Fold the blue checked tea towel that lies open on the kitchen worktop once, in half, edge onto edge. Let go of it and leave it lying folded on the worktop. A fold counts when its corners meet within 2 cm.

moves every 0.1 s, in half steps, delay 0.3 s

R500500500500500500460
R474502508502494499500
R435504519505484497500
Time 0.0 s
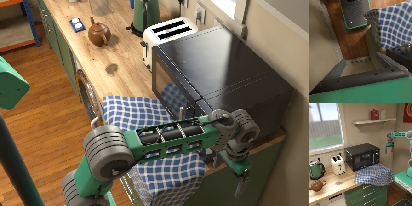C547 R565759407500600500454500589110e480673373

R405504527506478494500
R394506528506476494500
R401508536507476496500
R406508544508474498500
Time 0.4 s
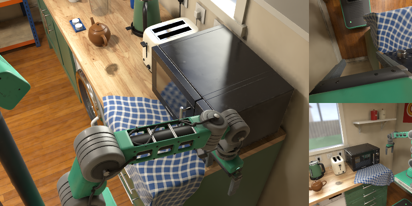C547 R553759411503600503445499584102e470670370

R411510558508474498500
R419512572511476499500
R429514582513478499500
R439514590513478499500
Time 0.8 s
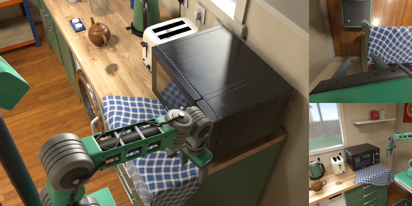C547 R534761420506600508431498572070e456669363

R442514595513476499500
R443514594513476499500
R443514594515478498500
R446512595515478498500
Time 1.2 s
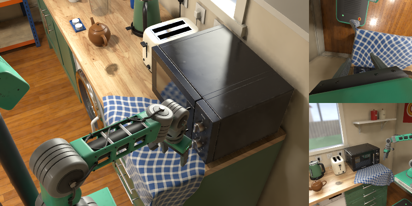C547 R520764438506598517420494560070e456670362

R447514597515478498500
R446518600514476497500
R450518598514478497500
R456518596512480498500
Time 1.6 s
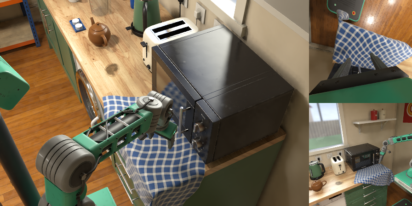C547 R509767457504596526412491546070e459670366

R461520598511480496500
R465524596510482494500
R468526594510484494500
R476526594509486495500
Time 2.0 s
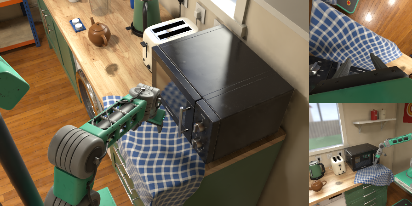C547 R499771477502594534405491531070e464671376

R478526595509486495500
R477528598509484492500
R477528593509484492500
R478528595509486492500
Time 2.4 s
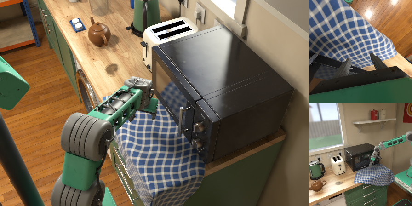C547 R494776494502592538403493522070e466674386

R481528596509486492500
R478528595509484492500
R485522571507488496500
R493510536
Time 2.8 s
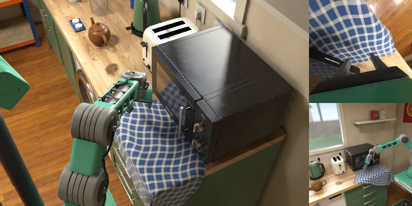C547 R489782516502590544400498509070e468682404

hold
hold
hold
hold
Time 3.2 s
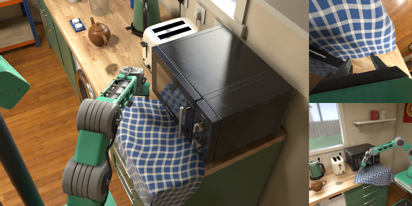C547 R487785525502589546400500504070e469687411

R502514515
R503530533
R503540542
R501538538
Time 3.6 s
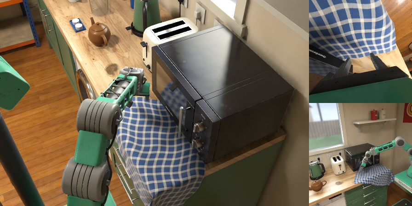C547 R487785526502588547400500504070e469687411

R501540527
R501544518
R501536511
R500522504
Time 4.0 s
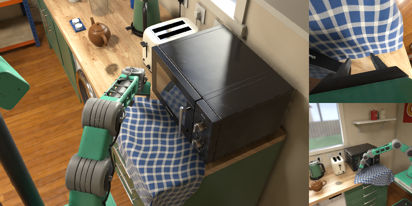C547 R487794534502589546400500504070e470695420

R500518500
R500518500500500500490
R499518498498500501490
R499518498498500501490
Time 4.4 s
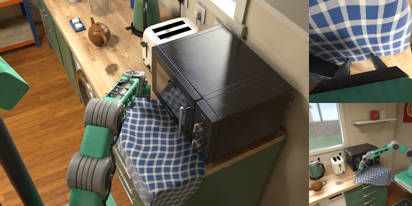C547 R488798536502588547400500504070e470697422

hold
R499518498497500499490
R500518496497500499490
R500518496498500501490
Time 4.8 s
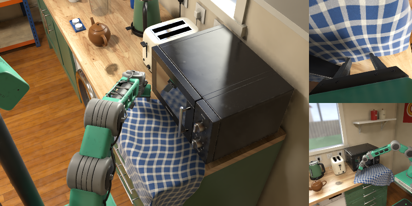C547 R488798536502588548400500504061e470697422

R501518497498500501490
R501518497497500499490
R498518497496500500490
R498518497496500500490
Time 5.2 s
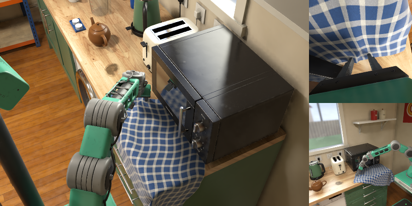C547 R488798536502588548400500504050e471697421

R500518496497500499490
R500518496498500501490
R500518496498500501490
R501518497497502499490
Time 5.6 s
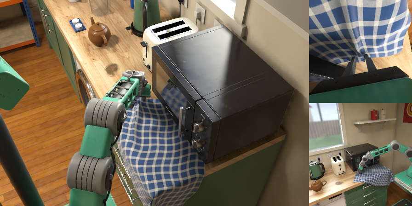C547 R487798536502588548400500504031e470697422

R500518496497500499490
R500518496496500500493
R500518496497500502494
hold
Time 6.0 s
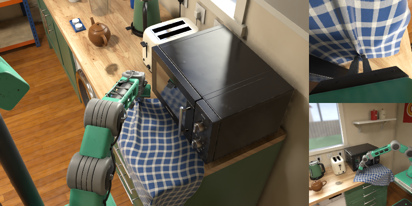C547 R487798536502588548400500504013e470697422

hold
R498518497497500499500
hold
hold
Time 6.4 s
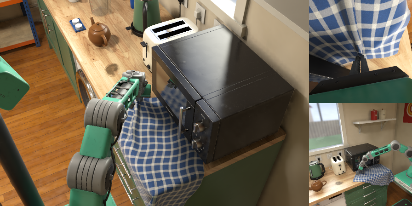C547 R488798536502588548400500504006e470697422

hold
hold
hold
hold
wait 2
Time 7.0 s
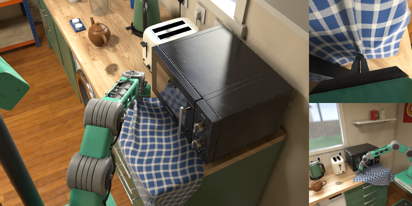C547 R488798536503588548400501504006e470697422

hold
hold
hold
hold
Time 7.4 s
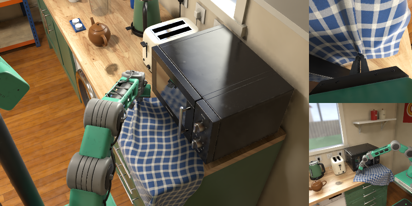C547 R488798536503588548400501504006e470697422

hold
hold
hold
hold
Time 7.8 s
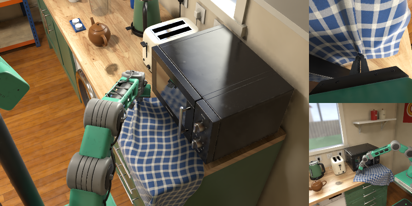C547 R488798536503588548400501504006e470697422

hold
hold
hold
hold
hold
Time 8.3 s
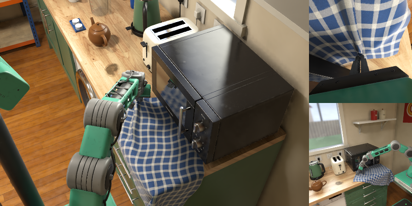C547 R488798536503588548400501504006e470697422

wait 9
R498516497
hold
hold
hold
hold
R496494493
R492472491
R492448491
R494438490
R493434488
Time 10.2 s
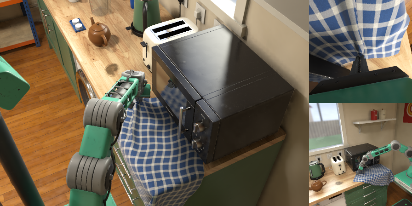C547 R487796535502588547400500504005e470696420

R492428486
R492422482
R492422482
R492422482
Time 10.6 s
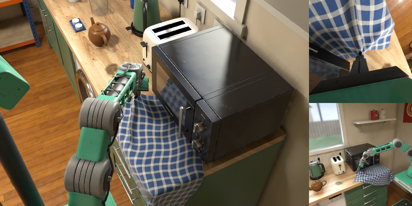C547 R485782533502588547400500504005e468689415

R492424482
R492422482
R491428484
R495454491
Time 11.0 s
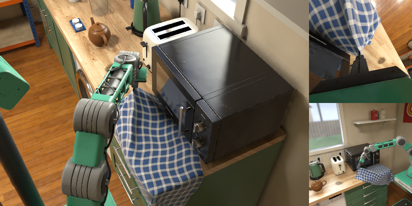C547 R484768529502588547400500504005e467685409

hold
R500500500
hold
hold
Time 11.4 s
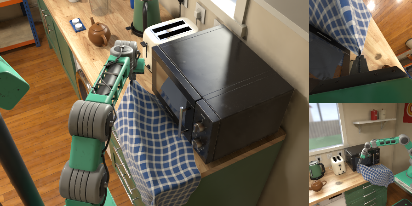C547 R482756526502588547400500504005e466681404

hold
hold
hold
hold
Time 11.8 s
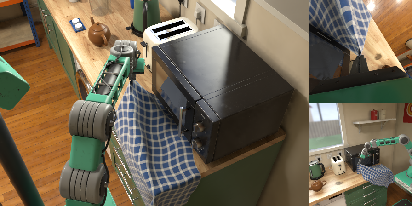C547 R482756527502588547400500504005e466681404

hold
hold
hold
hold
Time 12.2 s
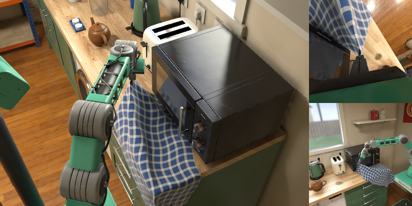C547 R482756527502588547400500504005e466681404

hold
hold
hold
hold
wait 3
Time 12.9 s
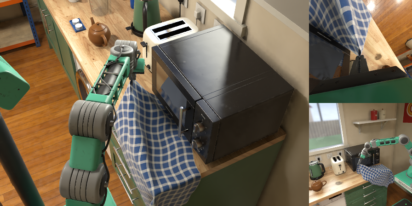C547 R482756527502588547400500504005e466681404

hold
hold
hold
hold
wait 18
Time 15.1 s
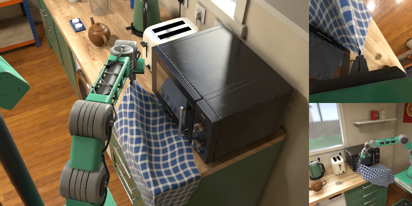C547 R482756527502588547400500504005e466681404

R500494496
R503464477503494494500
R505430456506488487500
R507408443507486484500
R506410441504486484500
R506414446504486484500
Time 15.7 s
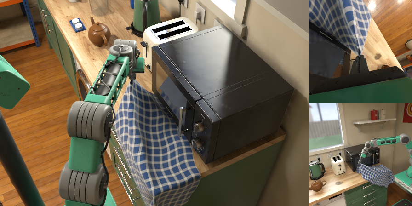C547 R483751524503587548400503501005e465679402

R505412444504486484500
R506406441505486485500
R506408441504486484495
R507410443504486484500
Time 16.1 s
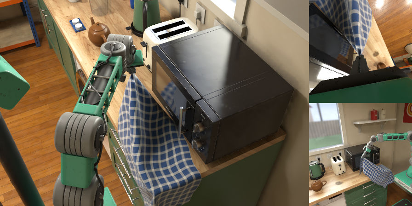C547 R484730510509584554402517490005e461671382

R505412444504486484500
R509412442504484484500
R512412440506484483500
R517414437506486483500
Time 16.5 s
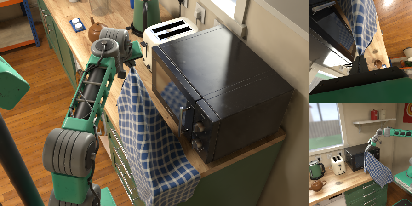C547 R485713500512580558405527483005e459669371

R521420433504486484500
R529426430502486478500
R536432429496488472500
R541438426491490468500
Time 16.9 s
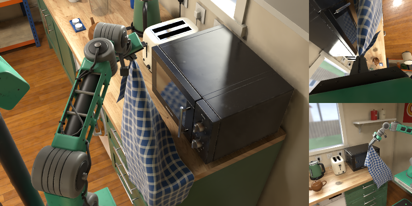C547 R488693485515575564413540473004e456669356

R547444425491490468500
R554450421490490466500
R558454421490492466500
R561458421490492466500
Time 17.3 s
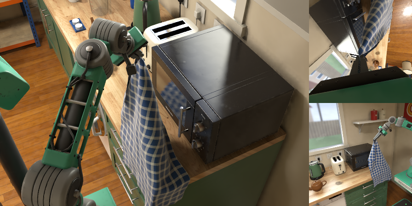C547 R495681472524574563424554465004e454670349

R562460423490492466500
R564462422490492466500
R564466427489494469500
R557474435491496473500
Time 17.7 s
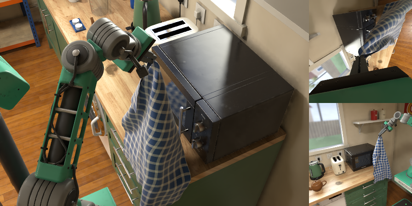C547 R507670453537570561443569455004e452671342

R550480446493498479500e460510486
R545484454494498481500e440512495
R544488452491502484500e436510509
R542492448490506487500e445508520
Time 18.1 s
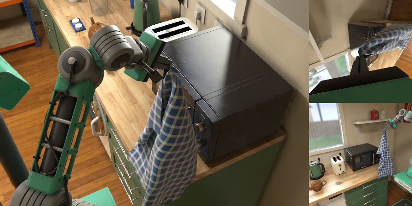C547 R518664440547566559459575449004e447673338

R542494448490506487500e456504527
R545496449490508487500e463502532
R547498450490508487500e472500532
R549498449489508488500e478500531
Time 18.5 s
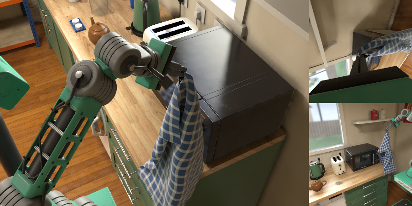C547 R526662431555564554464576445004e437674341

R548500447488508486500
R549500445488508486500
R549498445489508485500e491502512
R546498448490508487500e496502505
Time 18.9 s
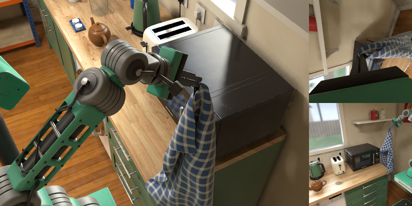C547 R535662421563563546468574441004e431674347

R530498464493506492500
R512498481
hold
hold
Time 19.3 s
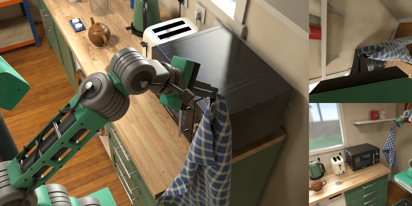C547 R544662411570561538471573438004e429675350

hold
hold
hold
hold
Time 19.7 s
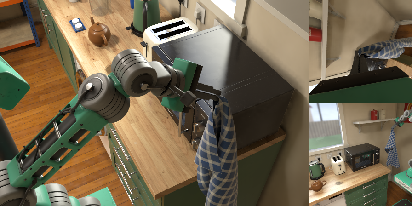C547 R545662410571560537471572437004e429675350

hold
hold
hold
hold
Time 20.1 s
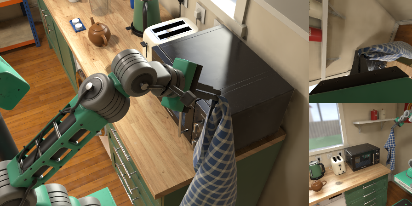C547 R545662410571560537471572437004e429675350

hold
hold
hold
hold
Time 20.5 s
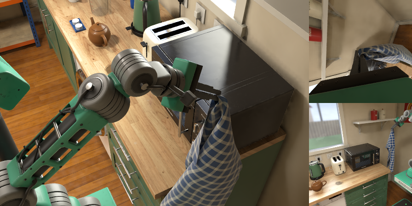C547 R545662410571560537471572437004e429675350

hold
hold
hold
hold
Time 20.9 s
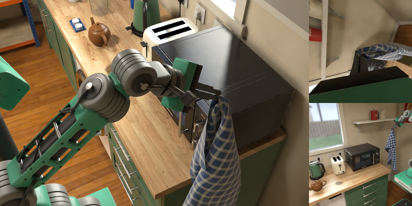C547 R545662410571560537471572437004e429675350

hold
hold
hold
hold
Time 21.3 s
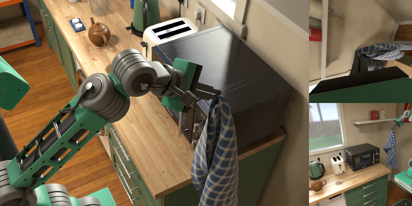C547 R545662410571560537471572437004e429675350

hold
hold
hold
hold
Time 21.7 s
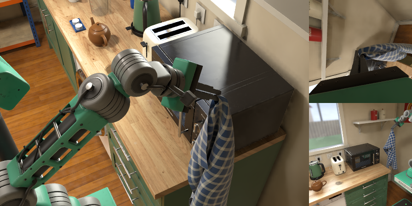C547 R545662410571560537471572437004e429675350

hold
hold
hold
hold
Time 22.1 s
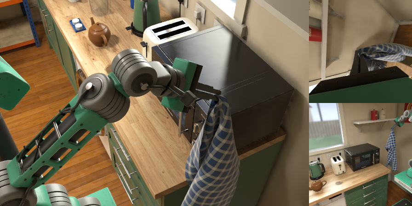C547 R545662410571560537471572437004e429675350

hold
hold
hold
hold
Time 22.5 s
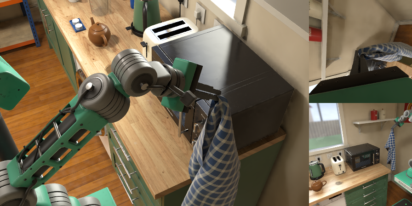C547 R545662410571560537471572437004e429675350

hold
hold
hold
hold
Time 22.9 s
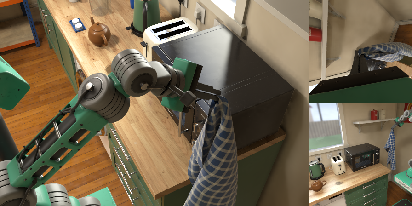C547 R545662410571560537471572437004e429675350

hold
hold
hold
R487500521496490498500
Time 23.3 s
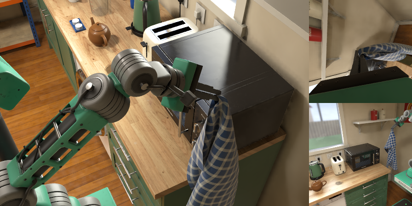C547 R545662410571560537471572437004e429675350

R472502544493480495500
R464502555493474495500
R463504560493474495500e516500475
R460508571495472496500e528498464
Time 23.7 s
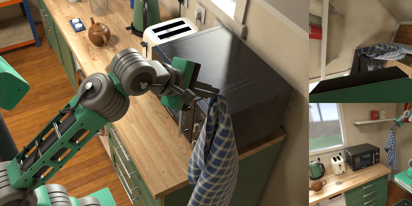C547 R543662412569560539475572435004e429675350

R453512584495470496500e537498463
R450516590495468496500e535496473
R449520593495468496500e532496487
R446522595497466495500
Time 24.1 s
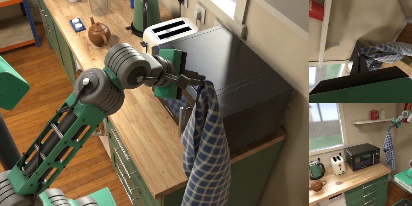C547 R534664428562560551493569428004e435675342

R446524595497466495500
R447534592497470499500
R450544590499474503500
R453554587500482504500
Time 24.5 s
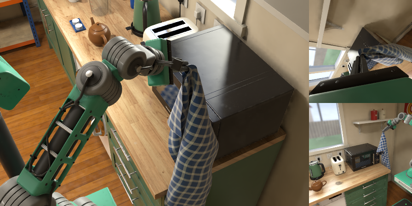C547 R526668445552560561510566426004e440674340

R454564581501488506500
R458570577500490509500
R461572573501492511500
R461576573501492511500
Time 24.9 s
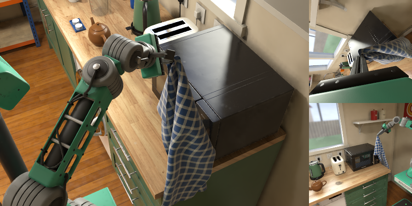C547 R515680465540562567520566427004e448672343

R461574573502492508500
R460574571502492508500
R460574571500492509500
R463574572500490509500
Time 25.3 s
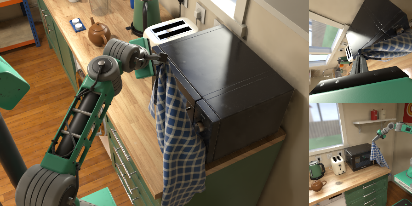C547 R507695481532565569519567428004e452670348

R464574571501490511500
R463574572501492511500
R461574573503494510500
R464572574504498511500
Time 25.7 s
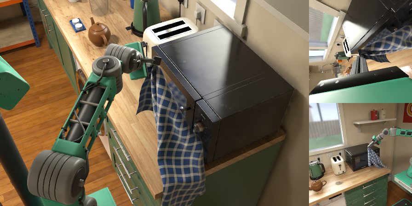C547 R499711496524567571519568429004e456669358

R464574574506502515500
R464574574506506519500
R463574572506508519500
R464572574509508520500
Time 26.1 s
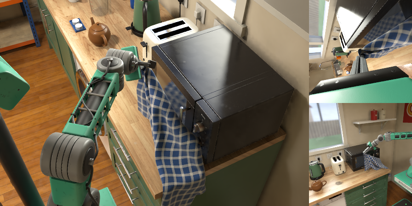C547 R491726511517567572514571431004e460670372

R464570574509508520500
R465572575507510521500
R465570573506510519500
R465574573508508518500
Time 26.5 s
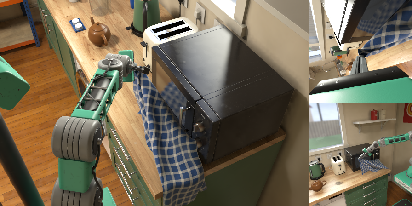C547 R483742526512566574500575433004e461673387

R465570573509508520500
R465572575507510521500
R465570575507510521500
R465566573507510521500
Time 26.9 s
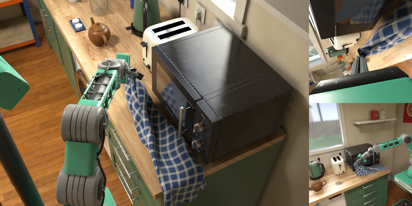C547 R475757542508564576485576437004e462681403

R469562571507510521500
R470556568507512521500
R471552562506512522500
R472546560506512522500
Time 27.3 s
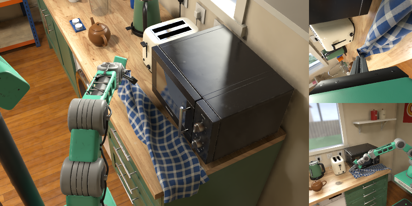C547 R467771557504562578470575441004e461692418

R473546561507512524500
R474546563507514524500
R473548561504514523500
R474546563504512523500
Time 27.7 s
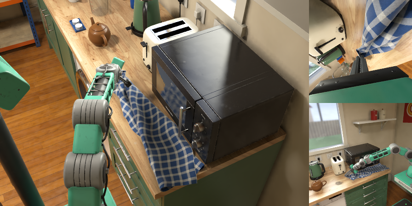C547 R462781568501561579456572446004e459702427

R474542559505512520500
R485526538505508513500
hold
hold
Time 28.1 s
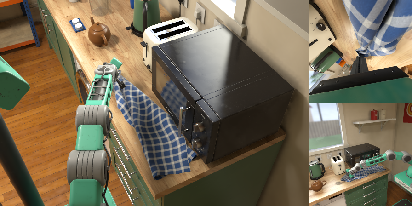C547 R455792583499559581439564453004e457724439

R504498500501500502500
hold
hold
hold
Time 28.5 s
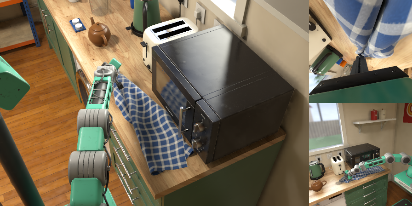C547 R454793585499557582437563455004e457727440

hold
R500498500500500500523
hold
hold
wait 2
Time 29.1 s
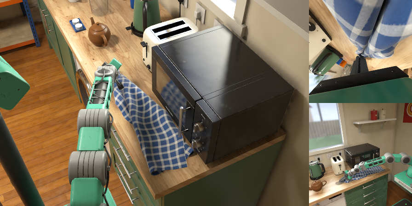C547 R454793585498557582437563455004e457727440

hold
hold
hold
R502488492
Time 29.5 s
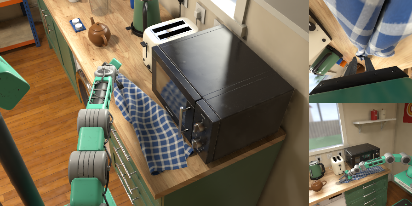C547 R454793585498557582437563455027e457727440

R502466478
R502446467
R503444461
R509446451493506504500
R518446435484514512500
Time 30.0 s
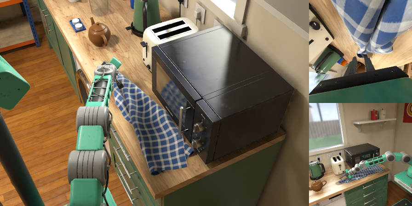C547 R454787581498557582437563455027e457718436

R522444421478518517500
R526448416473520518500
R527448413473520518500
R527450413473520518500
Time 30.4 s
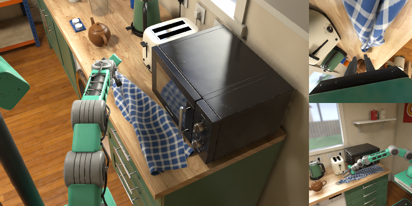C547 R457775568500563577429555456027e458702427

R522458430478516515500
R512480465
R502498492
hold
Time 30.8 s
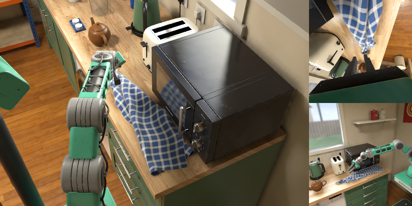C547 R463765551502575566418539458027e459690416

hold
hold
R513502479499514505500
R525502458497528511500
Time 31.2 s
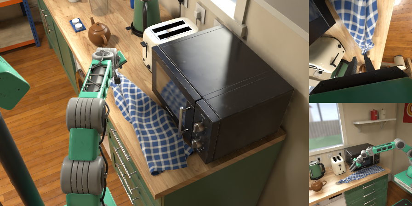C547 R463764550502576565417537458027e459689416

R529500446498536513500
R529502446498536513500
R529504446495536512500
R531500445495534512500
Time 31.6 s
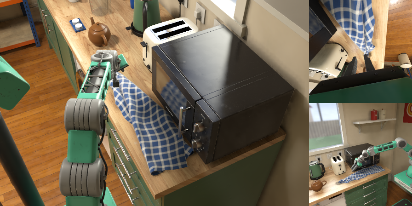C547 R467764543507577563409531472027e459686411

R529502446497534511500
R531504445497536511500
R529502446495536512500
R529502446496534514500
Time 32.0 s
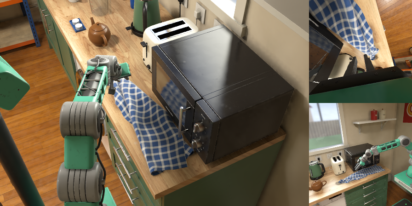C547 R473765532516579559403523495027e458681404

R529502446498534513500
R529502446497536511500
R529502446495536512500
R528504447496534514500
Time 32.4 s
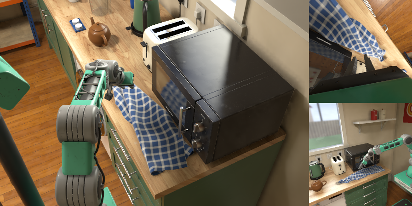C547 R479766521522582553403513520027e458678398

R528504445496534514500
R528504445497534511500
R528504447497534511500
R529506449495536512500
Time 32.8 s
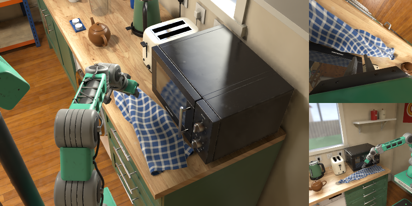C547 R484766511526585546409506541027e459676394

R530508448496536514500
R532510447496534514500
R536512443496530509500
R542516440497528506500
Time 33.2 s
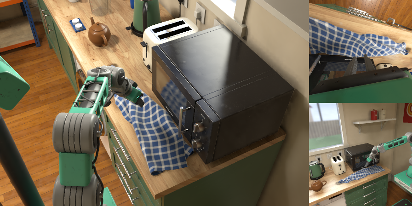C547 R490767500529588537422500562027e459675389

R548524436498522504500
R556528429496516500500
R560534427495514499500
R561536429497514499500
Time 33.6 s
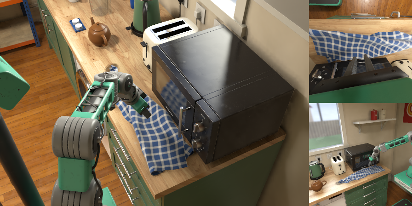C547 R499771486531591529438496579027e461673383

R563540429497514499500
R563540429497512499500
R563540432496512498500
R556536436496514498500
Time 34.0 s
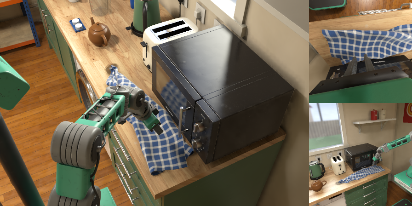C547 R512778471533591524446498584027e462673378

R535522460
R513508486
hold
R500500500
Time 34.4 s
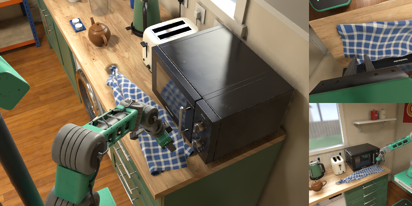C547 R523785459536591519453500588027e463673376

R501502502
R507518505499500503500
R517538509498500504500
R520550511498500504500
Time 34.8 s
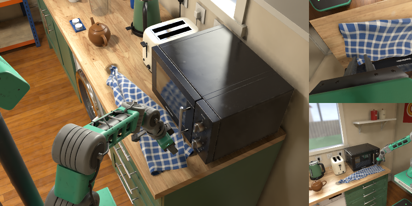C547 R523786458536591519453500589027e463673376

R520548511498500504500
R514534508
R504524502
R483512491
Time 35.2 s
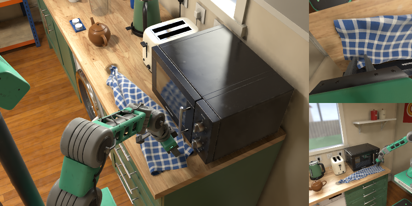C547 R526794460534592518454500589027e466675382

R460504479
R449504471
R446504471
R446504471
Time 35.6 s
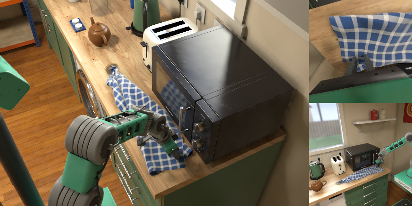C547 R524798459534593517454500589027e467676384

R452500472499502503497
R471482477500512509500
R491462484502522515500
R505462488502530515500
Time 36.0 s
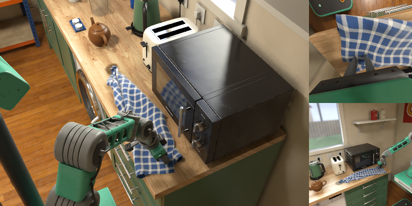C547 R514797453534593518454500589026e463674377

R506476490502534515500
R505488488501534513500
R506490487501534513500
R505490485501534513500
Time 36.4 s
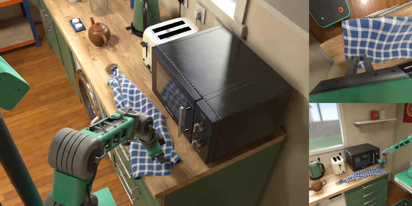C547 R513791450527595513472494596023e462673373

R505490485501534513500
R505490485501534513500
R505490485501534513500
R506490487501534513500
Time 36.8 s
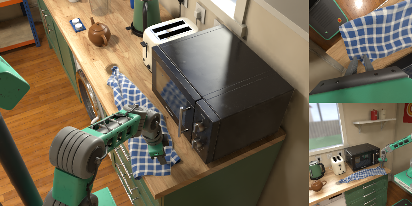C547 R514789448520598508498492600023e463673373

R506490487500534512500
R505490485501534511500
R505490488501532511500
R502494492500520509500
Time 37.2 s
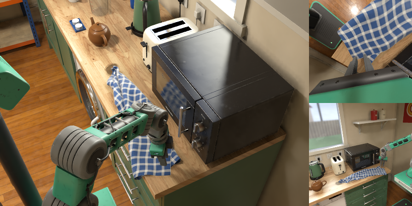C547 R515787445513599505523493597023e464673374

hold
R500500500
hold
R502502499500502500500
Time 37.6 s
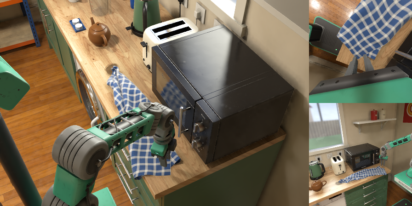C547 R516786443508600504538494592023e464672374

R502510496499514503500
R502520492499528505500
R504524491498536508500
R506526490498536508500
R506524490499536507500
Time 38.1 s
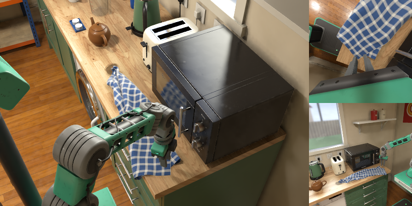C547 R516787443507600503544495590023e466673375

R504526491499534505500
R501530495498522504500
R502536499
R500530500
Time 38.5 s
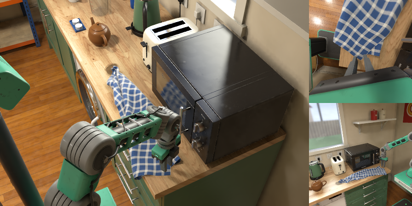C547 R517792441502600501564498577023e468674378

R500520500502500499500
R500510500
hold
hold
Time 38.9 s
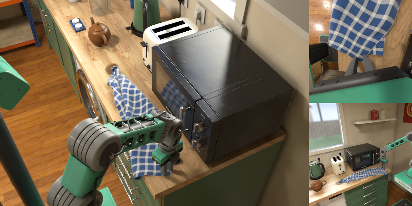C547 R517799440500600499571500570023e471675381

R499506498498500501490
R499506498498500501490
R499506498500500500490
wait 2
R499506498498498501491
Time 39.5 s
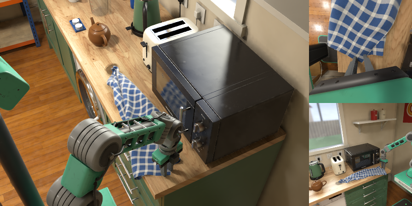C547 R517799440500600500571500570023e471675381

R499506498498498501493
R499506498498500501493
R499506498498500501493
R499506498498500501495
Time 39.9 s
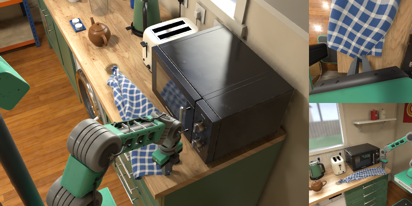C547 R517799440501600501571499570014e471675381

hold
R498506497498500501495
hold
hold
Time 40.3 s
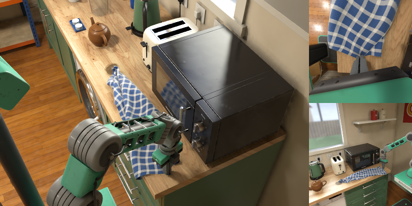C547 R517799440500600501571499570003e471675381

hold
hold
R498504497
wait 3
R498476501
R498452504
R499458503
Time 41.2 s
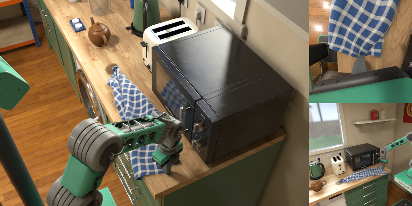C547 R517799440500600500571500570000e471675381

R498482501
hold
hold
hold
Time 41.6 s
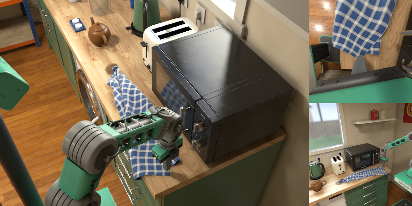C547 R517792441500600500571500570000e469674378

R499502498500514500536
R497504495500530500500
R494504494500536500500
R494504494500536500500
R494504494500536500500
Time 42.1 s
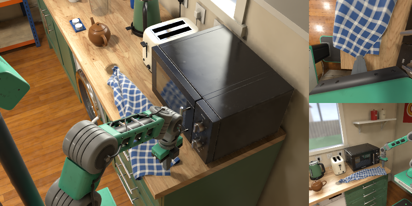C547 R517792441500600500576500565000e469674378

R494504494500536500500
R494504494500536500500
R494506494500536500500
R495506496500536500500
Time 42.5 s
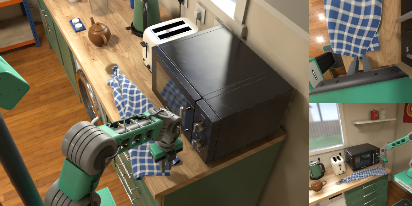C547 R516793439500600500589500546021e468674378

R494504494500536500500
R494504494500536500500
R494504494500534500500
R498514497500522500500
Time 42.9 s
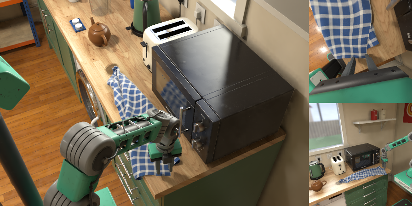C547 R515794438500600500598500521036e468674377

R500524500
R500526500
R500518500
R499510498
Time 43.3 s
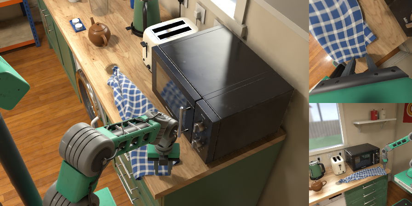C547 R514795437500600500600500498036e468674377

R500504500
R500504500500500500490
R500504500500500500490
R500504500500500500490
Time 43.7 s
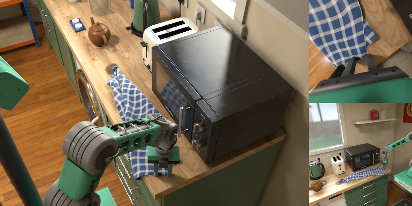C547 R514799437500600500600500498036e469675378

R500504500500500500490
R499504498500500500490
R499504498500500500490
R499504498498500501490
R499504498498498501490
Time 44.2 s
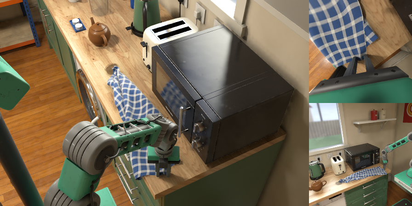C547 R514799438500600500600500498027e469675378

R499504498500498500492
R499504498500500500494
hold
hold
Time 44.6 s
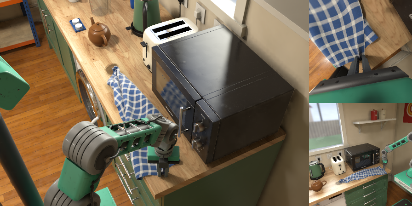C547 R514799437500600500600500498013e469675378

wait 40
R500502500
hold
hold
hold
R504480502501492497500
R506458506503484494500
R507450512504480491500
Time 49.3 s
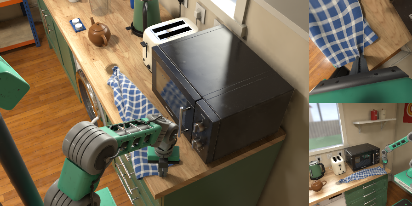C547 R514799437500600500600500498004e469675378

R512458516503478489500
R515470522502476487500
R516482521502474487500
R517488522501472486500
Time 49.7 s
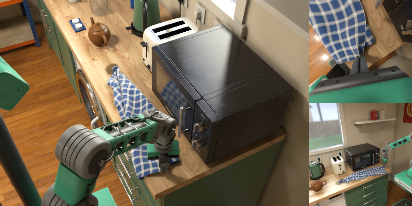C547 R515791439504600503599495509004e466673375

R519492526503470485500
R518492527503472485500
R517492525504474486500
R512496516502482492500
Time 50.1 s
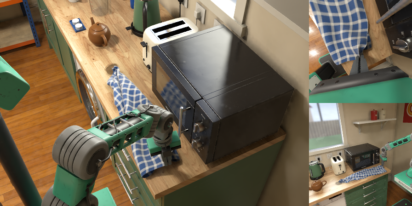C547 R518787444513599506595486528004e464673374

hold
hold
R500500500502500499500
hold
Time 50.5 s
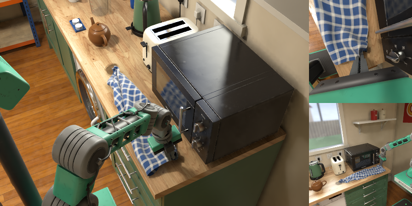C547 R521786448520598510588478542004e464673374

hold
R504514507500496500500
R511528515497492499500
R513536515497492499500
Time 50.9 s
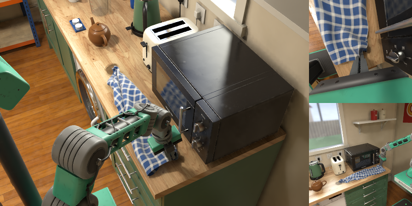C547 R521786448520597511588477542004e464673374

R512534514499492498500
R509530508
R506528506500498500522
R502516503
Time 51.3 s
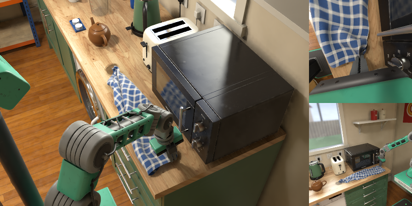C547 R524793451520597510585478547004e467675380

R500506500
hold
hold
hold
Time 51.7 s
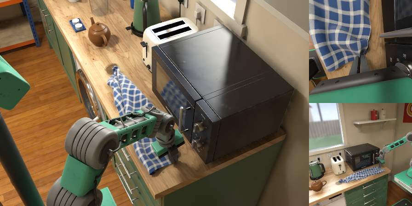C547 R524797452520598510585478548011e469676382

R500496500500500500510
R497484499
R496470500
R493462499
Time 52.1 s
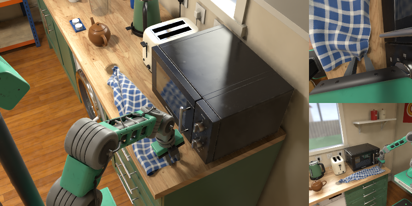C547 R524797452520597510585478548031e469676382

R492464498
R495476499
hold
hold
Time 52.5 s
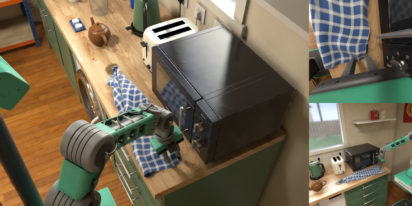C547 R523790452520597511585477548036e466674378

hold
R498510485495508512500
R498522471490514522500
R498528464486518529500
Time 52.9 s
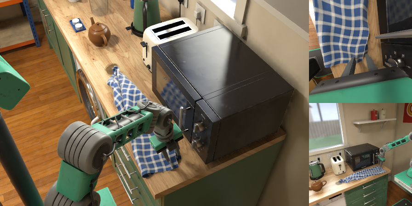C547 R523788452520597510585478548036e466674378

R496528465488518528500
R497528479494512517500
R501532493
R500528500
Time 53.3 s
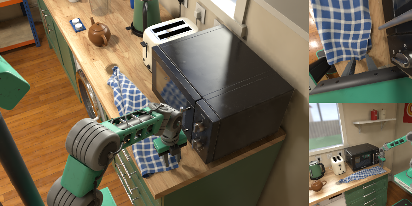C547 R522793446505600502591494540036e470675381

R500520500
R500510500
hold
R500504500500500500490
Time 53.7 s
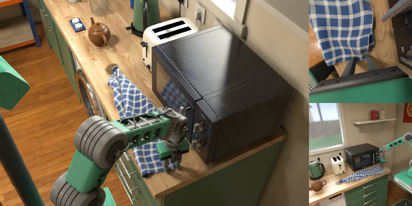C547 R522799444500600500593500537036e474677384

R499504498500500500490
R499504498500500500490
hold
R500504500500500500490
R500504500500500500490
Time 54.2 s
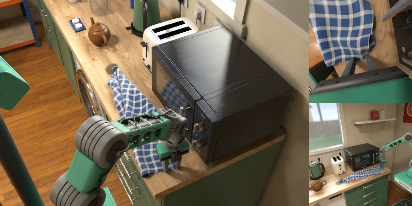C547 R522799444500600501593500537028e475677385

R500504500499500498490
R500504500497500499490
hold
R500504500500500500491
R499504498500500500492
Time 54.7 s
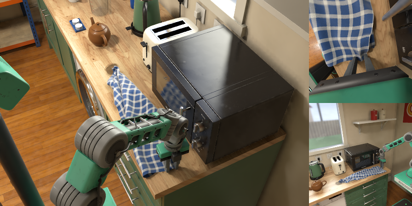C547 R522799444500600500593500537023e475677385

R499504498500500500500
R502504499500500500495
hold
R499504498
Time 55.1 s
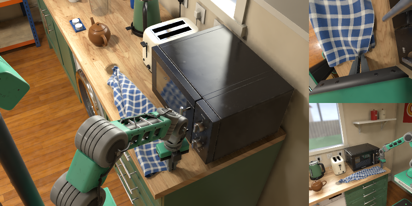C547 R522799444500600500593500537007e475677385

hold
hold
hold
R499502498
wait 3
R500482500502498496500
R502464503504496491500
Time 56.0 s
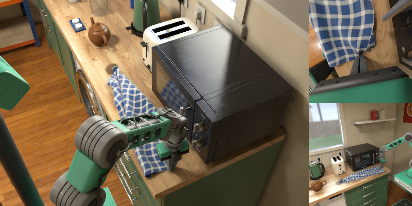C547 R522799444500600500593500537003e475677385

R505456509506492487500
R506462515505490485500
R510472522507490480500
R511480528509488476500
R506490519507492484500
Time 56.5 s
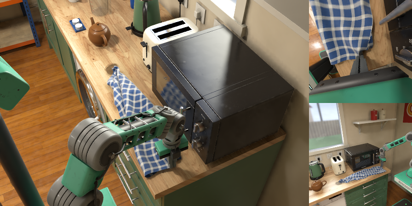C547 R523792445506600504591493540003e470675380

hold
hold
hold
R509514511504496491500
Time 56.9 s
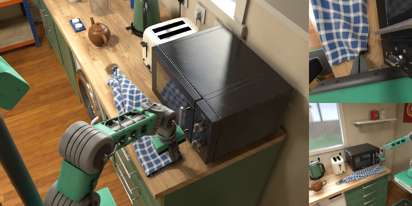C547 R524789450518598509587480545003e467674378

R515528522507494484500
R514532520505494485500
R509528511504498491500
R505526504
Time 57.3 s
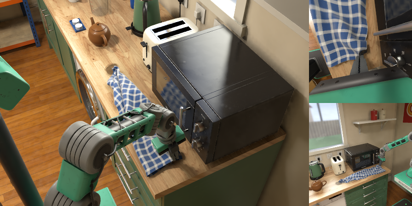C547 R525791451522597511585475546003e467674378

R500524500
R487516494496498509500
R474508487490498519500
R469506481486500524500
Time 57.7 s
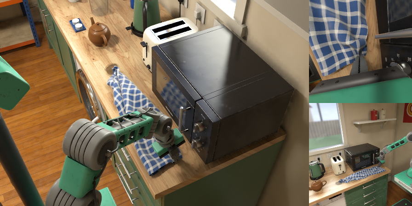C547 R527796453527595514583470547003e468675382

R469506481485500527500
R466504480485500527500
R470504483485500527535
R480502489
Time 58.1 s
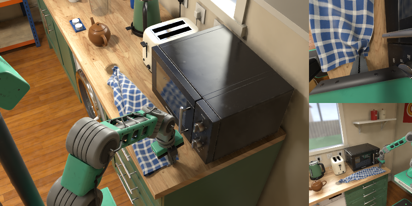C547 R521798450512599507586486549003e470676384

R493502495495500507500
hold
hold
hold
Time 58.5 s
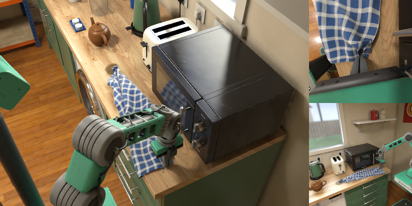C547 R517798448501600500587499549004e473677385

hold
hold
R500500500
hold
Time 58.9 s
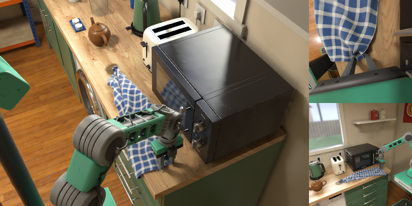C547 R517798448500600500587500549038e473677386

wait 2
R500504500495500507500
R500508500492500514490
R501506502495500512490
R500504500499500505490
hold
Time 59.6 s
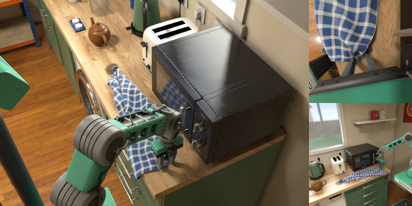C547 R517798448498600498587502549038e474677387

R499504498500500500490
R499504498500500500490
R499504498500500500490
R500504500498500501490
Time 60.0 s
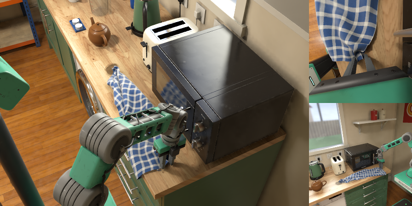C547 R517799448493600496587508549028e476678389

R500504500498500501491
R500504500499500498491
R499504498499500498493
R499506498500500500494
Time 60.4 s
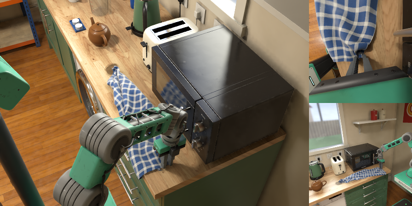C547 R517799448493600496587508549015e477679389

R500506500
hold
hold
hold
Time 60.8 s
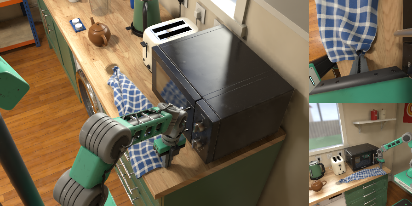C547 R517799448493600496587508549005e477679389

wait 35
R500504500
hold
hold
hold
hold
R497482499501498497500
R496458500503498494500
R496446500505498493500
R496444500503496494500
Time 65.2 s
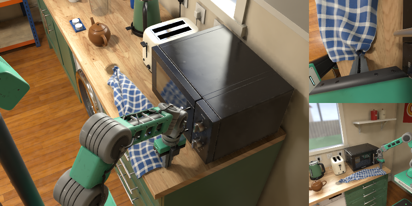C547 R517798448493600496586508550005e476678388

R496446500501496495500
R496448500503498494500
R497466499502498496500
hold
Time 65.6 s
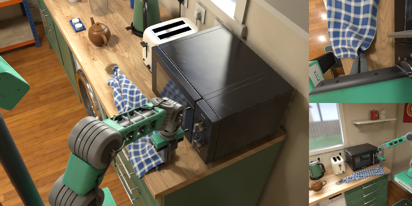C547 R516786448498600499586502552005e470674381

hold
hold
hold
hold
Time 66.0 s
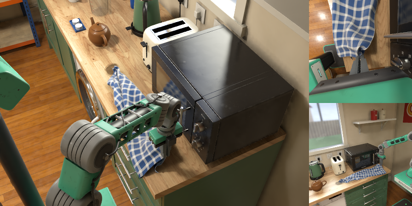C547 R516782448500600500585500553005e468673379

hold
hold
R499460487502494496500
R500422472507490492500
R500400463510488490500
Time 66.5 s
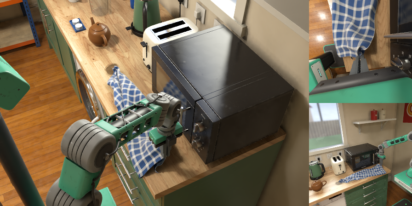C547 R516782448500600500585500553005e468673379

R499406466508486491500
R501406469507486492500
R500406468507486492500
R503404464507488492500
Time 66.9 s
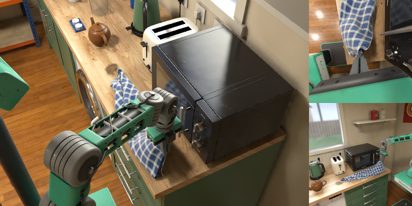C547 R516764442507600507580491559005e458671365

R506406462507486492500
R510410457507486492500
R515418454506484490500
R521432456499476487500
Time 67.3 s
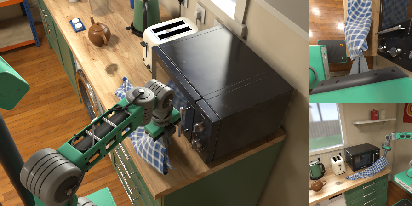C547 R516744435512598514573482566005e449671353

R524446457491470484500
R526456460488468484500
R527458459488468484500
R532460454487466482500
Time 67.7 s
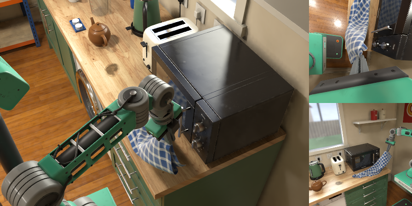C547 R520729425519597517559475577005e442673348

R535464452487466482500
R537466451486466483500
R539466450486468483495
R540468452487468482500
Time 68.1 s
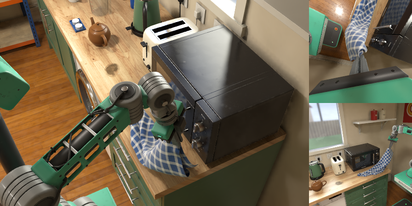C547 R525722417526595515538475589004e441673346

R539468450487468482500
R540468449487466482500
R541472451487466482500
R540476452488466484500
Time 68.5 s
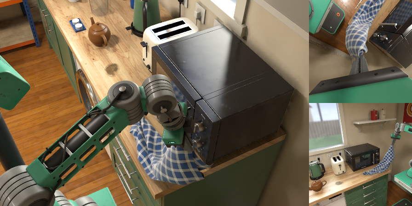C547 R533713406535593515510481598004e437673346

R535478452488468486500
R530482455485468490500
R527488459480468493500
R527490459479468496500
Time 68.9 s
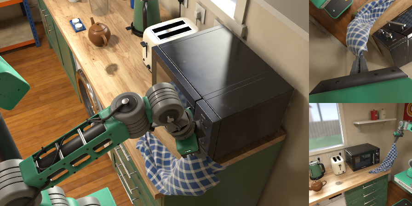C547 R540708397541590515487489599004e432674350

R527490459477468497500
R527492459479468496500
R529494458476468495500
R528494456478470494500
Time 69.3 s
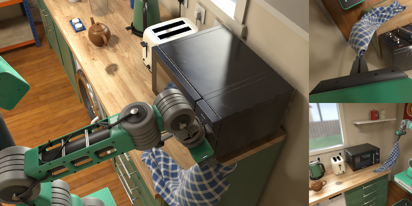C547 R547706388541590512462505592004e433673360

R528496456476470495500
R528496456476468495500
R528498456477468497500
R527496459478468494500
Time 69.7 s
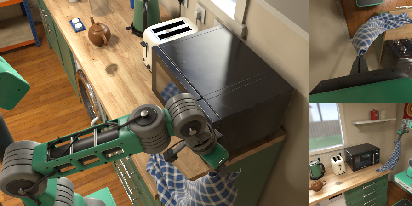C547 R552704379542590508442520579004e437672362

R525496463478468494500
R519496473476468495500
R517496481476468495500
R510498490479468496500
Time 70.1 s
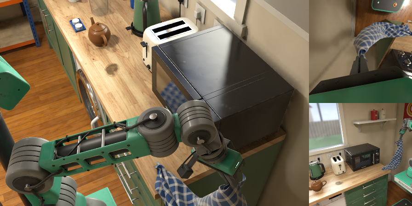C547 R557704372543590504428532562004e439671363

R505498497482466496500
R500498509485464497500
R496498521487464498500
R489500529489464497500
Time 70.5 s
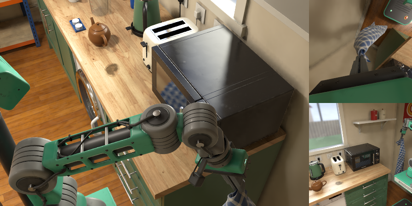C547 R560703369545589501416542534004e441671363

R484500537489462497500
R481498543488462500500
R479500549488462500500
R479500549490464499500
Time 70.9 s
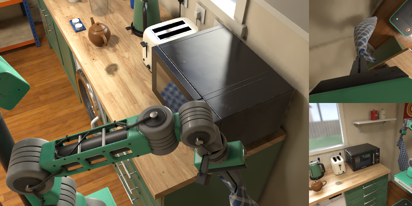C547 R559703373546588504412546511004e440671363

R477500548490464499500
R478498550488462500500
R479500549488464500500
R486500531493478499500
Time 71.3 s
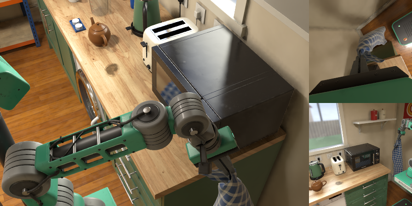C547 R555703383545589509413546483004e437672361

hold
R498498501500498500500
hold
hold
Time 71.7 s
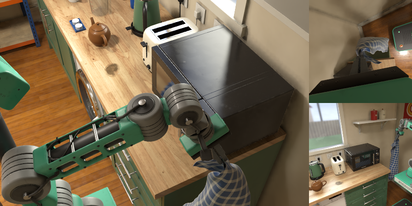C547 R551703391544589512419545463004e437672358

hold
R502500499
hold
hold
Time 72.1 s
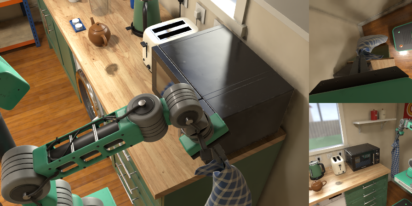C547 R551703390543589512419545463004e437672358

hold
hold
hold
hold
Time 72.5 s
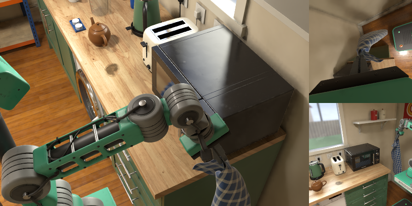C547 R551703390544589512419545463004e437672358

hold
hold
hold
hold
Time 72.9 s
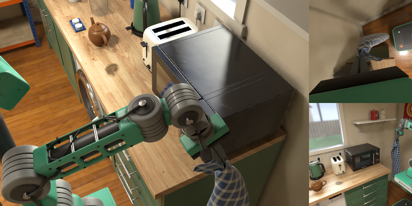C547 R551703390544589512419545463004e437672358

hold
hold
hold
hold
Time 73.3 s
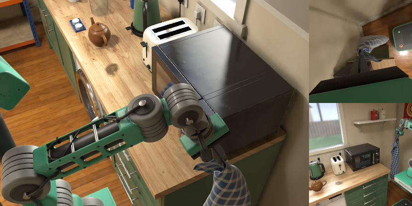C547 R551703390544589512419545463004e437672358

hold
hold
hold
hold
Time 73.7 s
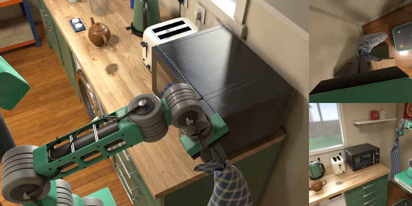C547 R551703390544589512419545463004e437672358

hold
hold
hold
hold
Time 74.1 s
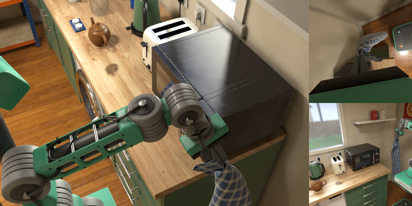C547 R551703390544589512419545463004e437672358

hold
hold
hold
hold
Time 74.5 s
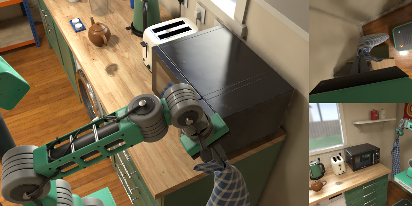C547 R551703390544589512419545463004e437672358

hold
hold
hold
hold
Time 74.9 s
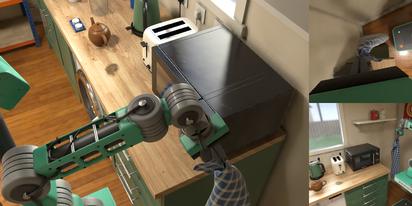C547 R551703390544589512419545463004e437672358

hold
hold
hold
hold
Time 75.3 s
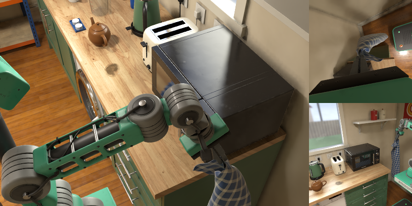C547 R551703390544589512419545463004e437672358

hold
hold
hold
hold
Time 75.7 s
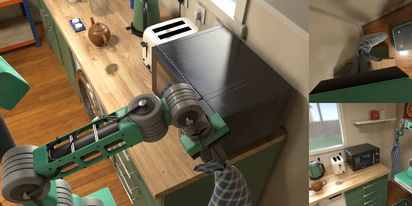C547 R551703390544589512419545463004e437672358

hold
hold
hold
hold
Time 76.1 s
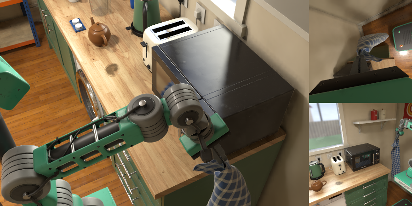C547 R551703390544589512419545463004e437672358

hold
hold
hold
hold
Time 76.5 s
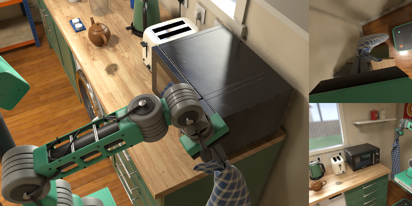C547 R551703390544589512419545463004e437672358

hold
hold
hold
hold
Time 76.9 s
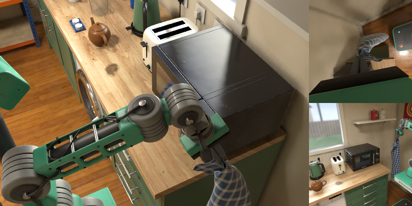C547 R551703390544589512419545463004e437672358

hold
hold
hold
hold
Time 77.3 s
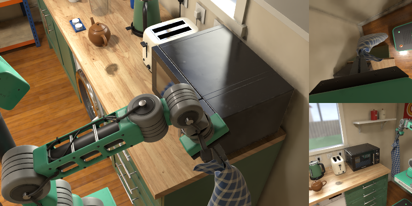C547 R551703390544589512419545463004e437672358

R498500504495488499500
R494500510491476496500
R494500513488470495500
R494498513488470495500
R494500513488472495500
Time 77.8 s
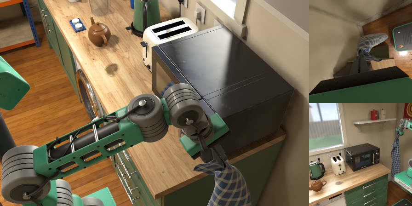C547 R551703391543589512421544457004e436672358

R494500513488472495500
R493500511488470495500
R494500510488470495500
R494500513488470495500
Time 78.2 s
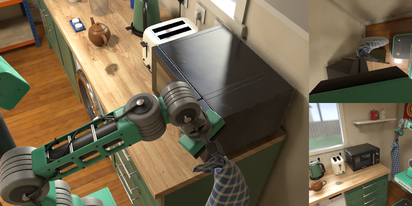C547 R550703394544589514434542438004e436672357

R494500513486470496500
R494500513486470496500
R494500510488472495500
R493498511488472495500
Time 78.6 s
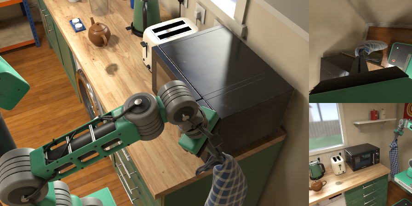C547 R549703396544589515448539424004e435672357

R494498513488472495500
R495498512488470495500
R494500510489472497500
R495500507494482497500
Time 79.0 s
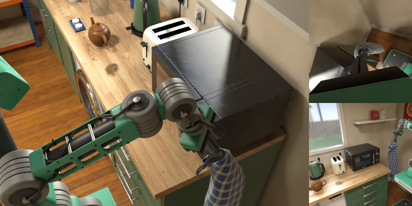C547 R547703398543589516467532411004e436672356

hold
R500500500500500500500
hold
hold
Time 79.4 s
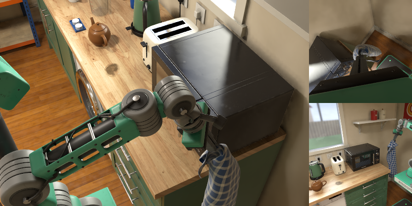C547 R546703400542589517484526405004e436672355

hold
hold
hold
hold
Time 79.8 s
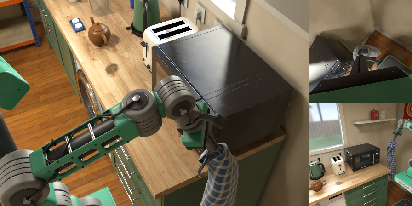C547 R546703400542589517484526405004e436672355

hold
hold
hold
hold
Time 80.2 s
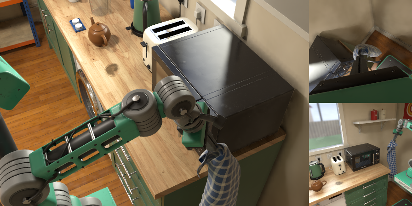C547 R546703400542589517484526405004e436672355

hold
hold
hold
hold
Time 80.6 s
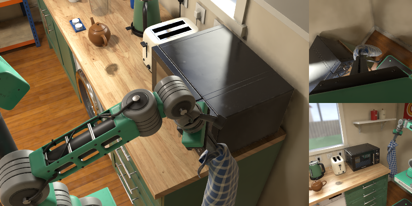C547 R546703400542589517484526405004e436672355

hold
hold
hold
hold
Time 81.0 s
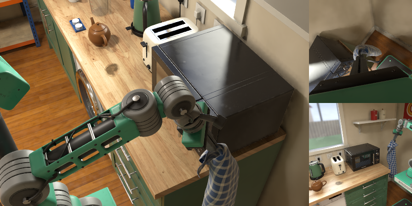C547 R546703400542589517484526405004e436672355

hold
hold
hold
hold
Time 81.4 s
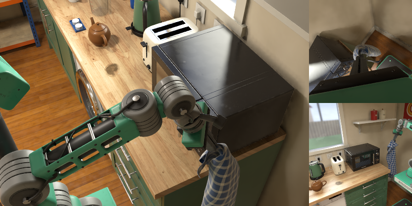C547 R546703400542589517484526405004e436672355

hold
hold
hold
hold
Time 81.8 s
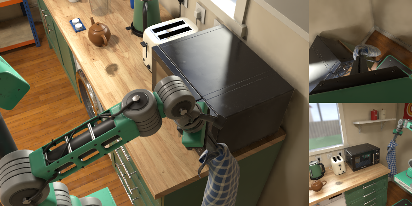C547 R546703400542589517484526405004e436672355

hold
hold
hold
hold
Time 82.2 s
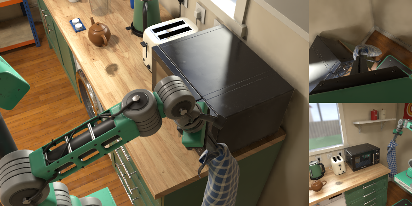C547 R546703400542589517484526405004e436672355

hold
hold
hold
hold
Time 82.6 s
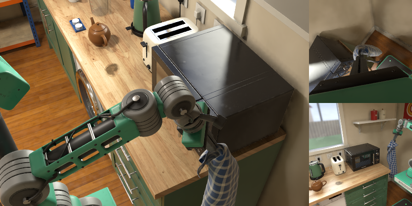C547 R546703400542589517484526405004e436672355

hold
hold
hold
hold
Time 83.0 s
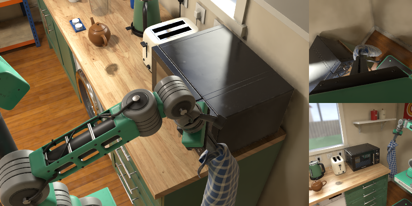C547 R546703400542589517484526405004e436672355

hold
hold
hold
hold
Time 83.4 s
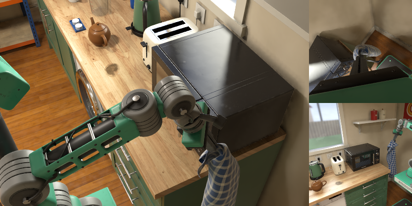C547 R546703400542589517484526405004e436672355

hold
hold
hold
hold
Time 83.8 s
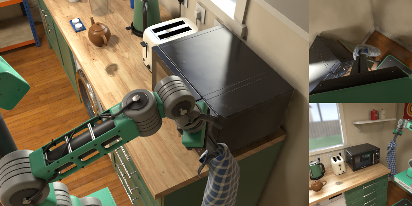C547 R546703400542589517484526405004e436672355

hold
hold
hold
hold
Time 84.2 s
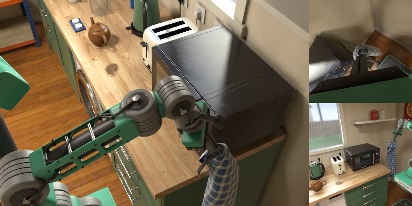C547 R546703400542589517484526405004e436672355

hold
hold
hold
hold
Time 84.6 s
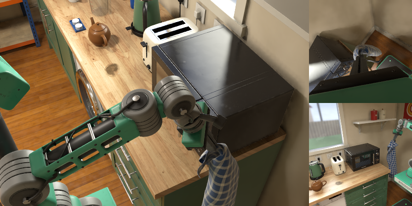C547 R546703400542589517484526405004e436672355

hold
hold
hold
hold
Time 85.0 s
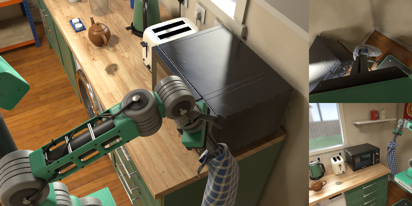C547 R546703400542589517484526405004e436672355

hold
hold
hold
hold
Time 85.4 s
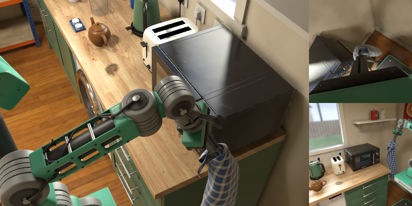C547 R546703400542589517484526405004e436672355

hold
hold
hold
hold
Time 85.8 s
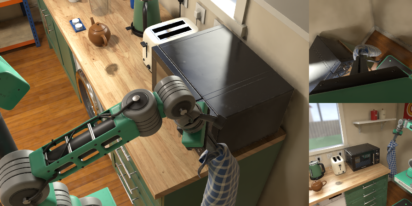C547 R546703400542589517484526405004e436672355

hold
hold
hold
hold
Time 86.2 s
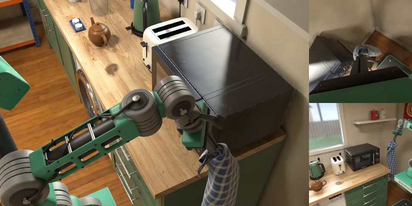C547 R546703400542589517484526405004e436672355

hold
hold
hold
hold
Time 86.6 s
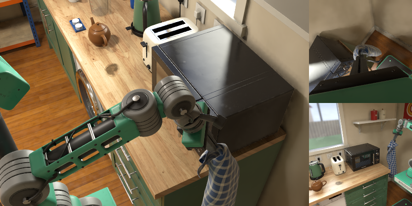C547 R546703400542589517484526405004e436672355

R500500500504510502500
R500500500509522504500
R500498500515534505500
R500498500520542507500
R500500500525552511500
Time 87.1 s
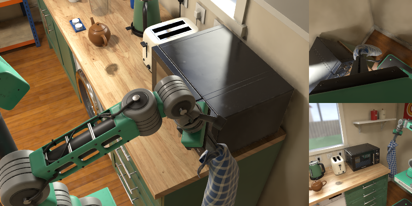C547 R546703401542589517476529407004e436672355

R500500500529560514500
R500500500533570513500
R500500500536574514500
R499500498538580515500
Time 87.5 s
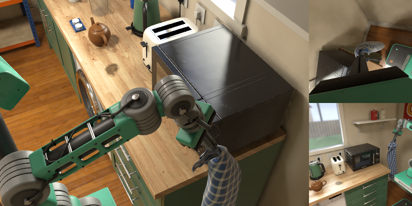C547 R546703401542589517443540428004e436672355

R500498500539584517500
R500498500539584517500
R500500500540586518500
R500500500539584517500
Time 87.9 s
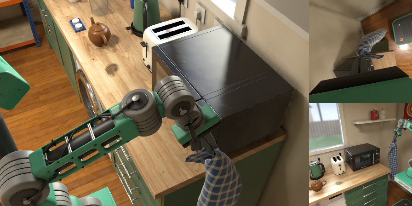C547 R546703400542589517415545474004e436673355

R500498500539584517500
R500498500539584517500
R500500500539582517500
R500500500537578516500
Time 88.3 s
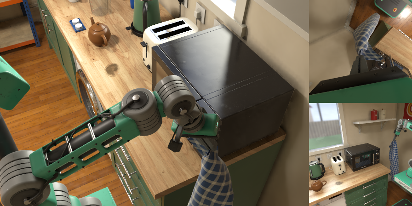C547 R546703401542589517415532541004e436673355

R500500500536574514500
R499500503530566513500
R499500503528558512500
R500498500524550509500
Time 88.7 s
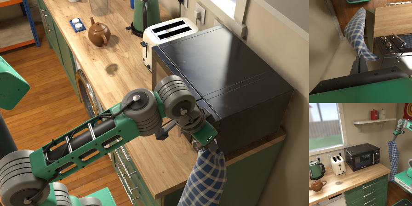C547 R546703400542589517452506587004e436673355

R500498500520542507500
R498500501515530505500
R500500500512524505500
hold
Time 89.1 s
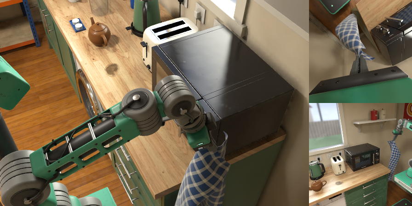C547 R546703400542589517493484599004e436673355

R500500500503504501500
hold
hold
hold
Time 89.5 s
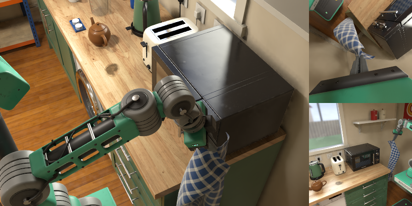C547 R546703400542589517504479598004e436673355

hold
hold
hold
hold
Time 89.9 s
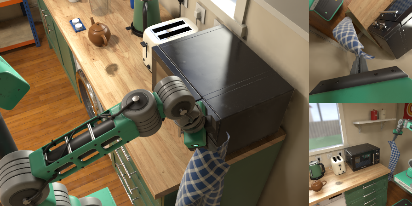C547 R546703400542589518504479598004e436673355

hold
hold
hold
hold
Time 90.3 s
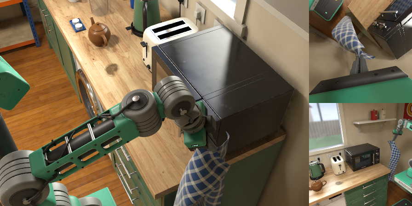C547 R546703400542589518504479598004e436673355

hold
hold
hold
hold
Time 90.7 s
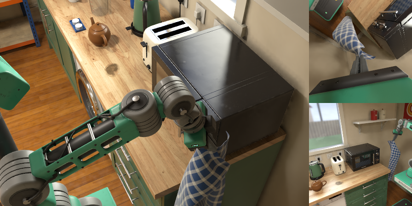C547 R546703400542589518504479598004e436673355

hold
hold
hold
hold
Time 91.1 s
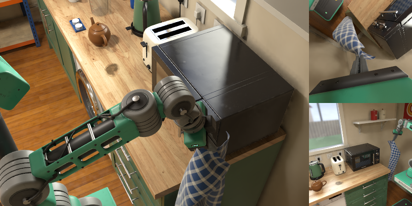C547 R546703400542589518504479598004e436673355

hold
hold
hold
hold
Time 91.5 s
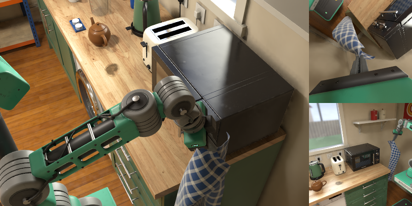C547 R546703400542589518504479598004e436673355

hold
hold
hold
hold
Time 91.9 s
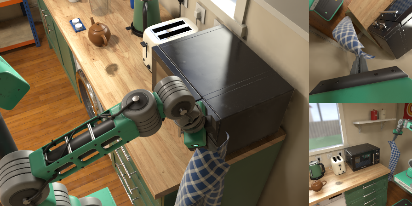C547 R546703400542589518504479598004e436673355

hold
hold
hold
hold
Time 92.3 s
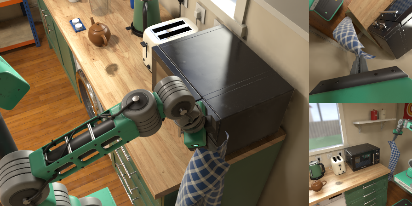C547 R546703400542589518504479598004e436673355

hold
hold
hold
hold
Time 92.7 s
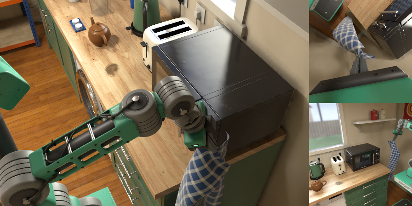C547 R546703400542589518504479598004e436673355

hold
hold
hold
hold
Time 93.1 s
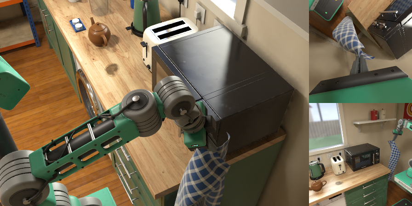C547 R546703400542589518504479598004e436673355

hold
hold
hold
hold
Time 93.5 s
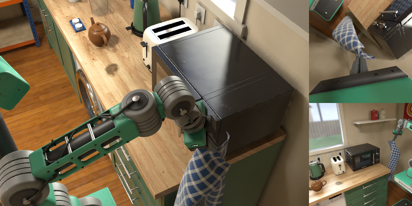C547 R546703400542589518504479598004e436673355

hold
hold
hold
hold
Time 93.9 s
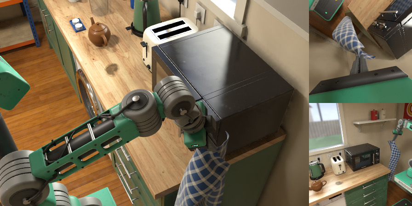C547 R546703400542589518504479598004e436673355

hold
hold
hold
hold
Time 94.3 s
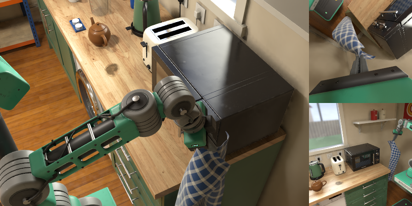C547 R546703400542589518504479598004e436673355

hold
hold
hold
hold
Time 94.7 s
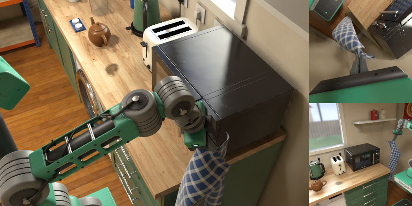C547 R546703400542589518504479598004e436673355

hold
hold
hold
hold
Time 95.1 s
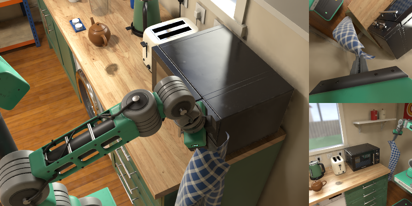C547 R546703400542589518504479598004e436673355

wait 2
R500498500507516505500
R500498500516534507500
R500500500521546509500
R500500500524552509500
R500500500527556510500
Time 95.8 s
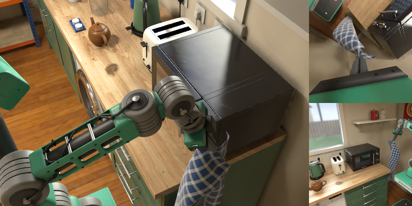C547 R546703400542589517512476596004e436673356

R500500500528556512500
R500498500527554510500
R498498504524548509500
R491500517521538509500
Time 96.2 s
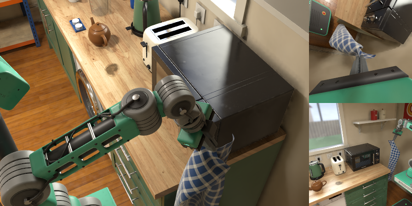C547 R546703400542589517544464582004e436673355

R483500530518528508500
R478500542516520507500
R475500549514516508500
R471500558512508509500
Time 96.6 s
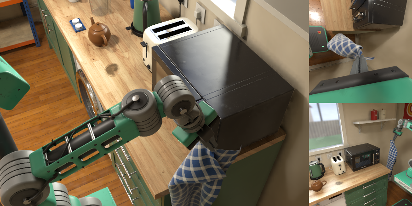C547 R546703401542589518571456555004e436673355

R466500565511502507500
R462500570510498506500
R463500572509496504500
R462502575508496507500
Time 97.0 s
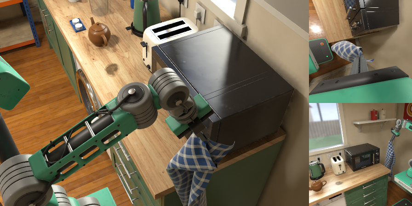C547 R540703413539589523580455541004e438672352

R461504577508496507500
R457508582509496508500
R453508587509496508500
R450510590509496508500
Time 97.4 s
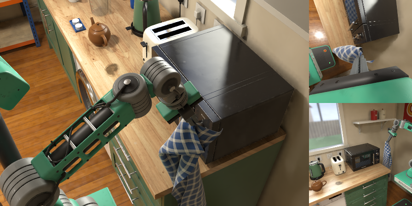C547 R533703425535589528580456540004e441672350

R453514591508496509500
R453514591508496509500
R454516588509498508500
R452518589509496508500
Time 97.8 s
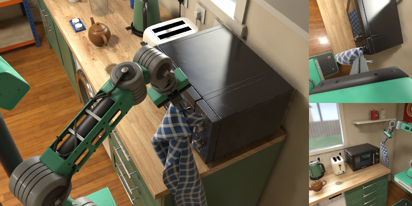C547 R523706445529589534582459539004e449670352

R452522589508496509500
R453528591508496509500
R453530591507498508500
R452530589507498508500
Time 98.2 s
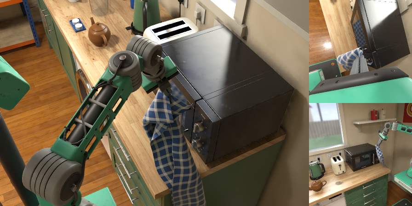C547 R514709463523589539584462539004e455669359

R453534591507498508500
R455536590508496507500
R454538588508496507500
R453542587506498506500
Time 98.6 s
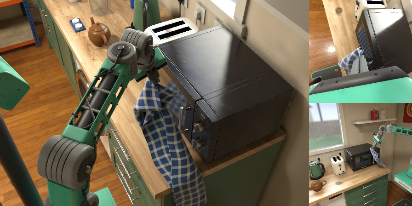C547 R504716482517589542586465538004e460670369

R454544586506498506500
R456546585507498505500
R456546585507498505500
R458546584507498505500
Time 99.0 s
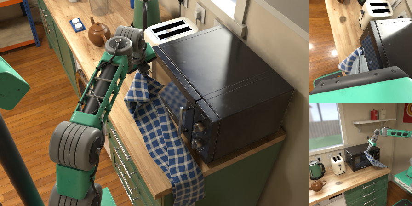C547 R495723498513588545586468539004e462671379

R456548585506498506500
R458548584507498505500
R460550583507498505500
R462550579507498505500
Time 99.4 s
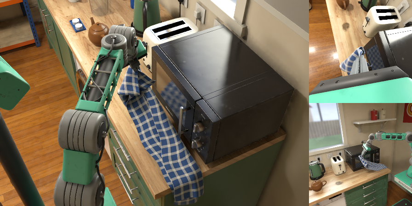C547 R486733516510587548587469538004e463675392

R463548576507500505500
R464548574507502505500e493536557
R465550573507502505500e493542557
R467552572507500505500e494548559
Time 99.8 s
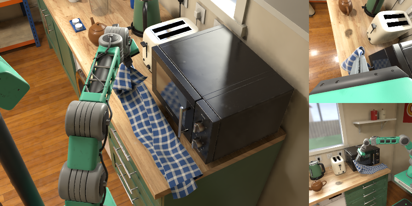C547 R477743534506586551588471538004e463682406

R469554571506500506500
R473546561506502506500
R478540550505504504500
R483536542506504503500
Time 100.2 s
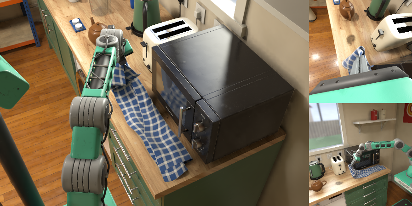C547 R470754549504584554589473536004e461692419

R487534537505502504500
R491520524
R498506508
hold
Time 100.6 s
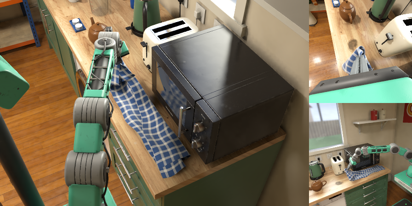C547 R464763560502583556591475533004e460703429

hold
R500500500500502500500
hold
hold
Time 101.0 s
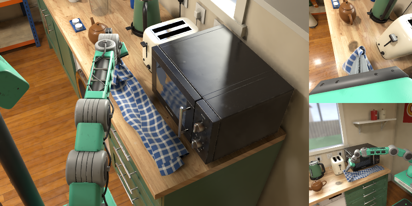C547 R463766563501582557591475533004e460706431

hold
hold
hold
R506502499499488494500
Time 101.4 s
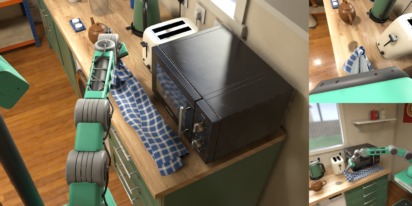C547 R463766563502582557591475532004e460706431

R511504496498478485500
R514506497496472481500
R513506495496472481500
R516508496496472481500
R515506494496472481500
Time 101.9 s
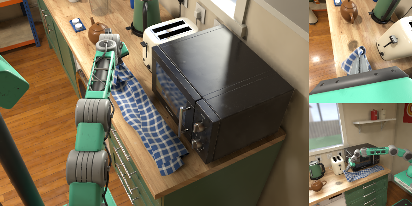C547 R465766563502582557586470542004e461706431

R513506495496472481500
R514506497496472481500
R514508497496472481500
R514506497498472480500
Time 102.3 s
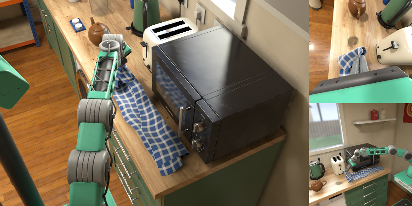C547 R468768562502584555570460559004e462707432

R513506495498472480500
R513504495496474481500
R516506496495474480500
R514506497496474481500
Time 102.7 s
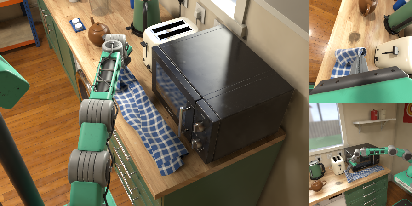C547 R470769561502585553551453572004e463708432

R508504498499484489500
R503502498500494496500
hold
hold
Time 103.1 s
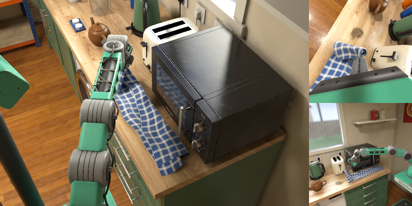C547 R473771560504586551530450581004e463709432

hold
R500498500
hold
R502508499499504503500
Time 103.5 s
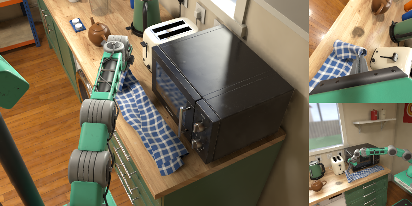C547 R473771560504586551529450582004e463708432

R505524497497510506500
R508538498493516508500
R508544498493518508500
R508544498493518508500
R508540498494518510500
R508540498494518510500
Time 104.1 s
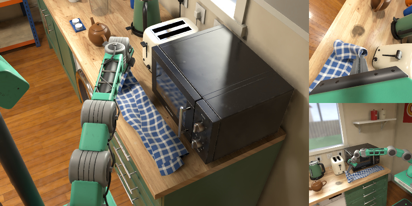C547 R474776560504587548538454580004e464712434

R508542498494518510500
R506532499495514507537
R503516501
hold
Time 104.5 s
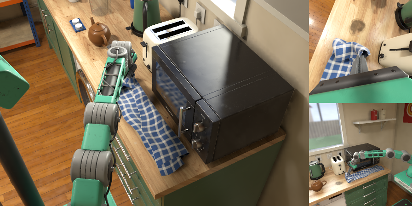C547 R476784559504590544549460577004e465717436

R499500498
hold
hold
hold
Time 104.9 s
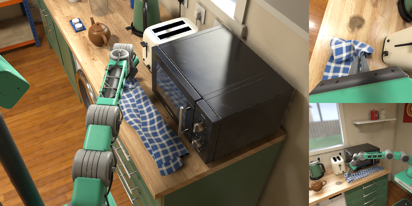C547 R477788559504591542555463575013e465721438

hold
hold
hold
R511500491500502500504
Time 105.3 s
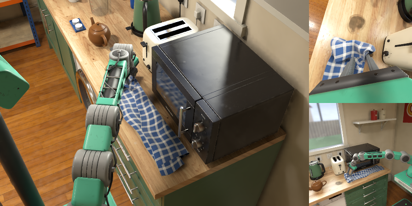C547 R477788559504591542555463575041e465721438

R519498485500502500520
R521484481500500500500
R514472480
R503456480
R490444483
R485438486
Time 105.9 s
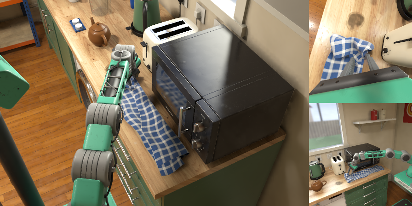C547 R480787556504591542556463574051e466714435

R486444487499496498500
R491464492498470485500
R498486497496442472500
R500498500494418462500
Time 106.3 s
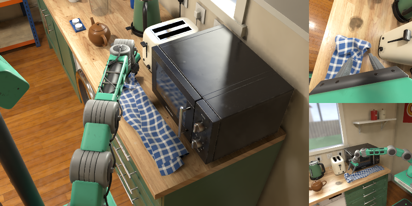C547 R478777553504590542556463574061e466709432

R501500502496406456500
R499500498497400454500
R502500499495402455500
R503498501495402455500
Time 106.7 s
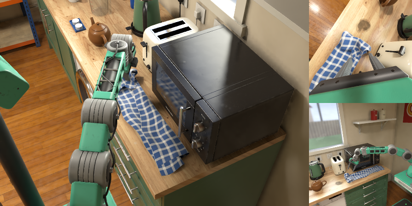C547 R477772552504591542518458589061e465707431

R500500500495400455500
R499500498497400454500
R500500500496400452500
R500500500496400452500
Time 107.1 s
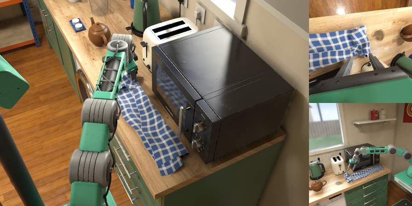C547 R478772552504591542435471570061e465707431

R500500500494400453500
R502500499495400455500
R500498500496404456500
R497500506499430466500
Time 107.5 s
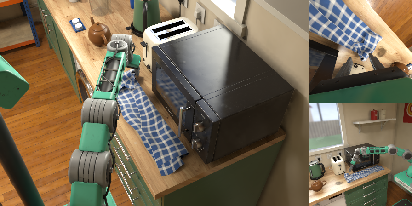C547 R477772552504591542400502506061e465707431

R493498516502458478500
R491498521503470485500
R491498521504472486500
R490500519505474488500
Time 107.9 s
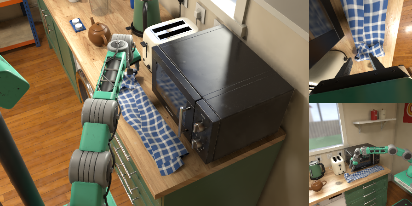C547 R477772553504590543415526453061e465707431

R490498519505476488500
R494498513502484492500
hold
hold
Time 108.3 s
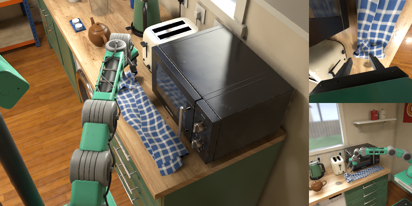C547 R475772558504589546432536436061e464711434

hold
R499492457490508503480
R498484416481514506500
R497474394475516509500
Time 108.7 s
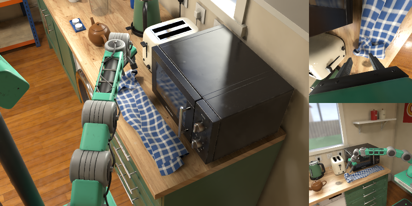C547 R475771559504588547436538433061e464712434

R500480392474518510500
R508488392473518509500
R516492390476516507500
R527500386478516506500
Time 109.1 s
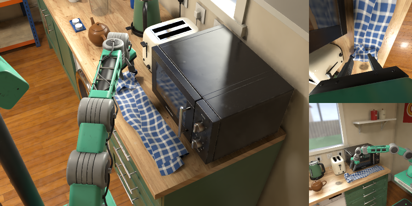C547 R474768542503594535428527435044e463698425

R535506388480514505500
R541512387481514504500
R544514387481514504500
R544514387481514504500
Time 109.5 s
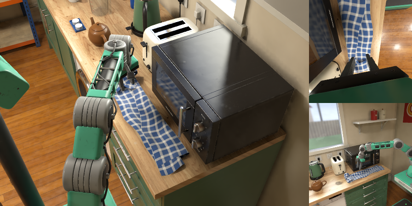C547 R477767523502598522421515440041e464689416

R545514389480514502500
R544514392482512501500
R545514396485510502500
R544516404489508501500
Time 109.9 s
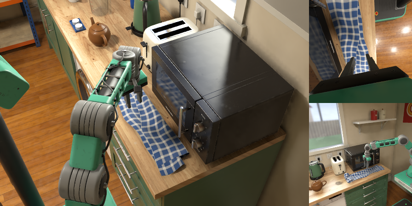C547 R487770497501600509415505448041e467680401

R539518415
R539518423
R540518424
R540518424
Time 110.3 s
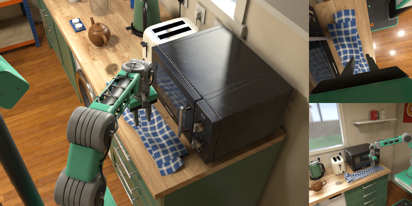C547 R494773478500600501412501453041e467677393

R537518431
R524512454
hold
hold
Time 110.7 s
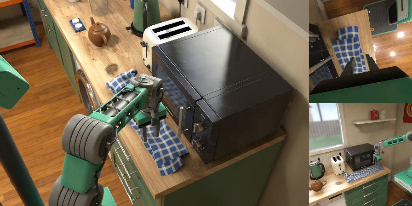C547 R503777461500600500411500454041e467673382

hold
R506512494510500506500
R509526488520500511500
R511532482526500513500
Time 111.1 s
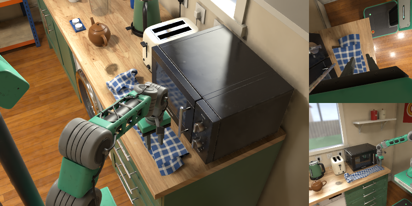C547 R505778457500600500411500454041e466673381

R507530484526500513500
R508530486527500515500
R508530486524500514500
R507518492517500509500
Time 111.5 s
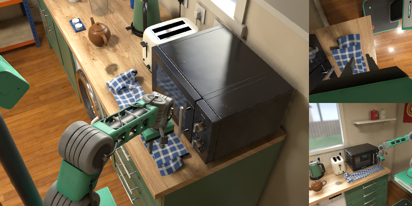C547 R507783454493599514411500454041e467673376

hold
hold
hold
R502510496490506494496
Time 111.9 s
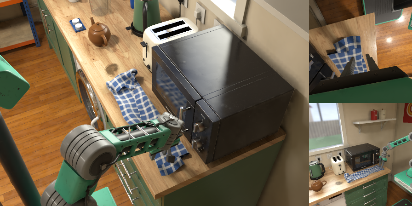C547 R508788452486595528411500454041e469674374

R505520493479510487500
R504526491475512484500
R506524490475514484500
R506524490474514483500
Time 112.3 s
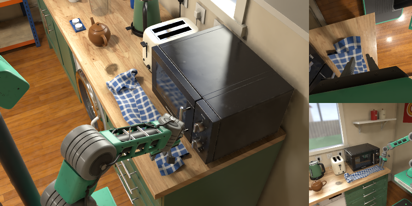C547 R509789452487596526411500455041e468674375

R505522493477512483500
R501522495485508490500
R501518497
R502514499
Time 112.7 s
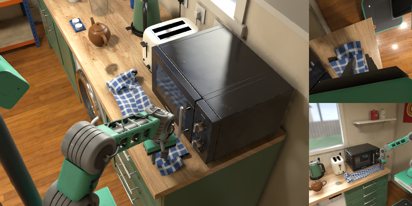C547 R510795450501600506407503464037e468675381

R500512500
hold
hold
hold
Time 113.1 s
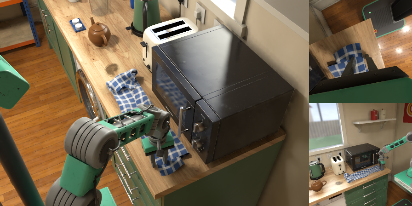C547 R510798449504600502406504466037e469676383

R499502498500500500464
hold
hold
hold
R500502500
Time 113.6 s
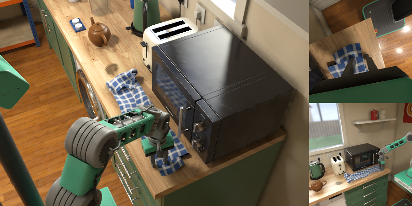C547 R510799449504600502406505467037e469676383

hold
hold
hold
hold
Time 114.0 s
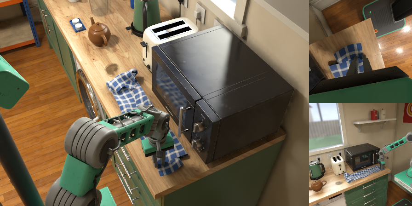C547 R510799449504600502406505467010e469676383

R500502500
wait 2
R501492497
R502482496
R502474496
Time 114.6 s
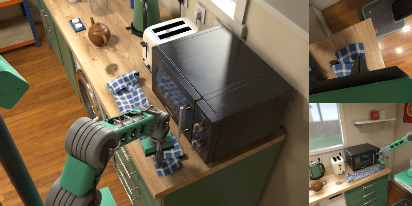C547 R510799449504600502406505467002e469676383

R502474496
R502474496
R502476496
R502484499
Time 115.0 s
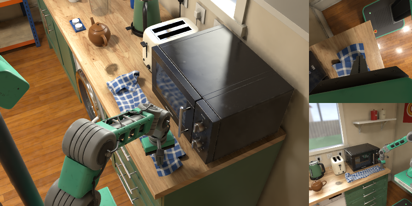C547 R510795448504600502406505467002e468675381

hold
hold
hold
R504502484
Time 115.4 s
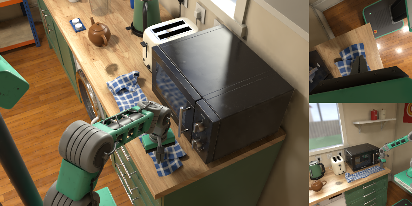C547 R511791448504600502406505467002e467674379

R508504470
R509510467
R506516474
R504524484
R503524489
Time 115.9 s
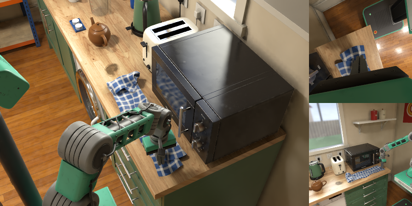C547 R512792444504600502406505467002e466674377

R501516495
hold
hold
hold
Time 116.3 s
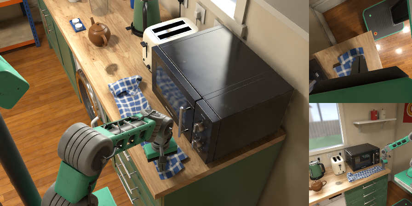C547 R512796441504600502406504467002e467674377

hold
R500506500
R501512502500500500536
hold
hold
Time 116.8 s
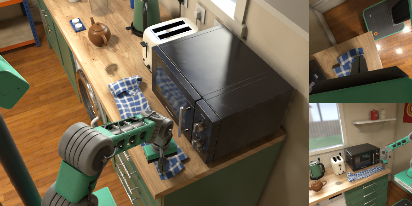C547 R512797441504600502406505467002e467674377

hold
hold
hold
hold
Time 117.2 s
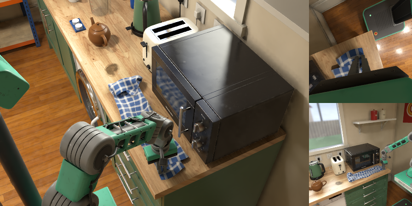C547 R513798441504600502406505467015e467675378

hold
hold
R497490506
R495480515
R494476517
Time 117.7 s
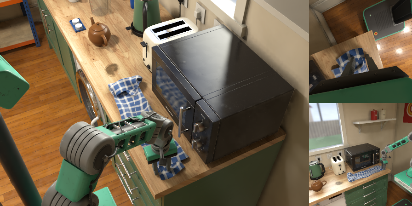C547 R513798441504600502406505467038e467674378

R493478516
R497486511
R499494505
hold
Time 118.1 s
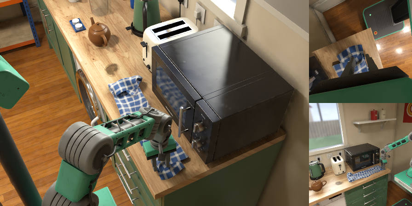C547 R511794444504600502406505467038e466674378

hold
R502516492501496497500
R505532485503492494500
R505532488501494495500
R501522495
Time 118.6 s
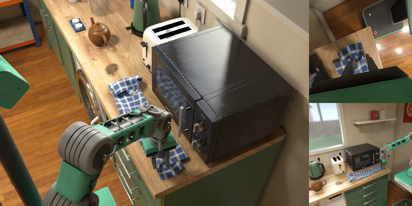C547 R511793445505600502406505466038e466674378

R500512500
hold
R500504500500500500462
hold
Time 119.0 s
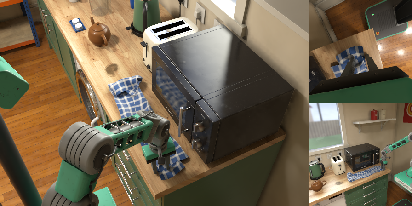C547 R512799443507600503407508463038e467675379

hold
hold
hold
hold
hold
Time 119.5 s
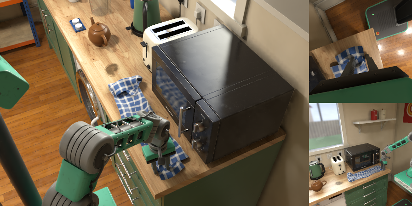C547 R512799443507600503407508463036e467675379

hold
hold
hold
hold
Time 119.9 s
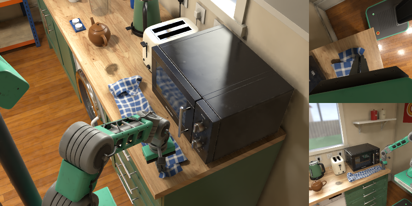C547 R512799443508600503407508463003e467675378

R499504498
R499500498
R500490500
R498482501
R498484501
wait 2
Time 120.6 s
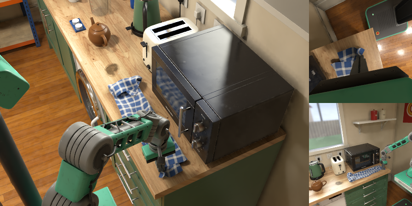C547 R512797443507600503407508463003e466674378

hold
R498480501
R496460500501498502500
R493450499499496503500
R495452499
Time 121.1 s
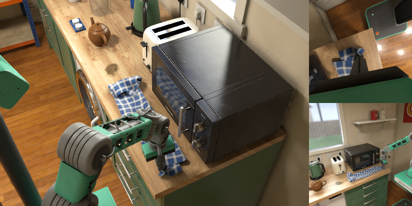C547 R511796443507600503407508463003e465674376

R494452501498496504500
R494454501
R497472499
R500490500
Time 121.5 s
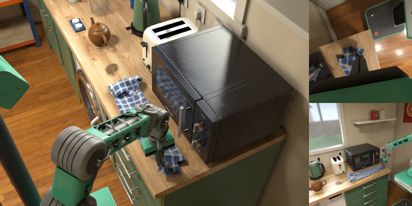C547 R510787443506600503408507461003e463673373

hold
hold
R497494499
R494468497499498503500
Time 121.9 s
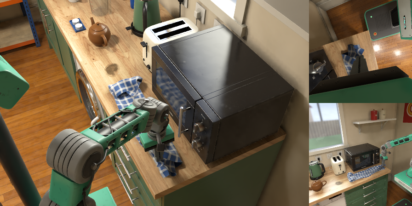C547 R510781443505600502408505460003e462672371

R490436494
R489418493498498504500
R487418494496496505500
R487420494
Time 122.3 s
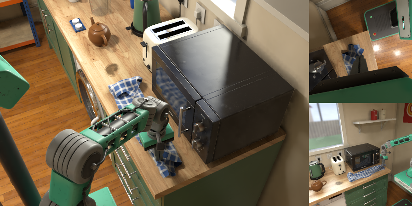C547 R509778443504600502409505460003e461671370

R487418494498498504500
R483420491498498504500
R480422489498496504500
R476426486498496504500
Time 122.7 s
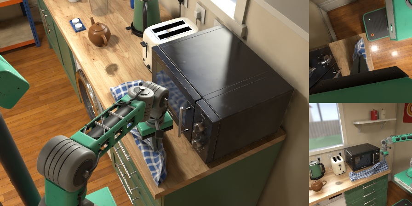C547 R507761442502600501409503458003e458670364

R471428482499496503500
R469432481498496501500
R466438480498496501500
R463460475
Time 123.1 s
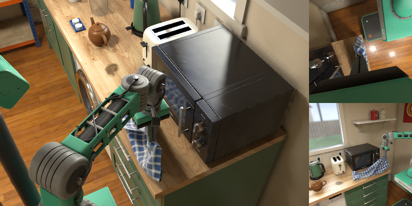C547 R502745439501600500410501456003e455670359

R463482475
R474496483
R490498494
hold
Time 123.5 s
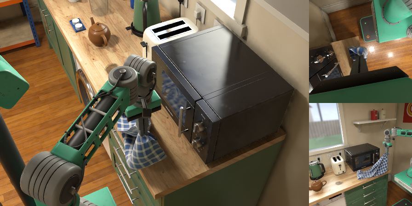C547 R495733435500600500411500454003e452670353

hold
hold
hold
hold
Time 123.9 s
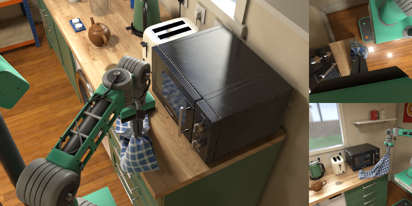C547 R492732433500600500411500454003e451671350

hold
hold
hold
hold
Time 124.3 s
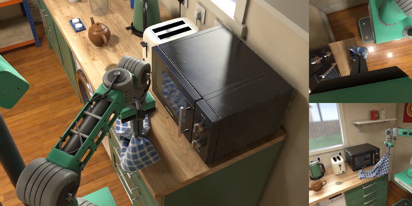C547 R492732433500600500411500454003e451671350

hold
hold
hold
hold
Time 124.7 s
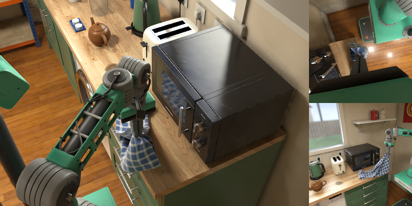C547 R492732433500600500411500454003e451671350

hold
hold
hold
hold
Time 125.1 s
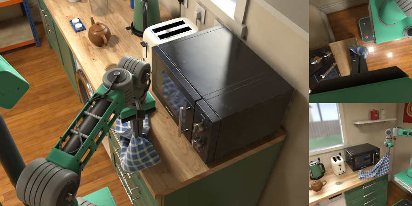C547 R492732433500600500411500454003e451671350

hold
hold
hold
hold
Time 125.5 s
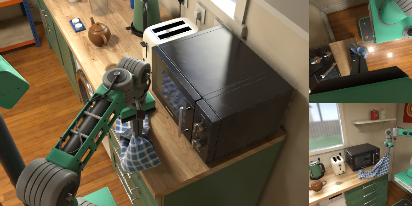C547 R492732433500600500411500454003e451671350

hold
hold
hold
R518522483
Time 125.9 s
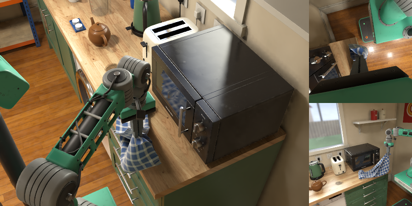C547 R492732433500600500411500454003e451671350

R537544468
R548556459
R550552462
R552552466
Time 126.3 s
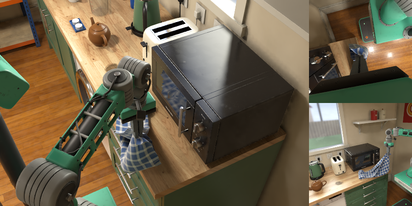C547 R494735431500600499411499454003e449671349

R556552468
R562554472
R567556476
R570552481
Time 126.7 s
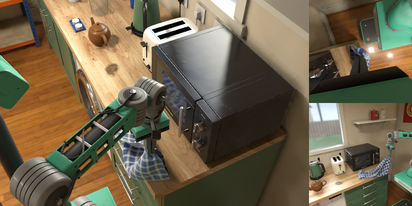C547 R503745424499600500411499454003e447671351

R574552485
R575552490499500498500
R573552495498500501500
R574552501498500504500
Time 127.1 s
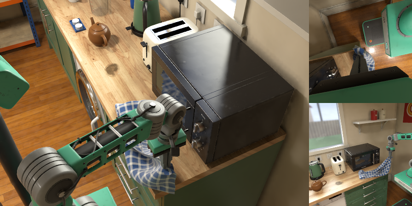C547 R519758418499600500411499454003e452671359

R576552508498500504500
R575552510498500504500
R573550511498498504500
R568550514496498505500
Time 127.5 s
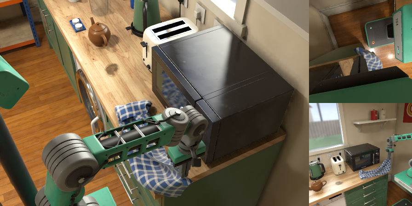C547 R532767417496600499411496454003e462671367

R562548515494500506500
R554544518493500508500
R548542519494500510500
R543540519494500510500
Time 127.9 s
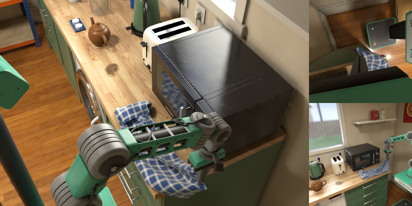C547 R549779419491600496412490454003e483677379

R541540520494500510500
R542540522494500510500
R539538519494500510500
R523526512497500506500
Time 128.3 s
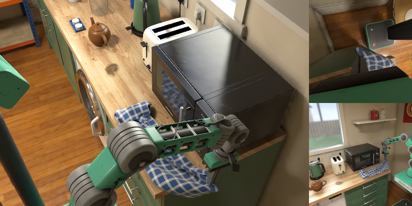C547 R558788423483598491413481454003e498686387

hold
hold
hold
hold
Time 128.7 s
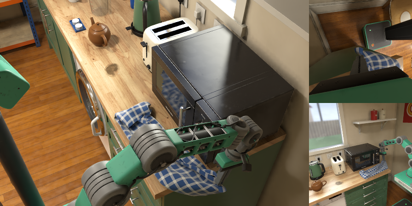C547 R565794426477597488414474455003e506693391

hold
hold
hold
R500514504
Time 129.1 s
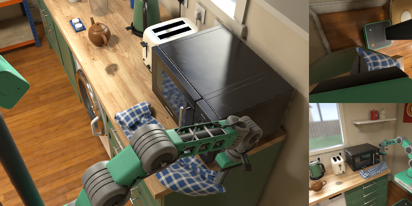C547 R565794426477597488414475455003e505693391

R500528509
R501536511
R501534511500500500537
R499520505
hold
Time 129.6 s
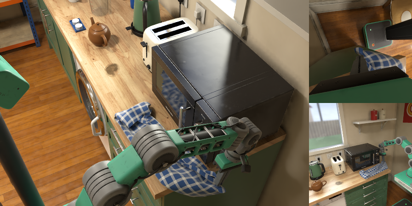C547 R565799428477597488414474455003e507695393

R500500500
hold
hold
hold
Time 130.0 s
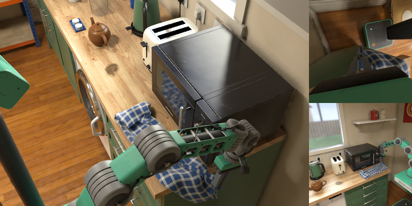C547 R565801429477597488414474455021e508697393

hold
hold
hold
R501472490
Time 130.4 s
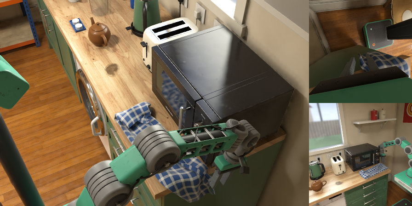C547 R565801429477597488414474455040e508697393

R502446478
R496432472
R488432475501500497500
R468428479503500494500
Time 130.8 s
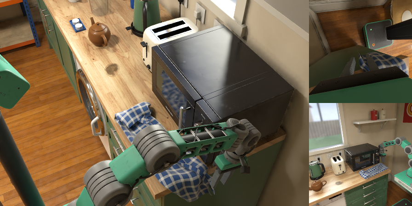C547 R565796427477597488414475455040e506694391

R445426481506500487500
R432430486507500484500
R425432494509500483504
R415444509508500486500
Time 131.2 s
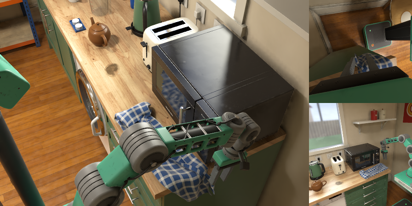C547 R559782422483598491413481454040e494683385

R407456523506500490500
R404472541503500494500
R403482553503500494500
R403488560504500495500
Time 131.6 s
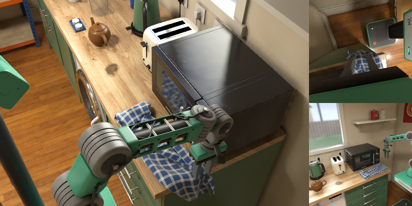C547 R544770422493600497412493454040e477674377

R408490564504500495506
R416494575
R425496586502500499500
R436500598
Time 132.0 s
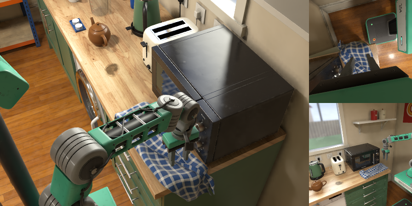C547 R524767433499600499411499454048e464671370

R443502602
R446504604
R448504603
R448504608
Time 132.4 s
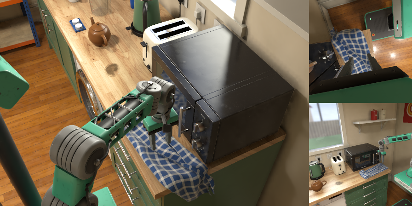C547 R510766451501600499411501454050e463671373

R452506606
R456506601
R464504594
R471504590
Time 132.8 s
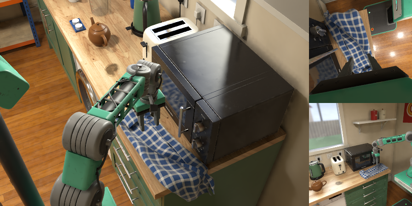C547 R498767475501600499411500454050e467676391

R476506587
R478506586
R480506585
R480506585
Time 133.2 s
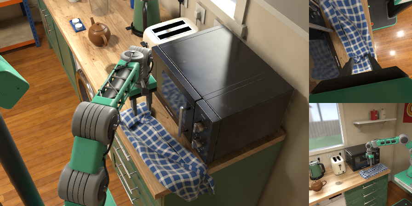C547 R492767492500600499411500454050e468680402

R481506580
R487504549
R495502519
hold
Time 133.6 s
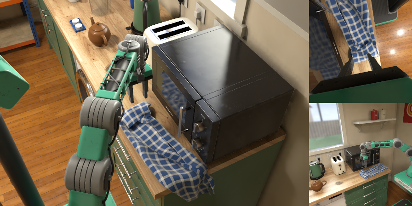C547 R488768509500600499411500454050e469691417

hold
R510520494512500505486
R519536485523500512500
R521540476529500518500
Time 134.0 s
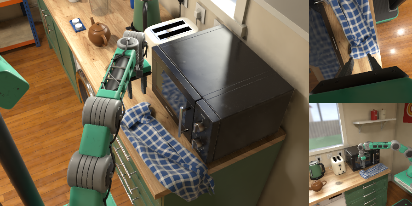C547 R487768513500600500411500454050e469696422

R518540478529500518500
R516542479528500516500
R517538481527500515500
R513524486519500510500
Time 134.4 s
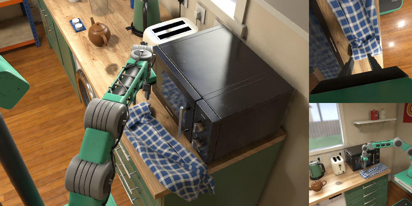C547 R490775510492599515411500454048e473690414

hold
hold
hold
R509510492486500492492
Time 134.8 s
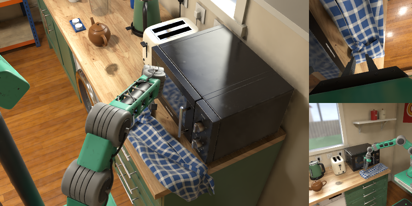C547 R493781507484594531411500454036e476685405

R517518486475500484500
R519522485470500480500
R518522483470500480500
R516522484473502481500
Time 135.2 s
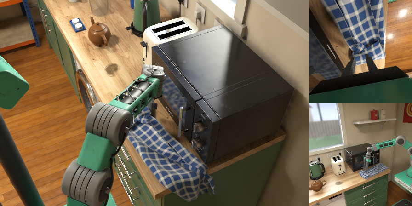C547 R495783506489597522411501454036e475687408

R511526487477502483500
R507528492
R504530495
R502530496
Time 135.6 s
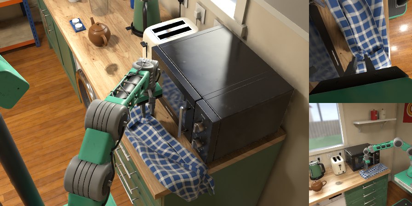C547 R498787503500600506411503454028e473690413

R501530497
R500518500
hold
hold
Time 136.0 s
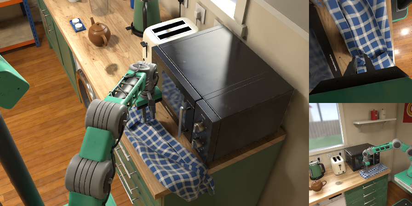C547 R499794502503600502411503454028e473693417

R500498500500500500472
hold
hold
hold
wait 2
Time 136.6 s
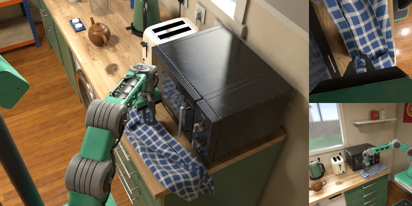C547 R499795502503600502411503454028e473694417

hold
hold
hold
hold
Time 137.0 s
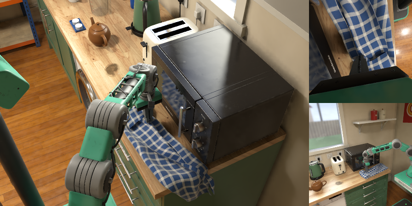C547 R499795502503600502411503454002e473694417

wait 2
R500498500
R500490500
R498482501
R497476502
R497476502
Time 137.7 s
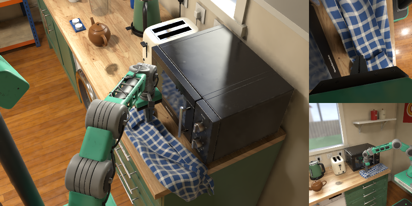C547 R499795502503600502411503454002e473694417

R499476503
R499478503
R498486501
hold
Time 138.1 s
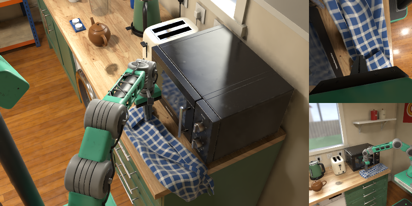C547 R498790502503600502411503454002e472693416

hold
hold
hold
hold
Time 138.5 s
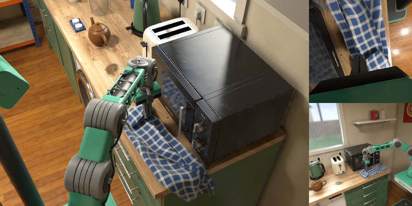C547 R498787503503600502411503454002e472692416

hold
R496478509500496500500
R491458521501494502500
R486448531503494501500
R482454540503492501500
R475460553504488500500
R469468563507486501500
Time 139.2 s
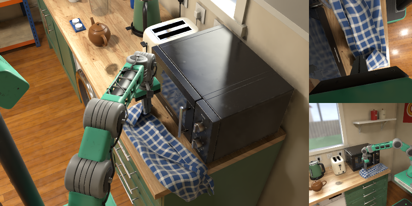C547 R496781506502600503413503451002e471692417

R468474569509486500500
R466480570511486499500
R466488574512482498500
R466496577516480496500
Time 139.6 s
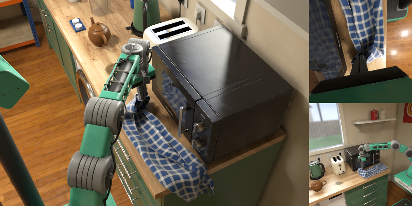C547 R491774517502600506417505445002e470696421

R466508577520480495500
R466514574523480496500
R466516574523480496500
R466518574522480494500
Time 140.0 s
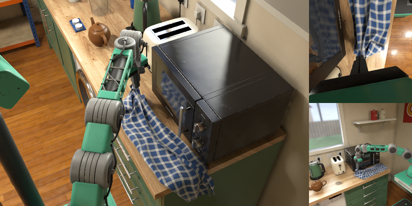C547 R483773534503599517426514434002e467707431

R467520567522480494500
R469518559522480494500
R472516553521482493500
R474516547519484494500
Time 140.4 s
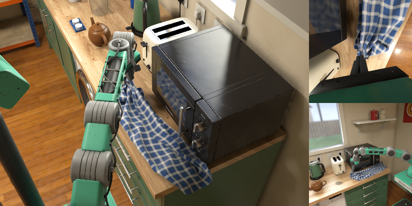C547 R476776549503595531437526427002e465714435

R483512530513490495500
R495502512506496499500
hold
hold
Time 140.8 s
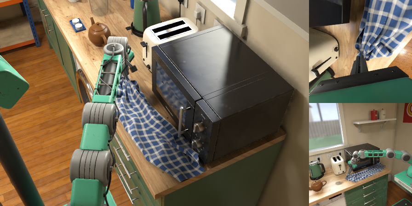C547 R471780558503591542446537424002e463716436

hold
hold
R487486485494498501500
R472474470488498502500
R460470463485500502500
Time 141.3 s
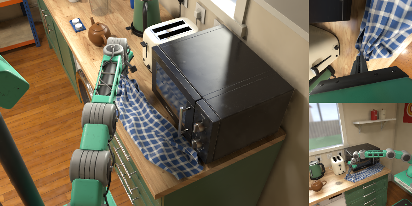C547 R471779559503590544447538425002e463716436

R455478461483500503500
R453486462483500503500
R454490464483498503500
R469494478
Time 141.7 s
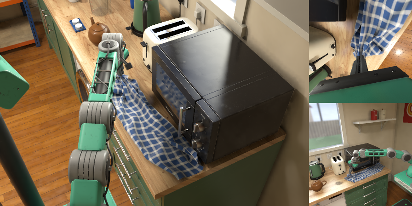C547 R464774552501594535446530421002e460713435

R488500491
R499502498498500501500
hold
R500500500
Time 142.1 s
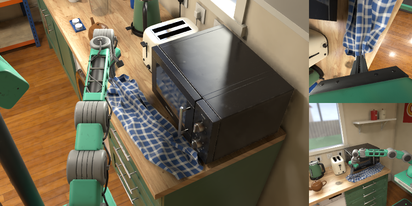C547 R457773547500596528447524419002e458713435

hold
hold
hold
R528506512503498498500
R557510523510498497500
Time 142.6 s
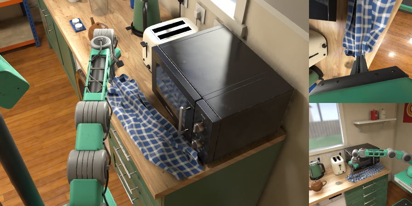C547 R457773547500596528447523419002e458714436

R571514528511498496500
R570512529513498495500
R563520531513496495500
R555530531515496494500
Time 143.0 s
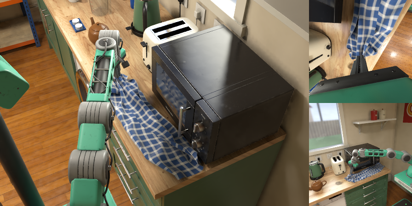C547 R467775551501595532448528419002e461715436

R540540530517496493500
R524544530517494493500
R502544524513494495500
R484540516509496500500
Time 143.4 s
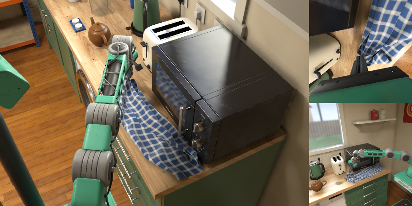C547 R478781557504591541452538421002e466718437

R469534511506496499500
R466528510504496500500
R470526512504496500500
R476520514505498501500
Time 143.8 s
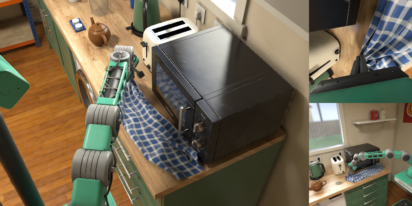C547 R476789561504588548455544422002e465719437

R479518516
R482516517505500501500
R489510513
hold
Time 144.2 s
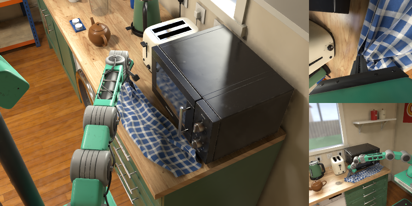C547 R471794564503587550456546423002e463722438

hold
hold
hold
R499502498500500500514
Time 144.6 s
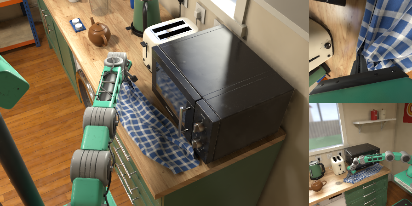C547 R469795566503586552456548424002e462724438

R500502500500500500512
hold
hold
hold
hold
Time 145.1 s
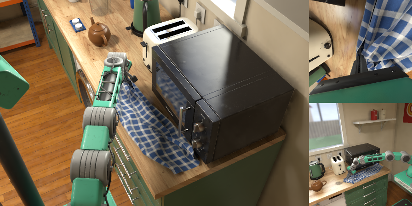C547 R469795565503586552456548424005e462723438

R500494496
R499484489
R498472485
R497468483
R495466482496500500516
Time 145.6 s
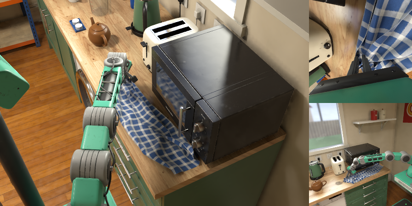C547 R469795565503586552456548424014e462721437

R483458482489498501500
R473452481482498501500
R467448482479500503500
R469456486479500503500
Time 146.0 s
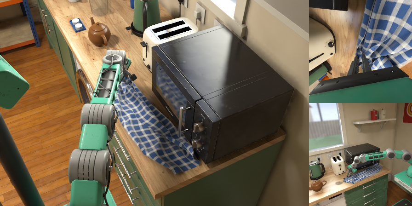C547 R468788561503586550456546423014e461716435

R481476490
R494496494
hold
hold
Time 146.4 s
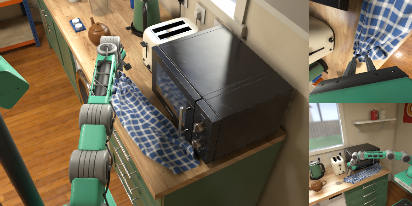C547 R462779559501592540456536418030e460721439

hold
R507490471493514504530
R511478443486528508500
R515468429484534509500
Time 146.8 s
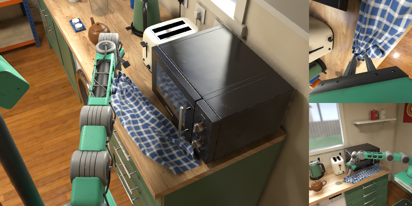C547 R462778558501593538456534417030e459723439

R516474427483536510500
R517476428483536510500
R516476427483534510500
R517478428483534510500
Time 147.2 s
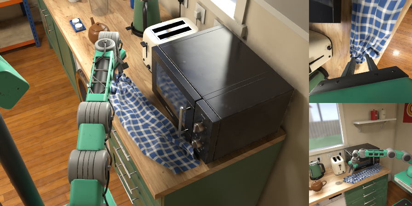C547 R464774547502595530439525425046e460709433

R521482428483534507520
R525486426487536505500
R526488428491538505500
R532490427495538503500
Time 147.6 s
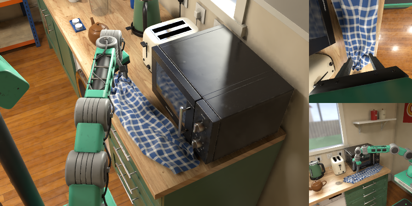C547 R467769532501598519421512441060e461699426

R537494428497538502500
R537498428497540502500
R537500428497538502500
R539500427496540500500
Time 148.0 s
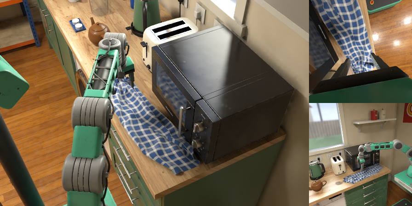C547 R472767519502599514409508460080e462691418

R539498427496540500500
R537500428496538500500
R538500430497538502500
R537500428497538502500
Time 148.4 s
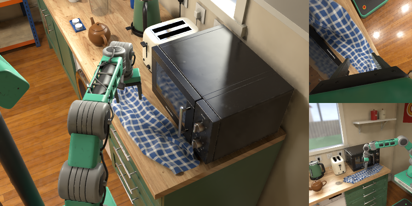C547 R480767504505599512401506488080e463683406

R540500429497538502500
R541502431496540500500
R542504432497538499500
R545508433499538498500
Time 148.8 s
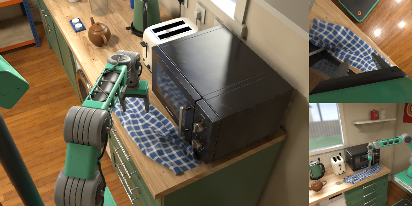C547 R488767489506599509401505515080e464678395

R548510431502538499500
R555514432505538497500
R560516431507538496500
R564518431509538495500
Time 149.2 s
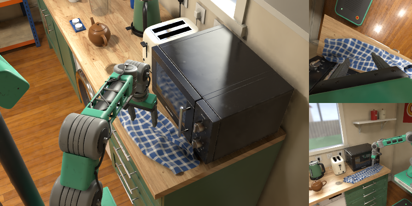C547 R498768473508599506411505546080e464674383

R566522435508536493500
R567522436508536493500
R567524436508538493500
R566524435510536494500
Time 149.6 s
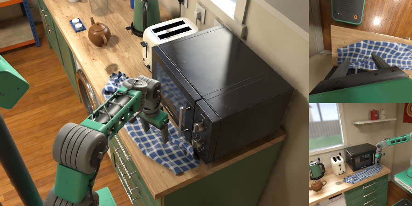C547 R511772459513599509427503568080e463673374

R564522438510534494500
R540512461504522495500
hold
hold
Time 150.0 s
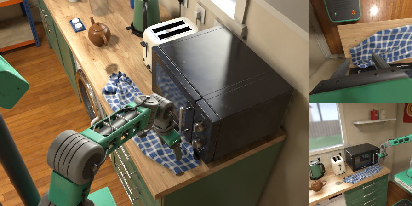C547 R525777445519597512448500585080e461673369

hold
R515512505507500489484
R529526511513500479500
R536530511515500473500
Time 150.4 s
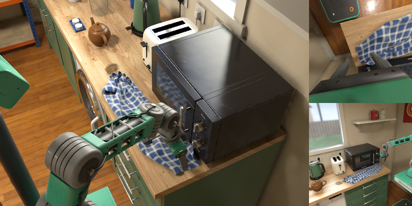C547 R528778442521597511454500589080e461673368

R535530512514500471500
R536528514514500471500
R535526512515500473500
R520516507511500482500
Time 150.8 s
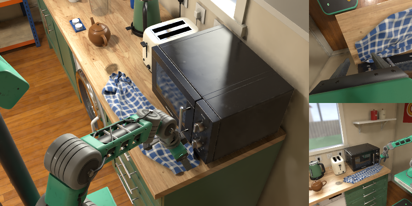C547 R533782443532593517454500589079e461674368

R506506503
hold
hold
R498498497494486494464
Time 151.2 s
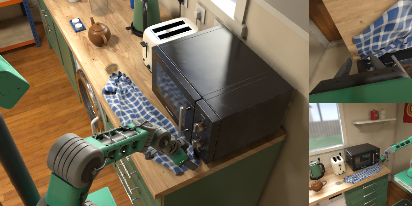C547 R539787446547585525454500589064e462675370

R496494493490474487500
R495492491488468484500
R493494492488468484500
R493494492489468485500
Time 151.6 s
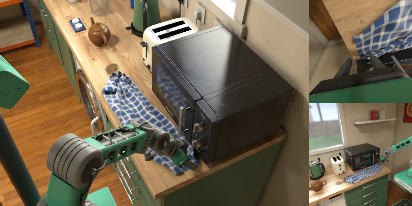C547 R539787446548584526451502587064e461675369

R493494492489470485500
R497496495489470485500
R500498500488468484500
R501500502488468484500
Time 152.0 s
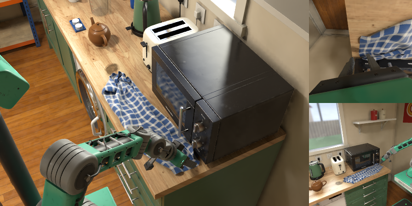C547 R538786444551580531433515572042e458675365

R501500502488470484500
R501500502487470482500
R499500503487470482500
R499500503488470484500
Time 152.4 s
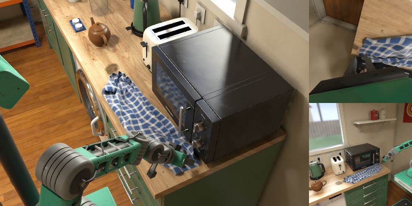C547 R538785444553577537420531551028e457675362

R499500503488470484500
R502500503487470482500
R502502503487470482500
R503502505486472483500
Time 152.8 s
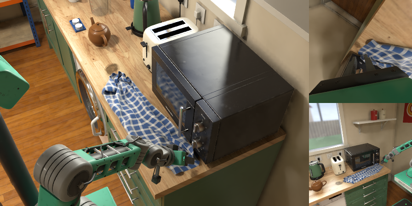C547 R537785444554574541416543532028e456675361

R503502505485474481500
R503502505485474481500
R503504505483472482500
R504502507483472482500
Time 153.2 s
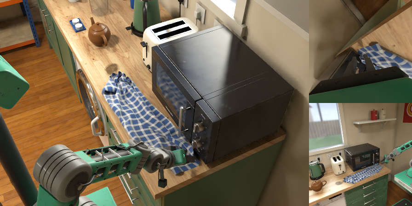C547 R538786445554571546418557507028e456675362

R504504507485474481500
R503504505485474481500
R503502505486474483500
R502502503490484490500
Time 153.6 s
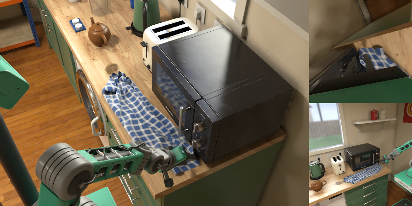C547 R539786446554569548428567483028e457675363

R500500500497494495500
R500500500
R500500500500500500500
hold
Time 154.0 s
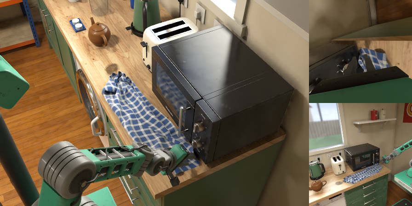C547 R539787447554568549438572468028e458676364

hold
R507508505
R514516513
R517520518
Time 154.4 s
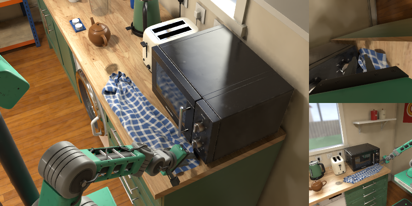C547 R539787447554568550439572468028e458676364

R517520518
R516520516
R515518514
R510510510
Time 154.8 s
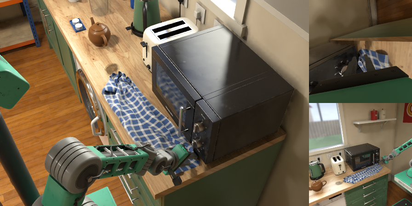C547 R542790449554568549438572468028e461676368

hold
R500500500
hold
hold
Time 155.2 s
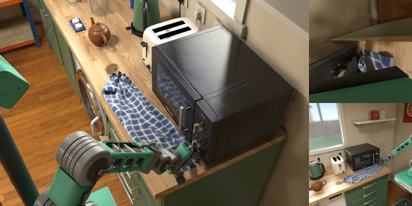C547 R545793452554568549438572468028e466678373

hold
R500500500500500500472
hold
hold
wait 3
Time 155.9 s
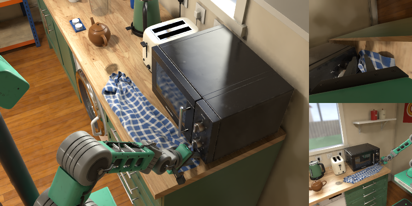C547 R545793452554568550439572468026e466678373

hold
hold
hold
hold
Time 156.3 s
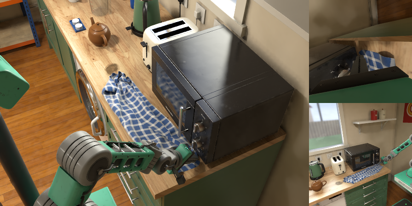C547 R545793452554568550439572468003e466678373

R491486492
R479470484
R473460481
R471460485499500505500
R468452488493500516500
R461442488488500523500
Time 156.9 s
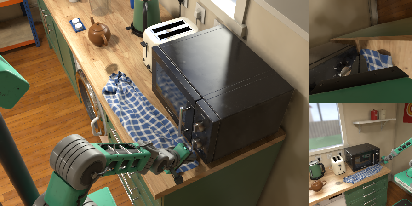C547 R542789450554568550439572468003e463677370

R455438489485498527500
R454438492486498529500
R450436494486500529500
R445436492485500527500
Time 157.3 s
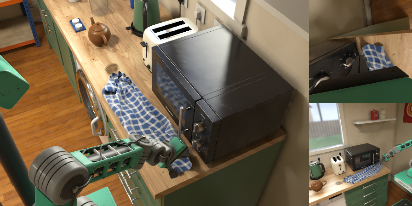C547 R533777447544578545430561463003e452674357

R440434495485500527500
R436434497484500525500
R435434498483500526500
R433434499484500528500
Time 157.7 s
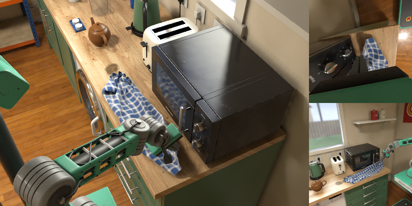C547 R523766446531587539421546459003e448673352

R434438496485500527500
R430440494485500527500
R427448489484500525500
R427462484486498524500
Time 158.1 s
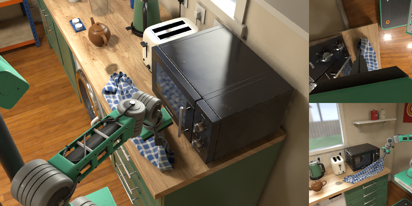C547 R510752446515595529414527456003e448672350

R426474480487498521500
R428478479489500520500
R455486486492500514500
R484496496
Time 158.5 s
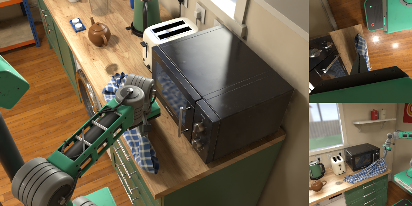C547 R494742443500598520412509454003e448671350

hold
hold
hold
hold
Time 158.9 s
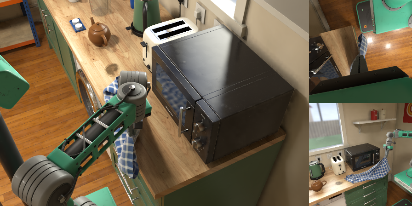C547 R486740441492599515411501453003e448671351

hold
hold
hold
hold
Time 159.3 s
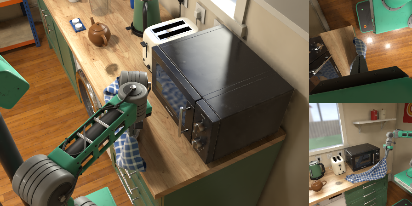C547 R486740441492598515411500454003e449670351

hold
hold
hold
hold
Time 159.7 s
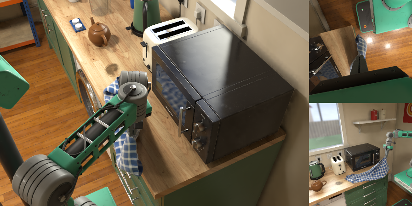C547 R486740441492598515411500454003e449670351

hold
hold
hold
hold
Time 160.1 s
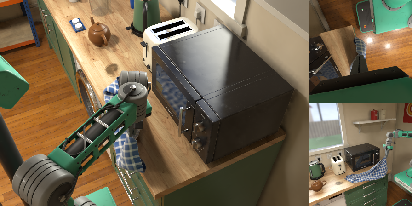C547 R486740441492598515411500454003e449670351

hold
hold
hold
hold
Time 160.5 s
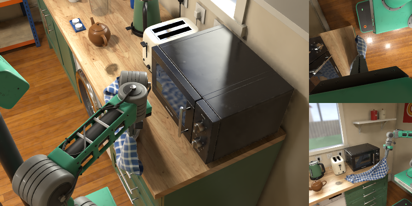C547 R486740441492598515411500454003e449670351

hold
hold
hold
hold
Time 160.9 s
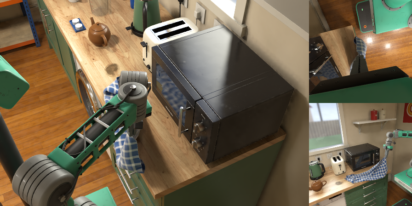C547 R486740441492598515411500454003e449670351

hold
hold
hold
hold
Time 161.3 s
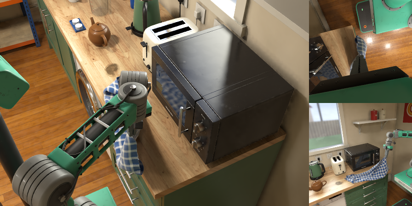C547 R486740441492598515411500454003e449670351

hold
R531512501505500501500
R561526502512500500500
R576532505513500499500
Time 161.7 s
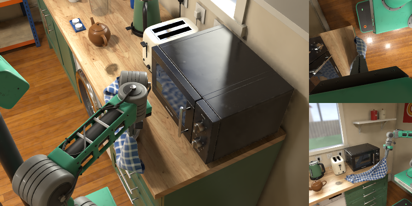C547 R486740441492598515411500454003e449670351

R575530506514500497500
R574532504516500496500
R573536502516500496500
R570540502515500494500
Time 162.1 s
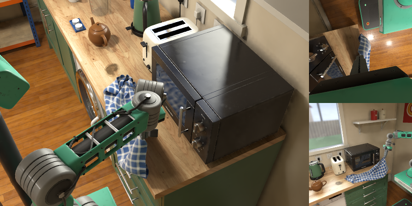C547 R498745441491597523412503453003e449670355

R567544501516500491500
R564548498517498490500
R564550498519498489500
R564552498517498490500
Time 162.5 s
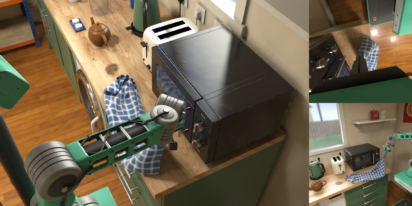C547 R515754442494594534412512454003e453670361

R561554498517498490500
R559554499517500490500
R557554500517500490500
R553552500514500492500
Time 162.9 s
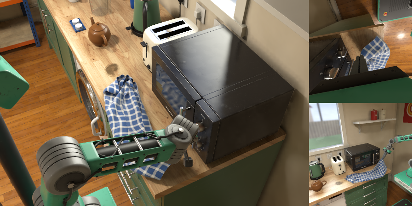C547 R528765441499589546414522454003e458671364

R547552501509500492500
R540554502507500492500
R539554503507500492500
R539556503505500493500
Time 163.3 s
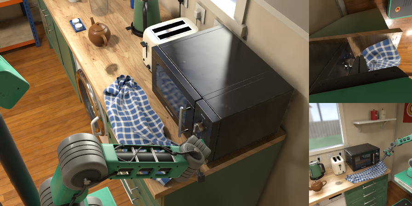C547 R538776441503584554416531456003e468673368

R536554503505500493500
R524548502
R512542500502500496500
R502534499
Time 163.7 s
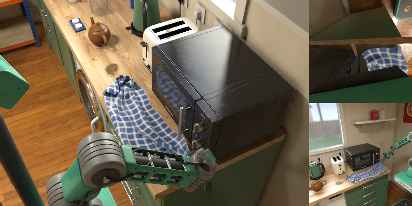C547 R545787442506582557417536457003e476676370

R496530500
R496518500
hold
hold
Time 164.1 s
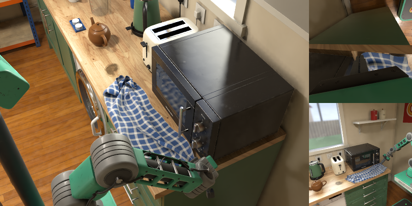C547 R547796442507581558418538457003e483679372

hold
R486470499498500501500
R469440499496500505500
R462424498494500506500
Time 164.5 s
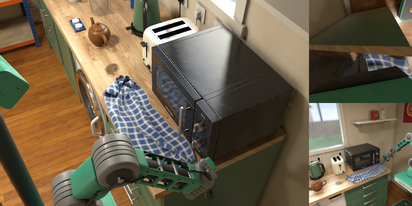C547 R547796442507581558418538457003e484679372

R462426498492500507500
R461428499493500508500
R454428501493500508500
R446432503489500509500
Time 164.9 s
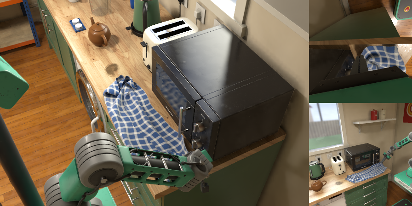C547 R541785442506583556417535457003e475675370

R437432503484502509500
R430434506482502508500
R425436506480502509500
R425438506481502511500
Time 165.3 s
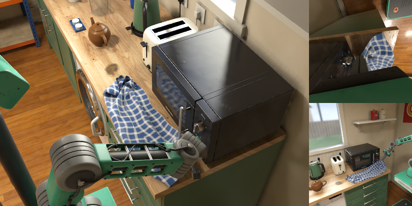C547 R530769442502587549415526455003e459672365

R425436506481500511500
R424438504480500509500
R423444502480502509500
R420456497482502508500
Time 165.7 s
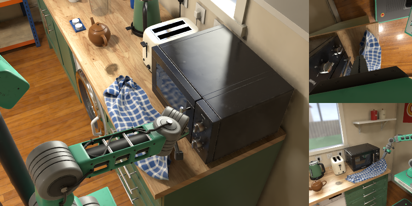C547 R516757443498592538413517454003e452671360

R418468489482500508500
R417480483483498507500
R419492479485500506500
R424504476487500505500
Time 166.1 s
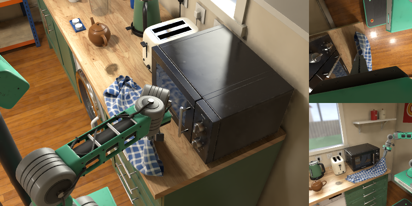C547 R500746443494596526411507454003e449671355

R435516475489500504500
R459530477
R480542481
R493546483
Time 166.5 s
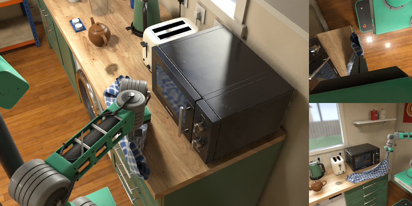C547 R484745438491598516411500454003e447672349

R497544483
R499528489
R500510496
hold
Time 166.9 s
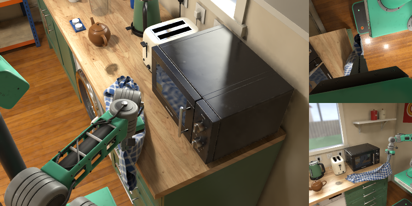C547 R480754435490598514411497454003e446673345

hold
hold
hold
hold
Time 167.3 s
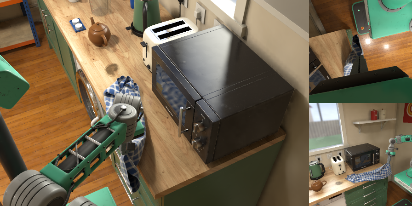C547 R480756434490599514411498454003e445674344

hold
hold
hold
hold
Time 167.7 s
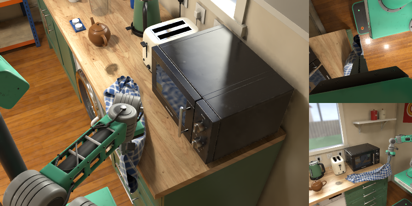C547 R480756434490599514411498454003e445674344

hold
R526508501504500500500
R553514500509500500500
R566518499512500500500
R566518499512500498500
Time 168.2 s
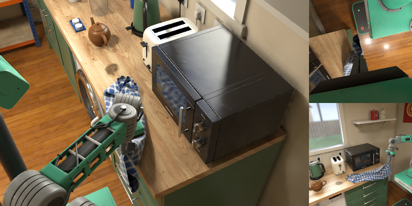C547 R480756434490599514411498454003e445674344

R564518500514500497500
R565520502514500497500
R568522503513500495500
R567524505515500494500
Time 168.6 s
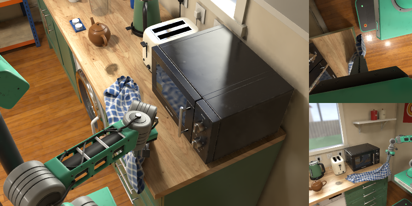C547 R492760434490597521411501454003e444673350

R568528507516500491500
R571532508517498490500
R572534510517498490500
R570534511519498489500
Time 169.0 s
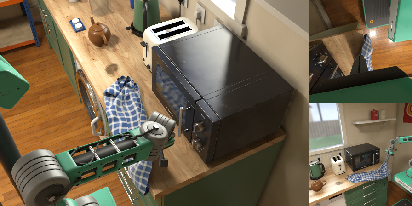C547 R506764434492595531412508454003e446672356

R569534512519498489500
R567536513519500489500
R565538514516500488500
R562540513513500490500
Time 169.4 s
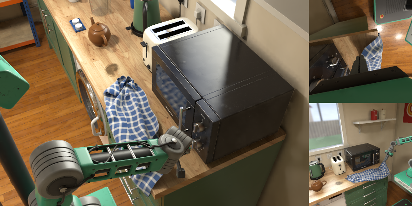C547 R520771436497590543413519454003e454672362

R558540513509500492500
R555542515508500491500
R550544515507500492500
R547544514507500492500
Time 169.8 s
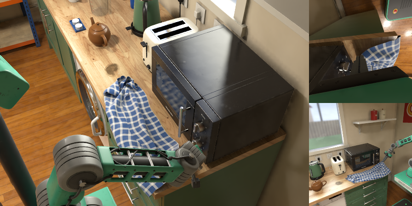C547 R535780439502585553416530456003e469674368

R538544510505500493500
R525540507
R509536504502500496500
R498530501
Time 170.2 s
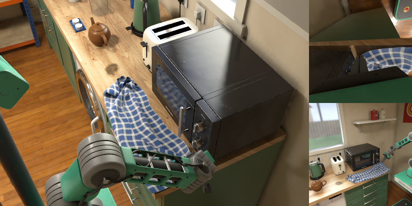C547 R546789442506582557417536457003e480678371

R495518499
hold
hold
hold
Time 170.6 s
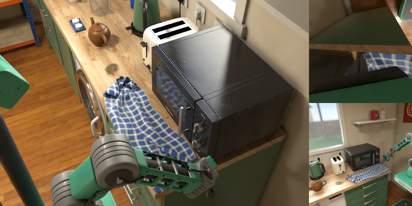C547 R547796442507581558418538457003e483680372

R500498500500500500514
R500496500500500500510
hold
hold
R507500501
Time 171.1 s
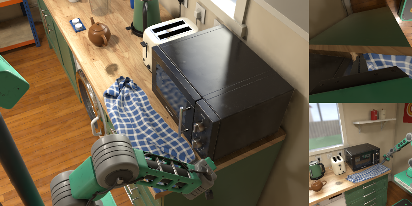C547 R547796442508581558418539457003e483680372

R513500502
R516496500
R513490495
R506478483
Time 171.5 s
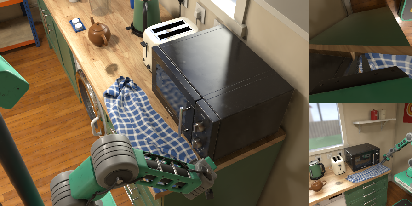C547 R548796442508581558418539457013e483680372

R499464473500500500528
R490456471497502499500
R480456477494502501500
R461460488486504503500
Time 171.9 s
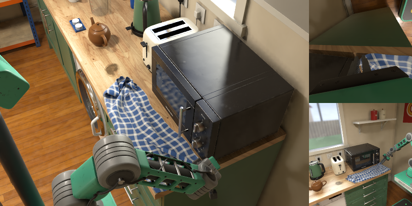C547 R550793440507581558418539457013e482678371

R443462498480506502500
R433462504478506501500
R437466503478506501500
R462478501485504502500
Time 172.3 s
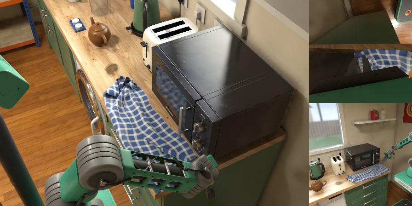C547 R544784436509584553417535457024e469674368

hold
hold
hold
R470490524493510508530
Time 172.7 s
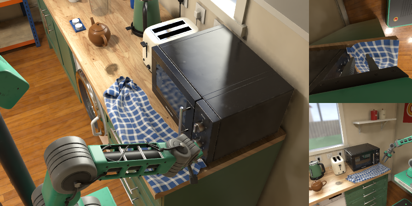C547 R534778436510590542415530456041e459673365

R439478551487522514500
R424470564486528515500
R425470563486528515540
R429474566487528517540
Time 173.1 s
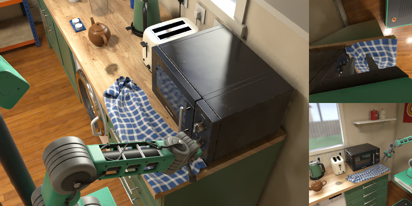C547 R530777439508592538412525459041e458672364

R431480574488528516540
R435486581494530513540
R441490586500532512533
R445494593501532511500
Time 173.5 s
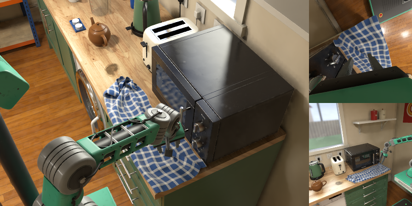C547 R515771453505596527403512477063e460671367

R447498597503532510500
R450498598502532508500
R450498598503532510500
R451498597503532510500
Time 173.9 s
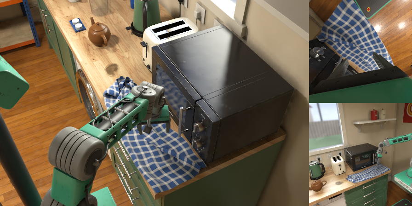C547 R504769469504597524400505497095e463672374

R450500595502532508500
R450498598502532508500
R452500598503532510500
R457504598503534510500
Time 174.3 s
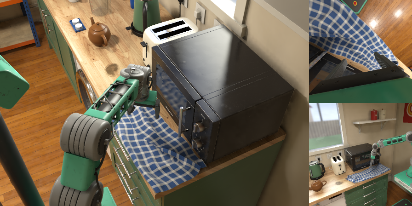C547 R492769492504597524403498524101e465676392

R462508600503532510500
R469514598506530510500
R477520598510530510500
R485524596514530508500
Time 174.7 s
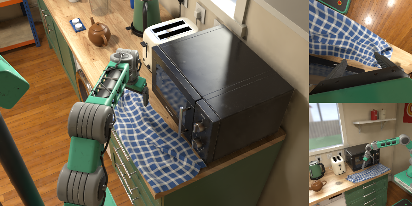C547 R483769510503597523411493544101e465682405

R489528594514530508500
R493530594514528508500
R498532593512528509500
R500532592512528509500
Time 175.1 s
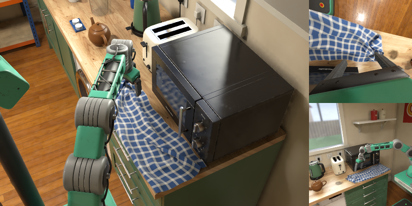C547 R477773530503596527423485562101e465694420

R499530588514526508500
R500518557512516505500
R504508523
hold
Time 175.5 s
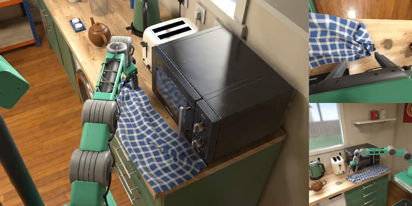C547 R475780551503594534441474577101e464718437

hold
R501500502500500500500
R501500502
R503500501500518509470
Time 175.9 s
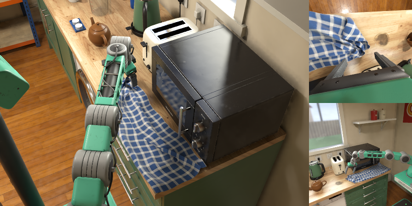C547 R475781556503593537445470578101e464721438

R502500499501556522500
R502498499504586535500
R498498501504600539500
R500500500504600539500
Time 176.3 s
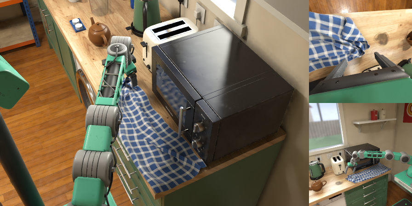C547 R475782557503593537455468583101e465722439

R500502500504598539500
R500498500505600541500
R502498499505600541500
R496502509505582534500
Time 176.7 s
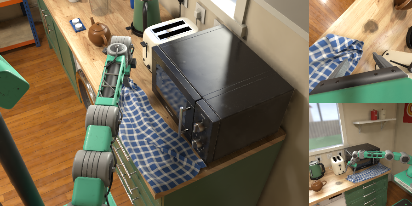C547 R475782557504593537529464588080e464721439

R485508527509546520500
R478512542515518510500
R475512549518506504500
R481508539515504503500
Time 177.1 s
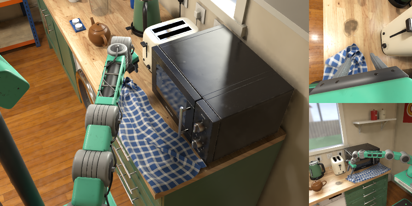C547 R475781557503592538580475554071e464721439

R490504522
hold
hold
hold
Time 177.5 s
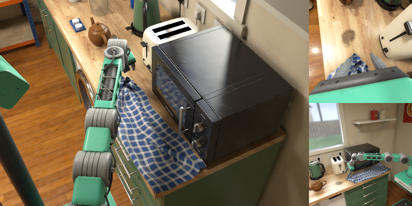C547 R470784566503588547586474543071e463728441

R496512509509494508470
R493524516517490518500
R494528513513492515500
R494528510507496508500
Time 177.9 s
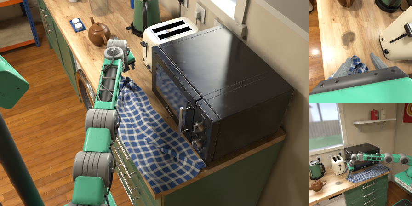C547 R470784567502587549586474543071e463728441

R495528507
R499528505
R499526505
R498528504
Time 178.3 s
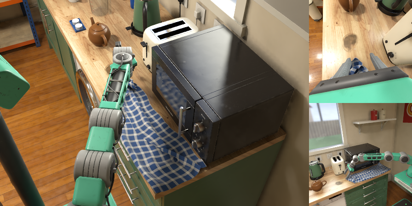C547 R468790570493583555586478545060e467728440

R499516503
hold
hold
hold
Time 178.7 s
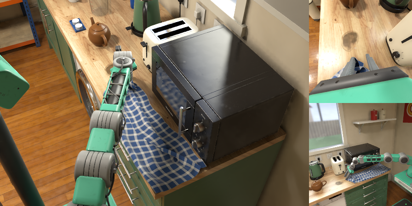C547 R468795571493583555586478545041e466731441

hold
hold
R499500503
R499502505500500500460
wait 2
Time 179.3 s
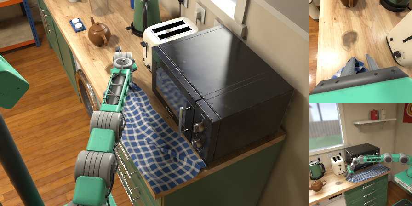C547 R468796571493583555586477545041e466731441

hold
hold
hold
hold
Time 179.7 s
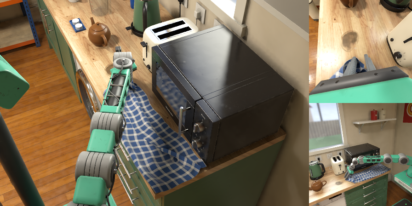C547 R468796571493583555586478545025e466734441

hold
hold
hold
R501498502
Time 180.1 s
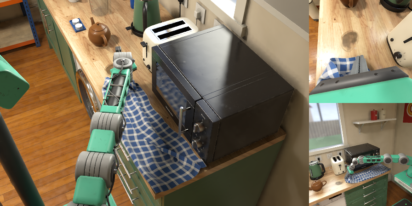C547 R468796571493583555586478545002e466734441

R508490507504502500500
R516482512508506498500
R520478514511508496500
R518478515510508494500
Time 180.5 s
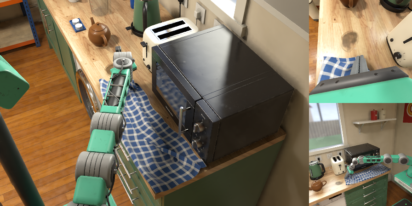C547 R468796572493583555586477545002e466734441

R512486509
R505494504502502499500
hold
hold
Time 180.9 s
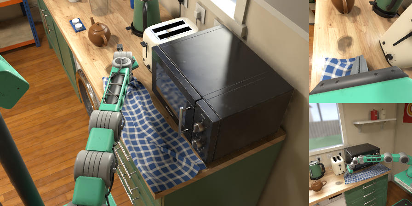C547 R472791574498579561588472539002e466730440

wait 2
R503504510509506500500
R506510519517512497500
R507512521519516496500
R505512520516514496500
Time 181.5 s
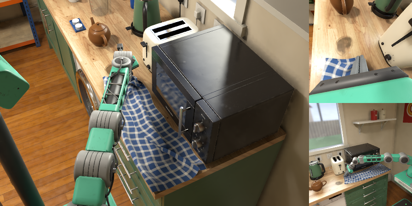C547 R472792575499578563588471537002e465730440

R501514511510508497500
R501518502504502500515
R499510498503500501512
R500502500
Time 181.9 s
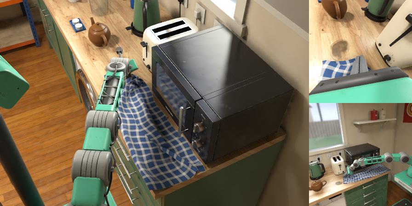C547 R473795579507571570590466526002e463730440

hold
hold
R508500502
R514500504
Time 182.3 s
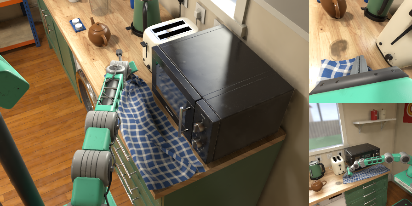C547 R473796579506570571590466525003e463729439

R517500506
R516496504
R511486496
R504472484
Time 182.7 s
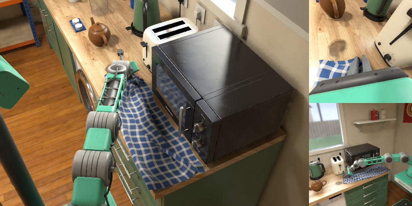C547 R475796580506570571591466525014e464731440

R499462478
R494460473497500499540
R491460464485500502540
R489460453475500505540
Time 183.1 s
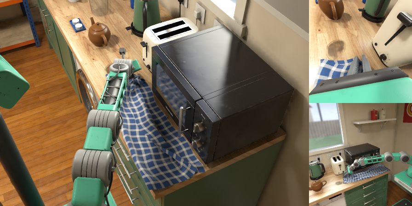C547 R477791577506570571591466525014e464725438

R491456448469500506540
R494462448467500507540
R496476468478498506540
R497490486490498503540
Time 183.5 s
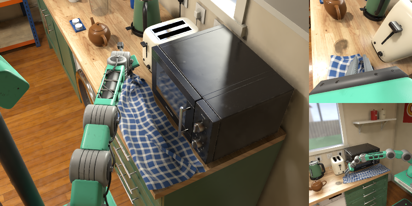C547 R475783568504579561591472530028e464716435

R500502496496500500534
hold
R500500500500500500500
hold
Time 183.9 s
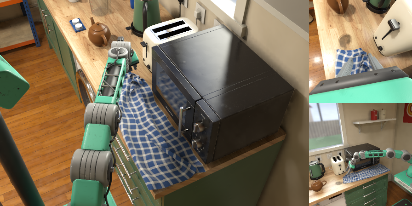C547 R474779564502585553592477533060e465716435

hold
hold
R509496458490500499490
R518490414479498496500
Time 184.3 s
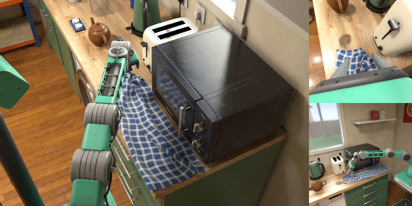C547 R474779564502585553592477533080e465716436

R524482392475498493500
R525488389474500494500
R529494394472500495500
R536496394474498494500
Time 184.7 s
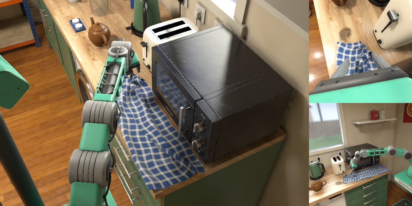C547 R477778551504590544591478536074e465705429

R542504396476498495500
R547508400480498497500
R551512404483498498500
R556514404485498497500
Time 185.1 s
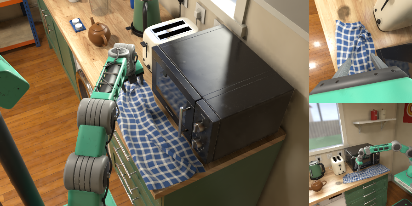C547 R482777532507595531590481540070e465696421

R556516404485500497500
R555516407483500498500
R554514409483498498500
R555514407485498497500
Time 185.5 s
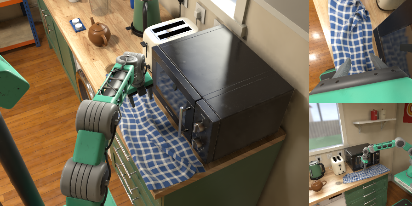C547 R493779512508598521589484543070e468688412

R556514404485500497500
R551514411486500499500
R531510445
R513504479495500499500
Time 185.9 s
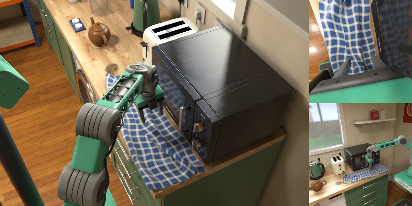C547 R504782492509599511588487545070e470684403

R502500496
hold
R499502503498500501464
R490512527499502503500
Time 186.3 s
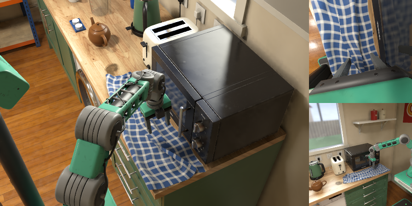C547 R509784483509599505588489546070e471682399

R480524550499506505500
R476530562497508506500
R476532559497508506500
R480530550499506505500
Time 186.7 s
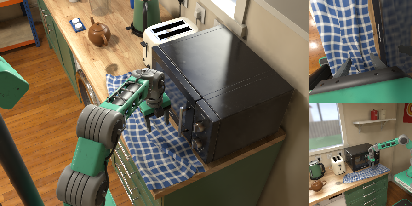C547 R508785486508600504589491545063e471683401

R485530538500504504500
R489528525
R496524514
R499522507
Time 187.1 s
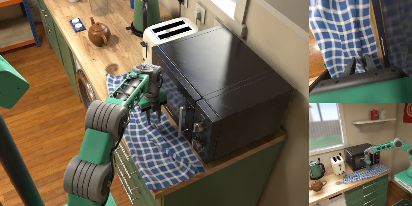C547 R503793499504600501592496540034e474693415

R500522504
R499516503
hold
hold
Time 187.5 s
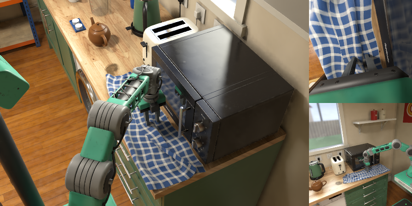C547 R503797501503600501592496540034e474695417

hold
R500500500500500500466
hold
hold
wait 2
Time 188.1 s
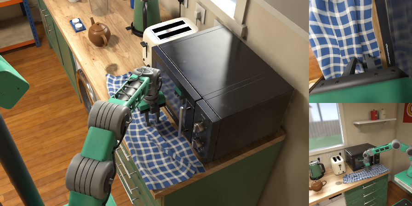C547 R503798501503600502592496540034e474696417

hold
hold
hold
hold
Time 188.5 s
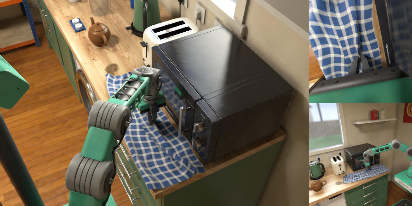C547 R503798501503600502592496540006e474695417

hold
R499492498501500497500
R499474498501500495500
R501464497503500494500
R500460500503500494500
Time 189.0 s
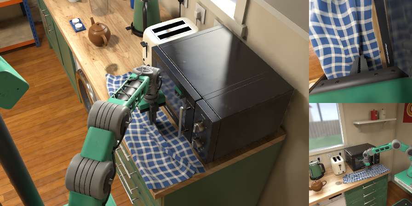C547 R502797501503600502592496540005e474695417

R500472500502500496500
hold
hold
hold
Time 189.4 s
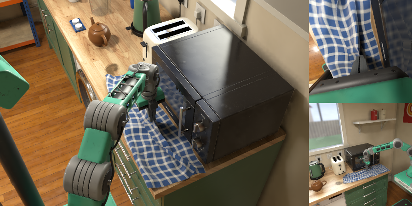C547 R502790501508600504591492540003e472691414

hold
hold
R503476501501498495500
R503452501505494488500
R501440502506494487500
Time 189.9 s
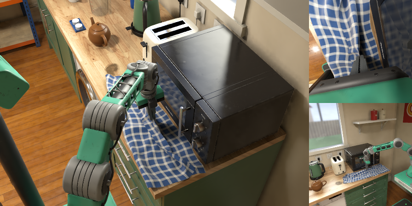C547 R502789501508600504591491540003e472691414

R502442503505494485500
R504444502504494486500
R503448501504494486500
R503464501
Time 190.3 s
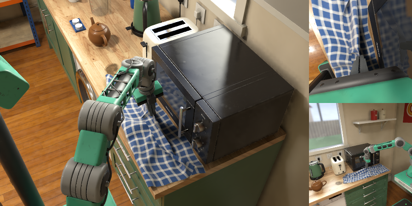C547 R503780501514599508589483542003e468687410

R501488502501498497500
hold
hold
hold
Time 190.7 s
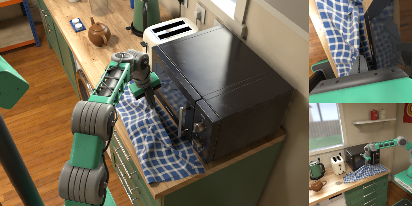C547 R503771501521597511586476545003e466685408

hold
R512522505506500490500
R524542509511500480500
R530552513512500477500
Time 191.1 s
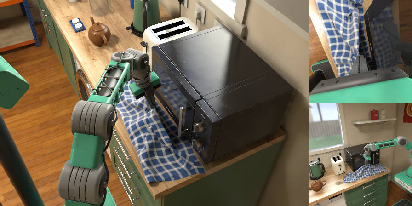C547 R503771501521597511586476545003e466685407

R533550513512500477500
R533548513511500480500
R533544513510500481500
R531540514509500483500
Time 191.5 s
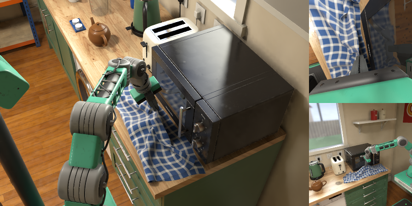C547 R508780504533593517582463543003e464686409

R529538514510500485500
R517536506506500490500
R507532501
R496524498
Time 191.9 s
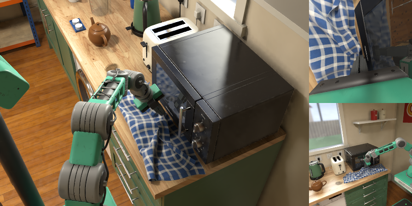C547 R514788506543587522577451541003e464689411

R490520494
R483514491
R483510491500500500514
R490502494500500500512
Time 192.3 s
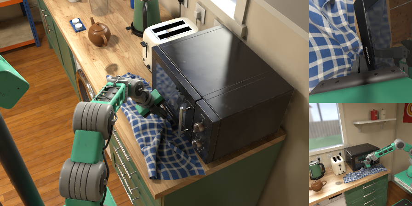C547 R516794507547585524575447539003e464692414

R496496498
hold
hold
R506500503500500500497
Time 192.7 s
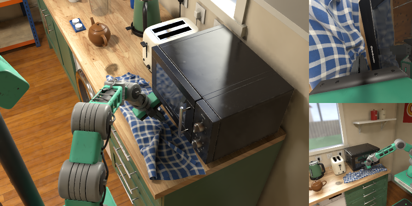C547 R513796505547585524575447539007e463691413

R510498506
R506488503
R498476497
R488466491
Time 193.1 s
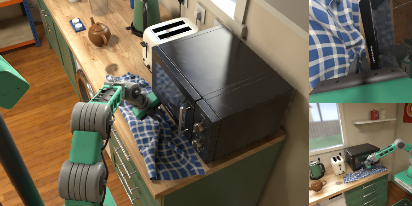C547 R514796506547585524575447539013e463692413

R483462487500500500540
R480464481498500504540
R481466474493500511540
R480466465489500520540
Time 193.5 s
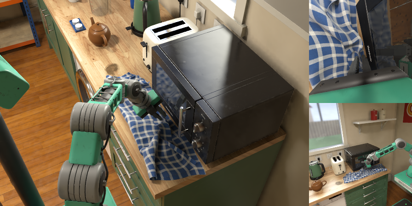C547 R513791505547585525575447539013e462688410

R481466455485500527540
R482466448485500529540
R483468450485500529532
R488480467489500520500
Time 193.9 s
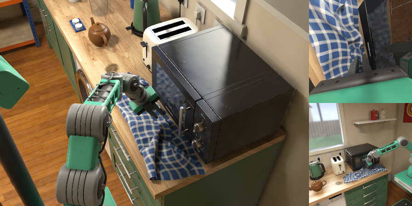C547 R509784500541589521579454541019e463685405

R496492489
hold
hold
hold
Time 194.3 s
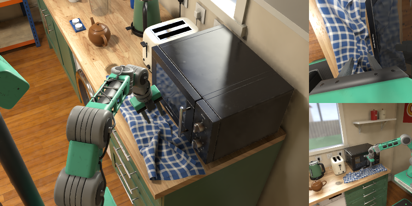C547 R505778491524596513585473545059e465681399

hold
R499502507496486498500
R498502513493472495500
R496502518492466493500
R496502518492466493500
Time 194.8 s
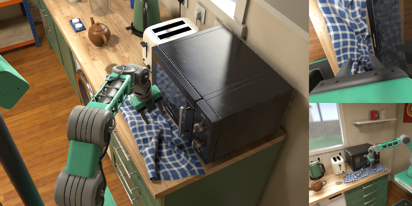C547 R505778491523596512585474546060e465681400

R496502518493466495500
R498502517494466494500
R498500517493466492500
R497500515492466493500
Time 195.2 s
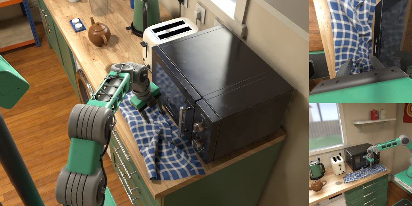C547 R505779494525596512572474564060e465682402

R496502518492466493500
R498502517493466492500
R498502517493466492500
R500504516492466493500
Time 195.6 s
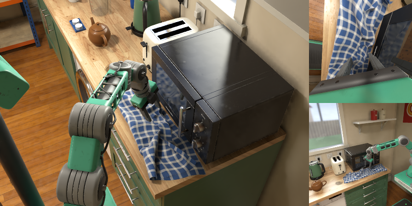C547 R504779498526596513550476583060e465684406

R501504518492468493500
R502506520492468493500
R503506521492466493500
R504508523491466492500
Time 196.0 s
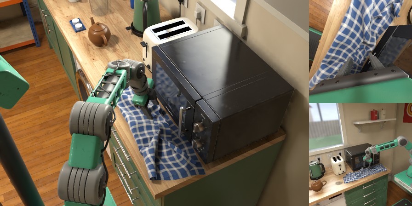C547 R504780502527595514526479594060e465685408

R507508524492466491500
R506510522492466491500
R507508521491468492500
R507508524491468492500
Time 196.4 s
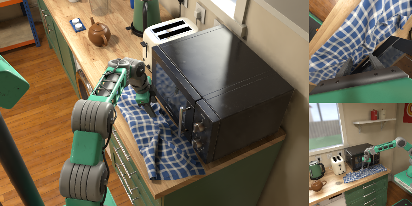C547 R505781506529595514505484599060e465687411

R507510524491466492500
R508510523492466491500
R508508523492466491500
R506508522493470492500
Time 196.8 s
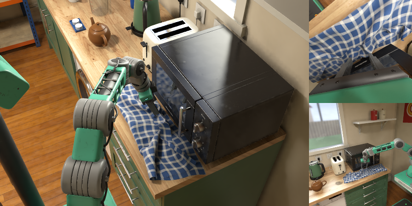C547 R506783511531594515480491598060e465690416

R503506514495480496500
hold
hold
hold
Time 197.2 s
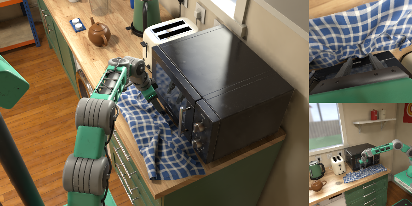C547 R507785515533593517456499590060e465694419

R494498497496488493470
R488494495491474484500
R484492496491468480500
R484494496492468482500
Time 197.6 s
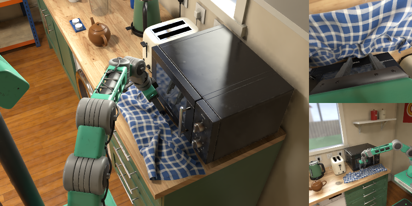C547 R508785516533593518453500588060e465694419

R484494496490468483500
R485494495489466481500
R484494496489468481500
R483496494490468483500
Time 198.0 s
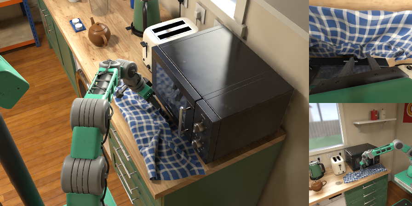C547 R504784515541589520433515573038e461692418

R484494496490468483500
R484494496490468483500
R484496496489468481500
R486498496489468481500
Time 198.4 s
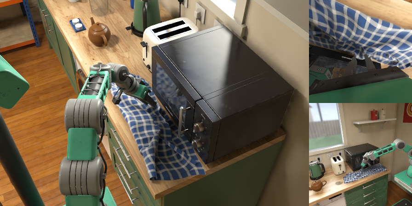C547 R501782514547585525420529553030e457690415

R489500497488470479500
R492500498485472478500
R492502498485472478500
R494504497485472478500
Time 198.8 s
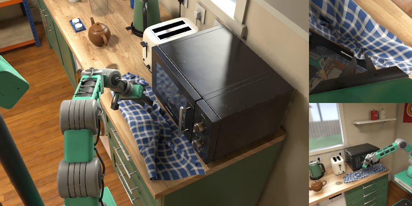C547 R498782513553580530416544531030e455688413

R494504497485472478500
R492504498485472478500
R493506499485472478500
R493504499485472478500
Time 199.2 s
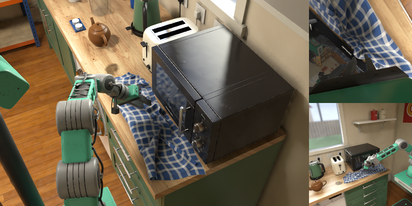C547 R496782513558575532419558511030e453689413

R493504499485472478500
R496504500485472478500
R498506501488476479500
R502512503490480483500
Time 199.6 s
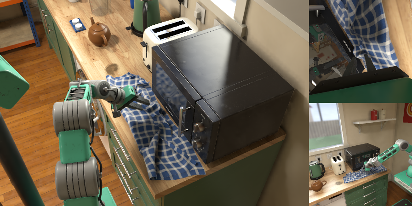C547 R494784513562569537431571485030e450689413

R509518508494488490500
R517520513
R521522513
R521522513
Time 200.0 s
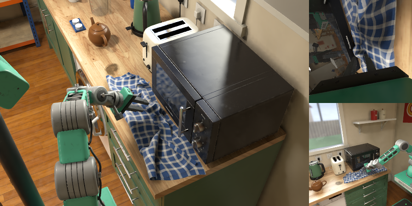C547 R494785513564564541442576471030e449690413

R514512508
hold
hold
R499500498
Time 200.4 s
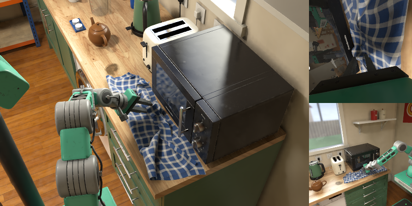C547 R499790516565564541443577470030e450693417

hold
hold
hold
R500500500500500500470
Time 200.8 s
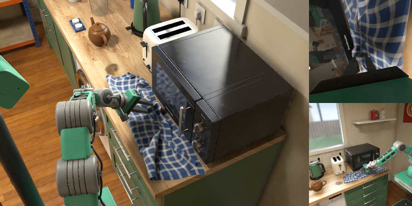C547 R499790516565564541443577470030e451693417

hold
hold
hold
hold
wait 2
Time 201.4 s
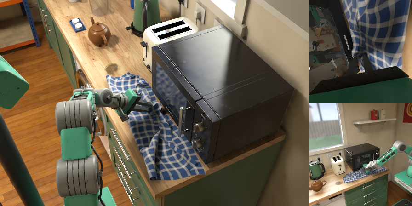C547 R499790516565564541443577470016e451693417

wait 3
R501480497497500506500
R501460495493500511500
R501446493491500517500
R496448489489500518500
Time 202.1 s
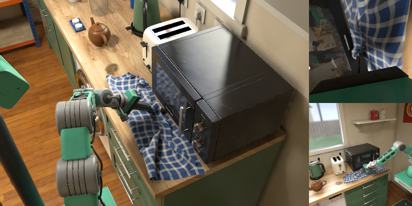C547 R499790516565564541443577470002e451693417

R490444483486500524500
R483442475485500529500
R480436472484500532500
R476438470484500532500
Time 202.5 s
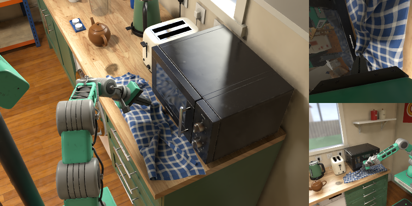C547 R498779514556574537434567465002e454685409

R468440468482500533500
R461446464481500531500
R453450462482502529500
R449456460482502529500
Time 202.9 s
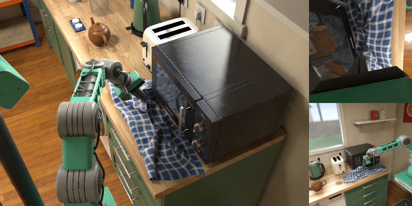C547 R494766508538588528422547459002e458679402

R448456461482502529500
R451458463483500526500
R470472476488500519500
hold
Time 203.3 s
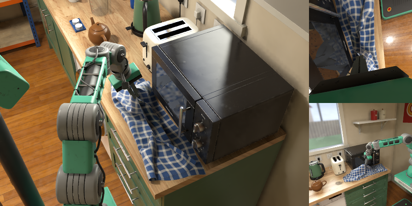C547 R484756500520597517414525455002e459677398

hold
hold
hold
R500500500
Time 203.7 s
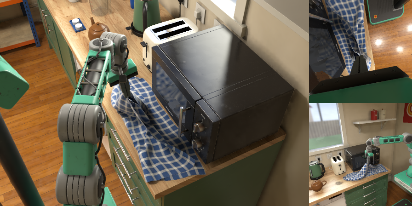C547 R479751496509599510412513454002e460676398

hold
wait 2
R478494485496500505500
R456486472489500509500
R445482464486500512500
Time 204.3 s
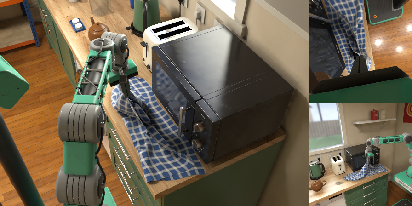C547 R478751496509599510412513454002e460676398

R446488466486500512500
R455502470488500511500
R464518477491500512500
R475532484493502511500
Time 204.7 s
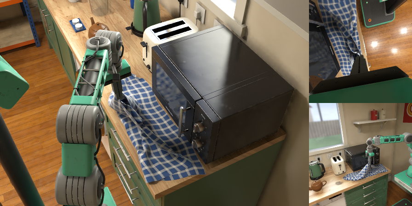C547 R469749490503600503412504453002e459675396

R482534489496502509500
R490524494497500506500
hold
hold
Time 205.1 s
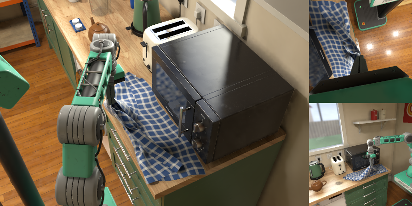C547 R463754487497600498411496454002e461676396

hold
hold
hold
R504478502502500499500
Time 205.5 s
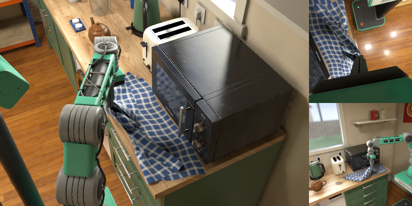C547 R462755486495600497412494454002e461676397

R506458503502500496500
R507446505502500496500
R506448506501500495500
R508448509501500495500
R507452508502500496500
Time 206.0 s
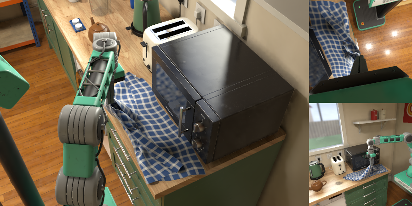C547 R463748487497600499412497454002e461675396

R505470504
R503488501
hold
hold
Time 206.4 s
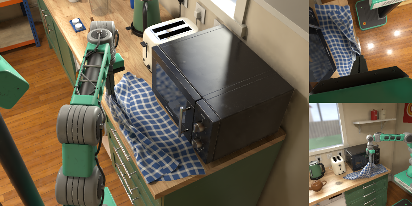C547 R464739489500600500411500454002e460675396

hold
hold
hold
hold
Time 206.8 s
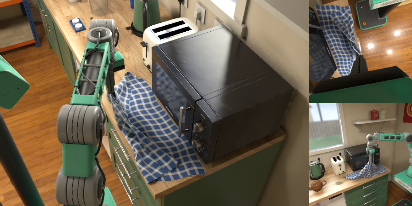C547 R465739489500600500411500454002e460675396

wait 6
R484516493498500504500
R468532484495500507500
R461542481494500510500
R467544482496500509500
R482548489
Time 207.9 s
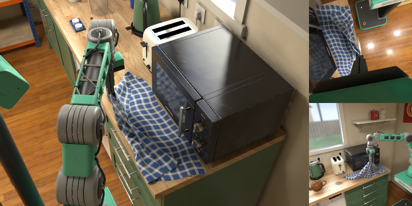C547 R462740488499600499411498454002e461675396

R500544500
R522532515502500496500
R542518529506500490500
R555504536508500486500
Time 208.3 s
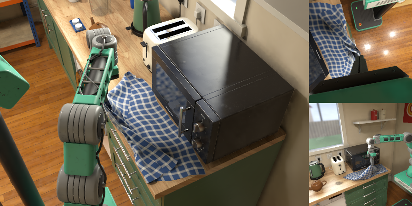C547 R457748486494600497412493454002e461675396

R561498539509500483500
R568504542510500481500
R571512545513500479500
R574518545516500475500
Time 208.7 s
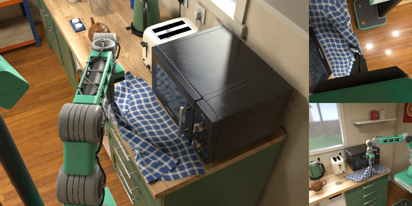C547 R464753490498600500411498454002e461676398

R576524544516500475500
R572532542516500475500
R570542543516500475500
R561550539516500475500
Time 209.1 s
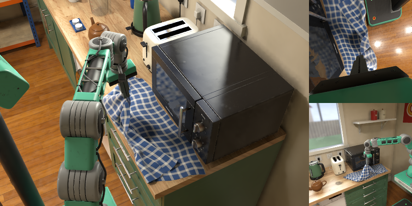C547 R481756500514599509413516454002e460680405

R556556537515500478500
R551560533513498479500
R550564531513498479500
R541562527512500484500
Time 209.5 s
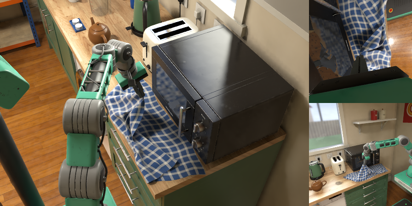C547 R495765509529594518417534457002e460683409

R533562522507500489500
R530560520507498492500
R528560516505498493500
R522556510505500493500
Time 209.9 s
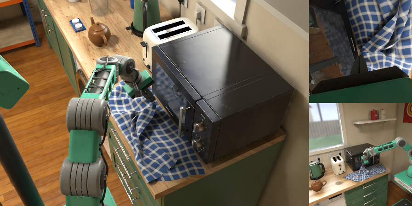C547 R503777514539589525421546459002e461687413

R514550508
R505540504
R500532500
R499520498
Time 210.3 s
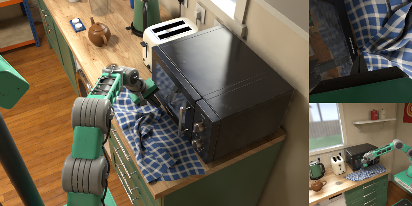C547 R509789518544586528424552460002e463692418

hold
hold
R500500500500500500514
R500500500500500500510
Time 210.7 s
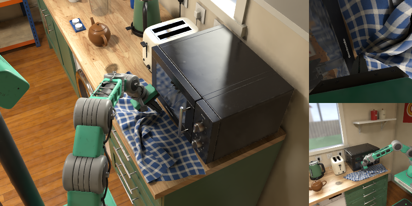C547 R510796518545585528425553461002e463695421

R500498500
hold
hold
R504496502
R509492504
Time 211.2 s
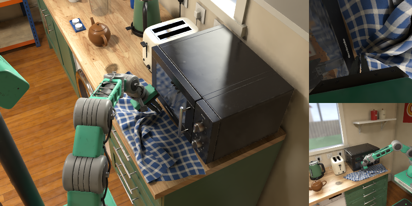C547 R510796518545585528425553461012e463695420

R501478497
R489466488500500500538
R480458481
R480460472499500503500
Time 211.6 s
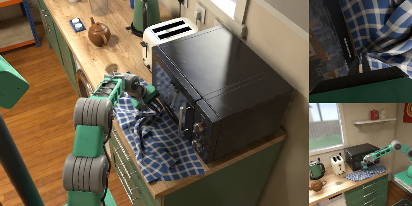C547 R511795519545585528425553461012e463694420

R481460451495500512500
R481456430490500522500
R483456418488498528500
R484458415488498528533
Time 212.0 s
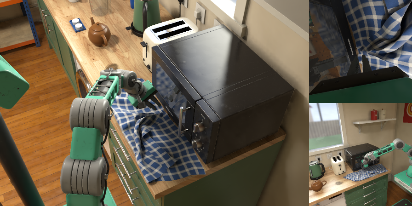C547 R507786514543585528424552460024e462687412

R485462412487500530500
R489466412487500530500
R502478411493498525500
R516488410501498518500
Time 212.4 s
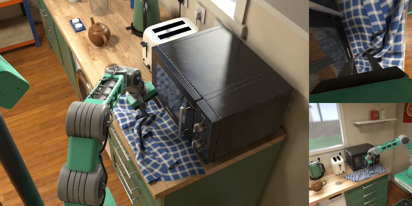C547 R503777497527594523417534456060e464677397

R522498409504498516500
R525502410504498516500
R527504413504498516500
R527502413506498515500
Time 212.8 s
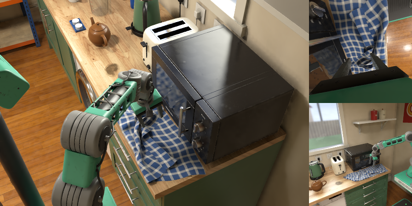C547 R503773481513597520413521455070e465673386

R526502412505498513500
R522502418505498513500
R514502448
R507502480
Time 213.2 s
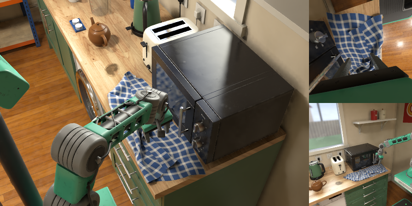C547 R509774463503597525412514454070e463671372

hold
R501500502498500501500
hold
hold
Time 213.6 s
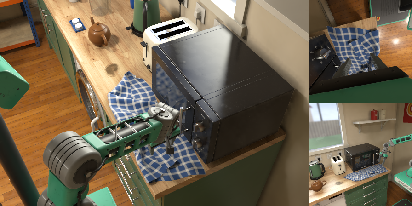C547 R512774451497596528412511454070e461670367

R505532493488494495468
R511562482475490489500
R513576479468488488500
R513570479470488487500
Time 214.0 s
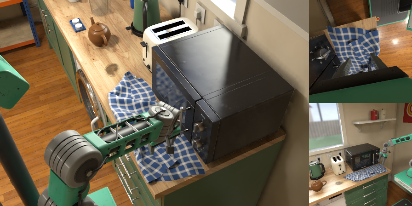C547 R512775452497596527412510454070e462671369

R510556485478492490500
R507542492487496494500
R504532495
R502526496
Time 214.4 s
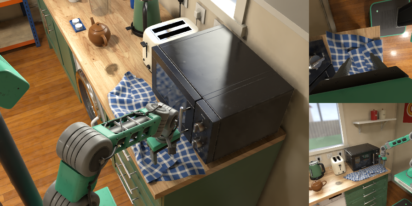C547 R514788448501600508416506445064e467672377

R502522499
R502522499
R502514499
hold
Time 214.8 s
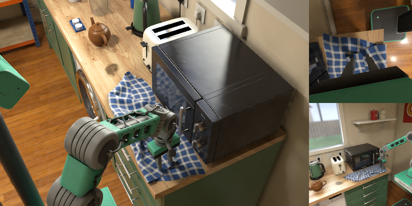C547 R515796447504600503418505444038e470674382

hold
hold
R500500500500498500490
R500500500500498500490
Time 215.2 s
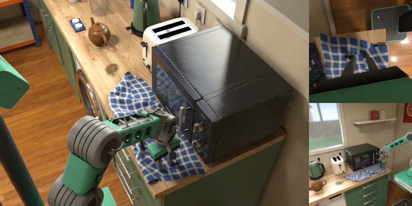C547 R515798446504600503418505444038e471675383

R500500500500500500490
hold
hold
R500500500500500500490
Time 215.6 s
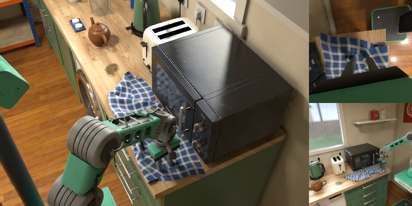C547 R515798446504600503418505443038e471675383

R500500500500500500490
R500500500500500500490
R500500500500500500490
R500500500500500500490
R500500500500500500491
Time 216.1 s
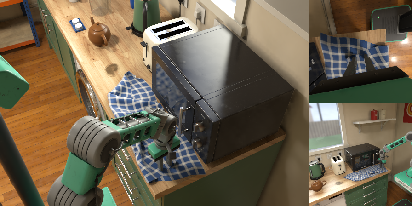C547 R515798446504600503418505443028e471675383

R500500500500500500491
R500500500500500500491
R500500500500500500493
hold
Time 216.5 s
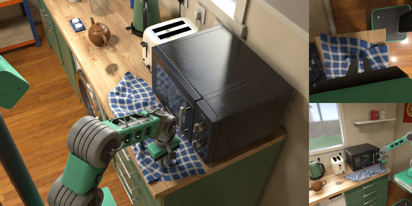C547 R515798446504600503418505443015e471675383

hold
hold
R500500500500500500495
hold
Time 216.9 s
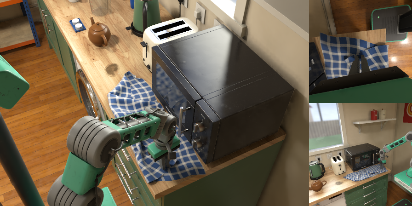C547 R515798446504600503418505443005e471675383

hold
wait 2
R500486500
R497474499
R497466499
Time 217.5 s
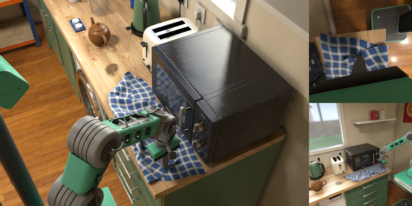C547 R515798446504600503418505443000e471675383

R497468499
R499468503
R498470501
R498482501
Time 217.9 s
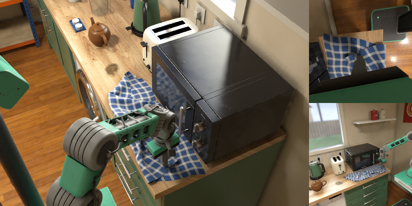C547 R515792446504600503418505443000e468673380

R500494500
hold
hold
R500500500500500500538
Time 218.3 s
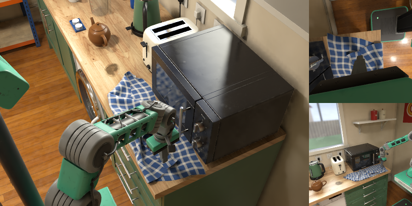C547 R515788447504600503418505443000e467673378

hold
hold
hold
hold
hold
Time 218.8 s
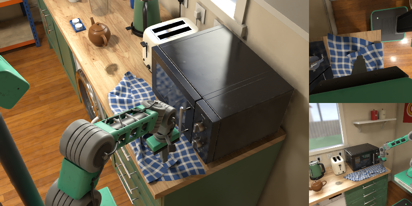C547 R515788447504600503418505443006e467673378

hold
hold
R500504500
R502528499
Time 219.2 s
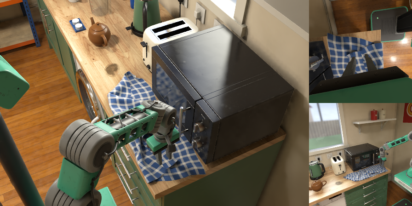C547 R515788447504600503418505443038e467673378

R502550499
R501548497
R502530499
R502520499
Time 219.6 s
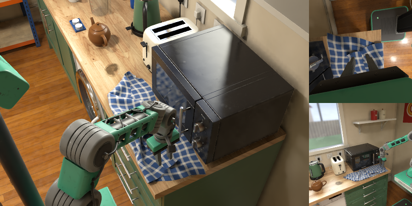C547 R515790447504600503418505443038e468673379

R502518499
hold
hold
R500506500
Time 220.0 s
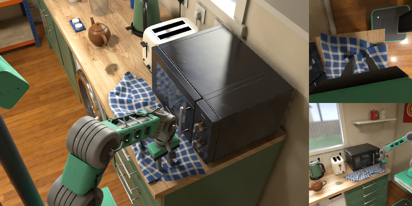C547 R515799446504600503418505443038e471675383

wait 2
R500504500
R500500500502500499490
R500500500502500499490
R500500500500500500490
R500500500500500500490
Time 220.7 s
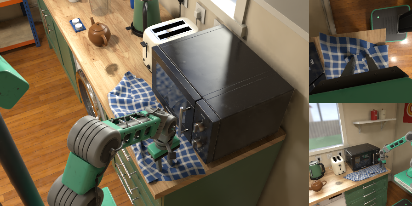C547 R515799446504600503418505443038e471675383

R502500499500500500490
R500500500502500499490
R500500500500500500490
hold
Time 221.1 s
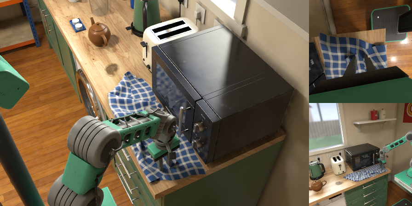C547 R515799446504600503418505443028e471675383

R500502500500500500500
R500500500502500499491
R500500500500500500491
R500502500500500500495
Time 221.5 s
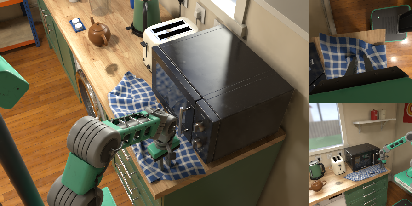C547 R515799446504600503418505443019e471675383

hold
R500502500
hold
hold
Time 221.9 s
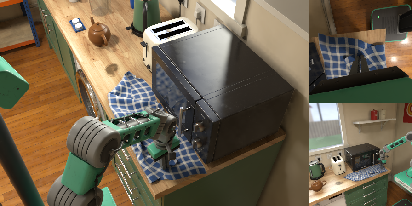C547 R515798447504600503418505443005e470675383

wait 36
R502488499
R503474501
R501466502
R502462503
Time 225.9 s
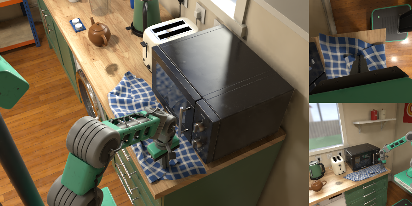C547 R515798447504600503418505443004e470674382

R502462503
R502464503
R501478502
hold
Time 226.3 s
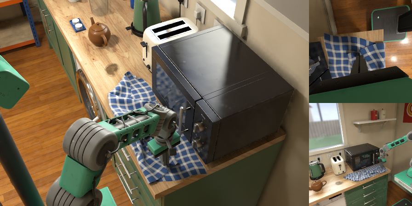C547 R516792447504600503418505443002e469673380

hold
R501474506503502501500
R500446512506504499500
R501434513509504500500
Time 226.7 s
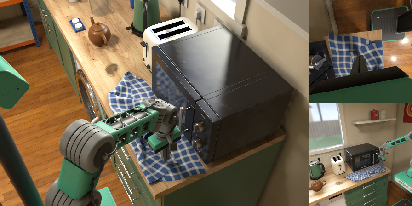C547 R516787447504600503418505443002e467673378

R500436512509504500500
R500434512509504500500
R497436506510504501500
R497438502511506503500
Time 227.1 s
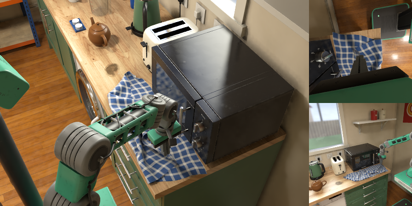C547 R516776450505600508416508446002e464671373

R494442497510508506500
R492444493509508508500
R492448491509506508500
R496468493
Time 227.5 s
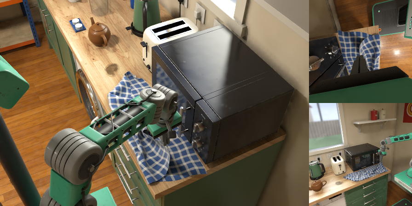C547 R515765451505599514415512449002e461670368

R498488497
R498498501501500502500
hold
hold
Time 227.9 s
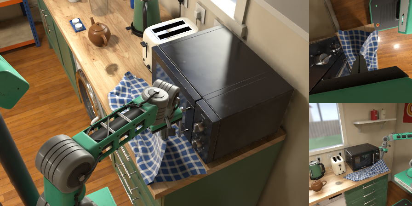C547 R514755449501598520412511454002e458669364

hold
hold
hold
hold
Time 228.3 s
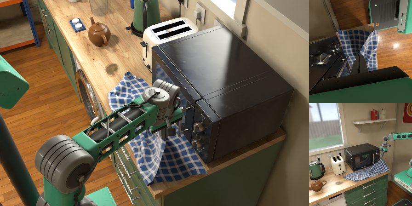C547 R514754449501598521412510454002e458669364

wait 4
R519506489501502497500
R537512481504504495500
R545516474503506494500
R545516474503506494500
R545516474503504494500
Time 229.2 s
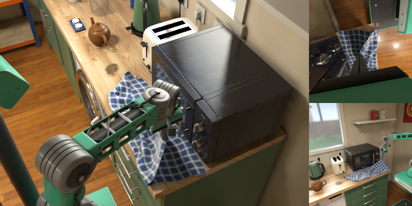C547 R515755449501598521412511454002e458669364

R545514474503504494500
R545514474503506494500
R542514476503506494500
R528510484
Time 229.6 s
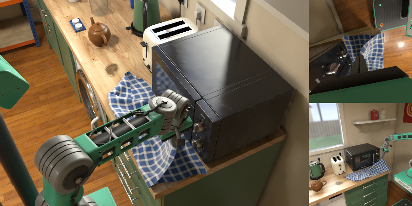C547 R524758443506597524411516458002e457670363

hold
hold
hold
hold
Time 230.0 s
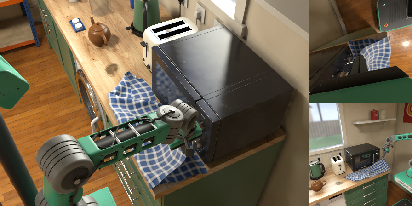C547 R533761439510596525410520461002e458670364

hold
hold
hold
hold
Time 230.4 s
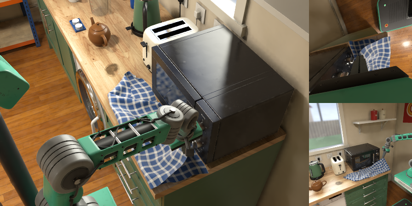C547 R533761439510596525410520461002e458670364

hold
R516522500505502493500
R533544502510504485500
R539554501512506484500
R539552501512506484500
R538552502511506482500
R535552501511504482500
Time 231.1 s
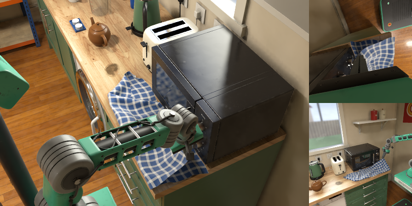C547 R537767439517594529411527463002e458670364

R528550500506504487500
R523546501504504491500
R519546501501504495500
R516546500501504495500
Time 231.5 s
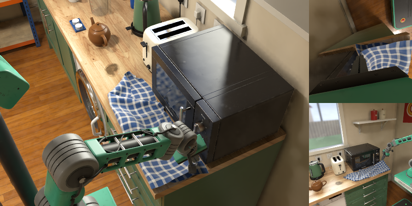C547 R544778439527590535413539469002e462671367

R516546500501504495500
R514542501500504496500
R510526501
hold
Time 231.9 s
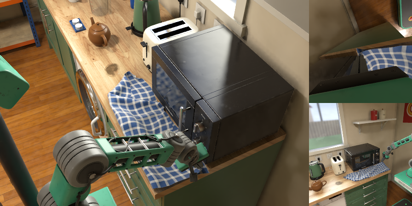C547 R548787439532588535414542471002e467673371

hold
hold
R500500500
R502502499501498497500
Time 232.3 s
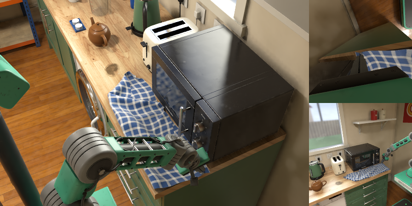C547 R550792439533588534414543473002e469674372

R508506502505492493500
R516512504509484488500
R516518504508484486500
R514518504507488489500
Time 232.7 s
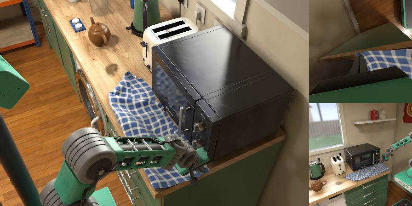C547 R550792439534587535415544472002e469674372

R507518505
R506516503
hold
hold
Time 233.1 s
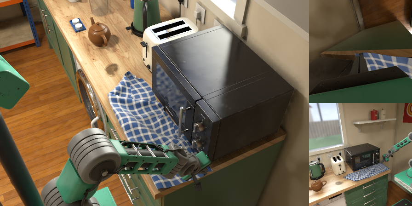C547 R553796440537582543422553466002e473675373

R499502498
hold
hold
hold
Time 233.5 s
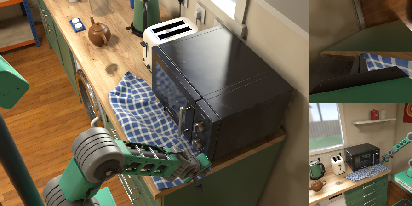C547 R554797441537582544422553467002e474676374

R499498498500498500510
R499496498
hold
R502496499
R501490495
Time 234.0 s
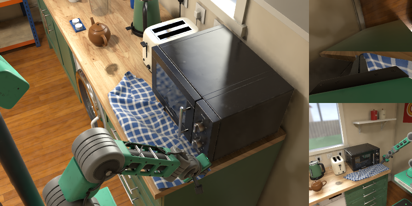C547 R553797441537582544422553466002e474676374

R500482491
R492472486
R483464482
R477458483
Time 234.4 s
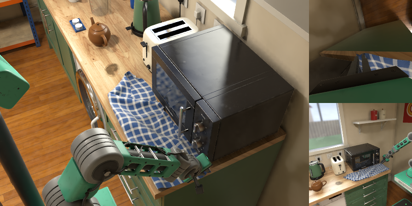C547 R553795440537582544423553466012e472675372

R471458485499500503540
R457462490495500515540
R444462495492498526540
R437464499488498532540
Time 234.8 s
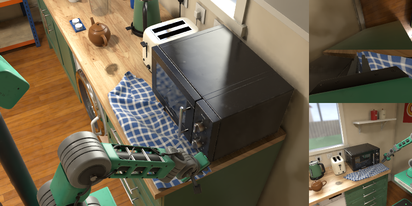C547 R550789437537582544423554466012e465673368

R437466499489498534536
R458478499492498523500
hold
hold
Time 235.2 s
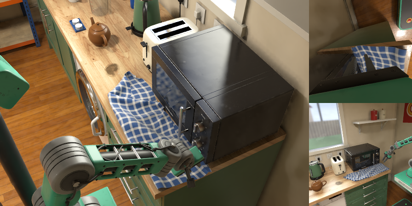C547 R540781435525588540416540464034e458671364

hold
R472488527494500506520
R443474553490498510500
R427468567486498512500
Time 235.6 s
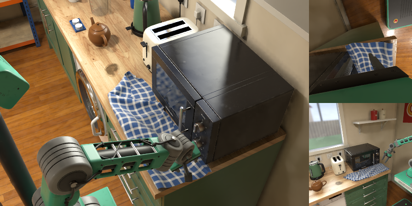C547 R534778435516591537413531462061e457671364

R427470567486498512522
R431472569486498512500
R433476573488498511500
R438482581492498507500
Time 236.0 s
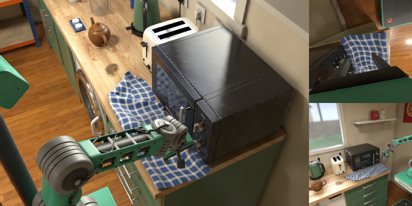C547 R525774444510594532412523459081e458671364

R439488587498498504500
R444496592499496503500
R448500594
R448500594500496500500
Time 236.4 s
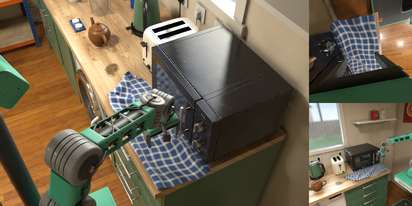C547 R510768462504597523411514457100e463671372

R448500594
R449500596500496500500
R449500596
R450500595
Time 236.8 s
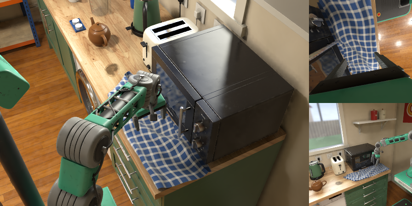C547 R500768479503598522412512455100e465672382

R450500595503496501500
R451506597500496500500
R454510597500496500500
R460514596504496500500
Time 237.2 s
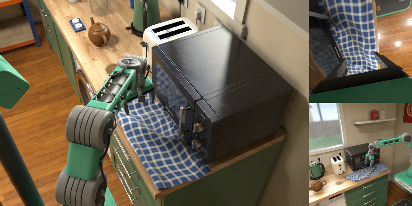C547 R489768499502598521412512453100e466677397

R466518593509496500500
R471524590511496499500
R476528592512494498500
R480532590512494498500
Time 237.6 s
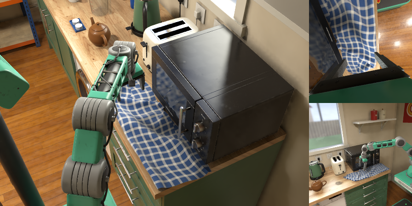C547 R478770521502598521414512450100e465690417

R482532591512494498500
R481534592512494498500
R482532586513496499500
R491520553511498499500
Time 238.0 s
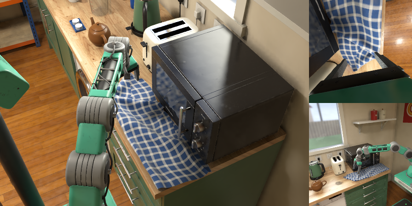C547 R473775537502596527416516449100e463700427

R500506521
hold
hold
hold
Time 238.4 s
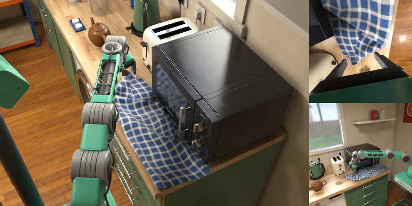C547 R469782553503594533417520447100e462718438

hold
hold
R503498501
hold
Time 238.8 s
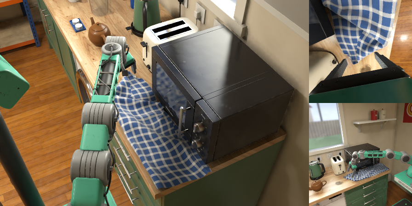C547 R470782554503594534418522448100e462718437

hold
hold
R502506492496514505460
R506512483492528509460
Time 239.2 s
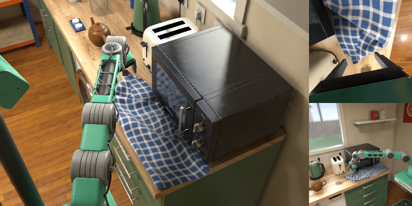C547 R470781554503594534418522448100e462718437

R509514479493534511460
R509514479493534511500
R507512480490534510500
R507514480490534510460
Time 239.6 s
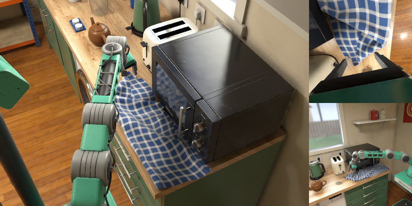C547 R470782552503595531412518455100e462719438

R509514479490534510460
R508510477493534511466
R507514480491534512500
R507514480491534512500
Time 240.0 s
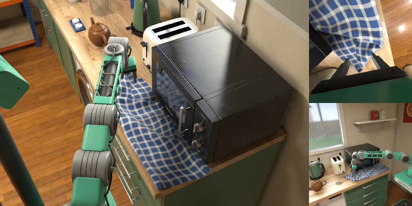C547 R472786547502597524402507481068e464720438

R507514480490534510500
R507510480492532509500
R504508486495520507500
hold
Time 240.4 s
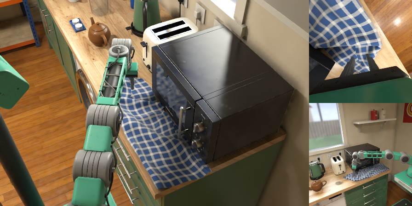C547 R474788543500598518400498506039e466722439

hold
hold
hold
hold
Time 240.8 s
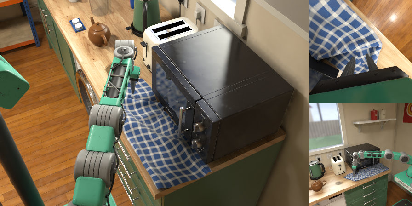C547 R474790541498599515402495518039e467722439

R500500500
R498502501
hold
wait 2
R498518492
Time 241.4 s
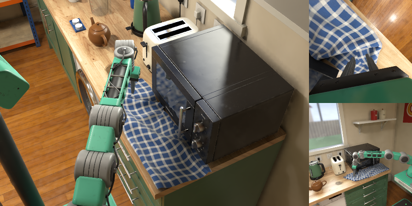C547 R474790541497599515402495518039e468722439

R497536486
R498538485
R500526491
R499520494
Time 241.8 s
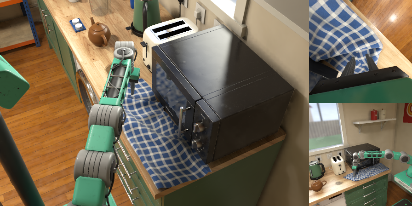C547 R474794540497599514402495518039e467720438

R500516496
R501508497
hold
hold
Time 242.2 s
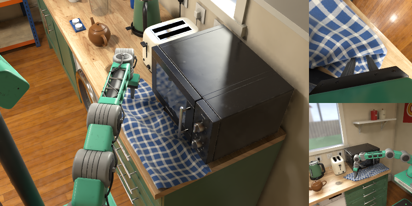C547 R473798538497599515402495518039e467718437

R500502500
R500500500500500500490
R500500500500500500490
R499500498500500500490
hold
R500500500
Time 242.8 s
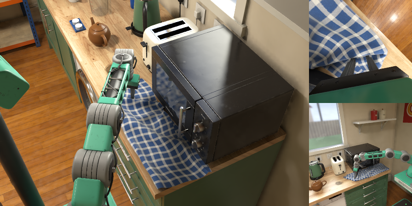C547 R473798538498599515402495518039e466718437

R500500500500500500503
hold
R500500500500500500490
R500500500500500500490
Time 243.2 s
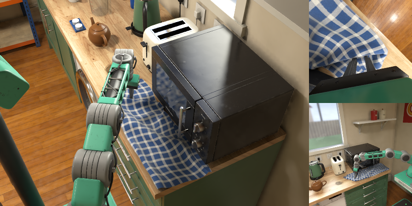C547 R473798538498599515402495518032e466717436

R500500500500500500490
hold
R500500500500500500503
hold
R500500500500500500490
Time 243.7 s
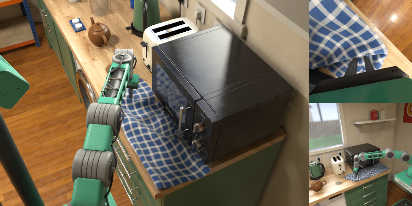C547 R473798538498599515402495518022e466717437

R500500500500500500490
R500500500500500500490
hold
hold
hold
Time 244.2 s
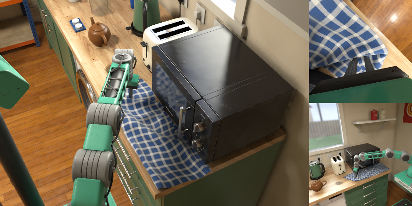C547 R473798538498599515402495518023e466718437

R502500499500500500493
R502500499500500500493
R500500500500500500493
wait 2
R500500500500500500495
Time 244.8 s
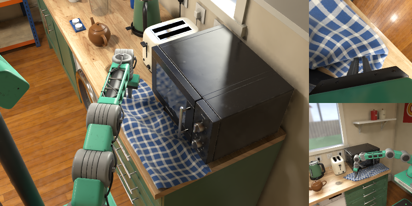C547 R473798538498599515402495518008e466718437

hold
hold
hold
hold
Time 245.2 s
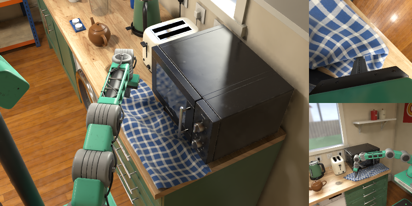C547 R473798538498599514402495518000e466718437

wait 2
R500498500
R502490503502498499500
R503480505502494499500
R504474507503494498500
R505474509503494498500
R503474510503494498500
R502478508501494497500
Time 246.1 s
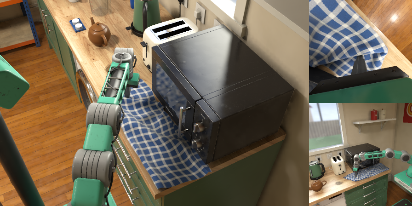C547 R474796539498599515401496515000e466717436

R500486504
hold
hold
hold
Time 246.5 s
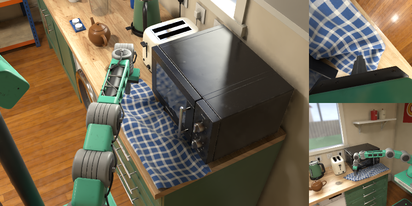C547 R474791541499599517401497511000e466717437

R500502500498504501538
R497504499496508500500
R494512494491510500500
R491518492488512500500
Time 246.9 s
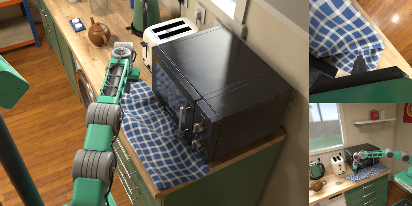C547 R474791541499599516401497512000e466718437

R491522492488512500500
R492522493491510500500
R494520494496506500500
R498516492
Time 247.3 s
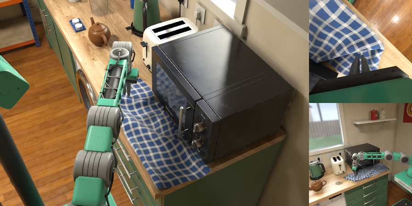C547 R473793540500599510402498520013e465724439

R499514494
R500512496
R499510498
hold
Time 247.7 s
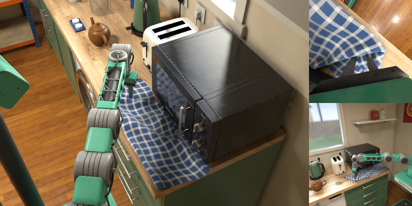C547 R472797538500600507403499523038e464728441

hold
hold
R498500501500500500490
R496500500500500500490
R496500500500500500490
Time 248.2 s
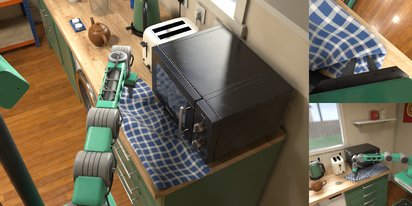C547 R472799538500600507403499523038e464727440

R496500500
R494502501500500500490
R494502501500500500490
R494500501500500500490
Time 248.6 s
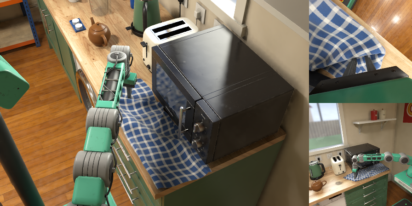C547 R471799538500600507403499523028e464727440

R494500501500500500491
R497500502500500500495
R498500501
hold
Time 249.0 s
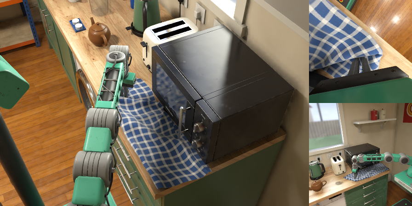C547 R469799538500600507403499523008e463728441

hold
R502490503502498499500
R506480506504496500500
R509472508506494499500
R511472507506494499500
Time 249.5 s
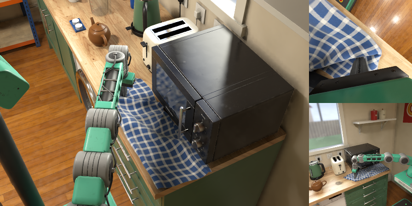C547 R469799539500600507403499523003e463728441

R509472508506494499500
R508472507506494499500
R505482504504496500500
hold
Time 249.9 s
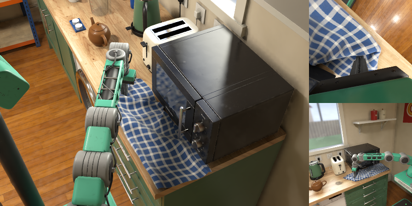C547 R471793540501599511402499519003e464724440

hold
hold
hold
hold
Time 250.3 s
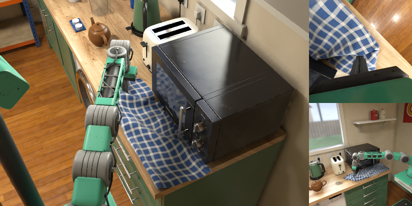C547 R472790541501599514401498517003e464722439

hold
R513474511509488495500
R525448523516474491500
R530430529521470488500
R528438530520470486500
R523438533520470486500
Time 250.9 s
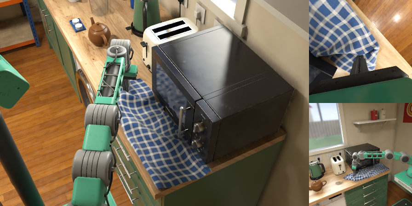C547 R473787543502598518401500511003e464720438

R520442535518470487500
R514450533516470484500
R509462532515470482500
R504464532517470481500
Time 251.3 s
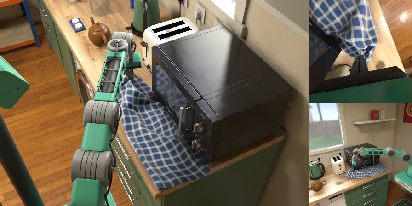C547 R479772550505594534401510486003e465712435

R504464532517470481500
R503464533515472482500
R501466534515472482500
R499464535517470481500
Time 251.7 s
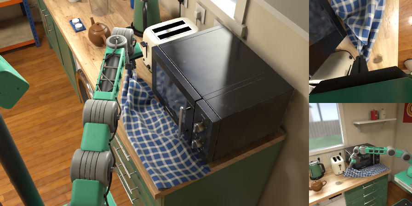C547 R481764557509589546409526467003e465710434

R500466532515472482500
R500476521510482490500
hold
hold
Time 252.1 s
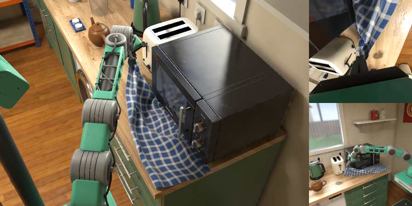C547 R481757564509582556422541453003e465709433

hold
hold
hold
hold
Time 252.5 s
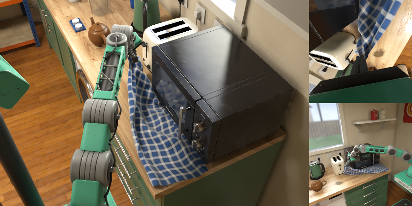C547 R481756565509581558424543451003e465709433

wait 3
R484522500497488495500
R465544499493478488500
R456556500491472484500
R456552500492472486500
R458554499492472486500
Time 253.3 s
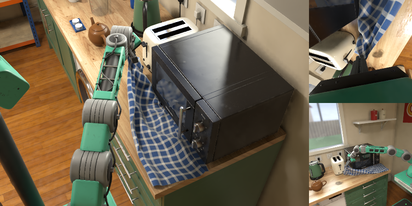C547 R478761565507582557430545445003e464710434

R458554499492472486500
R455552498492472486500
R458550499492474486500
R457548497492474486500
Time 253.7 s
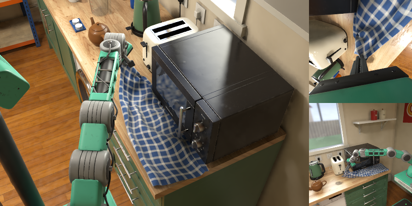C547 R468772565505585553448547429003e461714436

R454546496493474488500
R458538494496476489500
R460530495498480492500
R463526496499482494500
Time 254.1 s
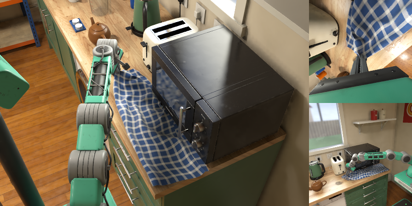C547 R461781564504587549465547419003e458718438

R462526494497482495500
R463524491497482495500
R463524491497482495500
R461520492500480496500
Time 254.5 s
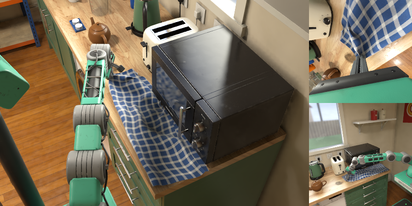C547 R452788564502588548480547414003e455720438

R459522493500480496500
R461522492499482494500
R466520492497484495500
R476514495498490497500
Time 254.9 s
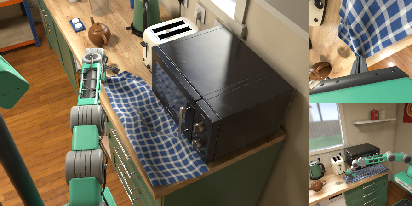C547 R443793562498589546496546412003e451721438

hold
hold
R500500500
R500500500500500500519
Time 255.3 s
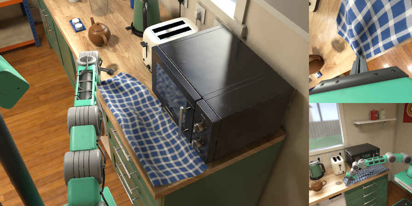C547 R438796561498589545504545411003e449722438

R500502500
R500504500
hold
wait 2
R502500499
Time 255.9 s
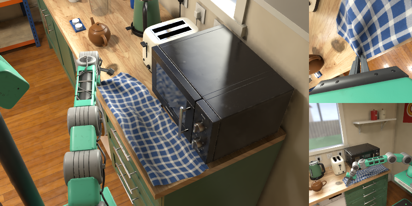C547 R438797561498589545504545411011e449723438

R501488493
R501474486500500500508
R507462484
R516460488500502500500
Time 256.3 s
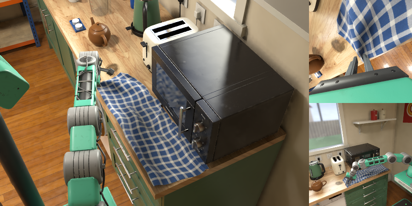C547 R438796561498589545504545411022e449721438

R536466503499508503500
R551472517500514504500
R560476525500518504500
R566478527500518504500
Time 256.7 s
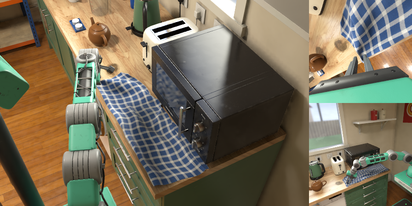C547 R440789558498589546503546411025e451715436

R564478528502518503500
R561478527502516503500
R537486516502510503500
hold
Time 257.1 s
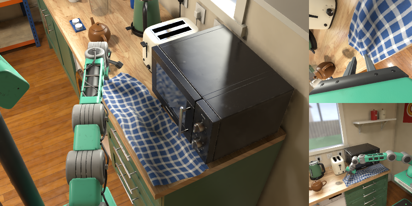C547 R453784563500589546490546412030e456723439

hold
hold
hold
hold
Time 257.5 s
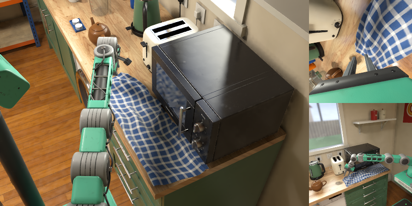C547 R460781566502588547484546413030e458728441

R505500501501512506500
R513504502503524514500
R518504504504530519500
R517502502505530520500
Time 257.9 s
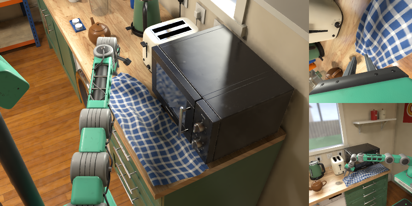C547 R460781566502588547481546414030e458728441

R515506503504530519500
R514504504504530519500
R515504503504530519500
R516504504505530518500
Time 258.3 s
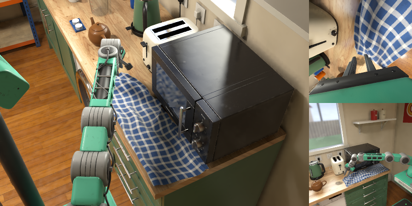C547 R463782567500587549459545421030e460725440

R516504504505530518500
R514504504504530519500
R515506503504530519500
R515508503505530520500
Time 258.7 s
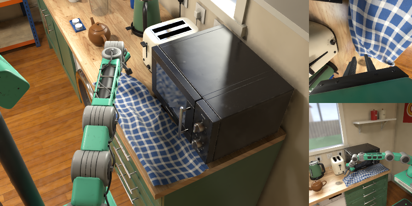C547 R466783567500585552438541433030e462723439

R516510504503528521500
R517512506503526521500
R517516506501526522500
R515516505502528524500
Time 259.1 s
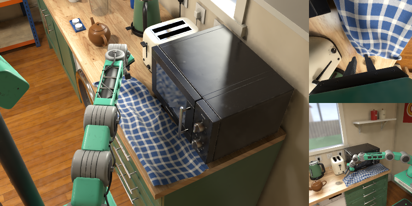C547 R470785568500584555417530452030e464722439

R517518506502528524500
R517518506504526523500
R515518505504526523500
R515516505503524521500
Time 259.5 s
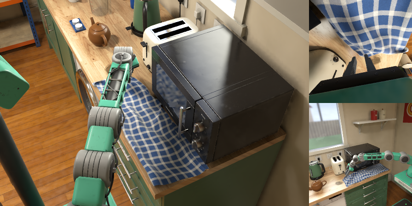C547 R473788570497583556406516471030e467725439

R509510504501514513500
hold
hold
R499500498500500500500
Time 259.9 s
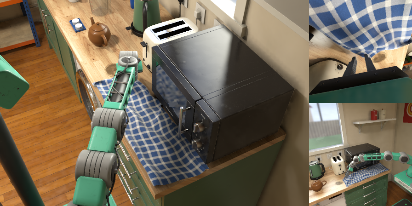C547 R476792571495581558401504486030e469726439

R500500500
R500500500500500500506
R502508503503502501500
R507518508
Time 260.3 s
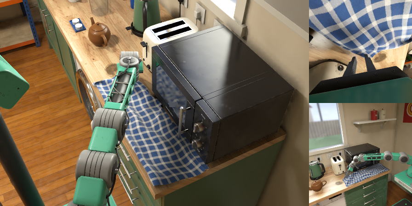C547 R476792571494581558401503487030e470727439

R507522508503502501500
R504520507
R500514504502502499500
R499514503
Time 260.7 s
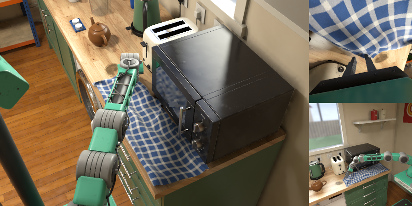C547 R477794572495580559401502488035e470728440

R499508503
hold
hold
R500502500500500500490
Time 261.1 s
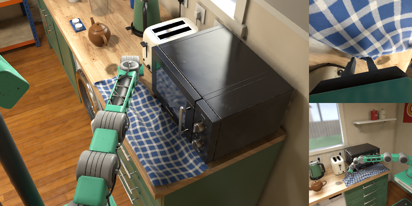C547 R477797573495580560401503489036e470731440

R500502500500500500490
R500502500500500500490
hold
hold
hold
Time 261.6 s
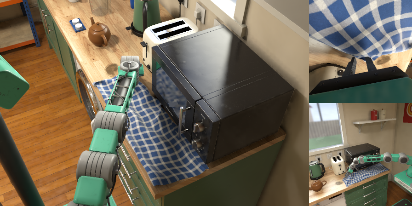C547 R477797573495580560401503489028e470731440

R500502500500500500490
R500502500500500500490
R500502500500500500503
hold
hold
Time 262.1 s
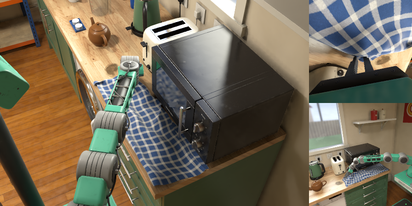C547 R477797573495580560401502489016e470731440

hold
R502502499500500500490
R500502500500500500490
R500502500500500500490
R500502500499500498491
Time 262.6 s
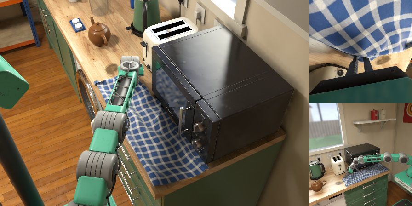C547 R477797573495580560401502489020e470731440

R502502499499500498495
R500502500500500500495
R500502500500500500495
hold
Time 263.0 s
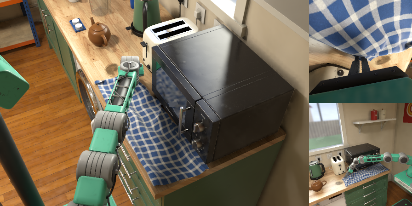C547 R477797573495580560401503489010e470731440

hold
hold
hold
hold
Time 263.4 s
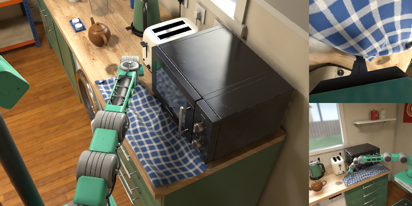C547 R477797573496580560401503489000e469731440

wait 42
R500500500
R501490502502498496500
R502478503505498493500
R503470505507498492500
R503468505507498492500
R505470504507498492500
R505472504507498492500
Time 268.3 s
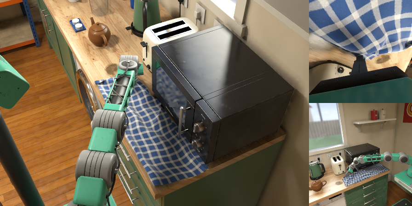C547 R477794573498578562401507488000e468728439

R502482503
R501494502501500497500
hold
hold
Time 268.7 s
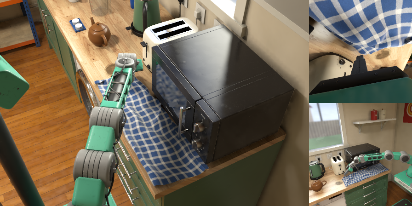C547 R478789574501575566402513487000e467724438

R497502499498504504540
R494508497497508506540
R491514496496510509540
R488516495494510510540
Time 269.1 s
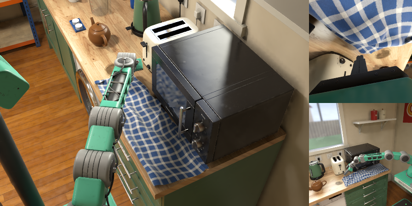C547 R478789574501576565402512488000e467724438

R488518495494510510540
R486520496494510510500
R489518497496508509500
R492518498497506506500
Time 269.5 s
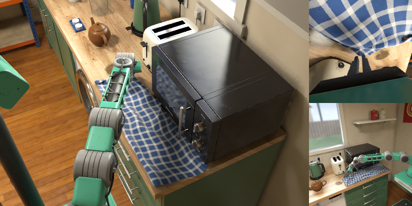C547 R475792574501578562400505495022e466726439

R496516498
R497514499
R500514500
R501512502
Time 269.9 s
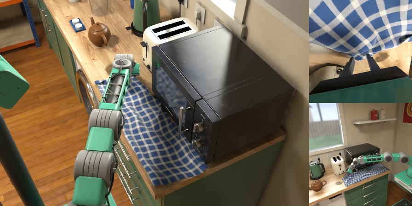C547 R474795573500580560400501499044e466728440

hold
R500508500
hold
hold
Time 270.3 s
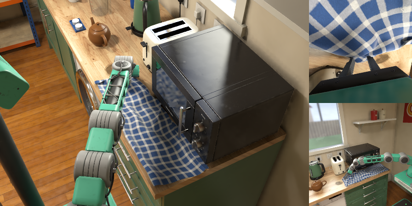C547 R473797573500580561400501499044e466730440

R500506500498500501490
R499506498498500501490
R501504497498500501490
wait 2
R500504500500500500490
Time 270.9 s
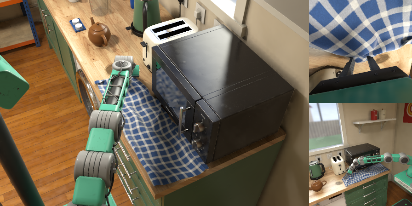C547 R473797573500580560400500499044e466730441

hold
hold
R500504500500500500494
hold
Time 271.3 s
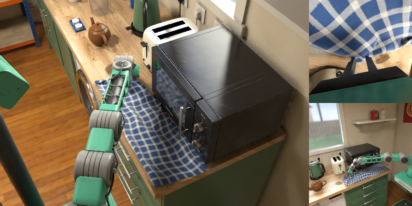C547 R474797573500580560400500499034e466730440

hold
R499504498498500501491
hold
R500504500500498500503
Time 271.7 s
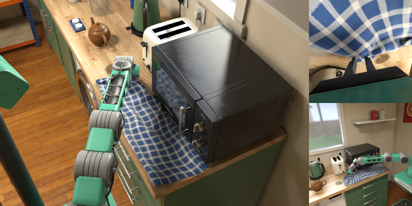C547 R474797573500580561400501499029e466730440

hold
hold
hold
R500504500498500501493
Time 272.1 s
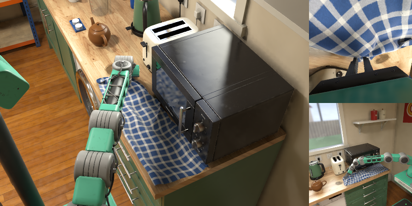C547 R473797573500580561400501499020e466730440

R502504499498502501490
R502506499500502500490
R499504498500500500490
R499504498
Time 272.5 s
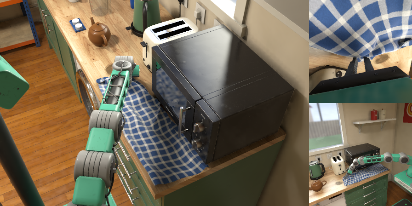C547 R473797573499580560400500499023e466730441

R500506500498500501503
hold
R500504500500500500493
R500504500500500500493
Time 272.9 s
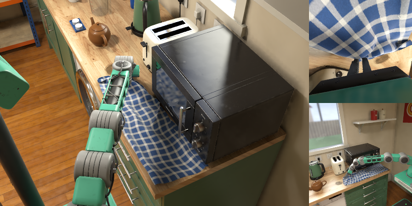C547 R473797573499580560400500499014e466730441

R502504499500500500493
R502504499500500500492
R499504498500500500495
hold
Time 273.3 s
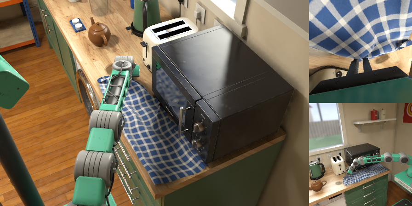C547 R473797573499580560400500499015e466730440

hold
R502506499
hold
hold
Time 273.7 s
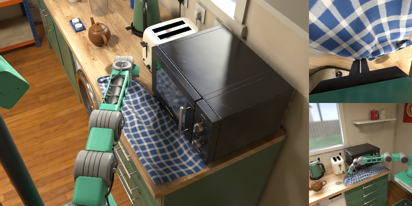C547 R473797573500579561400500499007e466729440

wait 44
R500498500
R501488502502500499500
R502476503503500498500
R502468503504500500500
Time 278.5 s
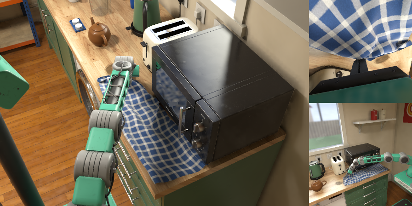C547 R473797573499580561400500499003e466730440

R502470503504500500500
R505472504506500499500
R504478502
hold
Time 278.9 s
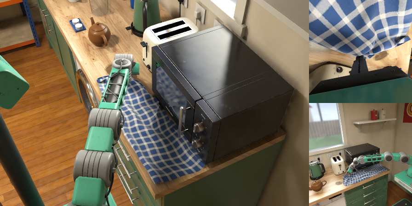C547 R474793574500578563400501499003e466727440

hold
R500500500
hold
hold
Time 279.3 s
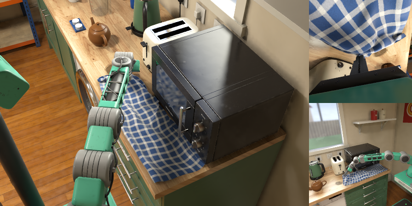C547 R474789574500577564400501499003e466724439

R500508500
R500516500
R499520498
R501516497
R499514494497500499500
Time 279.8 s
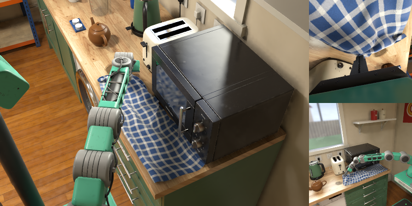C547 R474790574500577564400501499003e466725439

R500514491496500500500
R497514490494500501500
R499512489
R499514489497500502500
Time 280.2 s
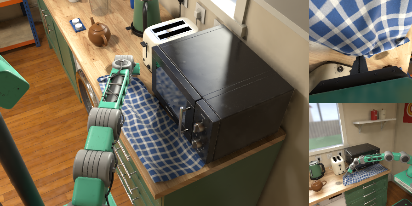C547 R474794573500578563400501499003e466726439

R497512490497500502512
R498510492
hold
hold
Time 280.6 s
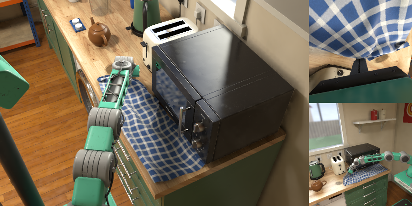C547 R474797571500579561400500499003e466725439

hold
hold
hold
hold
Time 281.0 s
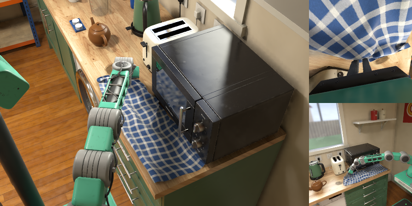C547 R473797571499580560400500499015e466725439

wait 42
R500500500500500500512
hold
hold
hold
hold
hold
hold
hold
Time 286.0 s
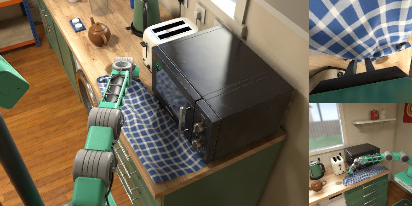C547 R473797571499580560400500499027e466725439

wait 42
R502498499500500500508
hold
hold
R500500500
hold
hold
R500498500
R500486500
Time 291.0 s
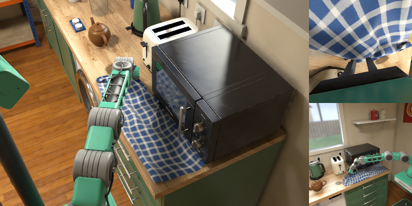C547 R474797571499580560400500499035e466725439

R501472502
R501464502
R500466500
R501466497
R501466493499498498526
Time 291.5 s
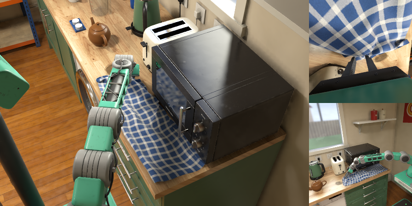C547 R474792571499580560400500499035e466724439

R501472490495488491500
R500478488494478485500
R500484484492472482500
R500484479493472479500
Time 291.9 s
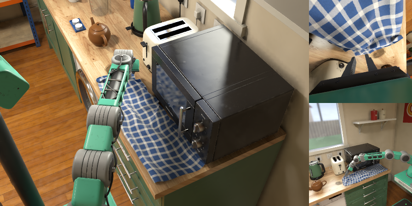C547 R474786570500580560400501498035e466721438

R500484479493472479500
R499486478491472480500
R502486478492472482500
R501486477491472480500
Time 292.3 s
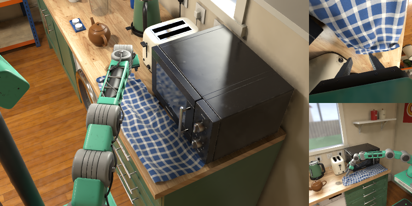C547 R474782566500583555404516475061e466718437

R501486477493472479500
R500486479494474481500
R501492486496484489500
hold
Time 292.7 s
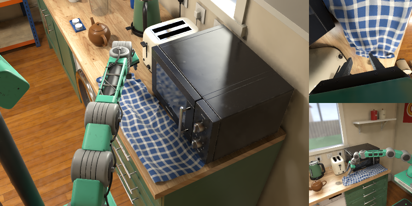C547 R474779562501586550415527455061e465714435

R500500500
hold
hold
hold
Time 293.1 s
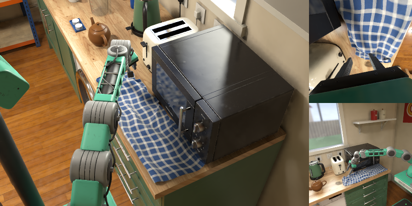C547 R474778560502587549420530449061e465712434

R503512501499500503496
R505526501501502506500
R508534502502502508500
R508530502502502508500
R504518500501502506500
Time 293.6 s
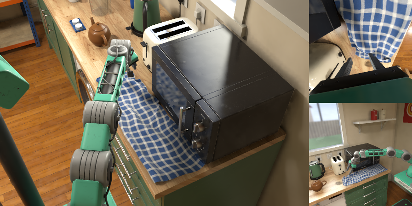C547 R474779560501587549419530449061e465713435

hold
hold
R500512500
R499526503
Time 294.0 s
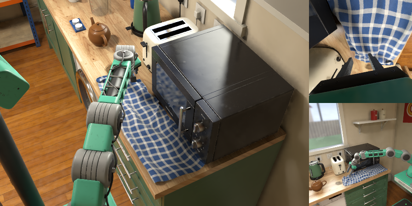C547 R475785561498587550417526451057e467715435

R499532503
R498530501
R498530501
R498528501500500500489
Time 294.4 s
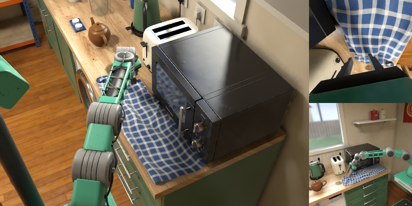C547 R475788561498587550417526451057e467716436

R498518501
R500508500502500499477
hold
R500504500500500500465
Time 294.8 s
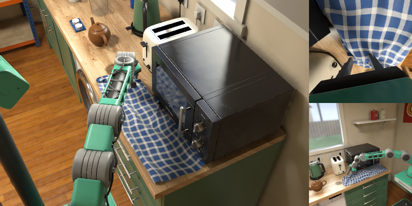C547 R475794561498587550417526451057e467718436

hold
R500504500500500500490
R500502500500500500490
R500504500500500500490
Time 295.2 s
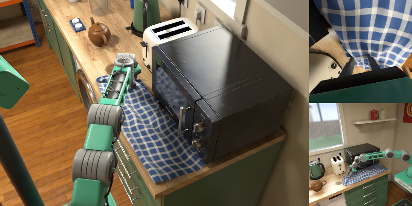C547 R475795561498587550417526451041e467718436

R500504500500500500490
R500502500500500500490
R500500500500500500492
R499498498500500500493
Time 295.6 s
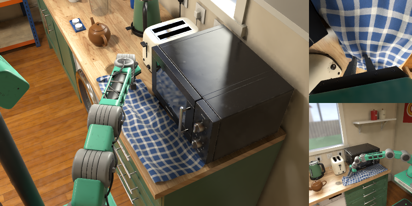C547 R475796561498587550417526451026e467719436

R499486494501496497492
R498472492501492493492
R499462489500490491492
R497464490500490491495
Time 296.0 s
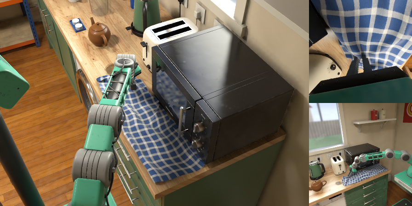C547 R475796561498587550417526451016e467718436

R499464489500490491500
R497466490501492493500
R499478494500494496500
hold
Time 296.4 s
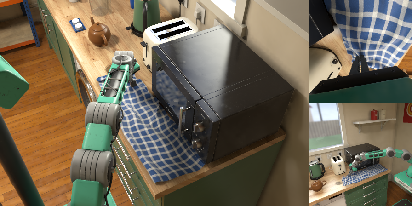C547 R474789559499587550422531446006e466713434

hold
hold
hold
hold
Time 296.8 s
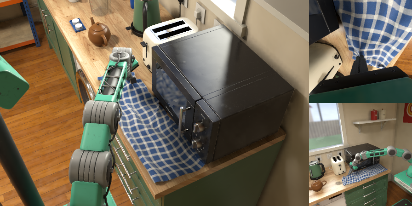C547 R474785558500587550426534442003e465710433

R501488506504490491500
R500476512510478481500
R500472512512474477500
R499478510512474477500
R495488503510476478500
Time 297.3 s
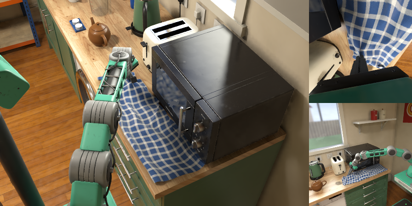C547 R474782559502585553433540438003e465709432

R490502494510480481500
R488514486507484484500
R488518484506488487500
R486520483505490488500
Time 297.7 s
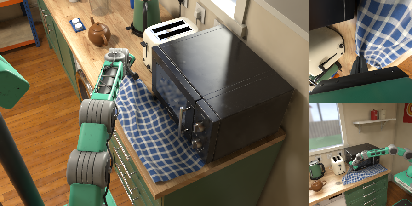C547 R473780560505581559449553432003e463706430

R485520481505490488500
R485518481
R484518479
R484516479500500500500
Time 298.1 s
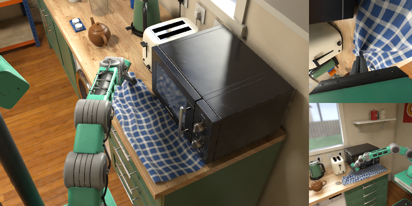C547 R470784557507577563462561430003e461701425

R484518479
R482518480
R482518480
R482518480
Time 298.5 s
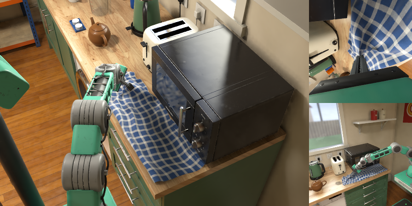C547 R467788552507577564464562430003e459699423

R484514479
R490510487
R497504495
R500500500
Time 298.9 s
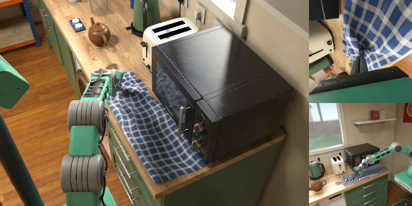C547 R463791549507577564464562430003e458698422

hold
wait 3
R500504496
R500508491500500500513
R498508492
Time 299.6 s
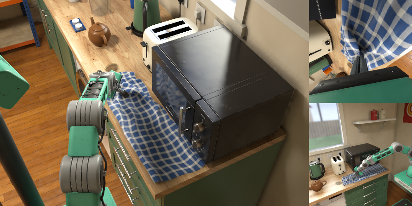C547 R462792548507577564464562430003e457697421

hold
R500500500
hold
hold
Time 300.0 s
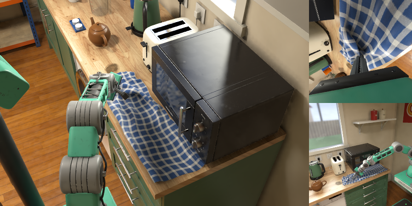C547 R462793546507577564464562430007e457697421

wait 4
R501498497
R500488488
R498474480
R498466476
R496466477500498500540
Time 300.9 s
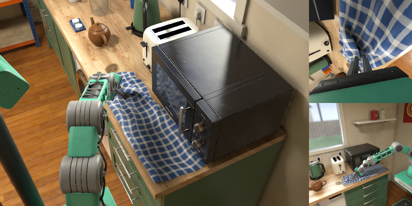C547 R462793546507577564464562430016e457696420

R497464486495496499540
R497458499488494500540
R496458518483492498540
R500462532483492498540
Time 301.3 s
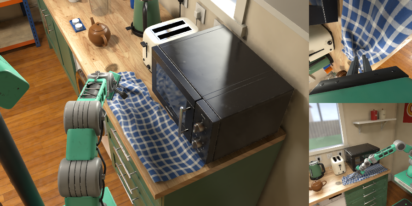C547 R462787542507576564464562430016e457692416

R502472545485490497539
R506480554488488495500
R507492561494486494500
R510498566497486495500
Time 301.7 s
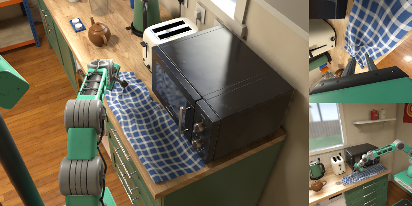C547 R461779545505582557468555423040e457693418

R513502567499486494500
R513502564499488494500
R507502540501492497500
R503500517
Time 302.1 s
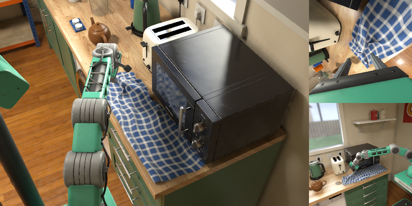C547 R463776559503586551479551416070e459710433

hold
R498498501502500499500
hold
hold
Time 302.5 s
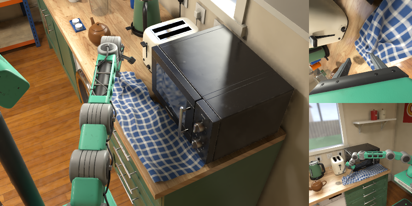C547 R464776565502586551484551415070e460719438

R504502495499488494490
R506506494498474485500
R508506493496470481500
R508504493496470481500
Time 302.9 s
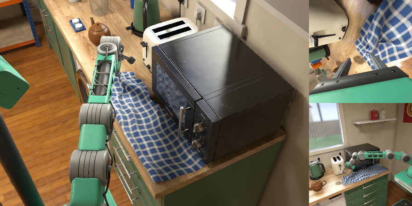C547 R464776566502586551486551415070e460718438

R509506492496470481500
R510504494496470481500
R509504492496470481500
R508506493496470481500
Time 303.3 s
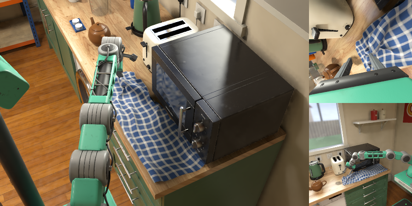C547 R466778564502587550511549414060e461718437

R508504493496468481500
R508506493496468481500
R510506494496470481500
R509504492496472481500
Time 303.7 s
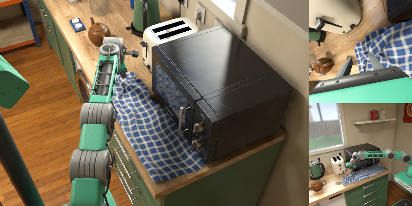C547 R467778563503588548533544417060e461718437

R509504492496470481500
R508504493497470483500
R508504493497470483500
R508504493496470481500
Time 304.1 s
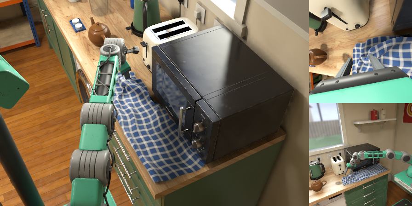C547 R469780562505588546557536426060e461717437

R508506493496470481500
R509506495496470481500
R510504494496470481500
R508504493497472483500
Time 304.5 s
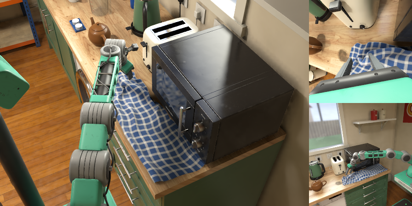C547 R471781560506589545578524442060e461716436

R504502495499482489500
hold
hold
R500500500502540520500
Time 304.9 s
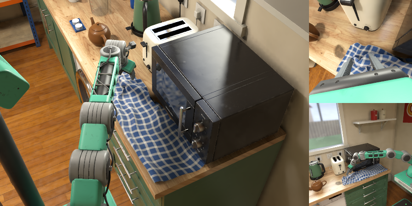C547 R473782559508589545590513458060e461715436

R500500500507582540500
R500500500510600550500
R500500500510602550500
R502500499508600551500
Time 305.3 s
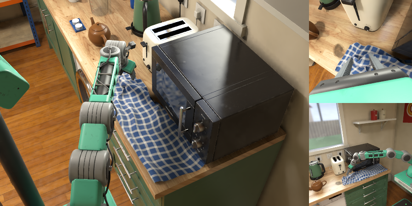C547 R473782559508589544586516451060e461715436

R500500500508598551500
R502500499508600551500
R499498498510600550500
R499500498510600550500
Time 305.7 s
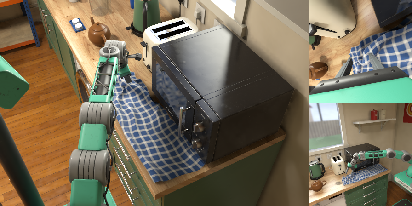C547 R473782559508589544512543411060e461716436

R500498500508600551500
R502500499508600551500
R503502498507594549500
R514506492501558534500
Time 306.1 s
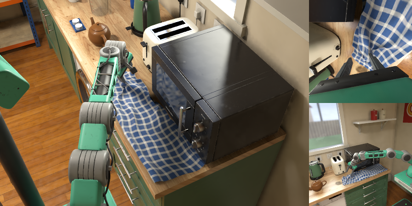C547 R473782559508589545436539434060e461715436

R528512484493520520500
R534520483488500511500
R531524485489496509500
R518528492494496506500
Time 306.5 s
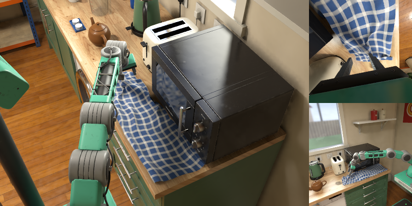C547 R475783558506590543404517479060e464716436

R508530498
R503530501
R501530502
R501532502
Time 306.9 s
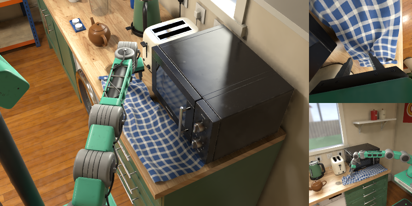C547 R480787555501593537403510477060e468720437

R501530502
R501520502
hold
R500500500
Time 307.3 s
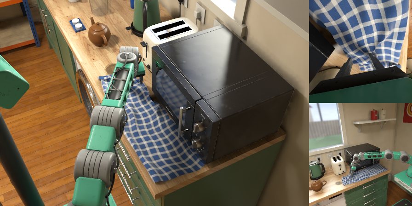C547 R480794556500593537403510476060e469723438

hold
hold
R500500500500500500490
R500500500500500500490
R500500500500500500490
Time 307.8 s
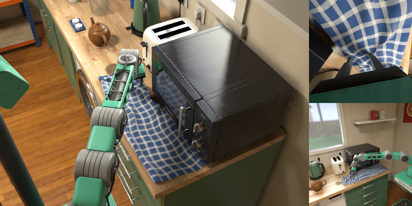C547 R480796556500593538403510476060e469724438

hold
R500502500500500500492
hold
R500500500500500500503
hold
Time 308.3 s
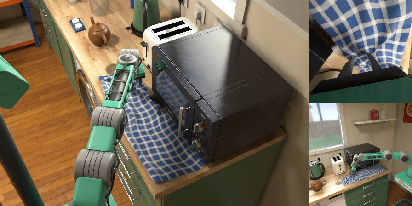C547 R480796556500593538403510476045e469724438

R500500500500500500490
hold
hold
hold
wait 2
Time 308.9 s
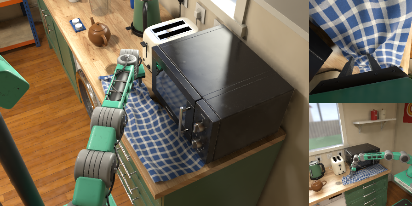C547 R480796556500593538403510476045e469724438

R502502499500500500490
hold
R500502500500500500497
hold
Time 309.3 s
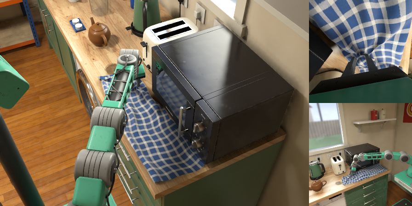C547 R480796556500593538403510476026e469724438

R500500500500500500490
R500500500500500500490
R500502500500502500493
R500502500500500500493
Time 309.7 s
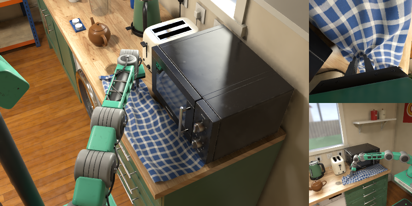C547 R480796556500593537403510476015e469724438

hold
hold
hold
hold
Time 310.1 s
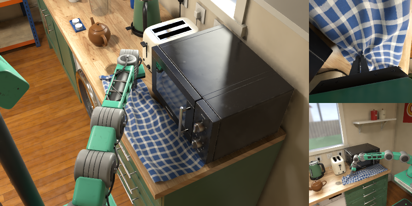C547 R480796556500593538403510476006e469724438

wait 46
R500502500
R498490501
R497476502
R497466502500500500495
R497464502
R494462506501496497500
R492458507501492495500
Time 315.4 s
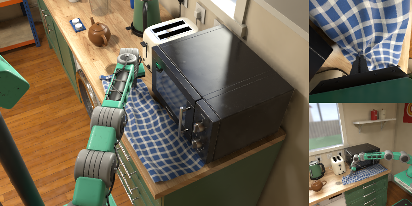C547 R480793556500593537403510476004e468723438

R489452509502486492500
R487446510504482491500
R485446511505480488500
R485446511505480488500
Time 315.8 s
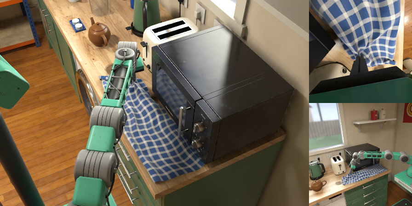C547 R478785557501592538405512473003e467723439

R485448511505480488500
R487448510506480490500
R487448510506480490500
R485450506506482490500e489544518
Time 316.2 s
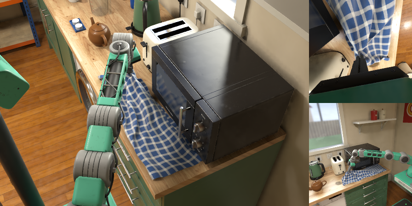C547 R475774559503591541411521460003e465723439

R490472503502488492500e494544513
Re496520505
hold
hold
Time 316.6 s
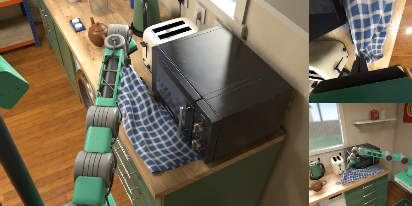C547 R473764561503589545418528450003e464727441

hold
hold
hold
hold
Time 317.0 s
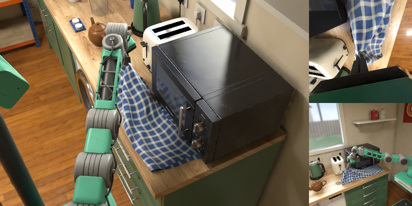C547 R472763561504589545420530448003e463729441

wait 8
R497500499
R494500501500498500500e501478493
R490500499499496498500e496460489
R485498495499496498500e494448485
R482502489499494498500e492440482
R481506483499494498500
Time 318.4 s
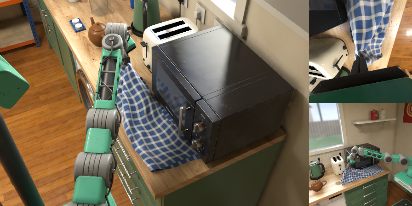C547 R472763561504589545420530448003e463728441

R483506475499494498500
R484506472498496497500
R486508471498496497500
R490510474
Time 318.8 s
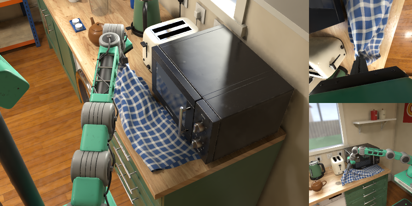C547 R468764559503589545422530445003e461712435

R494506481499498498500
R497502490
R498502497498498501500
hold
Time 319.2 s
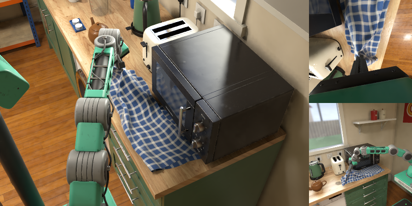C547 R466766554504590544424531443003e460705431

hold
hold
hold
R483504487500496496500
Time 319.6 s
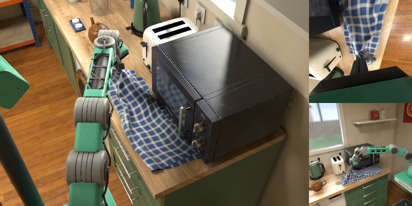C547 R465766552503590543425531442003e460704430

R465510474500492491500
R457514465499490489500
R462516466500490491500
R469522469499492494500
R471526468499496494500
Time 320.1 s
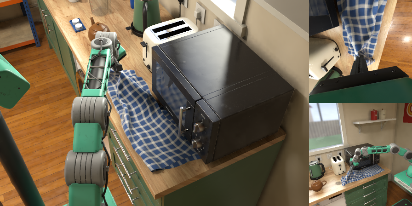C547 R460768549505590544428533439003e456699426

R473528469497498495500
R474528471497498495500
R477526472499496494500
R476528470499496494500
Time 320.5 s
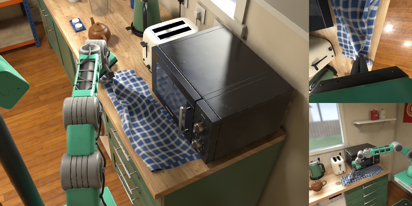C547 R454772543507590543432536436003e454695422

R476528470499498494500
R476530470499498494500
R480532472499498494500
R485532474499498494500
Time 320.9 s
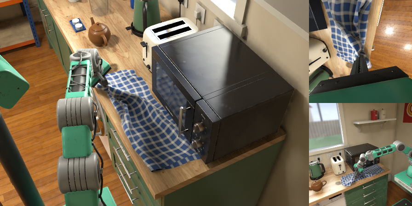C547 R449778537510590543436538434003e450692418

R494532481
R501528490501500497500
R509528492501500497500
R511528496501500497500
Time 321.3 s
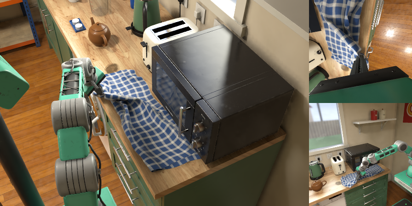C547 R445785531513590542438541433003e447692417

R514526497501500497500
R511526496
R507518496
hold
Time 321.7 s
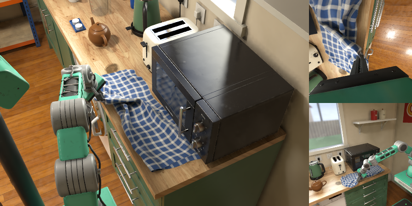C547 R446791530515589542439542433003e447693417

hold
hold
R499502494
R496504489
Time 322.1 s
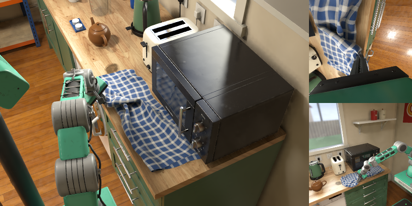C547 R448794529515589542439542433003e448693418

R493506483
R494506485500500500517
R497506490
hold
hold
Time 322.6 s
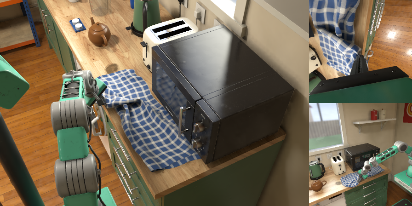C547 R447795527515589543439542433003e447692416

hold
hold
hold
hold
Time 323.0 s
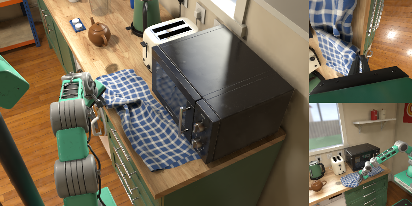C547 R446795526515589543439542433014e447692416

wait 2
R499496498
R498486492
R495474487
R494466485
R496464489499500498531
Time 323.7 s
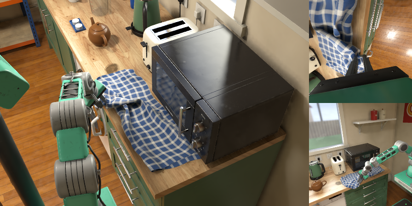C547 R446794525515589542439542433020e447691415

R501460493495494499500
R503456498492486498500
R511454507487478498500
R518456515482474496537
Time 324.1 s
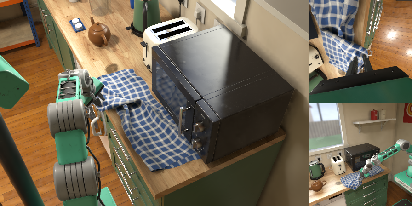C547 R445787523515590542440542432024e448688411

R526464525482472496500
R531476531484470496500
R539488536486468496500
R546500541487468498500
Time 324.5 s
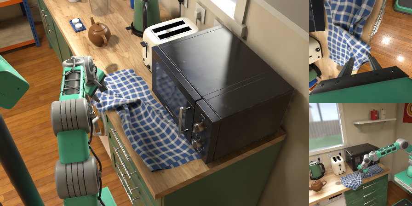C547 R449778526511593534455535418060e450688414

R549506541489468497500
R550506543489468497500
R547506542489468497500
R546508541490470499500
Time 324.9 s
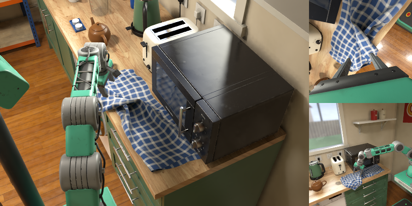C547 R457777533506596527473528408070e454694421

R528506525495480499500
R510502510
hold
hold
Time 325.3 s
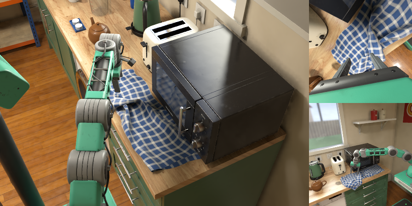C547 R466778541503598520495520402070e460708433

hold
hold
R515496466498516504460
R531496434496530505500
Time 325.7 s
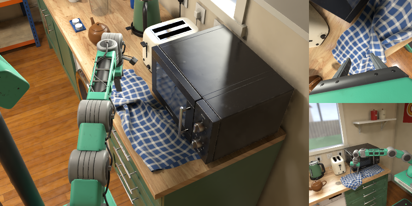C547 R467778542503598521496521402070e460711435

R539492415494536506500
R536494417494536506500
R535496420492536507500
R538494416492538507500
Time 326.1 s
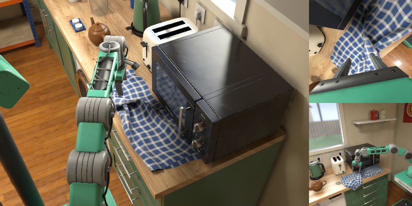C547 R471778533503598519482519403070e462703429

R538494416492536507500
R539496418492536507500
R537498419492536507500
R539500418492536507478
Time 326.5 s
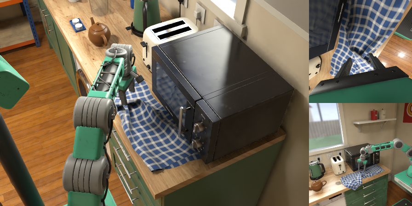C547 R478777516503599515457514411058e464690417

R541504422493530504500
R545512421492524502500
R546516423494520501500
R546520423494518501500
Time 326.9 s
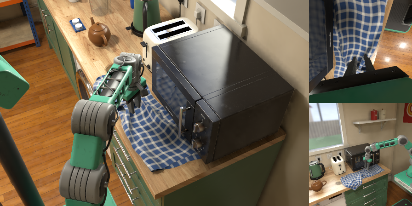C547 R486776499501599510435508425023e466682406

R546522423494516501500
R549522424494516501500
R549522424494516501500
R547522425496516500500
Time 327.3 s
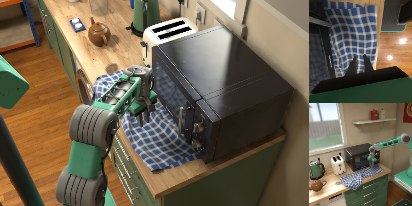C547 R495780483501600507425505435022e468678397

R545524426496516500500
R545524426496516500500
R545524429494516501500
R538528437496514500500
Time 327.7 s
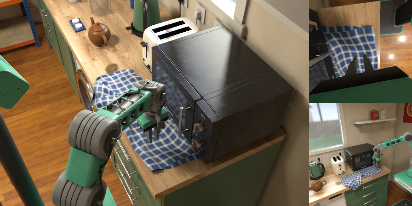C547 R506786465501600503417502445022e470675388

R526532460497510499500
R512534481
R504534495
R501532497
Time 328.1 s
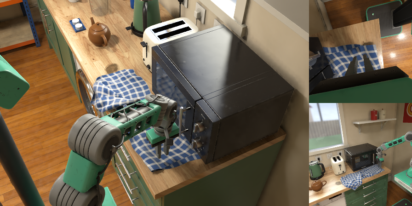C547 R514791452500600501412500453022e471675385

R502526499
R501518497
R503510489500500500500
R502504476
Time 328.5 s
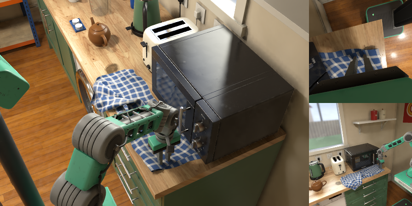C547 R514798451500600500411500454022e473677387

R503504469
R504504466
R505504468
R505504468
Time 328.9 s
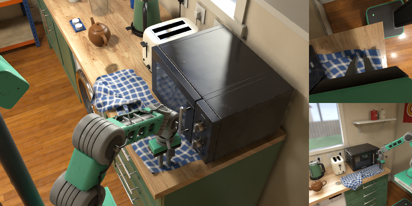C547 R515799449500600500411500454022e473676386

R505504468
R503502469
R501484481
R496466498500500500518
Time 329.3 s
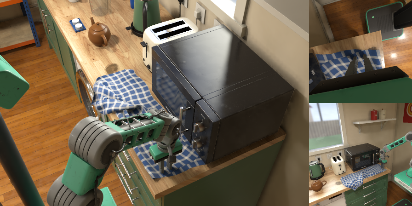C547 R516799442500600501411500454022e472675383

R488454519500496500500
R477452536502492499500
R466454558504490500500
R457458570506488499500
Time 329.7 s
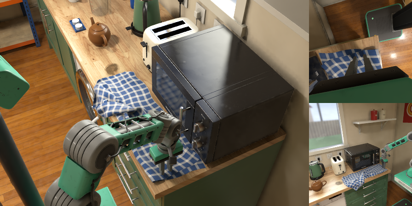C547 R515793440500600501412500453022e469673378

R455462574506486499500
R455460574507486501500
R455460574507488501500
R459464569506488499500
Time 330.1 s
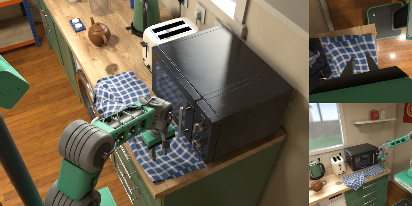C547 R507784454502600504416504446040e466673379

R472478544504492500500
R488492516
hold
hold
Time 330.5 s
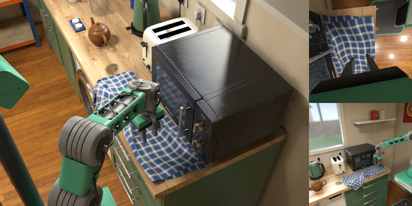C547 R500777467502600508421506440040e466673382

R485500538505508501497
R470500577512516500497
R461500598514520501500
R460498596515520503500
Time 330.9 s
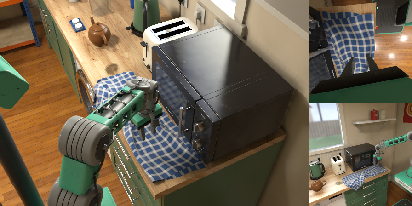C547 R498777470501600510420507441040e466673384

R462496595515520503500
R462498595515522503500
R461498598517522502500
R461498598516520500500
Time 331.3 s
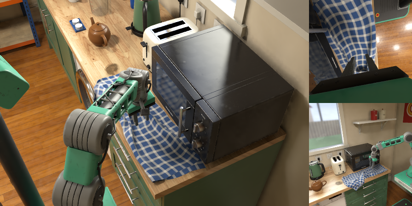C547 R491776488502598518413510452037e466676391

R465500596516520500500
R468504597515522503500
R475506593518522504500
R482508591518522504500
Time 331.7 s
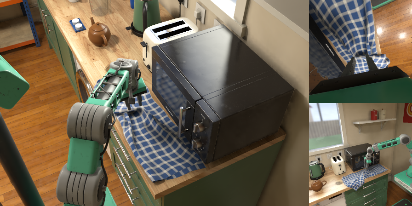C547 R482776511506596528406514469037e464682404

R488512585519524505500
R494516582520524507500
R497518580522524506500
R499518579522524506500
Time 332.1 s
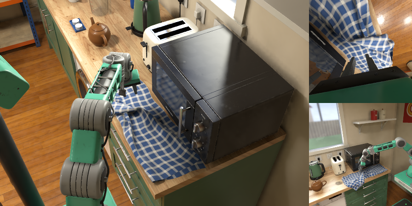C547 R478778529508592537402514487037e463689415

R500520581520524507500
R502520580520524507500
R502520580520524507500
R499520579522524506500
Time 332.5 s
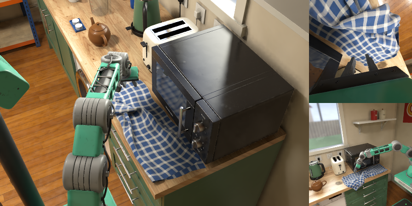C547 R478782546511587548401510506037e462698424

R501520578521524504500
R502518572519522505500
R502510547514514504500
R501504518
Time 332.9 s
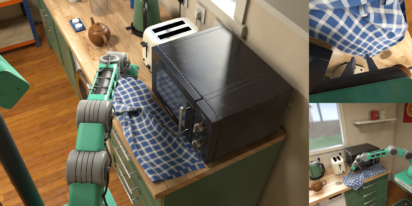C547 R478786562516581557403503524037e460711433

hold
hold
hold
hold
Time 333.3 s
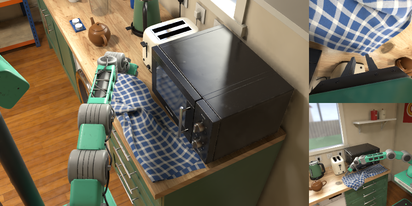C547 R478787568519578560405500530037e459717436

R502512503500500500503
R502526508
R500534509
R500528509
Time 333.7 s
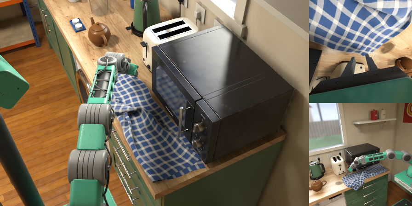C547 R478788568519578560405500530037e459717436

R501524506
R502522503
R501518502
R500516500
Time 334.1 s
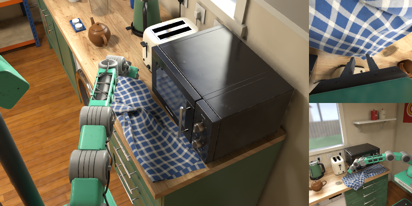C547 R478795570519578560405500530040e459723439

R500510500
hold
hold
R499506498498500501490
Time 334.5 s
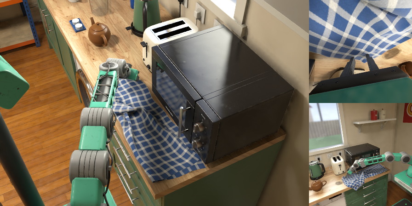C547 R478797571519577560405500530040e460725439

R499506498498500501490
R499506498500500500490
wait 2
R500506500498500501503
R500506500498500501493
R502506499498500501490
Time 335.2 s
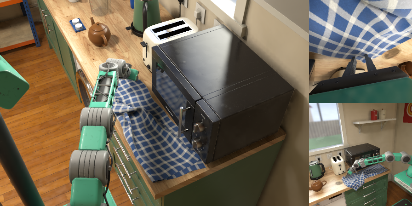C547 R478797570519577561405500530031e459724439

R502506499500500500490
hold
R497506499498500501503
hold
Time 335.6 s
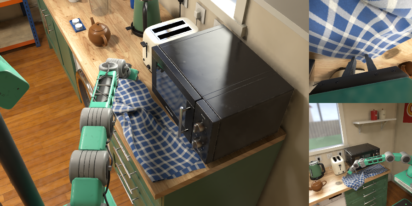C547 R478797571519578560405500530025e459725439

hold
hold
R499506498500500500490
R501506497500500500490
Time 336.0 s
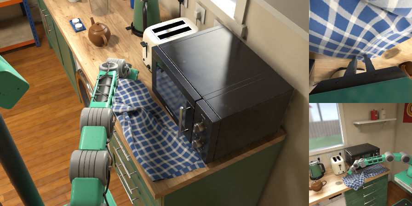C547 R478797571519578560405500530027e459725439

R499506498498500501490
hold
hold
hold
hold
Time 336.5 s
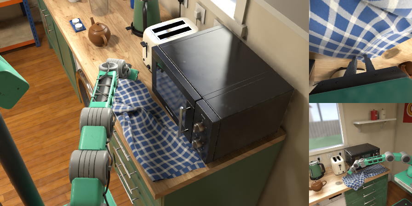C547 R478797571519578560405500530025e459725439

hold
R500506500500500500492
R500506500500500500492
R499506498500500500495
hold
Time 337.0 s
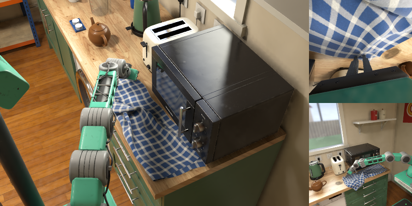C547 R478797571519578560405500530013e459725439

hold
hold
hold
hold
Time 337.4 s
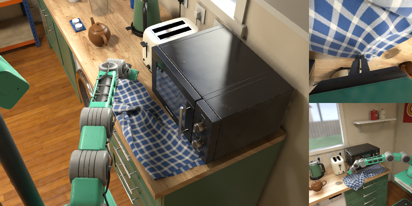C547 R478797571519577561405500530008e459724439

hold
hold
hold
hold
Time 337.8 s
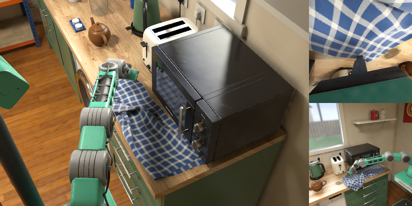C547 R478797571519577561405500530000e459724439

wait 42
R502496499
R502478499
R502460499
R501450497
R502450496
R502452499
R502454499
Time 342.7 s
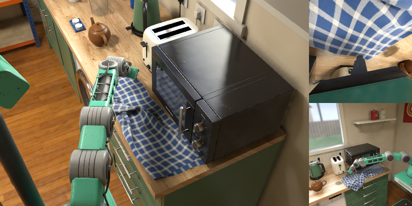C547 R478792570519577560405500530000e459721438

R502454499
R501464497
R502480499
hold
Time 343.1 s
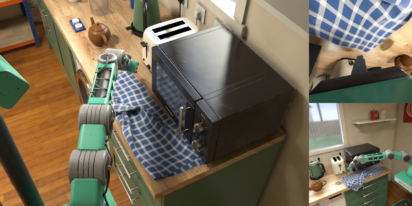C547 R479783570519577560405500530000e459719437

hold
hold
R497512502499498498540
R493524504499498498540
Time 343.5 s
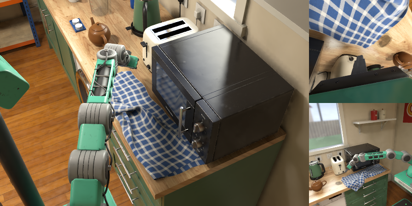C547 R479778570519577560405500530000e459717437

R491536505499498498540
R493536504500500500540
R495538503500500500540
R496538505500500500537
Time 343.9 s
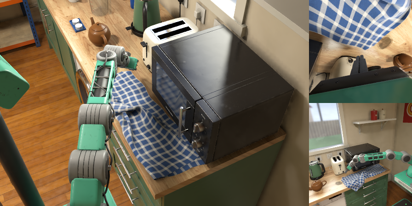C547 R478783571519578560404501529011e459720438

R496538505
R496538505
R497530502
R498524501
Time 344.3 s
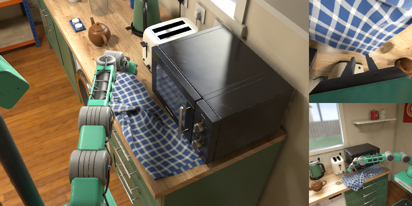C547 R477791572519578560404501529047e458724439

R498516501
R498516501
R500516500
R500514500
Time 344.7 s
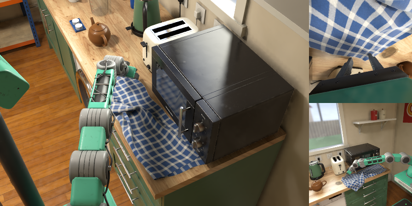C547 R476796572519578560404501529057e458727440

hold
hold
R501512497498500501490
hold
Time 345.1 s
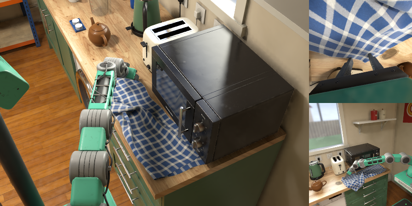C547 R476797572519577561404501529057e458728440

hold
hold
hold
hold
R502512499497500499490
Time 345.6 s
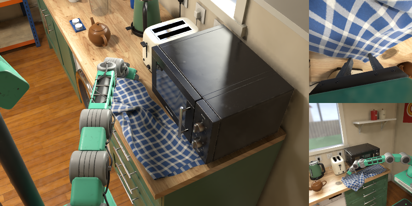C547 R476797572519577561404500529048e458727440

hold
hold
hold
R501512497498500501490
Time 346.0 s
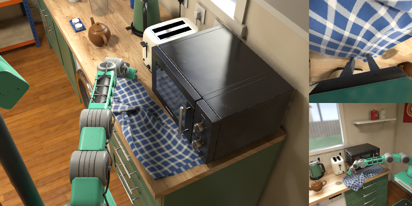C547 R476797572519577561404501529038e458728440

R501512497498500501490
hold
hold
R501512497497500499490
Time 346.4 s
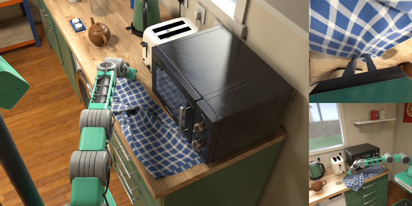C547 R476797572519577561404500529028e458728440

R501510497497500499490
R501510497498500501490
hold
R502510499498500501490
hold
R501510497499500498493
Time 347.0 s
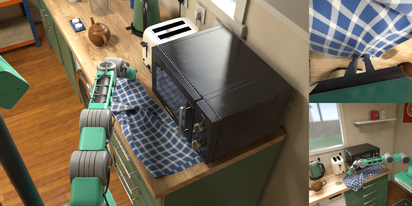C547 R476797572519577560404500529020e458728440

R499510498499500498495
R499508498
hold
hold
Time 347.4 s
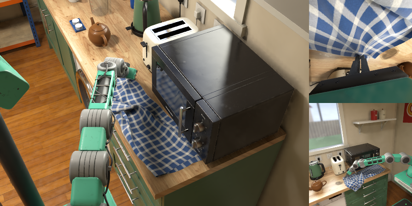C547 R476797572519577561404501529003e458727440

hold
R502496499
R503478498
R506460499
R506450499
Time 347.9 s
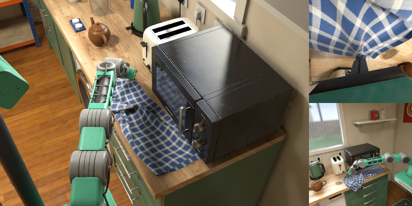C547 R476797572519577560404501529003e458727440

R506450499503500501500
R506454499
R507452496
R506452499
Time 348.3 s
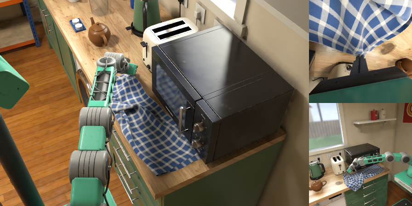C547 R477788572519577561404501529003e459723439

R504462500
R502484499
hold
R500500500
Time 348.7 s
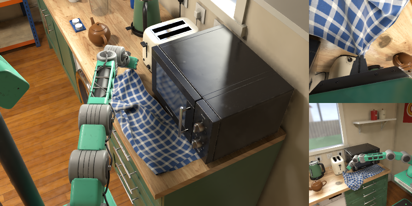C547 R478779571519577561404500529003e459719438

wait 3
R504510507503500498500
R508520514507500496500
R508526514508500498500
R508524509506500499500
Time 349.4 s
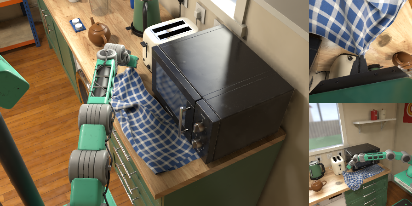C547 R478778571519577561404500529003e459719438

R506522503
R504524500
R502522496
R501520495
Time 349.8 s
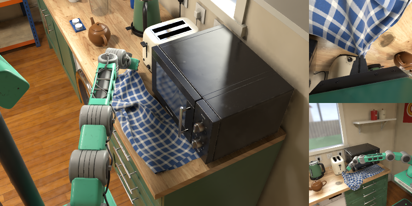C547 R480784574520574564404501529003e460722438

R501520495498500501500
R502522492
R504520491498500501500
R503516489498500501500
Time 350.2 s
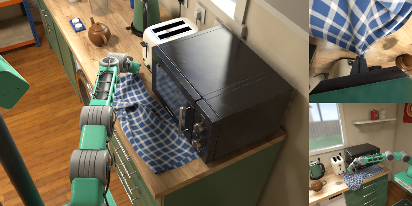C547 R481788573520574565404501529003e460722438

R501516490
R501516490498500501500
R503514489497500502500
R503512489
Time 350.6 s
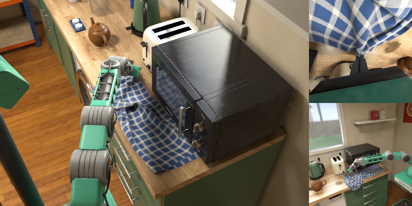C547 R481792571520575563404501529003e461721438

R503516489497500499500
R503514489497500499511
R502510492
R501506497
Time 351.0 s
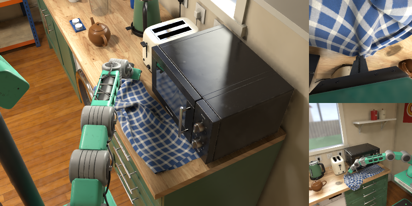C547 R482795569519576562404500529003e461721437

hold
R500504500
hold
R500504500498500501514
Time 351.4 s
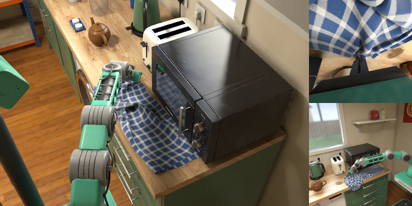C547 R482797568519576562404501529013e461720437

hold
hold
R499504498
R499504498500500500514
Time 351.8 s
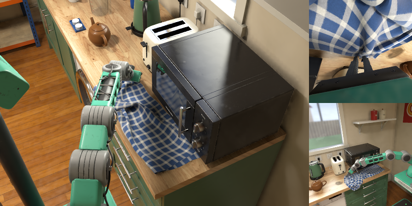C547 R482797568519576561404501529023e461720437

hold
R500504500
hold
R500504500500500500509
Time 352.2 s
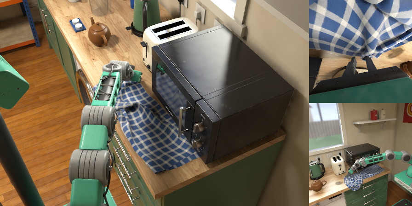C547 R482797568519577561404500529037e461720437

hold
hold
R500502500
R499498498
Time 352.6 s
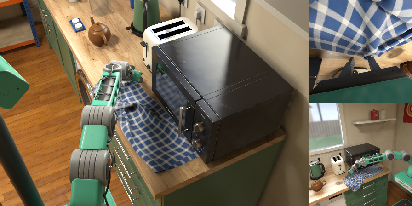C547 R482797568519576562404500529050e461720437

R499486498
R498472497
R499462494
R498462492499498498500
R495460487496492498500
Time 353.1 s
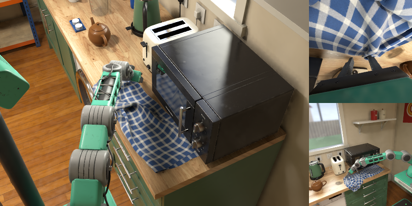C547 R482796568519577561404500529051e461719437

R491462480491486496500
R489462469486480492500
R485466462481472490500
R483464459481468490500
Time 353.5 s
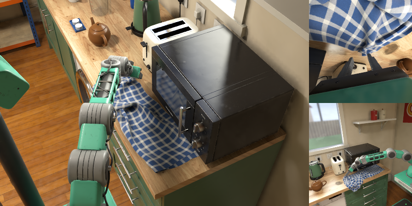C547 R481787566518577561403502526051e461712434

R484464456481468490500
R481466455480468489500
R481466458480470489500
R489480472485480495500
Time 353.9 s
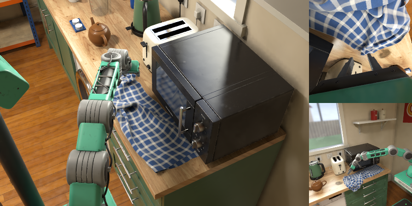C547 R478781559513582555401510508051e462706430

hold
hold
R500500500
R498500504501502502460
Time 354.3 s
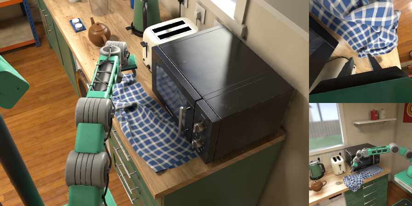C547 R475774551508588547402516487051e462701427

R490512527510506506460
R482528549519512510460
R478534563523514512500
R476534567524514514500
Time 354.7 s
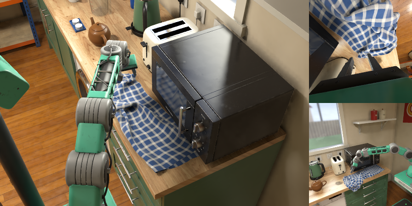C547 R475775552508588547402515488051e462703428

R476532567527514515467
R477534564527514515500
R483536551522512510500
R489538534516508507500
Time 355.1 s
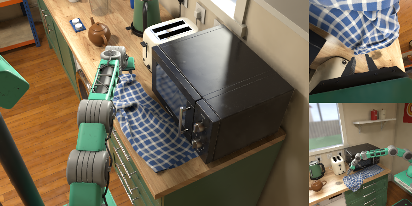C547 R471781563506582557400509498032e461709432

R494538517509504504500
R499536505
R501532502
R501528502
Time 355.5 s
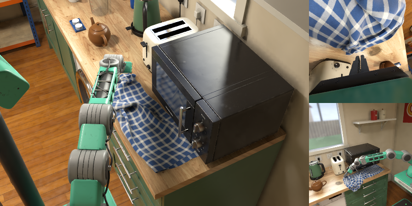C547 R467789574505573568400500507006e460719437

R500522500
R498518501
R498510508
R496504516
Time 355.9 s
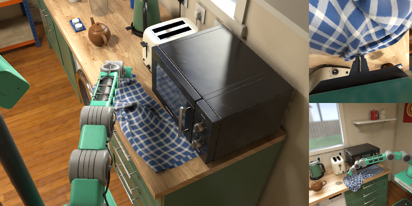C547 R467796574505572569400500508006e460722438

R494504522500500500500
R495504524502500499500
R495504524
R495504524
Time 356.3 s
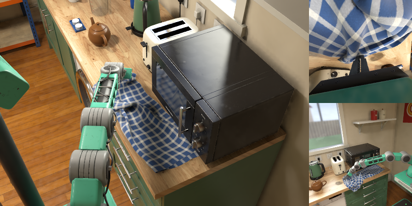C547 R467797577505572569400500508006e460727439

R493504525
R495502519503500501500
R495488507
R498472497
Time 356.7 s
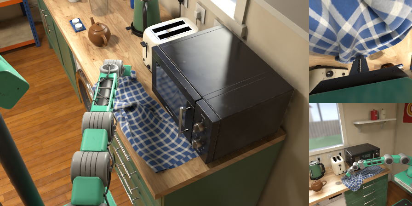C547 R466797581506571570400500508006e459734441

R500460491500500500500
R501460486497500499535
R503462473493494495500
R505464460488486491500
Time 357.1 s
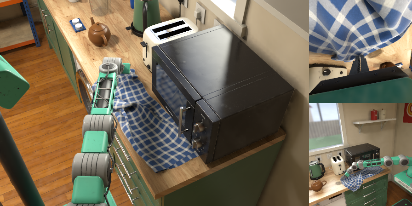C547 R465793583505570571400500508006e459734442

R509468447481480488500
R511472438478478485500
R513472433477476483500
R513472430475474484500
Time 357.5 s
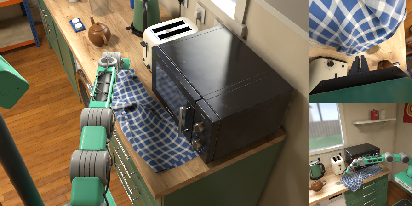C547 R465786576504574567400505501016e460721438

R513472430475474484500
R516474431475476484500
R513474430475476484500
R512476436477478483500
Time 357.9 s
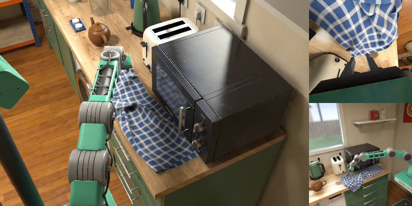C547 R468780563503584555403515482041e462709432

R509482458484484488500
hold
hold
hold
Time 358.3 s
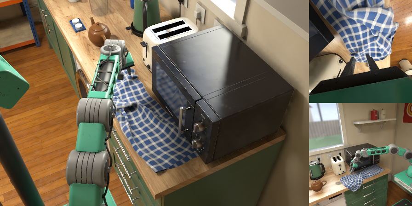C547 R470775549504590542409521464041e462702428

R499498498501542518495
R500500500503584537500
R500500500505602545500
R500500500505602545500
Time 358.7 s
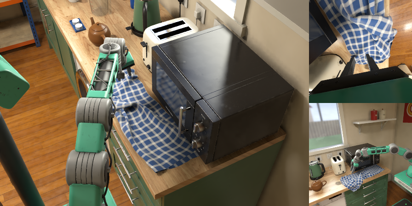C547 R471774549505591541410521462041e462703429

R500498500505600545500
R500500500505602545500
R502500499505602545500
R500500500505602545500
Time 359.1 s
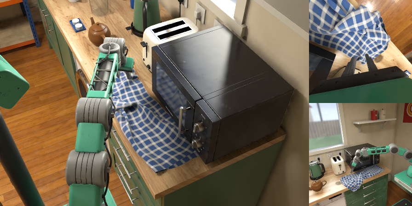C547 R471774549505591540407489536036e462703429

R500500500505602545500
R500500500505602545500
R500498500505604545500
R500500496503596542500
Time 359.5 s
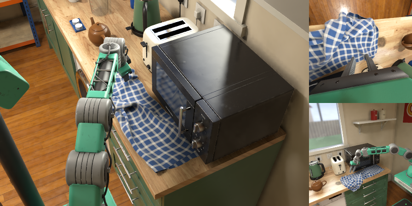C547 R471774549505591540462464585036e462703429

R496508484493568529500
R492510470484538516500
R488512463477520508500
R487512461476516507500
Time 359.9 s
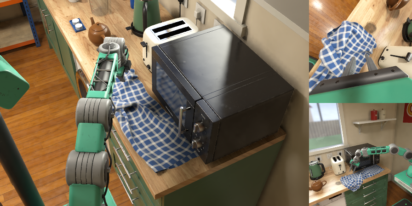C547 R471775548505592539538462584036e461704429

R489514460476518507500
R489514460476518507500
R489514460476516507500
R488512463479516507500
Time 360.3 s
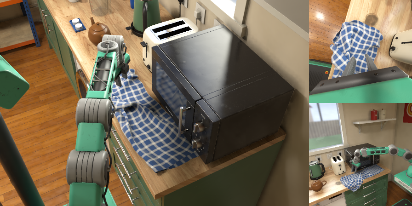C547 R468777541504597524554478581036e461707432

R493506476484510504500
R499502489492504502500
hold
R502500499
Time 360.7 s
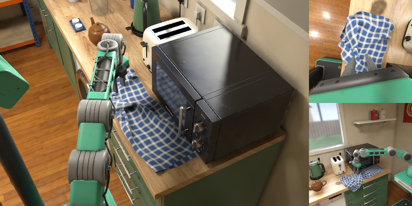C547 R466780533501600509564493576036e461712435

R500500500500498500496
R490504503500484500500
R481508504499470498500
R477510504499464498500
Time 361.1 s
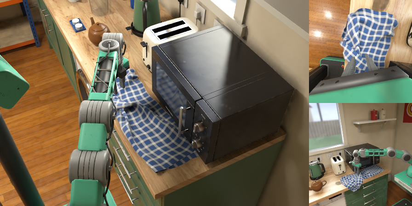C547 R466780532500600507565495576036e461712435

R477510504499464498500
R477508504501462497500
R477510504499462498500
R477508504499462498500
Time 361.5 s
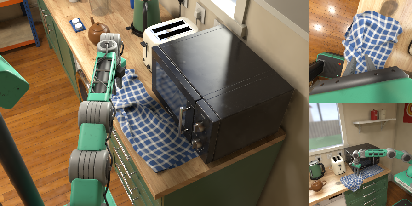C547 R463781533500600506551495586032e460714436

R477510504499464498500
R476508502499464498500
R477508504499464498500
R478510506499464498500
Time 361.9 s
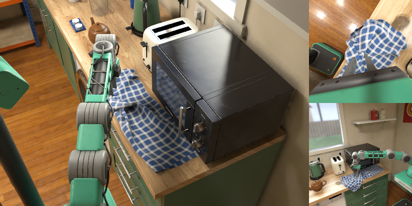C547 R457784534500600505522495597032e457718438

R477510504499464498500
R476510502499464498500
R477510504500462500500
R477510504499464498500
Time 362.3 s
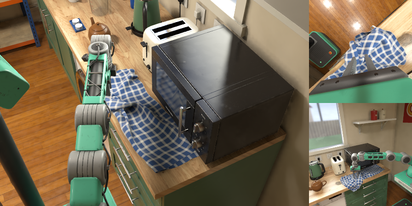C547 R452785535500600505495495600032e455722439

R479510503499464498500
R477510504499464498500
R479508503499466498500e483542507
R487506501500478500500e482528505
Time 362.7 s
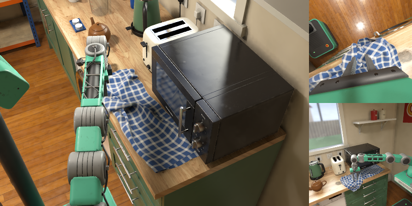C547 R447787536500600504469496595032e453727441

R493502499
hold
hold
R500508500499498498500e505476493
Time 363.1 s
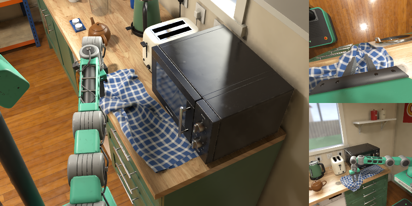C547 R444789536500600504450497587032e450735442

R499520503501496497500e507468492
R499524503502494499500e504478495
R498524501500494500500e502492496
R500520500500496500500e502494499
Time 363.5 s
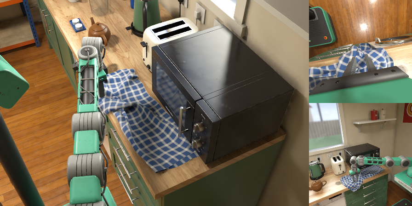C547 R444790536500600504450497586032e451731442

R501516502
R500514500500498500500
R500514500
R500512500
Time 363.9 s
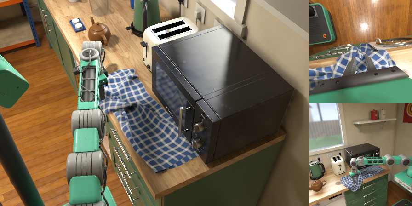C547 R443795537500600504447497584032e451730441

R500510500
R500506500500500500497
R500504500500500500490
hold
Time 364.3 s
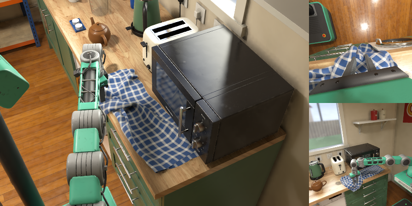C547 R443798537500600504446497584032e451730441

R499500503500500500490
hold
R499502503500500500491
R499500503503500501491
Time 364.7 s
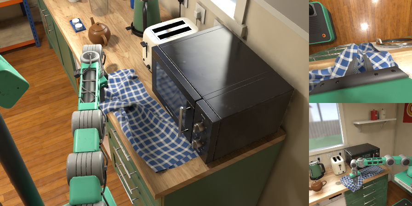C547 R443798537500600504446497584018e451732442

hold
R498500501500500500495
hold
hold
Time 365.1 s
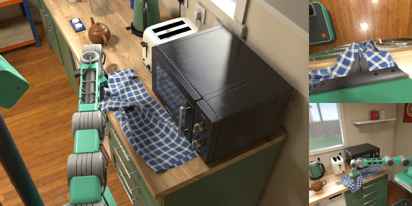C547 R443799537500600504446496584007e451732442

R501498502
R502488503507498501500
R504480502512494500500
R503468498516492500500
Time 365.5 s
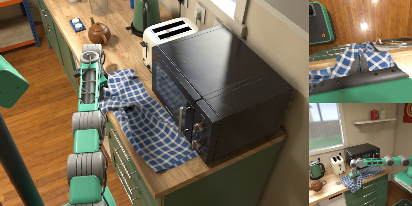C547 R443798537500600504446497584007e451733442

R503472498515494498500
R504470502515494498500
R504472500515494498500
R503482498509496500500
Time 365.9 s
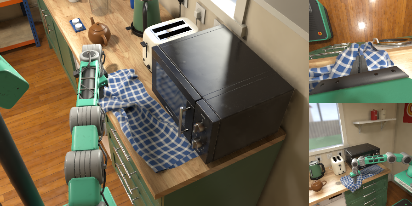C547 R443795538500599511443491582003e451721438

hold
hold
hold
hold
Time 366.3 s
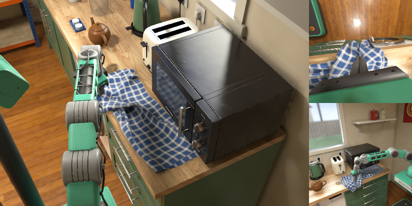C547 R444790538500598521440484578003e452709432

hold
R499472510508492498500
R498442517515484494500
R495424519519482494500
R495432519518482492500
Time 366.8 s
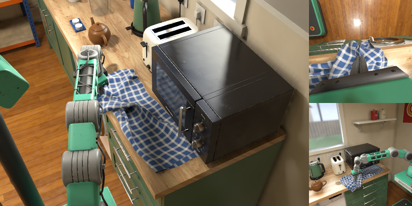C547 R444790538500598521440484578003e452708431

R496432525520480491500
R497432531519480489500
R497434539518478487500
R495442544520478486500
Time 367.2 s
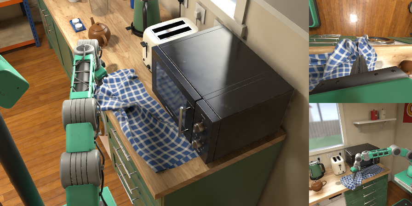C547 R443777542501595532430478568003e451702428

R496446550522476485500
R498450554522476483500
R501462559521478484500
R502474564521478484500
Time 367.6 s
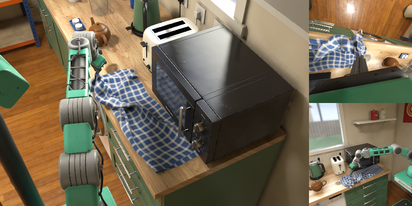C547 R443764549503589545419476553003e450700426

R504482564520478482500
R506484559520480482500
R504490539515488489500
hold
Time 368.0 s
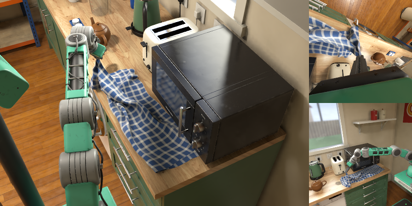C547 R443755561505581558408480535003e449705430

hold
hold
hold
hold
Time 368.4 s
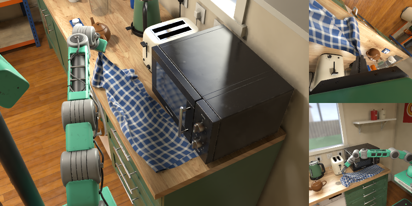C547 R444753570505575566404485525003e448709433

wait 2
R512510514504494495500
R525518527510490490500
R533526534514488488500
R533524534515490489500
R532524532513490490500
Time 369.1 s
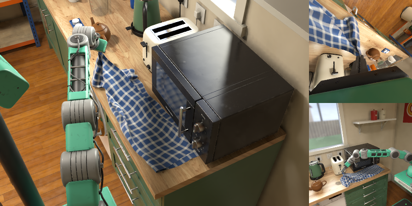C547 R445754571506574567403487522003e450711434

R530526529511490491500
R532528523509492492500
R531528519508494493500
R531530519506496494500
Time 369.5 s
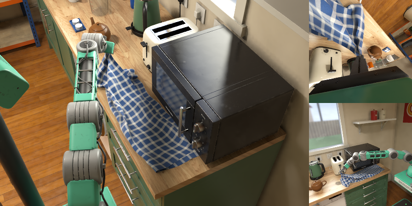C547 R452760578506567574401493514003e453714435

R530530517504496495500
R531532514504496495500
R531530514504496495500
R531530510
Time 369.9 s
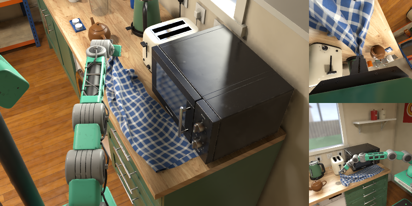C547 R458765582506564577401497510003e455717437

R528528505501498497500
R528526500
R527528499
R526528497498500501500
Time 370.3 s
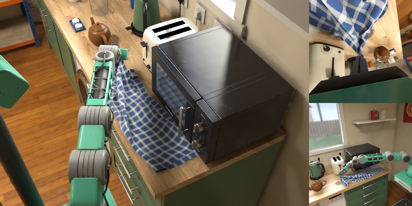C547 R464772585506562578400499508003e458723439

R525526495
R517516497
R506506499
R500500500499500498500
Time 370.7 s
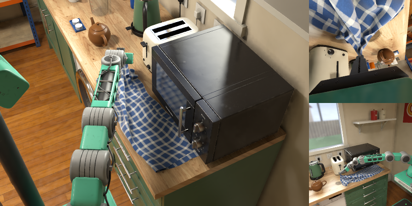C547 R470778585506562578400500507003e462725439

hold
hold
R501512495498500501500
R504524491494500501500
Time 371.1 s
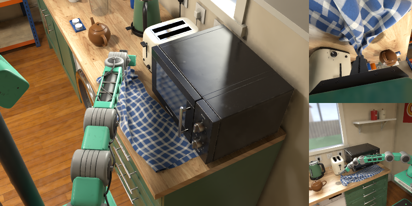C547 R472780584506563578400500507003e462726439

R506532490494500501500
R505532488493500499500
R504530486493500499500
R502526487494500501500
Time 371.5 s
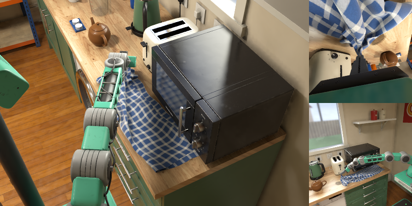C547 R472782583506564576400500508003e462726439

R500524488494500501500
R499522489496500500500
R497522490496500500500
R497522490496500500500
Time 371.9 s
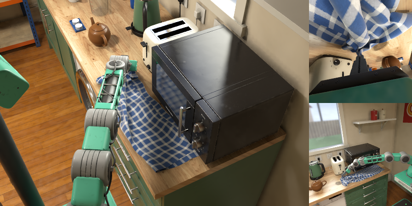C547 R473789581506568573400500508003e463727439

R498514492
hold
hold
hold
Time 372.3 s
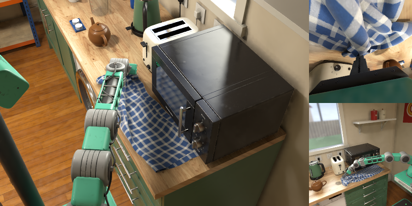C547 R472793579505570571400500508003e463727439

R500504504
R500502509500500500500
R500504509502500499500
R499508507502500499516
hold
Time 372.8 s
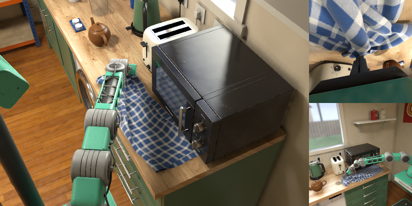C547 R472793579505570571400500508003e463728440

hold
hold
hold
hold
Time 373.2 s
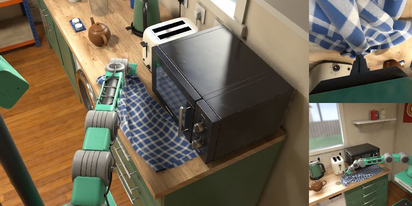C547 R472793581506569572400500508003e463730440

hold
hold
hold
hold
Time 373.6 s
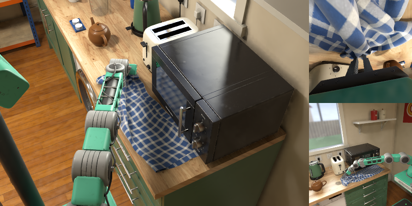C547 R472794581506569572400500508019e463730440

R501492497
R501486495
R501482493
R500484491
R498474488
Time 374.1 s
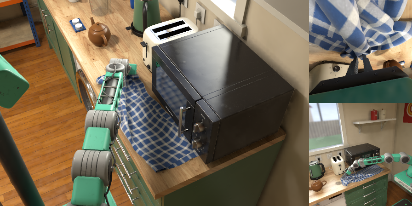C547 R472793580506569572400500508019e463730440

R499466482
R497458479
R497458479498500501500
R496454477494500501500
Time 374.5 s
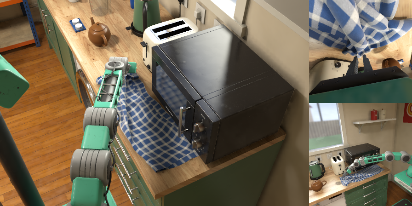C547 R472789578506569572400500508019e462724438

R500446475488500500500
R499440473485500502500
R497444474485500502500
R498464485
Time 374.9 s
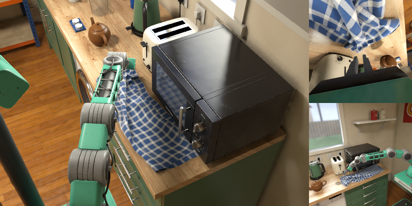C547 R472777573506572569400500508019e462713434

R499486494496500500500
hold
hold
R499490462487506505503
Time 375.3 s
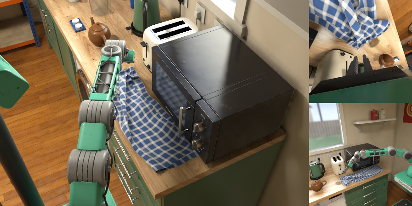C547 R471770569505576564400500508019e462710433

R496482424475514509500
R493474403469518511500
R494478400467518512500
R497480403466518513500
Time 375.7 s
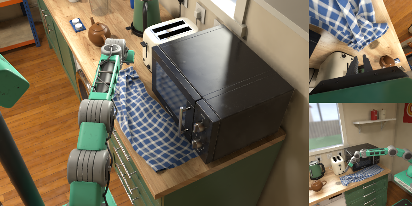C547 R471768562505581558401497512019e462705430

R505482403466518513500
R511486402471520510500
R519492400475522509500
R527496395479526507500
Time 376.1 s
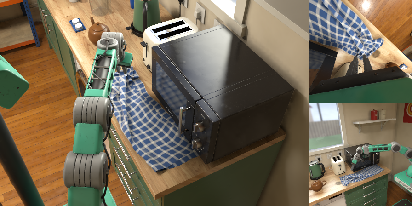C547 R470764544504591541403494524019e461698425

R536500397481526504500
R539504399481526504500
R541504398482526505500
R544506399484528504500
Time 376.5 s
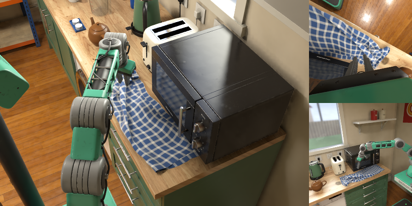C547 R474763524504597525409493541022e462689416

R543508402483526503500
R544512404483526503500
R547514404486526503500
R551518407489526504500
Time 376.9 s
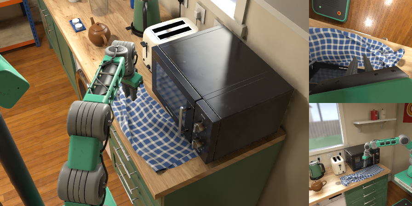C547 R482764503504599514419495558022e464681404

R552520409493524504500
R553526412495524503500
R553526415495524503500
R553528415495524503500
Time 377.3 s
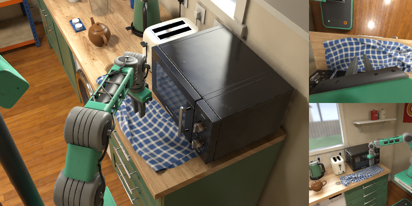C547 R492767484503600505430498572022e466677394

R553528415495522503500
R555526416495522503500
R551526423495520503500
R532516452496514500500
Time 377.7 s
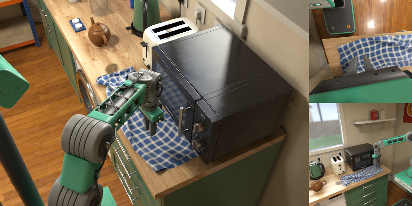C547 R503773466501600503443498582022e467674385

hold
hold
hold
R510530501
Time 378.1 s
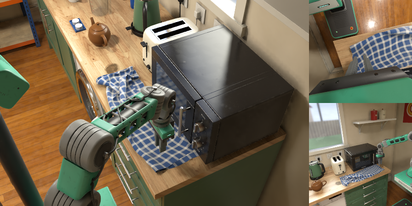C547 R511777453500600500454499589022e467673379

R519558505
R524574509
R522568510
R515556505
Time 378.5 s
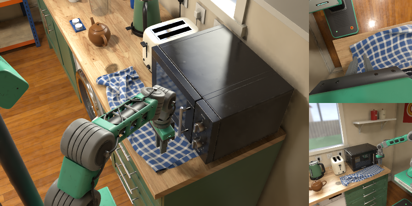C547 R513783453500600499454500589022e469674382

R509542504
R505528501
R502522499
R500516500
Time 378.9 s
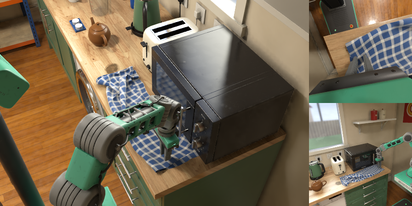C547 R516795455500600499454500589022e474678389

R500510500
R500506500
R500504500
R497502495
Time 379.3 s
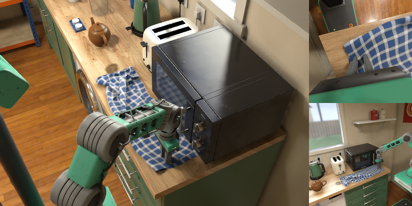C547 R517799455500600500454500589022e475679390

R495502487
R492502477
R490502471
R490502466
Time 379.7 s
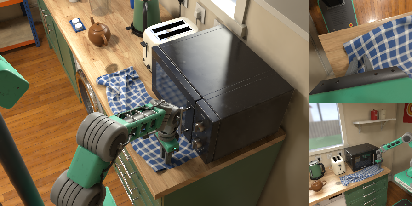C547 R516799454500600500454500589022e474679390

R488502463
R488502463
R487502466
R490504474
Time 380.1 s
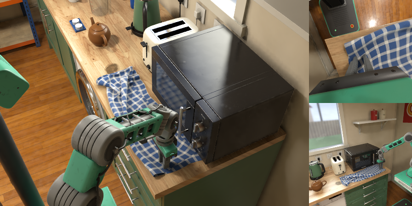C547 R514799447500600500454500589022e472677384

R494502481
R498500488
R500496496
R502486499
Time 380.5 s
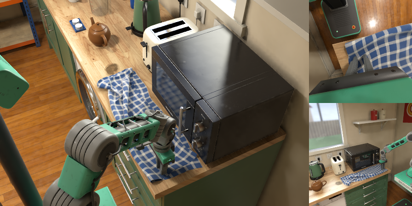C547 R512799442500600500454500589022e469675380

R507474501500500500516
R527460503
R547454506
R563460510
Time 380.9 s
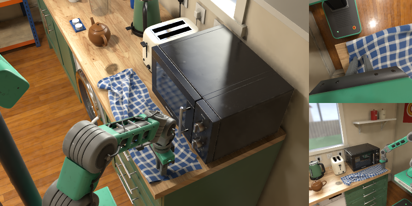C547 R512796441500600500454500589022e468675379

R565472509
R545486507
R518494504
hold
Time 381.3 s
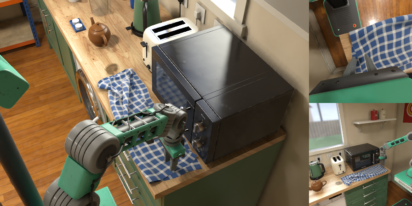C547 R524788442500600500454500589038e472675380

hold
hold
hold
R504514507500496500500
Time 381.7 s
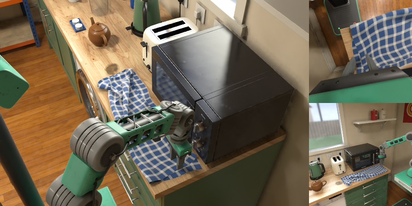C547 R526787443500600500454500589038e473675381

R510528513503494501500
R512536516503494501500
R512534516503494501500
R507528512
R504522507500498500500
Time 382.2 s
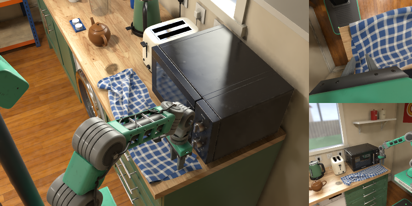C547 R527791444500600500451499587038e475677384

R501516502
R500514500
R500510500
R500506500
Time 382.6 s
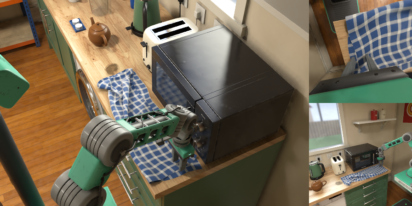C547 R529797447499600501449499586038e478679387

hold
R500502500
hold
R500500500500500500494
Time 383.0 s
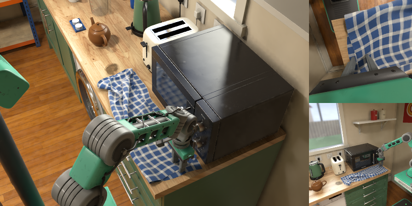C547 R529799447499600501449499586038e478679387

R498500504
R497500506500500500490
R497500506500500500490
R497500506500500500490
R495500507
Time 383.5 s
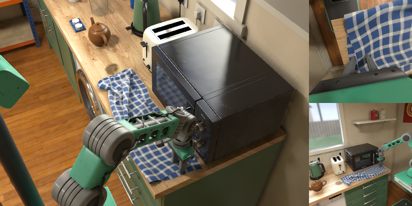C547 R529799447499600501449499586037e478679388

R497502506500500500497
R498500504
hold
R500500500
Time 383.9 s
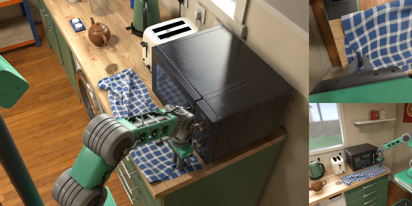C547 R528799448499600501449499586018e478679388

R500500500500500500492
R500500500500500500492
hold
R500500500500500500495
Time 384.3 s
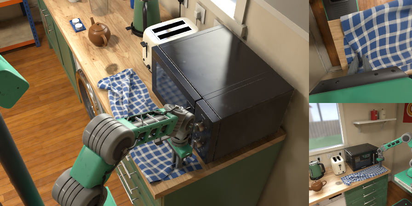C547 R527799449500600501449499586016e478679389

hold
hold
hold
hold
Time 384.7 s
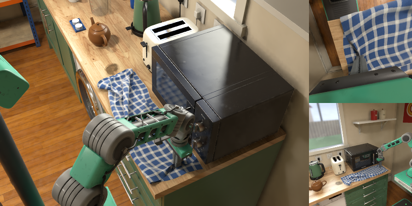C547 R527799449499600501449499586003e478679389

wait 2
R501494497
R500488496
R501480493
R500476491
R501484493
R501494497
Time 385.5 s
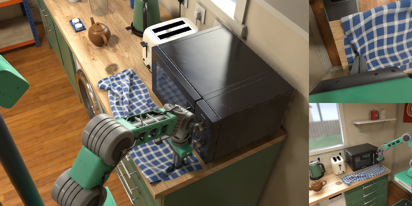C547 R527797448500600501449499586003e477678387

hold
hold
R500498500502500499500
R503494494504506491500
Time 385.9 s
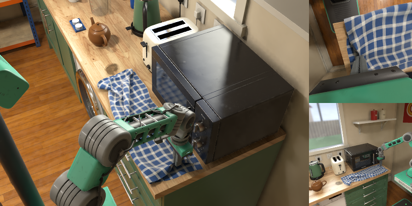C547 R527794447499600501449499586003e477678386

R505490488508514482500
R505488485509518476500
R505488485508518477500
R508492486507516480500
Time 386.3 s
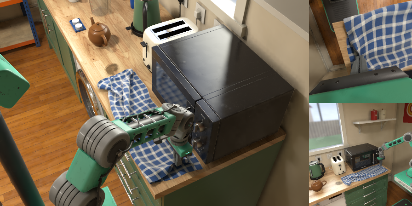C547 R528794447504600503452499588003e475677385

R508496486508514482500
R507496484508514482500
R506496487506514483500e480502477
R504498491503508489500e488504486
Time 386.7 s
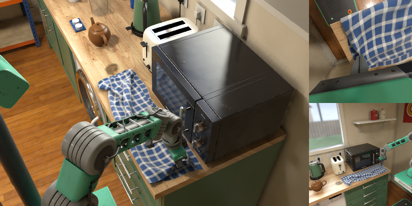C547 R529792444520598508463500593003e468675378

Re495502496
hold
hold
hold
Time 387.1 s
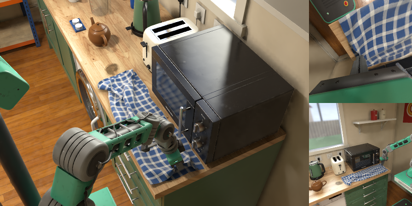C547 R530791441530595509469500595003e464675374

R503500494501502497500
R507502489502502492500
R507504484504500491500
R505506485504500491500
R503510489501500495500
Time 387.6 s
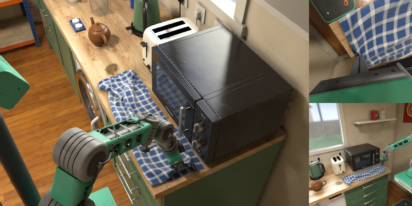C547 R531792440532594510470500595003e464674373

R500516496
R496518500498498504500
R494516501495496512500
R494514501492496518500
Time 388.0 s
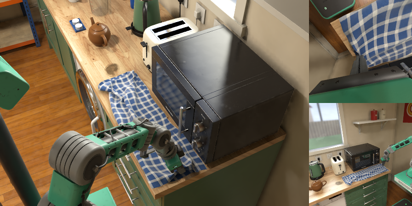C547 R532793438536593512470500595003e463674371

R497512502491496524500
R498512504489496529500
R499508503489496529500
R501504502493498520500
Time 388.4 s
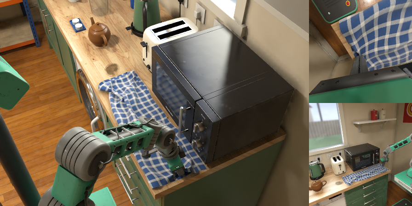C547 R530797438527596508467501594003e465675374

R500500500
hold
hold
hold
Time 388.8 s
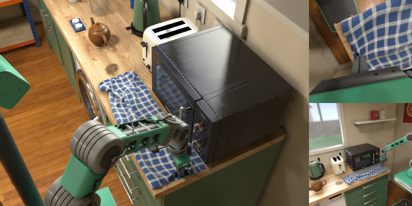C547 R530798439510599503465501594003e472677381

R503496501505500485500
R505490501509500472500
R507490501508500474500
R511494503504500486500
R512502505499500498500
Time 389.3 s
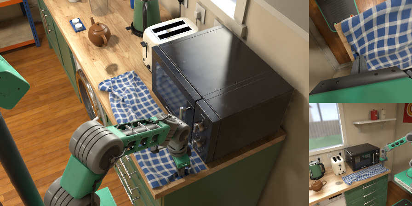C547 R530798439513599504465501594003e471676379

R509506504498500508500
R506508503496500516500
R504506502493500520518
R501504502496500514500
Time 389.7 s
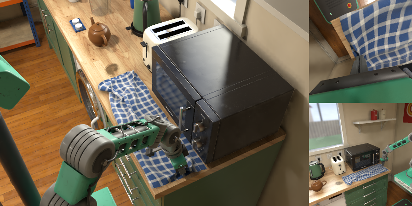C547 R532797440524597507465502594003e469676378

R500502500499500505500
hold
hold
hold
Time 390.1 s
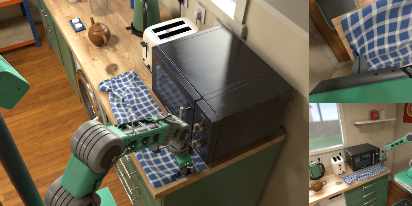C547 R533798440514599504465501594003e472677381

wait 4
R498492501
R497484499501498497500
R496480500
R494480501501498497500
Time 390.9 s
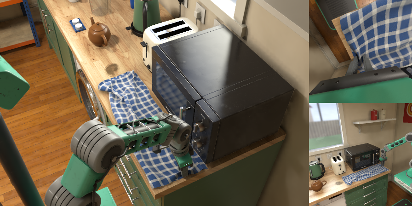C547 R533798440513599504465501594021e473677381

R491474508501496495500
R484466512501492490500
R478460517502492487500
R475460521501492486500
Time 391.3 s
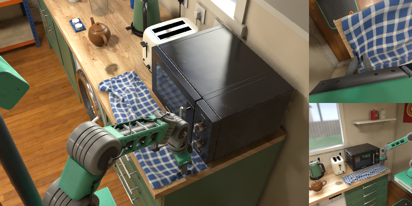C547 R532794440516599505463501593021e469675378

R472460523501492486500
R469462522502492487500
R467464523502492487500
R469470522501494490500
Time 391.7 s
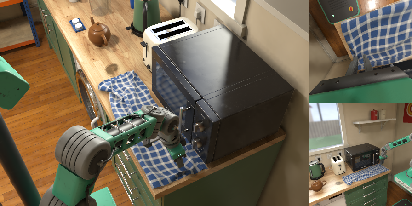C547 R527786444525597507458504591021e463674373

R480482514501496495500
hold
hold
hold
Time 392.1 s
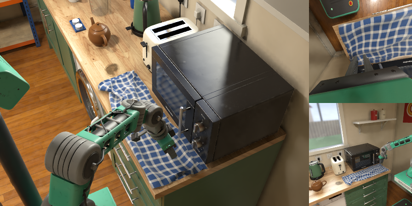C547 R521779449532594510454506589021e460673370

R505514493505500493480
R510528481511500482500
R513534474513498479500
R513534474514498480500
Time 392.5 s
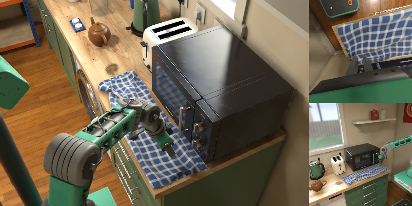C547 R521778449532594511454506588021e460673369

R511532480514500485500
R508530482513500486500
R507528484512500489500
R506526487510498490500
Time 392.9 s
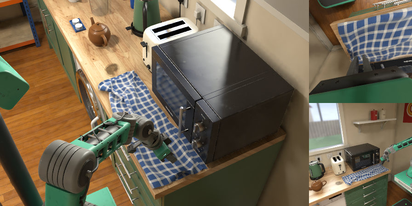C547 R523785445544588519454504588012e458674364

R504516491508500493500
hold
hold
hold
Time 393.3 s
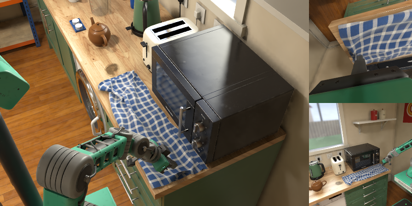C547 R525791441552581527453501588000e457675362

R517506490
R532512479
R537514479
R534514483
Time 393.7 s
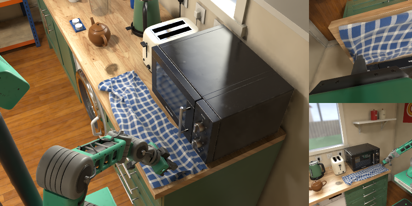C547 R526792440552581527454500589000e457675362

R528514493
R524514498
R521510504
R522506506
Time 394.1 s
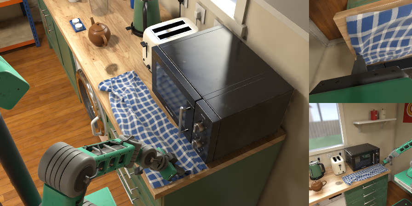C547 R532794437552581527454500589000e458675364

R521504509
R520500511
R520500511
R520500511
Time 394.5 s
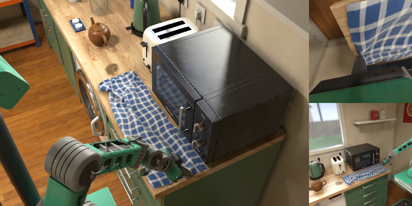C547 R537796438552581527454500589000e460676368

R522500510
R520500511
R520500511
R519500510
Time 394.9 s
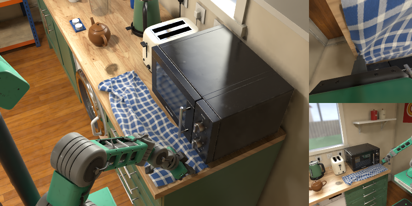C547 R542797440552581527454500589000e464676372

R522498510
R519500510
R513500506
R505500501
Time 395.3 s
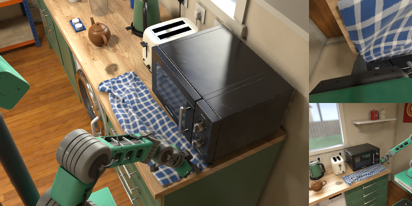C547 R546797443552581527454500589000e466677375

R499492498
R492486498
R478478494
R464472493
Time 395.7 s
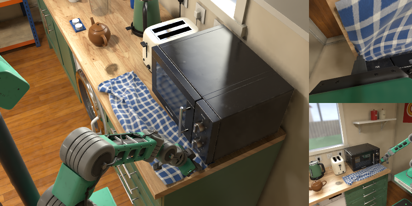C547 R548796444552581527454500589000e467677375

R456468495
R450472496
R442478499
R431484500
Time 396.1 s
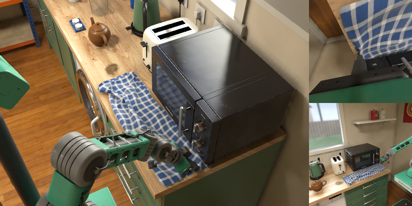C547 R541791442552581527454500589000e461675369

R428488502
R431488505
R455492502
hold
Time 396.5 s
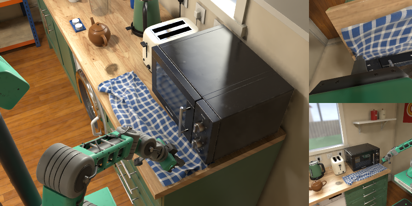C547 R528787442553581527454500589000e457675361

hold
hold
R510516510500500500522
R524530521
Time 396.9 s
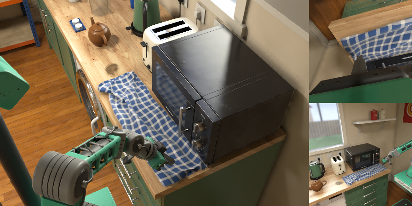C547 R522786443552581527454500589000e456675358

R531536526
R529534523
R522526515
R515520510
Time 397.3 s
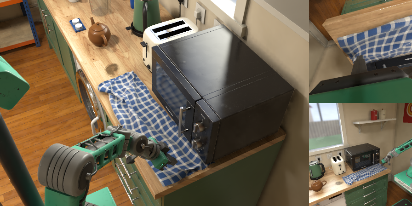C547 R525790446552581527454500589003e458675363

R510516506
R506516503
R505512504
R501508502
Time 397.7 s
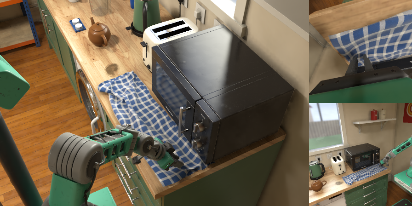C547 R529795448552581527454500589022e461676372

R496504498
R490500494
R483500491
R478502490
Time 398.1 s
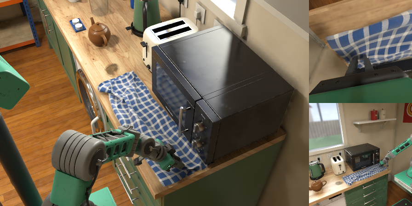C547 R530797449552581527454500589022e462677374

R474502487
R470500487
R470502487
R472502488
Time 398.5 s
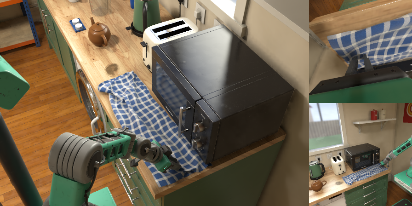C547 R527797447553581527454500589022e461676372

R478502490
R483500491
R491498496
R497494499498500501506
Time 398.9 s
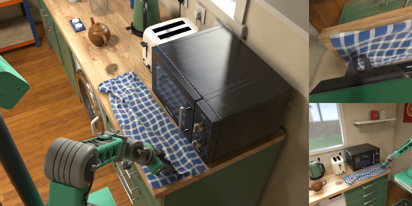C547 R521797445553580527454500589022e459676369

R499482503
R499470505
R499460510
R501460513
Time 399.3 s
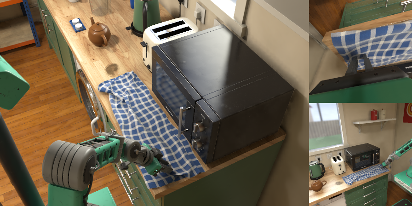C547 R519796444552581527454500589022e459676367

R501472511
hold
hold
hold
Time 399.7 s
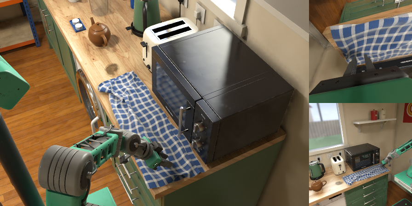C547 R519789446552581527454500589028e458675363

R524502489497500506512
R546502476495500515500
R557502470492500518500
R554504469490500519500
R546510476489500518500
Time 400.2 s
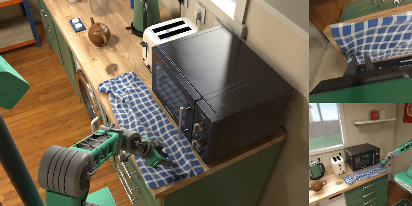C547 R522788445550583526454500589028e457674363

R538516483491500517500
R526522492491500517500
R514524497492500514500
R509522500
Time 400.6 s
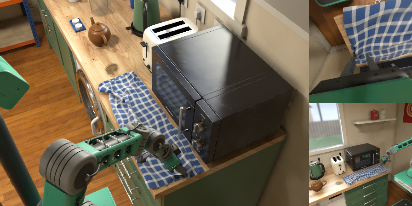C547 R532790439538590520454500589040e461674368

R504520500499500503500
R502516499
R500516500
hold
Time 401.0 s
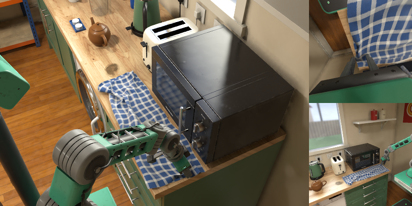C547 R535794438531594516454500589040e465675372

hold
hold
R500500500500500500488
hold
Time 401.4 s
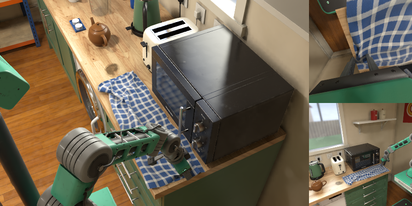C547 R535797438530594516454500589040e466675374

hold
hold
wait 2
R500500500500500500490
R500500500500500500490
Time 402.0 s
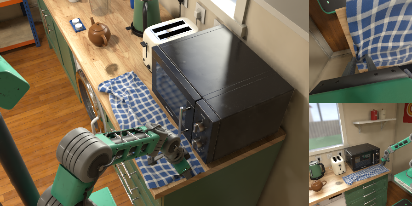C547 R535797438530594516454500589028e466675374

R500500500500500500495
hold
hold
hold
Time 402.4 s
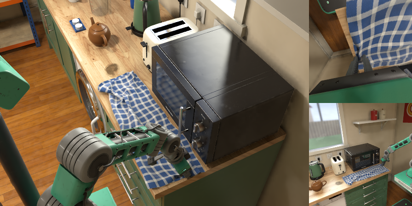C547 R535797438530594516454500589018e466675374

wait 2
R502500499500500500493
R502500499500500500493
R500500500
R500500500500500500495
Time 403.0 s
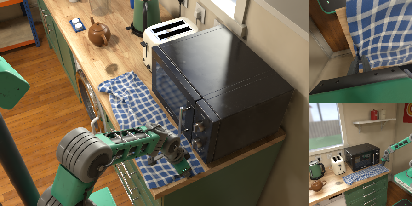C547 R535797438530594516454500589010e466675374

hold
R500500500
hold
hold
hold
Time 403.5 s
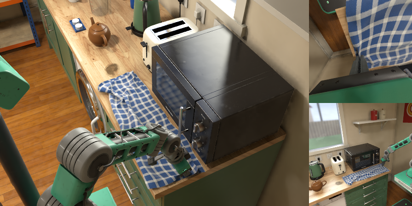C547 R536797438530594516454500589003e466675374

hold
R500498500502500496500
R502494499506500487500
R503490501510500478500
R504488502515500473500
R506488503515500473500
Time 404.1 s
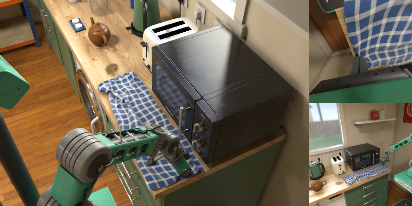C547 R536797438532593517454500589003e466675373

R506490503515500473500
R504494502510500478500
R503496501
hold
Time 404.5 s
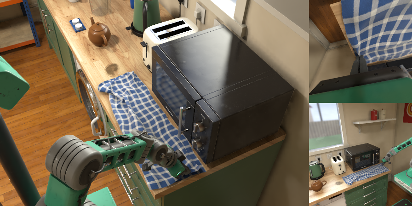C547 R537795439548584526454500589003e461675369

hold
hold
R505500501503512501500
R512500500504522502500
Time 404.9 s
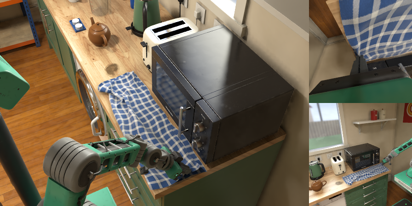C547 R537794439555579528454500589003e460676367

R512504500501524506500
R511508499497520511500
R509510500492512518500
R505512501488504523500
R504510502487500526500
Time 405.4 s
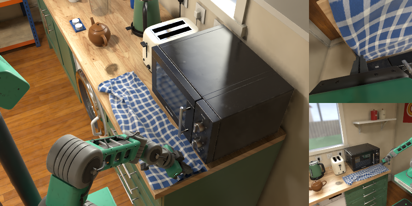C547 R539794439555580522466498594003e462676372

R501508502490500527500
R500504500494500517500
hold
hold
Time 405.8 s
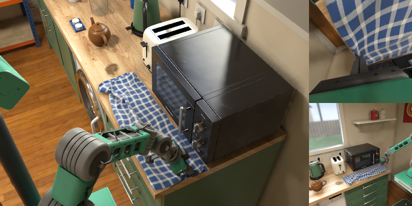C547 R540796439544588514469500595003e466676375

R500500500
R500502500500500500532
hold
R500500500
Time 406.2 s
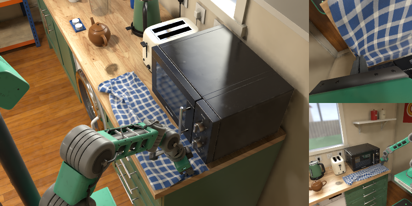C547 R540797440538592512469500595003e467676377

hold
hold
hold
hold
hold
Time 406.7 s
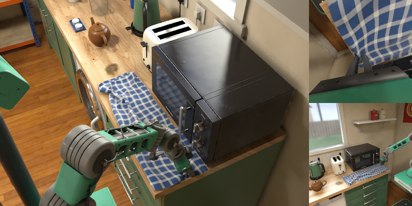C547 R540797440537592512469500595023e467676377

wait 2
R500498500
R500492500
R497484499
R495476499501496497500
R490472499502492492500
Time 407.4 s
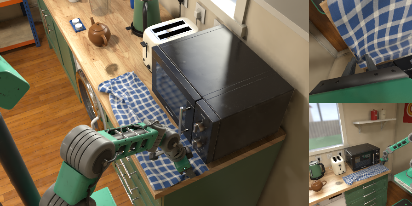C547 R540797440538592512469500595035e467676377

R482470501502490487500
R472468507504488486500
R453474515505488485500
R438480524507488484500
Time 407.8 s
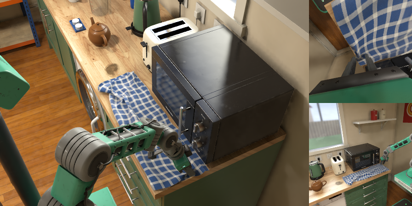C547 R539792439540591514467500594035e465675373

R426482528510488485500
R432484527508488486500
R456490516506492490500
hold
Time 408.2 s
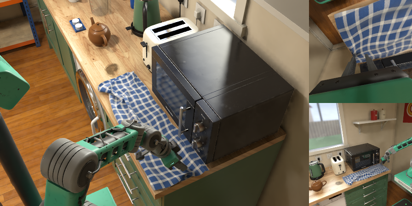C547 R530787442548585521459501591035e458674365

R498500501
hold
R496498505499498503500
R475484533499496510500
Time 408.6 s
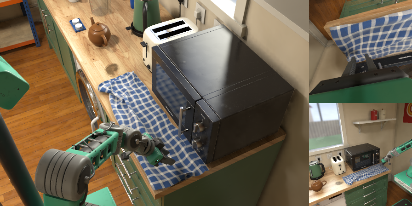C547 R520784446553580527454500589035e457674360

R453470563498494517500
R440462580497492520500
R438464581497490520500
R437466584499490519500
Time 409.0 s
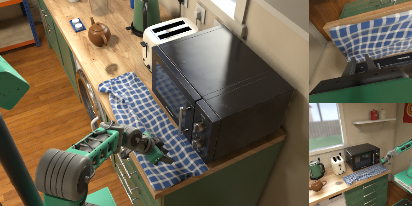C547 R518783449550582528453499588035e457674360

R440472585501490518500
R439478587502492515500
R440482589502492512500
R443486590505494509500
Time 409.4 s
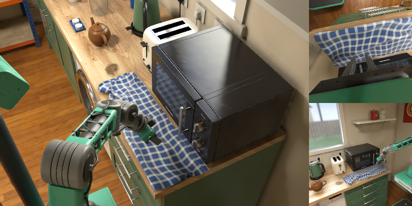C547 R504775468535589529447493585035e459673370

R444488592505494509500
R442490593505494509500
R443492594505492509500
R445492593505494509500
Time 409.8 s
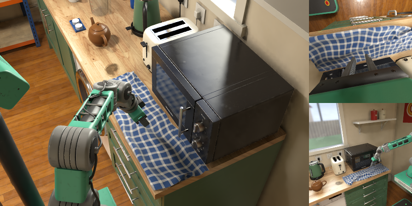C547 R493772484527591532444488582035e460674379

R445492593505494509500
R446496595507494508500
R450500598507494505500
R452506598509494504500
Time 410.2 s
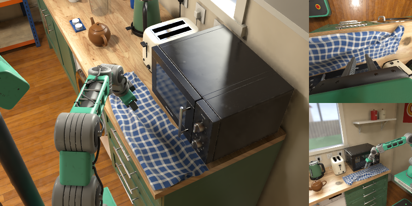C547 R481770504520591535442483580035e459678393

R455508599511494503500
R458510600512494500500
R459512602512494500500
R461514601512494500500
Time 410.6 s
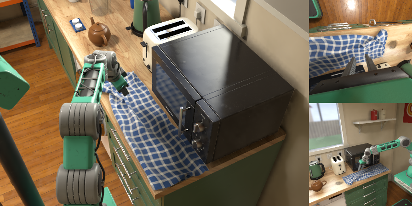C547 R469770526515591539439477576035e457687411

R464512594512494500500
R476508559
hold
R502496503
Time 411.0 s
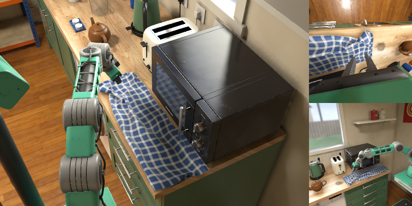C547 R461772547513588546437472572035e453701426

hold
hold
hold
hold
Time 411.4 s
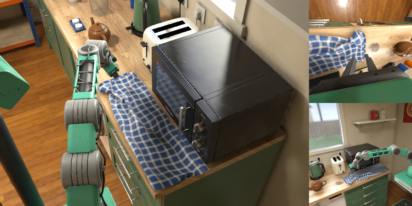C547 R459773552512587548436470571035e453703428

hold
R502498499
hold
hold
hold
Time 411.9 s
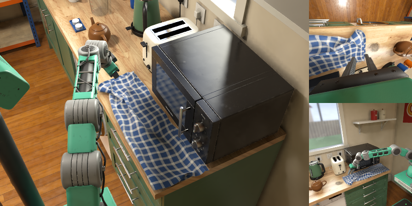C547 R459773552512587548436470571035e453703428

R522518485490490494488
R545536470481480490500
R559546462475476489500
R559544462473476490500
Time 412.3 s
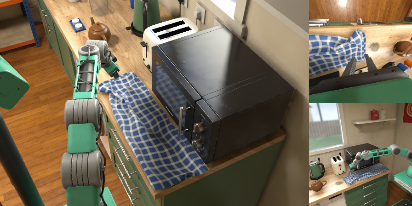C547 R460774551513588546434473570035e454703428

R556542461472476488500
R555542464472478488500
R542538474482484492500
R531538482488490495500
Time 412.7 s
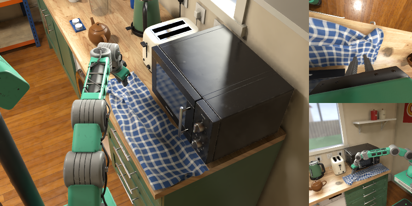C547 R473784543513594532420491560023e459706430

R519534489
R510530494
R507530496
R507528496
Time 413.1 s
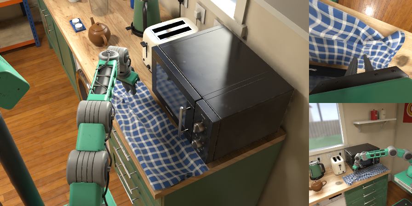C547 R480791539514596523415500553023e461710432

R506522499
R503512501
R500508500
R500504500
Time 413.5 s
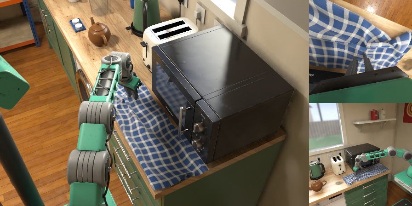C547 R481797538514596523415500553023e462711433

R504502502
R507502505
R510502510
R514500513
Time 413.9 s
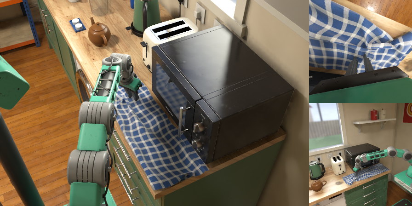C547 R481798539514596523415500553023e462712433

R515500514
R514502513
R512502509
R508500507
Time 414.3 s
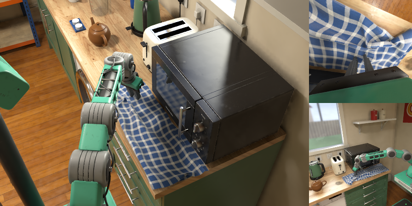C547 R483798541514596523415500553023e463714434

R505496504
R501492502500500500518
R496480498
R490470494
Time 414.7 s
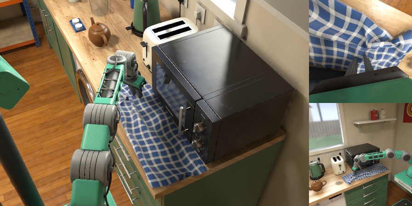C547 R485798542514596523415500553023e464717436

R480464493500502500500
R472466488498504501500
R458466483495510503500
R444468479491514508500
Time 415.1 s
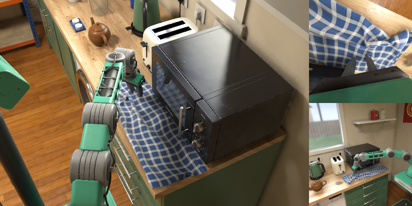C547 R483793542514596523416500554041e463714435

R436470477489516509500
R439474477491516508500
R461484483494510506500
R484492493497504502500
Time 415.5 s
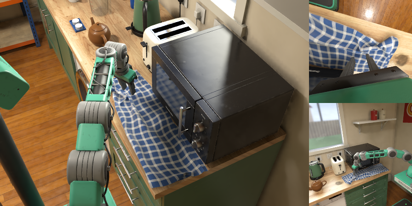C547 R474787538512598518420499560041e459712434

hold
hold
R491518496496502505486
R484536493491504508500
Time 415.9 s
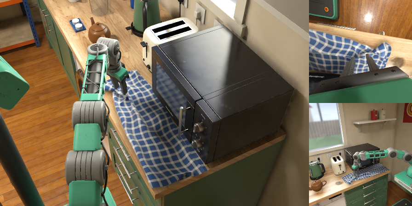C547 R468784536511598514424499565041e456712434

R483546494486504508500
R485540497489504509500
R489532497
R496526498
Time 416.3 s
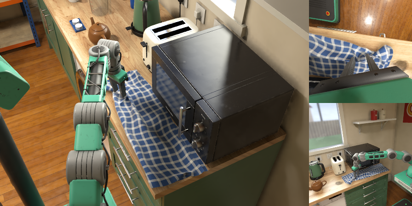C547 R465790535507599508425500567037e456718437

R497522499
R501522502
R501516502
R500512500
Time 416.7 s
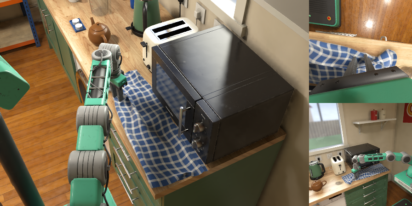C547 R463796534505600505426500567027e457722438

R500506500
R500504500
R496502498
R491500496
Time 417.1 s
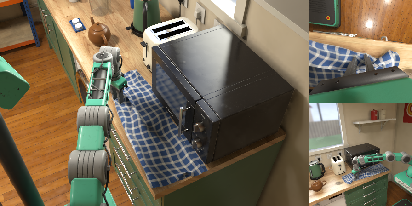C547 R464799534505600505426500567026e457722438

R487500494
R482502492
R479500491
R476500491
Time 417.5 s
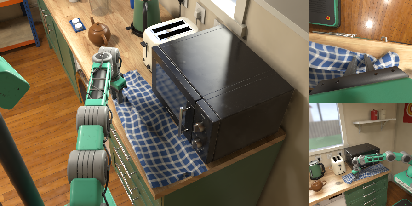C547 R462799534505600505426500567027e457721438

R475502489
R475502489
R478500490
R482500492
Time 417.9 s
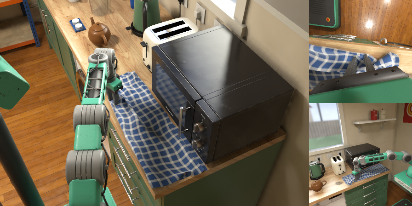C547 R458799532505600506426500567027e455719437

R488496495
R495492499
R499478503
R500464504500500500508
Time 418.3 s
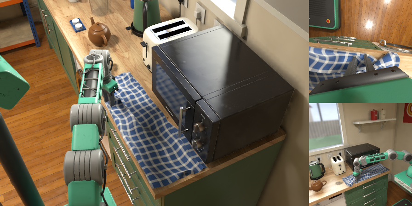C547 R454799530505600505426500567027e453716435

R501454511504498500500
R502454520508498498500
R503446537518496495500
R502442552528494493500
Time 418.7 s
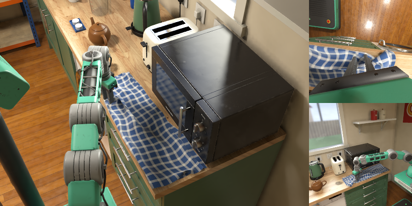C547 R453792531505600507426499567027e453714435

R503436558534492492500
R503440554532492491500
R500464537519496494500
R499486514508498498500
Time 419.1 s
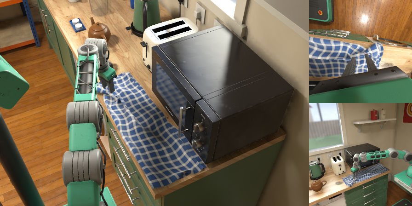C547 R454780541508597524423491563034e452710432

hold
hold
hold
hold
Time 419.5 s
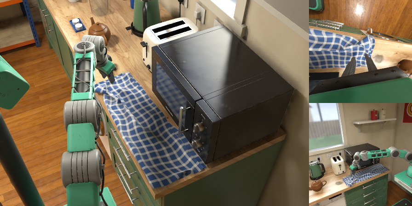C547 R454775545510594533421488560034e451708431

R500502500
R498502501
hold
R500500500
hold
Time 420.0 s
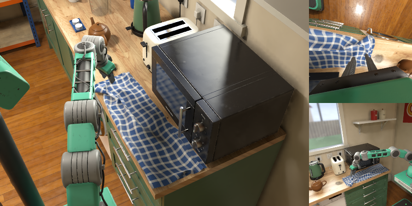C547 R454776545510594533421488560034e451708431

hold
R511502519509488495496
R523506537517476490500
R530508545520472486500
R529506548520472486500
R527508547520472486500
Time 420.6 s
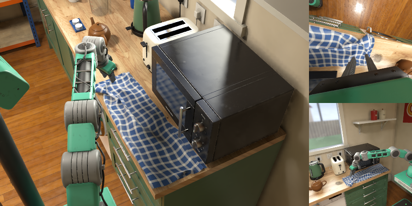C547 R456777549511592539416487553034e452707431

R528514546520470486500
R528516546519470485500
R527518547519472485500
R527520547519474485500
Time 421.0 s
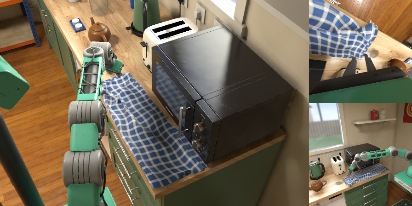C547 R462779559510585552406491533030e455709431

R526520542517476486500
R518512527510484490500
hold
R499498503
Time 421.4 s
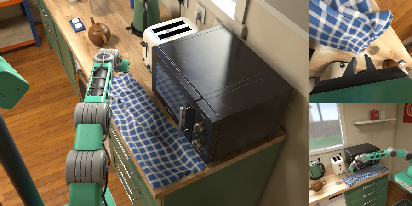C547 R467782567508578562401497516030e458712433

hold
R496500498500502500508
R476498486497514502500
R455496473494526501500
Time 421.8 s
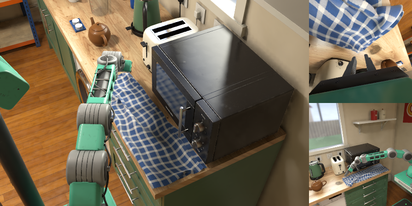C547 R468783569508576565401500511030e460714434

R442498466492534502500
R441500465489536501500
R444504465489534501500
R449512467492532502500
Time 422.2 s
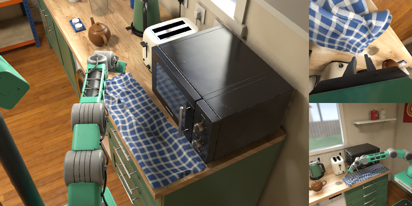C547 R460783565516578561404499526035e452713433

R456516467492530502500
R457518469492526502500
R459520473495524503500
R464522472497524502500
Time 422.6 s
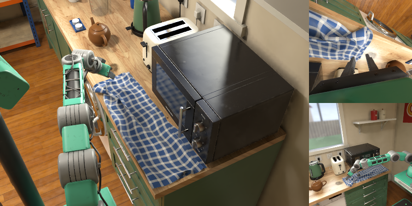C547 R451784559526581552411499545038e444716434

R477514481496516500500
R491508492497506499500
hold
hold
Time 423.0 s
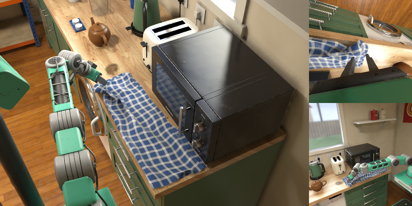C547 R443788554532584544420499560038e436725436

hold
R505510504503496498500
R508518507505494497500
R508518509507492496500
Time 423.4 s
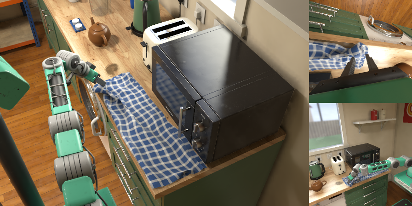C547 R442788553533584543420500561038e434729437

R506520510505494497500
R505518509503496498500
R506514506
R504512507
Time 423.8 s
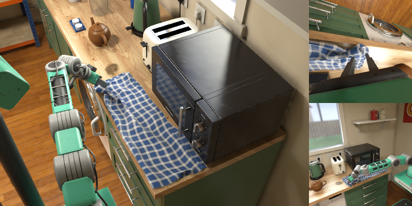C547 R443792555533581548418500557038e435725435

R505512504
R504510502
hold
hold
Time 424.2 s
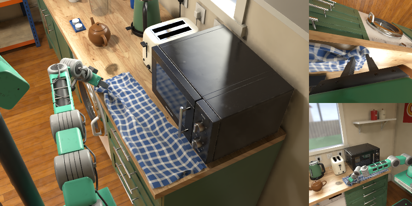C547 R444795556533581549417500556039e436726436

R500498500500500500490
R500500500500500500490
R500500500500500500490
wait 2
R500500500500500500490
R500500500500500500490
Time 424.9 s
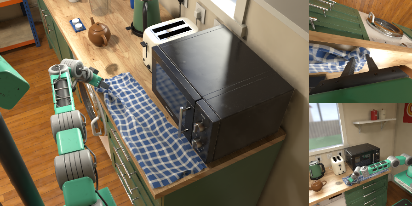C547 R445796557533581549417500556039e436727436

R500500500500500500490
hold
hold
R500500500500500500493
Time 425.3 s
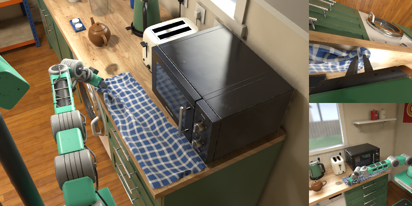C547 R445796557533581549417500556019e436727436

R500500500500500500493
R500500500500500500495
R500500500500500500495
R500500500500500500495
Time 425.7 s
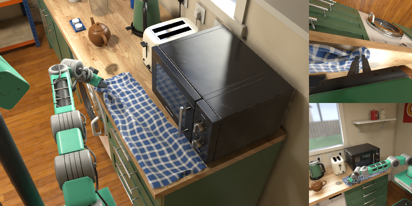C547 R445796557533581549417500556010e436727436

hold
hold
hold
R499498498
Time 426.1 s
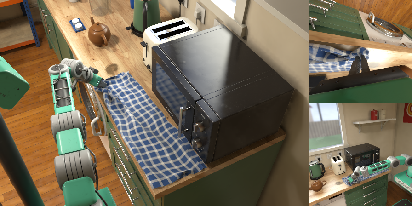C547 R445796557533581549417500556008e436728436

R498496497
R495492496
R493490495
R489490493
R488494491
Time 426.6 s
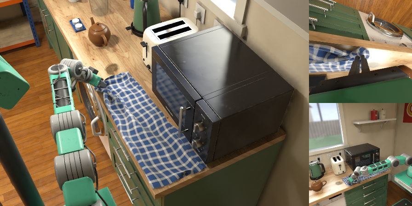C547 R444795556533581549417500556008e436727436

R491498492
R494500494
R496500498
hold
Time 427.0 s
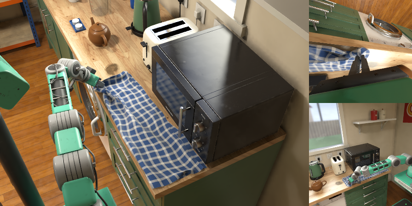C547 R442794555533581549418500557008e435725435

hold
hold
hold
R500498500
hold
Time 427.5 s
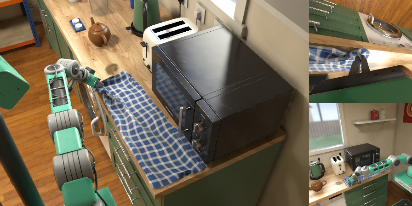C547 R442794554533581549417500556008e435724434

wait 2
R500502496498500501500
R499504489497500502500
R497504486496500505500
R497504486496500505500
R499506487495500503500
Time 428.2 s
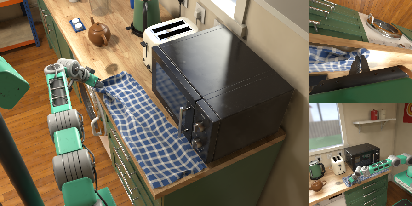C547 R442794554533581548417500556008e435724434

R501506493493500504500
Re504516500
hold
hold
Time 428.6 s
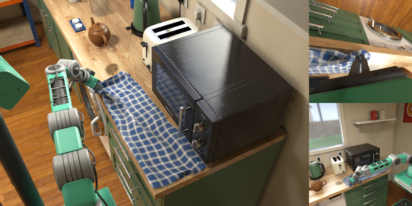C547 R441795551531584545417500556008e436722434

hold
R500502500500500500520
hold
hold
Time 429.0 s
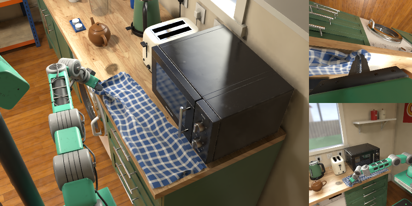C547 R441795551530585544417500556008e436723434

hold
hold
hold
hold
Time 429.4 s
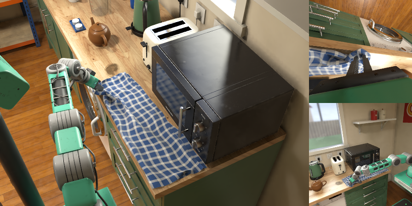C547 R441796551530585544417500556021e436723434

hold
R501498497
R498490497
R498480497
R498472497
R497470495
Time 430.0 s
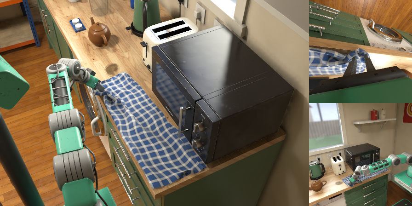C547 R441796551530585544417500556028e436723434

R496468498
R499470498
R509470504500498500500
R518464511502496499500
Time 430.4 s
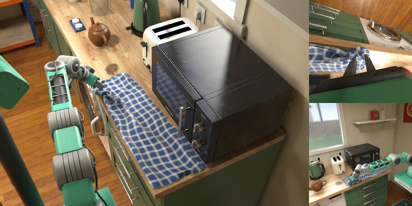C547 R441790550530585544417500556028e436720433

R525464516502496499500
R526470517502496499500
R517482513
hold
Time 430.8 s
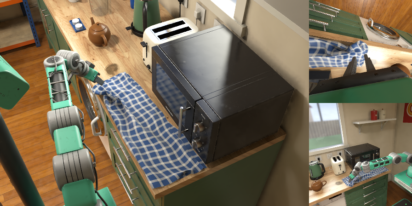C547 R443783551530584545416500555028e437718433

R501498502
hold
R504500502500498500503
R518502515503486498500
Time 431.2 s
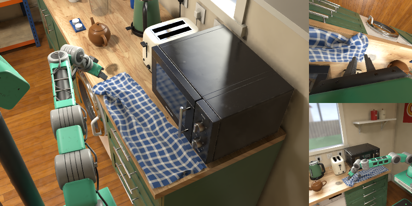C547 R445780554529584546416500554028e438718434

R535504529507474496500
R545506534508468498500
R540508535508468498500
R537510532508470498500
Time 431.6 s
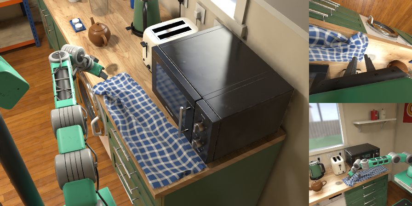C547 R448780556527583549412500548029e442716433

R533512530509472500500
R530514529509474500500
R530518529507476501500
R529520527506478499500
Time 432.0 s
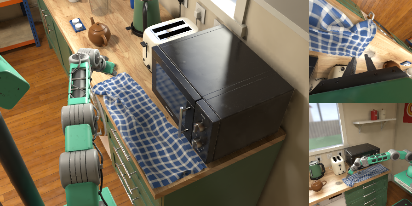C547 R456782563518580558404501528031e451713432

R528518525506480499500
R516510516505486501500
R507504505503494501500
R500500500
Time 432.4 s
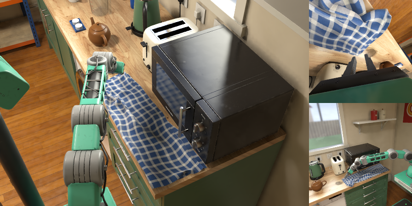C547 R462786568508577564401501512031e457717434

hold
hold
Re501508495
hold
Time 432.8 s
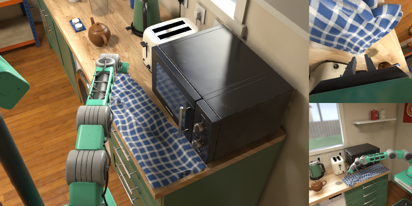C547 R464786570505576565400500508031e459717434

hold
R499510507500508500503
R501522513498516501500
R499528519497518499500
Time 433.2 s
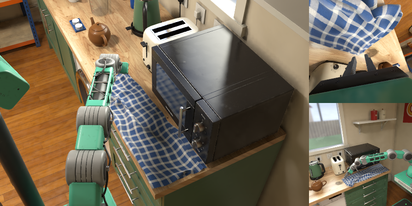C547 R464786570505576565400500508031e459718434

R501526518497518499500
R501522511500512500500
R499516507
R500510504
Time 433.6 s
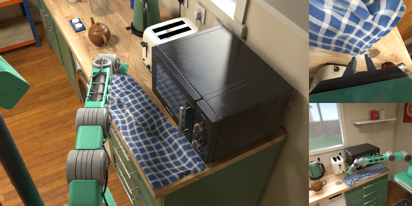C547 R464791573512577563402500518033e455727438

R500512504
R502512503
R502514503
hold
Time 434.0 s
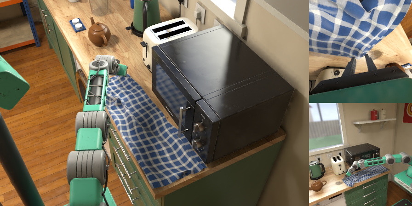C547 R464794574514577563402500521034e455730439

hold
hold
R500500500500500500491
hold
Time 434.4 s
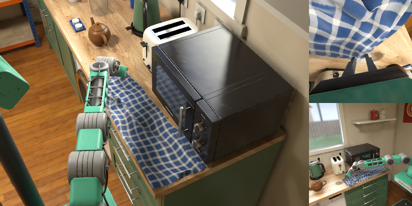C547 R464796575514576563402500521034e455732440

hold
hold
hold
hold
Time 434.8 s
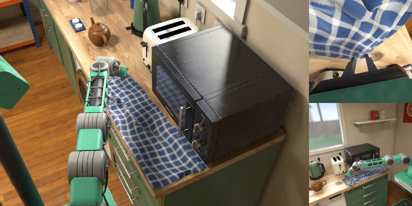C547 R464796575514577563402500521034e455733440

hold
hold
R502500499500500500490
hold
hold
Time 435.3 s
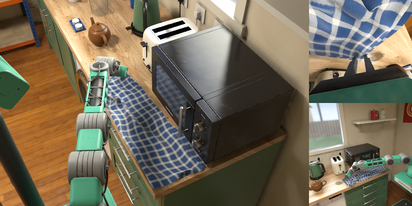C547 R464796575514576563402500521025e455733440

hold
R499500498500500500493
R499500498500500500493
R500500500500500500495
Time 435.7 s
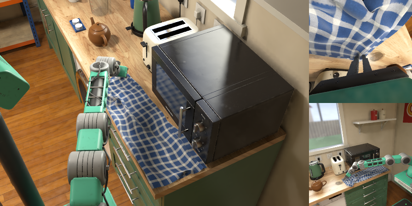C547 R464796575514576563402500521015e455732440

R500500500
hold
hold
hold
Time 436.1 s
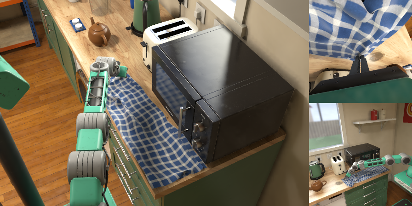C547 R464796575514577563402500521006e455732440

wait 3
R500496500
R498490497
R498484492
R496480489
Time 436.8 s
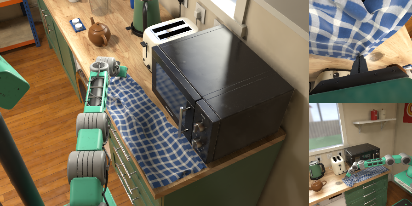C547 R464796575514577563402500522003e455732440

R497484490
R499492494
hold
hold
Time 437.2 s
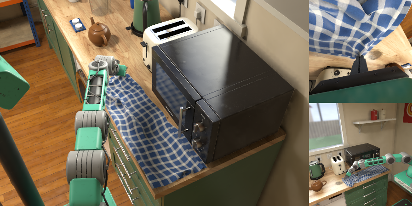C547 R464793573514576563402500521003e454727438

hold
R498498488498500501500
R495498475496500500500
R494496469
R496502468
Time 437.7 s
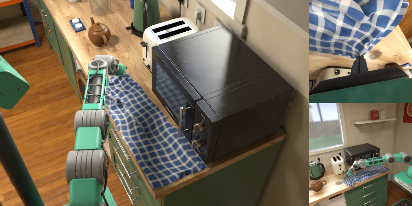C547 R464793573514577563402500522003e454727438

R497508474
R497512483
R499516498
R500514509
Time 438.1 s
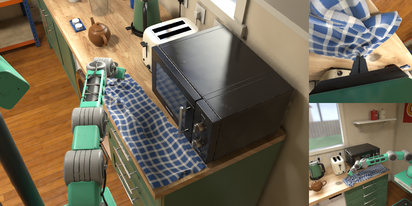C547 R462793566514577562402500522003e454718434

R501510518
R501506518
R502504512
hold
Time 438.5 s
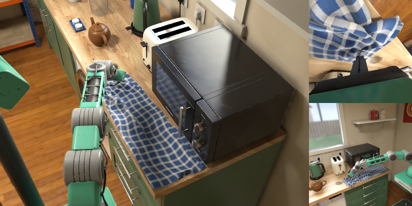C547 R462796566514578561402500522003e454720434

hold
hold
R500500500500500500514
hold
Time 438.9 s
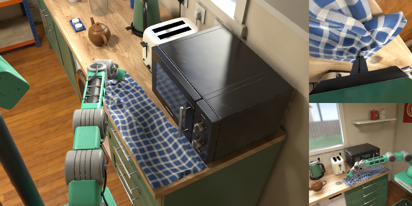C547 R463796569514578561402500522003e454723436

hold
hold
hold
hold
hold
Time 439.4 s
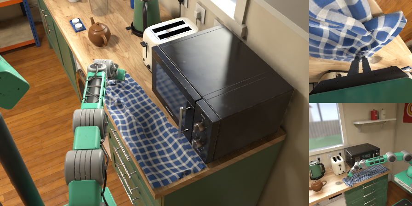C547 R463796569514578561402500522017e454723436

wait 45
R500498500
R499492498
R498486497
R500478496
R500472496500500500512
R499462494
R499456489500500500524
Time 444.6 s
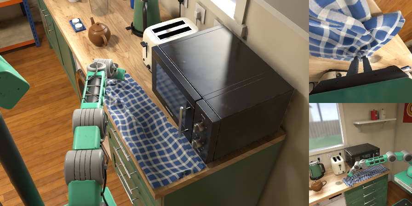C547 R462795568514578561402500522017e454722436

R498448485
R498448480
R499466487
Re502500492
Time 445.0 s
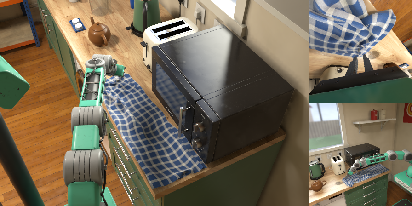C547 R462788567514578562402500521025e454718434

R502502499
hold
hold
R489498501501510511524
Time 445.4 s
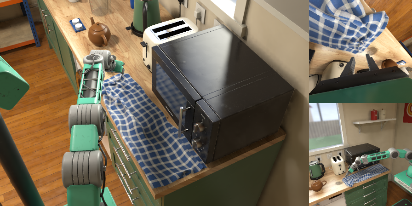C547 R462781564514577562402500521041e454712431

R479498503502522520500
R474496503504528523500
R474498503504528523500
R474496503504526523500
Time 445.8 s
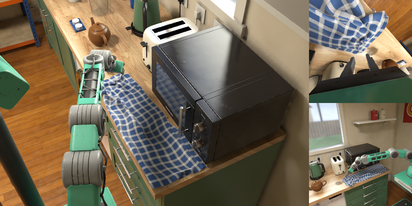C547 R461780565513578561404496526041e453713431

R474496503502526524500
R474500503504526523500
R474502503504526523500
R473502501504526523500
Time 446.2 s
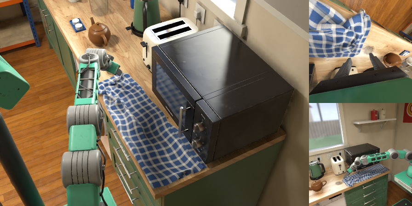C547 R455780565512578561413479544065e451715432

R474504503503528521500
R474508503503528521500
R474508503505528520500
R475508500505528520500
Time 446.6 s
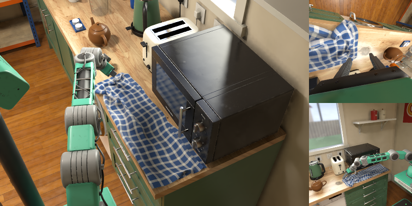C547 R450780566511579561428464559065e449716433

R476508502505526520500
R485504502502516512500
R496502500
hold
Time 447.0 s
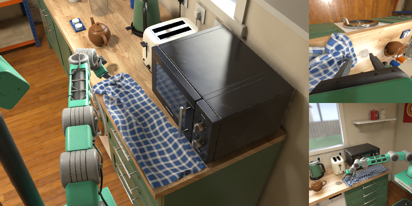C547 R444782566511579561448453571065e446719434

hold
R522492478490490494460
R545486458480482486460
R560480448476478482460
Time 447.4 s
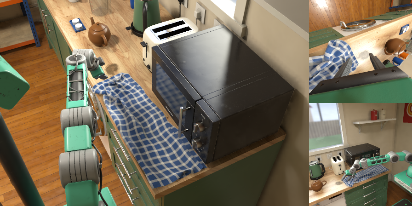C547 R443783567512579561453451573065e446719434

R559486446475478480460
R558490449475478480468
R562498447474476483500
R564512447474476487500
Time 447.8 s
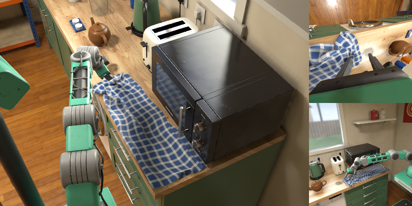C547 R450780560512584553442463572054e449714432

R567526448473476490500
R568534450472478491500
R567538452473478493500
R554540462478482494500
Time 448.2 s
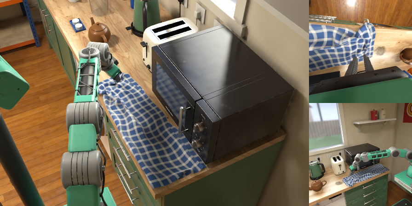C547 R465781548515591539425485565022e455708430

R540536473486488496500
R523536484492494498500
R515534494
R511530499
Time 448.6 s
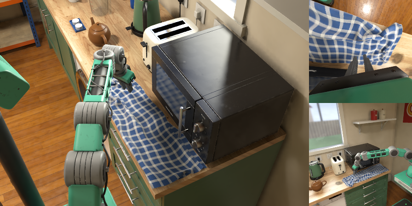C547 R477788539515596525416498555022e460710431

R508528498
R503522498
R502514499
R502508499
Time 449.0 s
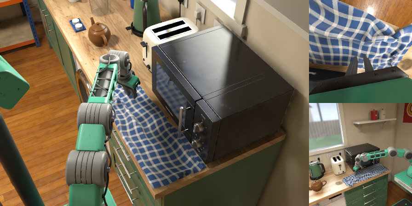C547 R480795538515596523415500553022e461712432

hold
R503502501
R506502503
R511502507
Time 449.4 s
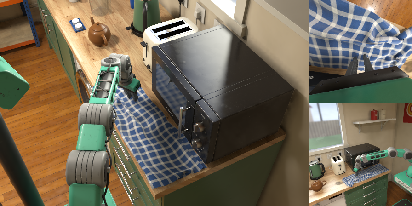C547 R480798537515596523415500553022e461713432

R515502510
R516502512
R518502511
R519502512
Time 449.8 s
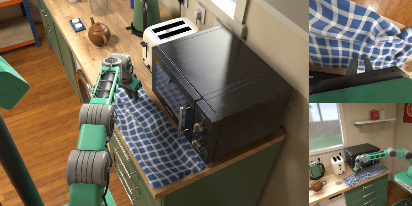C547 R482798538515596523415500553022e462714432

R518502511
R514502508
R510500506
R505498504
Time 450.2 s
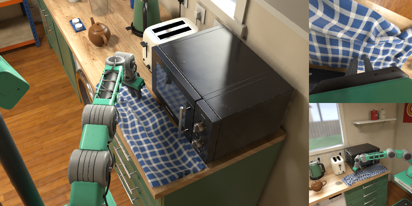C547 R485798541515596523415500553022e464718435

R501492502502500499508
R496480500
R492468498500500500538
R487464498500500500500
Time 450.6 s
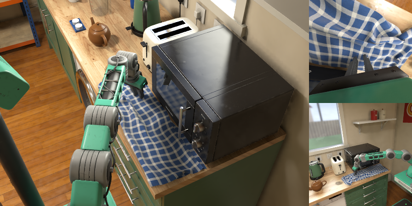C547 R487798542515596523415500553022e464718435

R482462501503500501500
R466460513512502500500
R449458524519502501500
R439456530523500501500
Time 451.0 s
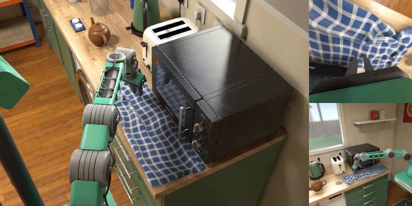C547 R485792541515596524415500553022e463715434

R439458530523500501500
R439458530523502501500
R443460530522502502500
R463474519514500501500
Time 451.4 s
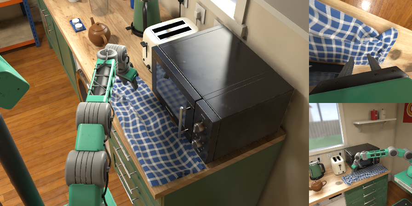C547 R475783547515592536416492553058e458708430

hold
hold
hold
R488504516507510508530
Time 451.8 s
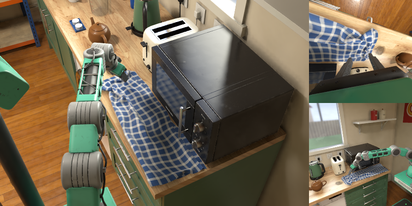C547 R465776551515587547416486553060e455705427

R475506533513522515500
R468510541517526518500
R468508541518526520500
R469508538518524520500
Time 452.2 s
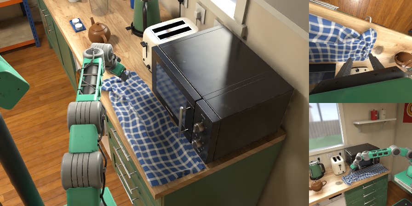C547 R463777554514586549420481556060e454707429

R472510539518524520500
R473514538517524518500
R473514538516524521500
R472516536516524521500
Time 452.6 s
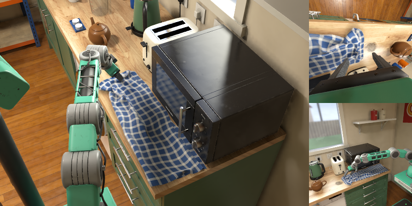C547 R458778561513582556433465566089e452711431

R476516534515522519500
R485510522511514512500
hold
hold
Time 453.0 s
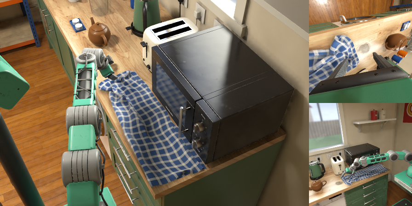C547 R451782570512576564454447572090e449720435

hold
R508480470492498498500
R518460439484498496500
R524444424481498495500
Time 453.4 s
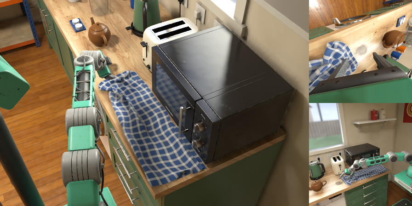C547 R450783572512574566459443572090e449721435

R524454422478498494500
R525460423476496495500
R530460419476498495500
R537468415481500495500
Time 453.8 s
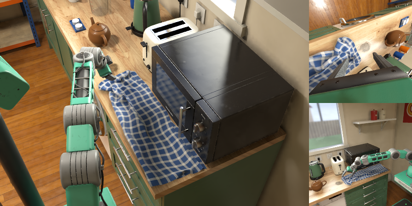C547 R453776562513579560457450575090e450710430

R541478410485500495500
R545486405487502494500
R548492406489502493500
R550498405487502494500
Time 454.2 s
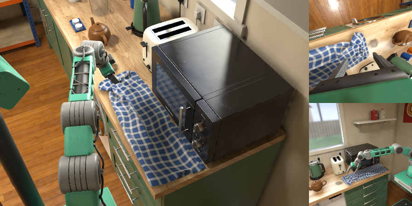C547 R459768546515586549454463581090e452698421

R552498406488502495500
R551498407490502494500
R550500405490502494500
R549500408489502493500
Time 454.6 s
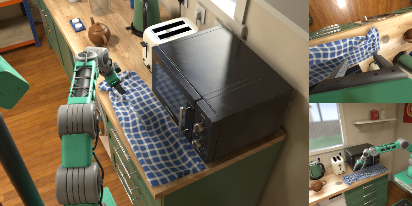C547 R468767527519588542453470583090e455687407

R551500407487504494500
R553504408488504495500
R553506410490502494500
R553508410492502493500
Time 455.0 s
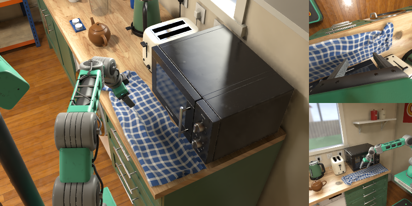C547 R479766505524590536453478586090e458679391

R551510416492502493500
R552514417492502493500
R553516419493500492500
R553518419493500492500
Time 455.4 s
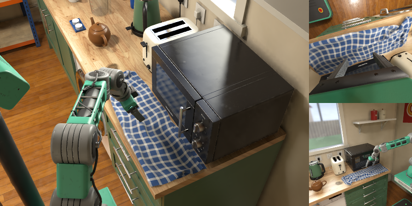C547 R490767487528591531454485587090e459676378

R553518419493500492500
R552520422494502494500
R552520422494502494500
R553520424493502492500
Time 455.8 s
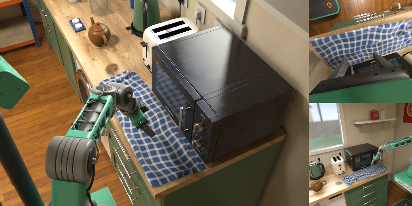C547 R501771470533591527453491588090e459675367

R553520424493500492500
R552520422496500493500
R548518427496502493500
R530512455
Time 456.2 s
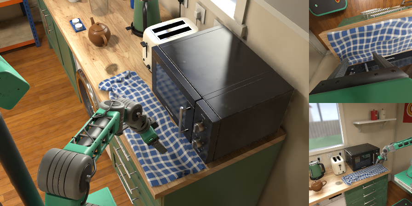C547 R510775456536590524453495588090e457676360

R512504484
hold
hold
R507500496498486501480
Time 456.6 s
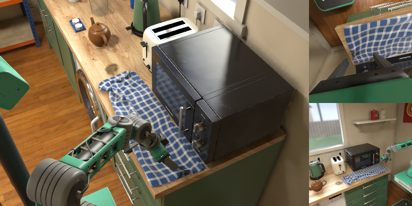C547 R520778442540589522454499589090e454677354

R515502494497470502500
R519504489497464502500
R517504490497464502500
R517504490497464502500
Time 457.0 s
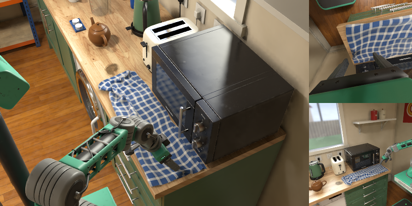C547 R521778441537590524445500583090e452677354

R518504487498464504500
R518504487498464504500
R516504488498464504500
R517504490497464502500
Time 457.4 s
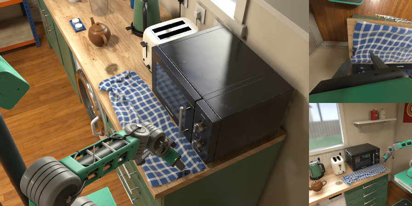C547 R524779439530591530427501569070e450677354

R517506490497464502500
R517508490498466504500
R517508490499466503500
R518508492501464502500
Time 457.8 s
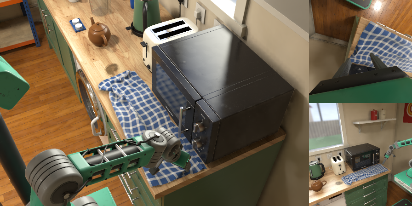C547 R528780436518592535410501544070e452676360

R517508493503464501500
R517508493507466501500
R515510494507466501500
R515512494507464501500
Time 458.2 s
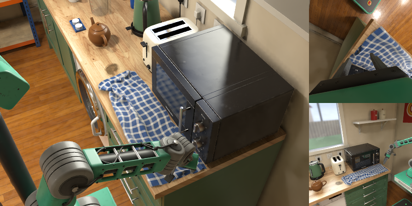C547 R531782435508592538403500523070e457676364

R516512496507464501500
R518512495507464501500
R516512496505464501500
R516512496505466501500
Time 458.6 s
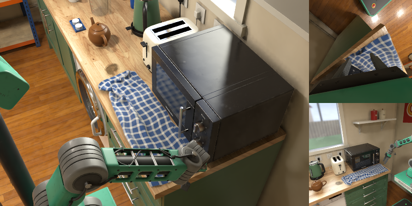C547 R535784434498590543400499497070e466676367

R518512495507466501500
R517512493507466501500
R515512494507466501500
R510508497504478500500
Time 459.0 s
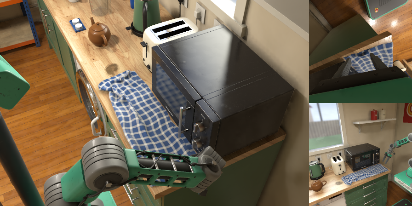C547 R539787432484588545405499468070e481680370

hold
hold
hold
hold
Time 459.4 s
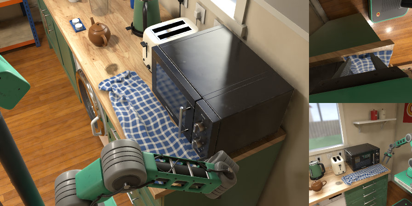C547 R541788431477587544412500453070e488683371

R497504502500500500460
R495508503500500500460
R495512503500500500460
R495512503
R495512503500500500460
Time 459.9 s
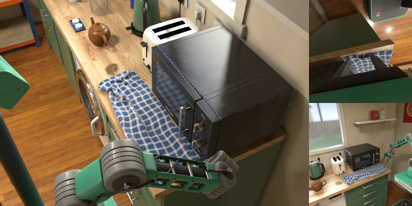C547 R540788432477587544412500453070e488683371

R495510503500502500460
R495510503500502500460
R495510503500500500461
R494512506
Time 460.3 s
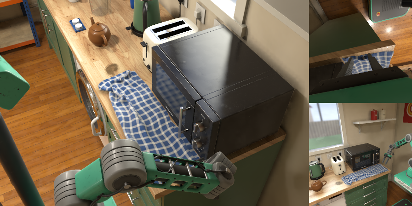C547 R539791432477587544412500453044e488683372

R493512508
R493512511
R493510516
R491508517
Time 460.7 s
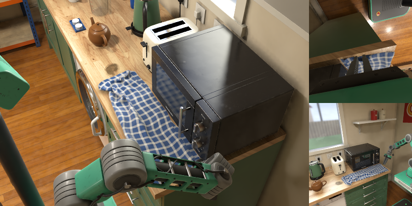C547 R538794433477587544411500454008e488684372

R491504517
R491502517
R493502516
R493500516
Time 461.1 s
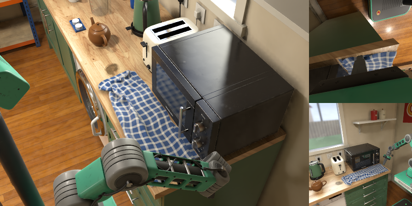C547 R536796436477587544411500454000e488684373

R493500516
R493500516
R492500514
R490498515
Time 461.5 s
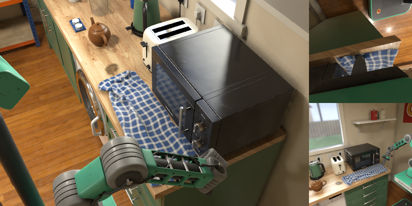C547 R535796440477587544411500454000e488684375

R490498515
R496500509
R499500503
hold
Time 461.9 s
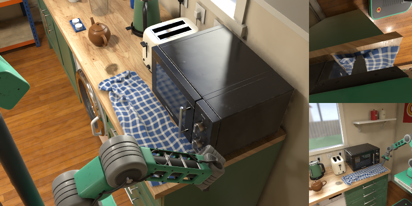C547 R533796443477587544411500454000e487684375

hold
hold
R502504496
R503506494
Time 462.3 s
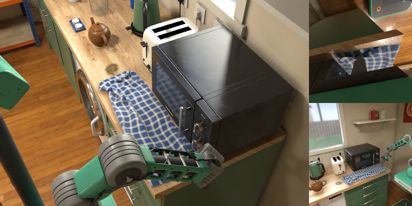C547 R532796444477587544411500454000e487684376

R506504490
R506502487
R508500486
R506500487
R508500486
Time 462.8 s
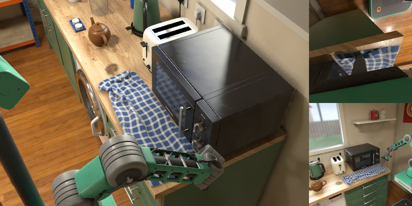C547 R533797442477587544411500454000e488684375

R507500484
R508500486
R506500487
hold
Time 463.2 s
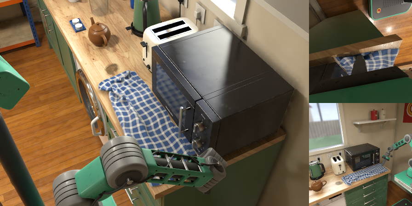C547 R535797439477587545411500454000e488685374

hold
hold
R499500505
R495502512
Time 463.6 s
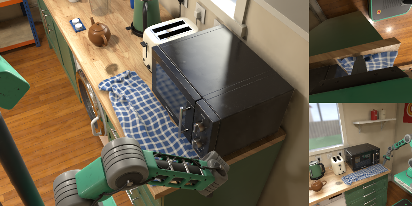C547 R536797437477587545411500454000e489685374

R493502516
R492502514
R493502508
R496504505
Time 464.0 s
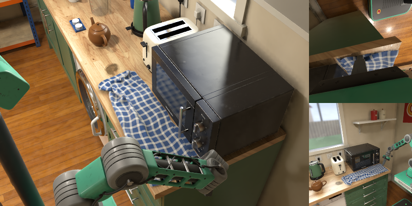C547 R535797439477587544411500454000e488685374

R498504504
R499504503
R497504499
R493504495
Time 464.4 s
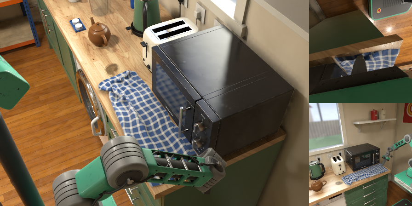C547 R534798441477587544411500454000e488685375

R488504495
R487504494
R488504495
R490504494
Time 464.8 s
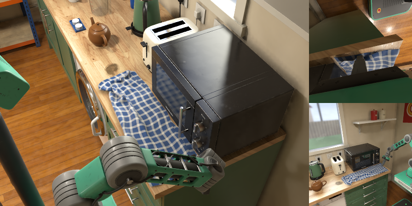C547 R533798440477587545411501454000e488685375

R490504494
R489502493
R493500492
R501496493
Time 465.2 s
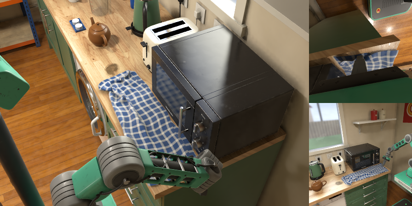C547 R531798439477586545411501454000e486684374

R506492490
R511488487
R515486482
R521486481500500500540
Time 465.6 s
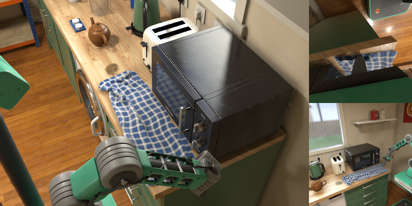C547 R531797438477587544411500454000e485683373

R532484484500500500540
R541482488500500500540
R548480491498500501540
R547480494498500501540
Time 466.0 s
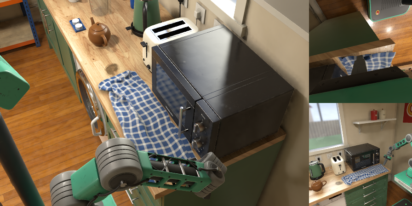C547 R535794434477587545411501454000e486683372

R531486498500500500540
R511496499500500500533
hold
R500500500
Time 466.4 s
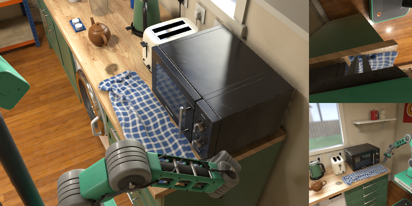C547 R544790433477587544411500454024e492685372

hold
hold
hold
R504504507500500500506
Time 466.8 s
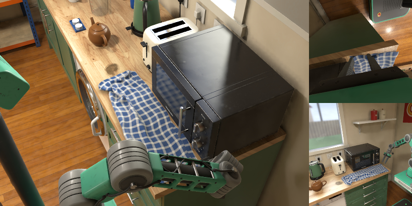C547 R544790432477587544411500454048e492685372

R511510515
R513512518
R513512518
hold
hold
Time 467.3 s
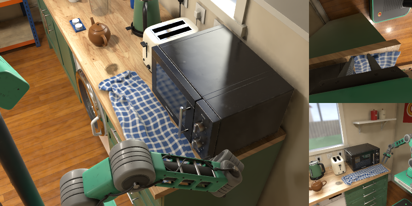C547 R546791435477587544411500453049e494686373

R500500500
hold
hold
hold
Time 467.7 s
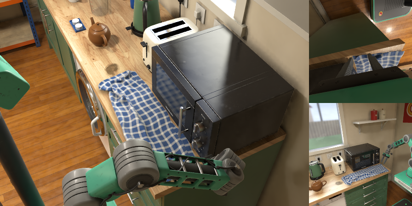C547 R547792436477587544411500454054e495687374

R501500502500500500476
R502500503
R501502506
R501502506
R501502506
R499502507
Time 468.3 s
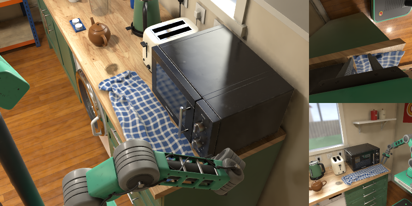C547 R547792437477587544411500454054e495687374

R497502511
R496504514
R496504514
R495506515
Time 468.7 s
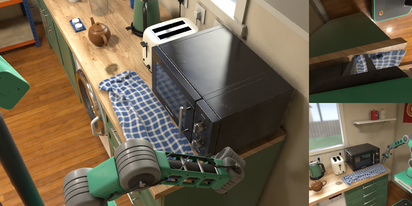C547 R547793438477587544411500453030e496687375

R494506513
R494506510
R497506506
R498508504
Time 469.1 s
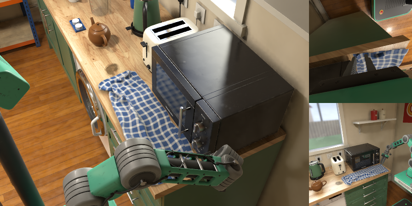C547 R546794441477587544411500454030e496688376

R499508503
R499508503
hold
hold
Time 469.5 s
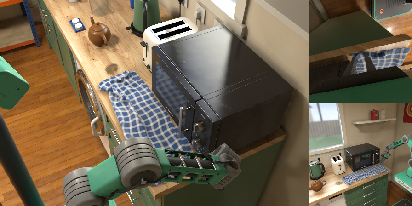C547 R545796443477587544411500454030e496688377

hold
R502500496500500500496
R503500494500500500492
R501500493
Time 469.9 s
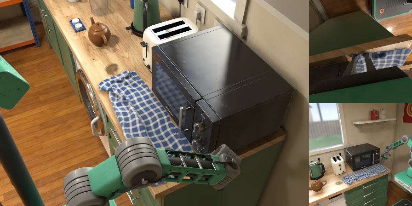C547 R545796443477587544411500454030e497688377

R497500495500500500488
R496498498
R497494499500500500494
R496492498500500500496
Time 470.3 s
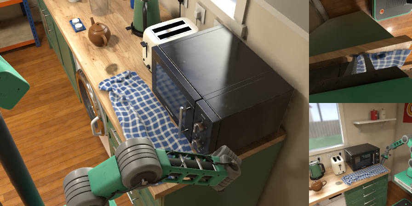C547 R545796442477587544411500454018e496688377

R496492498
R496494498
R496496498
R497498499
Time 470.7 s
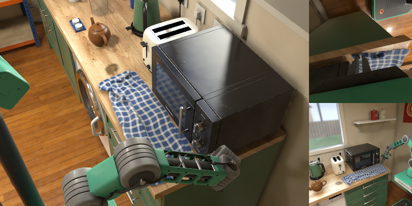C547 R545795441477587544411500454012e496688376

hold
hold
hold
hold
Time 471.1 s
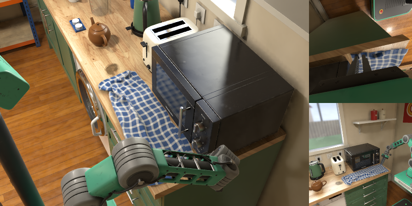C547 R544795441477587544411500454014e495687376

hold
R500504500
R500506500500500500486
hold
R500502500
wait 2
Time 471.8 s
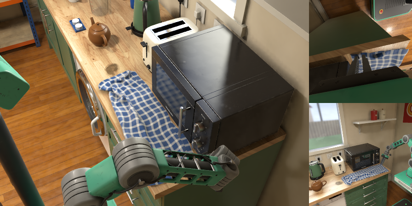C547 R544795441477587544411500454014e495687376

hold
hold
hold
R502492499
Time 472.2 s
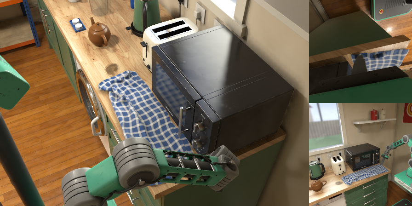C547 R544796441477587544411500454000e495687376

R502484499
R502478499
R500478500
R501478502
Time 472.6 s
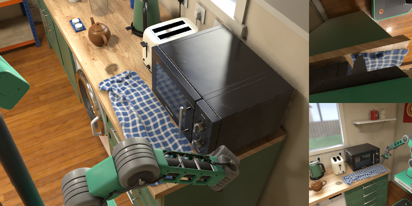C547 R544795441477587544411500454000e495687376

R501480502
R502480499
R502480499
hold
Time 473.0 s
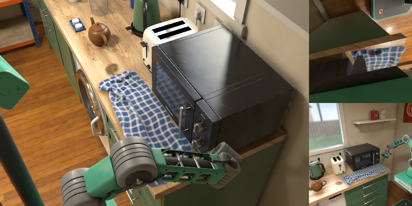C547 R544791441477587544411500454000e494686375

R500496500
hold
hold
R503502501496514500532
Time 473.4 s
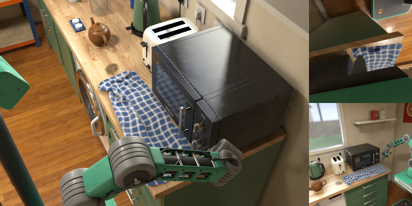C547 R545787441477587544411500454000e493685375

R503504501492530498500
R502506499490536499500
R503506498488536500500
R506508499487536498500
R504506500487536498500
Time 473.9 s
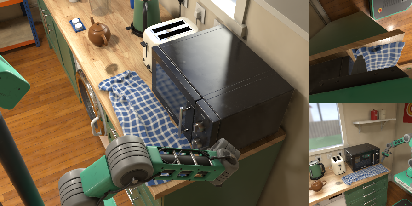C547 R545788441483588544406499466000e488683375

R502504499487536498500
R503506498487534498500
R502506499487534498500
R503506498490536499500
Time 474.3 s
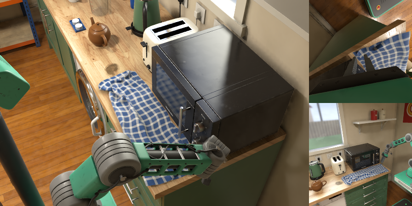C547 R546789441493592540401497488031e483681375

R503506498490536499500
R502506496487534498500
R502502499492522498500
R500500500
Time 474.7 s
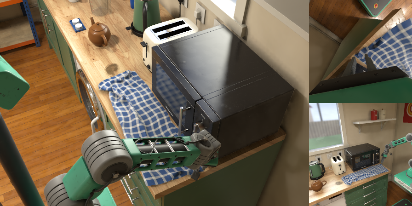C547 R546790441504595532402498518032e477679375

hold
hold
R500506504500498500492
R501512506
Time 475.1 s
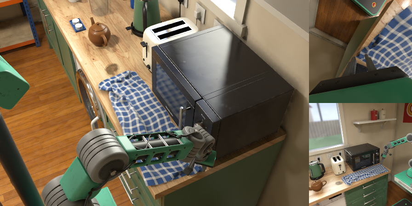C547 R547791440509596526405500530032e476679376

R501514506
R500512504
R501512502
R501512502
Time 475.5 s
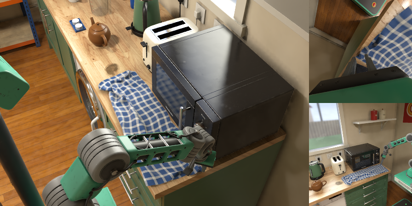C547 R547793441508596526404500530032e477679377

R500512500
R500512500
R500512500
R500510500500500500494
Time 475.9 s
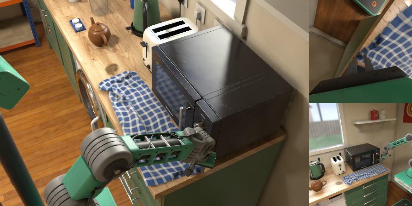C547 R547795442508596526404500529024e478680377

R497506499
R496502500500500500489
R494500501
hold
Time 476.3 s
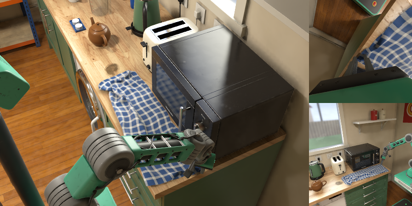C547 R547797442508596526404500529024e479681378

R498498501
R498498501
R498500501500500500494
R500500500500500500494
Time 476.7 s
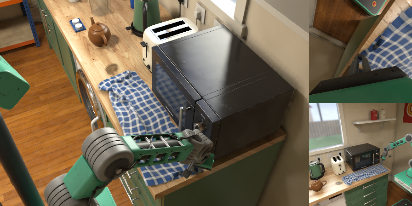C547 R546797442508596526404500529013e478681378

R500500500500500500495
hold
hold
hold
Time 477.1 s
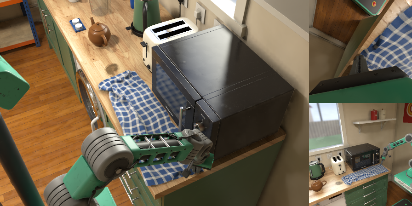C547 R546797442508596526404500529004e478680378

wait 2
R500492500
R502484499
R502480499
R502482499
R500482500
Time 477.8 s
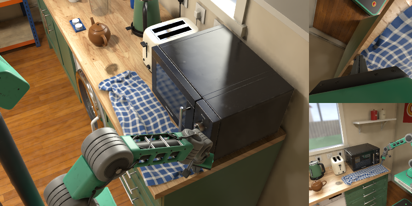C547 R546797442508596526404500529002e478680378

R500482500
R500482500
R503482501
R503488501
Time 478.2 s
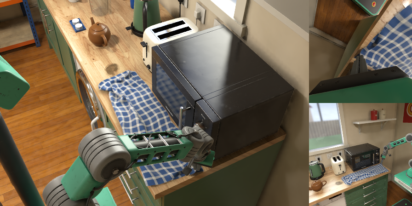C547 R546792442508596526404500529002e476679376

R500496500
hold
hold
hold
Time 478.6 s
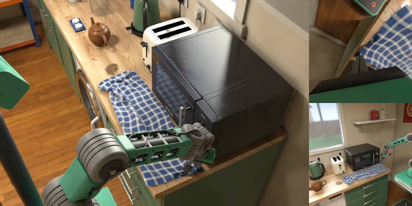C547 R546789442508596526404500529002e476679376

R503494498
R506490499
R506486499
R506488499
R508486498
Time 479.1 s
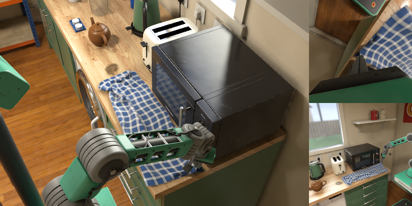C547 R547788442508596526404500529002e476678376

R506488499
R503492498
hold
hold
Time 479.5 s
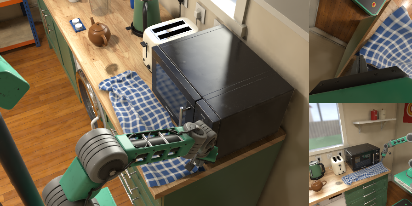C547 R548786441508596526404500529002e475678375

hold
R501506502
R502514503
R502518503
R501518502
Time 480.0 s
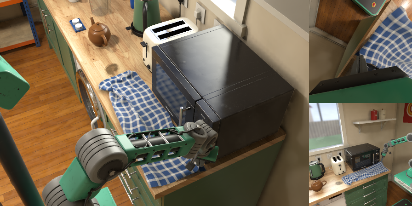C547 R548786441508596526404500529002e476678375

R501516502
R501516502
R501516502
R501516502
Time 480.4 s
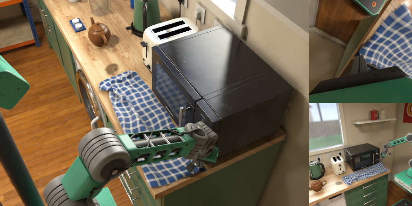C547 R548789442508596526404500529002e477679376

R501516502
R501516502
R501516502
R501514502
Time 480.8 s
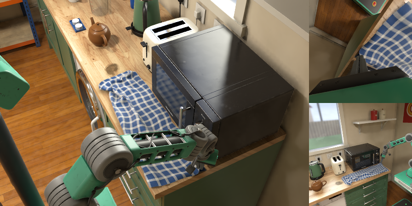C547 R549792442508596526404500529002e479680378

R501514502
R500512500
R500508500
R500504500
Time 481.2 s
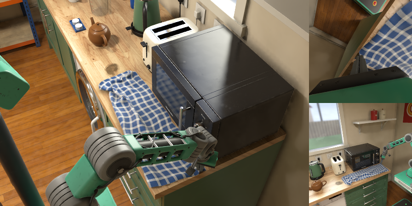C547 R549796443508596526404500529002e480681379

hold
hold
R502500499500500500514
R506500499500500500521
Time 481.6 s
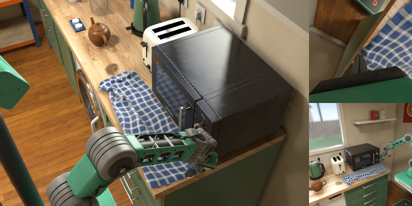C547 R549797443508596526404500529002e481681379

R508500498
R510500497
R510500497
R510500497
R510500497
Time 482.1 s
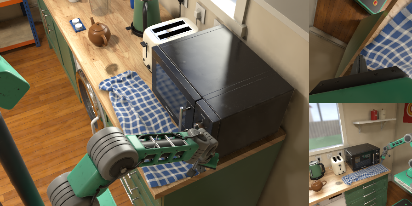C547 R550797442508596526404500529008e481681379

R511500496
R511500496
R511500496500500500508
R510496497
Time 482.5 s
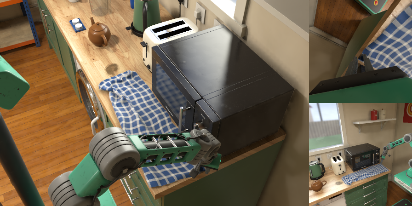C547 R552797442508596526404500529023e483682379

R508490498
R502484496
R498482497500502500518
R492480493
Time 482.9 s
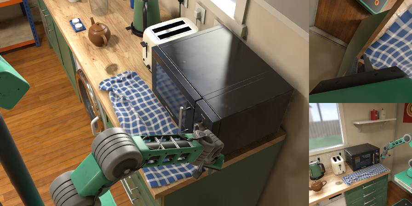C547 R555796441508596526404500529026e484682379

R483478491
R478476490
R475480489
R484488493
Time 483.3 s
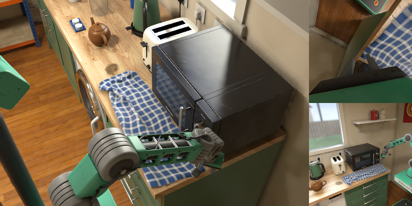C547 R553793440509596526405500530044e482681378

hold
hold
hold
R504498495504484500526
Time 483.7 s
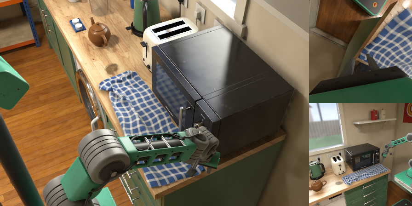C547 R549789438509596526405500530044e477679375

R508498493510470501500
R508500491511464503500
R508500491510464501500
R507500492512464500500
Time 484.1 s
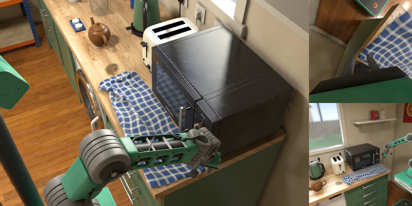C547 R550789437505595530402499520044e478679375

R507500492513464502500
R508500491513464502500
R508498491513466502500
R508498491512466500500
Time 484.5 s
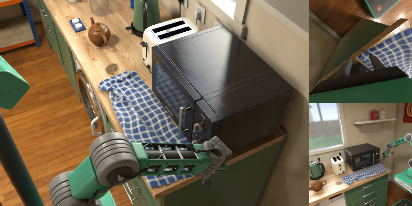C547 R552789436496593538400498494070e485681374

R508500491512464500500
R508500491513464502500
R506500490511468503500
R503500494505480501500
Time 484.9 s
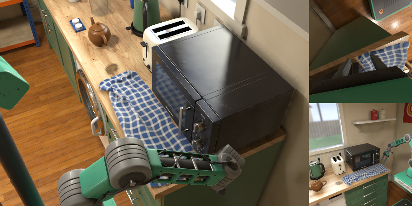C547 R554789434485589543405499468070e493685373

R501500497503492501500
hold
R500500500
R501500502500500500460
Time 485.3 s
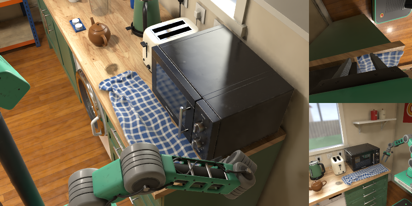C547 R554789432477587544411500454070e499688373

R499502505500500500460
R496502509500500500460
R493502511
R493502511500500500460
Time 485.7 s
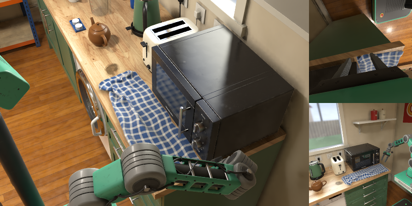C547 R554789432477587544412500453070e500688373

R495504512500500500460
R495502512500500500460
R495502512500500500467
R495502512
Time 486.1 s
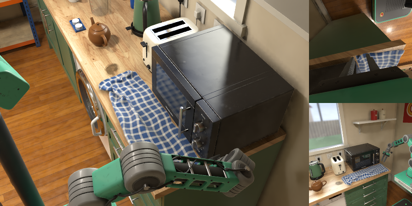C547 R553790435477587544412500453033e499688374

R495504512
R494504510
R493506511
R494508513
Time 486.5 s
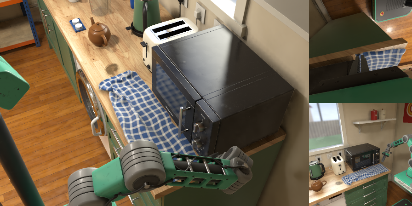C547 R552790438477587544412500453000e499688375

R495510515
R496510514
R497510511
R499512507
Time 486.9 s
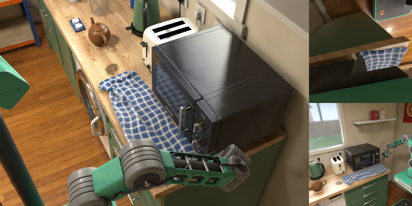C547 R551792440476587544412500453000e499689376

R500512504
R504510502
R504510500
R504510500
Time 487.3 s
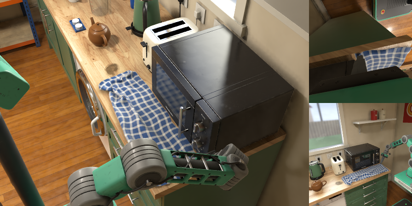C547 R550794442477587544412500453000e500689377

R504510500
R503508501
R502508499
R502508499
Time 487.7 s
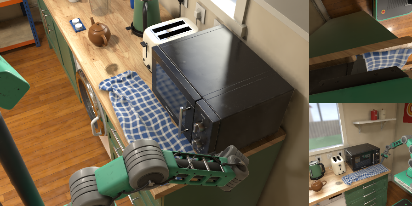C547 R551796442476587544412500453000e501690377

hold
hold
hold
hold
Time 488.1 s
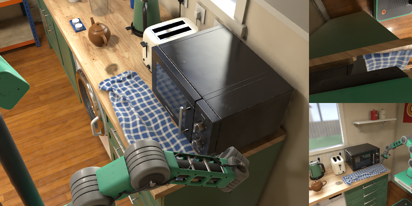C547 R552798442476587544412500453000e502691377

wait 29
R500496500
R501490497500500500540
R501486495500500500540
R504484491500500500540
R505480481500500500540
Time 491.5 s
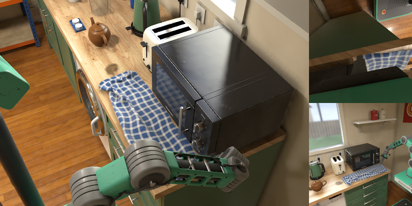C547 R552797442477587544412500453000e501691377

R507474471500500500540
R506470467500500500540
R507472471500500500533
R504484482
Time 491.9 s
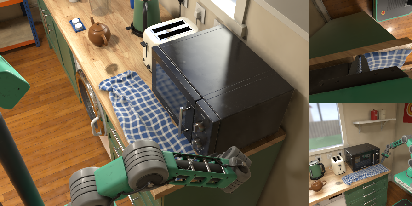C547 R553793438477587544412500453018e500689375

R501494493
hold
hold
R500486491500500500540
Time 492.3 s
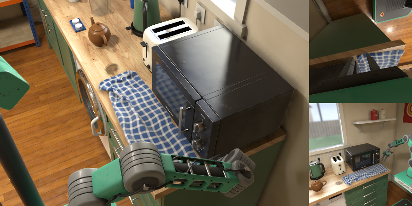C547 R553789434477587545411500453049e499688373

R499472482500500500540
R498464476500500500540
R499468478
R501466477
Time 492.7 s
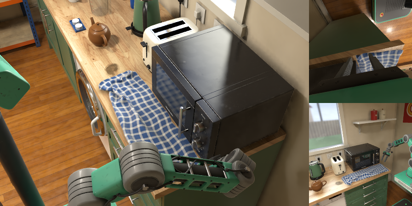C547 R553786432477587545411501453069e498687372

R499468478
R499480487
R500494496
hold
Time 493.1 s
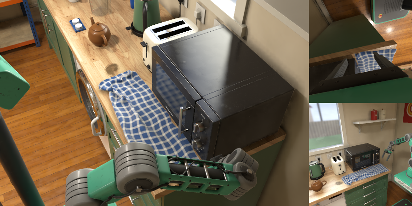C547 R553780428477587545411501454099e496685370

hold
R486498508498516501500
R471496514496532500500
R463494516496538500500
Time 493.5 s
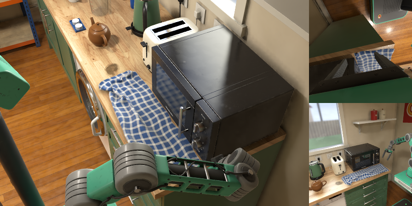C547 R553778427477587544411500453100e495684370

R465496515496538500500
R468498513494538501500
R465494515496538500500
R464494514496538500500
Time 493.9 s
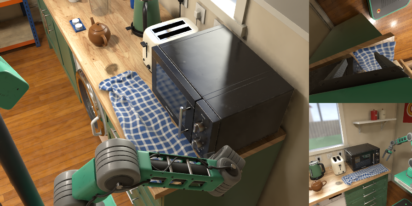C547 R547778430488588546403499477100e482679369

R466496513496536500500
R466496513494536501500
R464496514494538501500
R465494515496538500500
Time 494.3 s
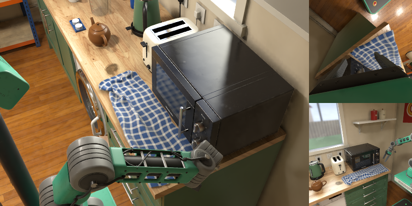C547 R540777432499589545400498501100e470676368

R464496514496538500500
R467496514496538500500
R469496515496538500500
R470496517496536500500
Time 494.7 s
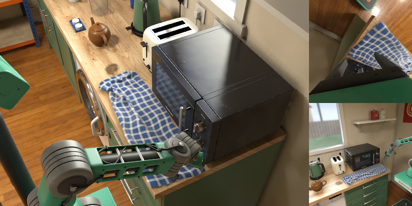C547 R533776435510591541404498528100e457675364

R469496518496536500500
R465496524496534500500
R460496532497532502500
R451498551499524503500
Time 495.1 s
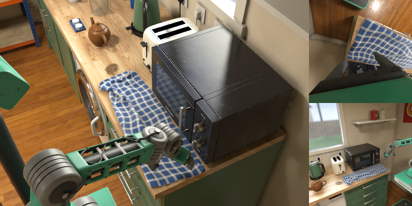C547 R526775439521592534416499554100e451675358

R441498570502518503500
R442500584502514503500
R445500589502512503500
R447500590502510503500
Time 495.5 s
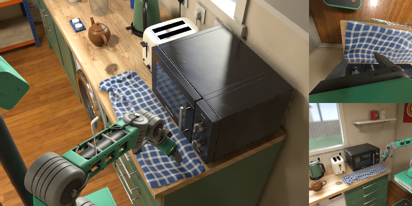C547 R517774447526593528429499570100e453675356

R447500590504510502500
R447500590504512502500
R447500592504512502500
R450502590504512502500
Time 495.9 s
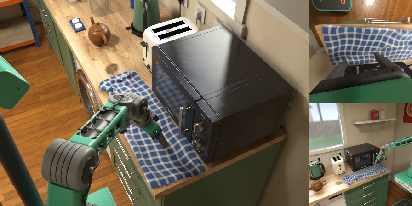C547 R504774468527593526437497577100e460674370

R450502590505510501500
R452504594505502501500
R456506596507494501500
R461508598507488501500
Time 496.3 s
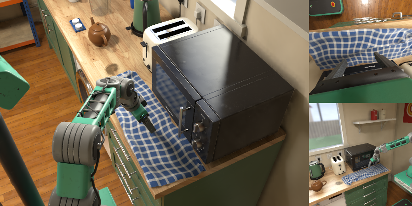C547 R493775488528593525444494583100e460677386

R462508600507482501500
R463510601508480498500
R464512599508482498500
R465510600509482500500
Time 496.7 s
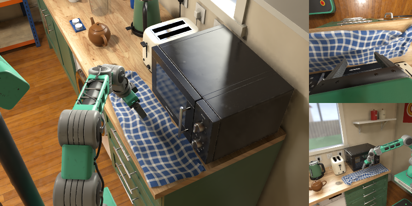C547 R485776508525592530439491579100e459683401

R463510601509480500500
R465510600508480498500
R464510599508482498500
R466510602509482500500
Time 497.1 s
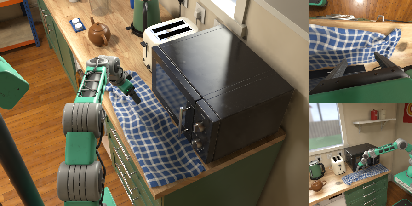C547 R477779529522590537429489570100e457692415

R465510600509482500500
R468508597509482500500
R467508592506482499500e493610564
R479504565506488499500e496592546
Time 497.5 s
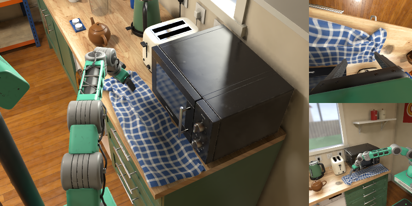C547 R469781550518588543421487560100e455707429

Re499544519
hold
R503496501
R501502502500498500481
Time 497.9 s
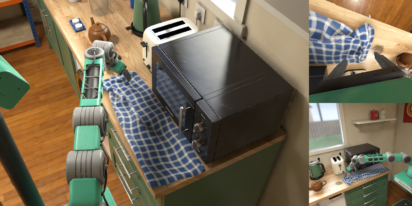C547 R464783563515587547417486553100e454724438

R503498501499490494500
R504494500499478487500
R503494501499470482500
R504494502500468479500
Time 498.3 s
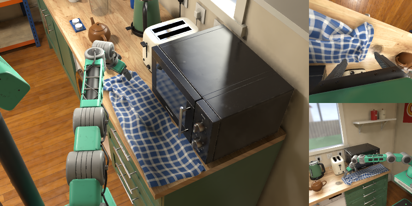C547 R464783563515587547416486552100e454724438

R504494502499468478500
R501494502497468479500
R501492502498468480500
R501492502498468480500
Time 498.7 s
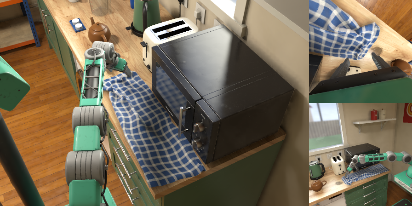C547 R465782563516585550406498533081e454721437

R503494501499468478500
R501496502499468478500
R502496499498468480500
R503494501498468480500
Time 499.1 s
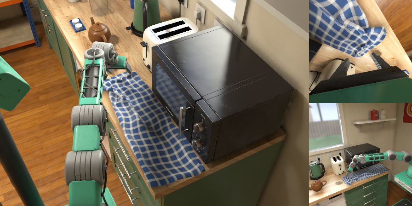C547 R466780564517584552401513510081e454719436

R503492501498468480500
R501494502497468479500
R501494502500468479500
R501496502500468479500
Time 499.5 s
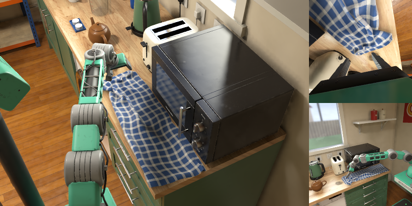C547 R466779564516582555406530484081e454715434

R503494501498470480500
R503496501497470479500
R501496502497468479500
R499496503498468480500
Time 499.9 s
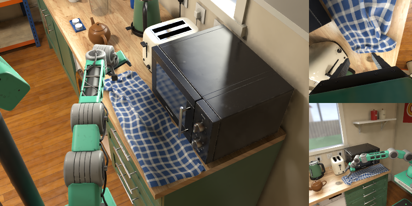C547 R466778564516580558416542465081e455713433

R501496502498468480500
R501498502498468480500
R501498502500468479500
R502498503500468479500
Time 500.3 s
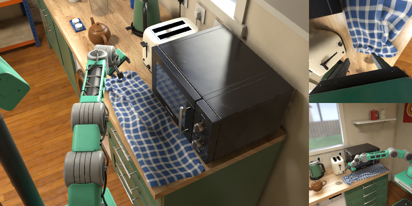C547 R466777565514579560436553445081e456711432

R503498505499470478500
R507498508501472477500
R506502510501472477500
R506504510500470475500
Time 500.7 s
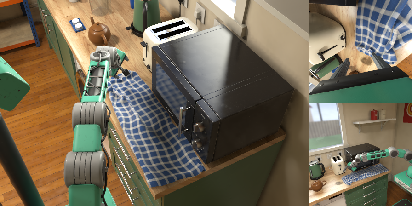C547 R467777565512578562456560433081e457710431

R507506512500472475500
R507506512501472474500
R507508512501472474500
R506508510500470475500
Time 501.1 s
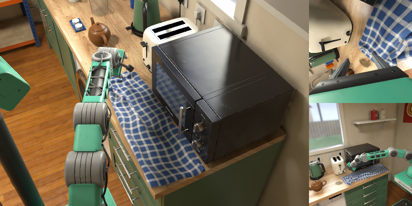C547 R468778568512575564486566426081e458712432

R505506513501470477500
R507506512501470477500
R507508512501472477500
R507508512501472474500
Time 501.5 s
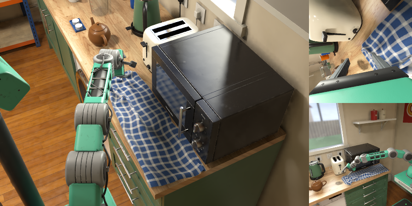C547 R469779570512574567511566426081e458713433

R505506513501472474500
R504508511500472475500
R505508513501472477500
R507508512502470476500
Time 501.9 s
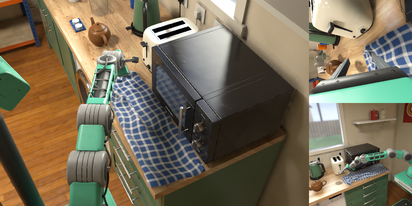C547 R471781573511571569541561432081e459716434

R506506510502470476500
R506508510500472475500
R505506513501472477500
R505506513501472477500
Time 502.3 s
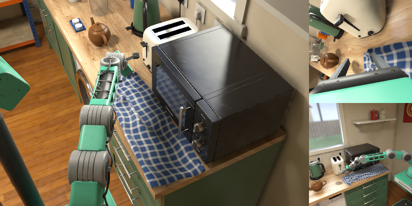C547 R472783576508569572565551443081e461718435

R504506507502480483500
hold
R500500500
R500500500500500500500
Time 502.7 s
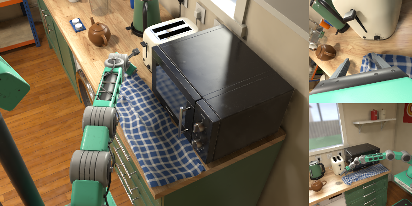C547 R473784578506568573580540456081e462721437

R500500500
hold
R485484481
R464464454
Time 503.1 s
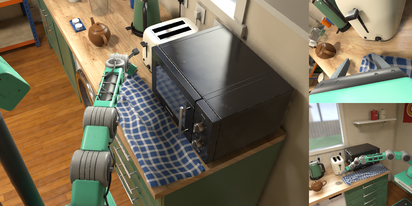C547 R473784578506568573582539458081e463721437

R447446436500500500500
R445448432
R447456431
R445456428
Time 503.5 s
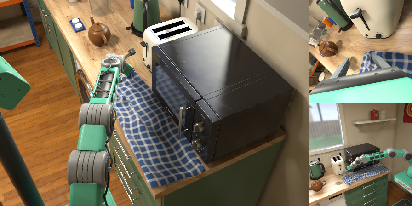C547 R466778570506567574582539458081e460709430

R445460423
R445464423
R444466422
R448466424
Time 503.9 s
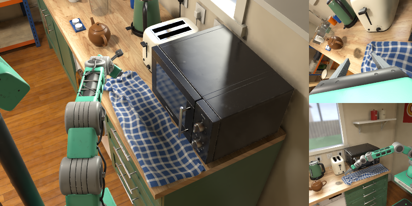C547 R455769556506567574582539458081e455694417

R461476444
R483490475
R496500498
hold
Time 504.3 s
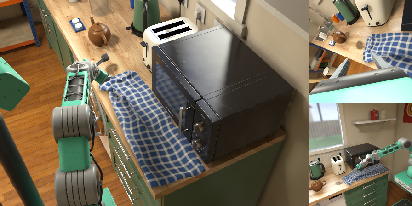C547 R445762541506567574582539458081e452685404

hold
hold
hold
hold
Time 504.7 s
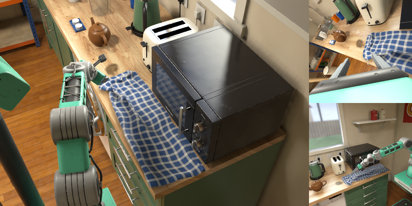C547 R444762540506568573582539458081e451685404

hold
hold
hold
hold
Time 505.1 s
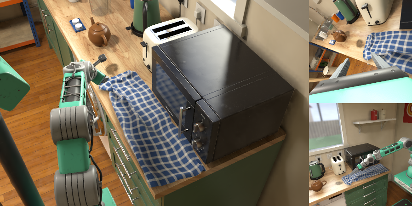C547 R444762540506568573582539458081e451685404

hold
hold
hold
hold
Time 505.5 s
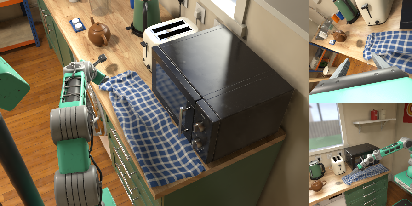C547 R444762540506568573582539458081e451685404

done
